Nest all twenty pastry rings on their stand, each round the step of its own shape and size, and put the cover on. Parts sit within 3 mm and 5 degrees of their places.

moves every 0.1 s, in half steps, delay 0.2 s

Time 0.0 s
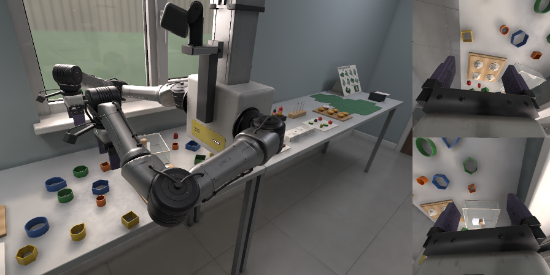C526 R377598468500600499439501579094e391586541 L434598402498600504439496579094e488585351

hold
B500500503
B500500513
B500500525
B500500537
B500500548
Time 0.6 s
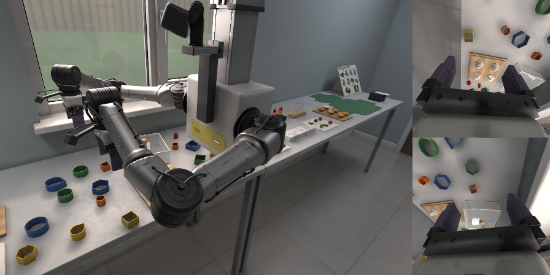C526 R377598463500600499436501577094e388586536 L436598399498600504436496577094e493585350

B500500558
B500500565
B500500571
B500500575
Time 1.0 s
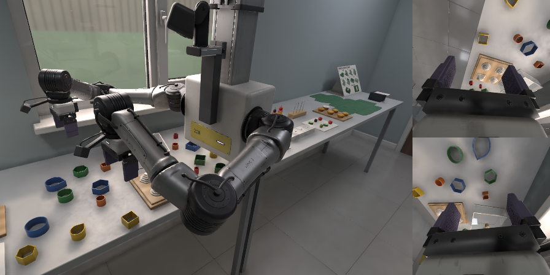C526 R381598438500600499424501565094e379586512 L450598385497600503424496565094e514585346

B500500576
B500500575
B500500573
B500500568
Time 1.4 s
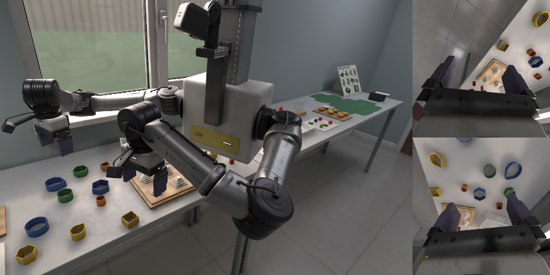C526 R392598406500600499411501546094e374586478 L471598370497600502411496546094e542585347

B500500560
B500500552
B500500541
B500500530
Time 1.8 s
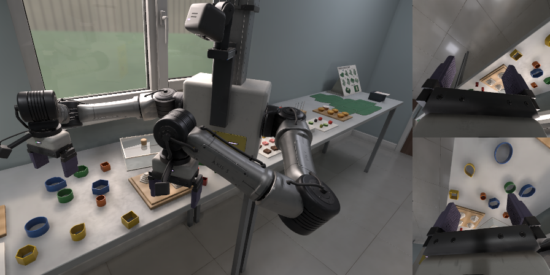C526 R407598383501600500404501529094e375586450 L491598362496600502404496529094e565586353

B500500518
B499501507
B496503500
B490508499
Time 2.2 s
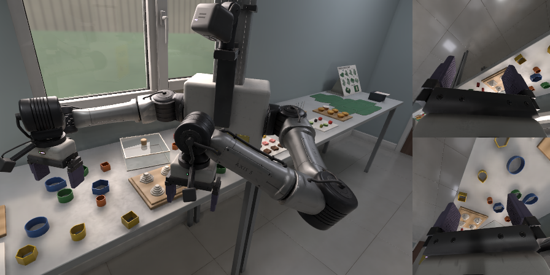C526 R412598376500600499403501523094e377586440 L498598360496600501403496523094e573586356

B484514499
B477519500
B471523500
B466528499
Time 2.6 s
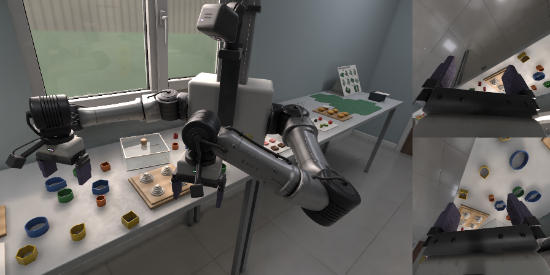C526 R419598381501600499403501523094e384586446 L505598365496600501403496523094e579585361

B462531499
B457535499
B454538499
B450540499
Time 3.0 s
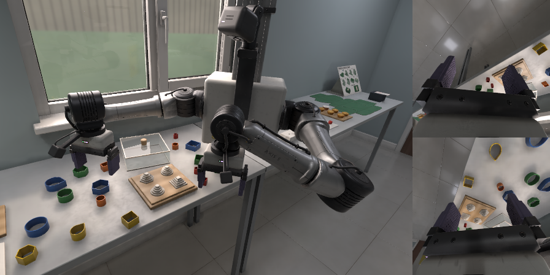C526 R435598395500600499403501523094e400586460 L521598379496600501403496523094e595585374

B448542499
B447544499
B446544499
B446543499
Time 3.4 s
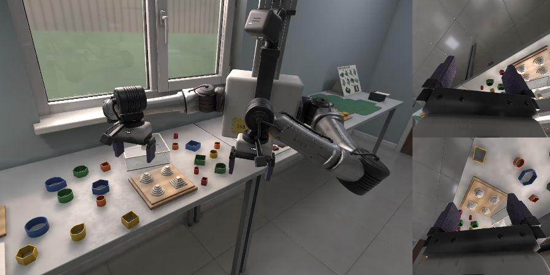C526 R458598414501600499403501524094e423586478 L543598397496600502403496523094e618585392

B446543498
B447542498
B450541499
B453538499
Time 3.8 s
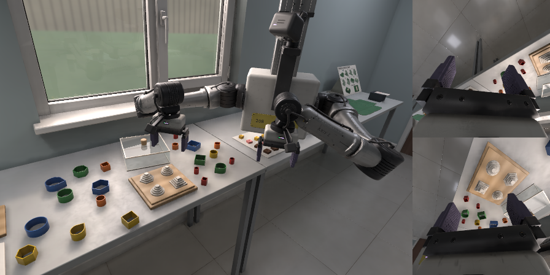C526 R481598433501600499403501524094e446586498 L567598417496600502403496524094e641585411

B456535499
B460532499
B465528499
B470524499
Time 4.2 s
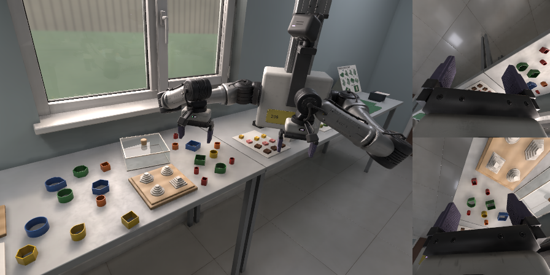C526 R500599449501600499403501524094e466586514 L586598432496600502403496524094e660585427

B475519500
B482514500
B488510500
B494505500
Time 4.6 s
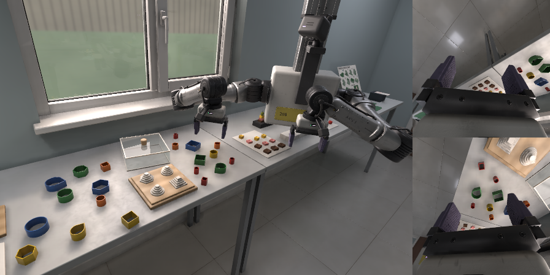C526 R512599459501600499403501525094e477586523 L597598442496600502403496524094e671585435

hold
hold
hold
hold
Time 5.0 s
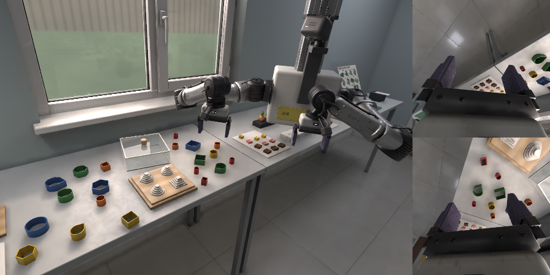C526 R513598459500600499403501525094e479586525 L598598442496600502403496524094e673585437

hold
hold
hold
R500498500 L500498500
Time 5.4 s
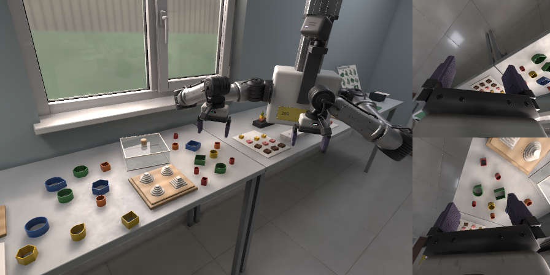C526 R513598459501600499403501525094e478586525 L598598442496600502403496524094e673585437

R500492500e500492500 L500492500e500492500
R500480500e500480500 L500480500e500480500
R500468500e500468500 L500468500e500468500
R500460500e500462500 L500460500e500460500
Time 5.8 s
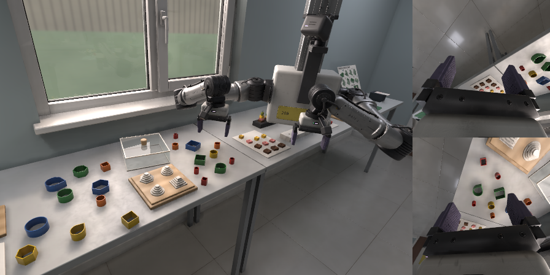C526 R513596460501600499403501525094e479584525 L598596442496600502403496524094e673583437

R500450500e501456498 L500450500e498454499
R500450500e501456498 L500450500e498454499
R500458500e500458500 L500458500e500458500
R500458500e500458500 L500458500e500458500
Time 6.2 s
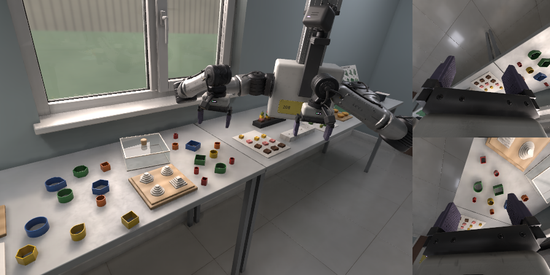C526 R513586459500600499403501525094e479575524 L598585442496600502403496524094e672574436

R500458500e500458500 L500458500e500458500
R500458500e500458500 L500458500e500458500
R500458500e500458500 L500458500e500458500
R500458500e500458500 L500458500e500458500
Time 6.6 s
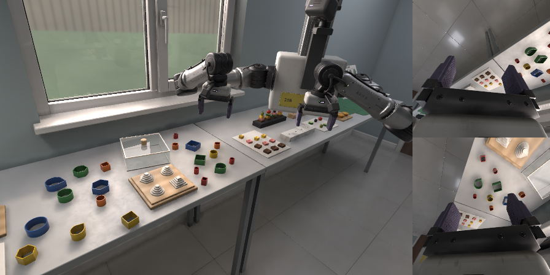C526 R513577459501600499403501525094e479565524 L598576442496600502403496524094e672564437

R500460500e500458500 L500460500e500460500
R500462500e500460500 L500462500e500460500
R500464500e499462502 L500464500e500462500
R500464500e500464500 L501462498e500462500
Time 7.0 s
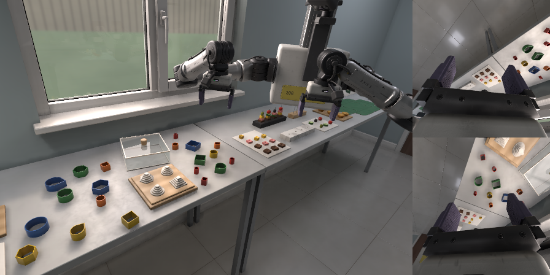C526 R513568459500600499403501525094e479556524 L598567442496600502403496524094e672555437

R500464500e500464500 L501464498e500464500
R500464500e500464500 L500466500e500466500
R500466500e500466500 L500468500e500466500
R500472500e499468502 L500472500e499470502
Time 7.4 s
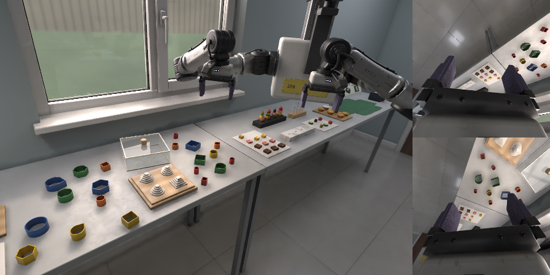C526 R513560459500600499403501525094e479548524 L599559442496600502403496524094e672547436

R500484500e500476504 L500484500e502480501
hold
hold
R500500500 L500498500
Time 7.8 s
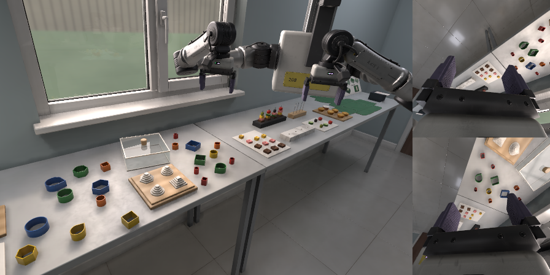C526 R513556459501600499403501525094e479543525 L598556442496600502403496524094e673543437

hold
hold
R500504500
R500512500500500500494e496494507
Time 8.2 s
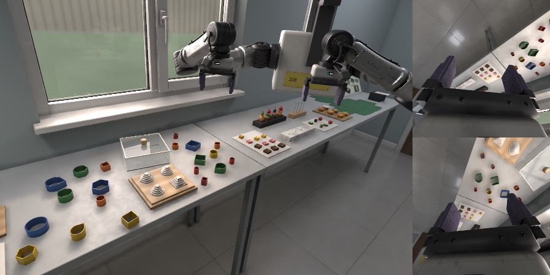C526 R513556459501600499403501525094e479543525 L598555442496600502403496524094e673543437

R498530496e495492513
R495548493500502500484e495494516
R492572490e493494519
R489588491500502500485
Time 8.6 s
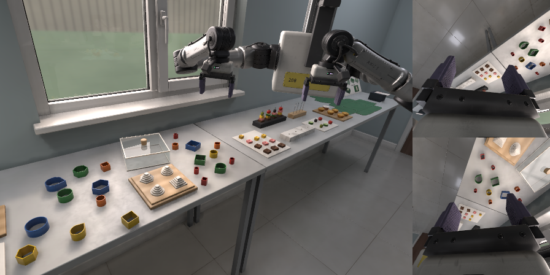C526 R512562458500600500403501525083e478542527 L598555442496600502403496524094e673543437

R485590489
R487588486498502499487
R488592484
R492594486500502500488
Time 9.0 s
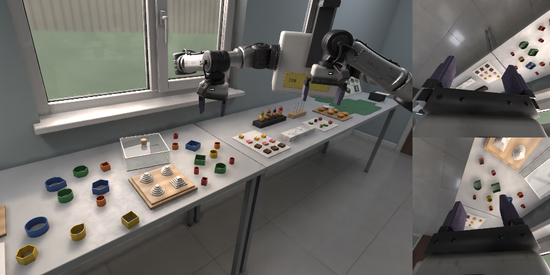C526 R510582456501600499404501526059e477547529 L598555442496600501403496524094e672543437

R494594487e506526494
R495592488499502502494
R497590489
R500592493500502500500
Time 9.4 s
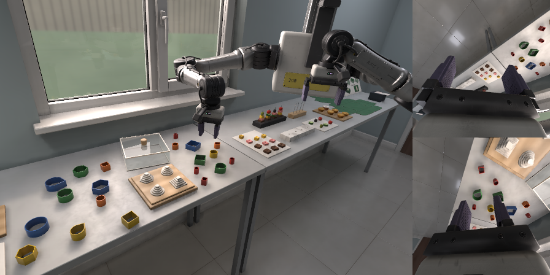C526 R508603453500600500404500528041e479553528 L598555442496600502403496524094e672544437

R498592496
R497592498
R497590501
R499588502498500499503
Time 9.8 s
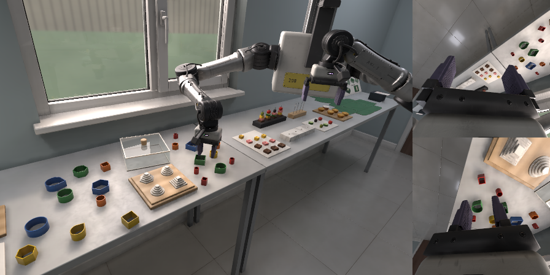C526 R507623452500600500404500529041e481561527 L598555442496600502403496524094e672543437

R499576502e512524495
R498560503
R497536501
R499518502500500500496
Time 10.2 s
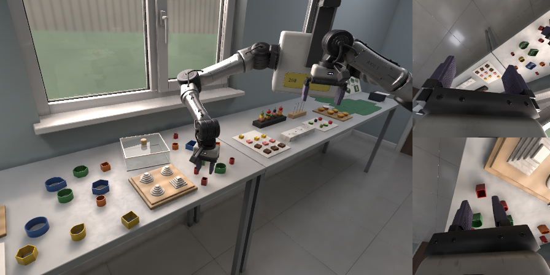C526 R507640452501600499404501528044e484567526 L598555442496600502403496524094e673543437

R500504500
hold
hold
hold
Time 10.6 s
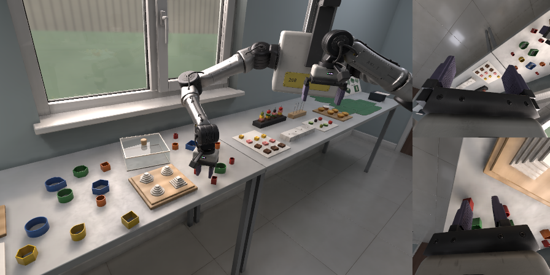C526 R507642452501600499404501528040e484568526 L598555442496600502403496524094e673543437

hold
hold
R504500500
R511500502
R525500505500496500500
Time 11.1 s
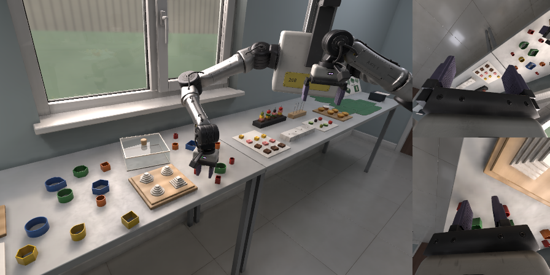C526 R507642452501600499404501528040e484568526 L598555442496600502403496524094e673543437

R537500508500492500500
R545500510500492500500
R545500510500494500500
R533500508500494500500
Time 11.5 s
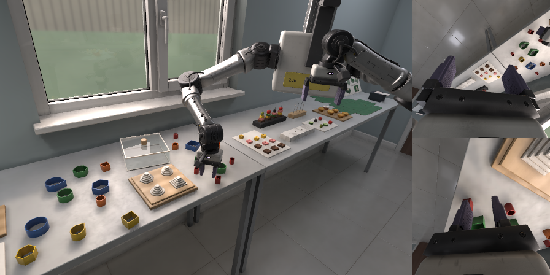C526 R513642453501600499403501525040e485569525 L598555442496600502403496524094e673543437

R518502506
R506506501
R502510501
R502516501
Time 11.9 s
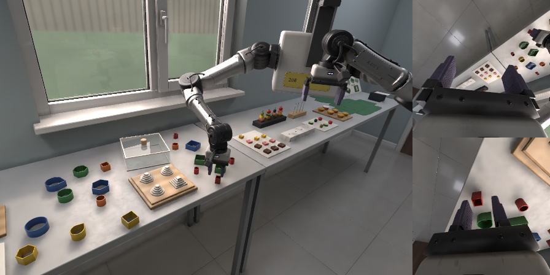C526 R519642455501600499402501522040e486570525 L598555442496600502403496524094e673543437

R499522502
R499528502
R500528500
R502526501
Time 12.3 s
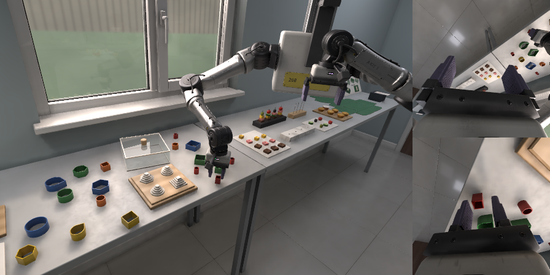C526 R519646455501600499402501522040e487572524 L598555442496600502403496524094e673543437

R500522500
R500516500
R500508500
hold
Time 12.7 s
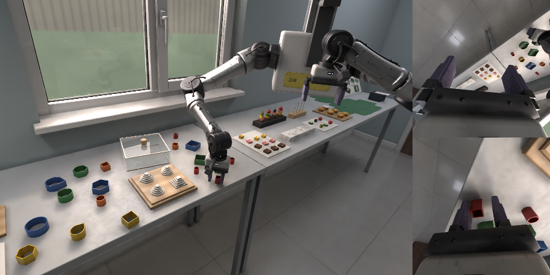C526 R520652455501600499402501522040e488575524 L598555442496600502403496524094e673543437

hold
R500500500500500500497
hold
hold
R500500500500500500497
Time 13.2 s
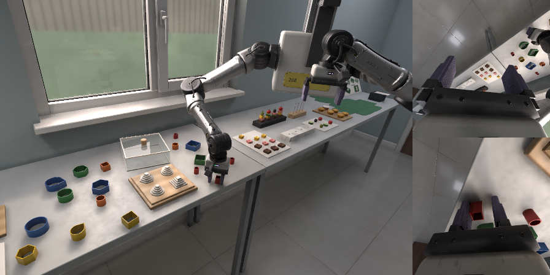C526 R520653455501600499402501522037e488575524 L598555442496600502403496524094e673543437

hold
R501500498500500500497
hold
R500500500500500500497
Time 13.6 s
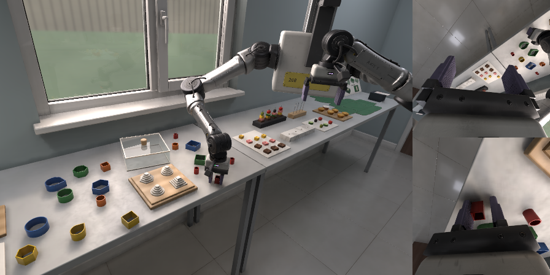C526 R520653455501600499402501522031e488575524 L598555442496600502403496524094e673543437

hold
R500500500500500500497
hold
R500500500500500500497
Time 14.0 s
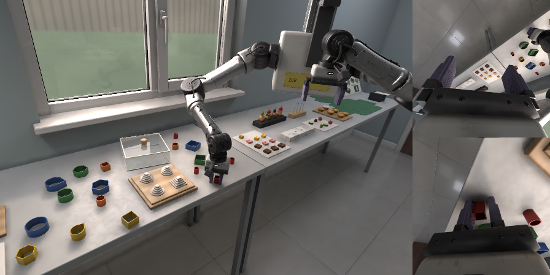C526 R520653455501600499402501522025e488575524 L598555442496600502403496524094e673543437

hold
R500500500500500500497
hold
R500500500500500500497
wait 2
R498496499
R498492499
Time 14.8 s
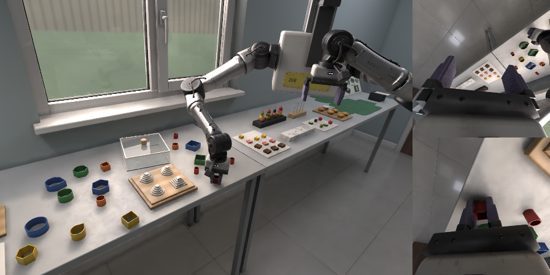C526 R520653455501600499402501522022e488575524 L598555442496600502403496524094e673543437

R500482500
R500470500
R497456501e487474502
R497448501
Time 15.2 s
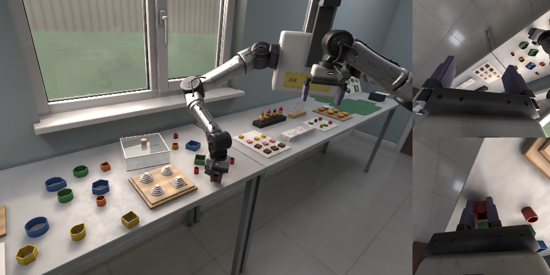C526 R520649455501600499402501522022e487573524 L599555442496600502403496524094e673543437

R496446500500502500500
R492452498500506500500
R481464493502514501500
R465474489500522500500
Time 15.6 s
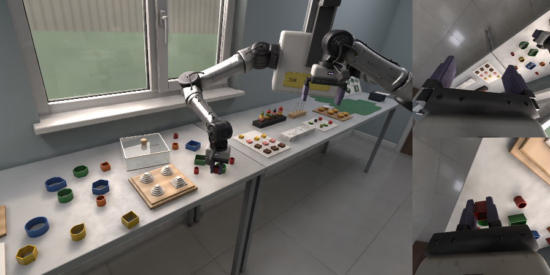C526 R518637455501600499403501524022e484568526 L598555442496600502403496524094e673543437

R447486483500530500500
R430494480500534500500
R420496474500536500500
R417498472500536500500
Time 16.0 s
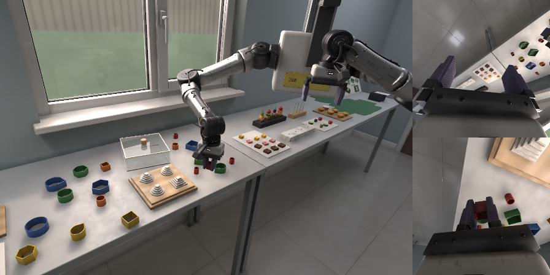C526 R508634451500600499410501544022e483566526 L598555442496600502403496524094e673543437

R417500472500534500500
R419502476500534500500
R429502482499534502500
R445502487499532502500
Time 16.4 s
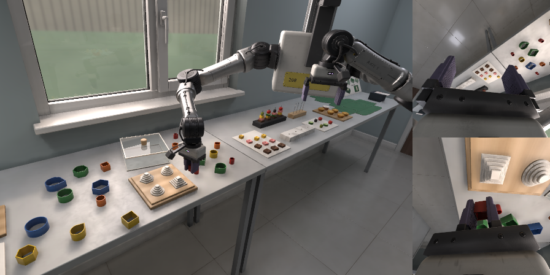C526 R489634445501600499425501566022e484566524 L598555442496600502403496524094e673543437

R463510492500524500500
R480516495500514500500e504500489
R492516498
R499510497499502502500
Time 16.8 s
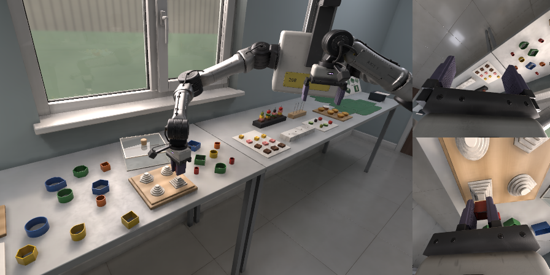C526 R481636443501600499438501579022e485566521 L598555442496600502403496524094e673543437

R501506498
hold
hold
hold
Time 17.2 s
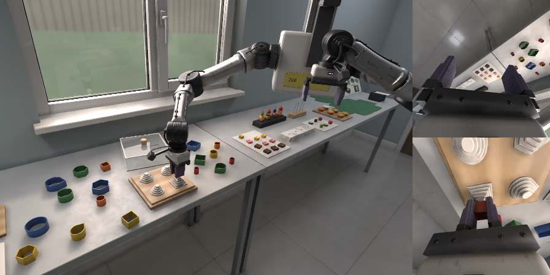C526 R481637443500600499439501579022e486566521 L598555442496600502403496524094e673543437

hold
R500502500
R501504498
R501508498
R502514501
R500516500
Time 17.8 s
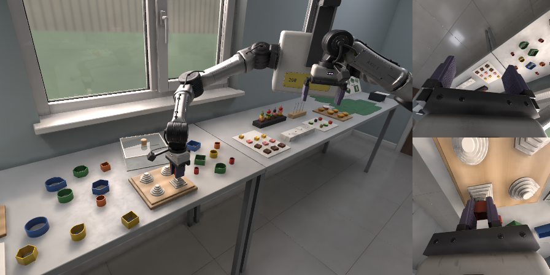C526 R481638442500600499439501579022e486567520 L598555442496600502403496524094e673543437

R500514500
R498508499
R500504500
R500502500
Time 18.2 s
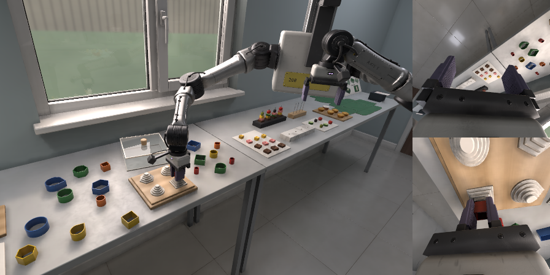C526 R481641442500600499439501579022e487568520 L598555442496600502403496524094e673543437

hold
hold
R500500500500500500517
hold
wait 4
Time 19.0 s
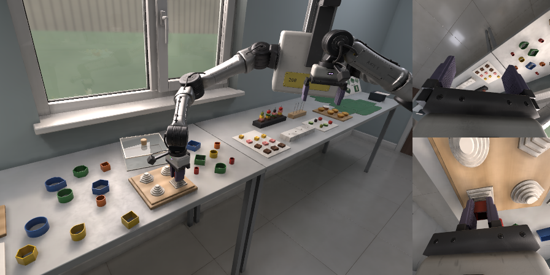C526 R481641442500600499439501579030e487568520 L598555442496600502403496524094e673543437

hold
hold
R500496500
R500492500
R500480500
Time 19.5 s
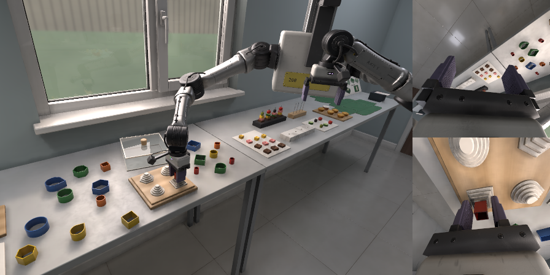C526 R481641442500600499439501579039e487568520 L598555442496600502403496524094e673543437

R499470502
R497466501
R500470500
R505480503
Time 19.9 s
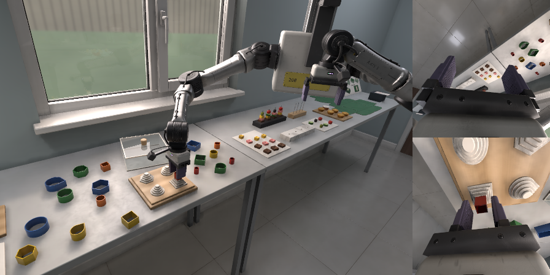C526 R480635443500600499439501579039e485566521 L598555442496600502403496524094e673543437

R508490510
R515498522
R523502536
R534502552
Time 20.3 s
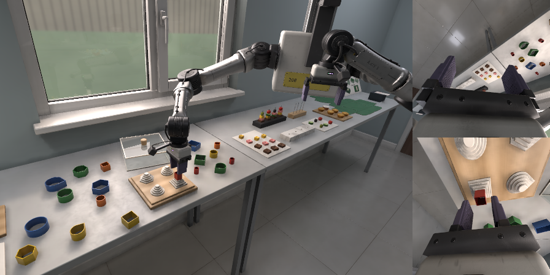C526 R482632445500600499439501579039e484564524 L598555442496600502403496524094e673543437

R542500564
R546500568
R546502568
R541502561
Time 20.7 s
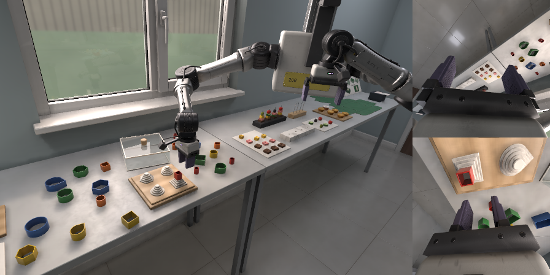C526 R491632458500600499439501579039e479562536 L598555442496600502403496524094e673543437

R535504551501502498500e490482533
R524510535
R513518521
R507532511
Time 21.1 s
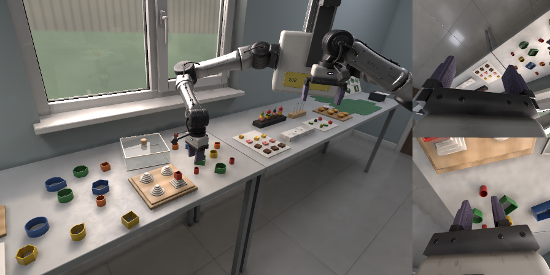C526 R498633469500600499440501580039e477559543 L598555442496600502403496524094e673543437

R504540505
R502540501
R501534498
R500520500
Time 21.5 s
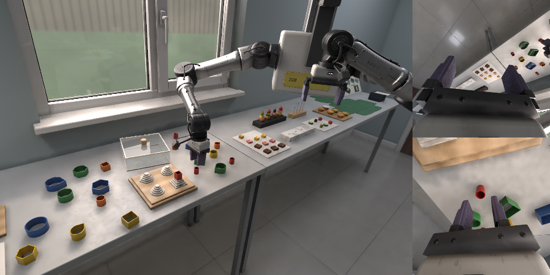C526 R499641471500600499440501580039e478562543 L598555442496600502403496524094e673543437

R501508498
R498504499
R500502500
hold
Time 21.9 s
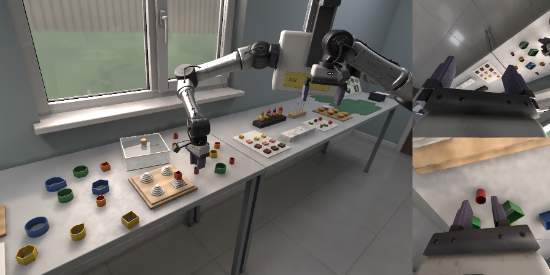C526 R499644470500600499440501580039e479564542 L598555442496600502403496524094e673543437

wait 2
R498502499
R497504498
R497510498
R498516499
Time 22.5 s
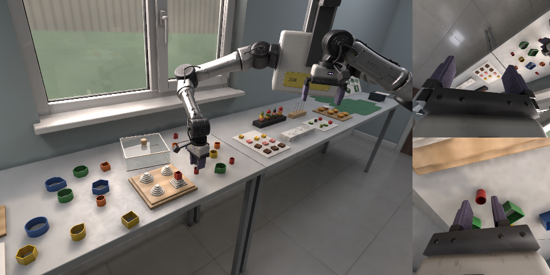C526 R499645470500600499440501580039e479564542 L598555442496600502403496524094e673543437

R500522500
R500524500
R500522500
R500518500
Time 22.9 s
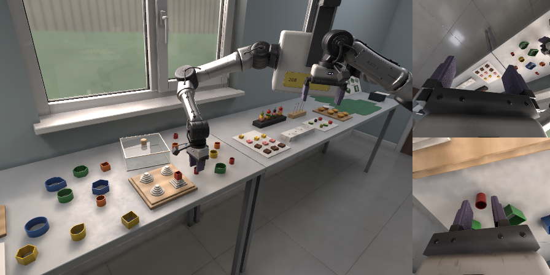C526 R499648470500600499440501580039e480566541 L598555442496600502403496524094e673543437

R498512499
R498506499
hold
R500502500
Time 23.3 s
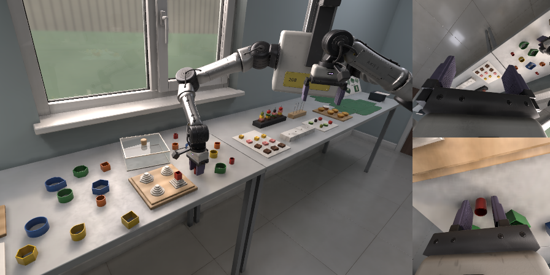C526 R499652470500600499440501580039e480568541 L598555442496600502403496524094e673543437

R500500500500500500497
R500500500
hold
hold
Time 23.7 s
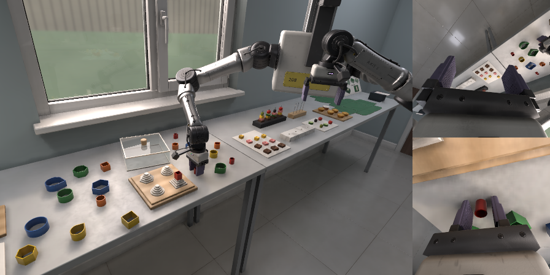C526 R499652470500600499440501580039e480568541 L598555442496600502403496524094e673543437

R500500500500500500497
R500500500500500500497
hold
R500500500500500500497
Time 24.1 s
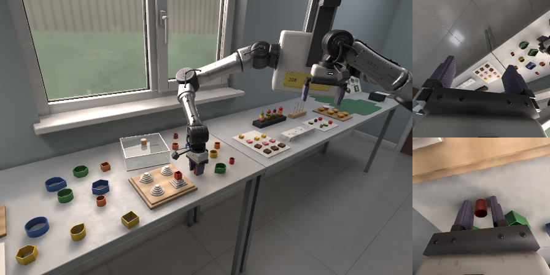C526 R498652470500600499440501580033e480568541 L598555442496600502403496524094e673543437

hold
R500500500500500500497
hold
R500500500500500500497
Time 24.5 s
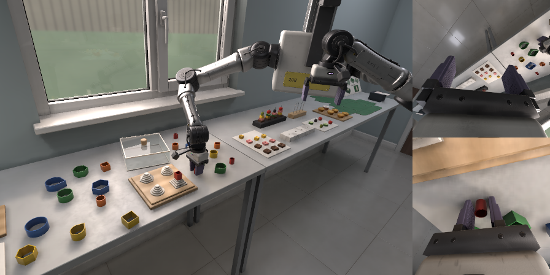C526 R498652470500600499440501580027e480568541 L598555442496600502403496524094e673543437

hold
R500500500500500500497
hold
R500500500500500500497
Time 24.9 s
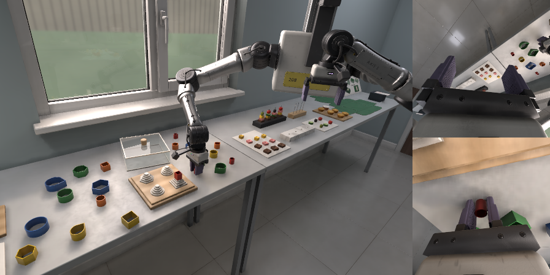C526 R498652470500600499440501580022e480568541 L598555442496600502403496524094e673543437

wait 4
R500498500
R500492500
R500480500
R500470500
R498458499
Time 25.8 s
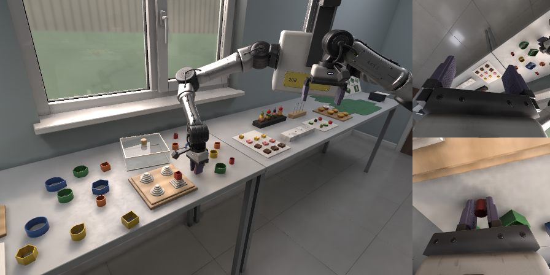C526 R499650470500600499440501580022e480567541 L599555442496600502403496524094e673543437

R500448500
R498444499
R498448499
R495456493
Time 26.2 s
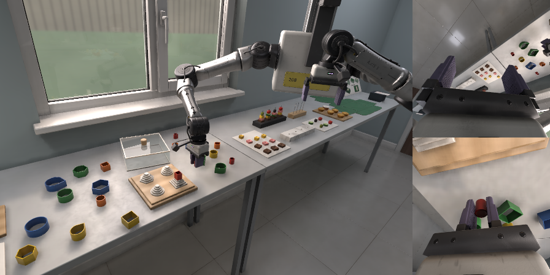C526 R498639470500600499440501580022e478562543 L598555442496600502403496524094e673543437

R490466485
R478480471
R466490459
R455496446e508506458
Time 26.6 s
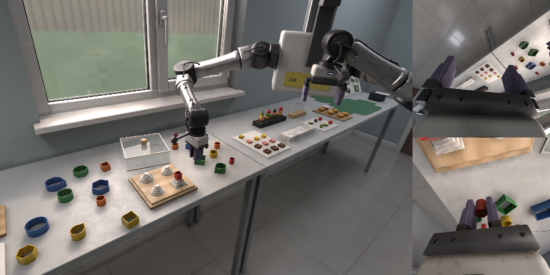C526 R496632467500600499440501580022e477560542 L598555442496600502403496524094e673543437

R444498437
R442500433
R442500433
R442500433
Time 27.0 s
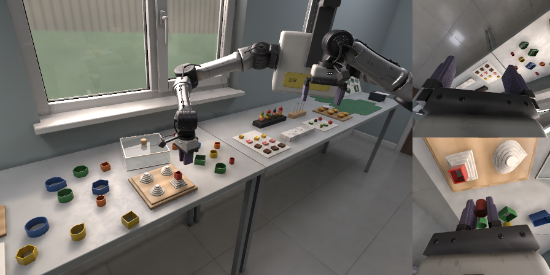C526 R484631453501600499440501580022e480562532 L598555442496600502403496524094e673543437

R440500432
R440500432
R443500434
R455502446
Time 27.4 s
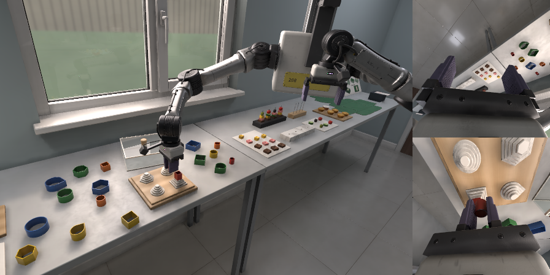C526 R471631439501600499440501580022e487565516 L598555442496600501403496524094e673543437

R469508459
R480518475
R491526488
R496522495
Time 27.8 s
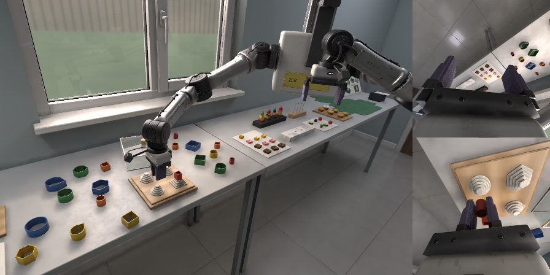C526 R464633429501600499440501580022e497565500 L598555442496600501403496524094e673543437

R498514499
R498506499
hold
hold
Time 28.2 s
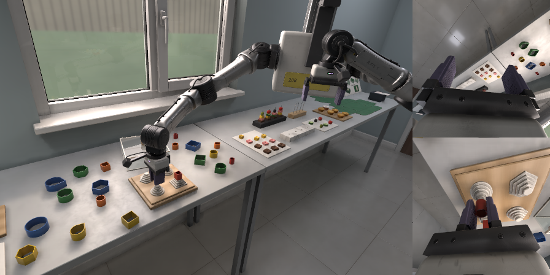C526 R464636429500600499440501580022e500566497 L598555442496600502403496524094e673543437

hold
R499502502
R497504501
R497510501
R500514500
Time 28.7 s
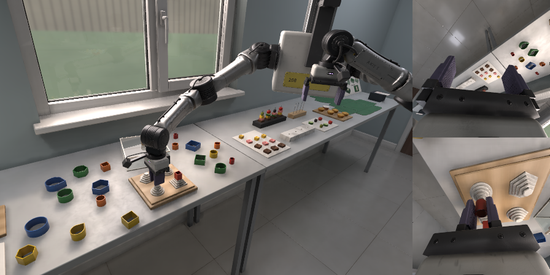C526 R463637429500600499440501580022e501567497 L598555442496600502403496524094e673543437

R499516502
R499516502
R500512500
R501512503
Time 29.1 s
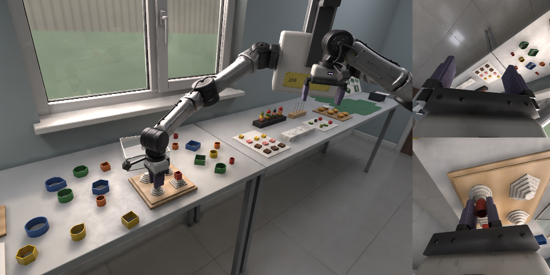C526 R463640429500600499440501580022e503567495 L598555442496600502403496524094e673543437

hold
hold
R499502502
hold
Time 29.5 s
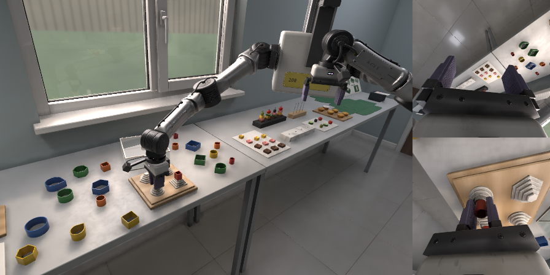C526 R463641429500600499440501580022e504568494 L598555442496600502403496524094e673543437

hold
R499502502500500500517
hold
hold
hold
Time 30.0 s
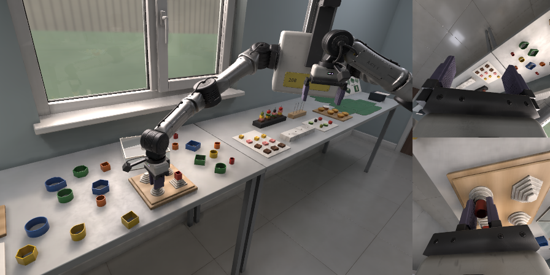C526 R463641429501600499440501580023e505568494 L598555442496600502403496524094e673543437

hold
hold
hold
hold
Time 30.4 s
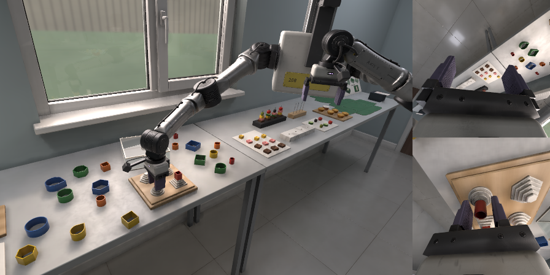C526 R463641429500600499440501580039e505568493 L598555442496600502403496524094e673543437

R500496500
R498490499
R497480501
R498468499
R497464501
R500466500
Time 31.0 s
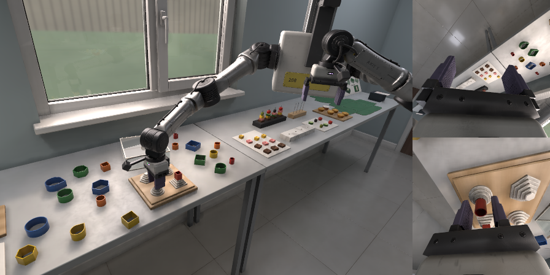C526 R463638429500600499440501580039e501566497 L599555442496600502403496524094e673543437

R507476504500498500500
R512488512500496500500e473492531
R525498524500494500500
R539500537500492500500
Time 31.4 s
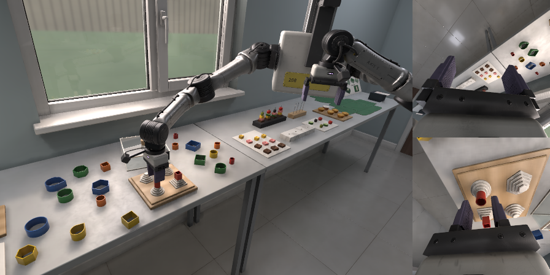C526 R464631429500600499439501579039e496564502 L598555442496600502403496524094e673543437

R556502551500490500500
R569500556501488498500
R573500557501488498500
R573500557501488498500e471490562
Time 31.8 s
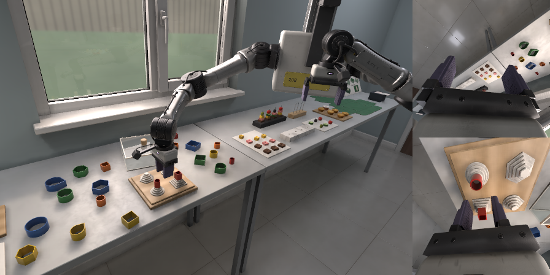C526 R473631438499600499434500575039e486565518 L598555442496600502403496524094e673543437

R573502561501490498500
R573500561501490498500
R575502562500488500500
R573502561500488500500
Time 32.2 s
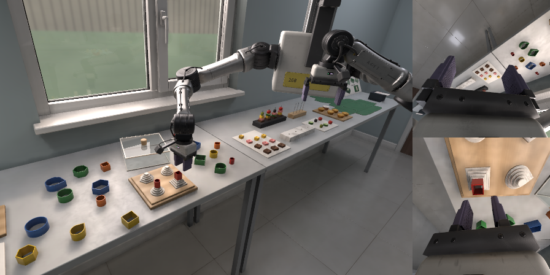C526 R489631452500600499428500569039e480563531 L598555442496600502403496524094e673543437

R570502559501490498500
R569500556501490498500
R572498558501488498500
R573498561501488498500
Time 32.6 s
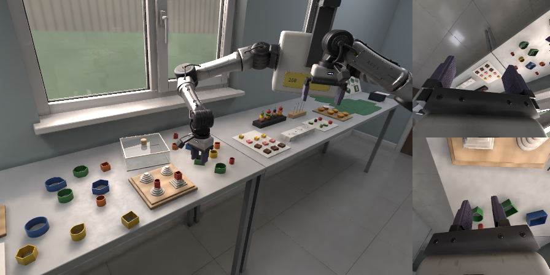C526 R505632465500600499422500563039e478561539 L598555442496600502403496524094e673543437

R575502562501488498500e496494519
R576504561500490500500
R574502560500490500500
R571500560501488498500
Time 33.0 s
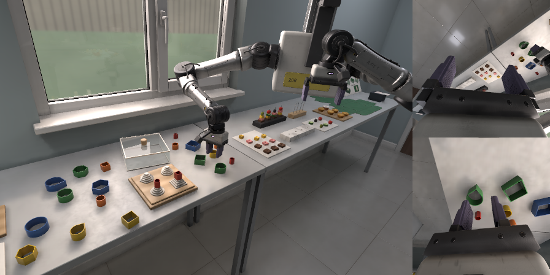C526 R521631479500600499417500556039e477561544 L598555442496600502403496524094e673543437

R563500555501488498500
R556504547500490500500
R541512533500492500500
R526520520500494500500
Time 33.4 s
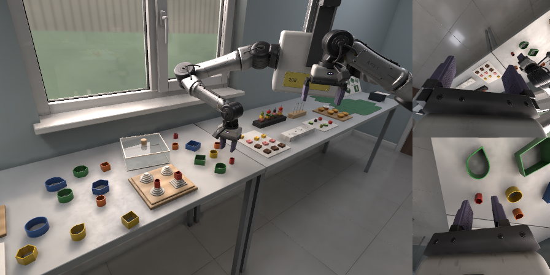C526 R535632491500600499413501549039e478564545 L598555442496600502403496524094e673543437

R511532509
R502542504
R500544500
R500538500
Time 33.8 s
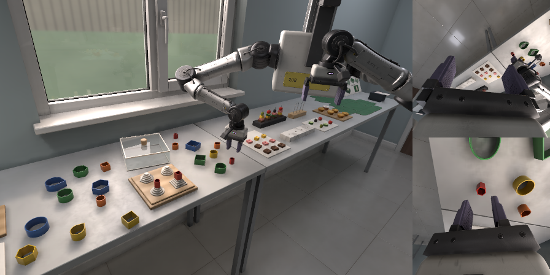C526 R540637495500600499411500546039e480568545 L598555442496600502403496524094e673543437

R500524500
R500510500
R500502500
hold
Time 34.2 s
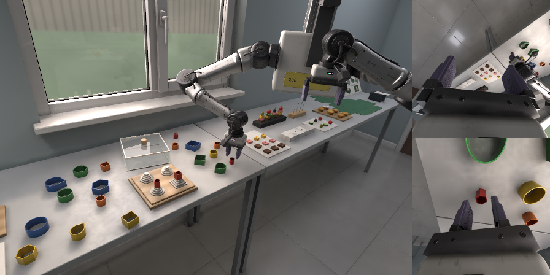C526 R540644495500600499411500546039e481570544 L599555442496600502403496524094e673543437

hold
R499502497500498500500
R498506496
R498512499500496500500
R498518499
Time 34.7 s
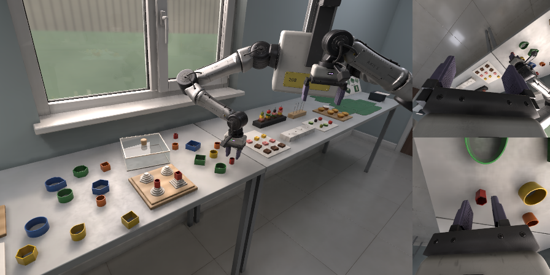C526 R540645495500600499411500545039e481571544 L598555442496600502403496524094e673543437

R500522500
R501522498
R501522498
R501520498e502504492
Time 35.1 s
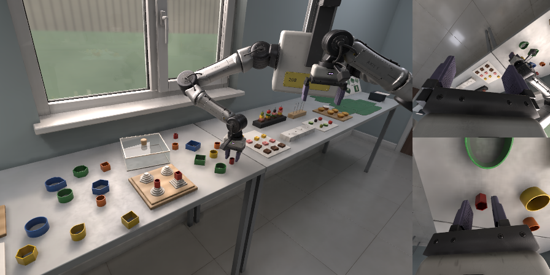C526 R540649495500600499410501544039e482573544 L598555442496600502403496524094e673543437

R502514501
R500506500
R499502502
hold
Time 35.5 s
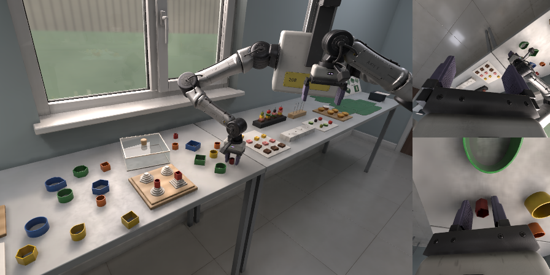C526 R540652495500600499410500544039e482574543 L598555442496600502403496524094e673543437

R500500500500500500497
hold
hold
R500500500500500500497
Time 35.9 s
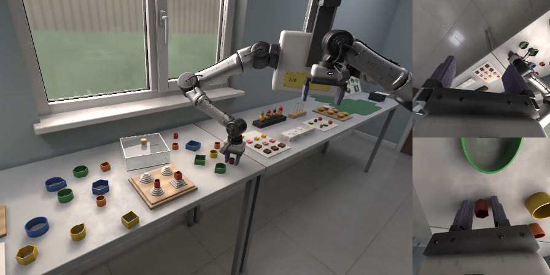C526 R540653495500600499410500544038e482574543 L598555442496600502403496524094e673543437

R500500500500500500497
R500500500500500500497
R500500500500500500497
R500500500500500500497
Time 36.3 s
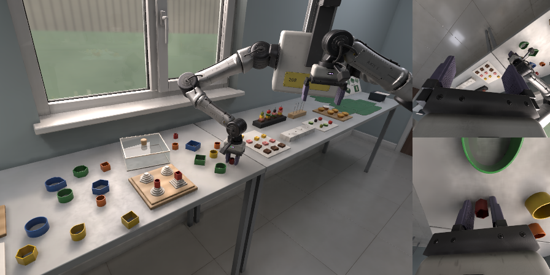C526 R540653495500600499410500544032e482574543 L598555442496600502403496524094e673543437

R500500500500500500497
R500500500500500500497
R500500500500500500497
R500500500500500500497
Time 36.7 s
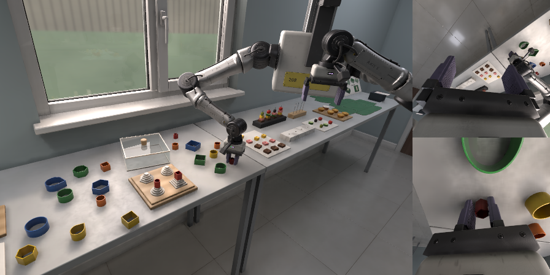C526 R540653495500600499410500544026e482574543 L598555442496600502403496524094e673543437

R500500500500500500497
R500500500500500500497
hold
R500500500500500500497
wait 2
R500498500
R500494500
R500482500
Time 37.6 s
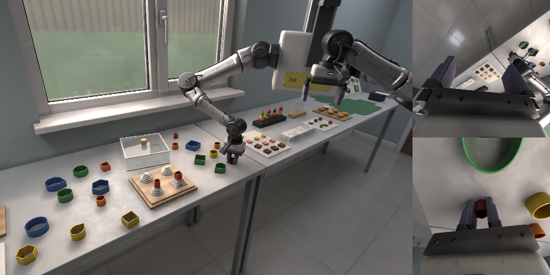C526 R540653495500600499410500544022e482574543 L598555442496600502403496524094e673543437

R500468500
R498456499
R498448499
R498446499
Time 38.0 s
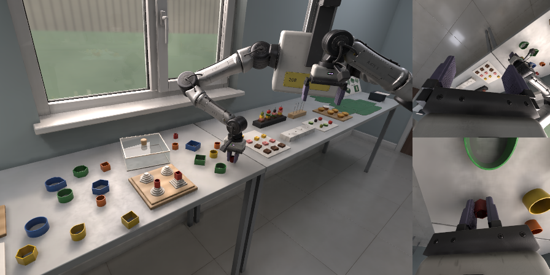C526 R540647495500600499410501544022e481571543 L598555442496600502403496524094e673543437

R499446497
R496452495501502498500
R486460492500504500500
R470474485500506500500
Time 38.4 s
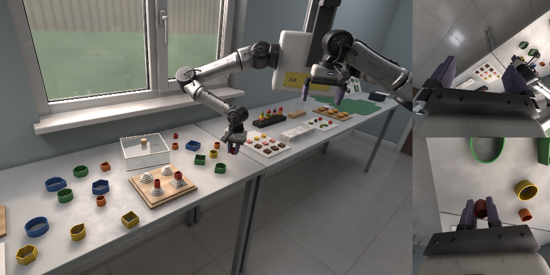C526 R540636494500600499410501544022e479566544 L598555442496600502403496524094e673543437

R453486477500508500500
R439494469500510500500
R428500465500512500500
R423500462500512500500
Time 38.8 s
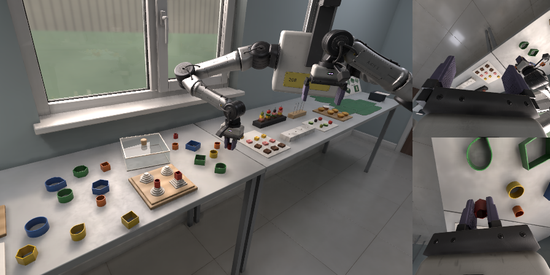C526 R532630490500600499412501548022e477561547 L598555442496600502403496524094e673543437

R420500463500510500500
R421500461500510500500
R421502461500512500500
R419502460500512500500
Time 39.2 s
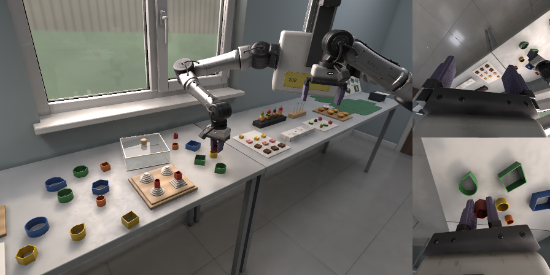C526 R515631482501600499417501556022e476557549 L598555442496600502403496524094e673543437

R419500460499512502500
R418498459499510502500e501494482
R416498458499510502500
R418498459500512500500
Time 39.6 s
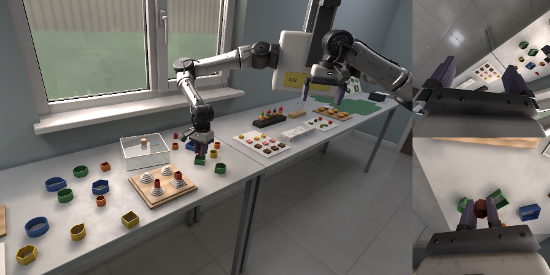C526 R498631473500600499422501563022e476557546 L598555442496600502403496524094e673543437

R421500461500512500500
R419500460499510502500
R419500457499510502500
R419500457500512500500
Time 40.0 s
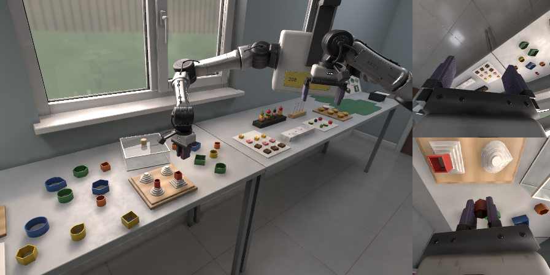C526 R480631464501600499428501569022e477558540 L598555442496600502403496524094e673543437

R419500457500512500500
R422498459499510502500
R429498463501510503500
R442500468501510503500
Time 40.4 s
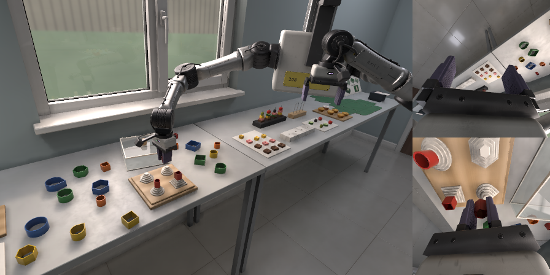C526 R462630454501600499434501575022e481561528 L598555442496600502403496524094e673543437

R457502475499510502500
R473508487
R487516495
R495524497
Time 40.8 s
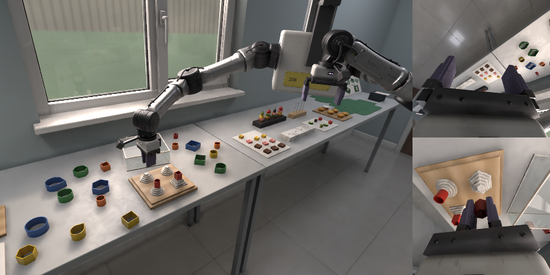C526 R450631448501600499440501580022e486563517 L598555442496600501403496524094e673543437

R500528496
R501522498500502500500
R502514501
R499506502
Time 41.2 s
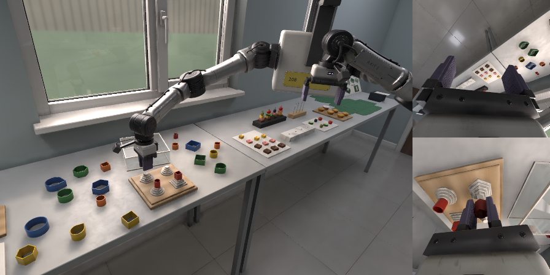C526 R449636447500600499440501580022e489565514 L599555442496600502403496524094e673543437

hold
hold
R501500498
R500504500
R500508500500498500500
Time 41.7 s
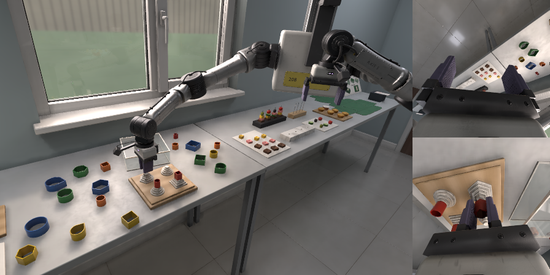C526 R449637447500600499440501580022e489566514 L598555442496600502403496524094e673543437

R500514500
R501516498
R503516499
R500510500
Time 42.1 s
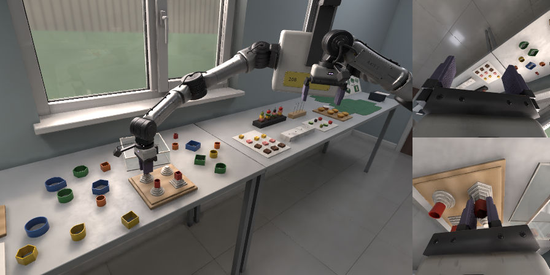C526 R449639447500600499439501580022e490567512 L598555442496600502403496524094e673543437

R499506502
hold
hold
hold
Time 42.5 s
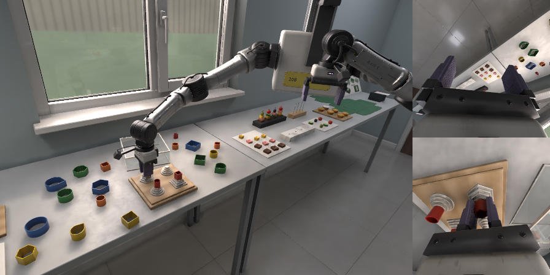C526 R449641447500600499439501580022e491568511 L598555442496600502403496524094e673543437

R500500500502500501526
hold
hold
R500500500
hold
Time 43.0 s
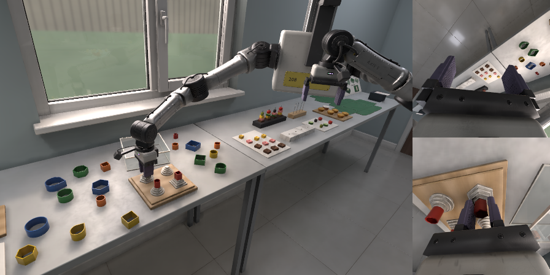C526 R449641447500600500440500580036e491568511 L598555442496600502403496524094e673543437

hold
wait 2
R500496500
R500492500
R502480501
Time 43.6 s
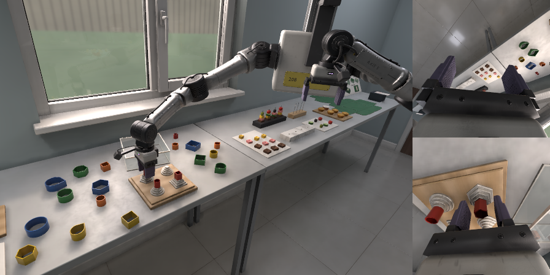C526 R449641447500600500439500580048e491568511 L598555442496600502403496524094e673543437

R503468499
R500462500e479478520
R501464498
R501474503
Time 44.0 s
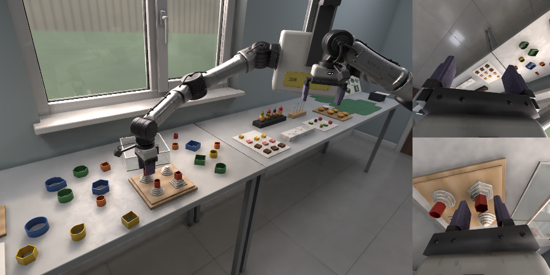C526 R450636447500600499439500580048e488564515 L598555442496600502403496524094e673543437

R502486508500498500500
R504498521
R507502539500496500500
R514502559498496499500
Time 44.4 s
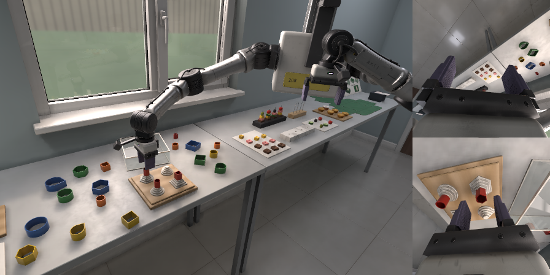C526 R450631448500600499439500579048e485562519 L598555442496600501403496524094e673543437

R520500572498496499500
R523500583501494498500
R525500589501494498500
R525502591501496498500
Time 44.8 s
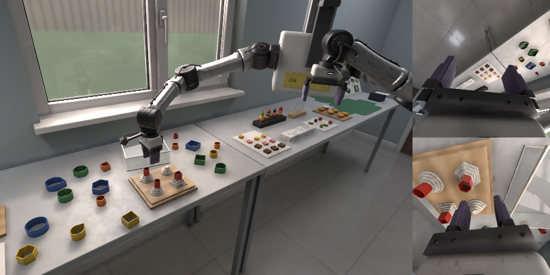C526 R453631462499600499436501577048e478559538 L598555442496600502403496524094e673543437

R523502592500496500500
R522502594500494500500
R522502594501494498500
R523502592499496497500
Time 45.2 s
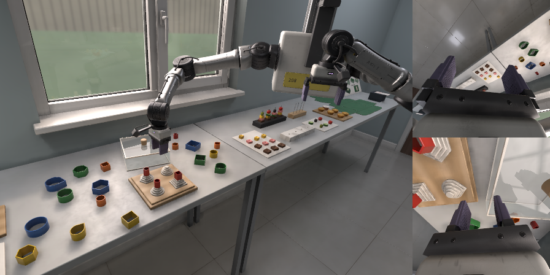C526 R458631481499600499433500575048e474551557 L598555442496600502403496524094e673543437

R525500589499496497500
R526498590501494498500
R526498587500494500500
R523498580500494500500
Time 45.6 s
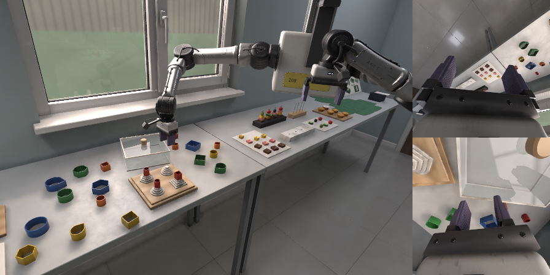C526 R463632502500600499431501572048e474539571 L598555442496600502403496524094e673543437

R519500571
R513500556501496498500
R507502539
R504512521500498500500
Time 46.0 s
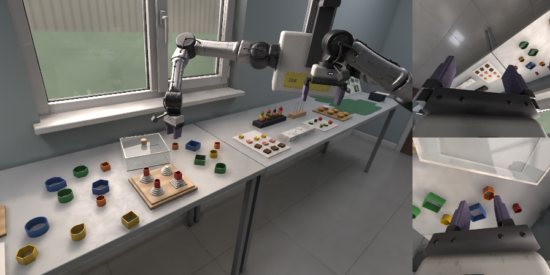C526 R468631518500600499428501569048e476529579 L598555442496600502403496524094e673543437

R503522506
R502536501
R500544500
R500544500
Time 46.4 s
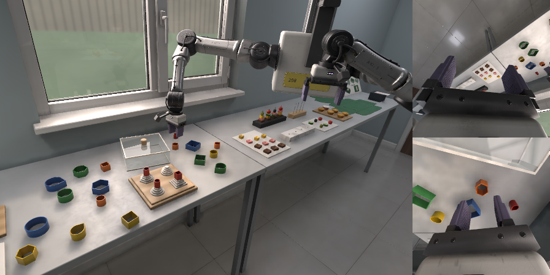C526 R469635522500600499427501568048e476530578 L598555442496600502403496524094e673543437

R500538500
R500524500
R498512499
hold
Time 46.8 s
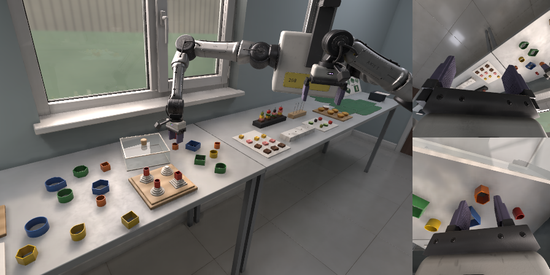C526 R469644522500600499427501568048e475535575 L598555442496600502403496524094e672543437

hold
hold
R499502502500502500500
R496504502500504500500
R496512502500504500500
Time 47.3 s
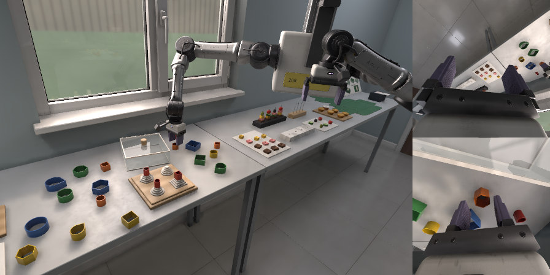C526 R469645522500600499427501568048e475536575 L598555442496600502403496524094e672543437

R497518501500504500500
R497524501
R497524501
R500522500
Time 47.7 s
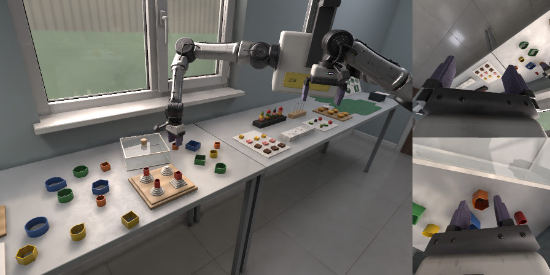C526 R468648523500600499429501571048e474538574 L598555442496600502403496524094e672543437

R501520498
R501514498
R500506500
hold
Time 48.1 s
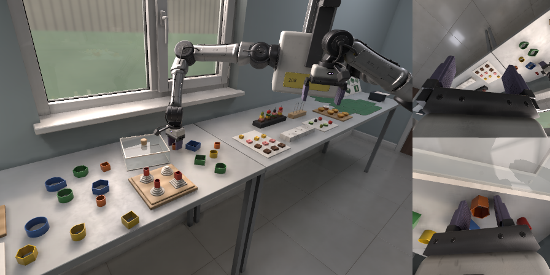C526 R468652523500600499429501571048e474541572 L598555442496600502403496524094e672543437

hold
R500500500500500500497
hold
hold
R500500500500500500497
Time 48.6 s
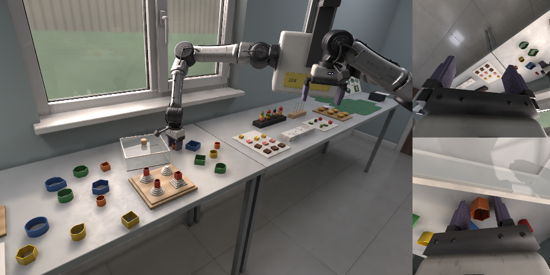C526 R468653523500600499429501571046e474541572 L598555442496600502403496524094e672543437

hold
R500500500500500500497
hold
R500500500500500500497
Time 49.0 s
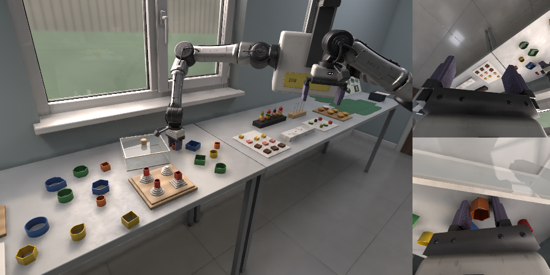C526 R468653523500600499429501571039e474541572 L598555442496600502403496524094e672543437

hold
R500500500500500500497
hold
R500500500500500500497
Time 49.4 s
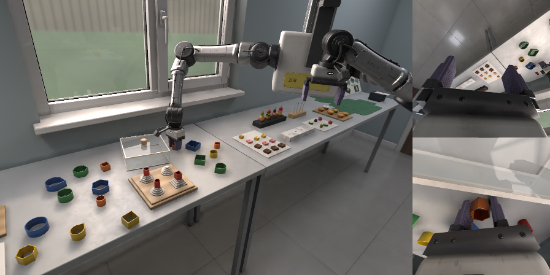C526 R468653523500600499429501571033e474541572 L598555442496600502403496524094e672543437

hold
R500500500500500500497
hold
R500500500500500500497
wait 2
R500498500
R500492500
R501480498
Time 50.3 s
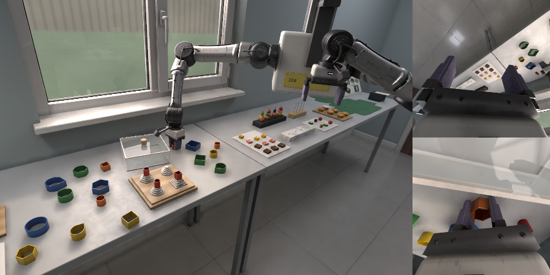C526 R468653523500600499429501571031e474541572 L598555442496600502403496524094e672543437

R498466499
R498454499
R500446500
R499442502
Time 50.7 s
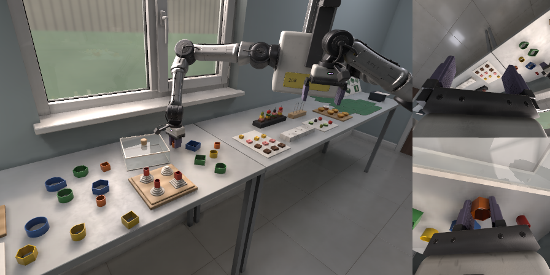C526 R468647523500600499429501571031e475536575 L599555442496600502403496524094e673543437

R500442500e507468527
R501446498
R502452497
R498466492
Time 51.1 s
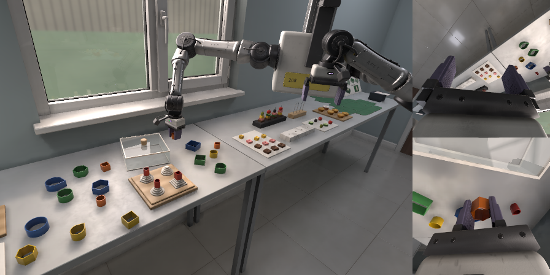C526 R468635522500600499429501570031e476529580 L598555442496600502403496524094e672543437

R493478480500502500500
R490488462500504500500
R487496444500504500500
R481500429500504500500
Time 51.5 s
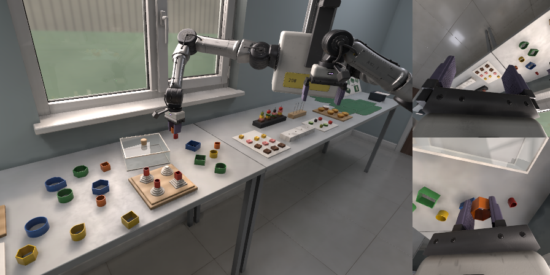C526 R467628519500600499430501571031e476528580 L598555442496600502403496524094e672543437

R478500418500504500500
R478500411500504500500
R478500411500504500500
R478500411500506500500
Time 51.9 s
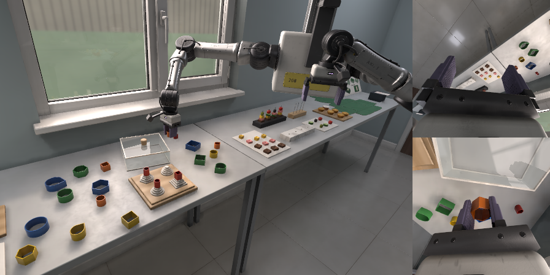C526 R463627503500600499432501573031e474539570 L598555442496600502403496524094e672543437

R476502410e500548428
R478502411499504502500
R478500411499504502500
R481502410500504500500
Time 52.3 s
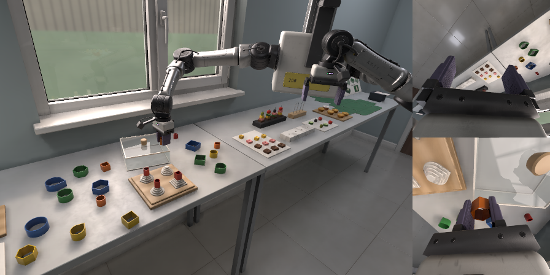C526 R458628483501600499435501576031e474551555 L598555442496600502403496524094e672543437

R482502408499504502500
R479500409499504502500
R478498415499504502500
R480498428501504503500
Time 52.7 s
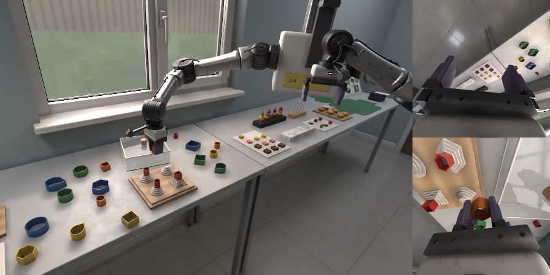C526 R454628463501600499437501578031e478559535 L598555442496600501403496524094e672543437

R485498443499504502500
R490502462499504502500
R493508480
R496516491
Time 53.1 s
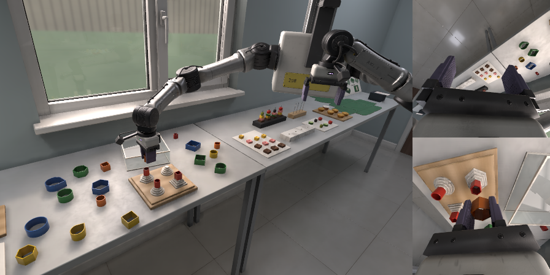C526 R450627449501600499440501580031e484562519 L598555442496600501403496524094e672543437

R498524496
R500522500
R500514500
hold
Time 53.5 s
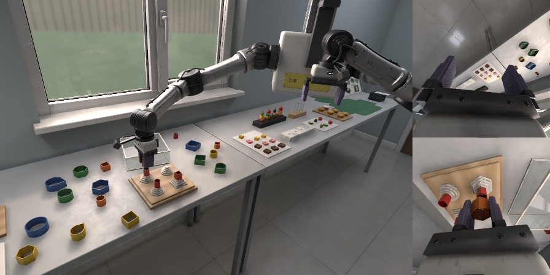C526 R450631447500600499440501580031e486564516 L598555442496600502403496524094e672543437

hold
hold
R499502502
R499504502
R497512501
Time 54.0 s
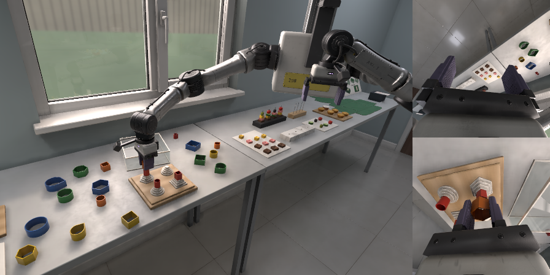C526 R450632447500600499440501580031e487564516 L598555442496600502403496524094e672543437

R497518501
R499522502
R499524502
R500524500
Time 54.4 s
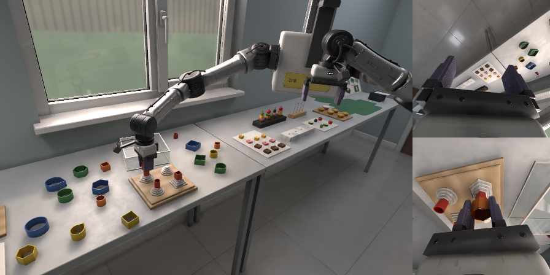C526 R449635447500600499440501580031e488566515 L599555442496600502403496524094e672543437

R501520498
R500514500
R500508500
hold
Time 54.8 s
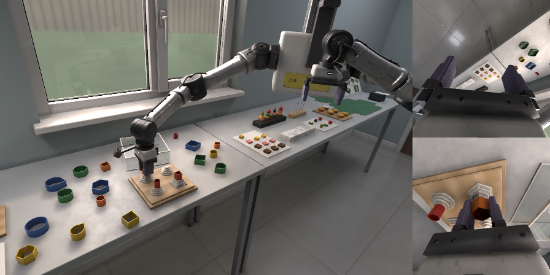C526 R449640447500600499440501580031e490568513 L599555442496600502403496524094e672543437

hold
hold
R500502500
R501504498
R503506499
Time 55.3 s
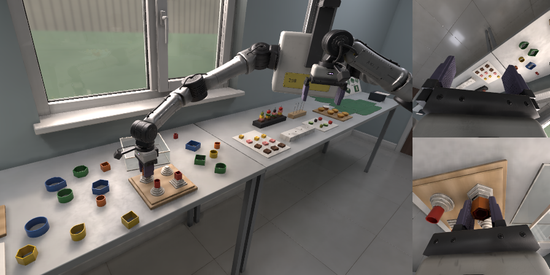C526 R449641447500600499440501580031e490568512 L598555442496600502403496524094e672543437

R503508499
R500508500
hold
R501502498
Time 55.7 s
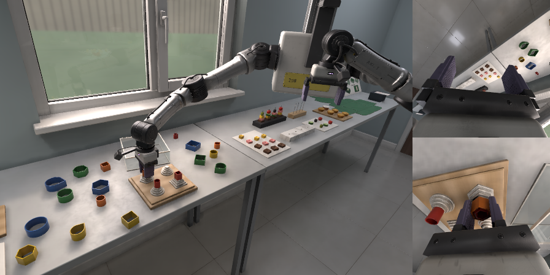C526 R449642447500600499440501580031e491569512 L598555442496600502403496524094e672543437

hold
hold
hold
R502500501500500500513
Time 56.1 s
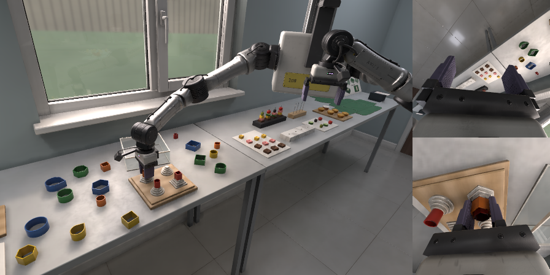C526 R449643447500600499440501580031e491569511 L598555442496600502403496524094e672543437

hold
hold
hold
hold
hold
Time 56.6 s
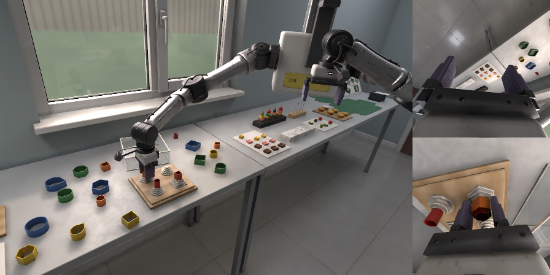C526 R450643447500600499440501580044e491569512 L599555442496600502403496524094e672543437

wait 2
R498498499
R498492499
R501480498
R502466501
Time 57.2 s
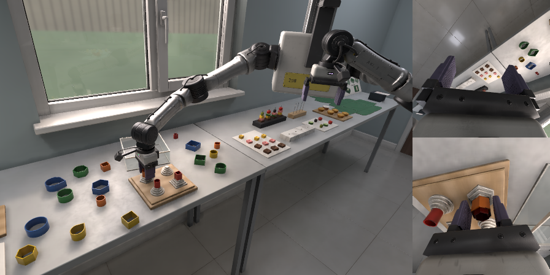C526 R449642447500600499440501580044e491569512 L598555442496600502403496524094e672543437

R499454502
R499448502e482470515
R500454500
R500464500501500498497
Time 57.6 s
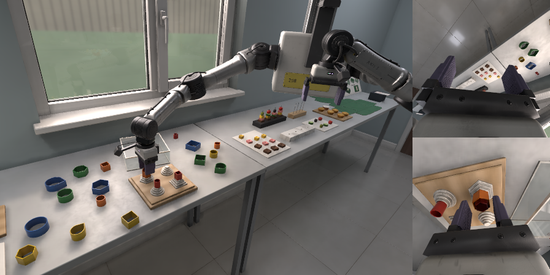C526 R449634447499600499440500580044e487564516 L598555442496600502403496524094e673543437

R501478505501502498500
R503488515500504500500
R505498535500510500500
R507500555500512500497
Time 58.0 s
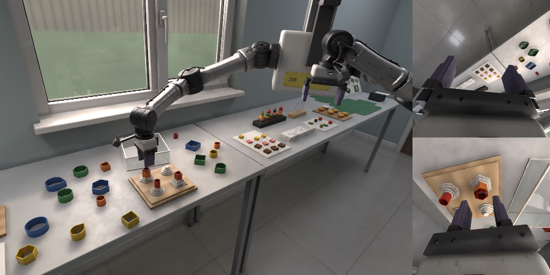C526 R450627448500600499441501581044e485561519 L599555442496600502403496524094e673543437

R508502577500514500500
R511502588498514499500
R514500594499514497500
R516500595501516498500
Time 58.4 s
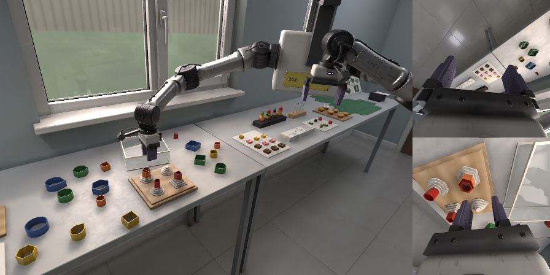C526 R451627461499600499449500586041e478559538 L598555442496600502403496524094e673543437

R515500592500516500503
R514498594500514500500
R513498596501514498500
R513500596501514498496
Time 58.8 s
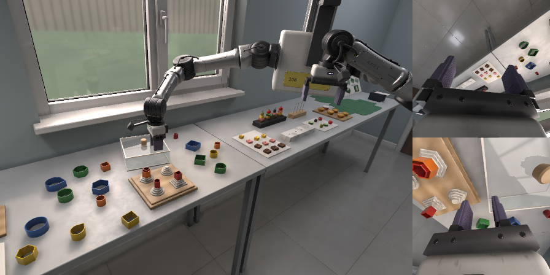C526 R455627481499600499459501591041e474550557 L598555442496600502403496524094e673543437

R514500594499516497500
R514500594499516497500
R513500593500514500506e509444556
R514500594500514500500
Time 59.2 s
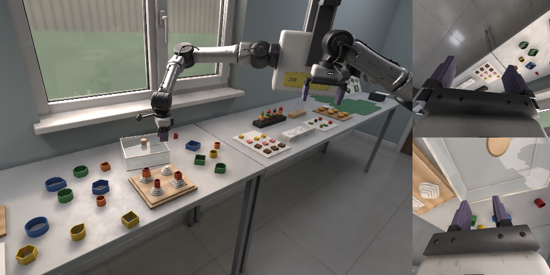C526 R458627502500600499470501595039e474536572 L599555442496600502403496524094e673543437

R514500594501514498500
R510500594501514498500e515448541
R511504592500516500500
R513504593500516500500
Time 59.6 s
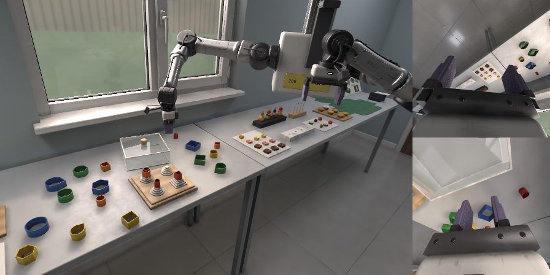C526 R460627523499600499480501598039e477524583 L598555442496600502403496524094e672543437

R515504592501514498500
R515500581500514500500
R511502564500512500500
R506508550500510500500
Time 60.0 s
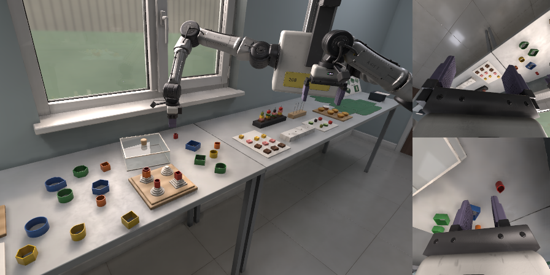C526 R463628543500600499491501600039e481514589 L598555442496600502403496524094e673543437

R503522530500508500500
R502536513
R502548504
R500552500
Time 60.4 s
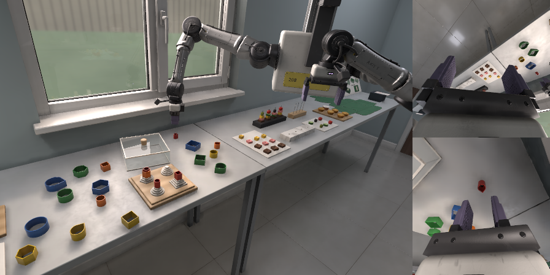C526 R464631552499600499498501600039e481514589 L598555442496600502403496524094e673543437

R500546500
R500536500
R500524500
R498512499
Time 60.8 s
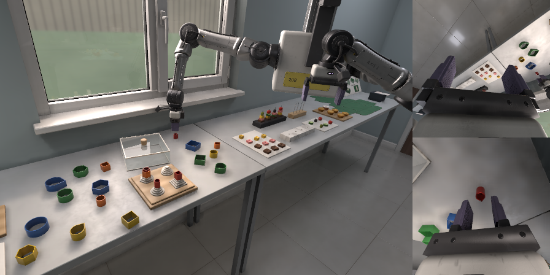C526 R465642552500600499498501600039e478522585 L598555442496600502403496524094e673543437

hold
R500500500
hold
hold
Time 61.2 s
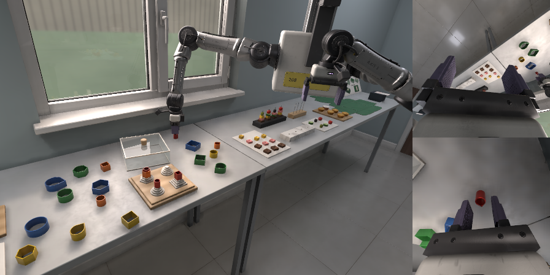C526 R464644552499600499498501600039e478523584 L598555442496600502403496524094e673543437

R501502498
R501504498
R501512498
R501520498
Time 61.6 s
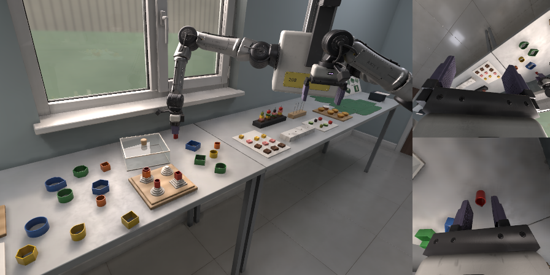C526 R465644552499600499498501600039e478523584 L598555442496600502403496524094e673543437

R503524499
R502524501
R500522500
R500520500
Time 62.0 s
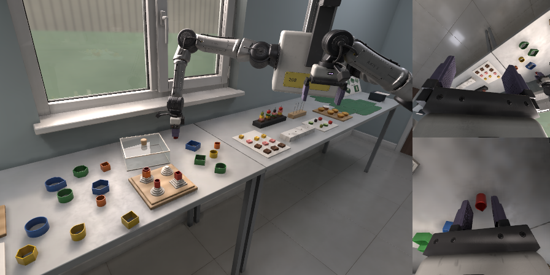C526 R465649552499600499498501600039e477527582 L598555442496600502403496524094e673543437

R500514500
hold
R500502500
R499500502500502500497
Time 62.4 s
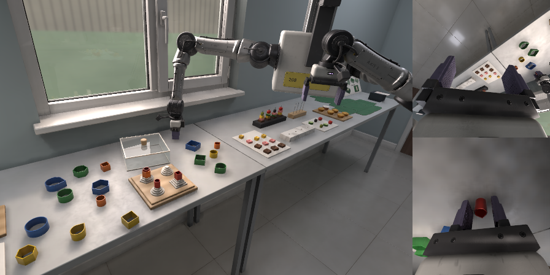C526 R465652551499600499498501600039e476530581 L598555442496600502403496524094e673543437

hold
hold
hold
R500500500500500500497
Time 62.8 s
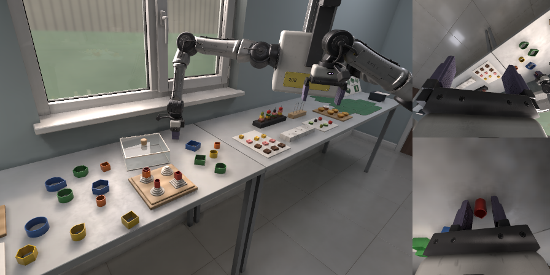C526 R465652552499600499499501600036e476529581 L598555442496600502403496524094e673543437

hold
R500500500500500500497
hold
R500500500500500500497
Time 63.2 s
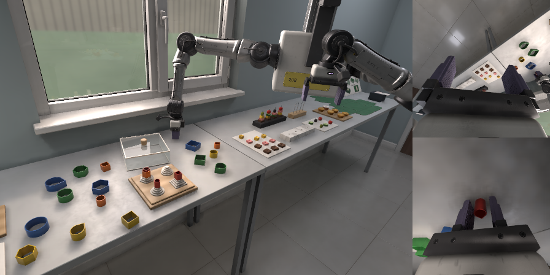C526 R465652552499600499499501600030e476529581 L598555442496600502403496524094e673543437

hold
R500500500500500500497
hold
R501500498500500500497
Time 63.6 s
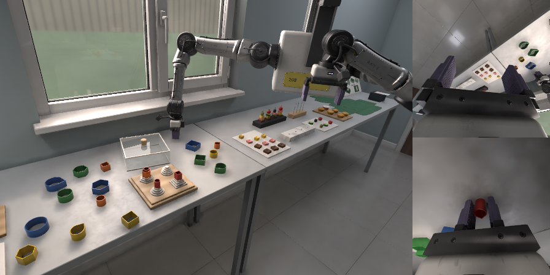C526 R465652552499600499499501600024e476529581 L598555442496600502403496524094e673543437

hold
R500500500500500500497
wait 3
R500498500
R500492500
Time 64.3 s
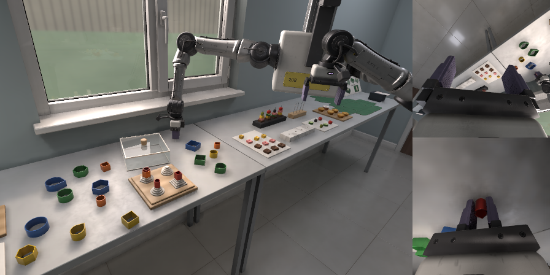C526 R465652552499600499499501600022e476530581 L598555442496600502403496524094e673543437

R500480500
R500468500
R501454498
R501446498e514462527
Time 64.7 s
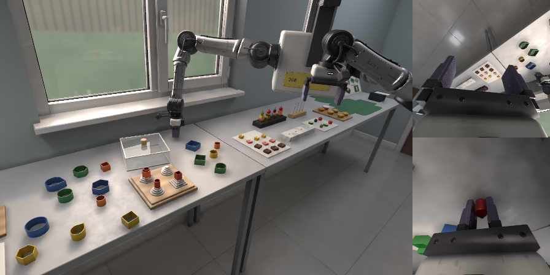C526 R465648552499600499499501600022e477526582 L598555442496600502403496524094e673543437

R500444500
R498446499501498498500
R499452495501492498500
R500464488500486500500
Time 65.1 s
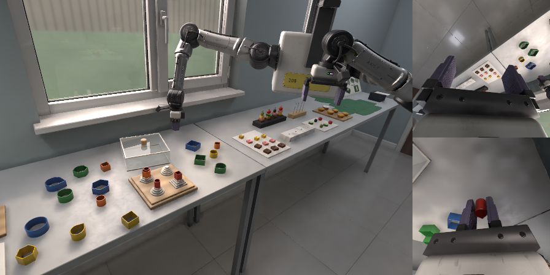C526 R465636551499600499499501600022e480517588 L599555442496600502403496524094e672543437

R501480478500476500500
R502492464500468500500
R501498454500466500500
R500498449500466500500
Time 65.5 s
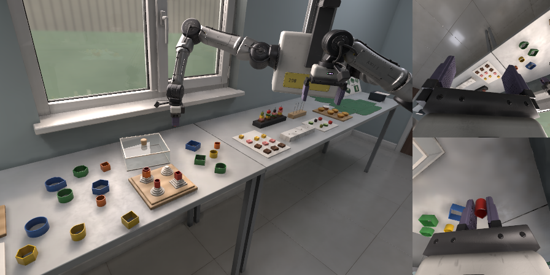C526 R465631547500600499482501598022e481515589 L598555442496600502403496524094e672543437

R501498447500466500500
R501500447500464500500
R499500446500464500500
R501500447500464500500
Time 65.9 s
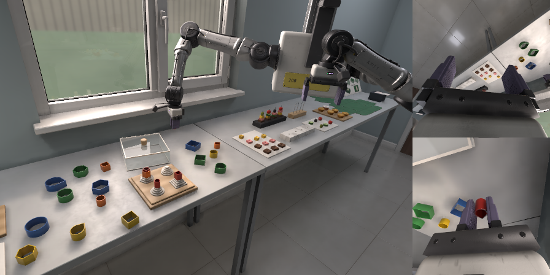C526 R465631536500600499456501590022e479520585 L598555442496600502403496524094e672543437

R502500445499464502500
R502500445499464502500
R502500445500466500500
R500500444500466500500
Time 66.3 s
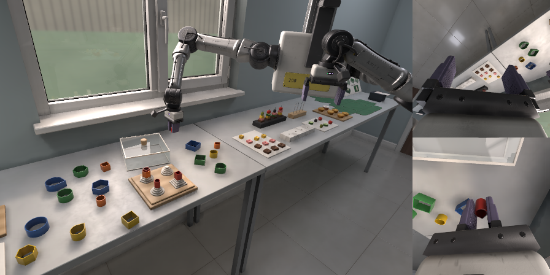C526 R466631524500600499433501574022e477526581 L598555442496600502403496524094e672543437

R500500444500464500500
R502500445500464500500
R504500445500464500500
R503500444500466500500
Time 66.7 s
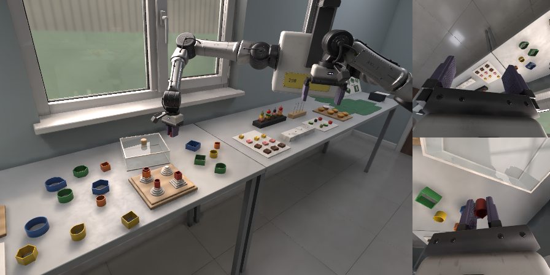C526 R466630512500600499416501554022e475533576 L598555442496600502403496524094e672543437

R502502445500466500500
R502502448500464500500
R501500447499464502500
R499500446499464502500
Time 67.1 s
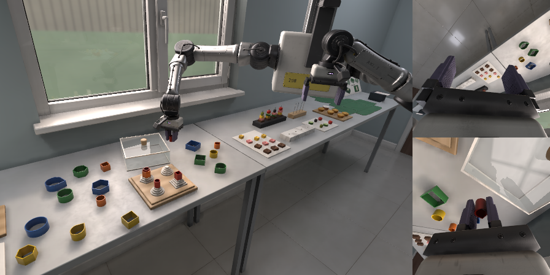C526 R466631500501600500404501529022e474541569 L598555442496600502403496524094e672543437

R502500445500464500500e500528461
R502500445500466500500
R502500445500466500500
R503502444500464500500
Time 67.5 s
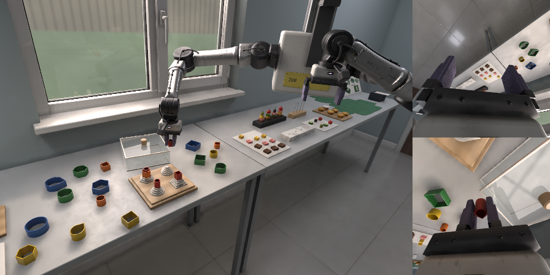C526 R466631488501600500400501502022e474548561 L598555442496600502403496524094e673543437

R501500443500464500500
R500498444500464500500
R499498446499464502500
R501500447499466502500
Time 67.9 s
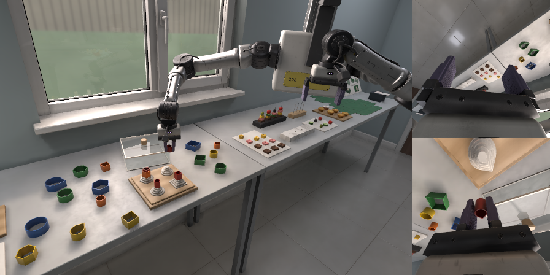C526 R467631476501600500403501475022e475555551 L598555442496600502403496524094e673543437

R501502450500466500500e507514453
R501502454500466500500
R500498465500470500500
R501500478500476500500
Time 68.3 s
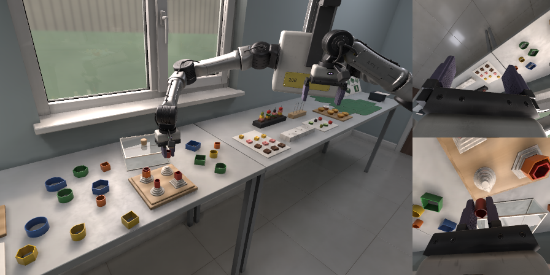C526 R467631465501600500413501450022e477558541 L598555442496600502403496524094e673543437

R501510487499484502500
R501520494
R501528498500498500500
R499530502
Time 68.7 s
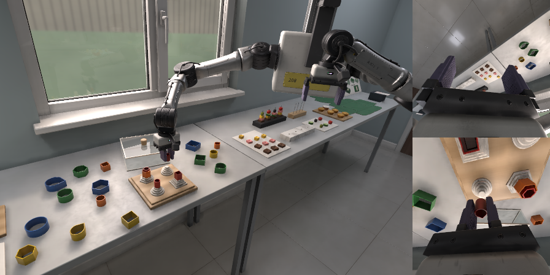C526 R467633462500600500420500440022e478560538 L598555442496600502403496524094e672543437

R499524502
R500514500
hold
hold
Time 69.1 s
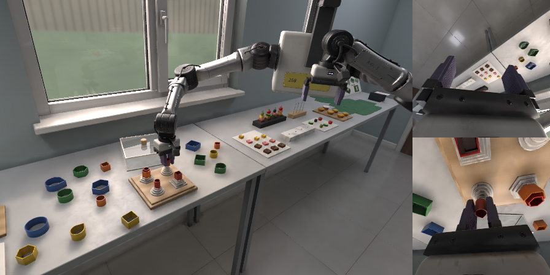C526 R467638462501600500421500439022e479563537 L598555442496600502403496524094e672543437

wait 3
R499502502
R497504501
R496506502
R497504501
hold
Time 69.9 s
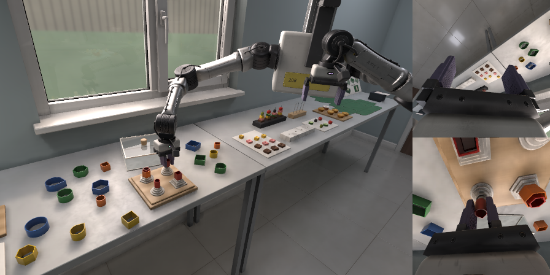C526 R466638462501600500421500439022e479563537 L598555442496600502403496524094e673543437

hold
hold
R501502498
R499504497
R499506497
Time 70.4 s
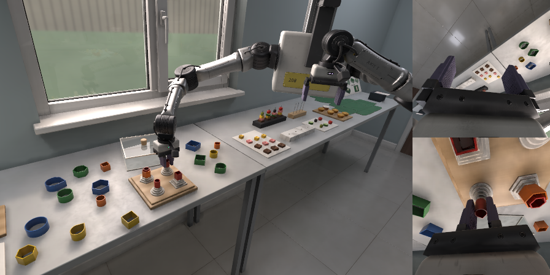C526 R466639462501600500421500439022e479563536 L598555442496600502403496524094e673543437

R498508499
R500508500
R500510500
hold
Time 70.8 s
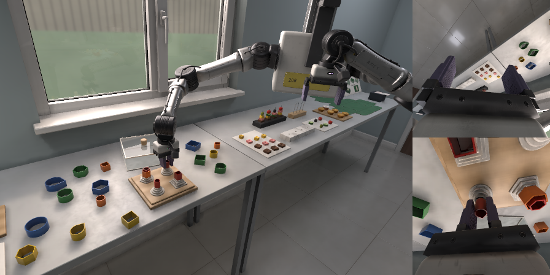C526 R466640462501600500421501439022e479564536 L598555442496600502403496524094e673543437

hold
R500502500500500500497
hold
hold
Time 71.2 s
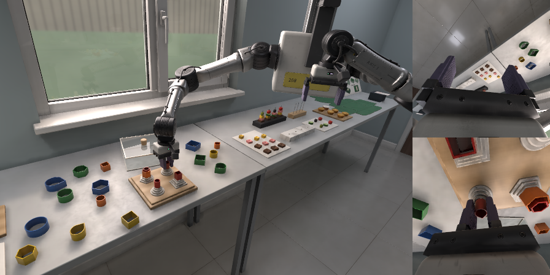C526 R466641462501600500421501439022e480564536 L598555442496600502403496524094e673543437

hold
hold
hold
hold
R500500500500500500526
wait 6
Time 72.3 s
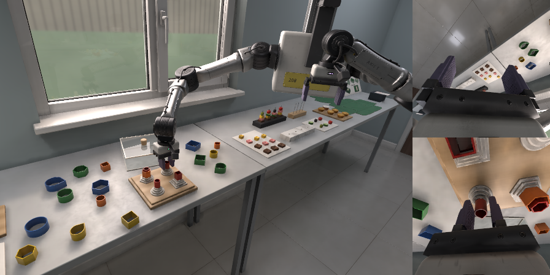C526 R466641462501600500421501439041e480564536 L598555442496600502403496524094e673543437

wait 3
R500498500
R499492502
R499478502
R499466502
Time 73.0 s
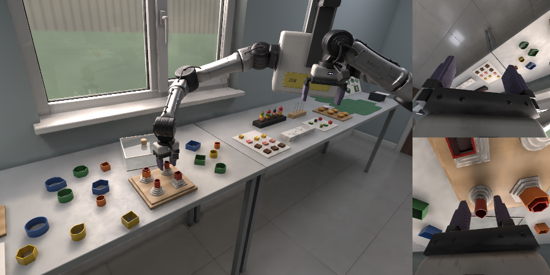C526 R466641462501600500421501439048e479564536 L598555442496600502403496524094e673543437

R498462499
R500464500
R503474502500502500500
R506486506500506500500
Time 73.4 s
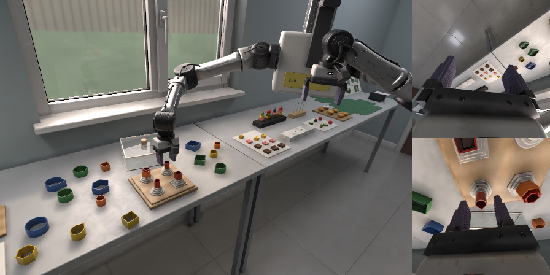C526 R466633462501600500421501439048e478561538 L598555442496600502403496524094e673543437

R513494514500516500500
R521498524500524500500
R531500539500530500500
R540502551501534498500
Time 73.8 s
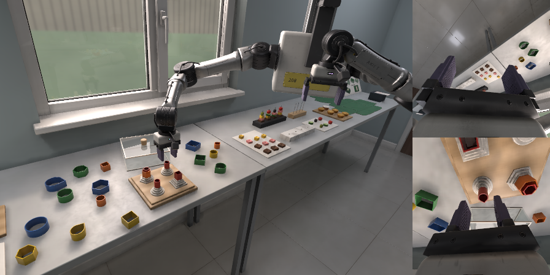C526 R468630464500600500416500446048e477559542 L598555442496600502403496524094e673543437

R548504560501536498500
R551504563500536500500
R551502563500536500500
R550502564501536498500
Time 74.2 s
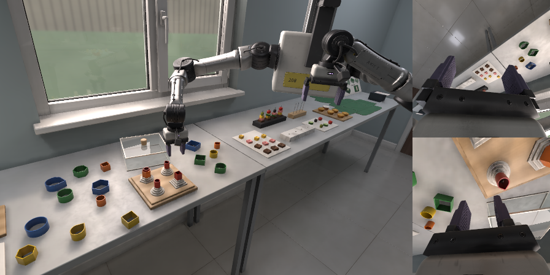C526 R477631475500600500405500470048e475554553 L598555442496600502403496524094e673543437

R549502566501536498500
R549500566500536500500
R550500564500536500500
R551500563501536498500
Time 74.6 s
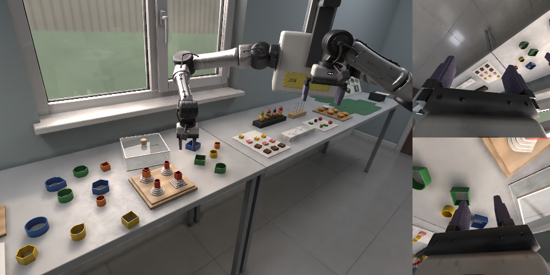C526 R488631490500600500400500497048e474548562 L598555442496600502403496524094e673543437

R553498561499536497500
R554498562500536500500
R553500564500536500500
R553500564501536498500
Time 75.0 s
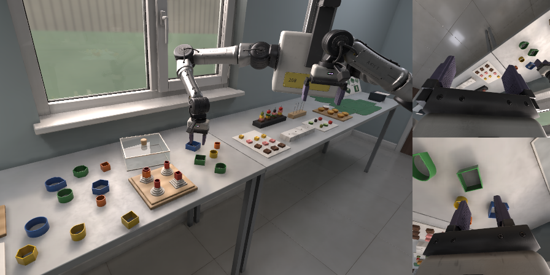C526 R500631503500600499403501524048e474542569 L598555442496600502403496524094e673543437

R551500563501536498500
R551500560500536500500
R549500559500536500500
R546502557500536500500
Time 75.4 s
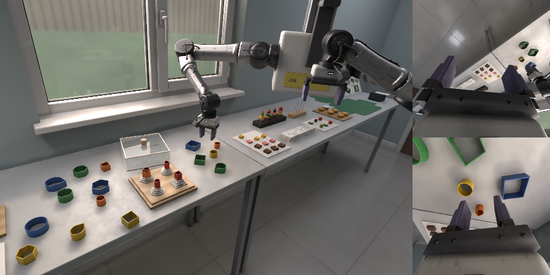C526 R512631517500600499413501549048e474537574 L598555442496600502403496524094e673543437

R539502548501536498500
R531504539501532498500
R520512525500522500500
R510524515500514500500
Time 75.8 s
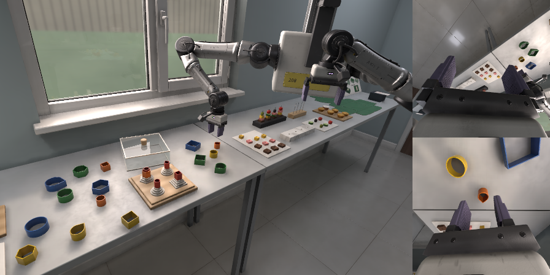C526 R521631528500600499430501571048e475535575 L598555442496600502403496524094e673543437

R505536507
R501544503
R500544500
R500536500
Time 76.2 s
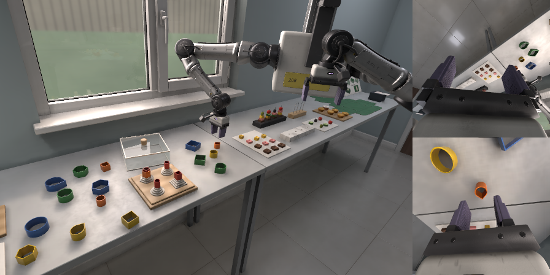C526 R523637531500600499436501577048e475540574 L598555442496600502403496524094e673543437

R500524500
R497512501
hold
hold
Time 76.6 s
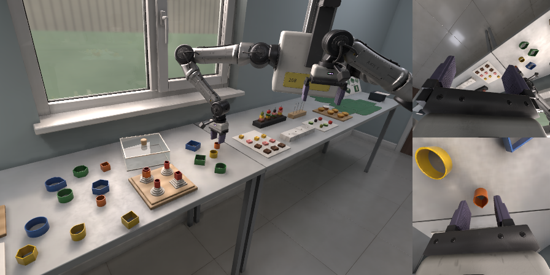C526 R523644531500600499436501577048e475545572 L598555442496600502403496524094e672543437

hold
R501502498500504500500
R501506498500506500500
R502512501500506500500
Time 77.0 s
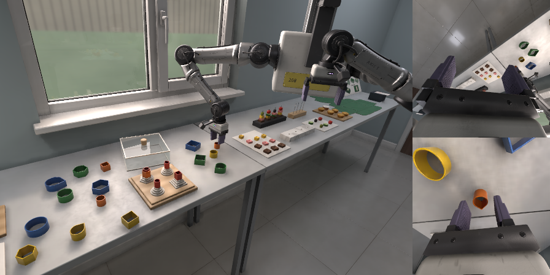C526 R523644531500600499437501578048e475545572 L598555442496600502403496524094e673543437

R502518501500506500500
R500524500500504500500
R500524500
R500524500
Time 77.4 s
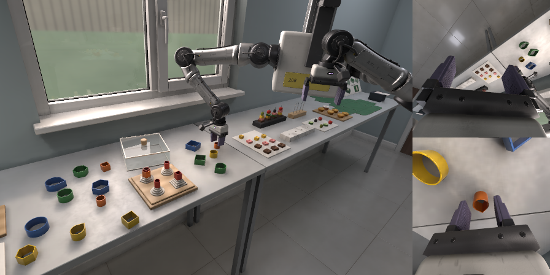C526 R523648531500600499440501580048e475548571 L598555442496600502403496524094e673543437

R500520500
R500514500
hold
hold
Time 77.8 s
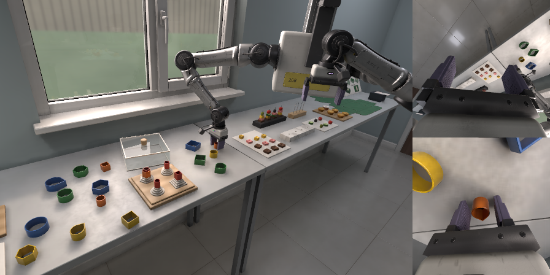C526 R523653531500600499440501580048e475551570 L598555442496600502403496524094e673543437

R498500499500500500497
hold
R500500500
hold
hold
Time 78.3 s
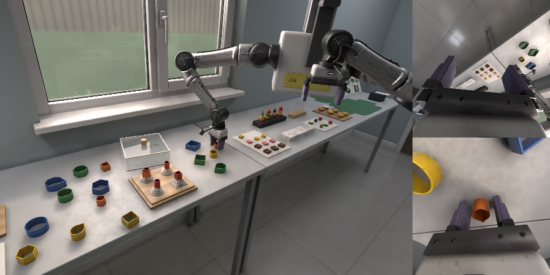C526 R523653531500600499440501580048e475551570 L598555442496600502403496524094e673543437

R500500500500500500497
hold
R500500500500500500497
hold
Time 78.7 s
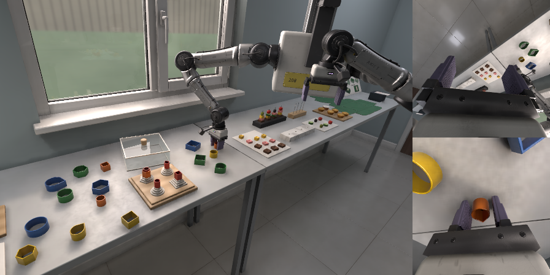C526 R523653531500600499440501580042e475551570 L598555442496600502403496524094e673543437

R500500500500500500497
hold
R500500500500500500497
hold
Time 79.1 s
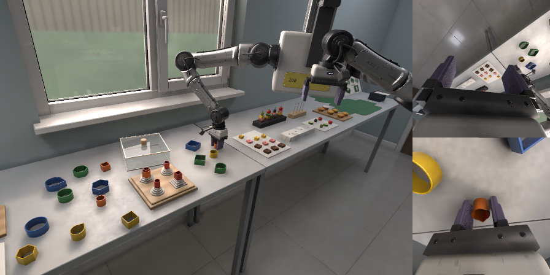C526 R523653531500600499440501580036e475551570 L598555442496600502403496524094e673543437

R500500500500500500497
hold
R500500500500500500497
hold
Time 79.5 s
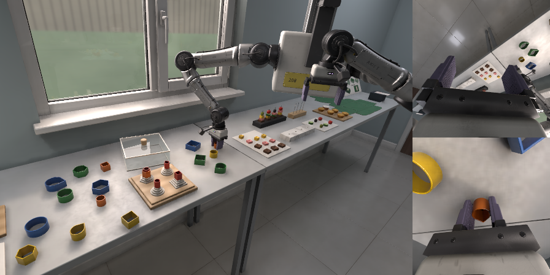C526 R523653531500600499440501580031e475551570 L598555442496600502403496524094e673543437

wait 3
R500496500
R500492500
R500482500
R500470500
R498456499
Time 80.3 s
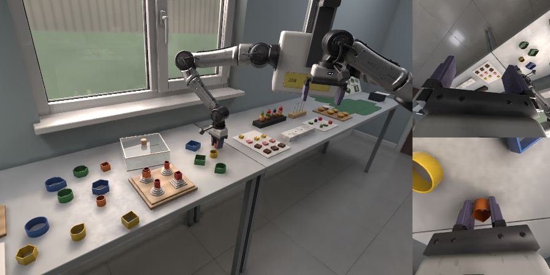C526 R523651531500600499440501580031e475550571 L598555442496600502403496524094e673543437

R498446499
R500446500
R500448500
R500448500
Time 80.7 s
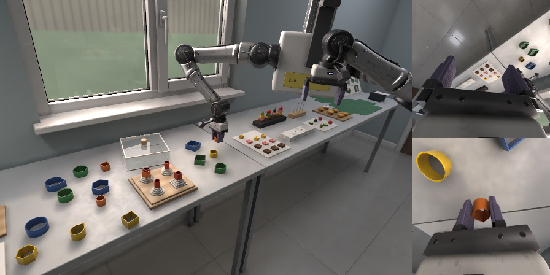C526 R523640531500600499440501580031e475541573 L598555442496600502403496524094e673543437

R499450497500498500500
R494462490500490500500
R485476482500480500500
R473486468500472500500
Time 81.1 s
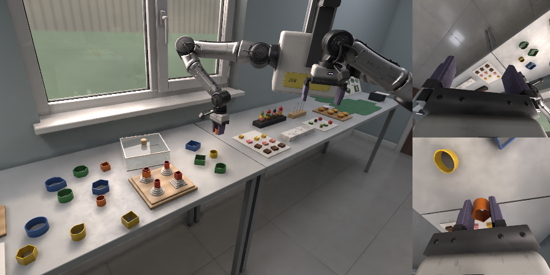C526 R523630530500600499438501578031e475534576 L598555442496600502403496524094e673543437

R465494457500468500500
R460500449500466500500
R454502443500464500500
R452502440500464500500
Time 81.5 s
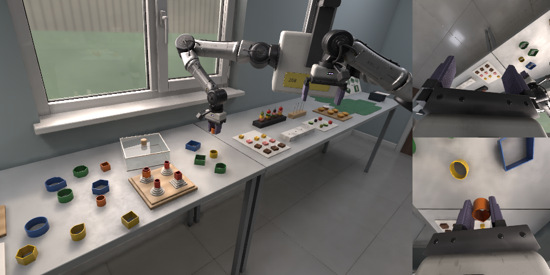C526 R515628522500600499421501562031e475534575 L598555442496600502403496524094e672543437

R452502440500464500500
R451500441499464502500
R450498443499466502500
R451500441500466500500
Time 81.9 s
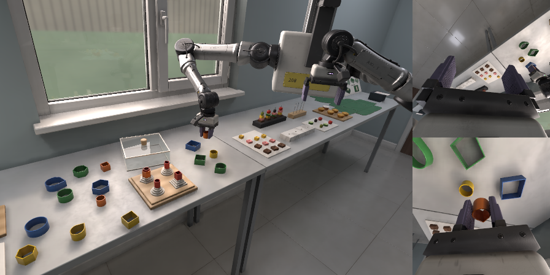C526 R505628509501600500407501538031e474539571 L598555442496600502403496524094e672543437

R453502438500464500500
R453502438499464502500e499524467
R454500441499466502500
R451498441500466500500
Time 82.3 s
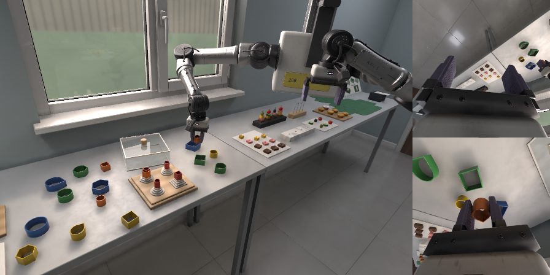C526 R494628496501600500401501512031e474545565 L599555442496600502403496524094e673543437

R451500441500464500500
R451498441499464502500
R453500442499464502500
R454498441500464500500
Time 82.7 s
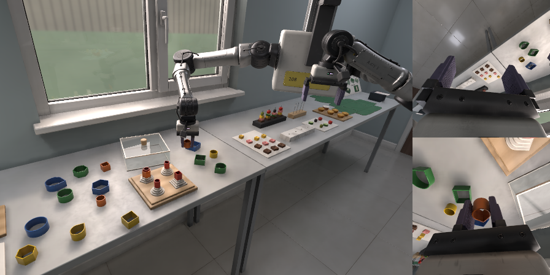C526 R483628483501600500401501485031e474551557 L598555442496600502403496524094e673543437

R454498441500466500500
R454498441499466502500e507518448
R456500444499464502500
R463498455499466502500
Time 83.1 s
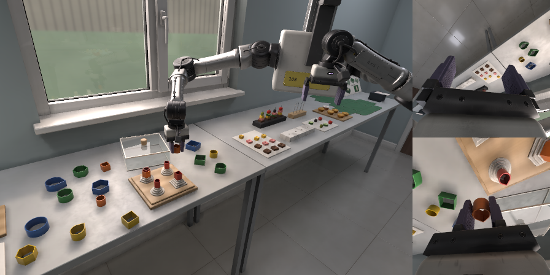C526 R473628470501600500408501460031e476556547 L598555442496600501403496524094e673543437

R473500468499470502500
R482504480499480502500
R490508489500490500500
R498518496500494500500
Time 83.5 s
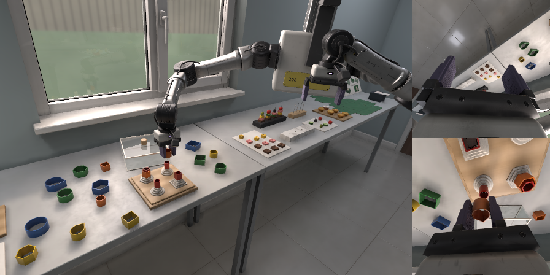C526 R466628462501600500419501441031e478559539 L598555442496600501403496524094e673543437

R500524500
R500520500
R500512500
R500506500
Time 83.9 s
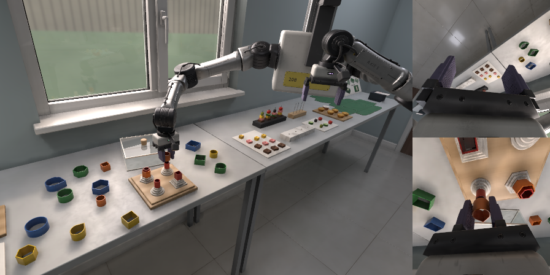C526 R466632461501600500421501439031e479561538 L599555442496600502403496524094e673543437

hold
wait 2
R502502501
R502504501
R502510501500502500500
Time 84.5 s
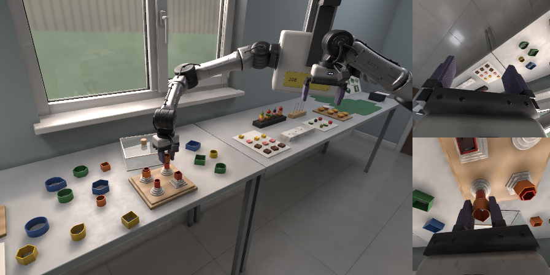C526 R466633461501600500421501439031e479561538 L598555442496600502403496524094e673543437

R502518501
R502522501
R499522502
R499522502
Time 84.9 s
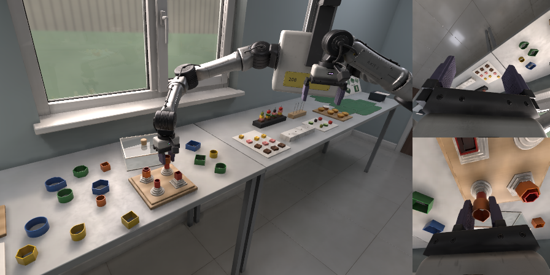C526 R466636462501600500420501440031e479563537 L598555442496600502403496524094e673543437

R500520500
R501514498
hold
R498502499
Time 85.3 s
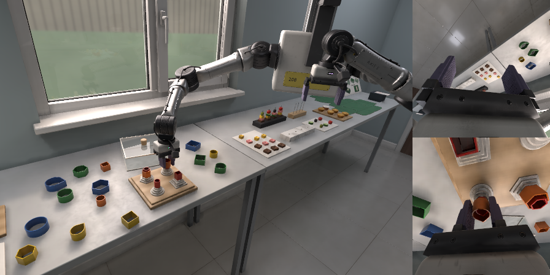C526 R466640462501600500420501440031e480565536 L598555442496600502403496524094e673543437

hold
R500500500
hold
hold
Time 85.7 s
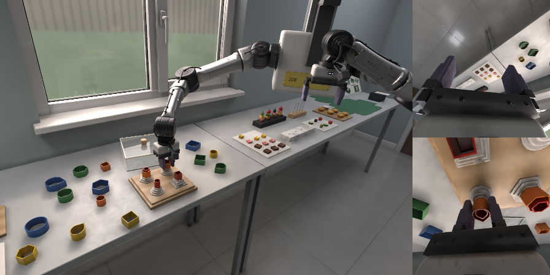C526 R466641462501600500420501440031e480565536 L598555442496600502403496524094e673543437

hold
R500502500
R500508500
R503512499
R503508499
R500506500
hold
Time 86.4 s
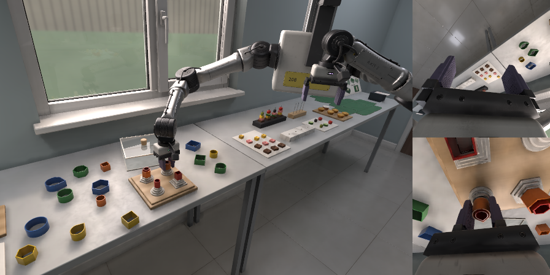C526 R466642461501600500420501440031e481566536 L598555442496600502403496524094e673543437

hold
hold
R500500500500500500517
hold
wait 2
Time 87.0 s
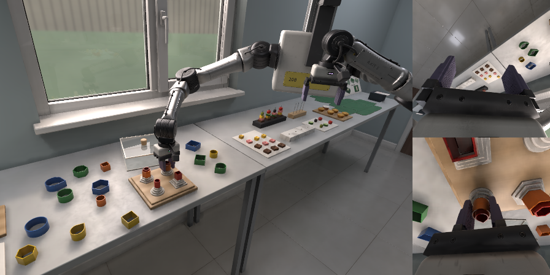C526 R466643461501600500420501440031e481566535 L598555442496600502403496524094e673543437

hold
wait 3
R502498501
R502492501
R500478500
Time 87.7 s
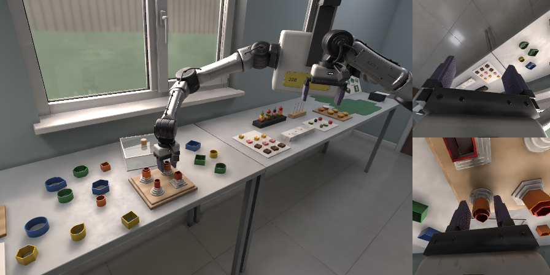C526 R466643461501600500420501440048e481566536 L598555442496600502403496524094e673543437

R500464500
R501454498
R501452498
R500458500
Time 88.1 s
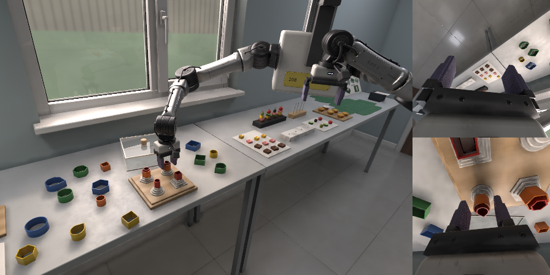C526 R467637462501600500420501439048e479563537 L598555442496600502403496524094e673543437

R502468501500502500500
R503480502500510500500
R507492504500520500500
R514500508501528498500
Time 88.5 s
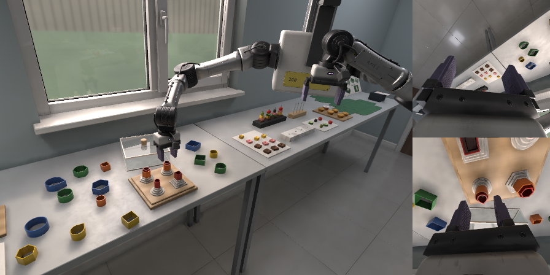C526 R467629462500600500419500441048e478560539 L598555442496600502403496524094e673543437

R520500509501534498500
R523500511500536500500e495490513
R525500512500536500500
R524500514500536500500
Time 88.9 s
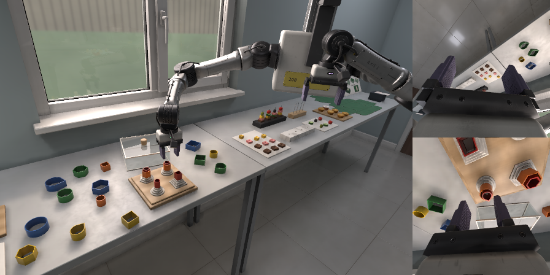C526 R471628463501600500408501460048e477559541 L598555442496600502403496524094e673543437

R527500513500536500500
R527500513500536500500
R523500511500536500500
R517500510500534500500
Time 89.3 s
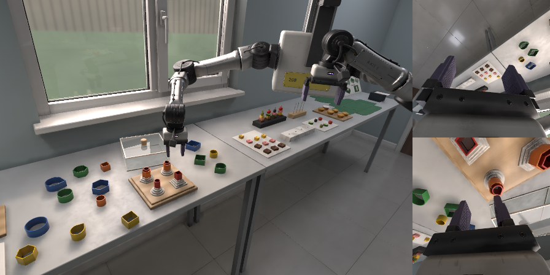C526 R476628466500600499401500487048e476558544 L598555442496600502403496524094e673543437

R514500508500528500500
R509500505501518498500
R505500503501510498500
hold
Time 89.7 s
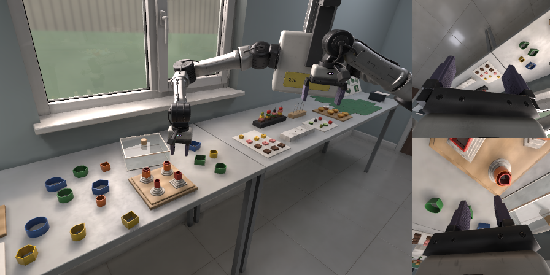C526 R480628468500600499401500510048e476558546 L598555442496600502403496524094e673543437

hold
R500500500500500500500
hold
B501499500
B505496500
R498500499 B512491500
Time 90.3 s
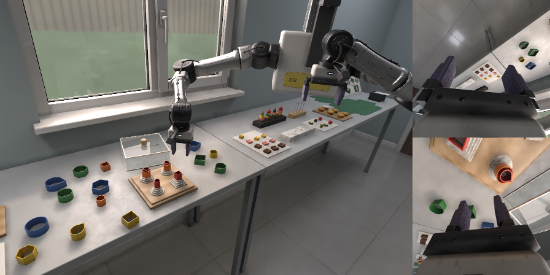C526 R481628468501600500401501513048e476558546 L598555442496600502403496524094e672543437

B520484500
B528477500
B536471500
B542467499
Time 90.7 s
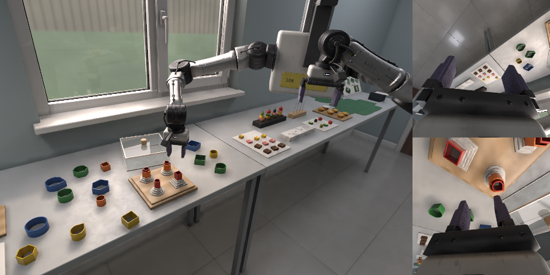C526 R473628462501600500401501513048e468558539 L591556436496600502403496524094e664543430

B547463499
B550460500
B552459500
B552459499
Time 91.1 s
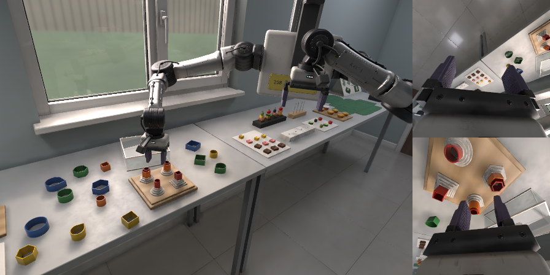C526 R452628446501600500401501514048e448558524 L570555420496600502403496524094e644543414

B551460499
B548462500
B544465500
B539470500
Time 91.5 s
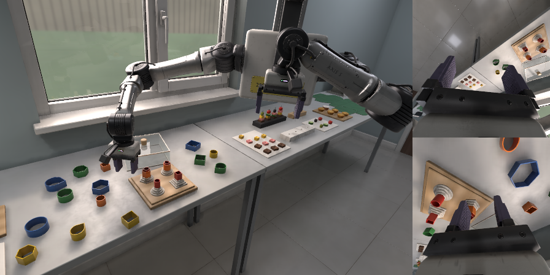C526 R430628428501600500401501514048e426558506 L547555402496600502403496525094e622543396

B532475500
B525480500
B517486499
B509493499
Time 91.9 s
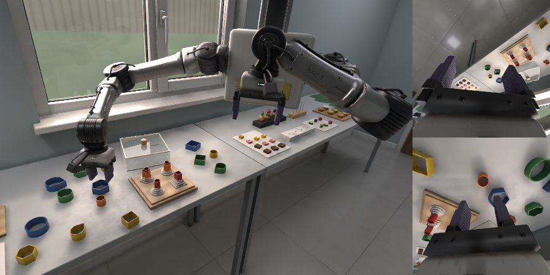C526 R415628417501600500401501514048e411558494 L533555390496600502403496525094e607543384

hold
hold
hold
hold
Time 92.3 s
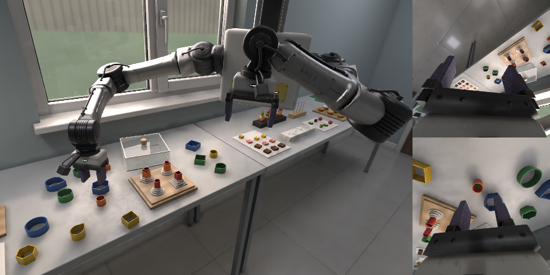C526 R413628415501600500401501514048e409558493 L531555389496600502403496525094e605543383

hold
hold
hold
hold
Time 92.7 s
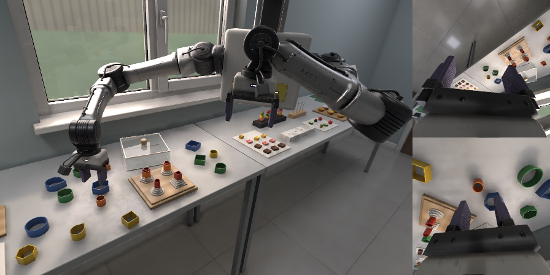C526 R413628415501600500401501514048e409558493 L531555389496600502403496525094e605543383

R500500500500502500500
R500500500500506500500
R502500501500514500500
R503500499500522500500
R504500500500526500500
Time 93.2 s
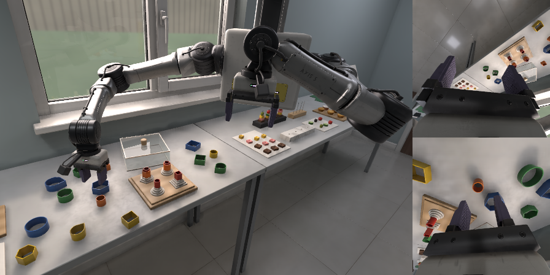C526 R413628415501600500402501517048e409558493 L531555389496600502403496525094e605543383

R505502499500530500500
R505508499500534500500
R505516499500532500500
R504528500500530500500
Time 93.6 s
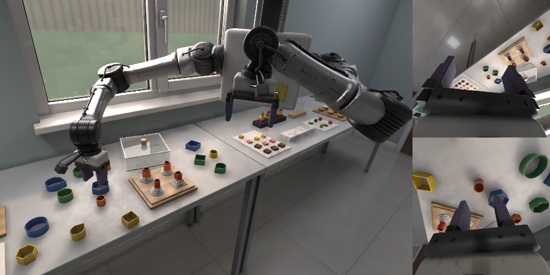C526 R414629415501600500407501538048e409559493 L531555389496600502403496525094e605543383

R503538502500528500500
R503546502500522500500
R503546502500514500500
R502540501
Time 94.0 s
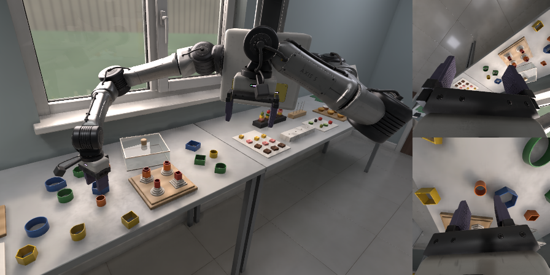C526 R415635415501600500418501557048e410563491 L531555389496600502403496525094e605543383

R500532500499502502500
R498520499
R500510500
hold
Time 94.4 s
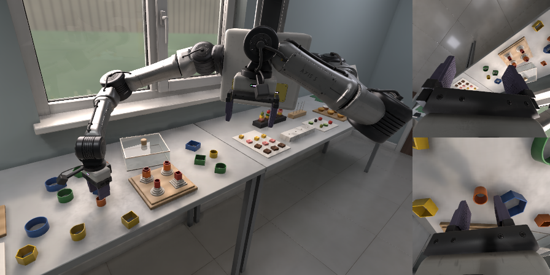C526 R415644415500600499421500561048e412566490 L531555389496600502403496525094e605543383

hold
hold
R501502498
R501504498
R503510499
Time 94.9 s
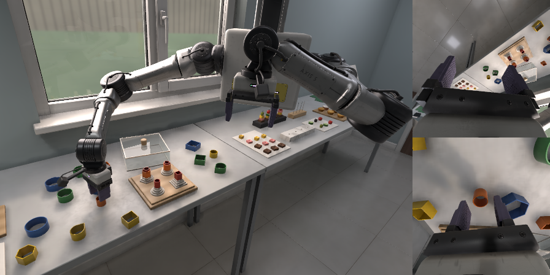C526 R415644415500600499421500561048e412566490 L531555389496600502403496525094e605543383

R502518501
R502524501
R503524499
R503522499
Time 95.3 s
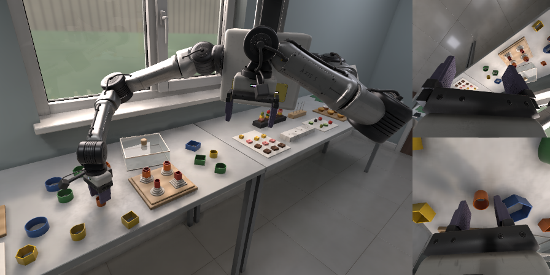C526 R416648415500600499421500561048e412568489 L531555389496600502403496525094e605543383

R500520500
R497514501
R498508499
hold
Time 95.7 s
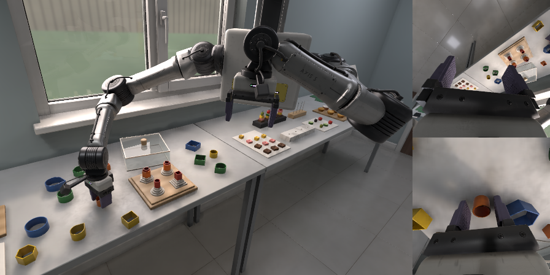C526 R416652415500600499421500561048e413570488 L531555389496600502403496525094e605543383

hold
R500500500500500500497
hold
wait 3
R500498500500500500497
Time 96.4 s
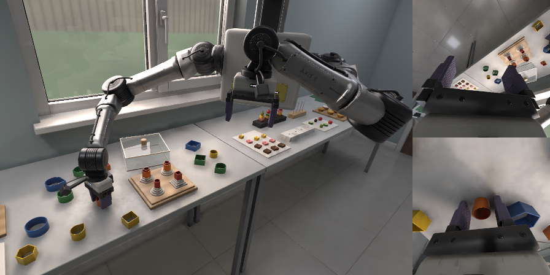C526 R416653415500600499421500561045e414570488 L531555389496600502403496525094e605543383

hold
R500500500500500500497
hold
R500500500500500500497
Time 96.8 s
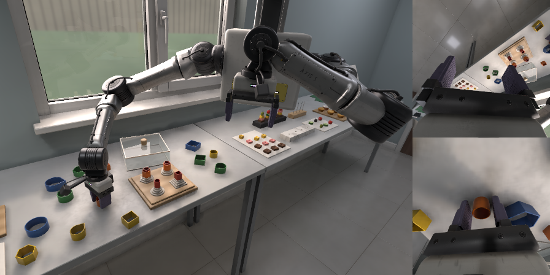C526 R416652415500600499421500561039e414570488 L531555389496600502403496525094e605543383

R500500500
R500500500500500500497
hold
R500500500500500500497
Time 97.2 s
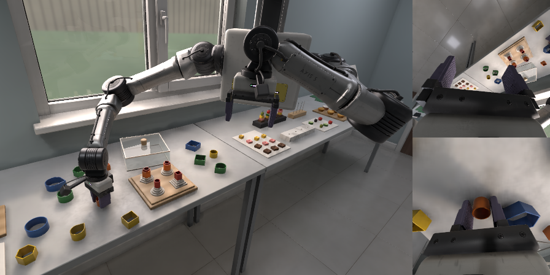C526 R416652415500600499421500561033e414570488 L531555389496600502403496525094e605543383

hold
R500500500500500500497
hold
R500500500500500500497
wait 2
R500498500500500500497
R500492500
R500480500
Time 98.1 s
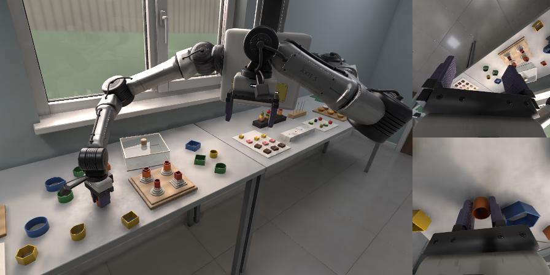C526 R416652415500600499421500561031e414570488 L531555389496600502403496525094e605543383

R500470500
R500458500
R500450500
R498444499
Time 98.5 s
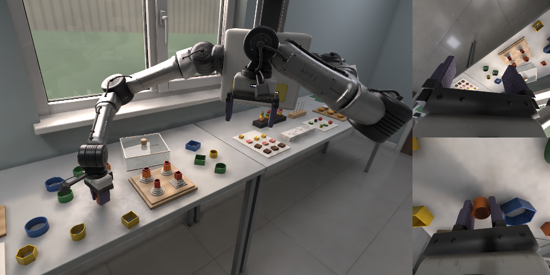C526 R416647415500600499421500561031e412567490 L531555388496600502403496525094e605543383

R497442501e488468509
R499446502
R502450501
R517462503501502498500
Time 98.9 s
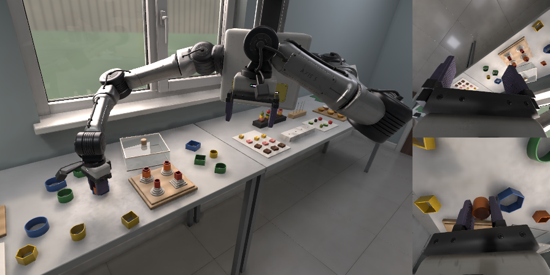C526 R416635415500600499421500561031e410561492 L531555388496600502403496525094e605543383

R533476508501506498500
R552490514500508500500
R567496520500508500500
R580500526500506500500
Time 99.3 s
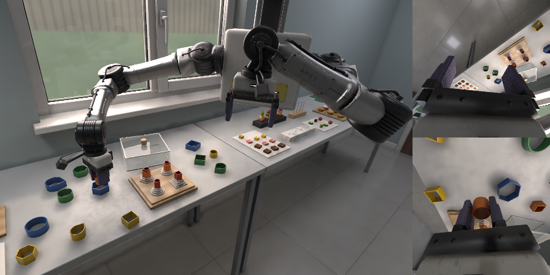C526 R421628416500600499423500563031e409559494 L531555388496600502403496525094e605543383

R586500527500506500500
R589502526501508498500
R587502525501508498500
R584500523500508500500
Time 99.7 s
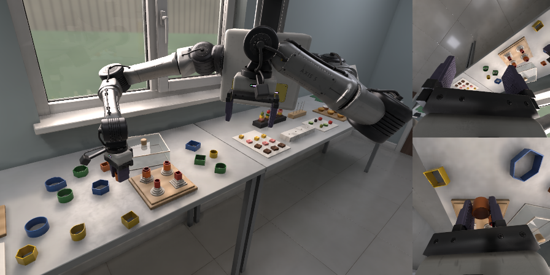C526 R438628422500600499426500567031e409560495 L531555389496600502403496525094e605543383

R581500524500508500500
R570500520500508500500
R554500515501506498500e506512485
R536502510501504498500
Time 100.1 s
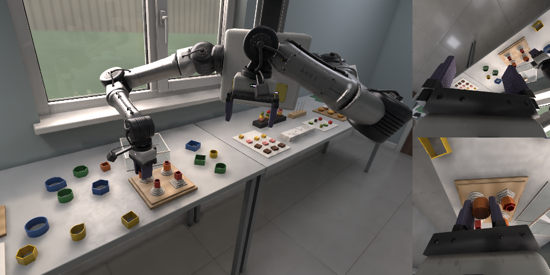C526 R456628427500600499431500572031e411565493 L531555389496600502403496525094e605543383

R520506505
R510516503
R503522502
R500520500
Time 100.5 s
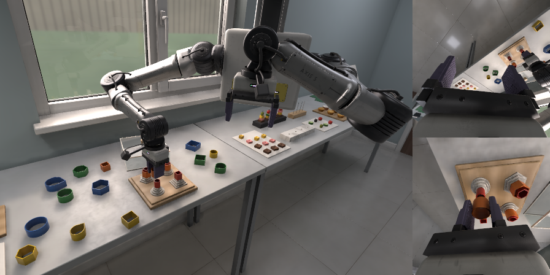C526 R463629429500600499433500574031e412567491 L531555389496600502403496525094e605543383

R500512500
hold
hold
R499500497
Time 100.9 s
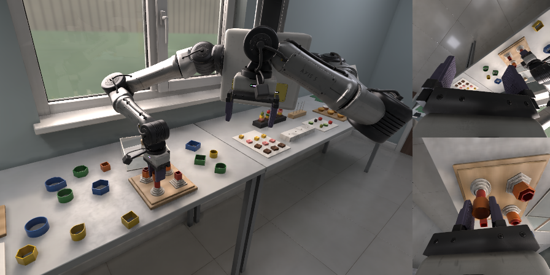C526 R464632429500600500432500574031e412568491 L531555389496600502403496525094e605543383

hold
R500500500
hold
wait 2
R500502500
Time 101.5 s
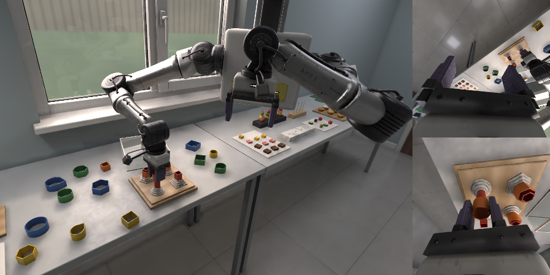C526 R464632429500600500432500574031e412568491 L531555388496600502403496525094e605543383

R500504500
R501510498
R503518499
R503522499
R500524500
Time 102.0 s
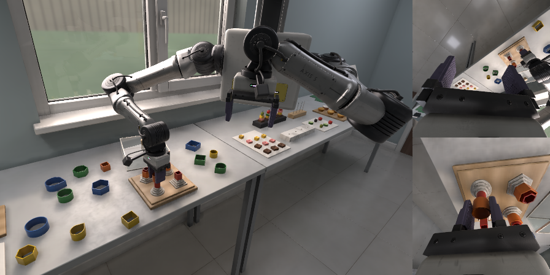C526 R464635429500600500432500574031e413569491 L531555388496600502403496525094e605543383

R500522500
R500518500
R500512500
R500508500
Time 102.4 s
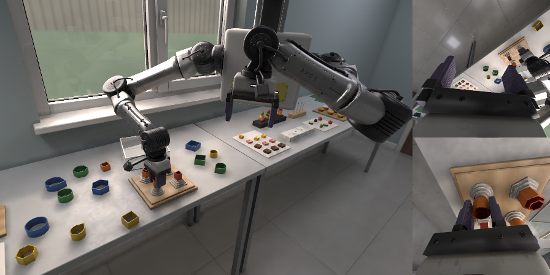C526 R464639429500600500432500574031e414571490 L531555389496600502403496525094e605543383

hold
hold
R500500500
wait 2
R500502500
R500504500
R499508502
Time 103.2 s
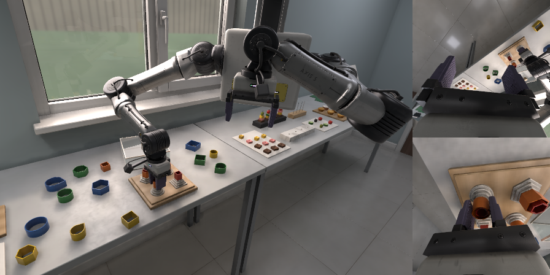C526 R464640429500600500432500574031e414572490 L531555389496600502403496525094e605543383

R499510502
R499508502
R500504500
hold
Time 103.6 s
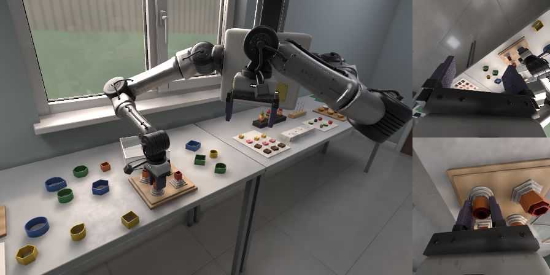C526 R464642429500600500432500574031e414573491 L531555389496600502403496525094e605543383

hold
hold
R500500500500500500517
hold
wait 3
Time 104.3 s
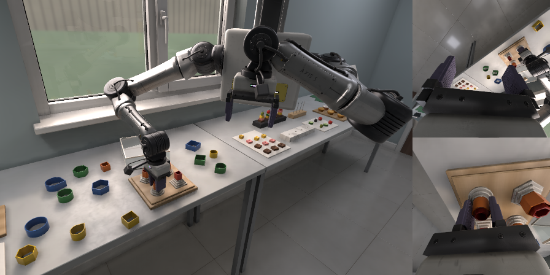C526 R464642429500600500432500574038e414573490 L531555389496600502403496525094e605543383

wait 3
R500498500
R500492500
R500480500
R500468500
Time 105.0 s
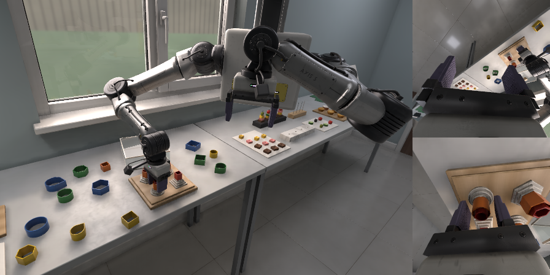C526 R464642429500600500432500574048e414572491 L531555389496600502403496525094e605543383

R500458500
R500454500
R498462499
R497474501500498500500
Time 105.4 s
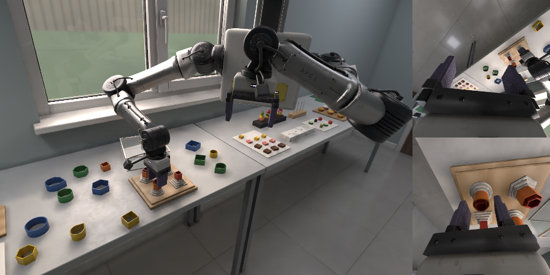C526 R464634429500600499432501574048e413569491 L531555389496600502403496525094e605543383

R493486505500490500500
R482496510500482500500
R469500517500472500500
R460500525500466500500
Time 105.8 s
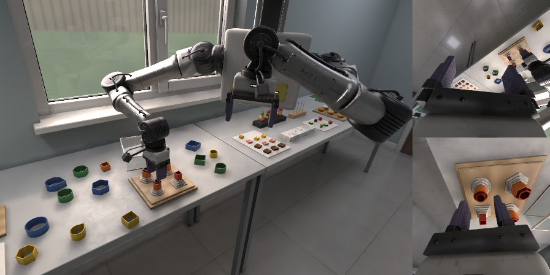C526 R462629430500600499429501570048e411566493 L531555388496600502403496525094e605543383

R450500531500464500500
R443500534500464500500
R442500536500464500500
R445500535500464500500
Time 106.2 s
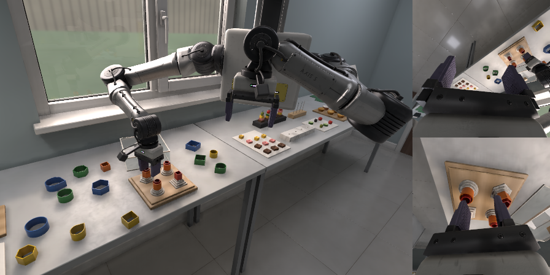C526 R453629436500600499413501550048e408557502 L531555389496600502403496525094e605543383

R445500535500464500500
R446500533500464500500
R446500533500464500500
R443500534500464500500
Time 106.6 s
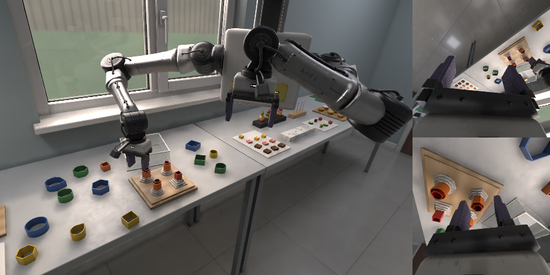C526 R440630443501600499403501524048e407548511 L531555389496600502403496525094e605543383

R443500534500464500500
R443502534500464500500
R446502533500462500500
R446500533502462501500
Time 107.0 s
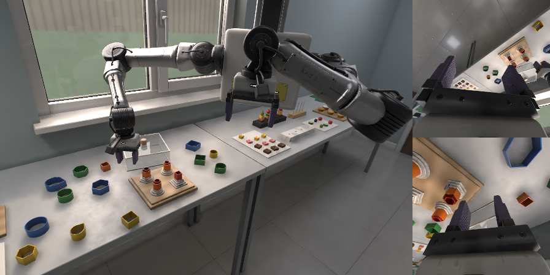C526 R428630451501600499400501497048e407539518 L531555389496600502403496525094e605543383

R444498532502464501500
R444498532500464500500
R444500532500464500500
R446500533500464500500
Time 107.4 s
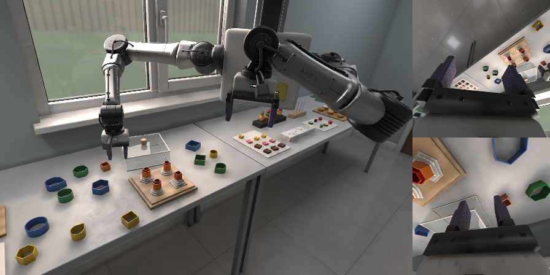C526 R415630458501600500405501469048e407532522 L531555388496600502403496525094e605543383

R449500533500464500500
R451500529500464500500e504488516
R459502522500468500500
R472504516500472500500
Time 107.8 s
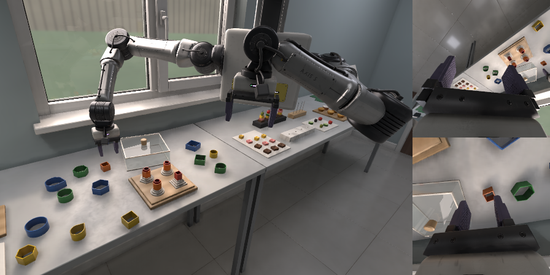C526 R403630465501600501417501444048e408528525 L531555389496600502403496525094e605543383

R484516512500482500500
R494526503500492500500
R500540500
R500550500
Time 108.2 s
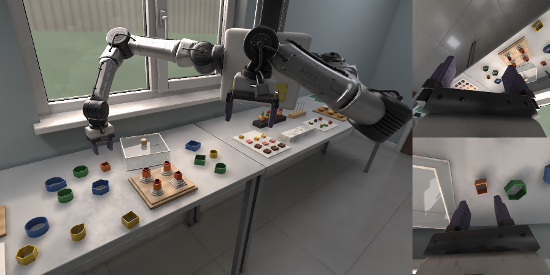C526 R397632468501600501428501431048e408529525 L531555389496600502403496525094e605543383

R499550502
R501540503
R499524502
R500512500
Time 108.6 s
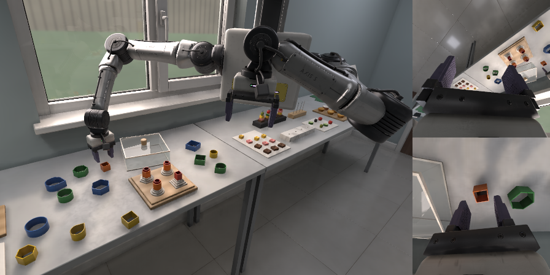C526 R397642468501600501428502431048e407535522 L531555388496600502403496525094e605543383

hold
hold
hold
R500502500500498500500
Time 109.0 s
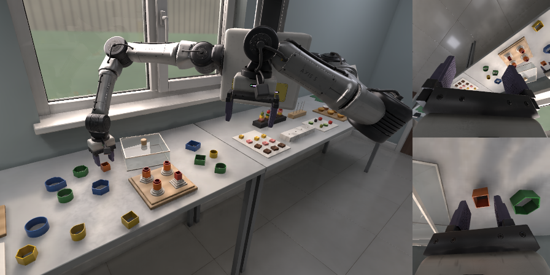C526 R397645469501600501428501431048e407536521 L531555389496600502403496525094e605543383

R498506499
R499512497
R501518498
R503522499500498500500
R500524500
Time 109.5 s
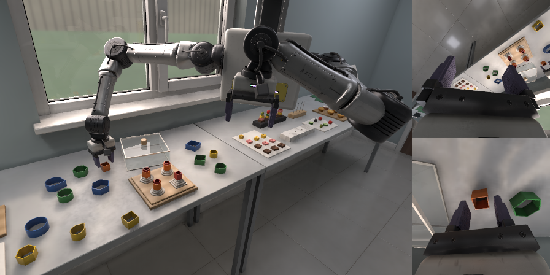C526 R397647468501600501429501430048e407538520 L531555388496600502403496525094e605543383

R498522499
R500520500
R500514500
R500508500
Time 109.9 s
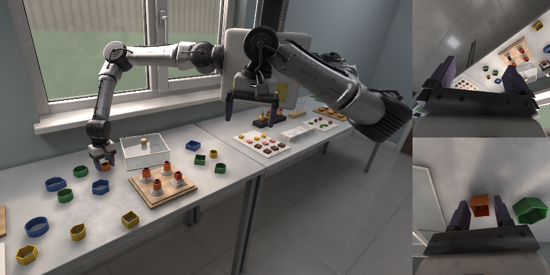C526 R397652468501600501429501429048e407542518 L531555388496600502403496525094e605543383

hold
hold
R500500500500500500497
hold
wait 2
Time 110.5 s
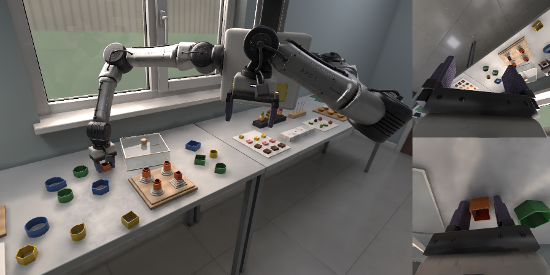C526 R397653468501600501429501429048e407542518 L531555389496600502403496525094e605543383

R500500500500500500497
hold
R500500500500500500497
hold
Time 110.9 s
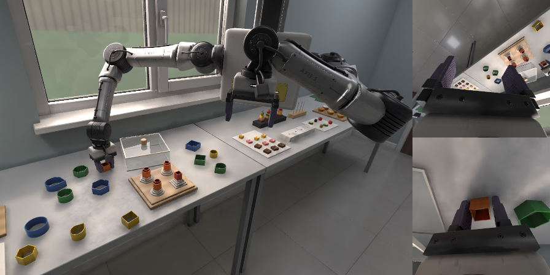C526 R397653468501600501429501429042e407542518 L531555389496600502403496525094e605543383

R500500500500500500497
hold
R500500500500500500497
hold
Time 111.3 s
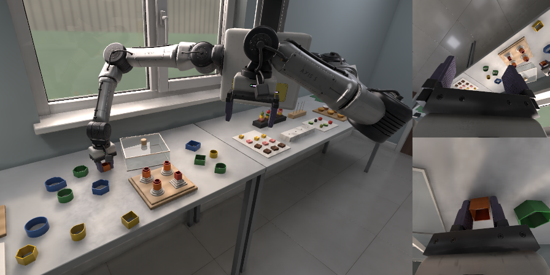C526 R397653468501600501429501429036e407542518 L531555389496600502403496525094e605543383

R500500500500500500497
hold
R500500500500500500497
hold
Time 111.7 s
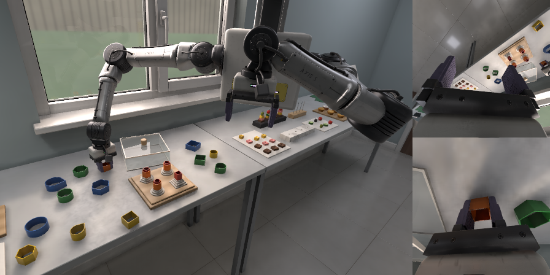C526 R397653468501600501429501429031e407542518 L531555389496600502403496525094e605543383

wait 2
R500496500
R500490500
R500478500
R500466500
R498454499
R500446500
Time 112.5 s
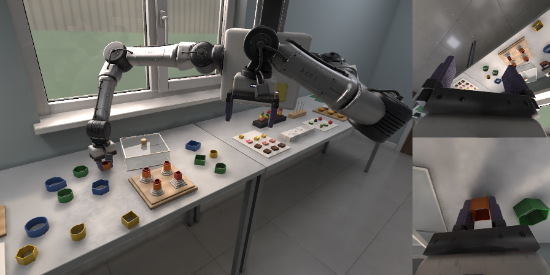C526 R397650468501600501429501429031e407539520 L531555388496600502403496525094e605543383

R500442500
R500442500
R500444500
R502450501
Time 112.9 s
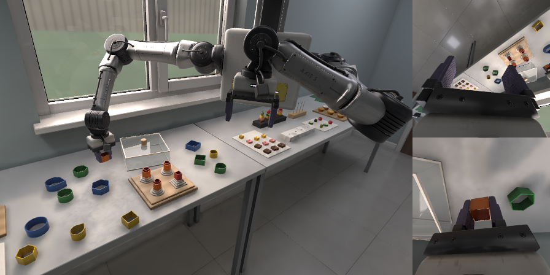C526 R397638468501600501429501429031e408531524 L531555389496600502403496525094e605543383

R507466500
R512480495500502500500
R529492489
R548498486500502500500
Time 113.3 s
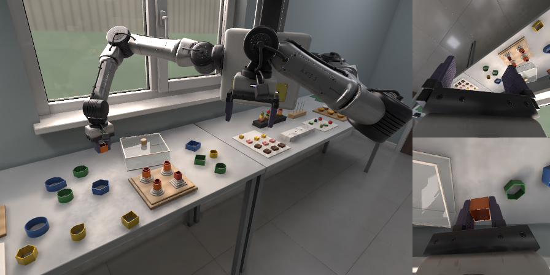C526 R398628468501600501429501429031e409526527 L531555389496600502403496525094e605543383

R568502482500504500500
R580502477500504500500
R587500474500504500500
R590498474
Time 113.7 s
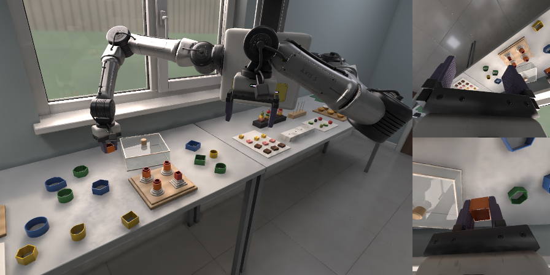C526 R410628465501600501427501431031e408528525 L531555389496600502403496525094e605543383

R590498474500504500500
R590500474
R591502472498504499500
R589502471
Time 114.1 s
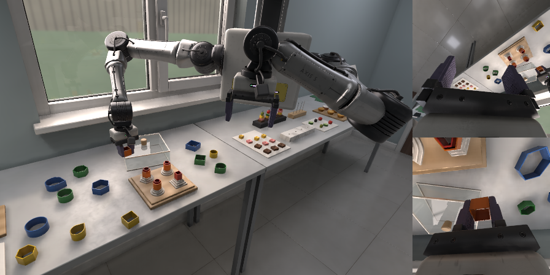C526 R430627459500600501425501433031e407535520 L531555389496600502403496525094e605543383

R591500472501504498500
R591500472501504498500
R591502472500504500500
R591502472e510570436
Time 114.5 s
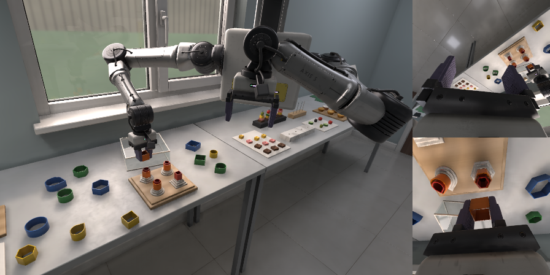C526 R450628453501600500424501436031e407548512 L531555389496600502403496525094e605543383

R588502473500502500500
R582502471500504500500
R573502478501504498500
R558502483
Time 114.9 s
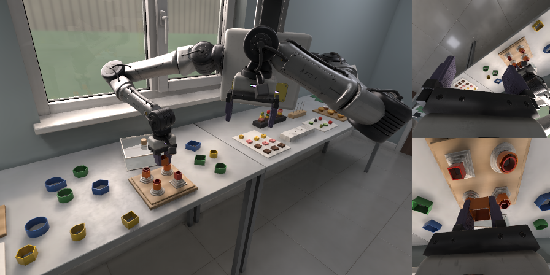C526 R469628447501600500422501437031e410564497 L531555388496600502403496525094e605543383

R536504491500502500500
R516506496
R505516499
R502524501
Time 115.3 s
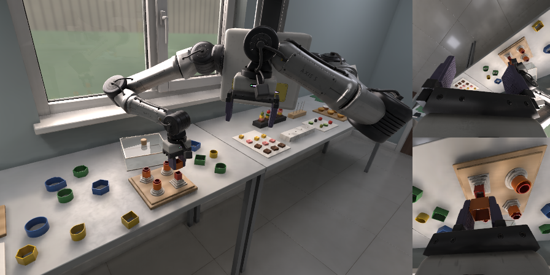C526 R480629444501600500421501439031e414572490 L531555388496600502403496525094e605543383

R501520503
R501512503
hold
hold
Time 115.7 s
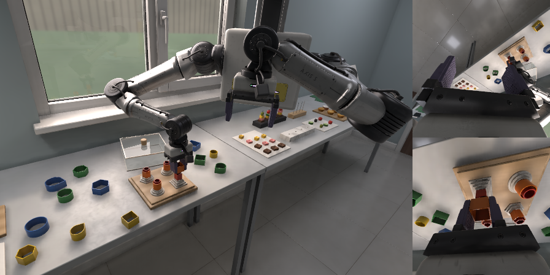C526 R480633444501600501421501439031e415574490 L531555389496600502403496525094e605543383

hold
R497502501
R497504501
R497512501
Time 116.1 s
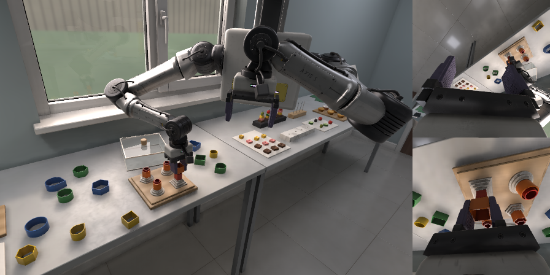C526 R480633444501600500421501439031e415574491 L531555389496600502403496525094e605543383

R500518500
R500520500
R500522500
R499522502
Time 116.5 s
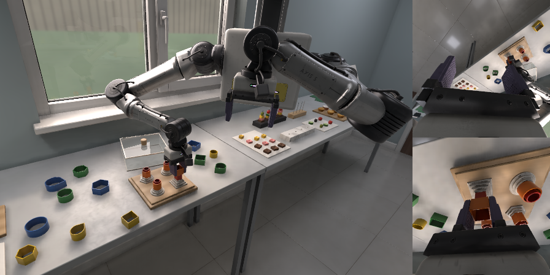C526 R480637444501600500421501439031e415575491 L531555388496600502403496525094e605543383

R502518501
R500512500
R498506499
hold
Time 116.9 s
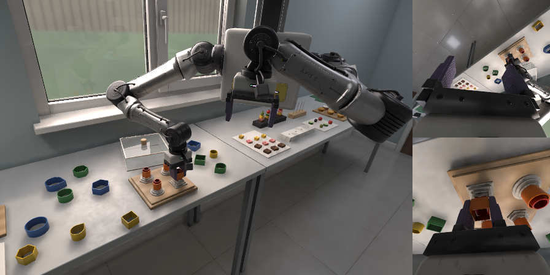C526 R480640444501600500421501439031e416576491 L531555389496600502403496525094e605543383

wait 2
R500502500500502500500
R500504500
R500508500
R502512501
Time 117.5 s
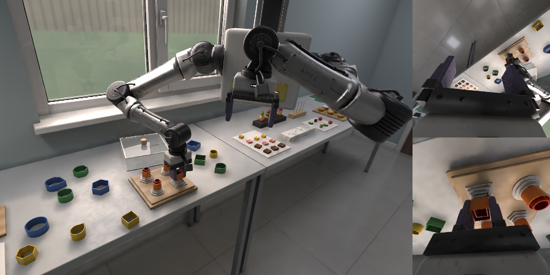C526 R480641444501600500420501440031e416577491 L531555389496600502403496525094e605543383

R502510501
R502512501
hold
R502508501500500500497
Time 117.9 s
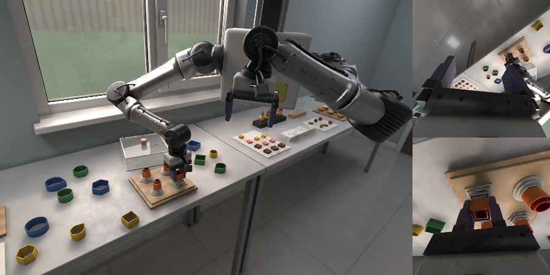C526 R480642444501600500420501440031e416577492 L530555389496600502403496525094e605543383

hold
hold
hold
hold
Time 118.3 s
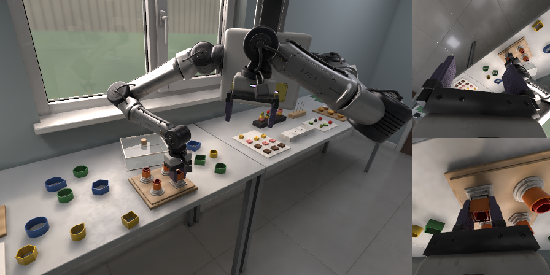C526 R480643444501600500420501440031e416577492 L531555388496600502403496525094e605543383

hold
hold
hold
hold
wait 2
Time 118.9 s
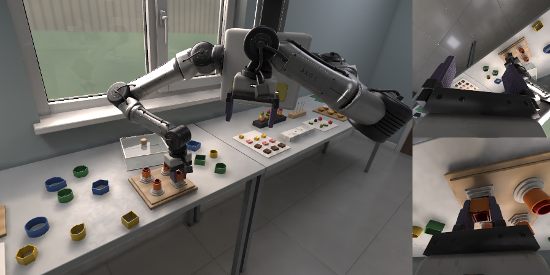C526 R480643444501600500420501440031e417577492 L531555388496600502403496525094e605543383

R497500501502500501526
hold
hold
hold
hold
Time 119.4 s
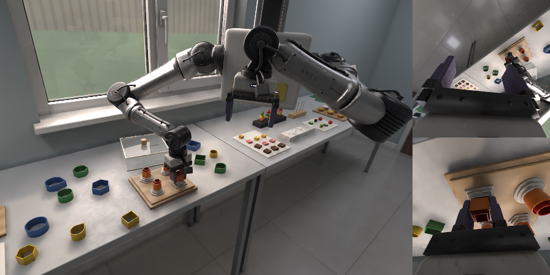C526 R480643444501600501420501440042e417577491 L531555389496600502403496525094e605543383

hold
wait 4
R502496501
R502492501
R500482500
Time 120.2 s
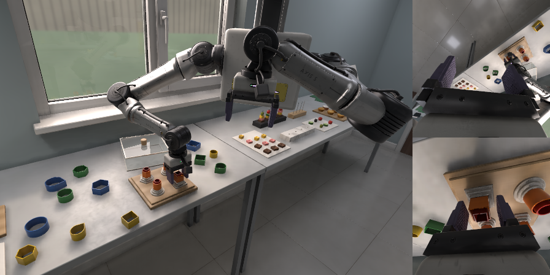C526 R480643444501600501420501440057e417577491 L531555389496600502403496525094e605543383

R500470500
R500458500
R501454498
R501460498
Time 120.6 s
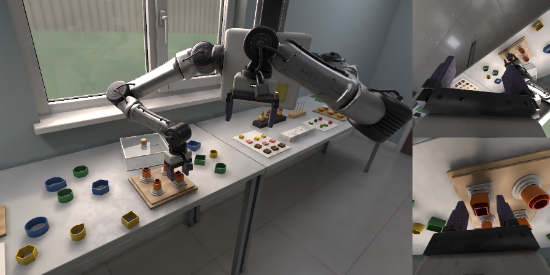C526 R480638445501600501420501440057e415575491 L531555389496600502403496525094e605543383

R501470498
R498482496
R493492492500498500500
R484498479500496500500
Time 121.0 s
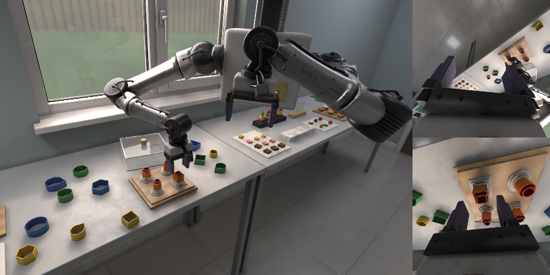C526 R480630444501600500420501440057e414573490 L531555389496600502403496525094e605543383

R475500464500494500500
R465500449500492500500
R457500438500492500500e496484479
R451500430500492500500
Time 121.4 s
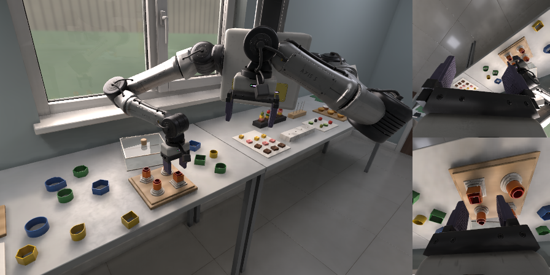C526 R476629438501600501422501437057e414571489 L531555389496600502403496525094e605543383

R447500428500492500500
R448500426500492500500
R448500426498494499500
R448498423497494501500
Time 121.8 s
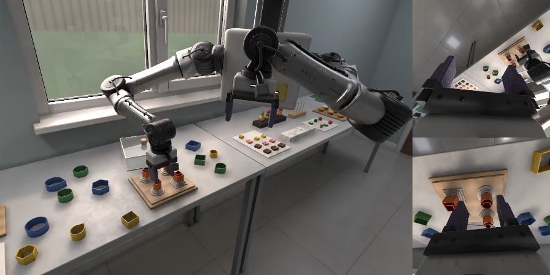C526 R465630423501600501427502432057e414569483 L531555388496600502403496525094e605543383

R447498425499492502500
R450500431500492500500
R453500438500492500500
R462504450499494502500
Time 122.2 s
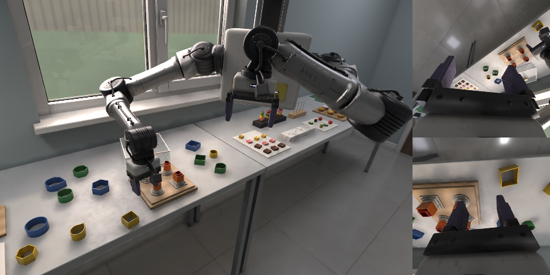C526 R454629406501600501431501428057e416569476 L531555388496600502403496525094e605543383

R470508464499494502500
R483520478
R493532489
R500544496
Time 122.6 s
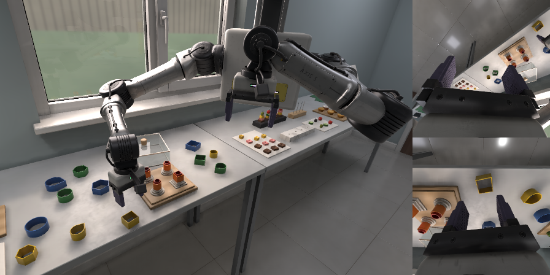C526 R446631396501600501434501425057e419570470 L531555388496600502403496525094e605543383

R501550498
R503546499
R503536499
R502522501
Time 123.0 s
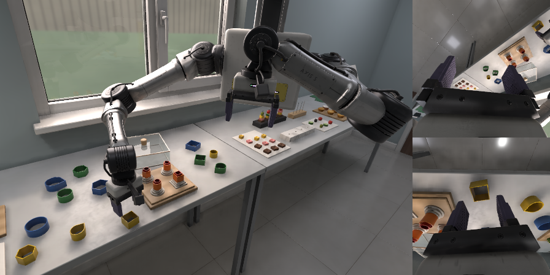C526 R446640395501600501434501425057e421575469 L531555389496600502403496525094e605543383

R500510500
hold
hold
hold
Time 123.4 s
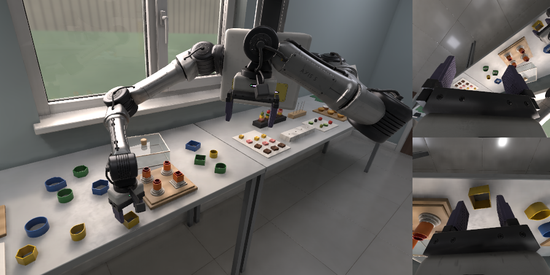C526 R446645395501600501434501425057e422576469 L531555389496600502403496525094e605543383

R502502501
R502506501500498500500
R502512501
R500516500
R500522500
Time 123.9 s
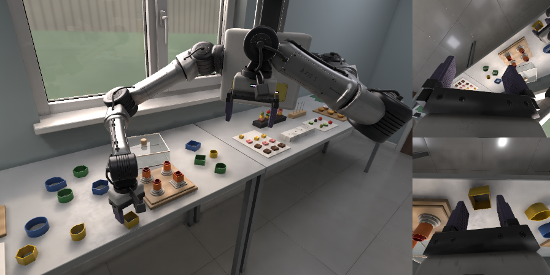C526 R446645395501600501435501424057e422576469 L531555389496600502403496525094e605543383

R500524500
R499524502
R499520502
R500512500
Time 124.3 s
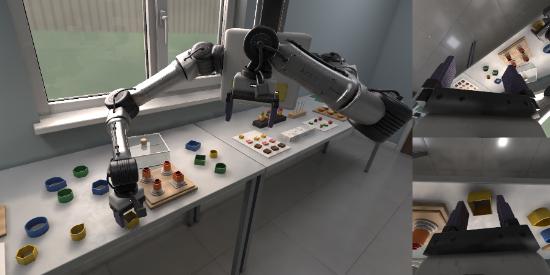C526 R446650395501600501435501424057e424579469 L531555388496600502403496525094e605543383

R501506498
hold
hold
R500500500500500500497
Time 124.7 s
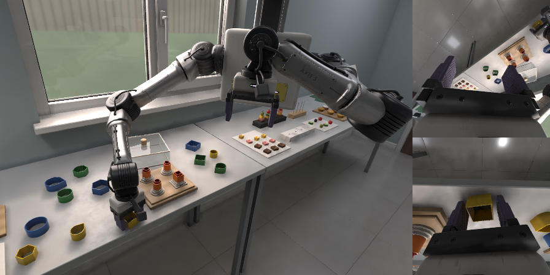C526 R446653395501600501435501424057e424579468 L531555388496600502403496525094e605543383

hold
hold
hold
R500498500500500500497
hold
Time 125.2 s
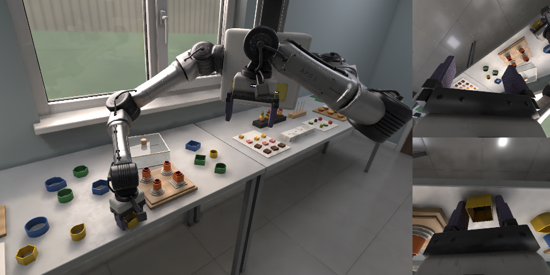C526 R446653395501600501435501424054e424579468 L531555389496600502403496525094e605543383

R500500500500500500497
hold
R500500500500500500497
R500500500
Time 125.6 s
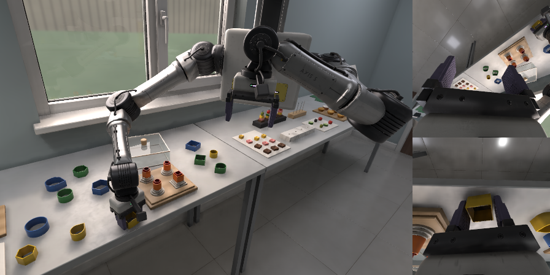C526 R446653395501600501435501424048e424579468 L531555389496600502403496525094e605543383

R500500500500500500497
hold
R500500500500500500497
hold
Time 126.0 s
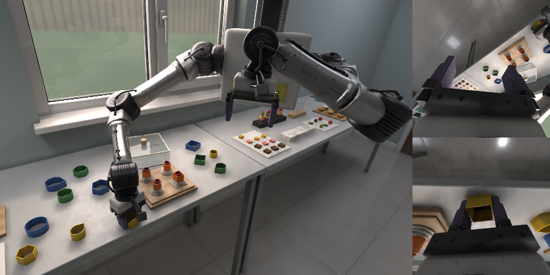C526 R446653395501600501435501424042e424579468 L531555389496600502403496525094e605543383

R500500500500500500497
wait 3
R500498500
R500492500
R500480500e490484501
R498468499500500500497
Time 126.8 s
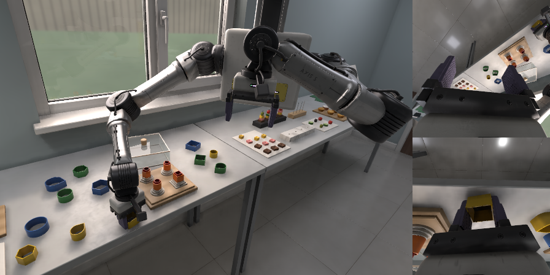C526 R446652395501600501435501424040e424579468 L531555389496600502403496525094e605543383

R497456498
R497448501
R499442502
R500440500
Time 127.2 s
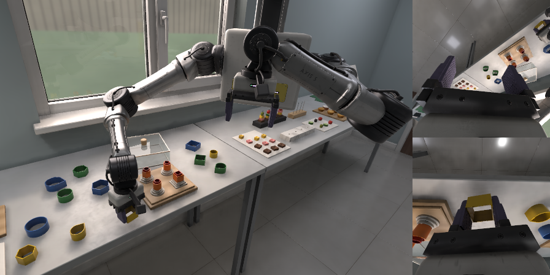C526 R446643395501600501435501424040e421575469 L531555388496600502403496525094e605543383

R501446498
R503454502
R506466510500502500500
R512480519500504500500
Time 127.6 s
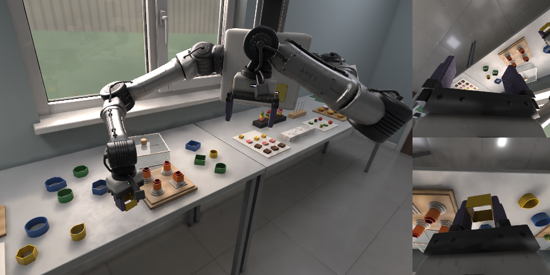C526 R446631395501600501435501424040e419570470 L531555388496600502403496525094e605543383

R527492537500506500500
R539496553500508500500
R547500567500508500500
R551502571501508498500
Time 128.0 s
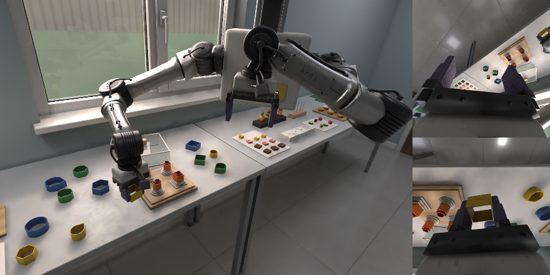C526 R452628403500600500432500427040e416569475 L531555388496600502403496525094e605543383

R554500573501508498500
R555500576500508500500
R557502577500508500500
R555502576501508498500e495500525
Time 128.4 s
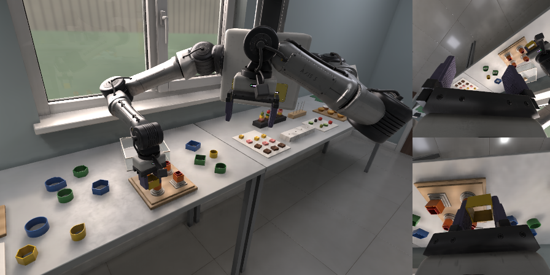C526 R463628419500600500427500431040e414569483 L531555388496600502403496525094e605543383

R553500575501508498500
R550498573500508500500
R543500565500508500500
R534502552503508499500
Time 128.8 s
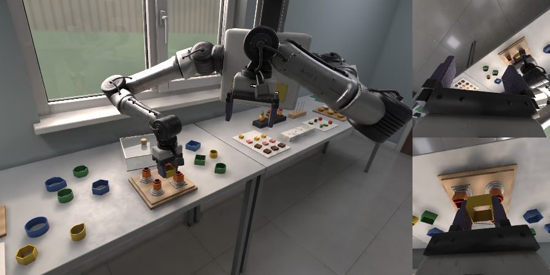C526 R475628436501600500423500436040e414570488 L531555389496600502403496525094e605543383

R520502533
R512506516500502500500
R505516507
R502522504
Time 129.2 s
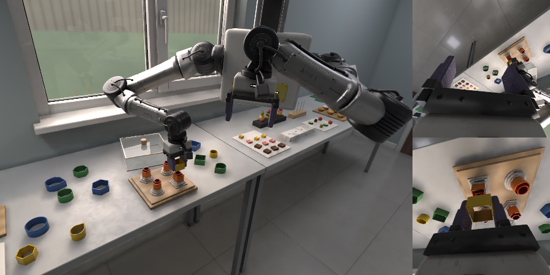C526 R480629444501600500420501439040e414572490 L531555388496600502403496525094e605543383

R500520500
R500512500
R500506500
hold
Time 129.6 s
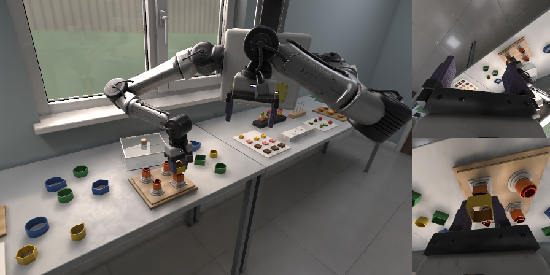C526 R480633444501600500420501439040e415573490 L531555388496600502403496525094e605543383

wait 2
R499502497
R499506497
R501514498
R501522498
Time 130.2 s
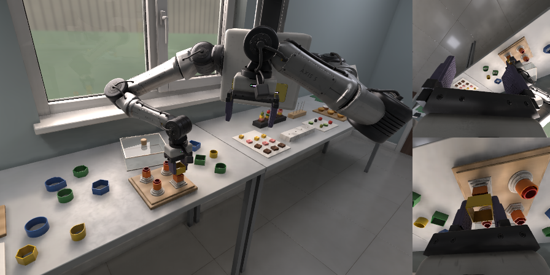C526 R480633444501600500420501439040e415574490 L531555389496600502403496525094e605543383

R501526498
R500528500
R499526502
R500524500
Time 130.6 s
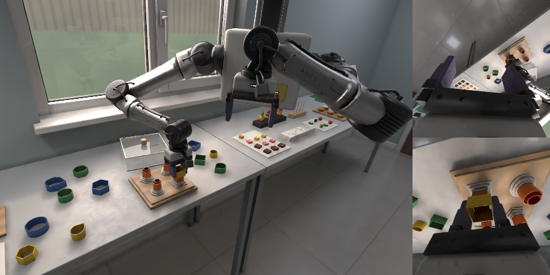C526 R480638444501600500420501439040e416576490 L531555388496600502403496525094e605543383

R498516499
R500506500
R500502500
hold
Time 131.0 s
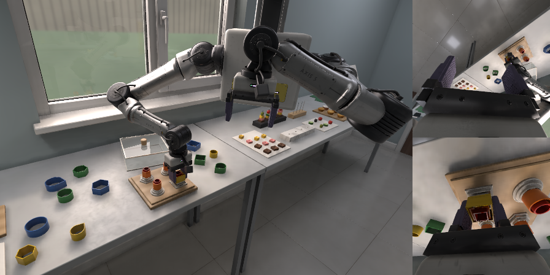C526 R480643444501600500420501439040e417577491 L531555388496600502403496525094e605543383

R500500500
hold
hold
hold
R500502500
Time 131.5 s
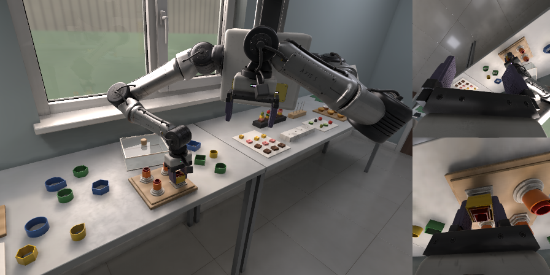C526 R480643444501600500420501439040e417578491 L531555389496600502403496525094e605543383

R500506500
R500510500
R500508500
R500504500
R500502500
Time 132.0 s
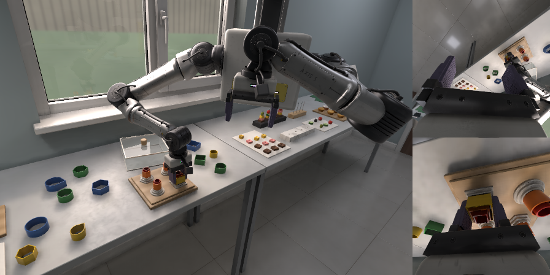C526 R480644444501600500420501439040e417578491 L531555389496600502403496525094e605543383

hold
hold
R500502500500500500517
hold
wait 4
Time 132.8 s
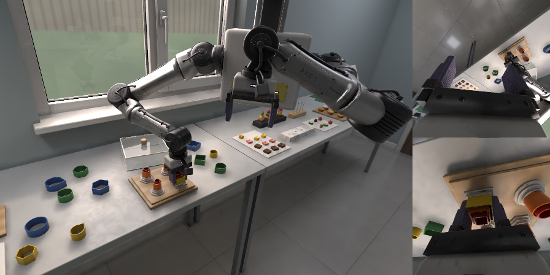C526 R480644444501600500420501439044e417578491 L531555389496600502403496525094e605543383

hold
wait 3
R500496500
R500492500
R500480500
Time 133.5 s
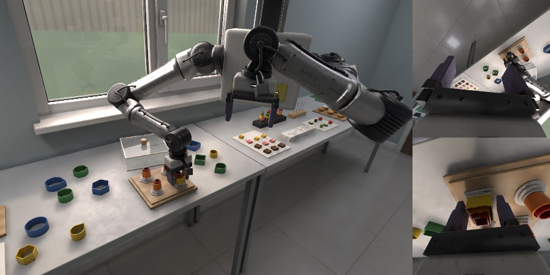C526 R480644444501600500420501439057e417578491 L531555389496600502403496525094e605543383

R500466500
R500454500
R500450500
R500456500
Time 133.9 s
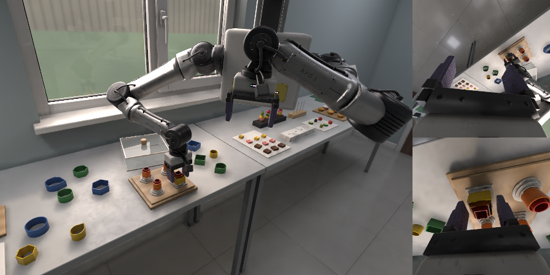C526 R480639444501600500420501439057e416576491 L531555389496600502403496525094e605543383

R500464500
R498478499500502500500
R496490495500504500500
R486498485500510500500
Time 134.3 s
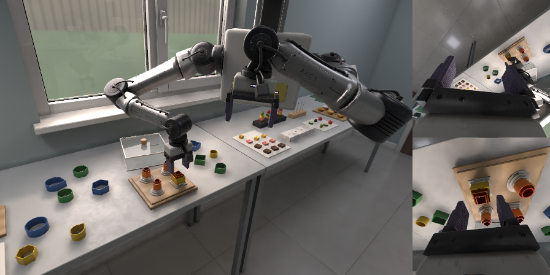C526 R480630444501600500420501440057e414573490 L531555389496600502403496525094e605543383

R472502472500518500500e494484499
R454502459500522500500
R441500450500524500500
R435500441500526500500
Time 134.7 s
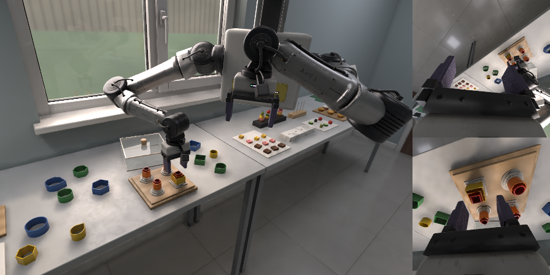C526 R476629440501600500415501448057e413570490 L531555389496600502403496525094e605543383

R431498436500526500500
R429498435500526500500
R429498435500526500500
R431500436500526500500
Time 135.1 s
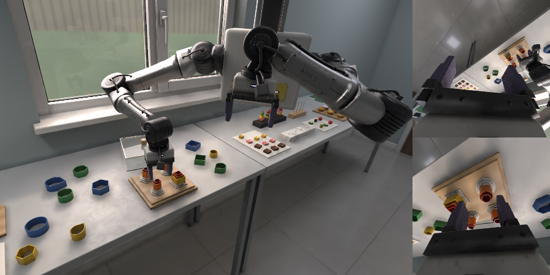C526 R461629426501600500406501465057e412567489 L531555388496600502403496525094e605543383

R431500436499526502500
R431500436499526502500
R432500437499524502500
R431500439499524502500
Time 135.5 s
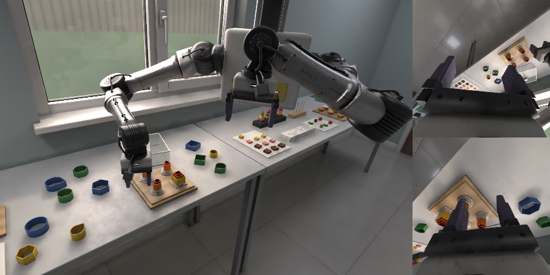C526 R446629412501600500401501485057e414568484 L531555389496600502403496525094e605543383

R430500438500526500500
R429500435500526500500
R430500434499526502500
R431502436499526502500
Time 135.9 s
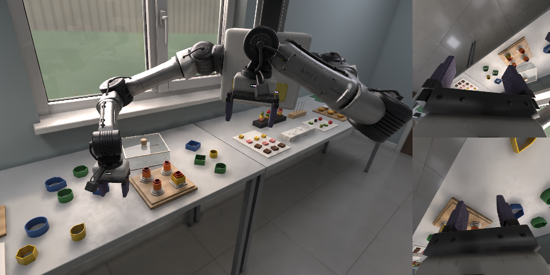C526 R431629398501600501400501504057e417569475 L531555389496600502403496525094e605543383

R435504441499526502500e522498443
R445504452499524502500
R458506461499522502500
R475516476499514502500
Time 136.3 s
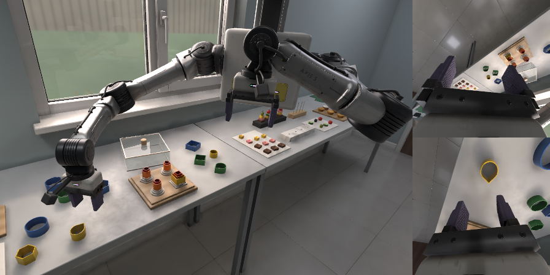C526 R417630385501600500403501524057e422570463 L531555389496600502403496525094e605543383

R489528487499508502500
R496544495
R498552499
R500548500
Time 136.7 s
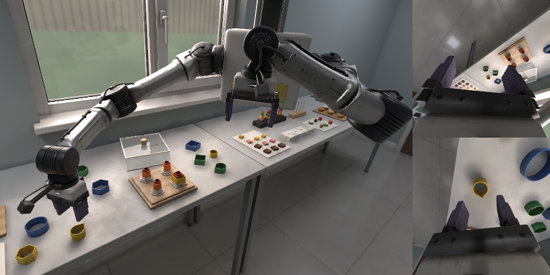C526 R412634380501600500406501533057e426572458 L531555388496600502403496525094e605543383

R499538497
R498524499
R500510500
hold
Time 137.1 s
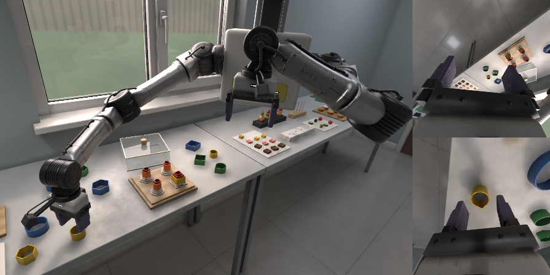C526 R412644380501600500406501533057e429575456 L531555389496600502403496525094e605543383

R500500500
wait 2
R502502501
R502504501
R502510501
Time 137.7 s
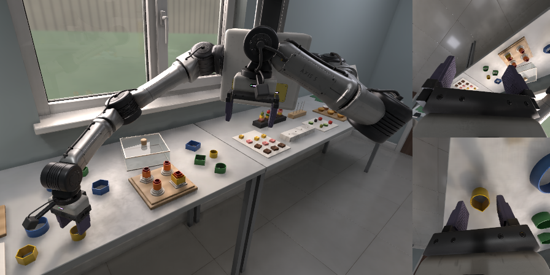C526 R412645380501600499406501533057e429576456 L531555389496600502403496525094e605543383

R503516499
R504522500
R504524500
R502522501
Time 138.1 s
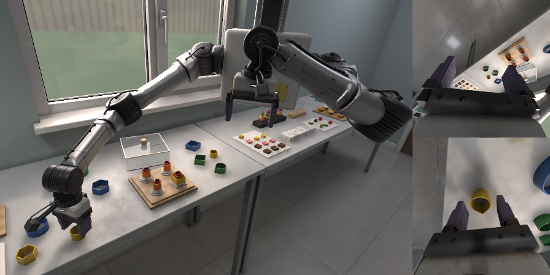C526 R412648380501600499406501533057e430577455 L531555388496600502403496525094e605543383

R500518500
R498512499
R500508500
hold
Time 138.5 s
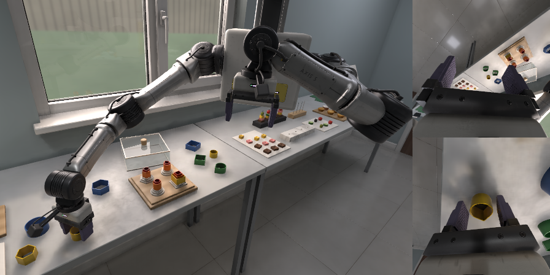C526 R412652380501600500406501533057e432578454 L531555389496600502403496525094e605543383

hold
R500500500500500500497
hold
hold
hold
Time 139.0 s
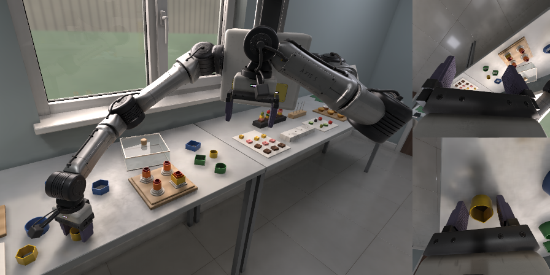C526 R413652380501600499406501533057e432579454 L531555388496600502403496525094e605543383

R500500500500500500497
hold
R500500500500500500497
hold
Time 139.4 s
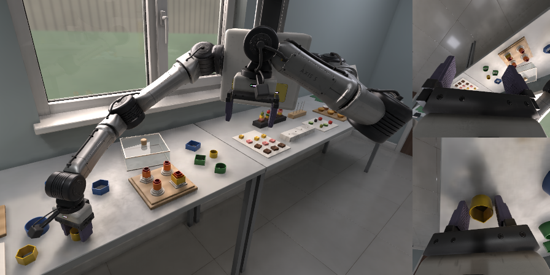C526 R413652380501600499406501533051e432579454 L531555389496600502403496525094e605543383

R500500500500500500497
hold
R500500500500500500497
hold
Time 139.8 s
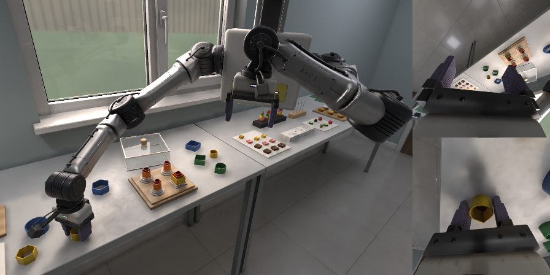C526 R413652380501600499406501533045e432579454 L531555389496600502403496525094e605543383

R500500500500500500497
hold
R500500500500500500497
hold
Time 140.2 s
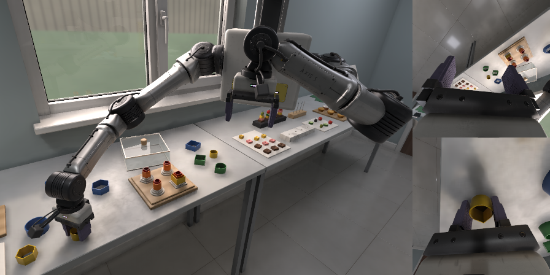C526 R412652380501600499406501533040e432579454 L531555389496600502403496525094e605543383

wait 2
R500496500
R500492500
R500480500
R500468500
R499454502
R499446502
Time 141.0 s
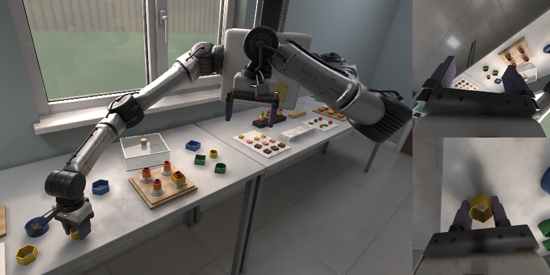C526 R413649380501600499406501533040e430577455 L531555389496600502403496525094e605543383

R500442500e477472512
R501442498
R502444504500496500500
R509452512500492500500
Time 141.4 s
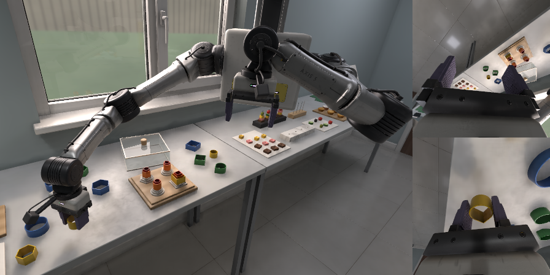C526 R413637380500600499406501533040e425572458 L531555389496600502403496525094e605543383

R519466527500488500500
R529482542501482498500
R540492558501476498500
R547498569500474500500
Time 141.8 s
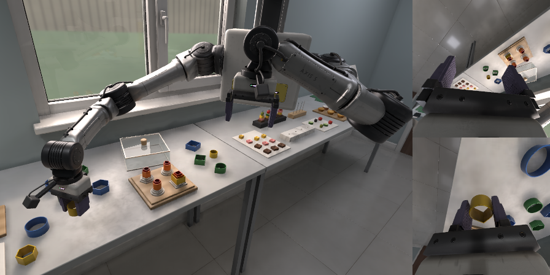C526 R416628384500600499403501526040e420569466 L531555388496600502403496525094e605543383

R551500576500474500500
R550502578501476498500
R550502580501476498500e478478561
R552502581501474498500
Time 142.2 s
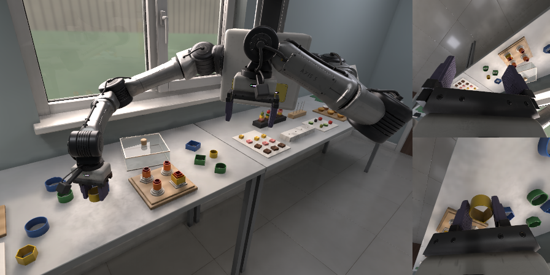C526 R426627400500600499400500507040e414567481 L531555389496600502403496525094e605543383

R553500580501474498500
R554500578503476499500
R554500578501476498500
R552502577500474500500
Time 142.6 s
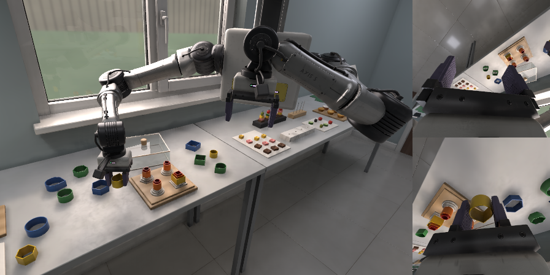C526 R437627417501600499401501488040e410562493 L531555389496600502403496525094e605543383

R553504580500474500500
R556504579501474498500
R556502579501474498500
R555500581500476500500
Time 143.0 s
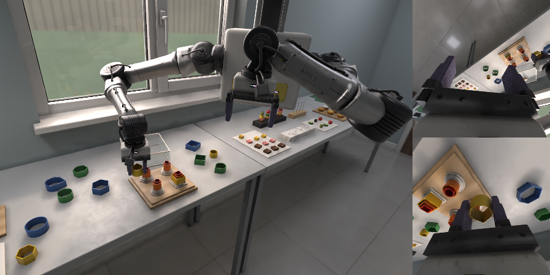C526 R448628435500600500405500470040e408557502 L531555389496600502403496525094e605543383

R553500580500476500500
R551500576501476498500
R543500565501476498500
R533500551500478500500
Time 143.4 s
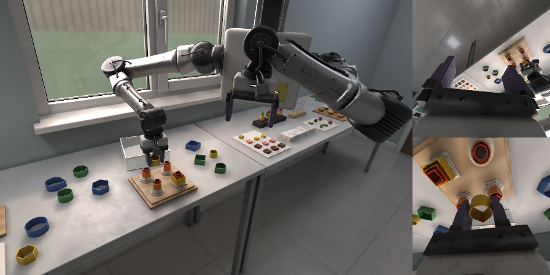C526 R460628452501600500412500452040e408554509 L531555389496600502403496525094e605543383

R520502533502484501500
R512506516502490501500
R504516505
R500524500
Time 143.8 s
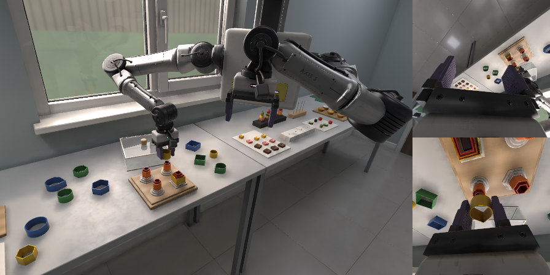C526 R466628462501600500420501440040e408553511 L531555389496600502403496525094e605543383

R500522500
R500514500
R500506500
hold
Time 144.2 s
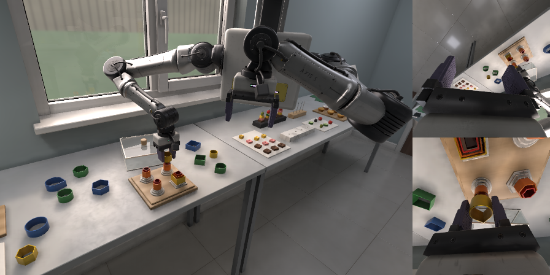C526 R466632462501600500421501439040e408556510 L531555389496600502403496525094e605543383

hold
R499502497
R499506497
R499514497
R501520498
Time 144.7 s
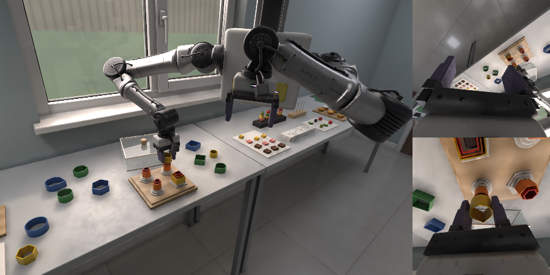C526 R466633462501600500421501439040e408556510 L531555389496600502403496525094e605543383

R499524497
R498526499
R500526500
R499522502
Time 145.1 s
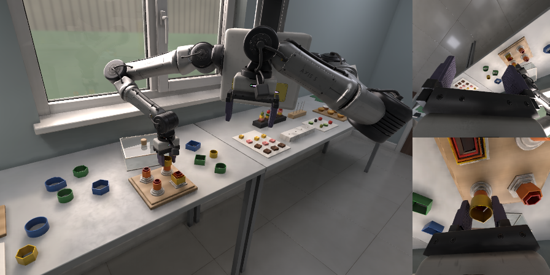C526 R466638461501600500421501439040e409559509 L531555389496600502403496525094e605543383

R499516502
hold
R500502500
hold
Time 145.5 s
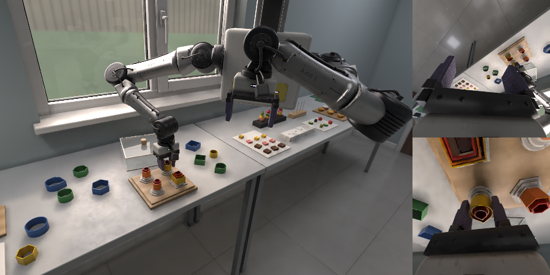C526 R466642462501600500421501439040e410561509 L531555389496600502403496525094e605543383

hold
R500502500
R501504498
R501508498e500500493
R502510501
R500508500
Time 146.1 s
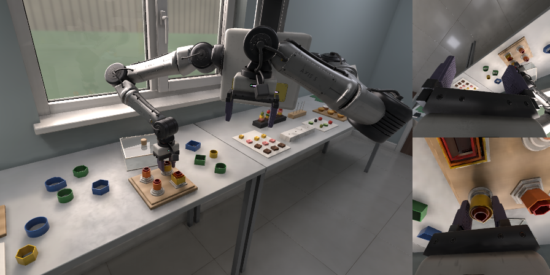C526 R466643461501600500421501439040e410562508 L531555389496600502403496525094e605543383

R500506500
hold
hold
hold
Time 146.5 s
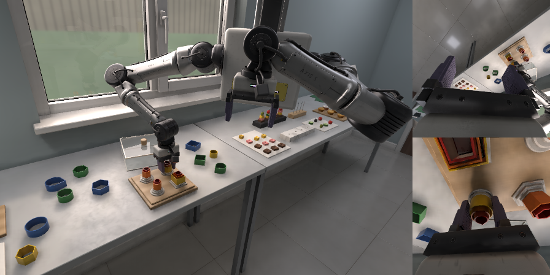C526 R466644461501600500421501439040e410562508 L531555389496600502403496525094e605543383

R500502500500500500517
hold
hold
hold
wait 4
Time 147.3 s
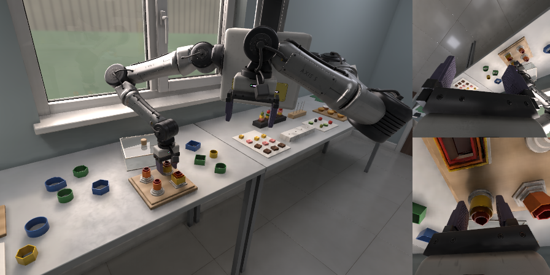C526 R466644461501600500421501439057e410562508 L531555388496600502403496525094e605543383

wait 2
R500498500
R500494500
R499484502
R499472502
R500460500
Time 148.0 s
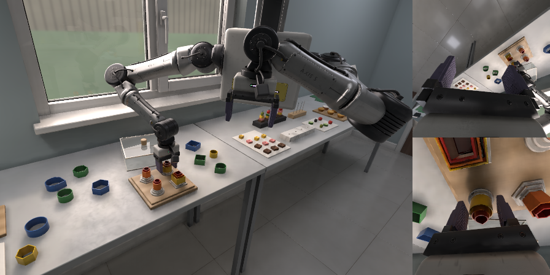C526 R466643462501600500421501439057e410561508 L531555388496600502403496525094e605543383

R500454500
R501454498
R501462498
R498474499500504500500
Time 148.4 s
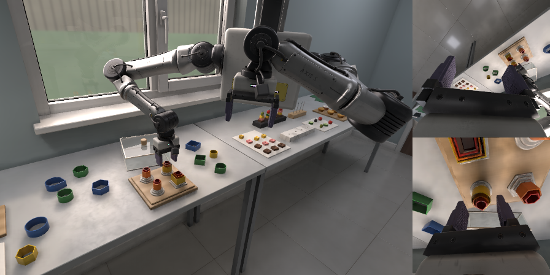C526 R466633462501600500421501439057e408556510 L531555389496600502403496525094e605543383

R494488499500510500500
R490496497500520500500
R484498495500528500500
R480500495500532500500
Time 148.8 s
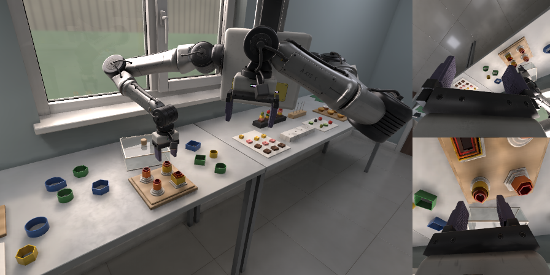C526 R465629461501600500416501446057e408553510 L531555389496600502403496525094e605543383

R476500493500532500500
R476500493500532500500
R478500494500532500500
R482500494500530500500
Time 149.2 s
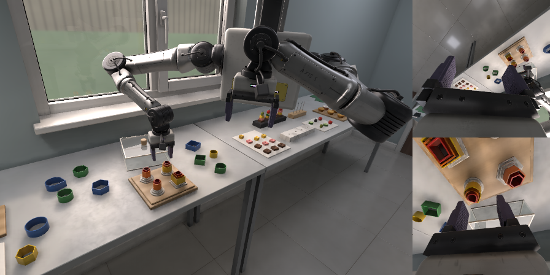C526 R460629460501600500405501468057e407550512 L531555388496600502403496525094e605543383

R487500495500526500500
R492500498500516500500
R496500500500508500500
hold
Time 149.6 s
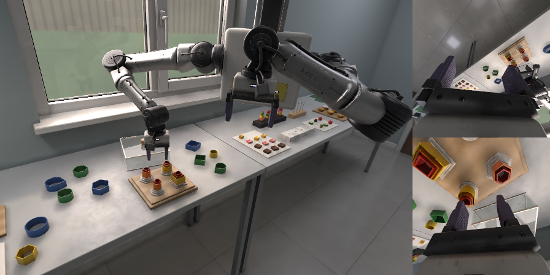C526 R458629459501600500401501486057e407549513 L531555388496600502403496525094e605543383

hold
hold
B498502500
B491507500
R503502502 B482513500
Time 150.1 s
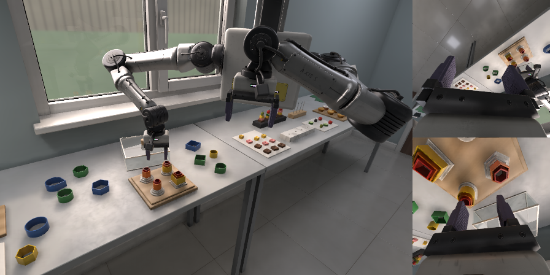C526 R457629459501600500401501487057e407549513 L531555389496600502403496525094e605543383

B473521500
B466528500
B459532501
B454536501
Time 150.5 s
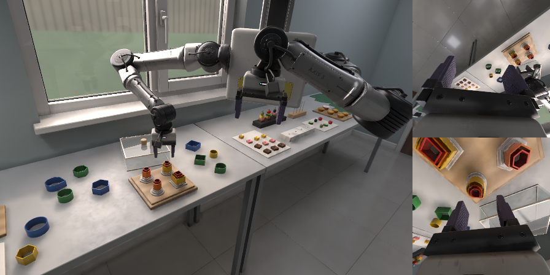C526 R468629467501600500401501487057e418549522 L541555397496600502403496525094e616543391

B451539500
B449540500
B449540501
B451538501
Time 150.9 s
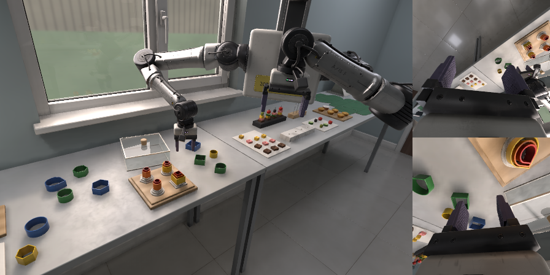C526 R490629484501600500401501487057e439549538 L563555414496600502403496525094e637543408

B455536500
B460532500
B466526500
B474520500
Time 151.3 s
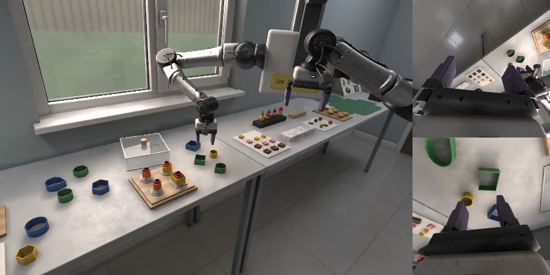C526 R510630500501600500401501487057e459549554 L583555430496600502403496525094e657543424

B483514500
B492507501
hold
hold
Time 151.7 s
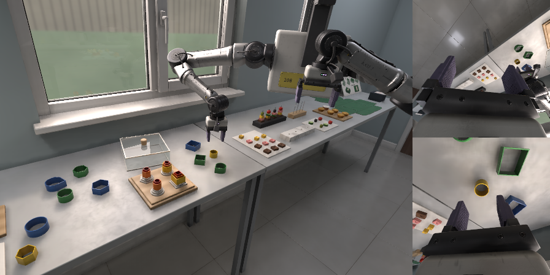C526 R519630507501600500401501487057e468549561 L592556437496600502403496524094e666543431

hold
hold
hold
hold
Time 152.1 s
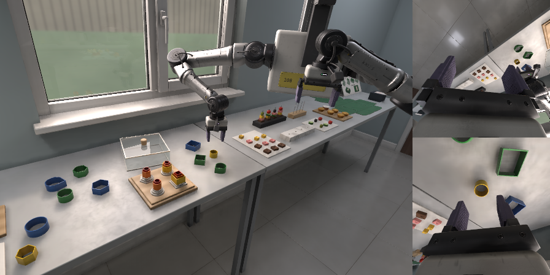C526 R518629506501600500401501487057e467549560 L591555436496600502403496524094e665543431

R500500500500502500500
R500500500500506500500
R501500503500514500500
R501500503500522500500
R498500503500526500500
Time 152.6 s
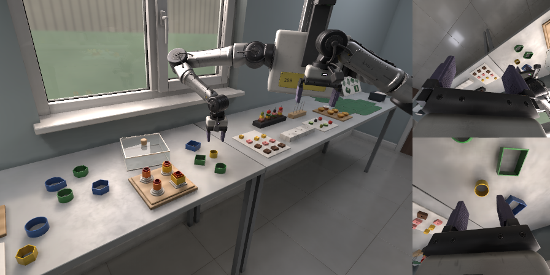C526 R518629507501600500400501490057e467549561 L591555437496600502403496524094e666543431

R497500505500530500500
R499504506500534500500
R500510507500534500500
R501522505500532500500
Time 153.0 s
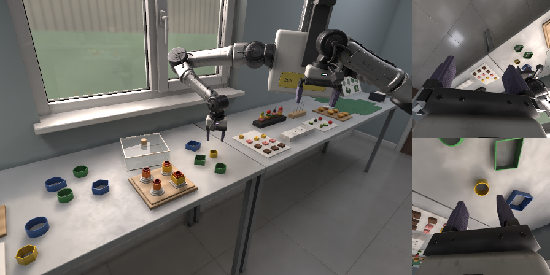C526 R518630508501600500401501512057e467548561 L591555437496600502403496524094e666543431

R501534505500528500500
R501542503500522500500
R501544503500514500500
R501540503500508500500
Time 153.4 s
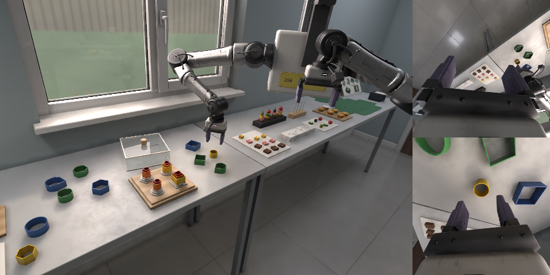C526 R518635509501600500406501534057e468552561 L591555437496600502403496524094e666543431

R502532501
R501520498
R500510500
hold
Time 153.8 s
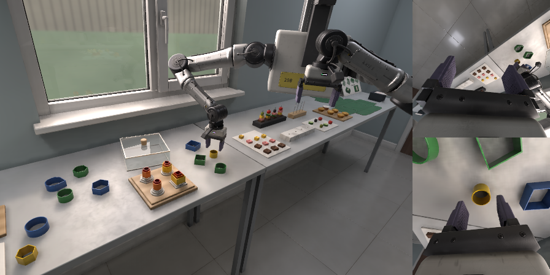C526 R518643509501600500408501539057e469556560 L591555437496600502403496524094e666543431

R500500500
hold
hold
hold
R500502500
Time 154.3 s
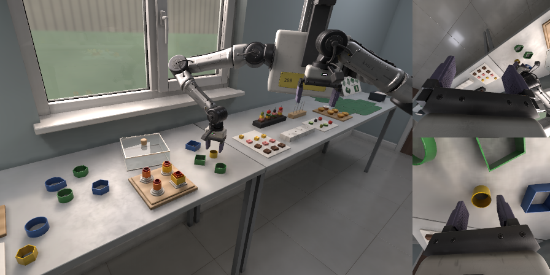C526 R518644509501600500408501539057e469556560 L591555437496600502403496524094e666543431

R498506499
R497512501
R497518501
R498522499
R500524500
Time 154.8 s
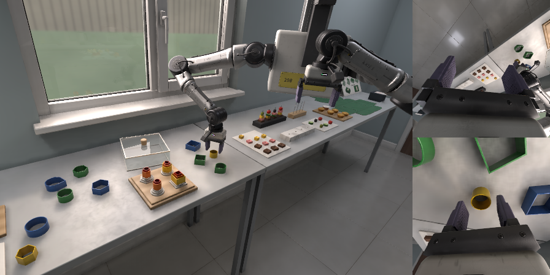C526 R518647509501600500408501539057e469558559 L591555437496600502403496524094e666543431

R500524500
R500522500
R501514498
R499508497
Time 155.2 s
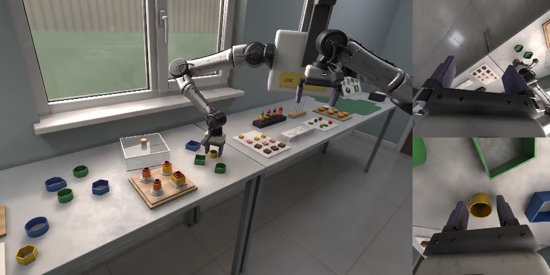C526 R518652509501600500408501539057e470561559 L591555437496600502403496524094e666543431

hold
R500500500
R500498500500500500497
hold
R500500500
hold
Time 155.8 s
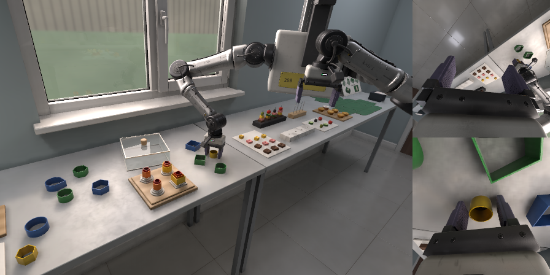C526 R518653508501600500408501539057e470562558 L591555437496600502403496524094e666543431

hold
R500500500500500500497
hold
R500500500500500500497
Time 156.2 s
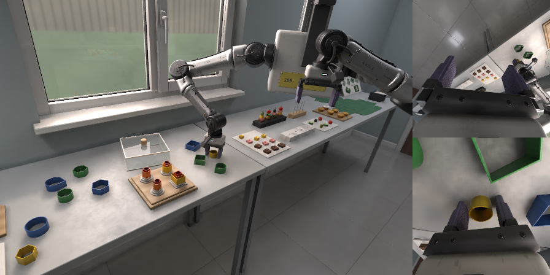C526 R518653508501600500408501539051e470562558 L591555437496600502403496524094e666543431

hold
R500500500500500500497
hold
R500500500500500500497
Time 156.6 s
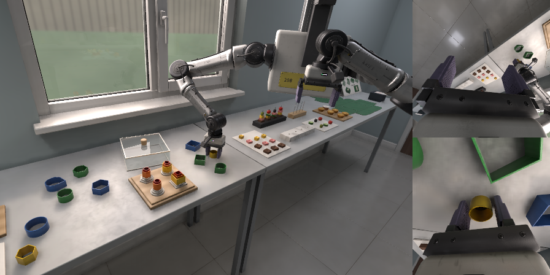C526 R518653508501600500408501539045e470562558 L591555437496600502403496524094e666543431

hold
R500500500500500500497
hold
R500500500500500500497
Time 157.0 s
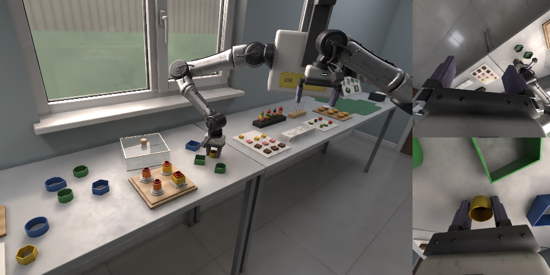C526 R518653508501600500408501539041e470562558 L591555437496600502403496524094e666543431

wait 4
R500496500
R500492500
R500480500
R500468500
R498458499
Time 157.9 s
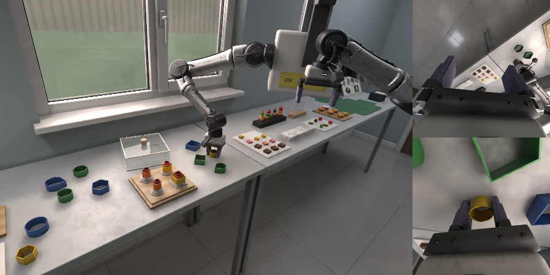C526 R518651509501600500408501539041e470560559 L591555437496600502403496524094e666543431

R500450500
R500444500
R500444500
R500448500
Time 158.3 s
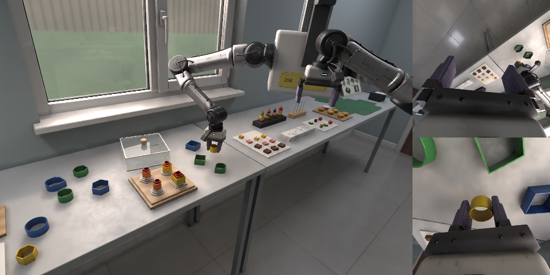C526 R518641508501600500408501539041e468554560 L591555437496600502403496524094e666543431

R500452500
R495462493500502500500
R490474482500504500500
R480488467500506500500
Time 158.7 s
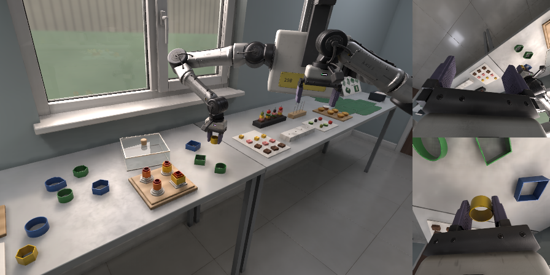C526 R518630508501600500408501539041e467547562 L591555437496600502403496524094e666543431

R466498455500508500500
R455500442500510500500
R447498432500512500500
R446498427500512500500
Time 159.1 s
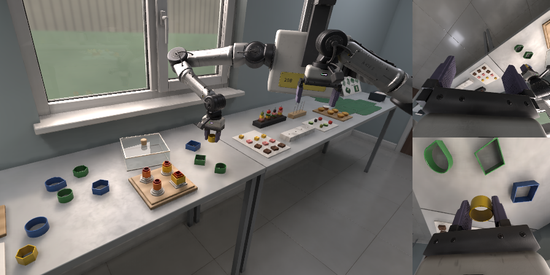C526 R512628500500600500410501544041e467549560 L591555437496600502403496524094e666543431

R447500425500510500500
R447500425499510502500e504526461
R445500424499512502500
R446500422499512502500
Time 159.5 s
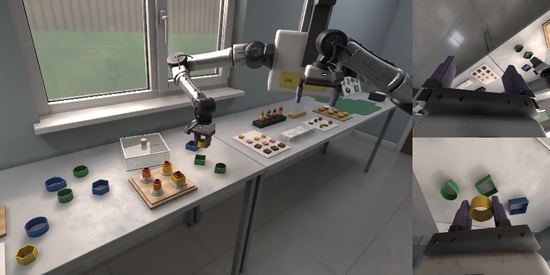C526 R500628484501600500414501551041e468555552 L591555437496600502403496524094e666543431

R448500423500510500500
R449500424500510500500
R449500424499510502500
R448500426499510502500
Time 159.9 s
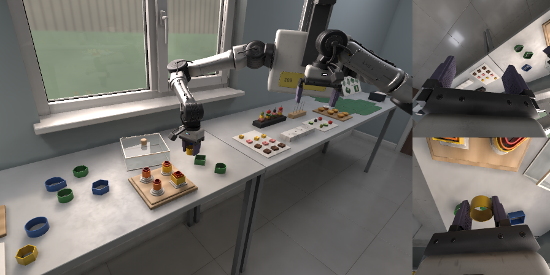C526 R489628467501600500419501558041e470561542 L591555437496600502403496524094e666543431

R447498425499512502500
R445498424499512502500
R446500422499510502500e523510425
R448500426499510502500
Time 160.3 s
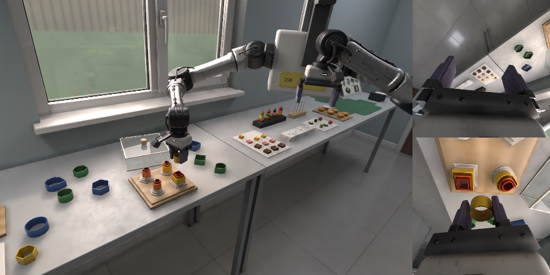C526 R477627450501600500424501565041e474567528 L591555437496600502403496524094e666543431

R453498431499510502500
R462502443499510502500
R471504455499510502500
R481506473
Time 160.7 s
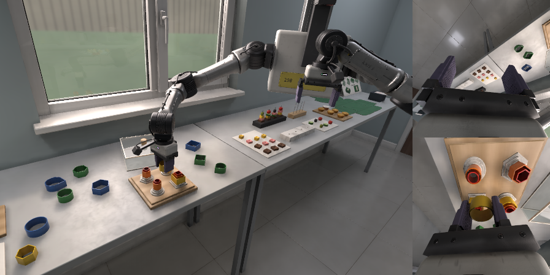C526 R467627434501600500429501571041e481568512 L591555437496600501403496524094e666543431

R490510485501504503500
R496518495
R498524499
R500522500
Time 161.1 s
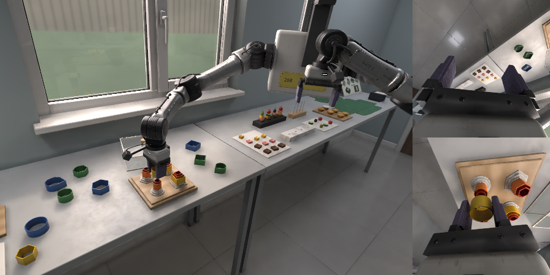C526 R463629429500600500433500574041e484568506 L591555437496600502403496524094e666543431

R500516500
hold
hold
hold
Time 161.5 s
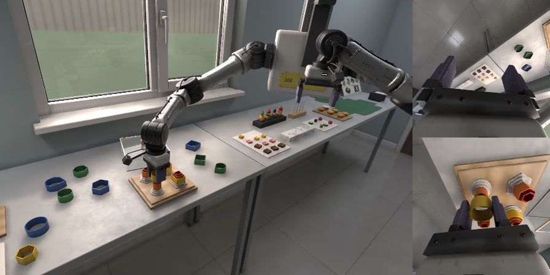C526 R463633429500600500433500574041e485570505 L591555437496600502403496524094e666543431

R501502503
R502506501
R502514501
R500520500
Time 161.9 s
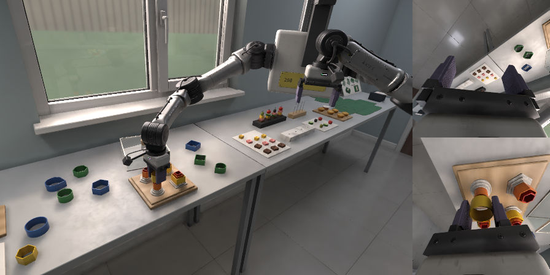C526 R464634429500600500433500574041e485570505 L591555437496600502403496524094e666543431

R499524502
R500526500
R501526498
R501522498
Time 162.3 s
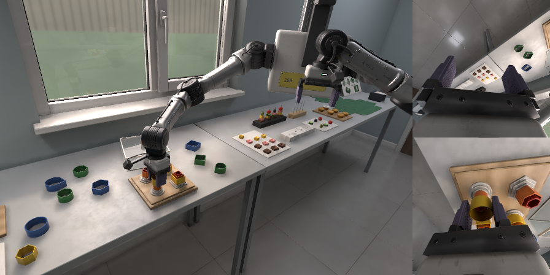C526 R464639429500600500433500574041e487572504 L591555437496600502403496524094e666543431

R502514501
R502508501
hold
hold
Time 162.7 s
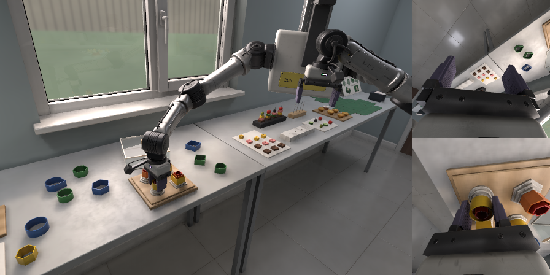C526 R464642429500600500433500574041e489574503 L591555437496600502403496524094e666543431

hold
R498502499
R498504499
R498506499
R498510499
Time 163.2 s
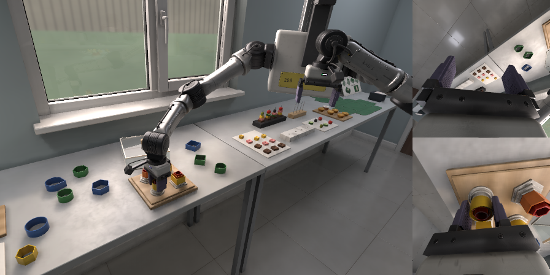C526 R464643429500600500433500574041e489574503 L591555437496600502403496524094e666543431

R500508500
R502504501
R500502500
hold
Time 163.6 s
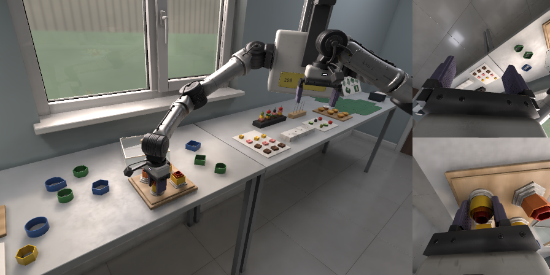C526 R464644429500600500433500574041e490574502 L591555437496600502403496524094e666543431

hold
hold
R500502500500500500517
hold
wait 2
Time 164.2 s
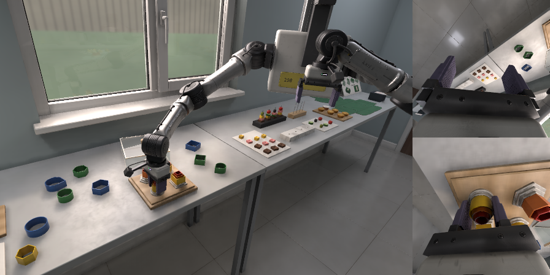C526 R463644429500600500433500574041e490574502 L591555437496600502403496524094e666543431

hold
hold
hold
hold
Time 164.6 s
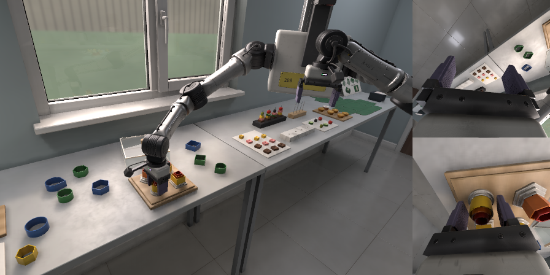C526 R463644429500600500433500574058e490574502 L591555437496600502403496524094e666543431

R500496500
R500490500
R500478500
R500466500
R498456499
R498452499
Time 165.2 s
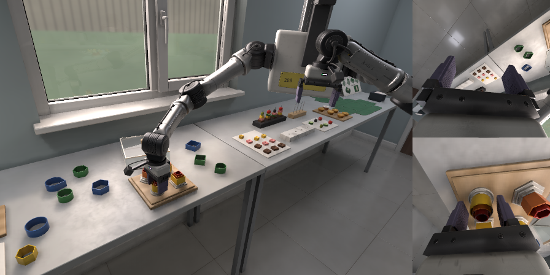C526 R464641429500600500433500574058e488573504 L591555437496600502403496524094e666543431

R501458498
R503470499500500500509
R503484502500498500500
R504494509500496500500e487492514
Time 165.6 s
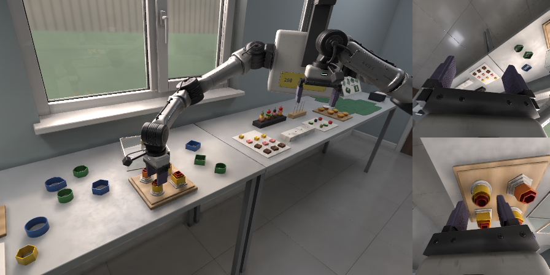C526 R464632429500600500433500574058e485570506 L591555437496600502403496524094e666543431

R512500523500490500500
R522500538500484500500
R534502557501480498500
R543502569501478498500
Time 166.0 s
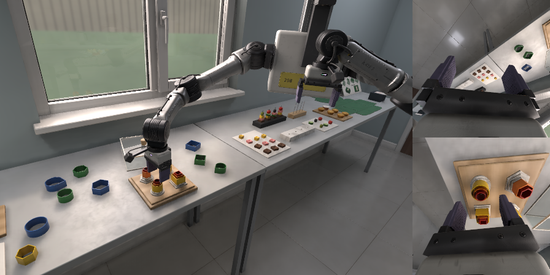C526 R466630432499600499429500570067e481569512 L591555436496600502403496524094e665543431

R545502577500476500500
R549502579500476500500
R550500580501478498500
R550500580501478498500
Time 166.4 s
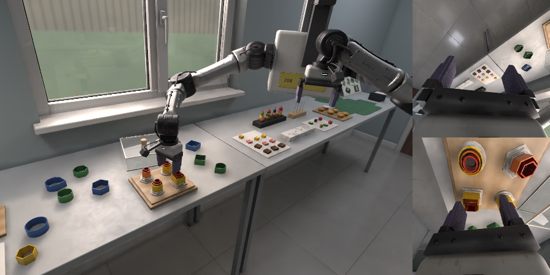C526 R475631448499600499418500557067e474567529 L591555437496600502403496524094e666543431

R550500580501476498500
R552500581501476498500
R552498581501478498500
R549498579501478498500
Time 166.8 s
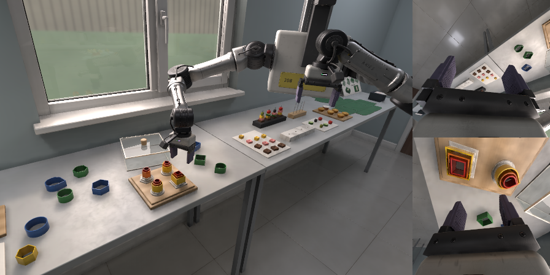C526 R486630465500600500409500542067e470561544 L591555437496600502403496524094e666543431

R547500578499476497500
R545500577501476498500
R540502567500478500500
R532506549500480500500
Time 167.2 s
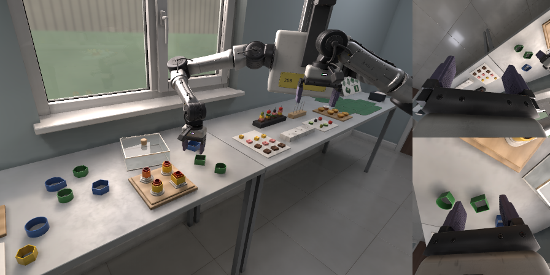C526 R496630483500600500403501525067e468553555 L591555437496600502403496524094e666543431

R520514530501486498500
R507524516501492498500
R500538507
R499548502
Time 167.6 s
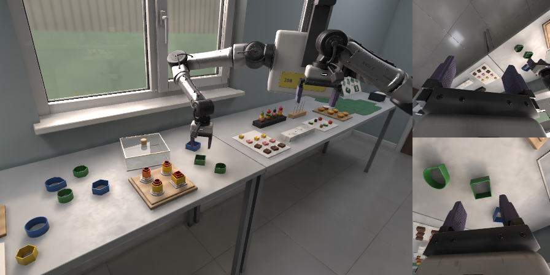C526 R502632493501600500401501513067e467551558 L591555437496600502403496524094e666543431

R500546500
R499538502e503514490
R497524501
R497512498
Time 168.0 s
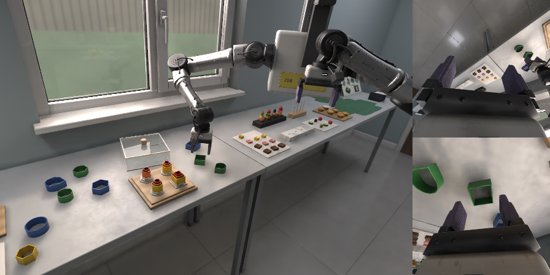C526 R502642493501600500401501512067e468556556 L591555437496600502403496524094e666543431

hold
hold
hold
hold
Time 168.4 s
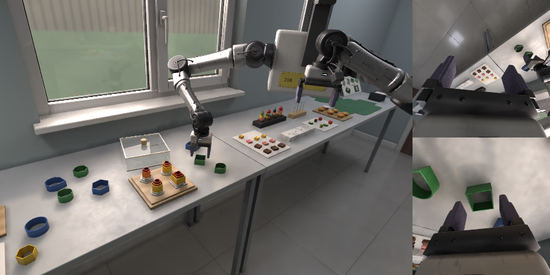C526 R501644493501600500401501512067e469557556 L591555437496600502403496524094e666543431

R502502501
R502506501
R502512501500498500500
R500518500
R500522500
R500522500
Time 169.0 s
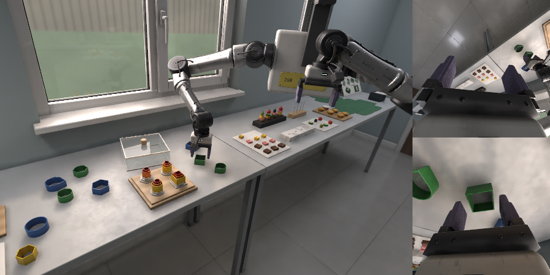C526 R501646493501600500401501511067e469558555 L591555437496600502403496524094e666543431

R500522500
R500520500
R500514500
R498506499
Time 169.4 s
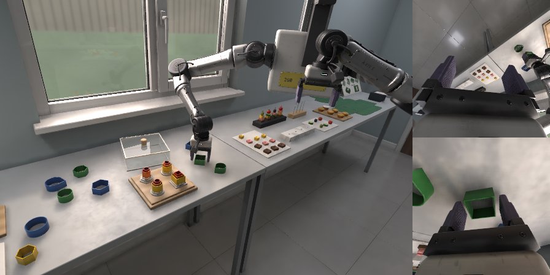C526 R502651493501600500401501511067e470561554 L591555437496600502403496524094e666543431

R498502499
hold
R500500500500500500497
hold
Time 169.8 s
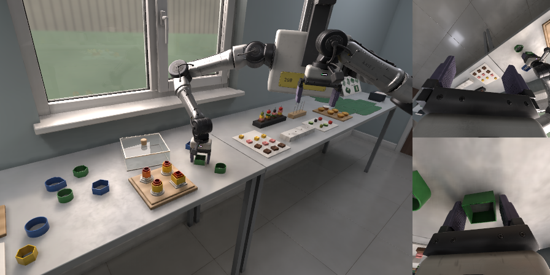C526 R501653493501600500401501511067e470562554 L591555437496600502403496524094e666543431

hold
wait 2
R500500500500500500497
hold
R500500500500500500497
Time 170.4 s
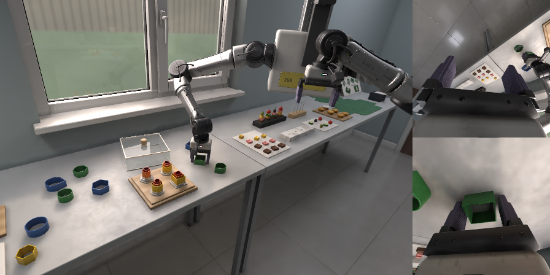C526 R501653493501600500401501511061e470562554 L591555437496600502403496524094e666543431

hold
R500500500500500500497
hold
R500500500500500500497
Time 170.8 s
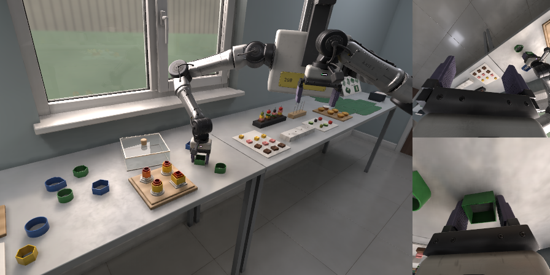C526 R501653493501600500401501511055e470562554 L591555437496600502403496524094e666543431

hold
R500500500500500500497
hold
R500500500500500500497
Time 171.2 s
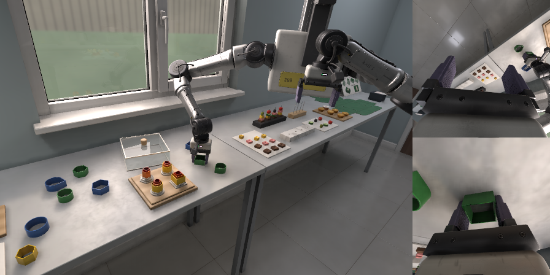C526 R501653493501600500401501511050e470562554 L591555437496600502403496524094e666543431

hold
R500500500500500500497
hold
R500500500500500500497
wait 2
R500498500
R500492500
R501480498
R500468500
R500456500
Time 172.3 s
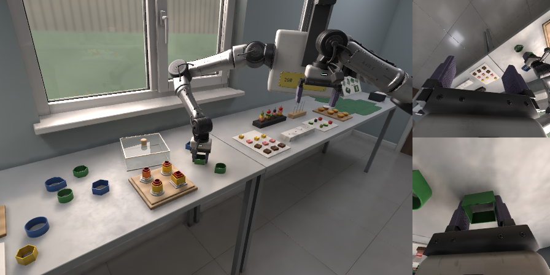C526 R502651493501600500401501511049e470560554 L591555437496600502403496524094e666543431

R502448501
R500444500
R500442500
R500446500
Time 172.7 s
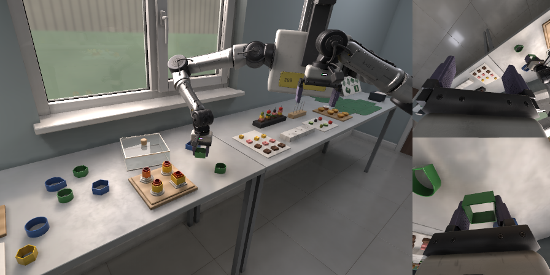C526 R502640493501600500401501511049e468554557 L591555437496600502403496524094e666543431

R501452498
R500466493500504500500
R495478488500508500500
R488490472500518500500
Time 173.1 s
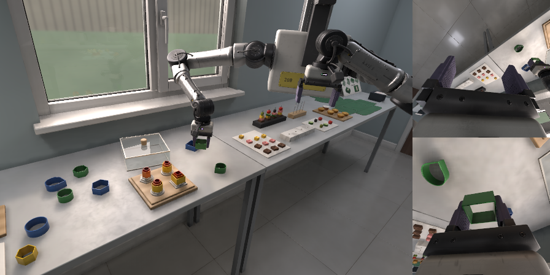C526 R502629493500600500401500512049e467549558 L591555437496600502403496524094e666543431

R481498454500526500500
R474500438500530500500
R469500426500532500500
R465498417500534500500
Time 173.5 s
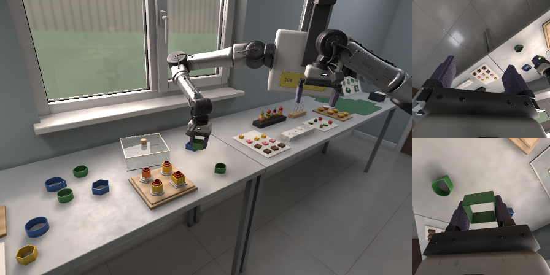C526 R498628484501600500404501530049e468553554 L591555437496600502403496524094e666543431

R465498413500534500500
R464498412499534502500e514534436
R465500413499534502500
R466500415499534502500
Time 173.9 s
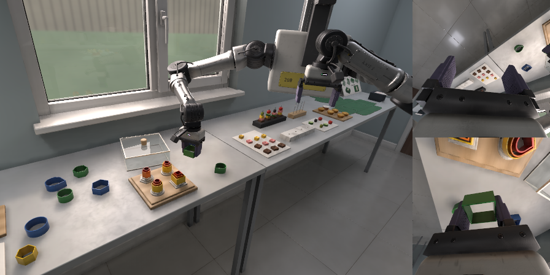C526 R490628465501600500415501553049e470562541 L591555437496600502403496524094e666543431

R468502421499534502500
R472500433499532502500
R477500447500528500500
R484504468500520500500
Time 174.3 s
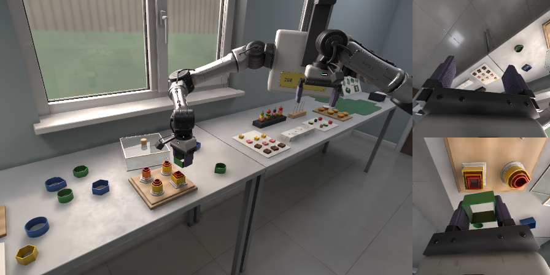C526 R484628447500600500431500573049e475568527 L591555436496600501403496524094e666543431

R491510483499512502500
R496518495
R499524502
R501520503
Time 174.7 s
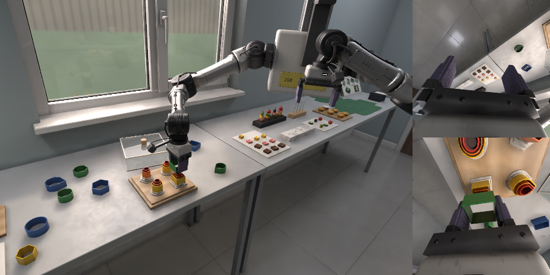C526 R481630442500600500439500580049e478570523 L591555437496600502403496524094e666543431

R502514501
hold
hold
hold
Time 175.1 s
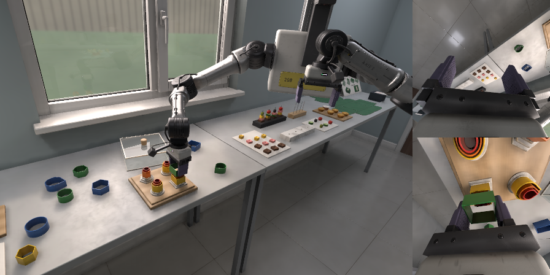C526 R482633443500600499439500579049e478571523 L591555437496600502403496524094e666543431

hold
R500502500
R499506502
R500512504
R500518504
R501522503
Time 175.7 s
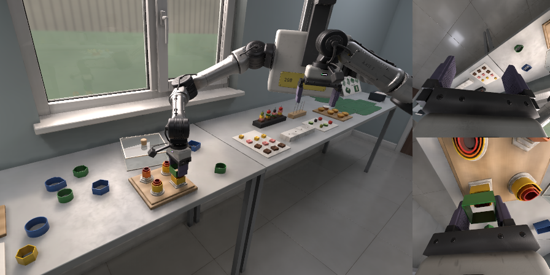C526 R482634443500600499439500579049e478572523 L591555437496600502403496524094e666543431

R500524500
R500522500
R500522500
R500520500
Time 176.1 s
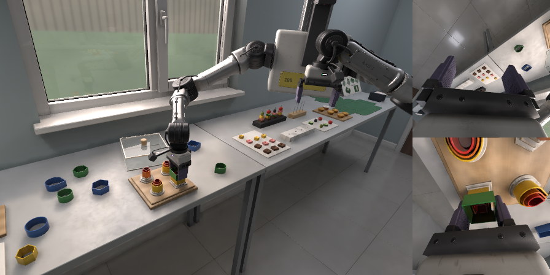C526 R481639443500600500439500579049e479574523 L591555437496600502403496524094e666543431

R500518500
R500514500
hold
R500502500
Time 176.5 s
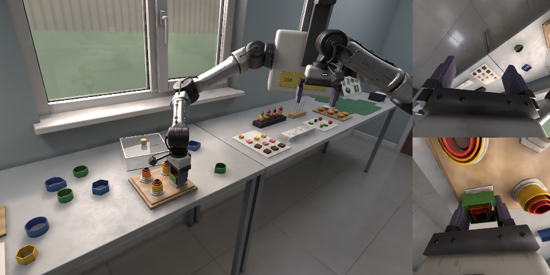C526 R482643443500600499439500579049e480576522 L591555437496600502403496524094e666543431

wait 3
R500502500
R500508500
R500512500
R500508500
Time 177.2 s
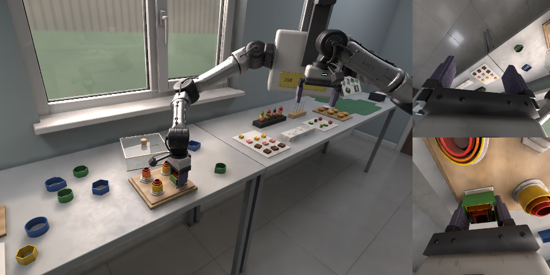C526 R482644443500600499439500579049e481576522 L591555437496600502403496524094e666543431

R500504500
R500502500
hold
hold
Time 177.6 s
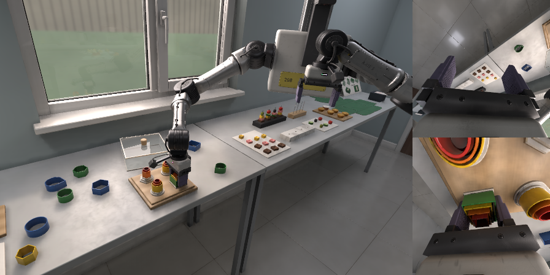C526 R482646443500600499439501579049e481577522 L591555437496600502403496524094e666543431

R500500500500500500515
hold
hold
hold
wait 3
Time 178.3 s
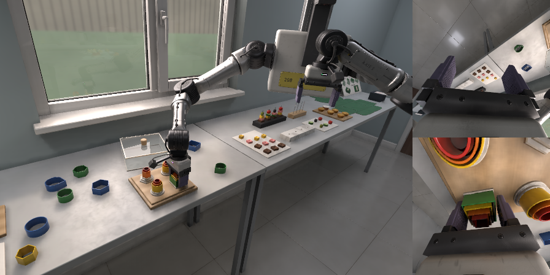C526 R481646443500600499439501579064e481577522 L591555437496600502403496524094e666543431

hold
R500498500
R500494500
R500480500e490486501
R500466500
R497456501
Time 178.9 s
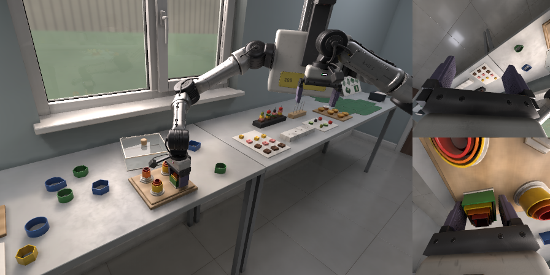C526 R482645443500600499439501579064e480575522 L591555437496600502403496524094e666543431

R500450500
R502456501
R502466501500500500512
R502480501
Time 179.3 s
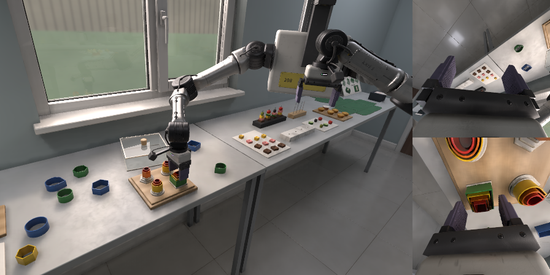C526 R482635443500600499439501579064e478571524 L591555437496600502403496524094e666543431

R501490505500498500500
R502496520500494500500
R503498539500492500500
R505500559501490498500
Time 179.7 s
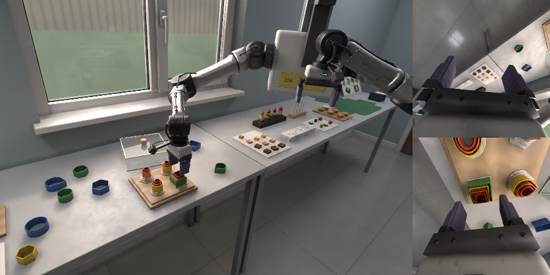C526 R482631444500600499438501579076e476570526 L591555436496600502403496524094e666543431

R509502575503488499500
R511500585500488500500
R509500591500488500500
R507498595500488500500
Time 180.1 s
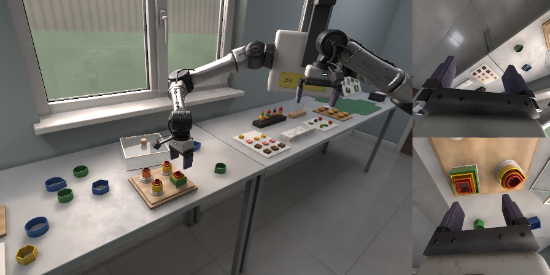C526 R483631458500600500432500573076e471565539 L591555437496600502403496524094e666543431

R510496594501488498500
R510496594501488498500
R510500594500488500500
R513500593500488500500
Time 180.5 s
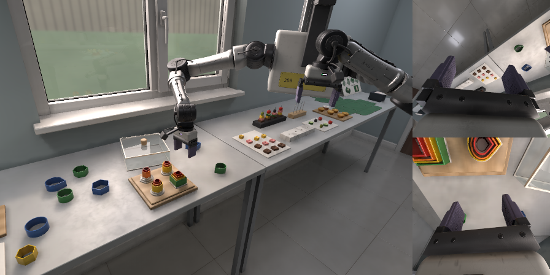C526 R485630479500600499426501567076e468553555 L591555437496600502403496524094e666543431

R515500592501488498500
R513500593501488498500
R510500594500488500500
R510500594500486500500
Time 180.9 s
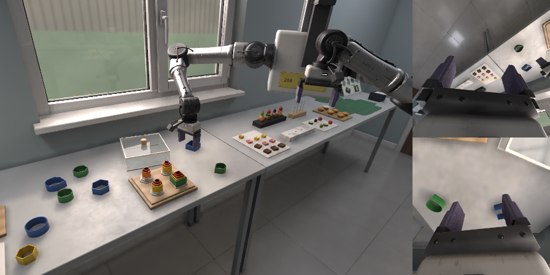C526 R488630499500600499420501560076e467537566 L591555437496600502403496524094e666543431

R511500592501486498500
R508500577503488499500e511450525
R507504560502490501500
R506514538500492500500
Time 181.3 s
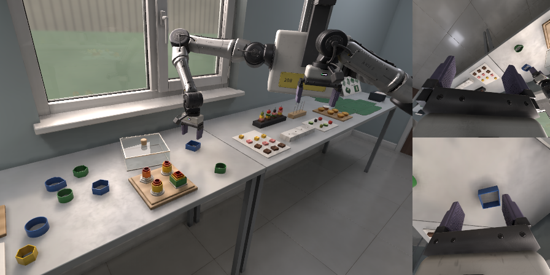C526 R490630520500600499414501551076e469523572 L591555437496600502403496524094e665543431

R503524523
R501538510
R503548502
R503546499
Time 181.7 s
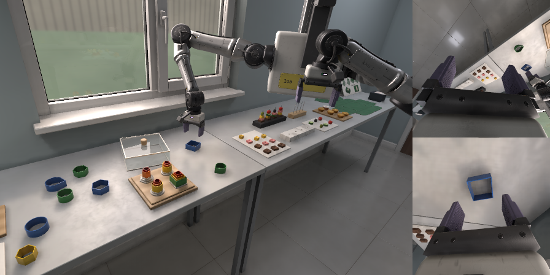C526 R491634527500600500412500547076e469524573 L591555437496600502403496524094e665543431

R500540500
R499526502
R500512500
R500504500
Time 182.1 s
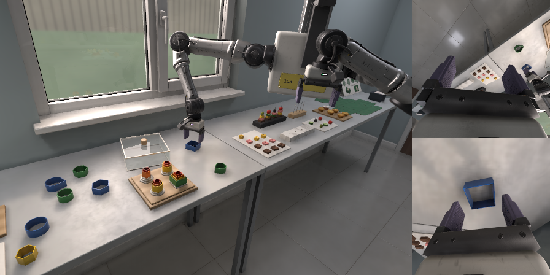C526 R491643527500600500412500547076e468531571 L591555437496600502403496524094e665543431

hold
hold
R500502500500498500500
R499504497
R499510497
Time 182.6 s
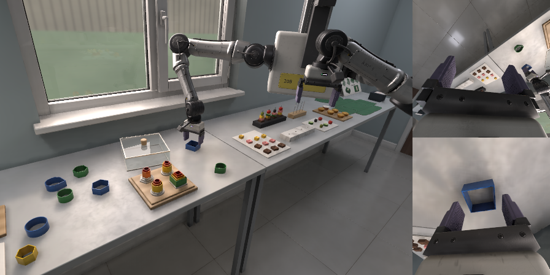C526 R491644528500600500412500547076e468532570 L591555437496600502403496524094e665543431

R501518498
R501524498
R501524498
R500522500
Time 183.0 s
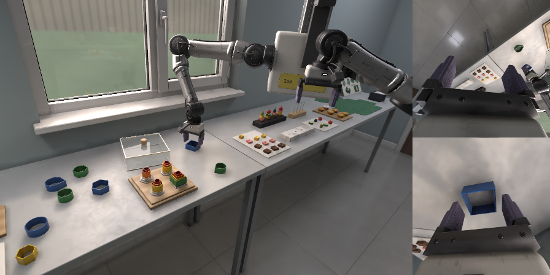C526 R491647527500600500411500547076e468535569 L591555437496600502403496524094e665543431

R500522500
R500514500
R500506500
R500502500
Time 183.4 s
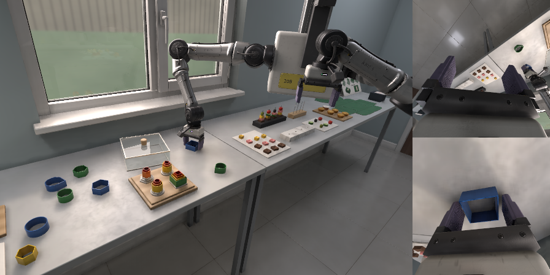C526 R491652527500600500411500547076e467539568 L591555437496600502403496524094e665543431

hold
R500500500500500500497
R500500500
hold
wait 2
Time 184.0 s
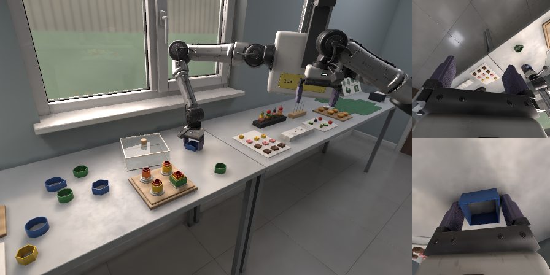C526 R491653527500600500411500547076e467539568 L591555437496600502403496524094e665543431

R500500500500500500497
hold
R500500500500500500497
hold
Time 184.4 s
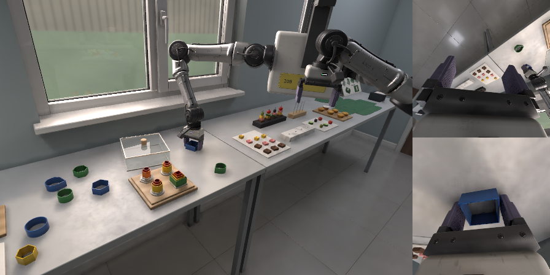C526 R491653527500600500411500547070e467539568 L591555437496600502403496524094e665543431

R500500500500500500497
hold
R500500500500500500497
hold
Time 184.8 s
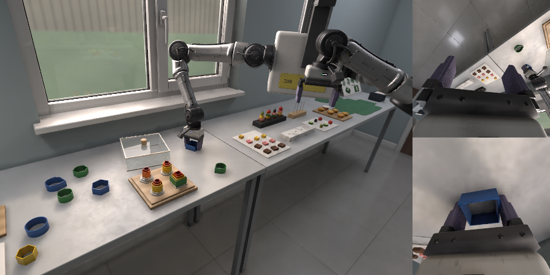C526 R491653527500600500411500546064e467539568 L591555437496600502403496524094e665543431

R500500500500500500497
hold
R500500500500500500497
hold
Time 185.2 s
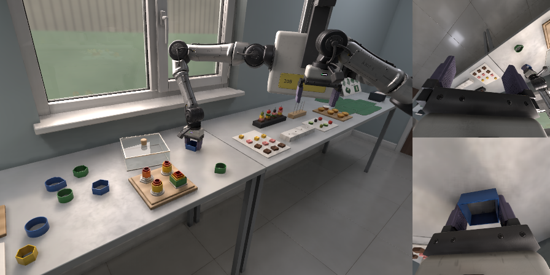C526 R491653527500600500411500547059e467539568 L591555437496600502403496524094e665543431

R500500500500500500497
R500500500500500500497
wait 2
R500496500500500500497
R500492500
R500480500
R502468501
R500456500
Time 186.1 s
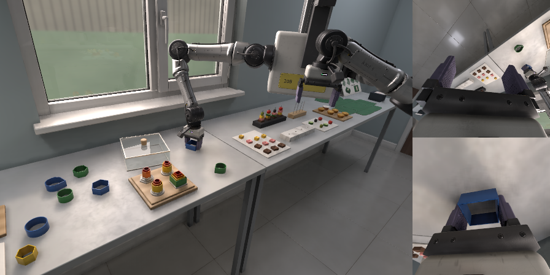C526 R491651527500600500411500547059e467538569 L591555437496600502403496524094e665543431

R501448498
R501442498
R500444500
R499446502
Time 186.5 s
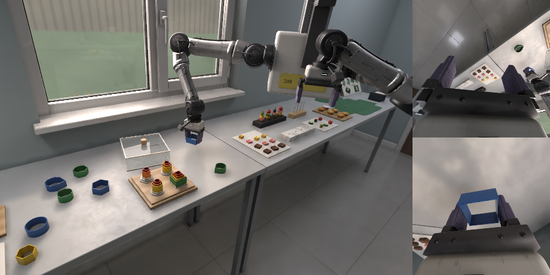C526 R492639527500600500411500546059e468528571 L591555437496600502403496524094e665543431

R498450499
R499464495
R498478487500502500500
R498490471500506500500
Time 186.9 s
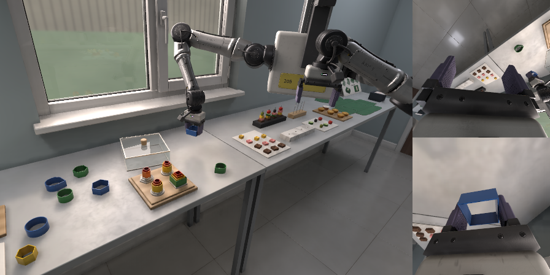C526 R491629527500600500411500547059e470519573 L591555437496600502403496524094e665543431

R496496456500510500500
R492500435500512500500
R489500420500512500500
R490502411500512500500
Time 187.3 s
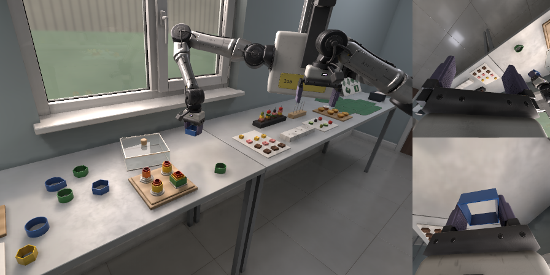C526 R490628517500600500415500552059e469524572 L591555437496600502403496524094e665543431

R489502408500512500500
R490502406500512500500
R488500405500512500500
R488500405499512502500
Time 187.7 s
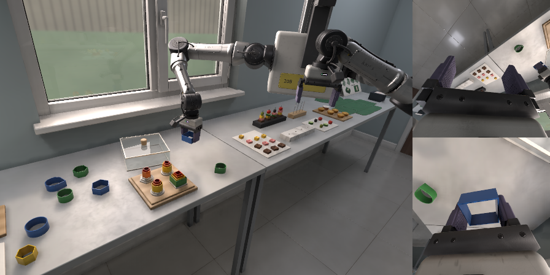C526 R488628497500600500420500560059e467541564 L591555437496600502403496524094e665543431

R489500408499514502500
R491500409500514500500e509562438
R488500410500512500500
R488500410499512502500
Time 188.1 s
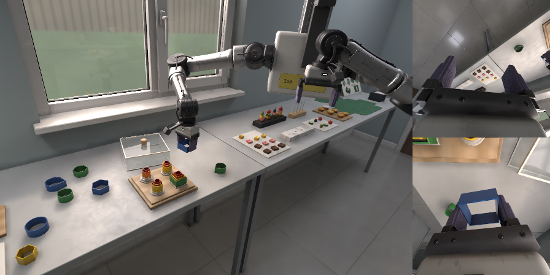C526 R486628477501600500426500568059e468557552 L591555437496600502403496524094e665543431

R490500411499512502500
R490500411499512502500
R489502412499512502500
R490502427497512501500
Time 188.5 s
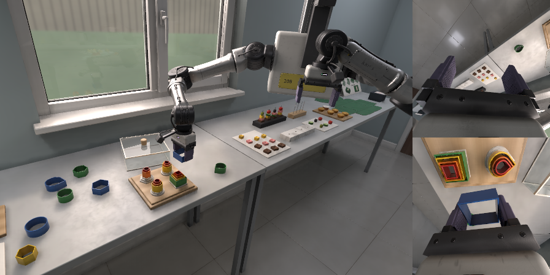C526 R484628457500600500433500574059e473568536 L591555437496600502403496524094e665543431

R490500446500510500500
R493502468500508500500
R497508482
R499518495499502502500
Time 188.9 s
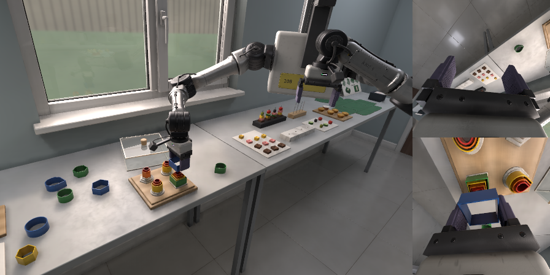C526 R482628444501600500439500579059e477572524 L591555436496600501403496524094e665543431

R500524500
R500520500
R500514500
hold
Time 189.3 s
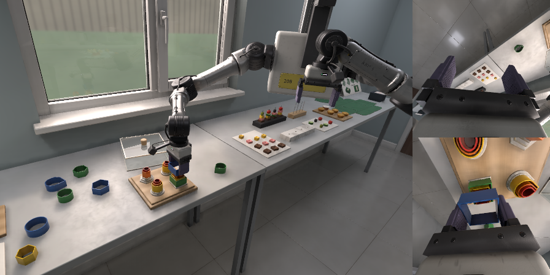C526 R482632443500600500440500580059e478574523 L591555437496600502403496524094e665543431

hold
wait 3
R498502499
R498504499
R500512500
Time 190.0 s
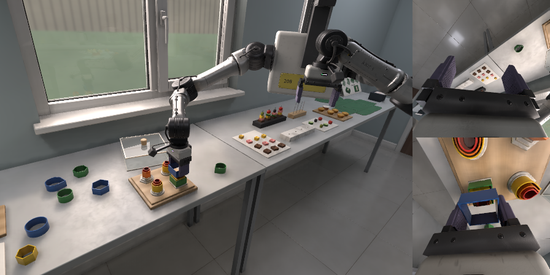C526 R482633443500600500439500580059e478574523 L591555437496600502403496524094e665543431

R499518502
R499522502
R500524500
R500528500
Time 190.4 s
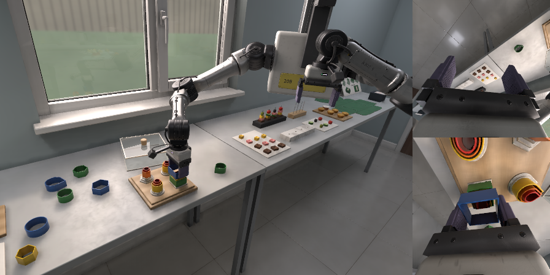C526 R481636443500600500439500580059e479575523 L591555437496600502403496524094e665543431

R500528500
R500524500
R501520498
R501514498
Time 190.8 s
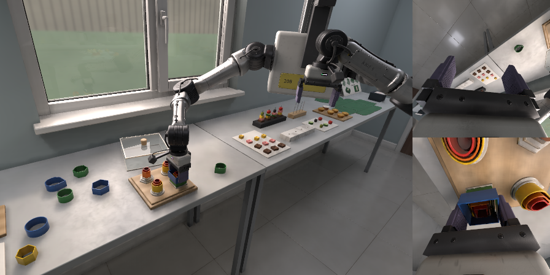C526 R481642443500600500440500580059e481578522 L591555437496600502403496524094e665543431

hold
R500502500
hold
hold
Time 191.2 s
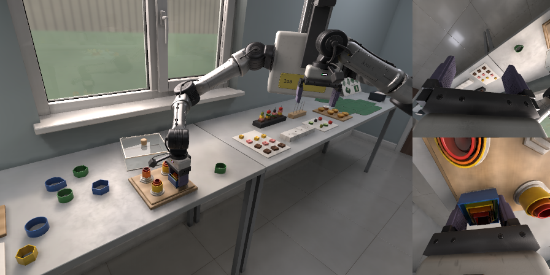C526 R481644443500600500440500580059e481579522 L591555437496600502403496524094e665543431

hold
R500502500
R501506503
R501510503
R499512502
R500510500
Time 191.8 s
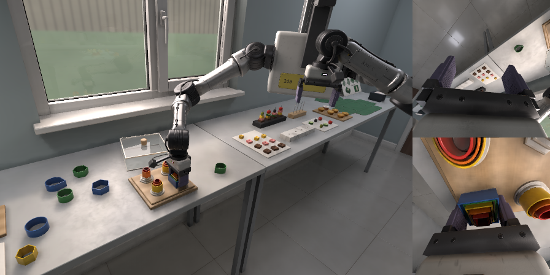C526 R482646443500600500440500580059e481579522 L591555437496600502403496524094e665543431

R500508500
hold
hold
hold
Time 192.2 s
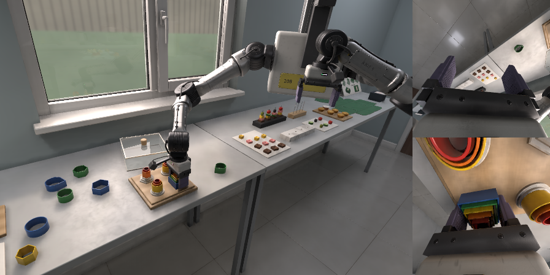C526 R482647443500600500439500580059e482580522 L591555437496600502403496524094e665543431

R500502500500500500513
hold
hold
hold
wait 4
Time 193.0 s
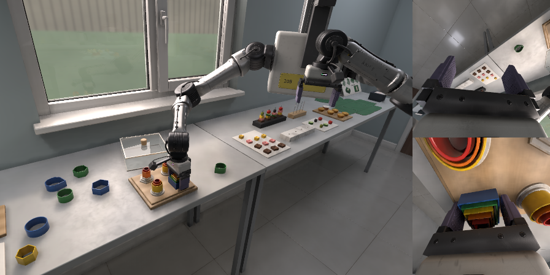C526 R482647443500600500439500580072e482580522 L591555437496600502403496524094e665543431

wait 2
R500496500
R500492500
R499482502e492486502
R499470502
R498458499
R499450497
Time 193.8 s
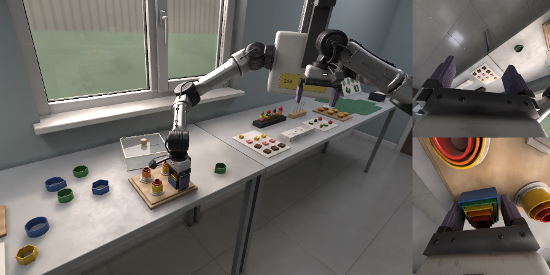C526 R481645443500600499439500580072e480578523 L591555437496600502403496524094e665543431

R501450498
R500456500500500500497
R502470501
R503482502
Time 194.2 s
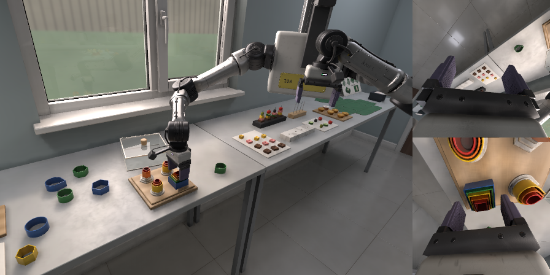C526 R481634443500600499439500580072e478574524 L591555437496600502403496524094e665543431

R512492507
R523496516
R537500531500502500500
R552500542
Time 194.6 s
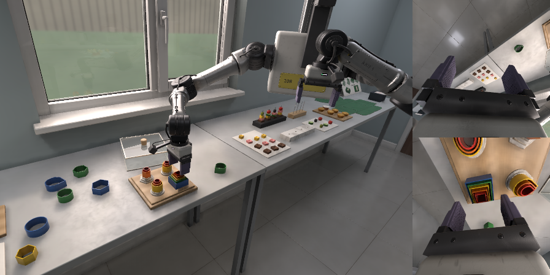C526 R483630444500600499440500580072e477573525 L591555436496600502403496524094e665543431

R563500551501502498500
R570500555501502498500
R571500553500502500500
R571500553500502500503
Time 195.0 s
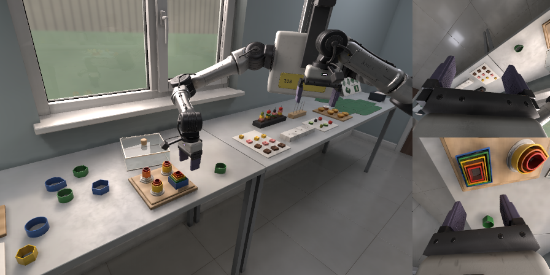C526 R495630454500600499441501581069e475572533 L591555437496600502403496524094e665543431

R571500553501502498500e494496522
R570500555501504498500
R567500551500504500497
R566502550
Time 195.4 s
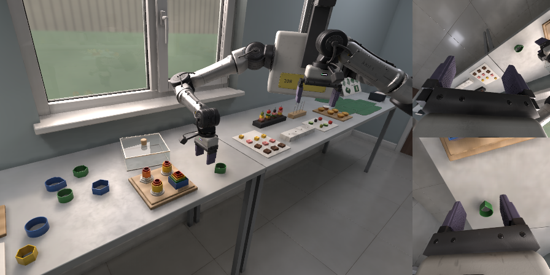C526 R511630466500600499442501582072e474572539 L591555437496600502403496524094e665544431

R553502540
R538506529501502498500
R524516519
R513528510
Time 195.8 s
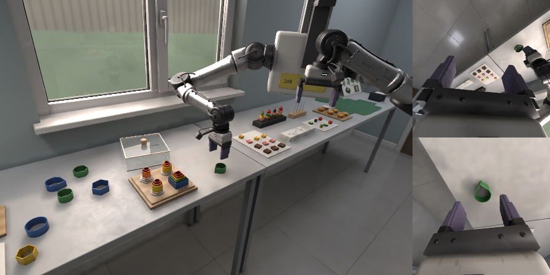C526 R523630476500600499443501582068e474574541 L591555437496600502403496524094e665543431

R507540504
R503546499500500500503
R501544498
R500534500
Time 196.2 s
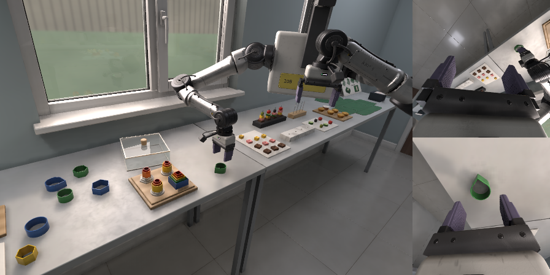C526 R526637478500600499444501583068e476578541 L591555437496600502403496524094e665543431

R500522500
R500512500500500500497
hold
hold
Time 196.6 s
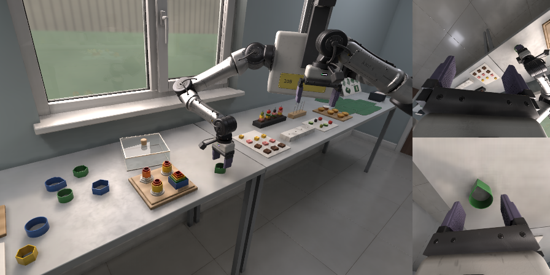C526 R526644478500600499444501583071e477580541 L591555437496600502403496524094e665543431

hold
hold
hold
hold
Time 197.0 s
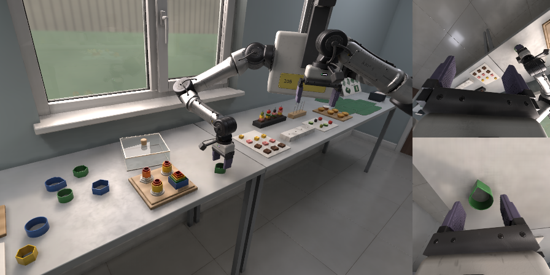C526 R526644478500600499444501583067e477580541 L591555437496600502403496524094e665543431

R500502500
R498504499
R500512500
R500518500500498500500
R500522500
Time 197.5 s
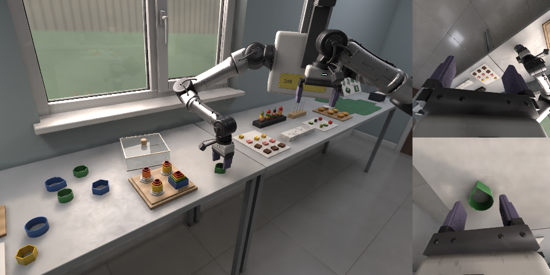C526 R526646477500600499444501583067e478581541 L591555437496600502403496524094e665543431

R500524500
R500522500
R502520501
R499514502
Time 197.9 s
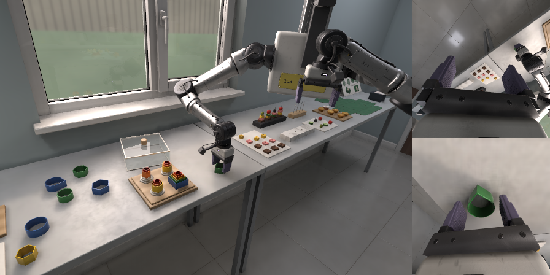C526 R526650477500600499444501583067e479583541 L591555437496600502403496524094e665543431

hold
hold
R500500500500500500497
hold
hold
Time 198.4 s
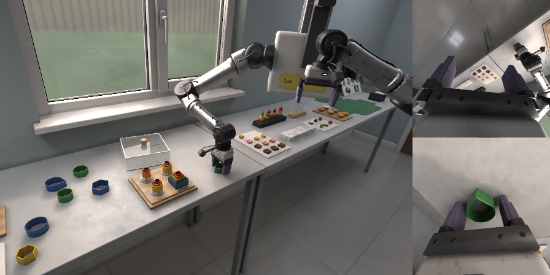C526 R526652478500600499444501583067e479583542 L591555437496600502403496524094e665543431

hold
hold
R500500500500500500497
hold
R500500500500500500497
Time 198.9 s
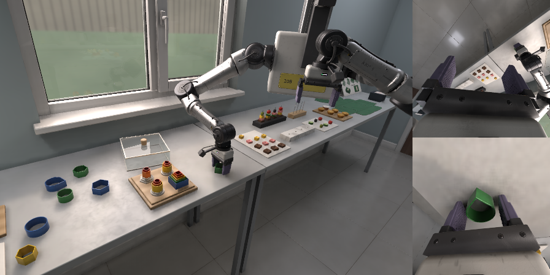C526 R526652478500600499444501583061e479583542 L591555437496600502403496524094e665543431

hold
R500500500500500500497
hold
R500500500500500500497
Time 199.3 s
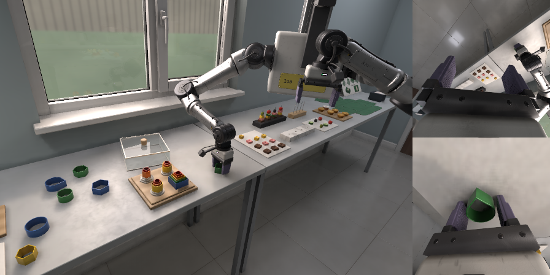C526 R526652478500600499444501583055e479583542 L591555437496600502403496524094e665543431

hold
R500500500500500500497
hold
R500500500500500500497
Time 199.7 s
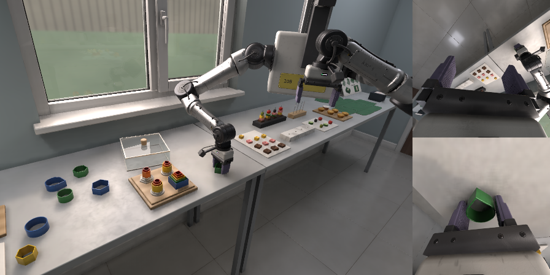C526 R526652478500600499444501583050e479583542 L591555437496600502403496524094e665543431

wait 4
R500498500
R500492500
R498480499
R498470499e490482497
R497458501
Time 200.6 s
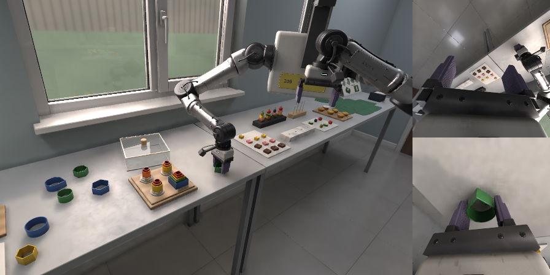C526 R526650478500600499444501583049e479583542 L591555437496600502403496524094e665543431

R500448500
R500444500
R500444500
R500446500
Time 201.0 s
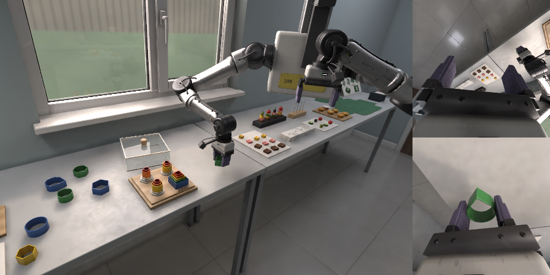C526 R526640478500600499444501583049e476578541 L591555437496600502403496524094e665543431

R500450500500502500500
R497462498500506500500
R492474498502512501500
R482486494500520500500
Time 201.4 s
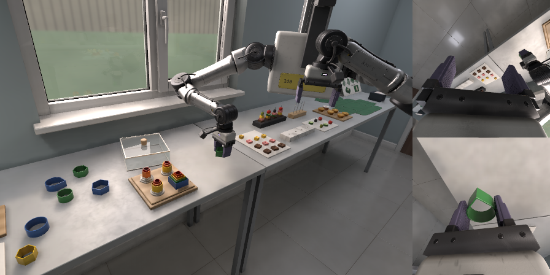C526 R525629477500600499445501584049e474573541 L591555437496600502403496524094e665543431

R472494493500528500500
R459500490500534500500
R453502486500534500500
R450502487500534500500
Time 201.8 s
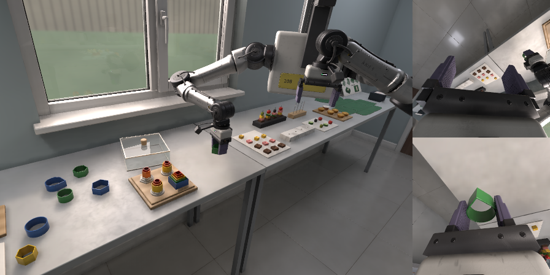C526 R519627476500600499463500593049e473571543 L591555437496600502403496524094e665543431

R448502486500534500500
R448500486500534500500
R449498484500534500500
R449498484499536502500
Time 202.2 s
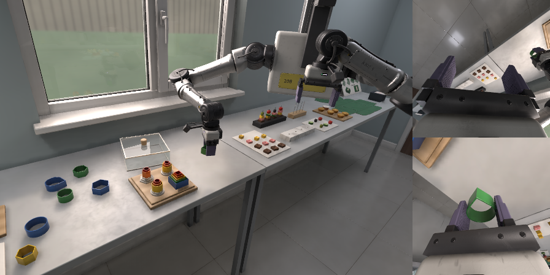C526 R508628472500600500488500599049e472569545 L591555437496600502403496524094e665543431

R448500486499536502500
R448500486500534500500
R450500487500534500500
R450502487500534500500
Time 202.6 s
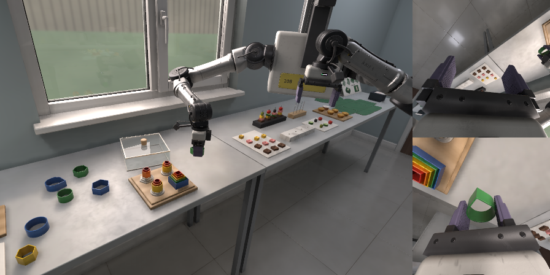C526 R497627469500600500515500599049e471567546 L591555437496600502403496524094e665543431

R447502488500534500500e497492498
R445500487499534502500
R446498485499534502500
R448500486500536500500
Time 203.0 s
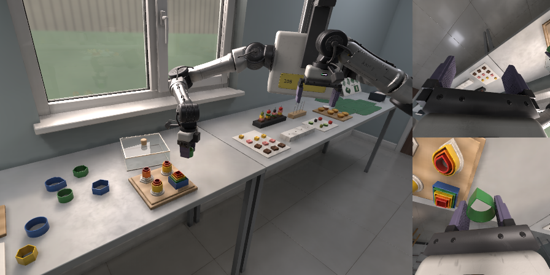C526 R485628466499600500540500592049e471566545 L591555437496600502403496524094e665544431

R450500487500536500500
R451500485500534500500
R453500486499534502500
R462500489499532502500
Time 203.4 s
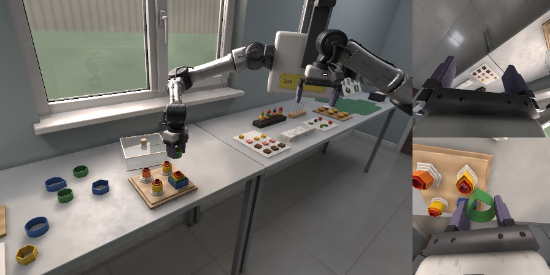C526 R474628462500600500563500577049e471567543 L591555437496600502403496524094e665543431

R472500493502528501500
R482504494500520500500
R493508496499510502500
R498516499499504502500
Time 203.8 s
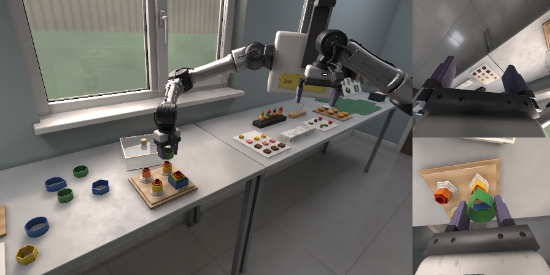C526 R467628460499600500578500563049e472568541 L591555436496600502403496524094e665544431

R501524498
R500520500
R500512500
R500506500
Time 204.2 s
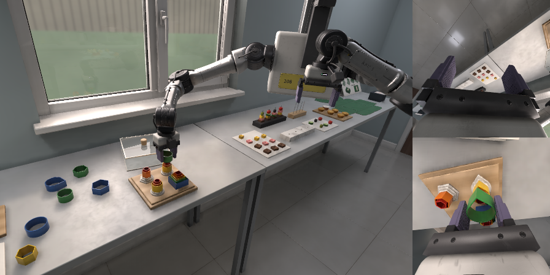C526 R467632460499600500579501561049e473570541 L591555437496600502403496524094e665544431

hold
hold
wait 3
R500504500
R500510500
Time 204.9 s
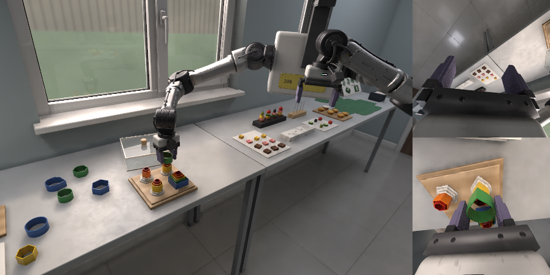C526 R467633460499600500579501561049e473570541 L591555437496600502403496524094e665544431

R500518500
R500522500
R500522500
R500522500
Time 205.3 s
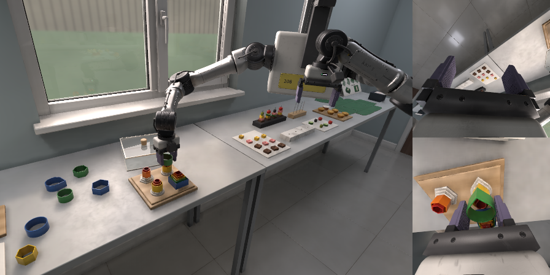C526 R467636460499600500579501561049e474572540 L591555437496600502403496524094e665544431

R499524502
R499522502
R499518502
R500512500
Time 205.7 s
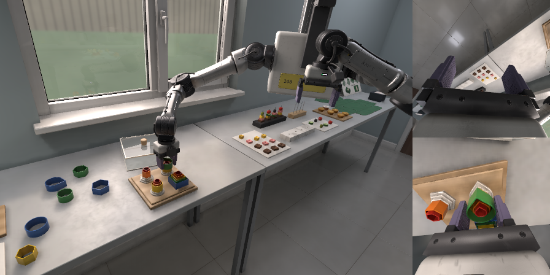C526 R466641460499600500579501561049e475574540 L591555437496600502403496524094e665544431

R500506500
hold
hold
hold
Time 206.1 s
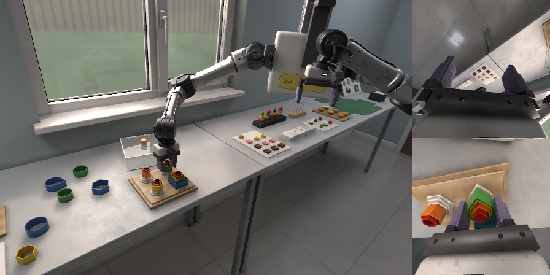C526 R467643460499600500579501561049e475575540 L591555437496600502403496524094e665544431

hold
R501500498
R502502497
R502504497
R502506497
R501508498
R501508498
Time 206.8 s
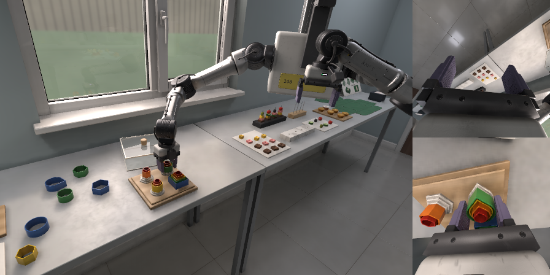C526 R467644459499600500579501561049e475575539 L591555437496600502403496524094e665544431

R502508501
R500506500
R500504500
hold
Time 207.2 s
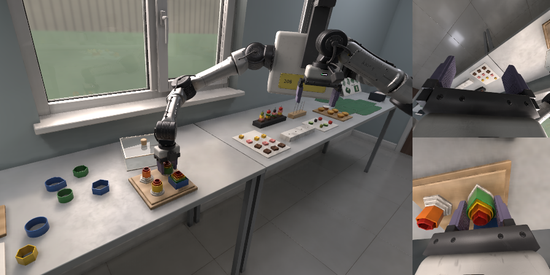C526 R467645459499600500579501561049e476576539 L591555437496600502403496524094e665544431

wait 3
R500502500501500498517
hold
hold
R500500500
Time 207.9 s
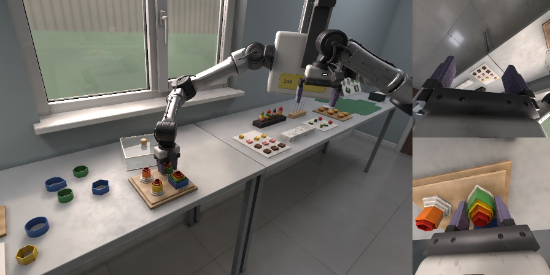C526 R467645459499600500579500561051e476577538 L591555437496600502403496524094e665544431

hold
hold
hold
hold
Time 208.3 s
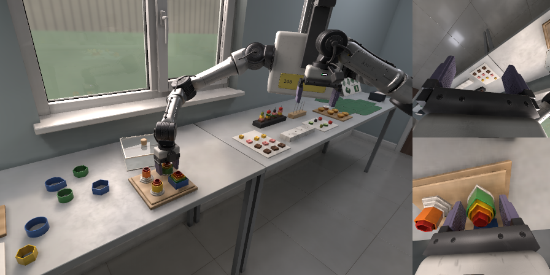C526 R467645459499600500579500561066e476577538 L591555437496600502403496524094e665544431

R500496500e498490499 L500496500
R500486500e498480499 L500486500e503482499
R500472500e500470500 L500472500e503468499
R500460500e500460500 L500460500e500458500
R500450500e497452501 L500450500e498452499
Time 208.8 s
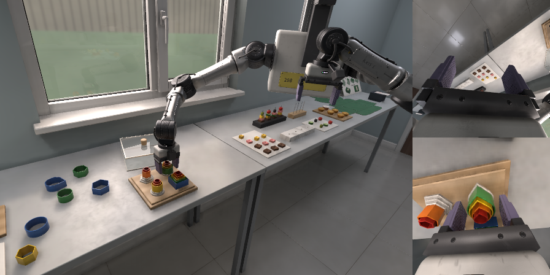C526 R467642459499600500579500561066e476573538 L591552437496600502403496524094e666540431

R500448500e496454502 L500448500e497452501
R500458500e500460500 L500456500e498460499
R500460500e500460500 L500460500e500460500
R500460500e500460500 L500460500e500460500
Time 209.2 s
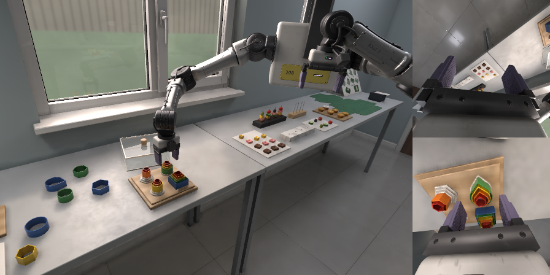C526 R467632459499600500579500561066e475563538 L591541437496600502403496524094e665530431

R500460500e500462500 L498462499e500460500
R500462500e500462500 L500462500e500462500
R500464500e501462498 L500462500e500462500
R500462500e501460498 L500460500e500460500
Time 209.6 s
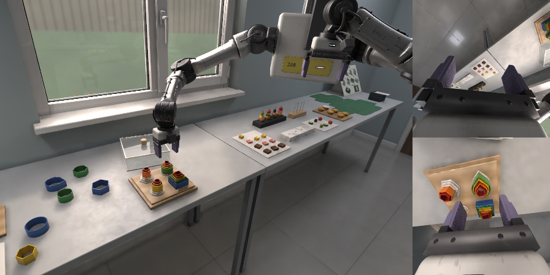C526 R467623459499600500579500561066e475554538 L591533437496600502403496524094e665521431

R501466498e503462499 L500466500e502464501
R500476500e504470498 L500478500e503472499
hold
L500498500
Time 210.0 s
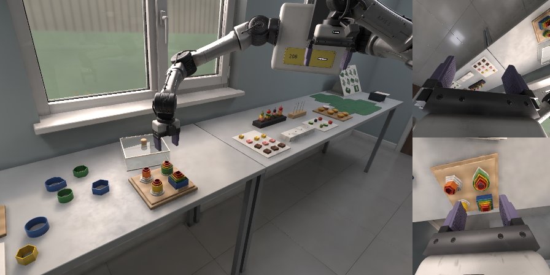C526 R467616459499600500579500561066e476546538 L591526436496600501403496524094e665513431

R502500501
hold
hold
B501499500
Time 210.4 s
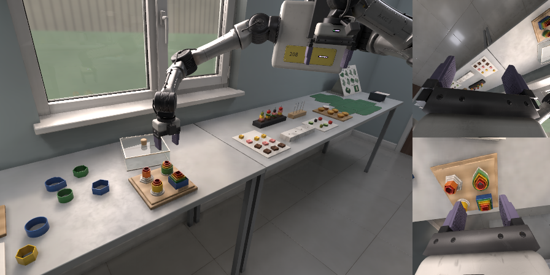C526 R467616459499600500579500561066e476546538 L591525436496600502403496524094e666513431

B504496500
L500500500 B510492500
B518487500
B524481501
B530475501
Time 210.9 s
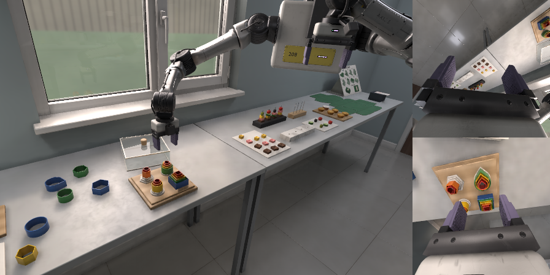C526 R464616457499600500579500561066e472546535 L589526434496600502403496524094e662513427

B536471500
B541468500
B545465501
B549461501
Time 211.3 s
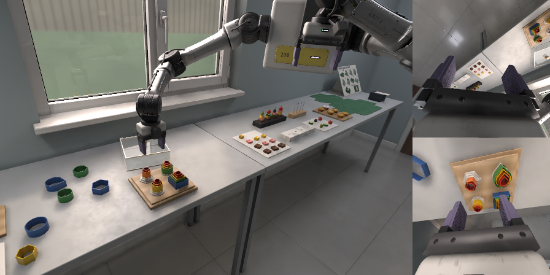C526 R450616446499600500579500561066e456546522 L574526423496600502403496524094e646513415

B551459501
B553457501
B554457501
B555457501
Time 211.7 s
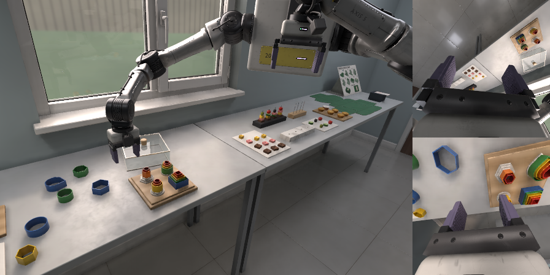C526 R429615428499600500579500562066e434546504 L553525406496600502403496524094e624513398

B553457500
B551458500
B549461501
B546464501
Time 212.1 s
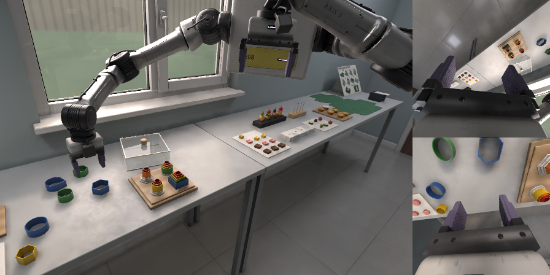C526 R405615408499600500579500562066e411546485 L529525387496600502403496524094e601513379

B542466501
B537470500
B531475500
B525480501
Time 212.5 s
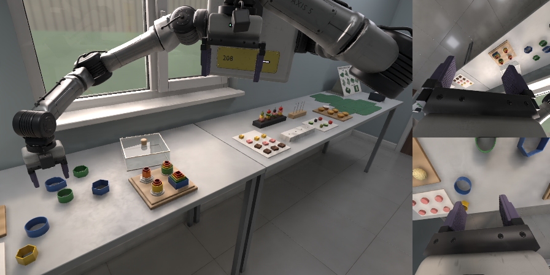C526 R385615392499600500579500562066e392546470 L510525371496600502403496523094e583513364

B519485501
B512490500
B505495500
hold
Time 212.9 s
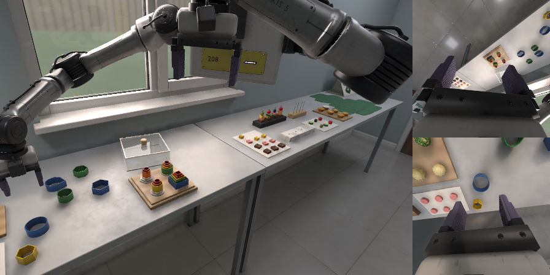C526 R375615384499600500578500562066e383546462 L500525362496600501403496523094e574513357

hold
hold
hold
hold
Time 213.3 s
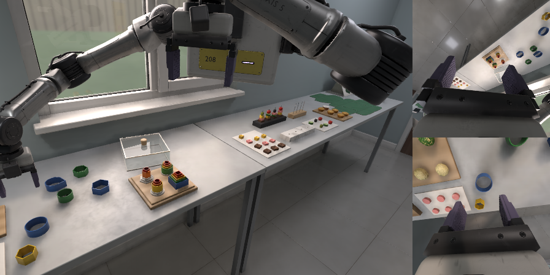C526 R375616384500600500578500562066e383546462 L500525362496600502403496523094e574513357

hold
R501500498500498500500
R501500498500494500500
R503500495500484500500
R503500490500476500500
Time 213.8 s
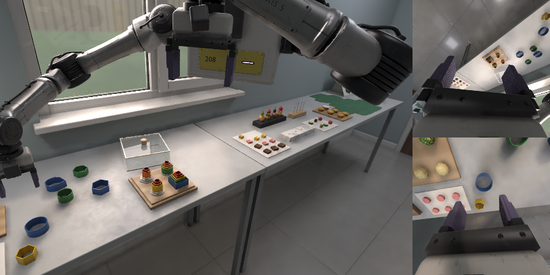C526 R375616383499600500577500564066e383546462 L499525362496600502403496523094e574513357

R505500487500470500500
R507498483500466500500
R509498480500464500500
R510500478500466500497
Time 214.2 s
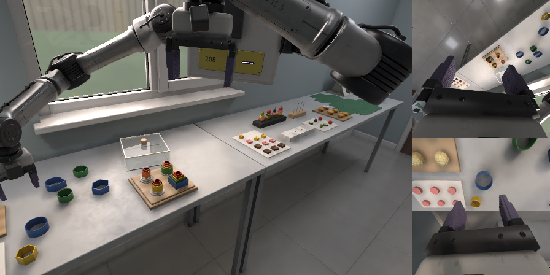C526 R376615381499600500561500579066e383546460 L499525362496600502403496523094e574513357

R510502478500466500500
R508502479500464500500
R508500479500464500500
R509498480500466500500
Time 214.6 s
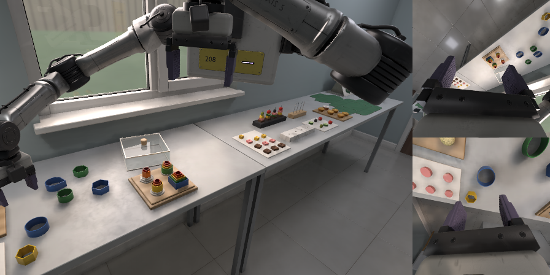C526 R379616376499600500538500592066e385548455 L499525362496600502403496523094e574513357

R508500482500466500497
R509500480498466499500
R509500480498466499497
R509500480500466500500
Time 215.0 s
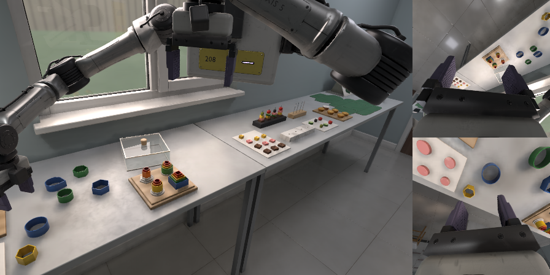C526 R381616372500600500512500599060e387548451 L499525362496600501403496523094e574513357

R509500480500464500500
R509500480500464500500
R508500482500466500500
R509500480500466500500
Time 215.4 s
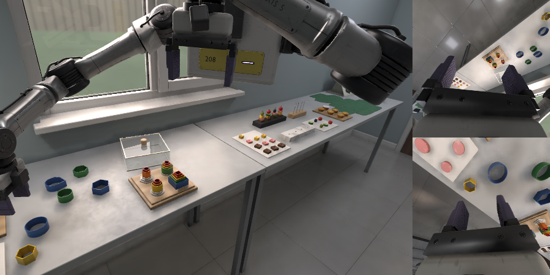C526 R383616368500600500485500599057e388549447 L499525362496600501403496523094e574513357

R512506479500466500500
R509512480500466500500
R511524481500466500500e512504475
R511538481500466500500
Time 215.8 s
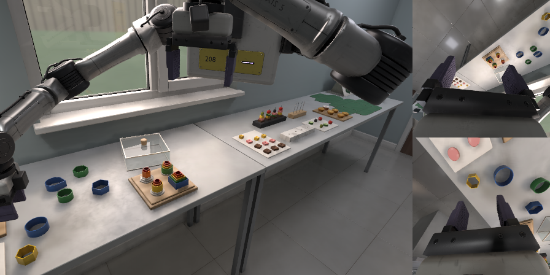C526 R385617364500600500460501592057e390550443 L499525362496600501403496523094e574513357

R511548481500464500500
R509554484500466500500
R504556489500470500500
R502556492500476500500
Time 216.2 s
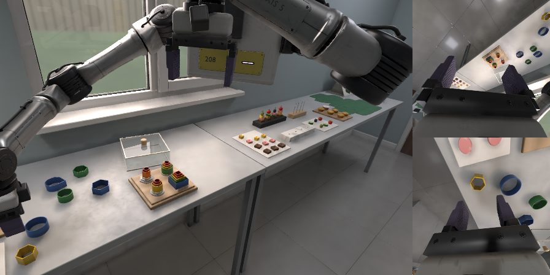C526 R387627360501600500437500578057e396553436 L499525362496600501403496523094e574513357

R501556494499484502500
R499554497
R500546500500498500500
R498534499
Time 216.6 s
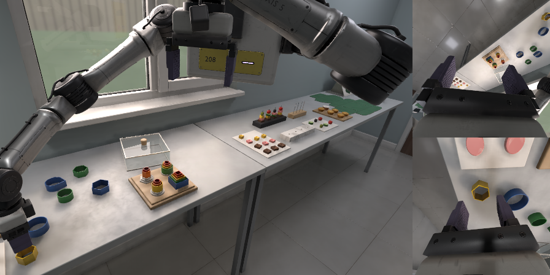C526 R388639359500600500428500569057e403558431 L499525362496600501403496523094e574513357

R499520497
R501510498
hold
R500502500
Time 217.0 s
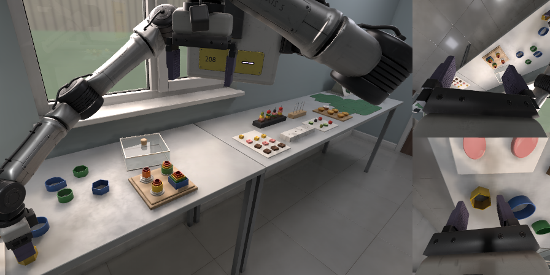C526 R388644359501600500428501569057e407560428 L499525362496600501403496523094e574513357

hold
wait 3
R501504503
R501512503
R502518501
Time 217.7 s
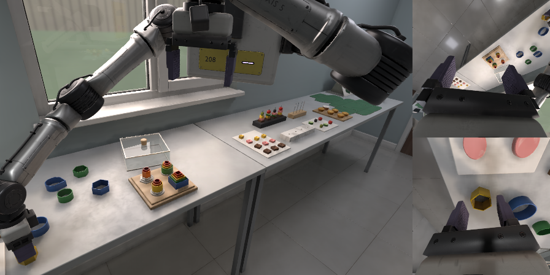C526 R388645359501600500428500569057e407560428 L499525362496600502403496523094e574513357

R503522499
R501522498
R500522500
R500520500
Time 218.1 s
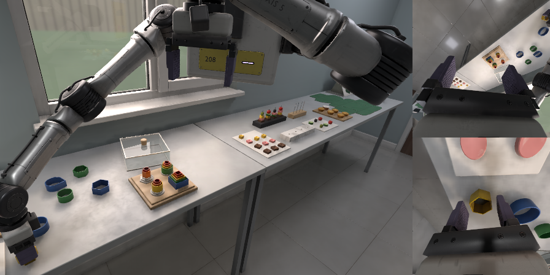C526 R388649359501600500428500569057e411561425 L499525362496600502403496523094e574513357

R500514500
R501506498
R500502500
hold
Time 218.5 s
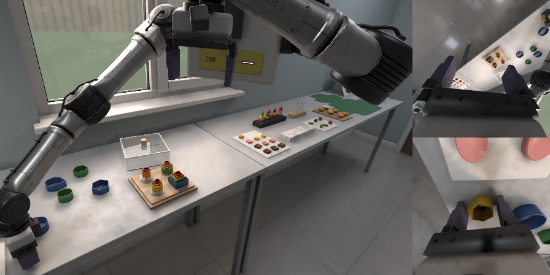C526 R388653359501600500428500569057e414562422 L499525362496600502403496523094e574513357

R502502501500500500497
R500500500
R500500500
R500500500500500500497
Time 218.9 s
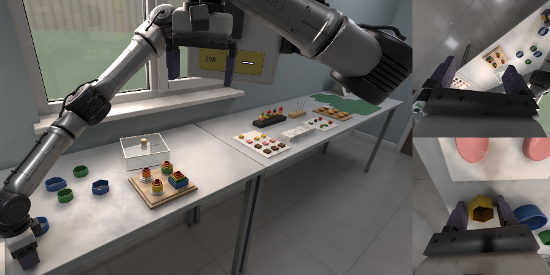C526 R388653359501600500428501569055e414562422 L499525362496600502403496523094e574513357

hold
R500500500500500500497
hold
R500500500500500500497
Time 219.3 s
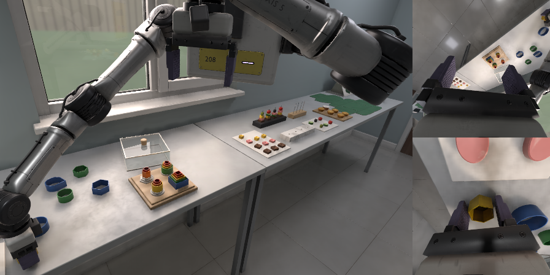C526 R388653359501600500428501569049e414562422 L499525362496600502403496523094e574513357

hold
R500500500500500500497
hold
R500500500500500500497
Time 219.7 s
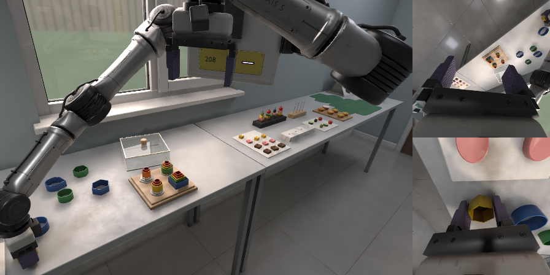C526 R388653359501600500428501569043e414562422 L499525362496600502403496523094e574513357

hold
R500500500500500500497
hold
hold
R500500500500500500497
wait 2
R500496500
R502492501
R502480501
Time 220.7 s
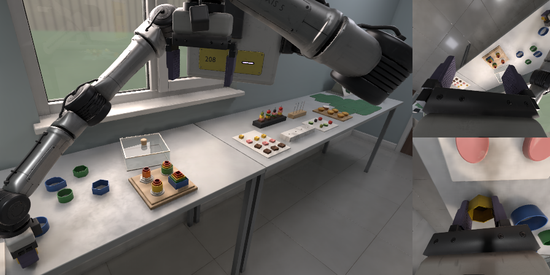C526 R388653359501600500428501569040e414562422 L499525362496600502403496523094e574513357

R499468502
R498454499
R498444499e456476528
R498440499
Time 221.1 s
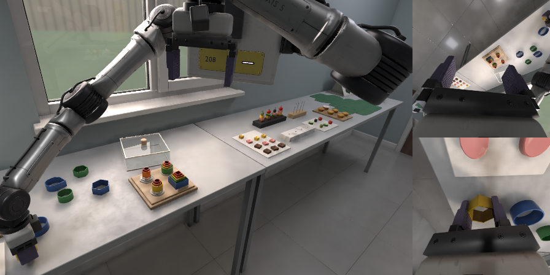C526 R388647359500600500428500569040e407561428 L499525362496600502403496523094e574513357

R497442501
R499448502
R501454503
R502466504
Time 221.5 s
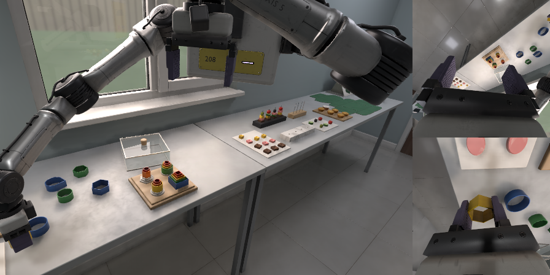C526 R388635359500600500428500569040e399555433 L499525362496600502403496523094e574513357

R508480510500502500500
R518492524
R529498542500504500500
R540498558
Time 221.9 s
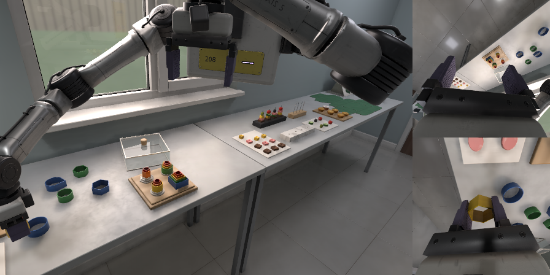C526 R389628361500600499428500570040e395554438 L499525362496600502403496523094e574513357

R548498568501504498500
R554498573501504498500e471488562
R557498577
R555500576500504500500
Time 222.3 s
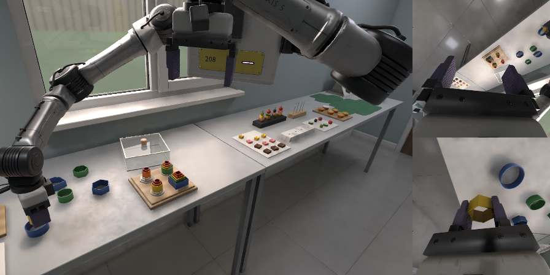C526 R400627376500600500431500572040e389552452 L499525362496600502403496523094e574513357

R554502578
R554502578501504498500
R552500577501504498500
R552500574501504498500
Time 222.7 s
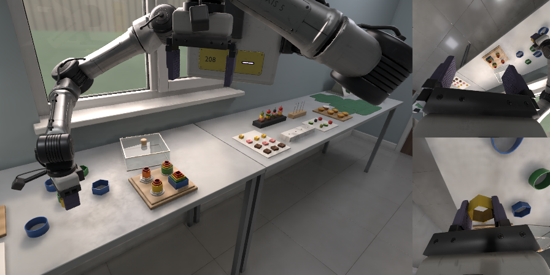C526 R410627391500600499432500573040e384550464 L499525362496600502403496523094e574513357

R552500574
R555502576500504500500
R557502577
R555500576500504500500
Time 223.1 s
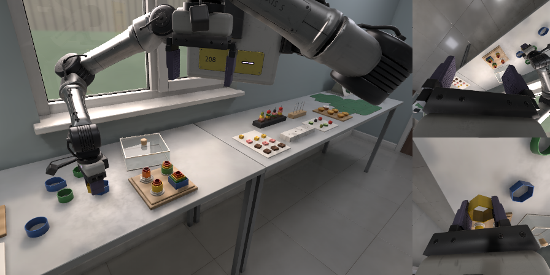C526 R422627408500600500434500575040e383548473 L499525362496600502403496523094e574513357

R555498576501504498500e497492526
R554500578501504498500
R552500577
R553498575500504500500
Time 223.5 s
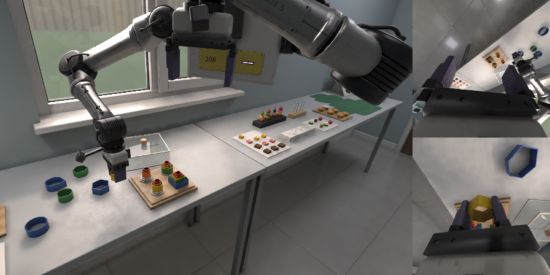C526 R434627424500600499437501577040e382546479 L499525362496600502403496523094e574513357

R547498569
R540498558500504500500
R533500547
R521504531
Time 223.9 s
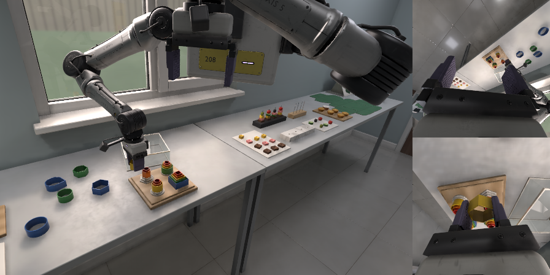C526 R445627440500600499439501579040e383548485 L499525362496600502403496523094e574513357

R512508516
R503518506501502498500
R501524503
R502520501
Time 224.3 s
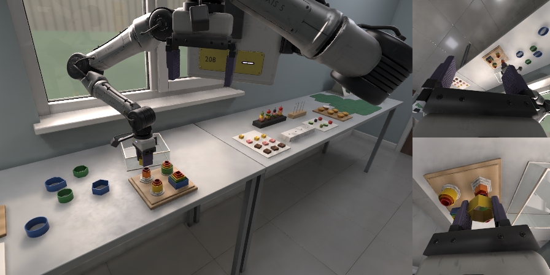C526 R449628446500600499439501580040e384550487 L499525362496600502403496523094e574513357

R500514500
R500508500
hold
hold
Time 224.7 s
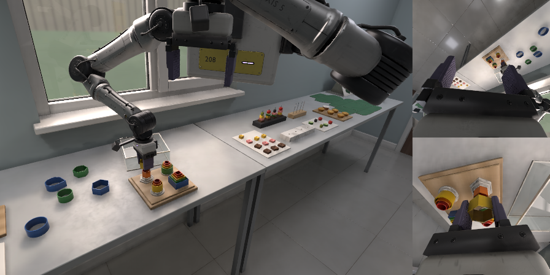C526 R449632447501600499440501580040e385552487 L499525362496600502403496523094e574513357

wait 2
R501502498
R501506498500498500500
R503514499
R502522501
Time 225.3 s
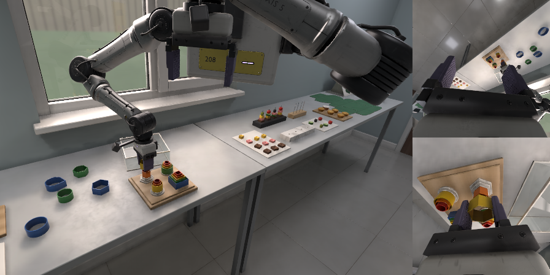C526 R449633446501600499440501580040e386552487 L499525362496600502403496523094e574513357

R501528503
R499528502
R500526500
R500522500
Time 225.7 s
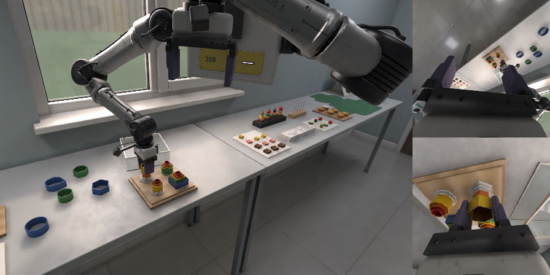C526 R449638447501600500439501579040e387555487 L499525362496600502403496523094e574513357

R500514500
R500508500
hold
hold
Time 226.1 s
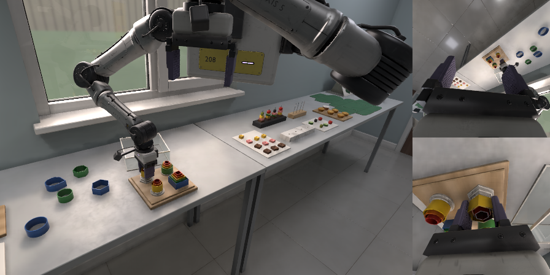C526 R449642447501600499439501580040e389557487 L499525362496600502403496523094e574513357

hold
R500502500
R500504500
R500508500e501502494
R500510500
R501510498
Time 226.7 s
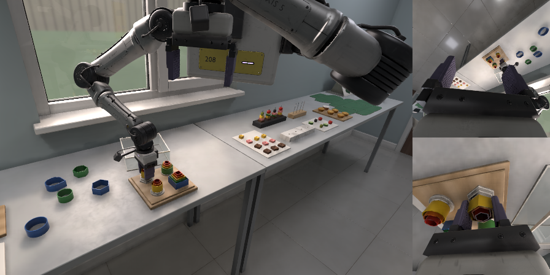C526 R449643447501600500439501579040e389557487 L499525362496600502403496523094e574513357

hold
hold
hold
hold
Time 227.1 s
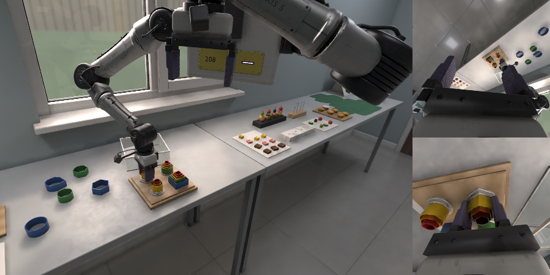C526 R449644447501600500439501580040e389558487 L499525362496600502403496523094e574513357

R503502499500500500517
hold
hold
R500500500
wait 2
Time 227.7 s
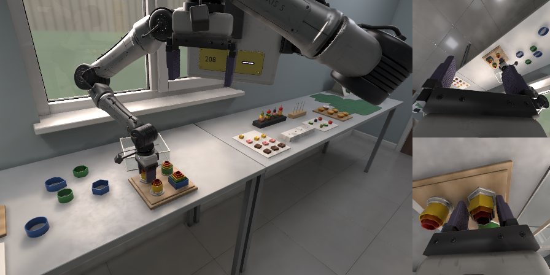C526 R450644447501600500439501580057e389558487 L499525362496600502403496523094e574513357

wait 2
R500498500
R500492500
R498480499
R498470499
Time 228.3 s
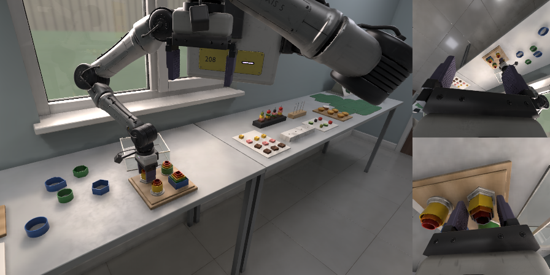C526 R450644447501600500439501580057e389557487 L499525362496600502403496523094e574513357

R499460497
R499454497
R498458499
R499470502500500500509
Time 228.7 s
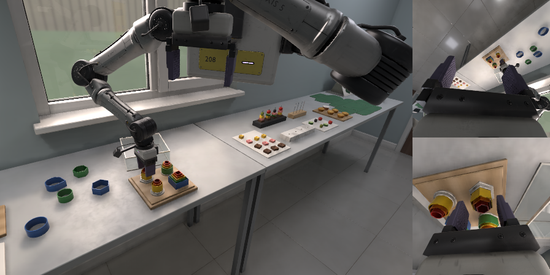C526 R449635446501600499439501580057e386553487 L499525362496600502403496523094e574513357

R496482502
R489492503
R473498503500502500500
R455500506500504500500
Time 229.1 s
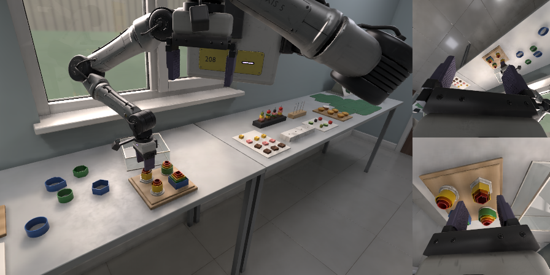C526 R448631447501600499439501580066e385550487 L499525362496600502403496523094e574513357

R437500509500504500500
R423500513500504500500
R413500514500504500500
R408500515500504500500
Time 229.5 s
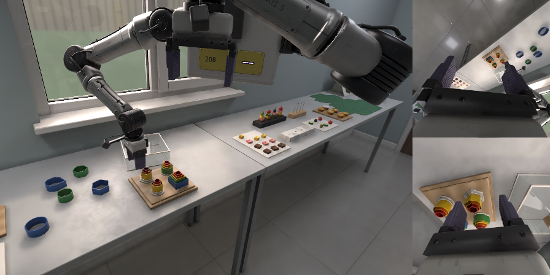C526 R435631448501600499442501581066e380539490 L499525362496600502403496523094e574513357

R406500514500504500500
R409498514500504500500
R410496512500504500500
R410498512
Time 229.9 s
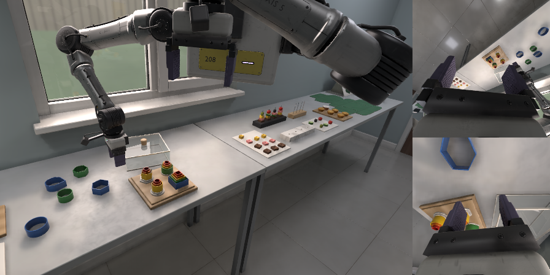C526 R415630451501600499444501583066e376523492 L499525362496600502403496523094e574513357

R410500512500504500500
R410502512
R414502512501504503500
R419502513501504503500
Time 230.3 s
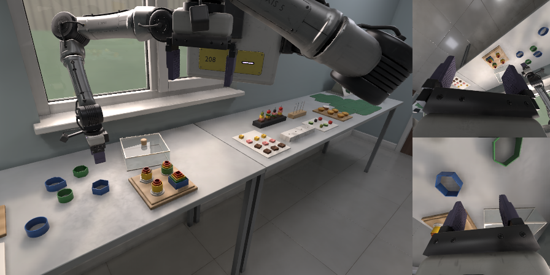C526 R395630454501600499446501584066e374514492 L499525362496600502403496523094e574513357

R431502511500504500500
R447504508500504500500
R466514506
R483526502
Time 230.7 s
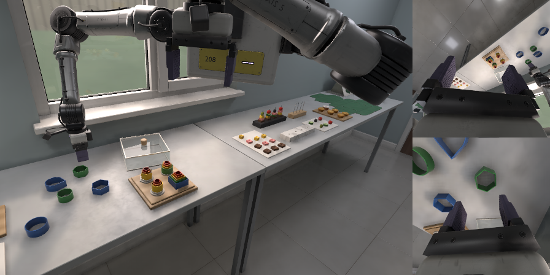C526 R380631456500600499449501586066e374511492 L499525362496600502403496523094e574513357

R495540501
R499546502
R501544503
R499536502
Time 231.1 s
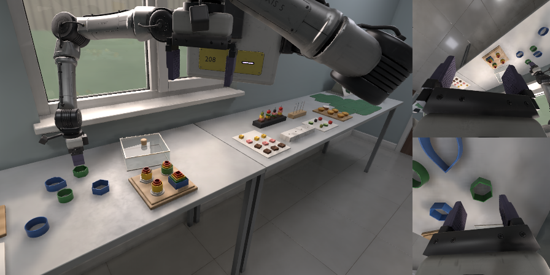C526 R378639456500600499449501586066e375518492 L499525362496600502403496523094e574513357

R499522502
R499510502
hold
R500502500
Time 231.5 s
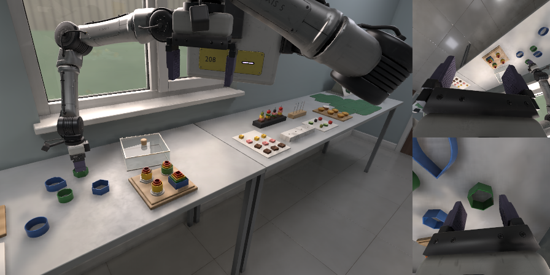C526 R377644457500600500449500586066e376523492 L499525362496600502403496523094e574513357

hold
hold
hold
R499502497
R499504497
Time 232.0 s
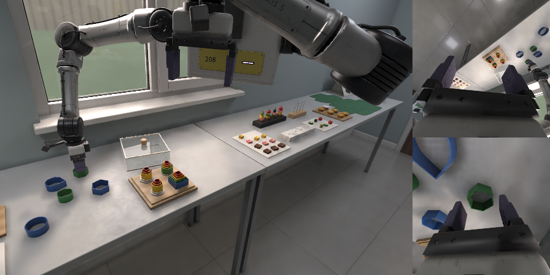C526 R377644457500600500449500586066e376524492 L499525362496600502403496523094e574513357

R501510498
R502516501
R502522501
R500524500
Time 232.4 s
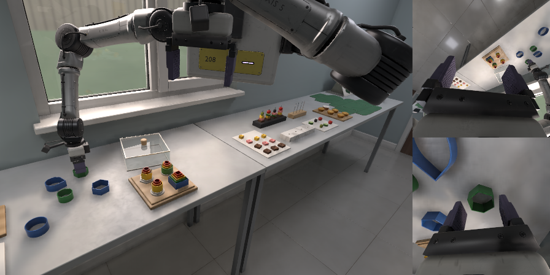C526 R377647456500600500449500586066e376526492 L499525362496600502403496523094e574513357

R500524500
R500520500
R500514500
R498508499
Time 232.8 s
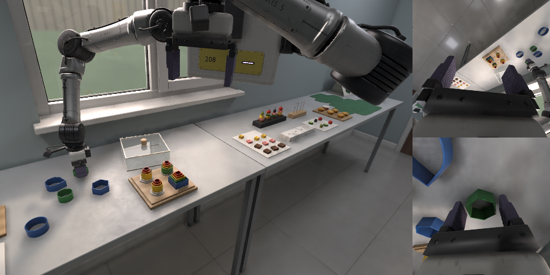C526 R377652456500600500449500586066e377531491 L499525362496600502403496523094e574513357

hold
hold
R500500500500500500497
hold
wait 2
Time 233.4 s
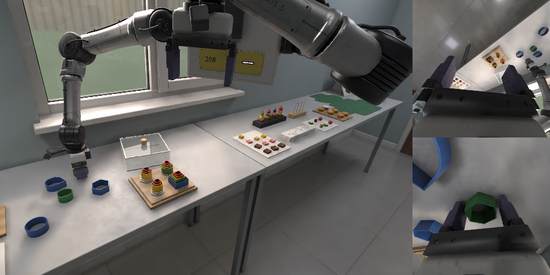C526 R377653456500600500449500586066e378532491 L499525362496600502403496523094e574513357

R500500500500500500497
hold
R500500500500500500497
hold
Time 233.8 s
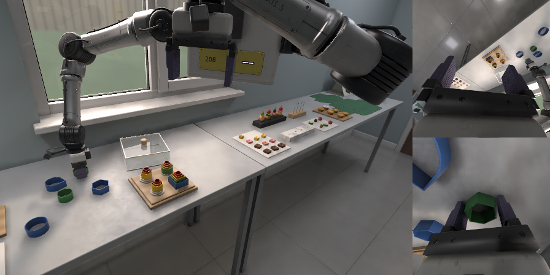C526 R377653456500600500449500586060e378532491 L499525362496600502403496523094e574513357

R500500500500500500497
hold
R500500500500500500497
hold
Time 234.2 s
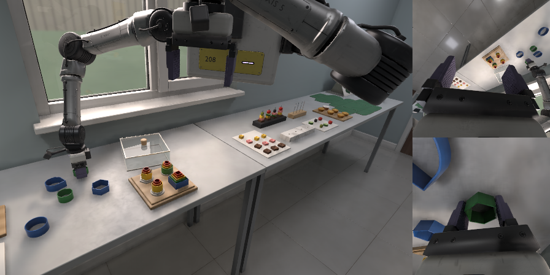C526 R377653456500600500449500586054e378532491 L499525362496600502403496523094e574513357

R500500500500500500497
hold
R500500500500500500497
hold
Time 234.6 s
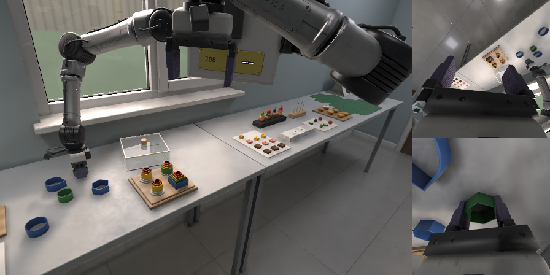C526 R377653456500600500449500586049e378532491 L499525362496600502403496523094e574513357

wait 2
R500496500
R500492500
R500482500
R500470500
R500458500
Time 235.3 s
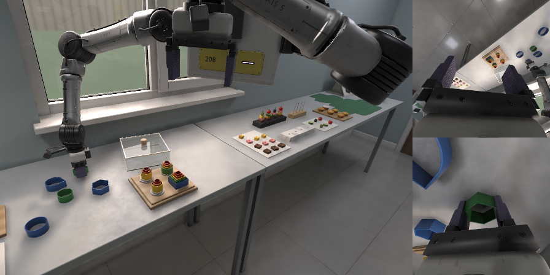C526 R377651456500600500449500586049e377530492 L499525362496600502403496523094e574513357

R500450500
R500446500
R500444500
R501446498
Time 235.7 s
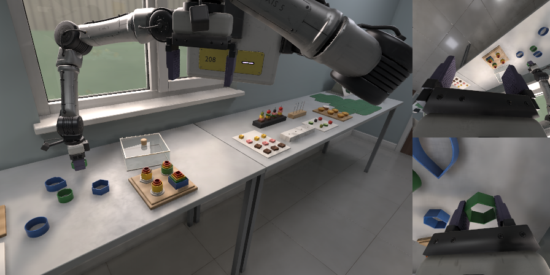C526 R377640456500600500449500586049e375520492 L499525362496600502403496523094e574513357

R504452498
R508462498
R517474498
R534488494500498500500
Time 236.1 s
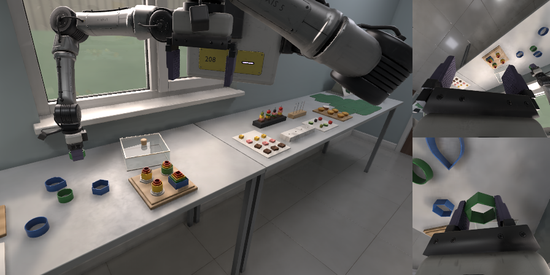C526 R378630456500600500450500586049e374509492 L499525362496600502403496523094e574513357

R549496492500496500500
R566498490500496500500
R580500489500496500500
R589500487501496498500
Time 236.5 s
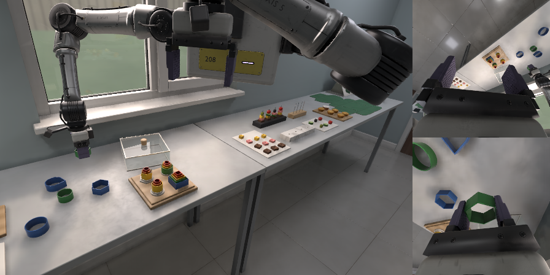C526 R388628455500600500448500585049e374509492 L499525362496600502403496523094e574513357

R591498486499496497500
R591498486498496499500
R592502489500496500500
R591502491500496500500
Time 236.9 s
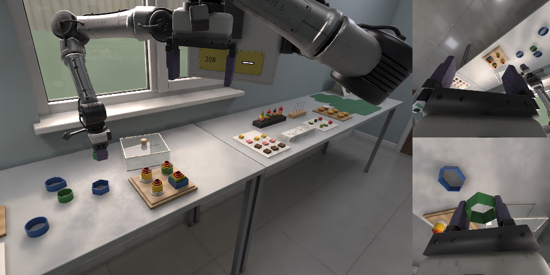C526 R408627452500600499445501583049e375517492 L499525362496600502403496523094e574513357

R588500491500496500500e509558489
R589500490500496500500
R591498486500496500500
R589500487501496498500
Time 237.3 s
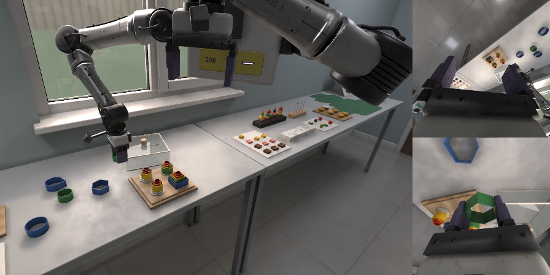C526 R428628450500600499442501582049e377530490 L499526362496600502403496523094e574513357

R581500487501496498500
R566500490500496500500
R551502493
R531506495500498500500
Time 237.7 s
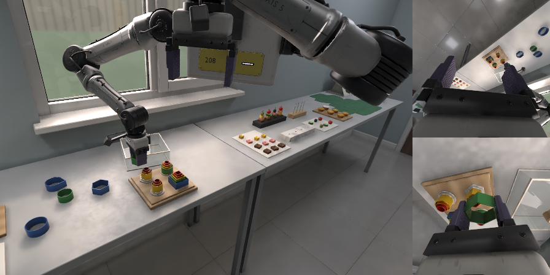C526 R445627447501600500440501580049e382546488 L499525362496600502403496523094e573513357

R515508497
R504516500
R499524502
R497520501
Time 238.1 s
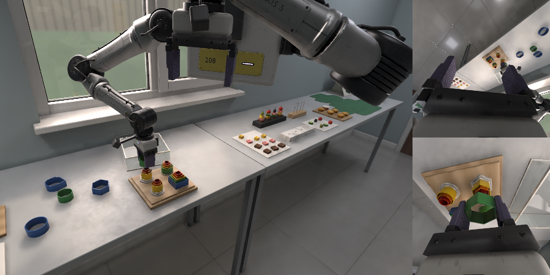C526 R450630447500600500439501579049e385551487 L499525362496600502403496523094e574513357

R498510499
R500504500
R500502500
hold
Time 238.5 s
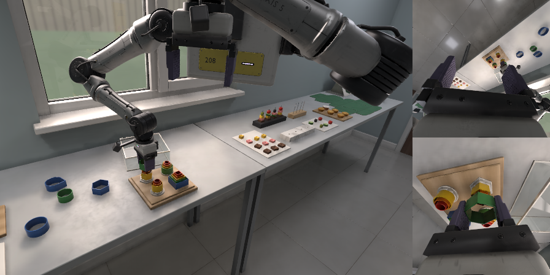C526 R450633447501600500439501579049e386553487 L499525362496600502403496523094e574513357

hold
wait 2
R499504502
R497512501
R498518499
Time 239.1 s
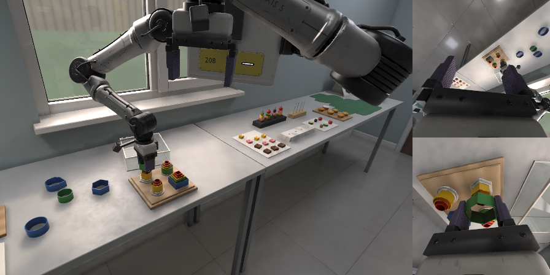C526 R449633447501600500439501579049e386553487 L499525362496600502403496523094e574513357

R498522499
R500524500
R500524500
R500524500
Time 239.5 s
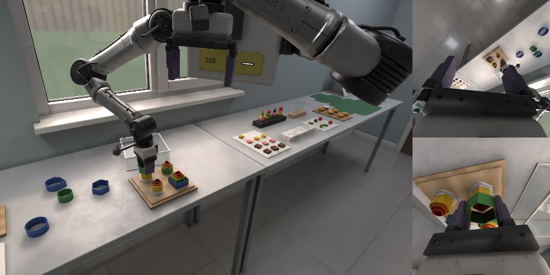C526 R449638447501600500439501579049e387555487 L499525362496600502403496523094e574513357

R500522500e507506495
R499518502
R500512500
R502508501
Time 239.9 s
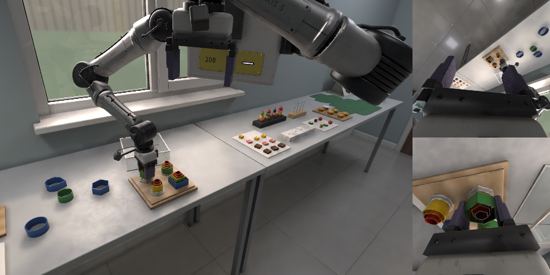C526 R449642447500600500439501579049e388556486 L499525362496600501403496523094e574513357

hold
hold
hold
R500502500
R500504500
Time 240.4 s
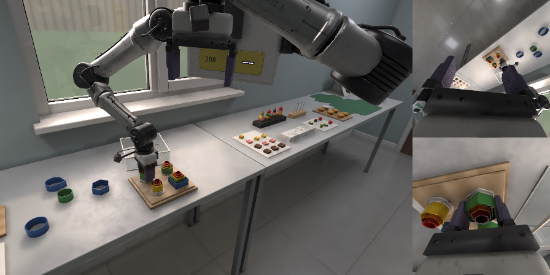C526 R449643447501600500439501579049e389557487 L499525362496600502403496523094e574513357

R500508500
R500512500
R500510500
R500506500
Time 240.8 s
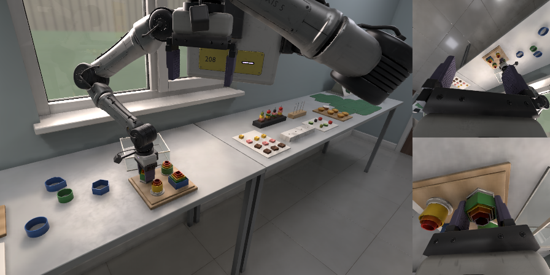C526 R449645447501600500439501579049e389558486 L499525362496600502403496523094e574513357

hold
hold
hold
R500502500500500500517
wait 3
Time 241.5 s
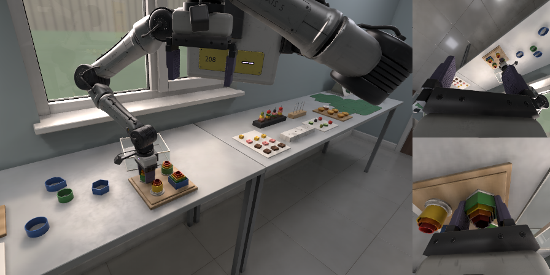C526 R449646447500600500439500579049e390558486 L499525362496600502403496523094e574513357

hold
hold
hold
hold
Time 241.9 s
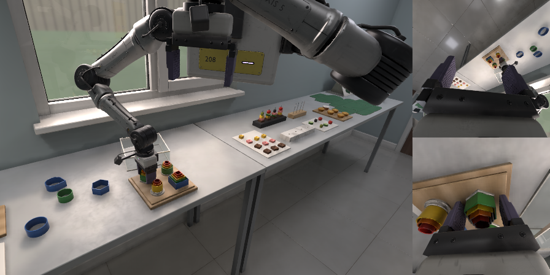C526 R449646447500600500439501579066e390558486 L499525362496600502403496523094e574513357

R500498500
R500492500
R498480499
R498468499
R500456500
R503452499
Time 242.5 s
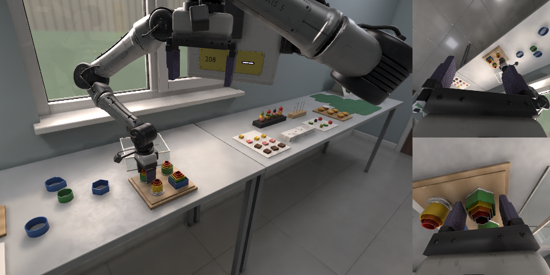C526 R449642447500600500439501579066e388556487 L499525362496600502403496523094e574513357

R500456500
R500466500500500500509
R496478500
R489490498500498500500
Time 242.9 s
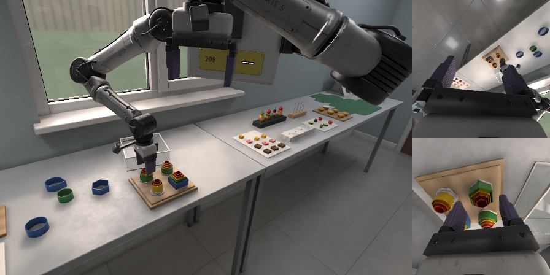C526 R449632447500600499439501579066e386552487 L499525362496600502403496523094e574513357

R475498492500494500500
R458502485500492500500
R439504478500490500500
R423504473500490500500
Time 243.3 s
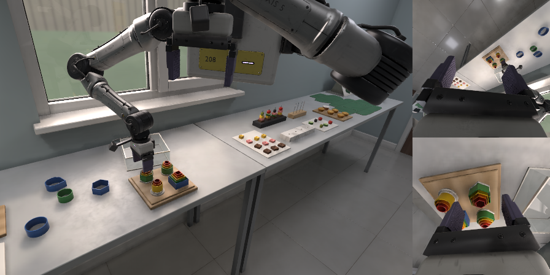C526 R444631445500600500436501577075e383547487 L499525362496600502403496523094e574513357

R414502473500490500500
R412500472500488500500
R416500474500488500500
R419498476500490500500
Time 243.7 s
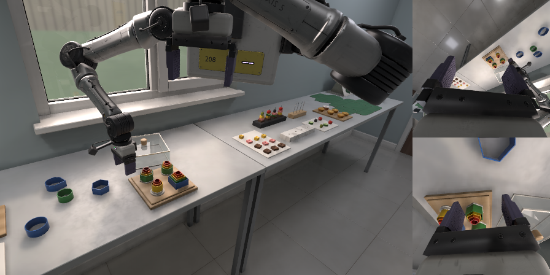C526 R426632439500600500430500572075e379537486 L499525362496600502403496523094e574513357

R429498479500490500500
R443500483500490500500
R464510490500494500500
R481522496500496500500
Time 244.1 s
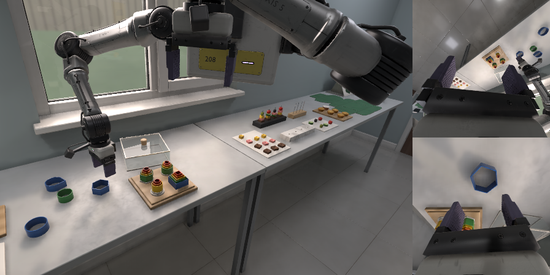C526 R410632434501600500425501566075e377531486 L499525362496600501403496523094e574513357

R494534499
R498542499
R499542502e509526489
R499536502
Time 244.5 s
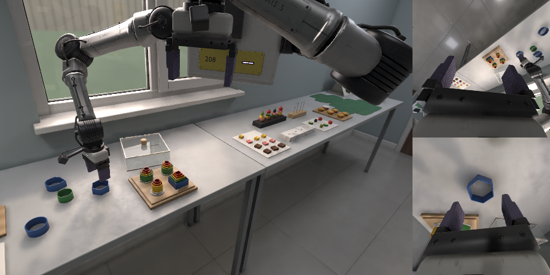C526 R408639434501600500424501564075e378535485 L499525362496600502403496523094e574513357

R498524499
R502512501
R502504501
hold
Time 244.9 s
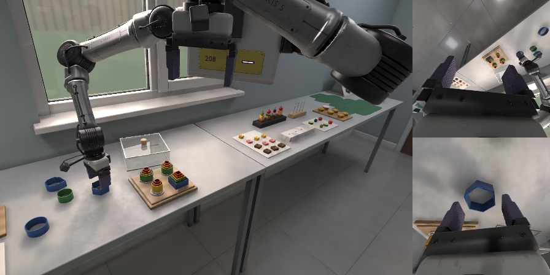C526 R408644434501600500424501564075e379539484 L499525362496600502403496523094e574513357

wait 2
R501502498
R501504498
R501512498
R501518498500498500500
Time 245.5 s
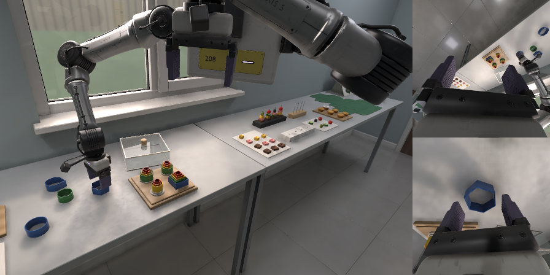C526 R408645434501600500424501564075e379540484 L499525362496600502403496523094e574513357

R501522498
R500524500
R499522502
R499520502
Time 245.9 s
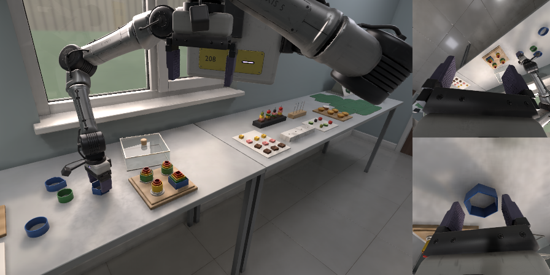C526 R408650433501600500423501564075e381543483 L499525362496600502403496523094e574513357

R500514500
R501506498
hold
R498500499
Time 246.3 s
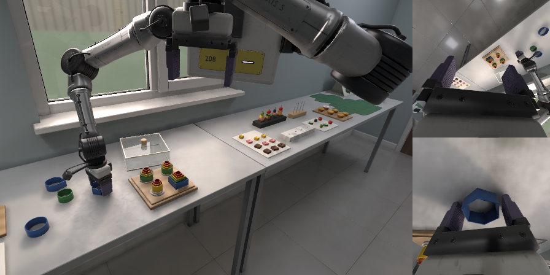C526 R408653433501600500423501564075e382545482 L499525362496600502403496523094e574513357

R500500500499500502497
hold
hold
hold
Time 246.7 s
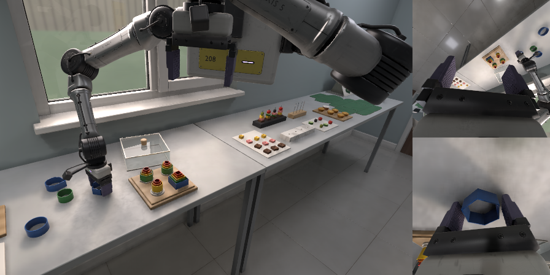C526 R408653433500600500423500564075e382545482 L499525362496600502403496523094e574513357

R500500500500500500497
R500500500500500500497
R500500500500500500497
R500500500500500500497
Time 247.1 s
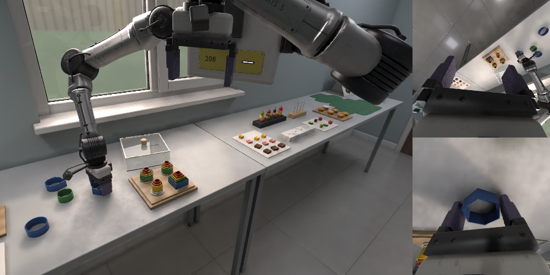C526 R408653433500600500423500564069e382545482 L499525362496600502403496523094e574513357

R500500500500500500497
R500500500500500500497
R500500500500500500497
R500500500500500500497
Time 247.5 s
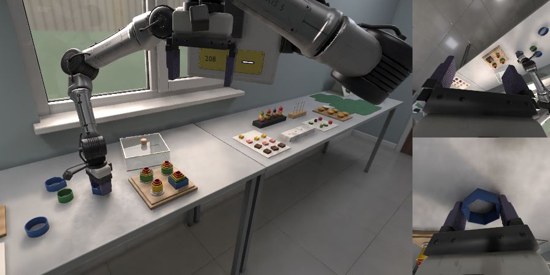C526 R408653433500600500423500564063e382545482 L499525362496600502403496523094e574513357

R500500500500500500497
R500500500500500500497
R500500500500500500497
hold
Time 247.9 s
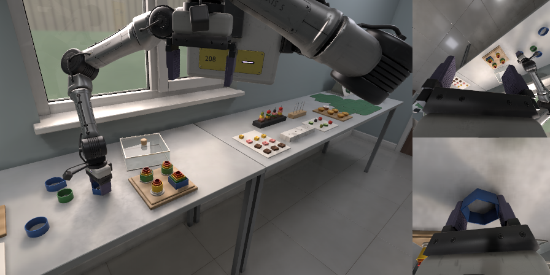C526 R408653433500600500423500564059e382545482 L499525362496600502403496523094e574513357

R500500500500500500497
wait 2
R500498500500500500497
R498492499
R498480499
R499468497
R499458497
R498448499
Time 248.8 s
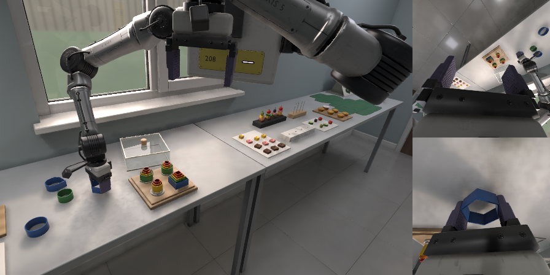C526 R408649433500600499423500564059e381543483 L499525362496600502403496523094e574513357

R500444500
R500444500
R500448500
R502452501
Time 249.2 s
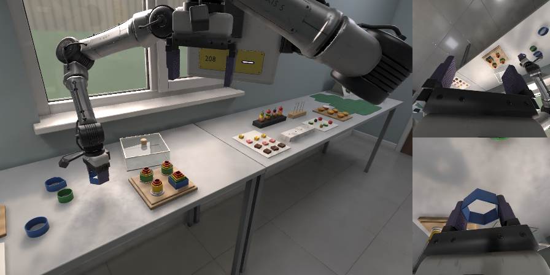C526 R408637433500600499423500564059e378534485 L499525362496600502403496523094e574513357

R508464502501502498500
R516476505501504498500
R534486513500508500500
R552494519500510500500
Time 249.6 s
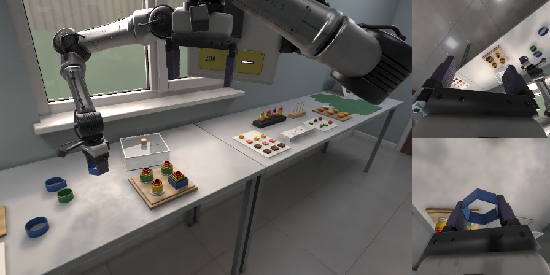C526 R409628434501600500424501565059e376528486 L499525362496600502403496523094e574513357

R569498524500510500500
R581498529500510500500
R585498529500510500500
R585500529500512500500
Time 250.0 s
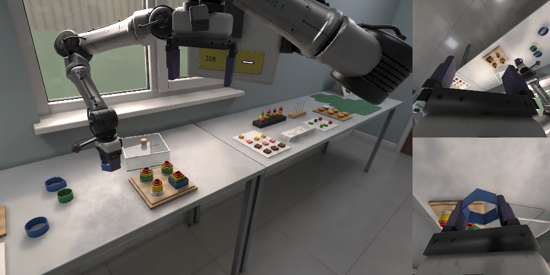C526 R423627439500600500429500571059e377532487 L499525362496600502403496523094e574513357

R583502528500512500500e517548494
R578504525500510500500
R565502519501510498500
R549502515501510498500
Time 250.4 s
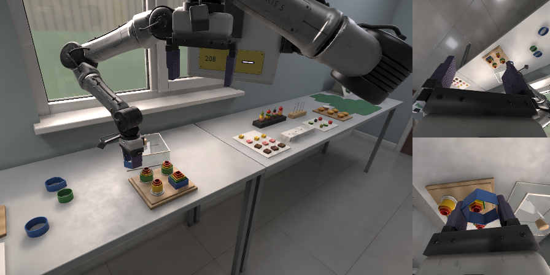C526 R442627445500600499435500576059e381543486 L499525362496600502403496523094e574513357

R529502510500506500500
R515506506
R505516503
R502526501
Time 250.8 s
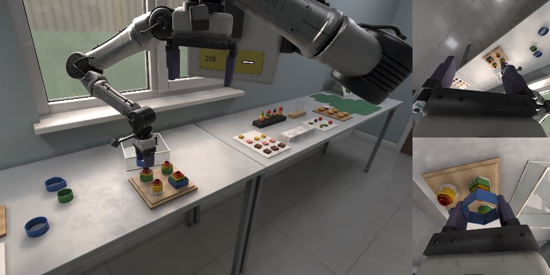C526 R449628447500600500439501579059e384549486 L499525362496600502403496523094e574513357

R501522498
R499514497
hold
hold
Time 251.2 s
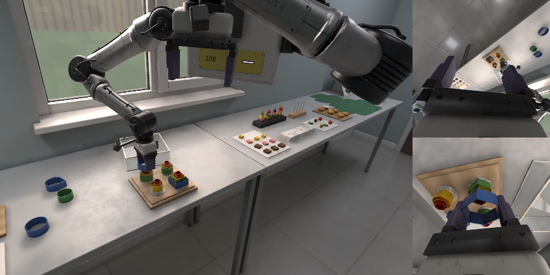C526 R449633447500600500439500579059e385551486 L499525362496600502403496523094e574513357

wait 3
R500502500500502500500
R500504500
R501512498
R501518498
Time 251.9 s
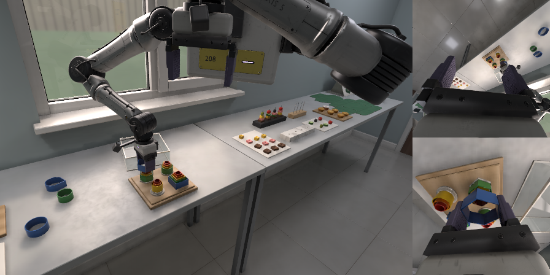C526 R449633447501600500440501580059e386552486 L499525362496600502403496523094e574513357

R502522501
R500524500
R500526500
R502528501
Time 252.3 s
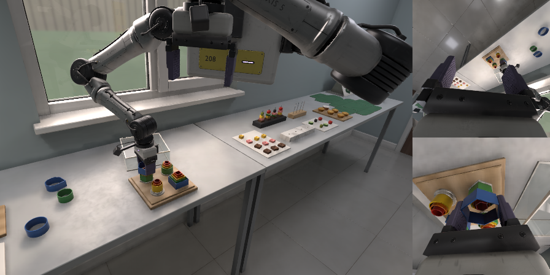C526 R449638447500600500440500580059e387554486 L499525362496600502403496523094e574513357

R502526501
R500520500
R500512500
R499508502
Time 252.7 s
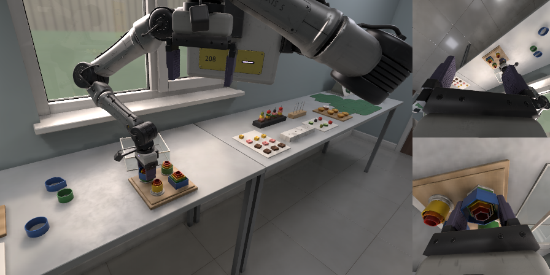C526 R450643447501600500440501580059e389557486 L499525362496600502403496523094e574513357

hold
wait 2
R498500499
R498502499
R498506499
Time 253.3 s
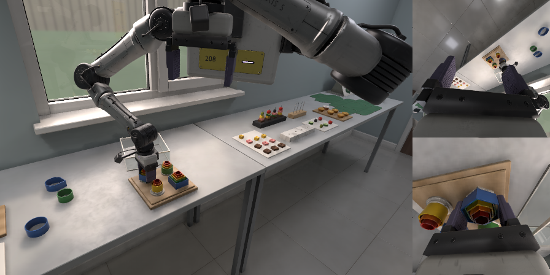C526 R450644447501600500440501580059e389557486 L499525362496600502403496523094e574513357

R500510500
R502512501
R500510500
R500506500
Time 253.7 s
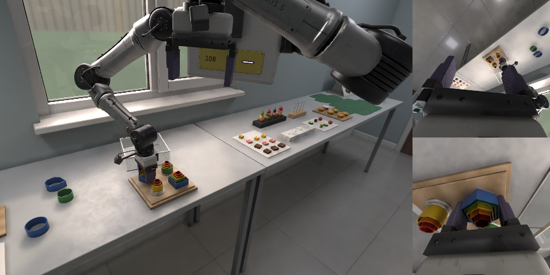C526 R449646447500600500440500580059e390558486 L499525362496600502403496523094e574513357

hold
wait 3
R500502500500500500514
hold
hold
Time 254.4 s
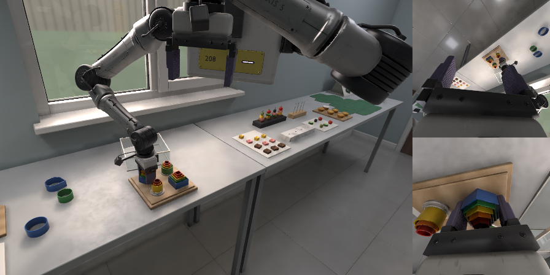C526 R449647447500600500440501580059e390559486 L499525362496600502403496523094e574513357

hold
hold
hold
hold
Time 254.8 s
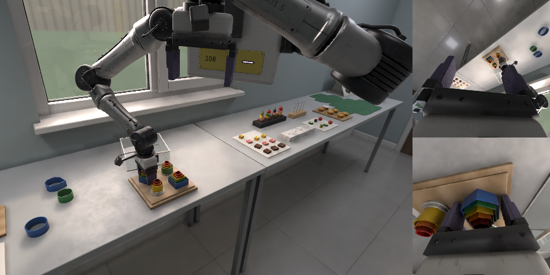C526 R449647447500600500440501580073e390559487 L499525362496600502403496523094e574513357

hold
R500496500
R500492500
R502478501
R502464501
R500456500
R498450499e481474493
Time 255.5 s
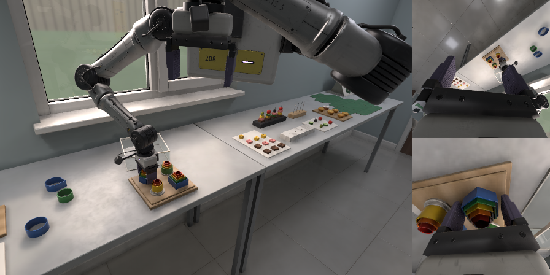C526 R450644447501600500440501580073e389557487 L499525362496600502403496523094e574513357

R498454499
R498464499500500500497
R498478499
R495490497
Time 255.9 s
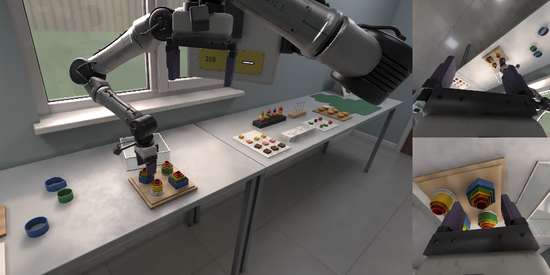C526 R449634447500600500440501580073e385552486 L499525362496600502403496523094e574513357

R482496494500498500497
R469500489
R449500480500498500500
R434500471500496500500
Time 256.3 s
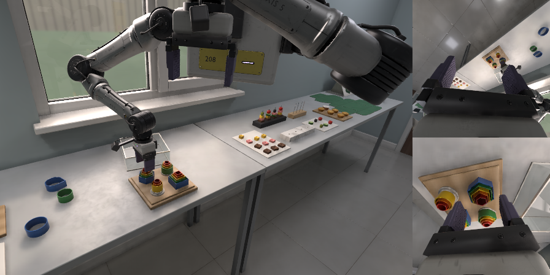C526 R447632446500600499439501579067e384548486 L499525362496600502403496523094e574513357

R421500465
R415500464500498500500
R413500463500498500500
R412500465500498500500
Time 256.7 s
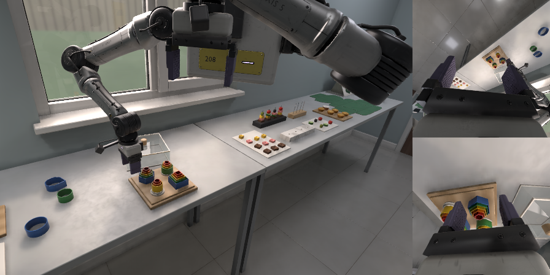C526 R432632439500600500438501578067e379539485 L499525362496600502403496523094e574513357

R411500466500496500500
R409500465
R412502465500498500500
R415504464500498500500
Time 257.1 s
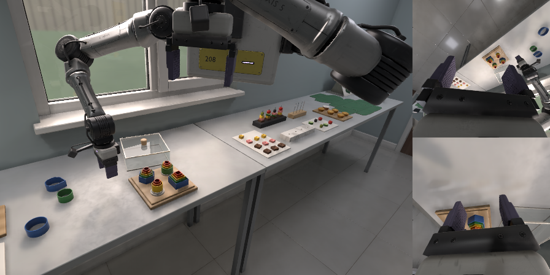C526 R412632431501600500436501577067e377533485 L499525362496600502403496523094e574513357

R413502466499496502500
R416500465
R427500471500498500500
R440502476500498500500
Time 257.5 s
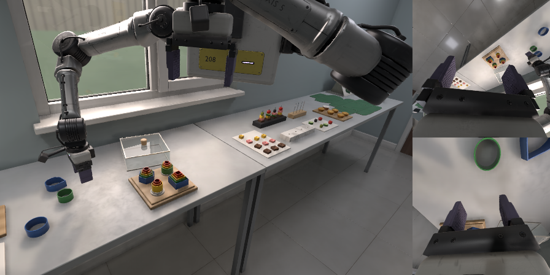C526 R393632424500600499434501575067e377532483 L499525362496600501403496523094e574513357

R461508484
R478518490500498500500
R492534498
R498542503
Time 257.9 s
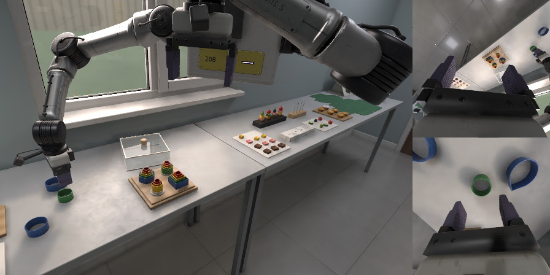C526 R382633419501600500433501574067e377534480 L499525362496600501403496523094e574513357

R502544504
R502538501
R502524501
R500512500
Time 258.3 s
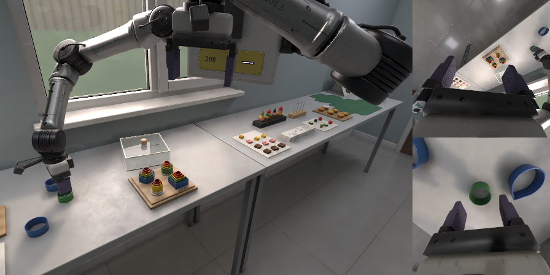C526 R381642419501600500433501574067e379540478 L499525362496600502403496523094e574513357

hold
hold
R500500500
hold
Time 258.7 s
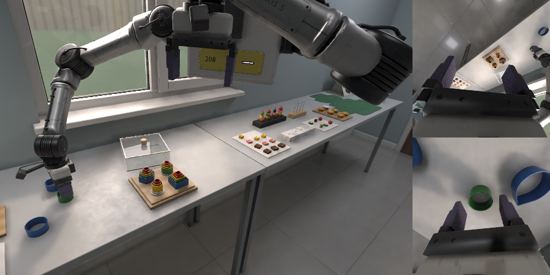C526 R381645419501600500433501574067e380542478 L499525362496600502403496523094e574513357

hold
R500502500
R501506498
R501512498e501504491
R501516498
R500518500
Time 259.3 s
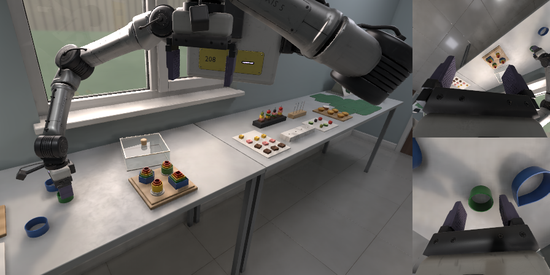C526 R382646419501600500433501574067e380542477 L499525362496600502403496523094e574513357

R502522501
R500522500
R498518499
R498512499
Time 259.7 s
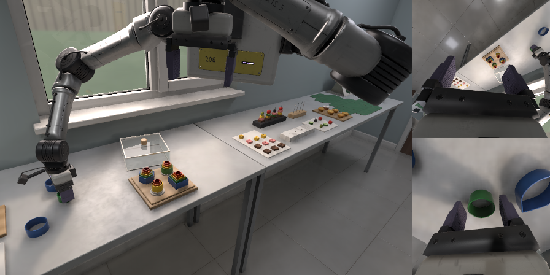C526 R382651419501600500433501574067e381545476 L499525362496600502403496523094e574513357

R500508500
hold
hold
R500498500500500500497
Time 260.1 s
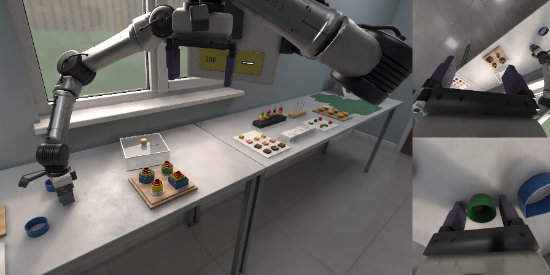C526 R381653419501600500433501574067e382547475 L499525362496600502403496523094e574513357

hold
R500500500
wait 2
R500500500500500500497
hold
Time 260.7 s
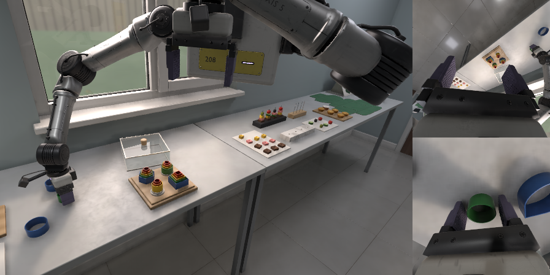C526 R381653419501600500433501574064e382547475 L499525362496600502403496523094e574513357

R500500500500500500497
hold
R500500500500500500497
hold
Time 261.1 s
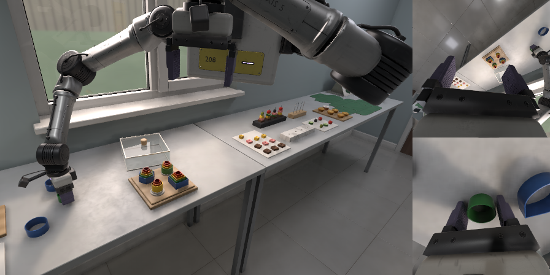C526 R381653419501600500433501574058e382547475 L499525362496600502403496523094e574513357

R500500500500500500497
hold
R500500500500500500497
hold
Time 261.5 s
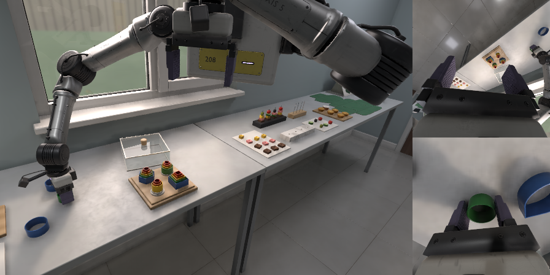C526 R381653419501600500433501574052e382547475 L499525362496600502403496523094e574513357

R500500500500500500497
hold
hold
R500500500500500500497
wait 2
R500498500
R502494501
R500482500
R500472500
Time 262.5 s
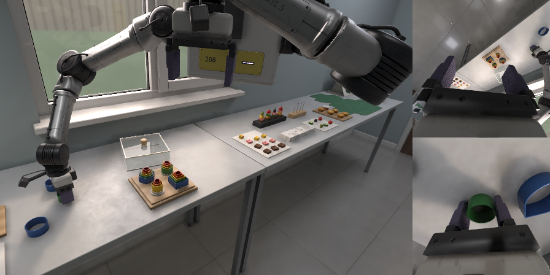C526 R382652419501600500433501574050e382546475 L499525362496600502403496523094e574513357

R500458500
R500450500
R497446501
R498446499500500500500
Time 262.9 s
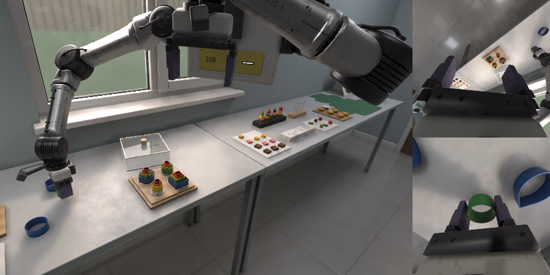C526 R382643419501600500433501574050e379540478 L499525362496600502403496523094e574513357

R497446501
R501450503
R508462502
R518476501
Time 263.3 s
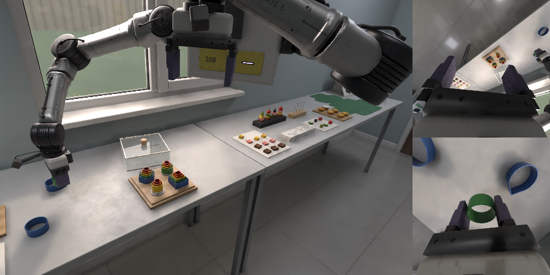C526 R381632419500600499433501574050e376532481 L499525362496600502403496523094e574513357

R533488503
R550496506
R568500507
R582500506
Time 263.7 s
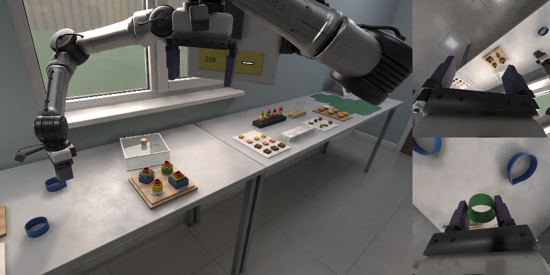C526 R388628420500600499433501574050e376530482 L499525362496600502403496523094e574513357

R588500508
R589502510
R589502510
R591500511
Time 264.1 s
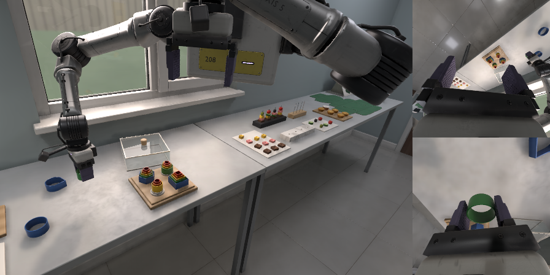C526 R407628422500600499433501574050e377534482 L499525362496600502403496523094e574513357

R591498511
R590498509e515538483
R590500509
R590502509
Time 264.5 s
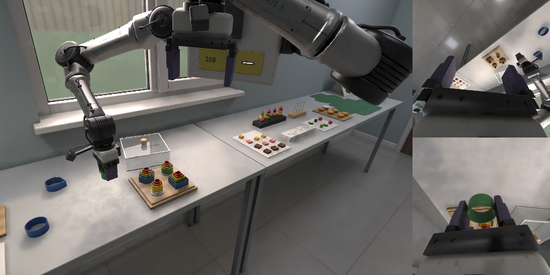C526 R427628424500600500433501574050e380542479 L499525362496600502403496523094e574513357

R592502510
R592502510
R589500510
R583500512
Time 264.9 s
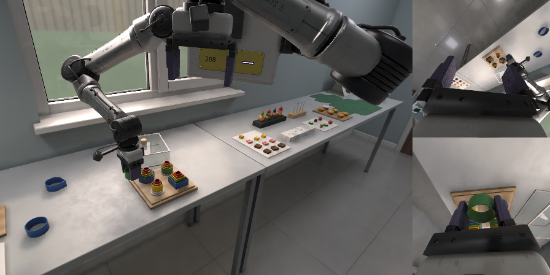C526 R446628426501600499433501574050e386554475 L499525362496600502403496523094e574513357

R567500509
R550500506e523530484
R527502504
R513506501
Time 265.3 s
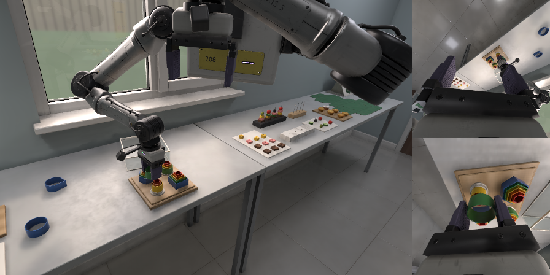C526 R462628429501600500433501574050e394564472 L499525362496600502403496523094e574513357

R506516501
R504522500
R500518500
R497512501
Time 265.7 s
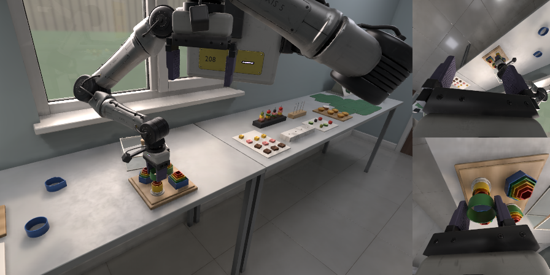C526 R464631429501600500433501574050e395567471 L499525362496600502403496523094e574513357

hold
R500502500
hold
hold
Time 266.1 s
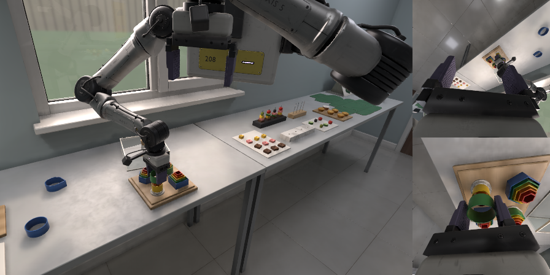C526 R463633429501600500433501574050e396567472 L499525362496600502403496523094e574513357

hold
R501502498
R501504498
R500510500
R500516500
R500520500
R500522500
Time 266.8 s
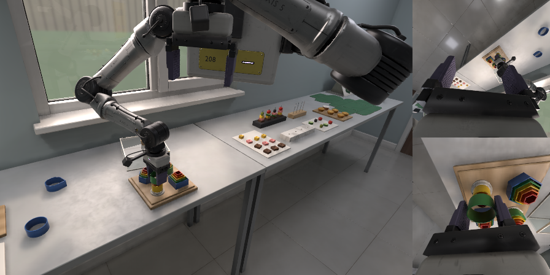C526 R464635429501600499433501574050e396568472 L499525362496600502403496523094e574513357

R499524502
R500524500
R498520499
R498518499
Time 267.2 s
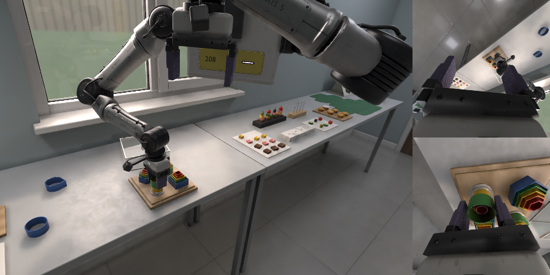C526 R463640429501600500433501574050e398569472 L499525362496600502403496523094e574513357

R499512502
R499506502
R500502500
hold
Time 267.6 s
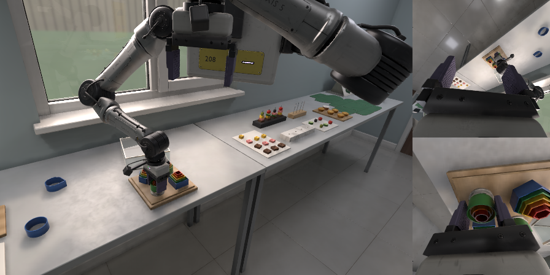C526 R463643429501600500433501574050e398570473 L499525362496600502403496523094e574513357

hold
R500502500
R500504500
R500510500
R500512500
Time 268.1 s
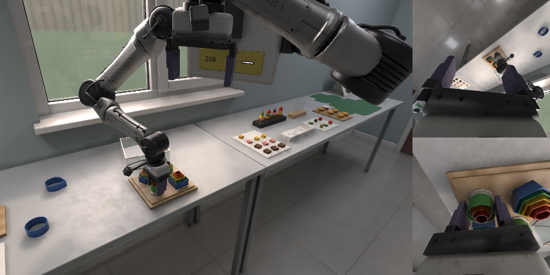C526 R463644429501600500433501574050e399570473 L499525362496600502403496523094e574513357

R500510500
R500506500
R500504500
hold
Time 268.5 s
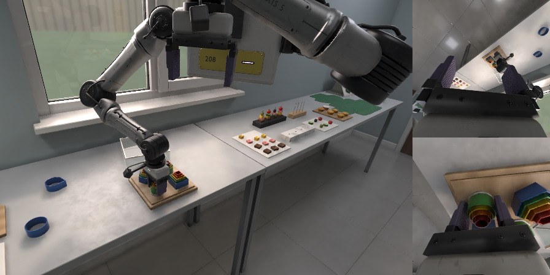C526 R463646429501600500433501574050e399571473 L499525362496600502403496523094e574513357

hold
R500502500500500500517
hold
hold
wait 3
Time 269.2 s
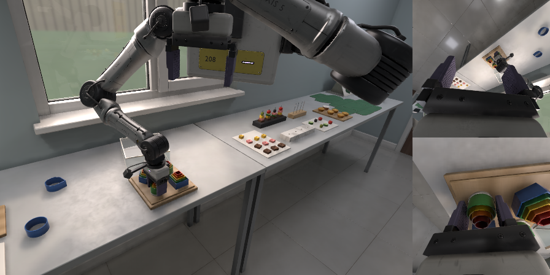C526 R463646429501600500433501574062e399571473 L499525362496600502403496523094e574513357

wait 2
R500498500
R500492500
R501480498
R501468498
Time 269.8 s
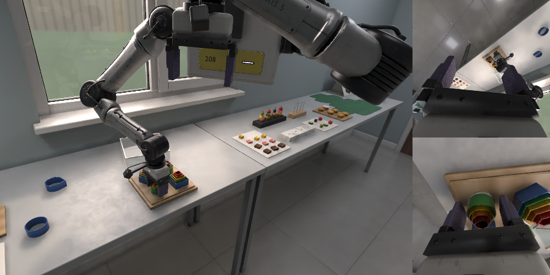C526 R463645429501600500433501574067e399571473 L499525362496600502403496523094e574513357

R500456500
R499452502e483482493
R498456499
R499466497500500500509
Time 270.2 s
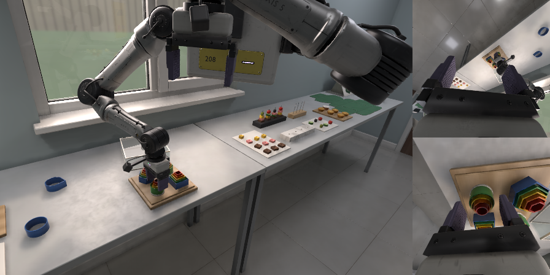C526 R463636429501600499433501574067e396568472 L499525362496600502403496523094e574513357

R497482498
R491492495
R476496486
R460498477
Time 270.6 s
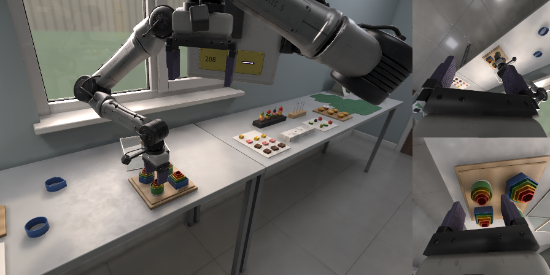C526 R462631428501600499433501574076e395566471 L499525362496600502403496523094e574513357

R440500467
R427502462
R421500461
R422498459
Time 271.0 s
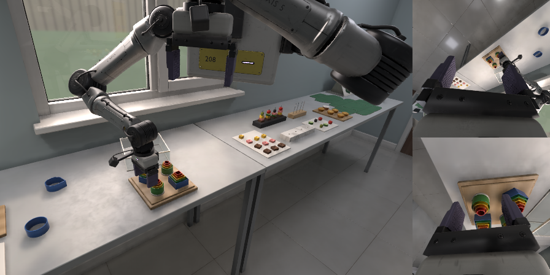C526 R450631421501600500433501574076e390559471 L499525362496600502403496523094e574513357

R419500457
R416500453
R416500453
R418498454
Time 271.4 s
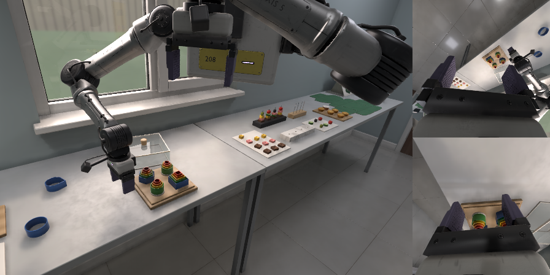C526 R433631412501600500433501574076e385552471 L499525362496600501403496523094e574513357

R420498455
R418500454
R418502454e495486481
R419502457
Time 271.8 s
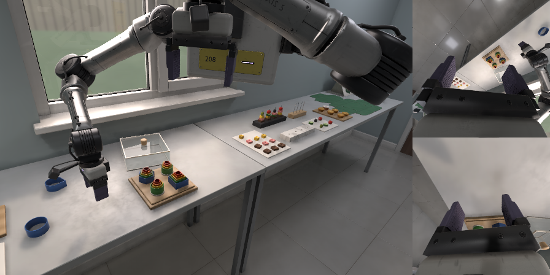C526 R415631402501600500433501574076e383549468 L499525362496600501403496523094e574513357

R417502456
R416502458
R419502457
R422502459
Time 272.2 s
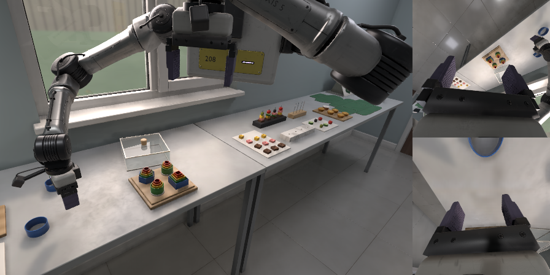C526 R396632392501600500433501574076e383547463 L499525362496600501403496523094e574513357

R435500464
R449502472
R466510483
R482522492
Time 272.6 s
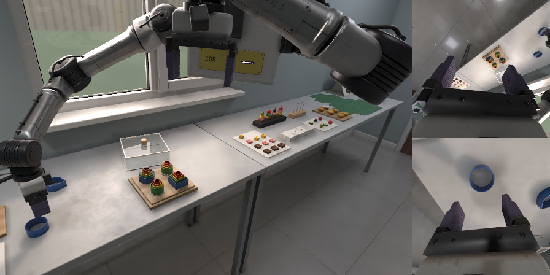C526 R382632384501600500433501574076e385549457 L499525362496600501403496523094e574513357

R492536498
R498546499
R500544500
R499536502
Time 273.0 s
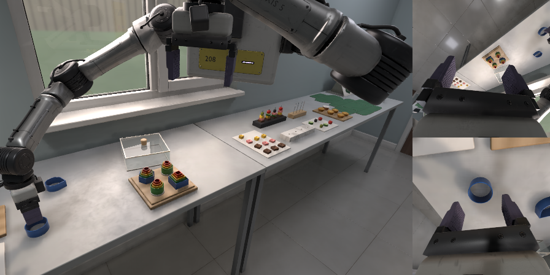C526 R379639383501600500433501574076e389553453 L499525362496600502403496523094e574513357

R499524502
R502512501
R500504500
hold
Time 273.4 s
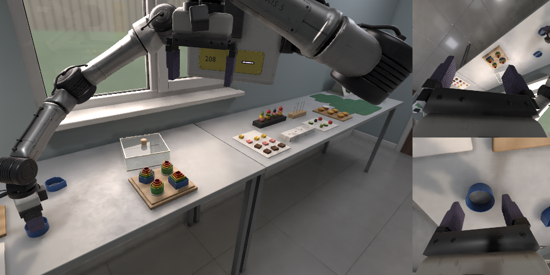C526 R379645383501600499433501574076e391556452 L499525362496600502403496523094e574513357

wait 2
R501502498
R503506499
R504512498
R503516499
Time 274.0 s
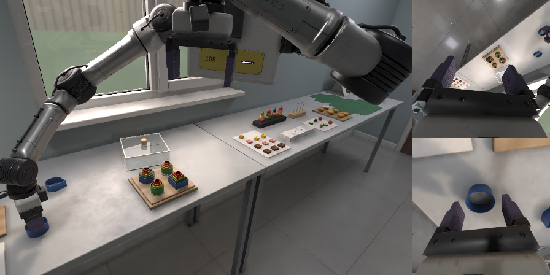C526 R379645383501600499433501574076e391556451 L499525362496600502403496523094e574513357

R503520499
R502522501
R502522501
R500520500
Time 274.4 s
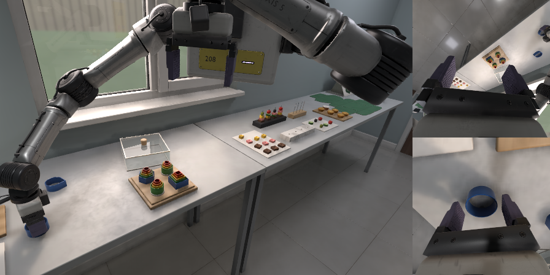C526 R380650383501600500433501574076e394559450 L499525362496600502403496523094e574513357

R500514500
hold
R500502500
R500502500500500500497
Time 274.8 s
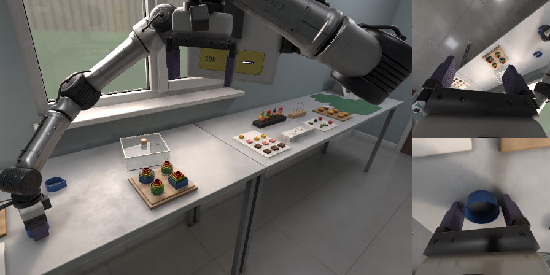C526 R380653383501600499433501574076e395560448 L499525362496600502403496523094e574513357

hold
hold
R500498500500500500497
hold
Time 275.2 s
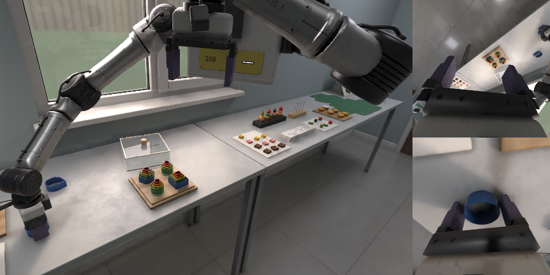C526 R380653383501600499433501574073e396561448 L499525362496600502403496523094e574513357

R500500500500500500497
hold
R500500500500500500497
hold
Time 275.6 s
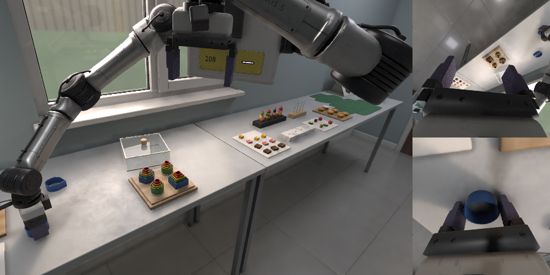C526 R380653383501600499433501574067e396560448 L499525362496600502403496523094e574513357

R500500500500500500497
hold
R500500500500500500497
hold
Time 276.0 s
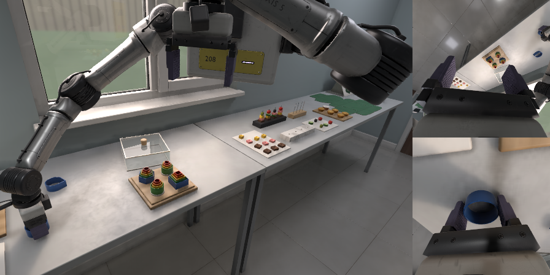C526 R380653383501600499433501574061e396560448 L499525362496600502403496523094e574513357

R500500500500500500497
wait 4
R500496500
R500492500
R497480501
R498468499
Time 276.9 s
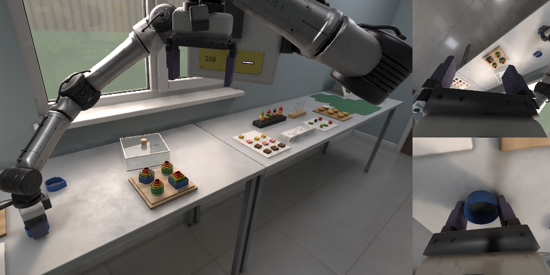C526 R380652383501600499433501574060e395560449 L499525362496600502403496523094e574513357

R498456499e474472513
R499448497
R498444499
R501444498
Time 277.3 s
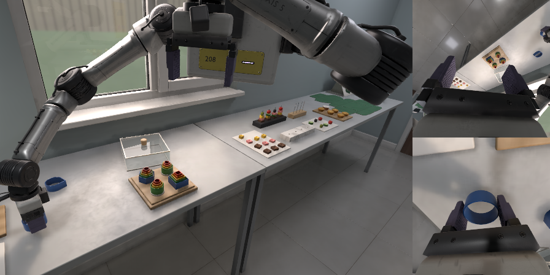C526 R380643383500600499433501574060e390555452 L499525362496600502403496523094e574513357

R502448501
R503454502
R509468505
R517480510
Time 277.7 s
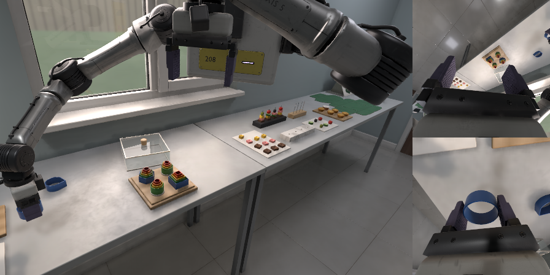C526 R380632383501600499433501574060e386549456 L499525362496600502403496523094e574513357

R536490518
R553496529
R565502536
R573504542
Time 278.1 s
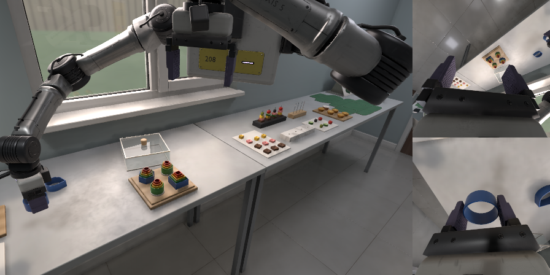C526 R387628387501600499433501574060e384547460 L499525362496600502403496523094e574513357

R576502544
R579500544
R580498542
R581498543e499500513
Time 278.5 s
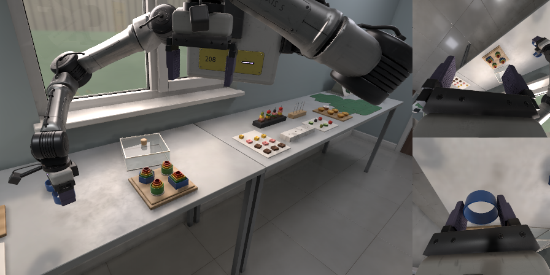C526 R404629396500600499433501574060e382546467 L499525362496600502403496523094e574513357

R582498546
R583498548
R582498546
R581498543
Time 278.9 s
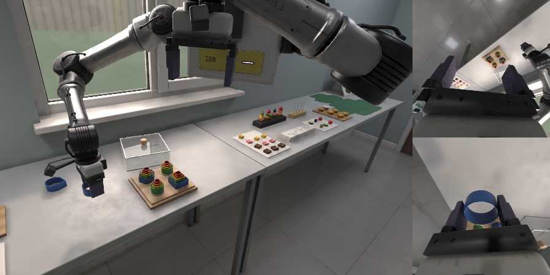C526 R422628406500600499433501574060e383547470 L499525362496600502403496523094e574513357

R580500542
R580502545
R581502543
R581500540
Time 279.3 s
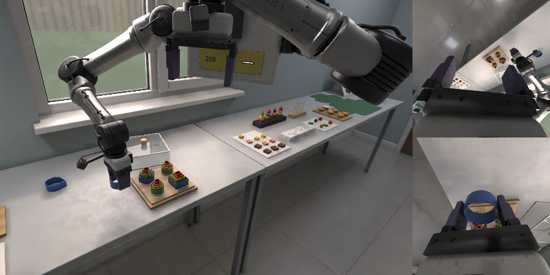C526 R440628416501600499433501574060e386553471 L499525362496600502403496523094e574513357

R579500539
R575502539e527538493
R561500534
R546498525
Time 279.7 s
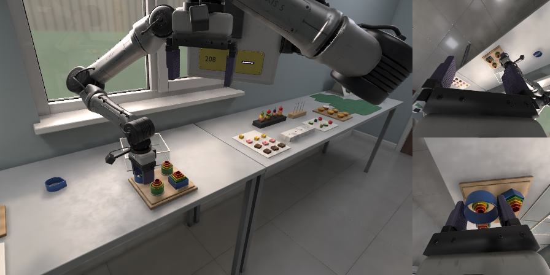C526 R457628425501600499433501574060e391561471 L499525362496600502403496523094e574513357

R529502517
R516508509
R505516503
R500524500
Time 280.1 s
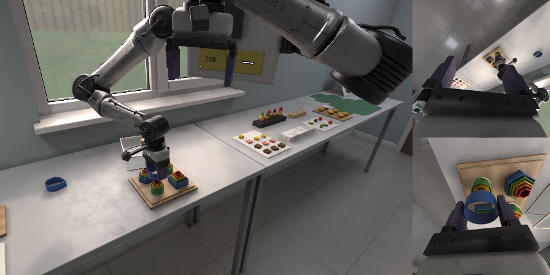C526 R464629429501600499433501574060e395566471 L499525362496600502403496523094e574513357

R499522502
R499512502
hold
hold
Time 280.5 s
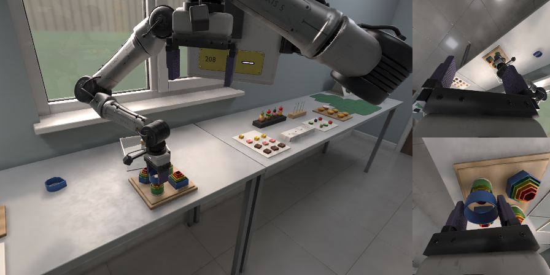C526 R464633429501600499433501574060e396567471 L499525362496600502403496523094e574513357

R500500500
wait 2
R500502500
R500506500
R498512499
R498518499
R498524499
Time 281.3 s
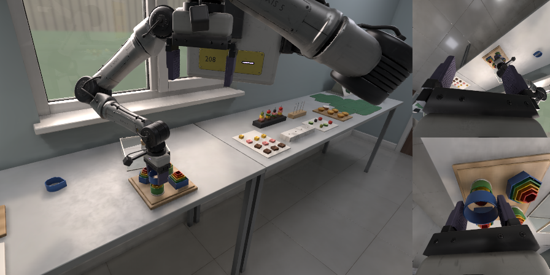C526 R464634429501600499433501574060e396567472 L499525362496600502403496523094e574513357

R500526500
R500524500
R500524500
R500526500
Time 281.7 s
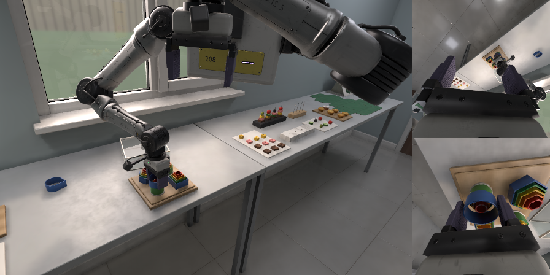C526 R464639429501600500433501574060e397569472 L499525362496600502403496523094e574513357

R502522501
R502514501
R500508500
hold
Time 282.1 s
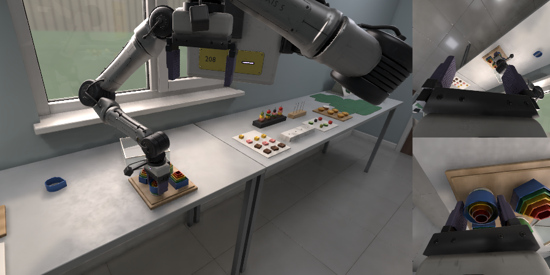C526 R464644429501600500433501574060e399571472 L499525362496600502403496523094e574513357

R500500500
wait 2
R500502500
R500506500
R502510501
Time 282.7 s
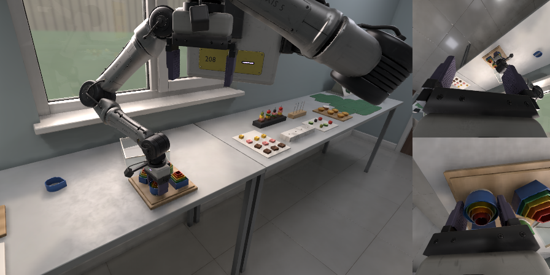C526 R464645429501600499433501574060e399571472 L499525362496600502403496523094e574513357

R502512501
R502510501
R500506500
hold
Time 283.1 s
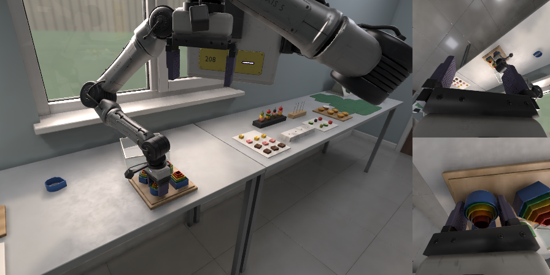C526 R464647429501600499433501574060e400572472 L499525362496600502403496523094e574513357

hold
hold
R502502501500500500513
hold
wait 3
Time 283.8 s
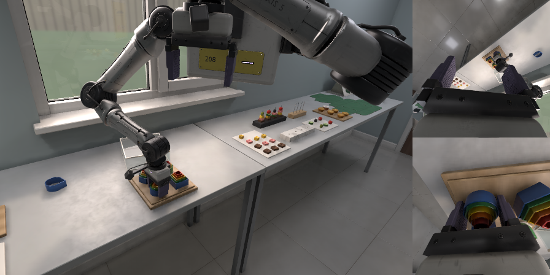C526 R464647429501600500433501574060e400572473 L499525362496600502403496523094e574513357

R498500499
hold
hold
hold
R500496500
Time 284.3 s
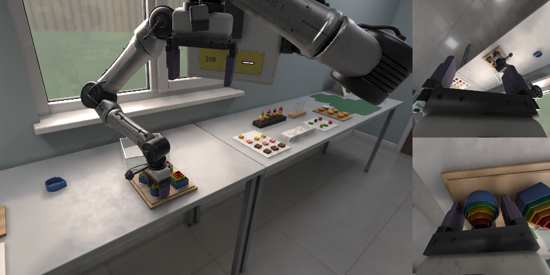C526 R464648429501600500433501574073e400572473 L499525362496600502403496523094e574513357

R500492500
R500480500e492490493
R500466500
R498456499
R498450499
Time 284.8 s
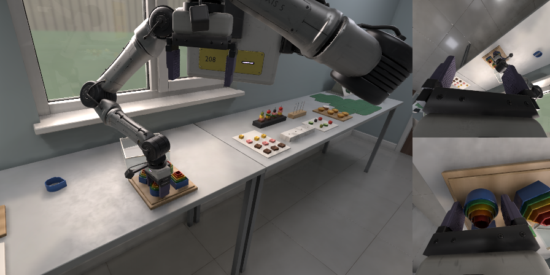C526 R464644429501600499433501574073e398570472 L499525362496600502403496523094e574513357

R498450499
R500456500500500500503
R502472501
R497486501
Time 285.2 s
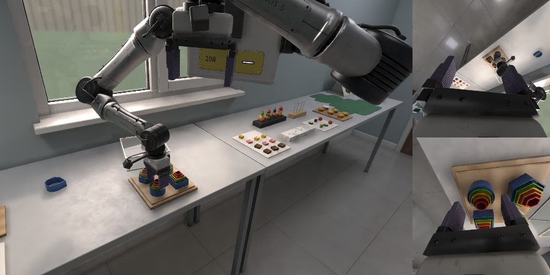C526 R464634429501600499433501574073e396567472 L499525362496600502403496523094e574513357

R487494502502504501500
R476500502500506500500
R454502503500510500500
R432502505500512500500
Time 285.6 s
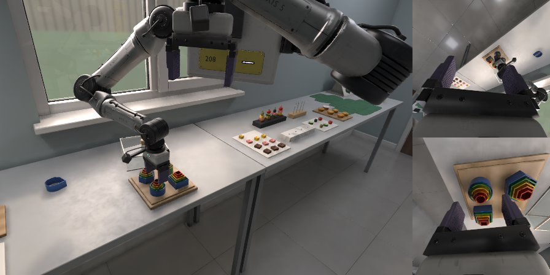C526 R462631429501600500434501575076e394564473 L499525362496600502403496523094e574513357

R415500506500512500500
R408498507500512500500e456432523
R407498504500512500500
R407498504500512500500
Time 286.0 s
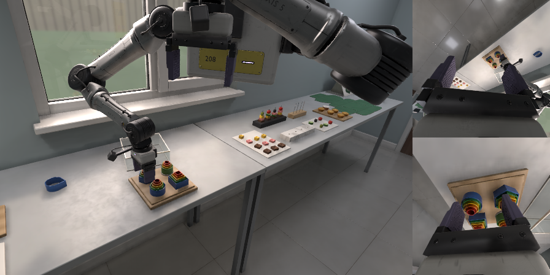C526 R447631430501600500441501581076e385552479 L499525362496600502403496523094e574513357

R408500507500514500500
R407502508500514500500
R404500506499512502500
R402498505500512500500
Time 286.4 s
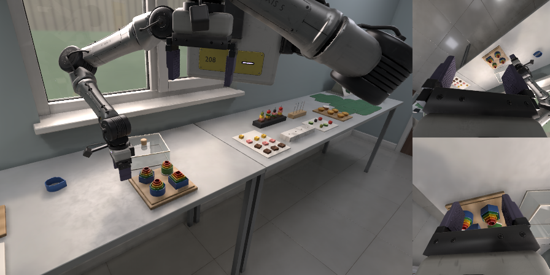C526 R426631431501600500449501586076e379539484 L499525362496600502403496523094e574513357

R405500505500514500500
R406500503500512500500
R406500506500512500500
R405500507499512502500
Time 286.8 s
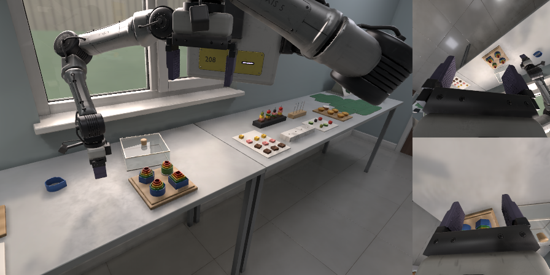C526 R405631432501600499458501591076e376528487 L499525362496600502403496523094e574513357

R406502506501512503500
R407502504500514500500
R408502502500514500500
R413500502500512500500
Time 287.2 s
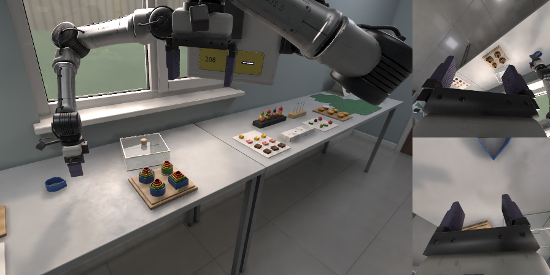C526 R384631433500600500467500594076e375523488 L499525362496600502403496523094e574513357

R427500502500512500500
R440502504500512500500
R461512503500508500500
R481522501501504503500
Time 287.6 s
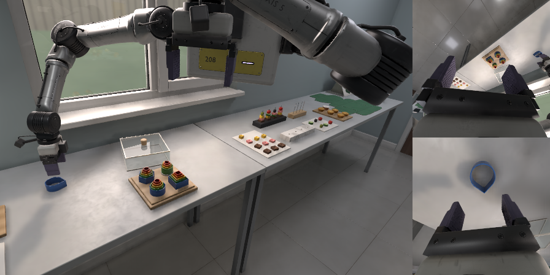C526 R367631433501600499476501597076e375524487 L499525362496600502403496523094e574513357

R494534499
R501544498
R502544501
R500540500500500500500
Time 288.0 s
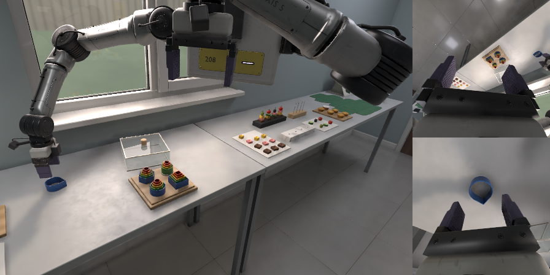C526 R363637433500600500479500598076e376530486 L499525362496600502403496523094e574513357

R499526502
R500512500
hold
hold
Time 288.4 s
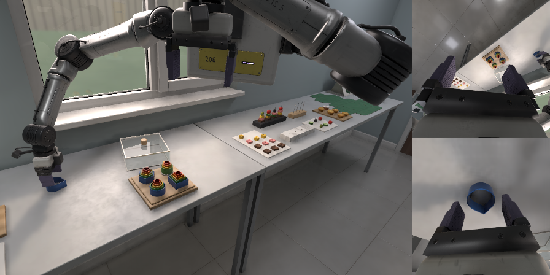C526 R363644434500600500479500598076e378535484 L499525362496600502403496523094e574513357

hold
R500502500
R501504498e500500493
R501512498
R501518498
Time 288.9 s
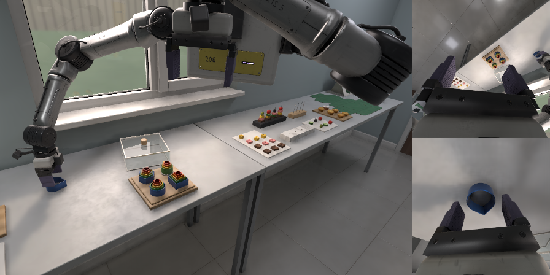C526 R363645434500600500479500598076e378535484 L499525362496600502403496523094e574513357

R503524502
R502524501
R500522500
R500520500
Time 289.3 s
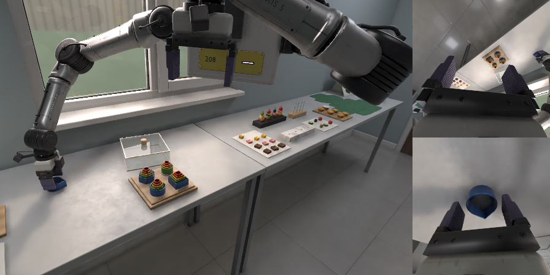C526 R363649433500600500479500598076e379539482 L499525362496600502403496523094e574513357

R500514500
R500508500
hold
hold
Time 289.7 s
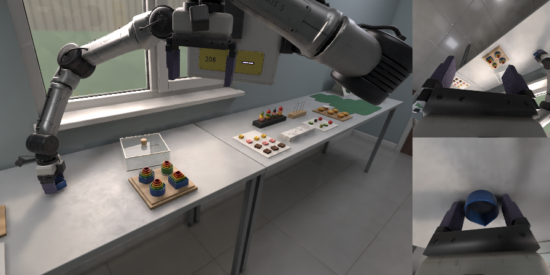C526 R363653433500600500479500598076e380542481 L499525362496600502403496523094e574513357

R500500500500500500497
hold
hold
R501500498500500500497
hold
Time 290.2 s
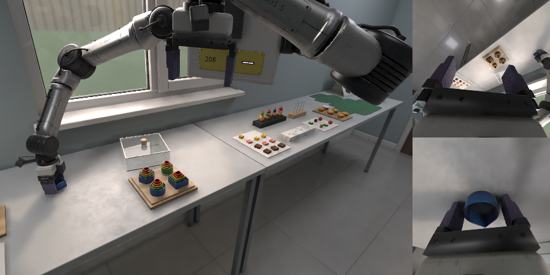C526 R363653433500600500479500598073e380542481 L499525362496600502403496523094e574513357

R500500500500500500497
hold
R500500500500500500497
R500500500
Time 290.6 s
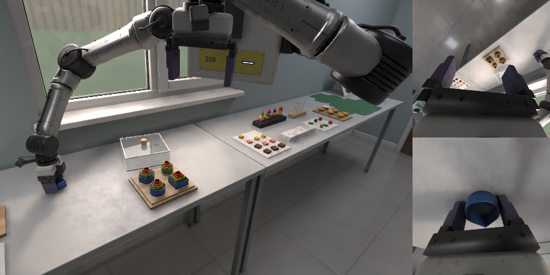C526 R363653433500600500479500598067e380542481 L499525362496600502403496523094e574513357

R500500500500500500497
hold
R500500500500500500497
hold
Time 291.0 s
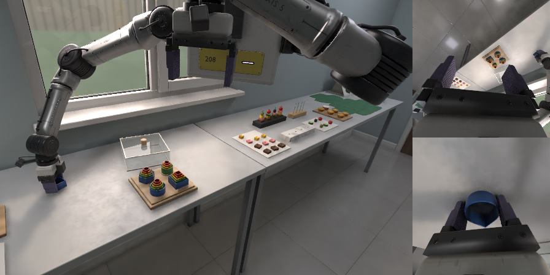C526 R363653433500600500479500598061e380542481 L499525362496600502403496523094e574513357

R500500500500500500497
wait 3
R500500500500500500497
hold
hold
R500496500
R501492498
R500480500
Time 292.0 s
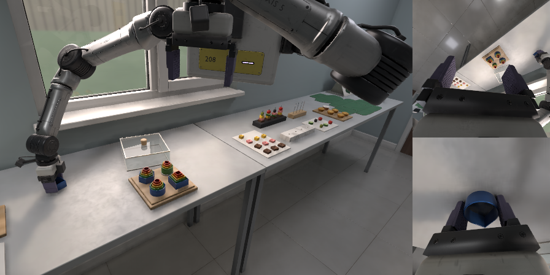C526 R363653433500600500479500598059e380542481 L499525362496600502403496523094e574513357

R500468500
R497456501
R498448499
R500444500
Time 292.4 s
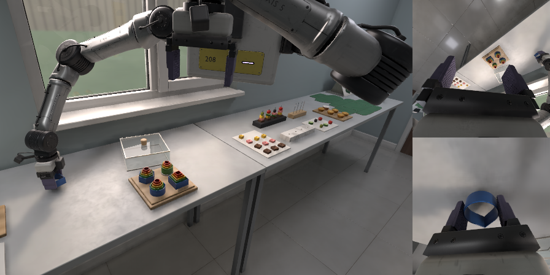C526 R363646433500600500479500598059e378536483 L499525362496600502403496523094e574513357

R500444500
R500448500
R500456500500498500500
R506470501500492500500
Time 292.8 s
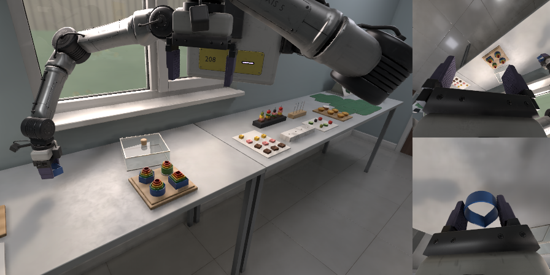C526 R363634433500600500479500598059e375526486 L499525362496600502403496523094e574513357

R519482504501484498500
R534492509501474498500
R546498513498468499500
R557500517498466499500
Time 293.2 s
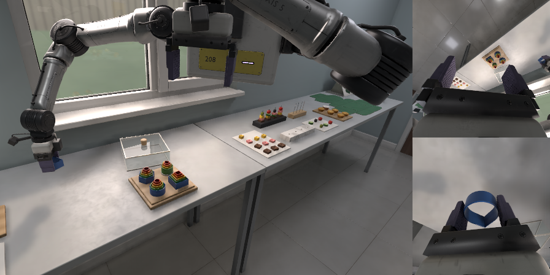C526 R367629434500600500467500595059e375521488 L499525362496600502403496523094e574513357

R566500518500464500500
R571500518500464500500
R571498518501466498500
R568500519501466498500
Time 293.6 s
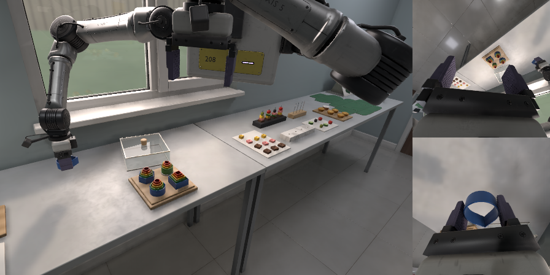C526 R381629438500600499443501582059e374519489 L499525362496600502403496523094e574513357

R568502519500464500500
R571502518500464500500
R571500518500464500500
R568500519500466500500
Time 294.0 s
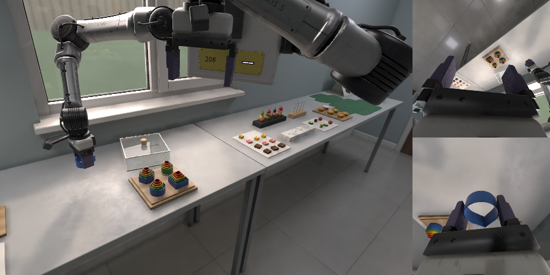C526 R396629443500600499423501564059e375519490 L499525362496600502403496523094e574513357

R568498519501466498500
R569498517501464498500
R569500517500464500500
R567500516500466500500
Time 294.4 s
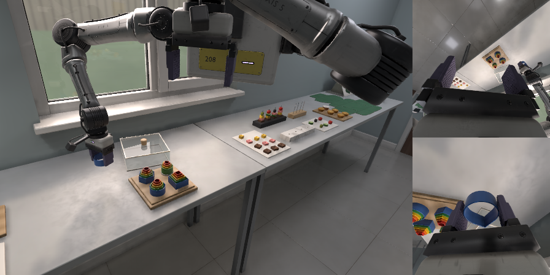C526 R411629447501600500409501541059e375522490 L499525362496600502403496523094e574513357

R567500516500466500500
R567502516500464500500
R571502518501464498500
R572500519501464498500e510540492
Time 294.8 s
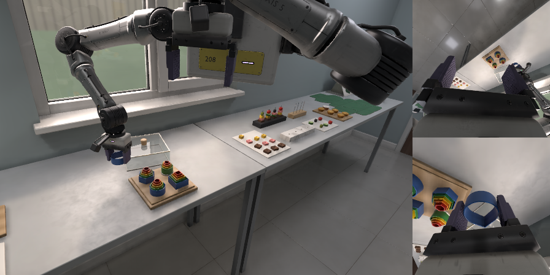C526 R425629451500600500401500515059e377530490 L499525362496600502403496523094e574513357

R571500518500466500500
R567500516498466499500
R569500517500464500500
R569500517500464500500
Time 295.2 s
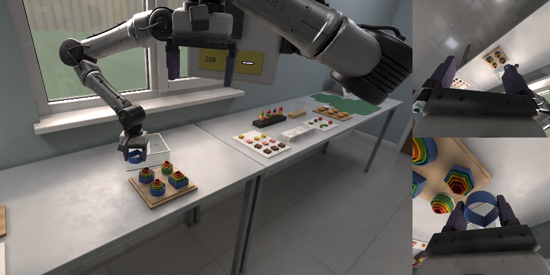C526 R441629455501600500401501488059e380539489 L499525362496600502403496523094e574513357

R568502519501466498500
R567500520500466500500
R565498519500466500500
R558498515500466500500
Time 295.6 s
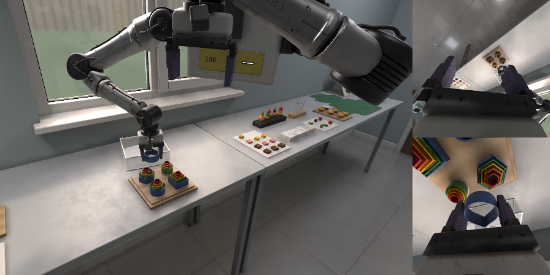C526 R455629459501600500407501462059e385551487 L499525362496600502403496523094e574513357

R545500510500468500500
R531500506500476500500
R519502504500484500500
R508510502
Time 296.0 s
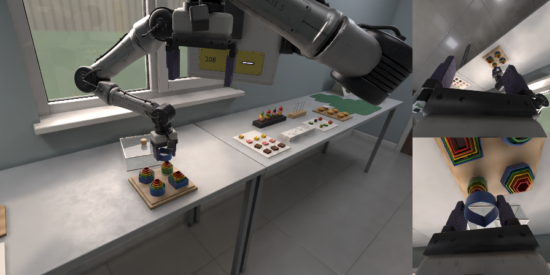C526 R465629462501600500418501442059e391560486 L499525362496600502403496523094e574513357

R499518502
R499518502
R502514501
R502508501500498500500
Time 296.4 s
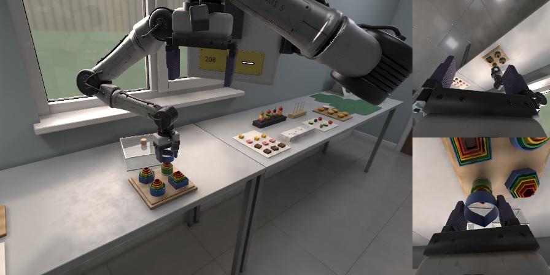C526 R466632462501600500420501440059e392562486 L499525362496600502403496523094e574513357

R500502500
hold
hold
hold
R498502499
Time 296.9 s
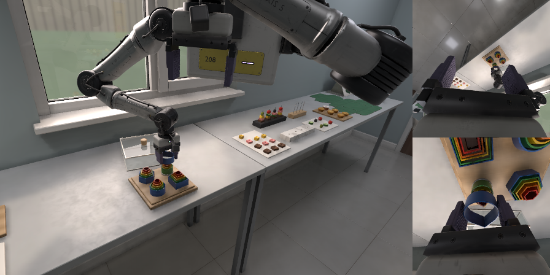C526 R466633462501600500421501439059e392562485 L499525362496600502403496523094e574513357

R498504496
R498510496
R498514496e501500491
R499518497
R499520497
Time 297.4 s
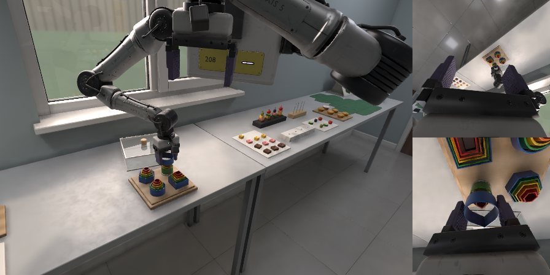C526 R466635462501600500421501439059e392562485 L499525362496600502403496523094e574513357

R502522501
R499522502
R500520500
R500520500
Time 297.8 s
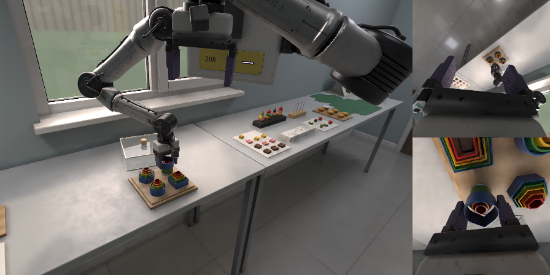C526 R466640461501600500421501439059e393564484 L499525362496600502403496523094e574513357

R503520499
R500516500
R500510500
R500506500
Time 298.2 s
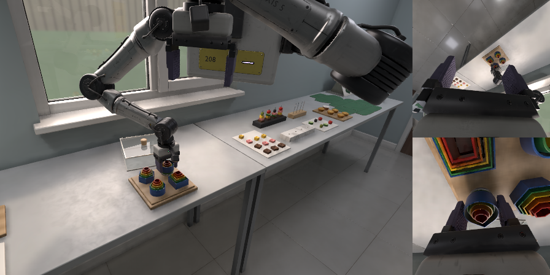C526 R466644461501600500421501439059e395565484 L499525362496600502403496523094e574513357

R500502500
hold
hold
R500502500
R500504500
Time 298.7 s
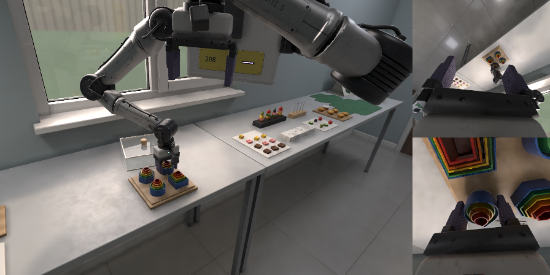C526 R466644461501600500421501439059e395565484 L499525362496600502403496523094e574513357

R500506500
R500508500
R500510500
R500510500
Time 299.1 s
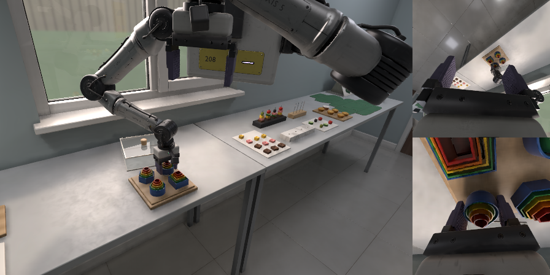C526 R466646461501600500421501439059e395566484 L499525362496600502403496523094e574513357

R500508500
hold
hold
hold
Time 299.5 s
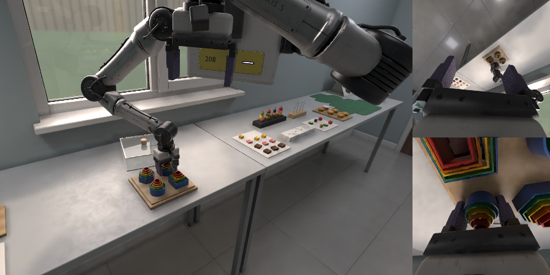C526 R466647461501600500421501439059e396566484 L499525362496600502403496523094e574513357

hold
R500502500500500500512
hold
hold
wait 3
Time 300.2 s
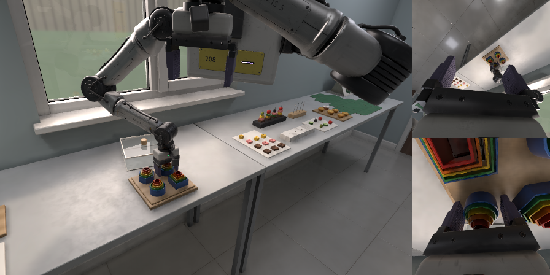C526 R466648461501600500421501439071e396567484 L499525362496600502403496523094e574513357

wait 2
R500494500 L500496500
R500484500e499484497 L500484500e500484500
R500468500e499466497 L500468500e500468500
R500456500e498456499 L500456500e500456500
R500448500e497454501 L500448500e498452499
R500450500e497456501 L500450500e498452499
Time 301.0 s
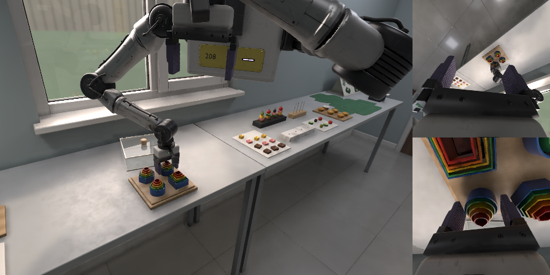C526 R466642461501600500421501439071e395560484 L499520362496600501403496523094e574507357

R500460500e500460500 L498458499e500460500
R500462500e500460500 L500462500e500462500
R500460500e500458500 L500460500e500460500
R500462500e500458500 L500462500e502460501
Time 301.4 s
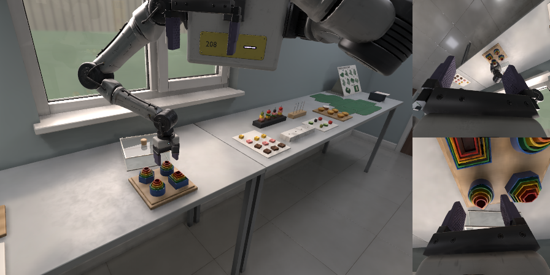C526 R466632461501600500421501439071e395551484 L499510362496600502403496523094e573497357

R500472500e503464499 L500472500e503468499
hold
hold
hold
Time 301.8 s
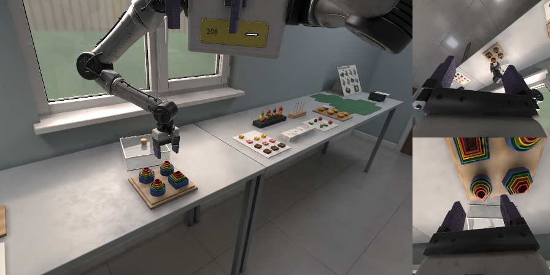C526 R466625461501600500421501439071e396544484 L499503362496600501403496523094e574490357

L500496500
hold
R500498500500500500497
R499498502
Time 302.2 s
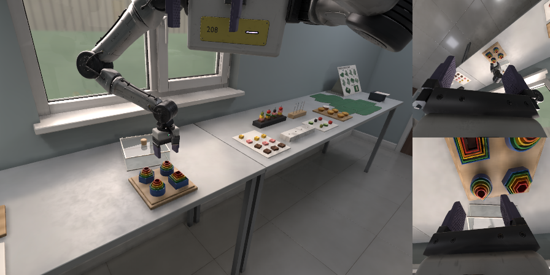C526 R466625461501600500421501439071e396544484 L499503362496600501403496523094e574491357

R494500506500502500500
R486500515500504500497
R478498526500508500500
R464498542501508498497
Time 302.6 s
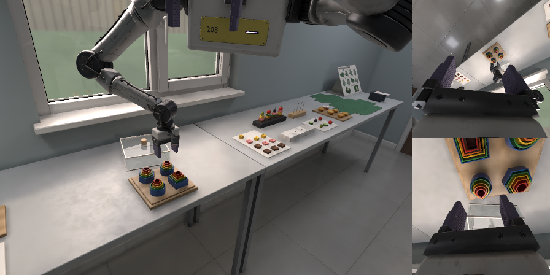C526 R465625462501600500420501440065e395543485 L499503362496600502403496523094e574491357

R453498553500510500500
R444498564500510500497
R442498568500510500500
R439500569500510500497
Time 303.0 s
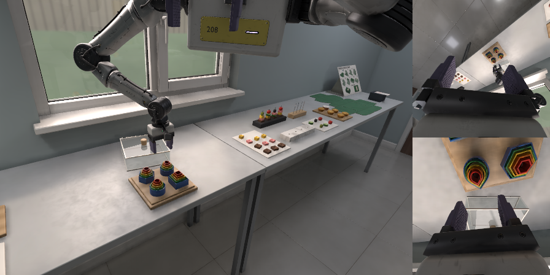C526 R457625472501600500416501445059e389533492 L499503362496600502403496523094e574491357

R441500570500510500500
R442500568500510500496
R441502565500510500500
R450502554500508500500
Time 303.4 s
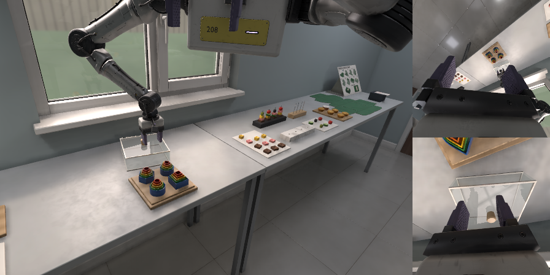C526 R444625487501600500412501452052e384521498 L499503362496600502403496523094e574491357

R461502542500508500500
R477510528500508500500
R487518514
R497518505
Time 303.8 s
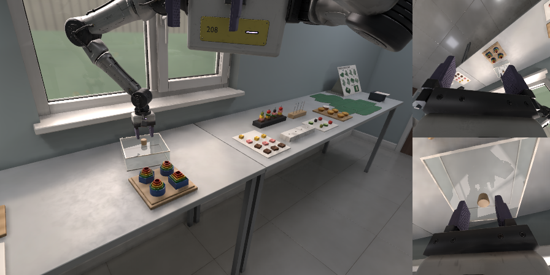C526 R434625498501600500409501458052e382515501 L499503362496600502403496523094e574491357

R500512500
R500506500
hold
hold
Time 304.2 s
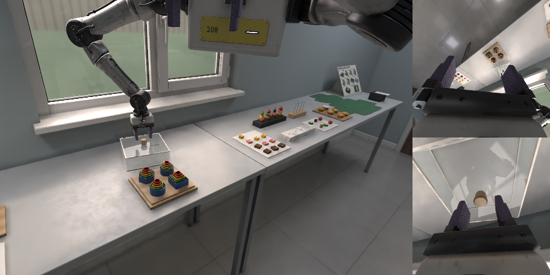C526 R433629499501600500409501459052e383517501 L499503362496600502403496523094e574491357

R500502500
R500504500
R500510500
R500516500
R500520500
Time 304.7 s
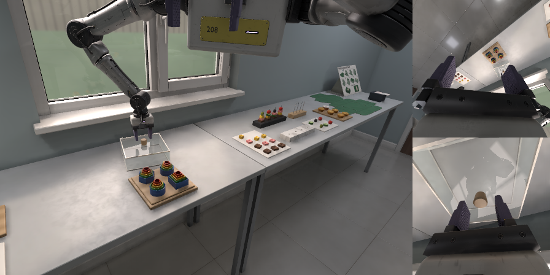C526 R433630499501600500409501459052e383518501 L499503362496600502403496523094e574491357

R502522501
R503520499
R500518500
R500512500
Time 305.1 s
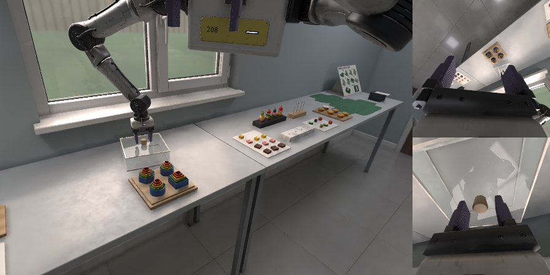C526 R433634499501600500409501459052e385521501 L499503362496600502403496523094e574491357

R500508500
hold
R500500500
R500498500500500500460
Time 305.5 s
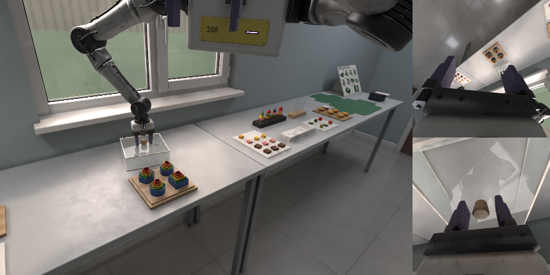C526 R433636499501600500409501459052e385523501 L499503362496600502403496523094e574491357

R500500500500500500460
R500500500500500500460
R500500500500500500460
R500500500502500501462
hold
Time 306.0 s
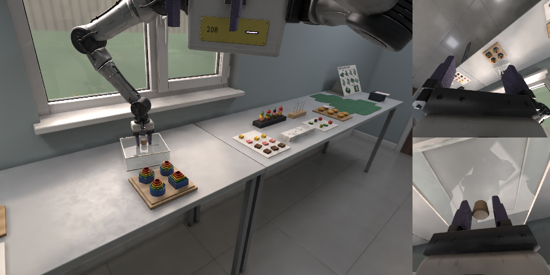C526 R433636499501600500409501459034e385523501 L499503362496600502403496523094e574491357

hold
R500500500
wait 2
R500498500
R500492500
R499484502
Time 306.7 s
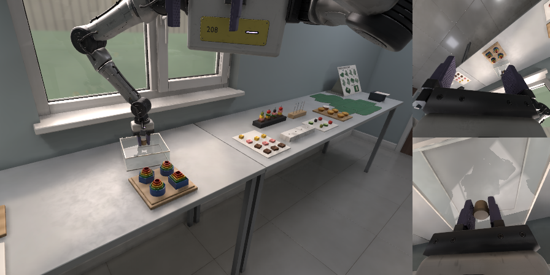C526 R433636499501600501409501459028e385523501 L499503362496600502403496523094e574491357

R499476502
R500466500
R501456498
R498454499
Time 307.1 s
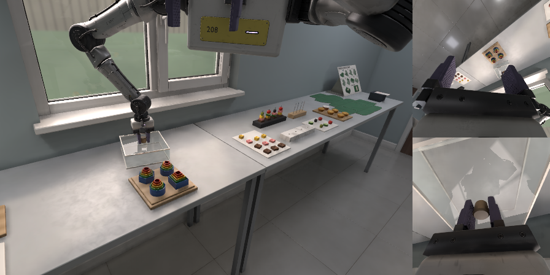C526 R433631499501600501409501459028e384519501 L499503362496600502403496523094e574491357

R498456499
R501456498
R503458499
R502462501
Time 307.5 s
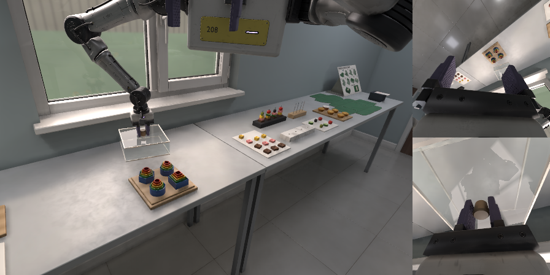C526 R433622499501600501409501459028e381512501 L499503362496600502403496523094e574491357

R500468500
R498476499
R501486498
hold
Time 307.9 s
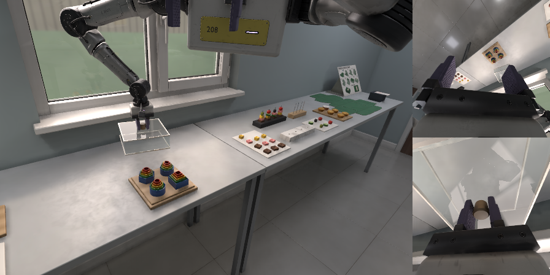C526 R433615499501600501409501459028e379507500 L499503362496600502403496523094e574491357

hold
hold
R500498496
R504498489498498499500
R513498478498496499500
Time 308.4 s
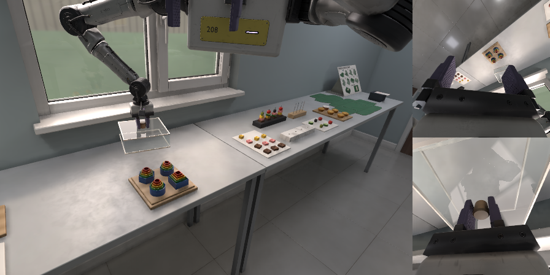C526 R433614499501600501409501459028e379506500 L499503362496600502403496523094e574491357

R519498467500496500500
R525500457500494500500
R528502452500494500500e505530484
R528500449500494500500
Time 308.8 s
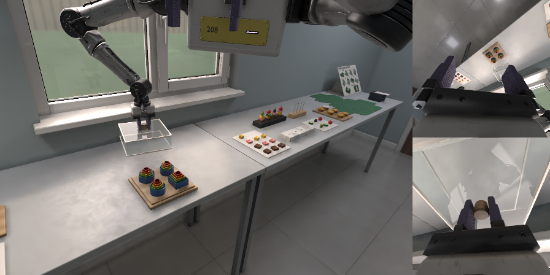C526 R437614492501600500410501455028e380510499 L499503362496600502403496523094e574491357

R529498447500494500500
R530498448500496500500
R532500449498496499500
R530500448498494499500
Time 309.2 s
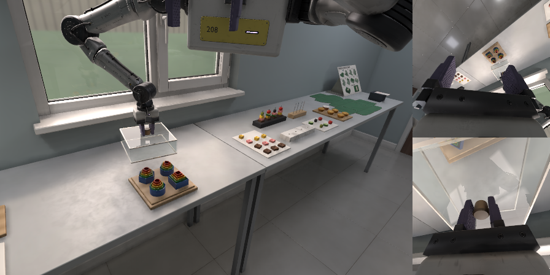C526 R444615481501600501412501452028e381517496 L499503362496600501403496523094e574491357

R529500447500494500500
R530500445500494500500
R531498446500494500500
R531498446500494500500
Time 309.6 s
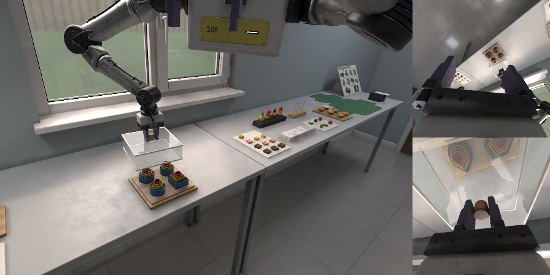C526 R450615469501600500415501448028e384526492 L499503362496600501403496523094e574491357

R530498445498494499500
R529498447498494499500
R529498450500494500500
R530498453500496500500
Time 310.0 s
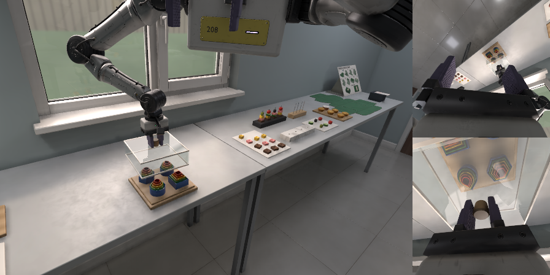C526 R457615457501600500417501444028e388534486 L499503362496600502403496523094e574491357

R527498453500496500500
R521498464500494500500
R516498472
R507498483500498500500e506506482
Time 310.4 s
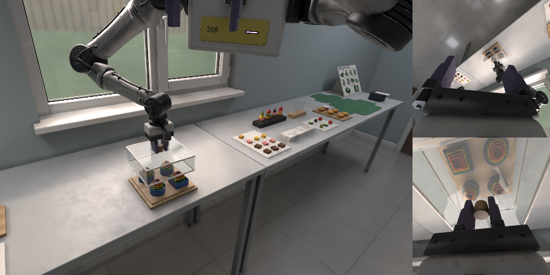C526 R463615448501600501420501441028e393541479 L499503362496600501403496523094e574491357

R502498492
hold
hold
hold
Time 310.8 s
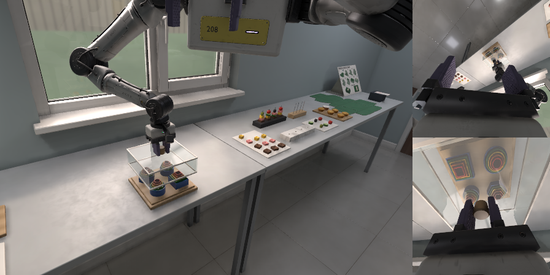C526 R464615446501600501420502440028e394542477 L499503362496600502403496523094e574490357

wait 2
R500500500500498500500
R500502500
R498510499
R498518499
R500522500
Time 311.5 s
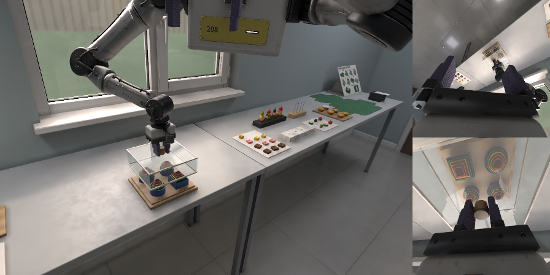C526 R464616446501600501421501439028e394542477 L499503362496600502403496523094e574491357

R500522500500498500500
R500522500
R500524500
R500526500
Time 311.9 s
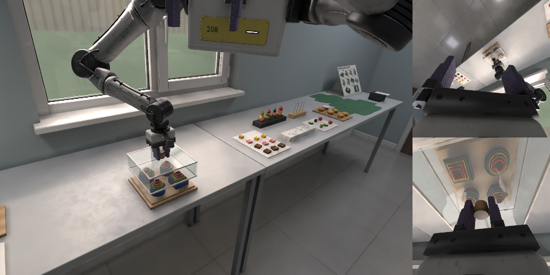C526 R464621445501600501421501439028e395544477 L499503362496600502403496523094e574490357

R499526502
R500524500
R500520500
R498512499
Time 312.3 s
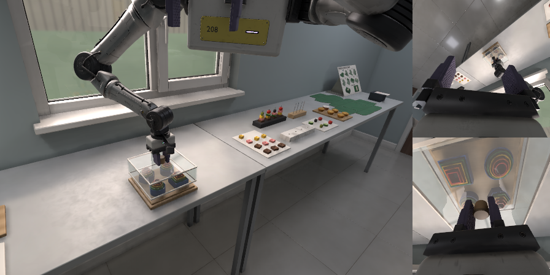C526 R464627446501600501421502439028e397546477 L499503362496600502403496523094e574490357

R500506500
hold
hold
hold
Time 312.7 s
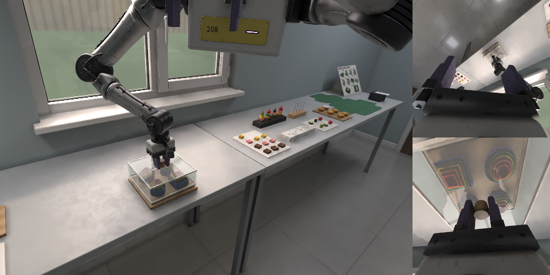C526 R464630445501600501421501439028e398547477 L499503362496600502403496523094e574490357

hold
R499500502
R497504501
R497506501500502500500
R500506500
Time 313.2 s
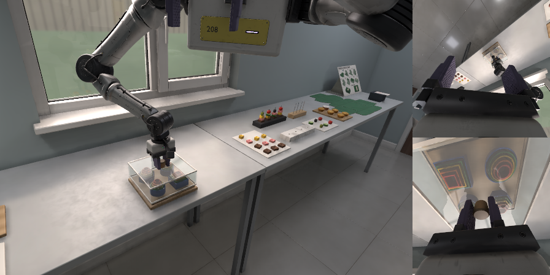C526 R464630446501600501421501439028e398547477 L499503362496600502403496523094e574491357

R502508501
R501508498
R501506498
R498504499
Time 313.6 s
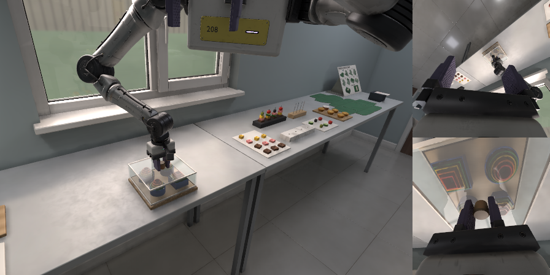C526 R464632446501600501421502439028e399548477 L499503362496600502403496523094e574491357

hold
hold
hold
hold
R500504500500500500528
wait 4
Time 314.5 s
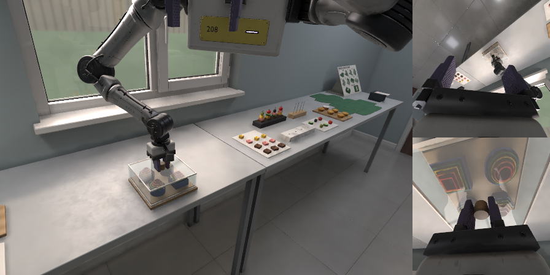C526 R464633446501600501421501439032e399548477 L499503362496600502403496523094e574491357

R497502501
hold
hold
hold
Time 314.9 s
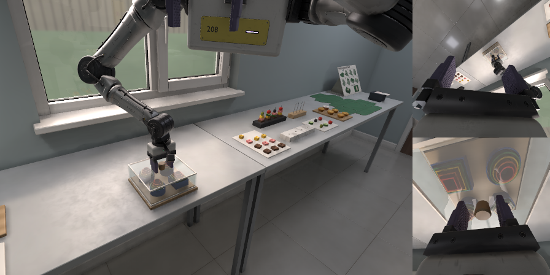C526 R464633446501600500421501439056e399548477 L499503362496600502403496523094e574491357

hold
R497498498500500500538
R497494498
R498482499
R501468498
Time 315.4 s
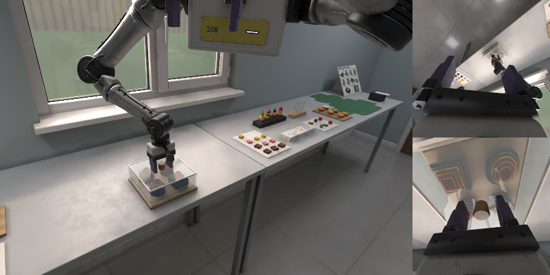C526 R464632445501600500421501439056e399548477 L499503362496600502403496523094e574491357

R501456498
R500448500
R499444502e481478496
R500442500
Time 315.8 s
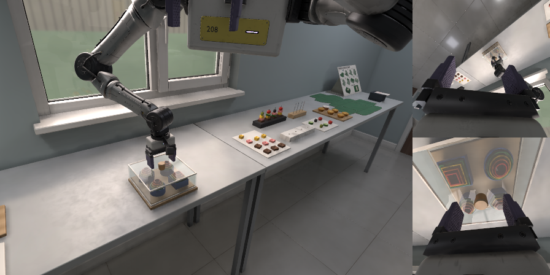C526 R464623445501600500421501439089e396545478 L499503362496600502403496523094e574490357

R499442497
R496446495
R485454489
R478462482
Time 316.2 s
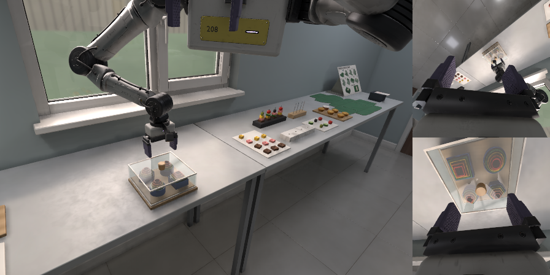C526 R463611445501600500421501439094e392540477 L499503362496600502403496523094e574490357

R478476482
R485488489
R493496496
hold
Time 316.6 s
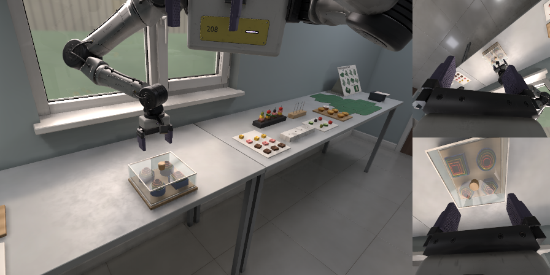C526 R459605442501600501421501439094e389536476 L499503362496600502403496523094e574490357

hold
hold
hold
hold
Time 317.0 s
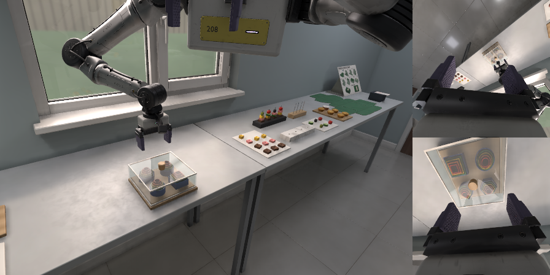C526 R459605442501600500421501439094e389535476 L499503362496600502403496523094e574490357

hold
hold
hold
hold
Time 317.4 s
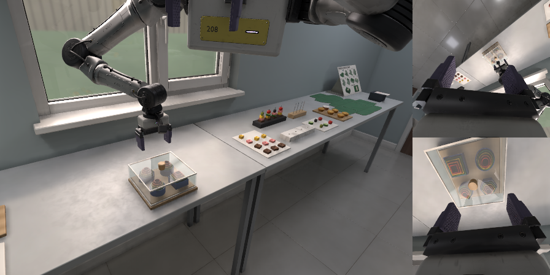C526 R459605442501600500421501439094e389535476 L499503362496600502403496523094e574490357

done
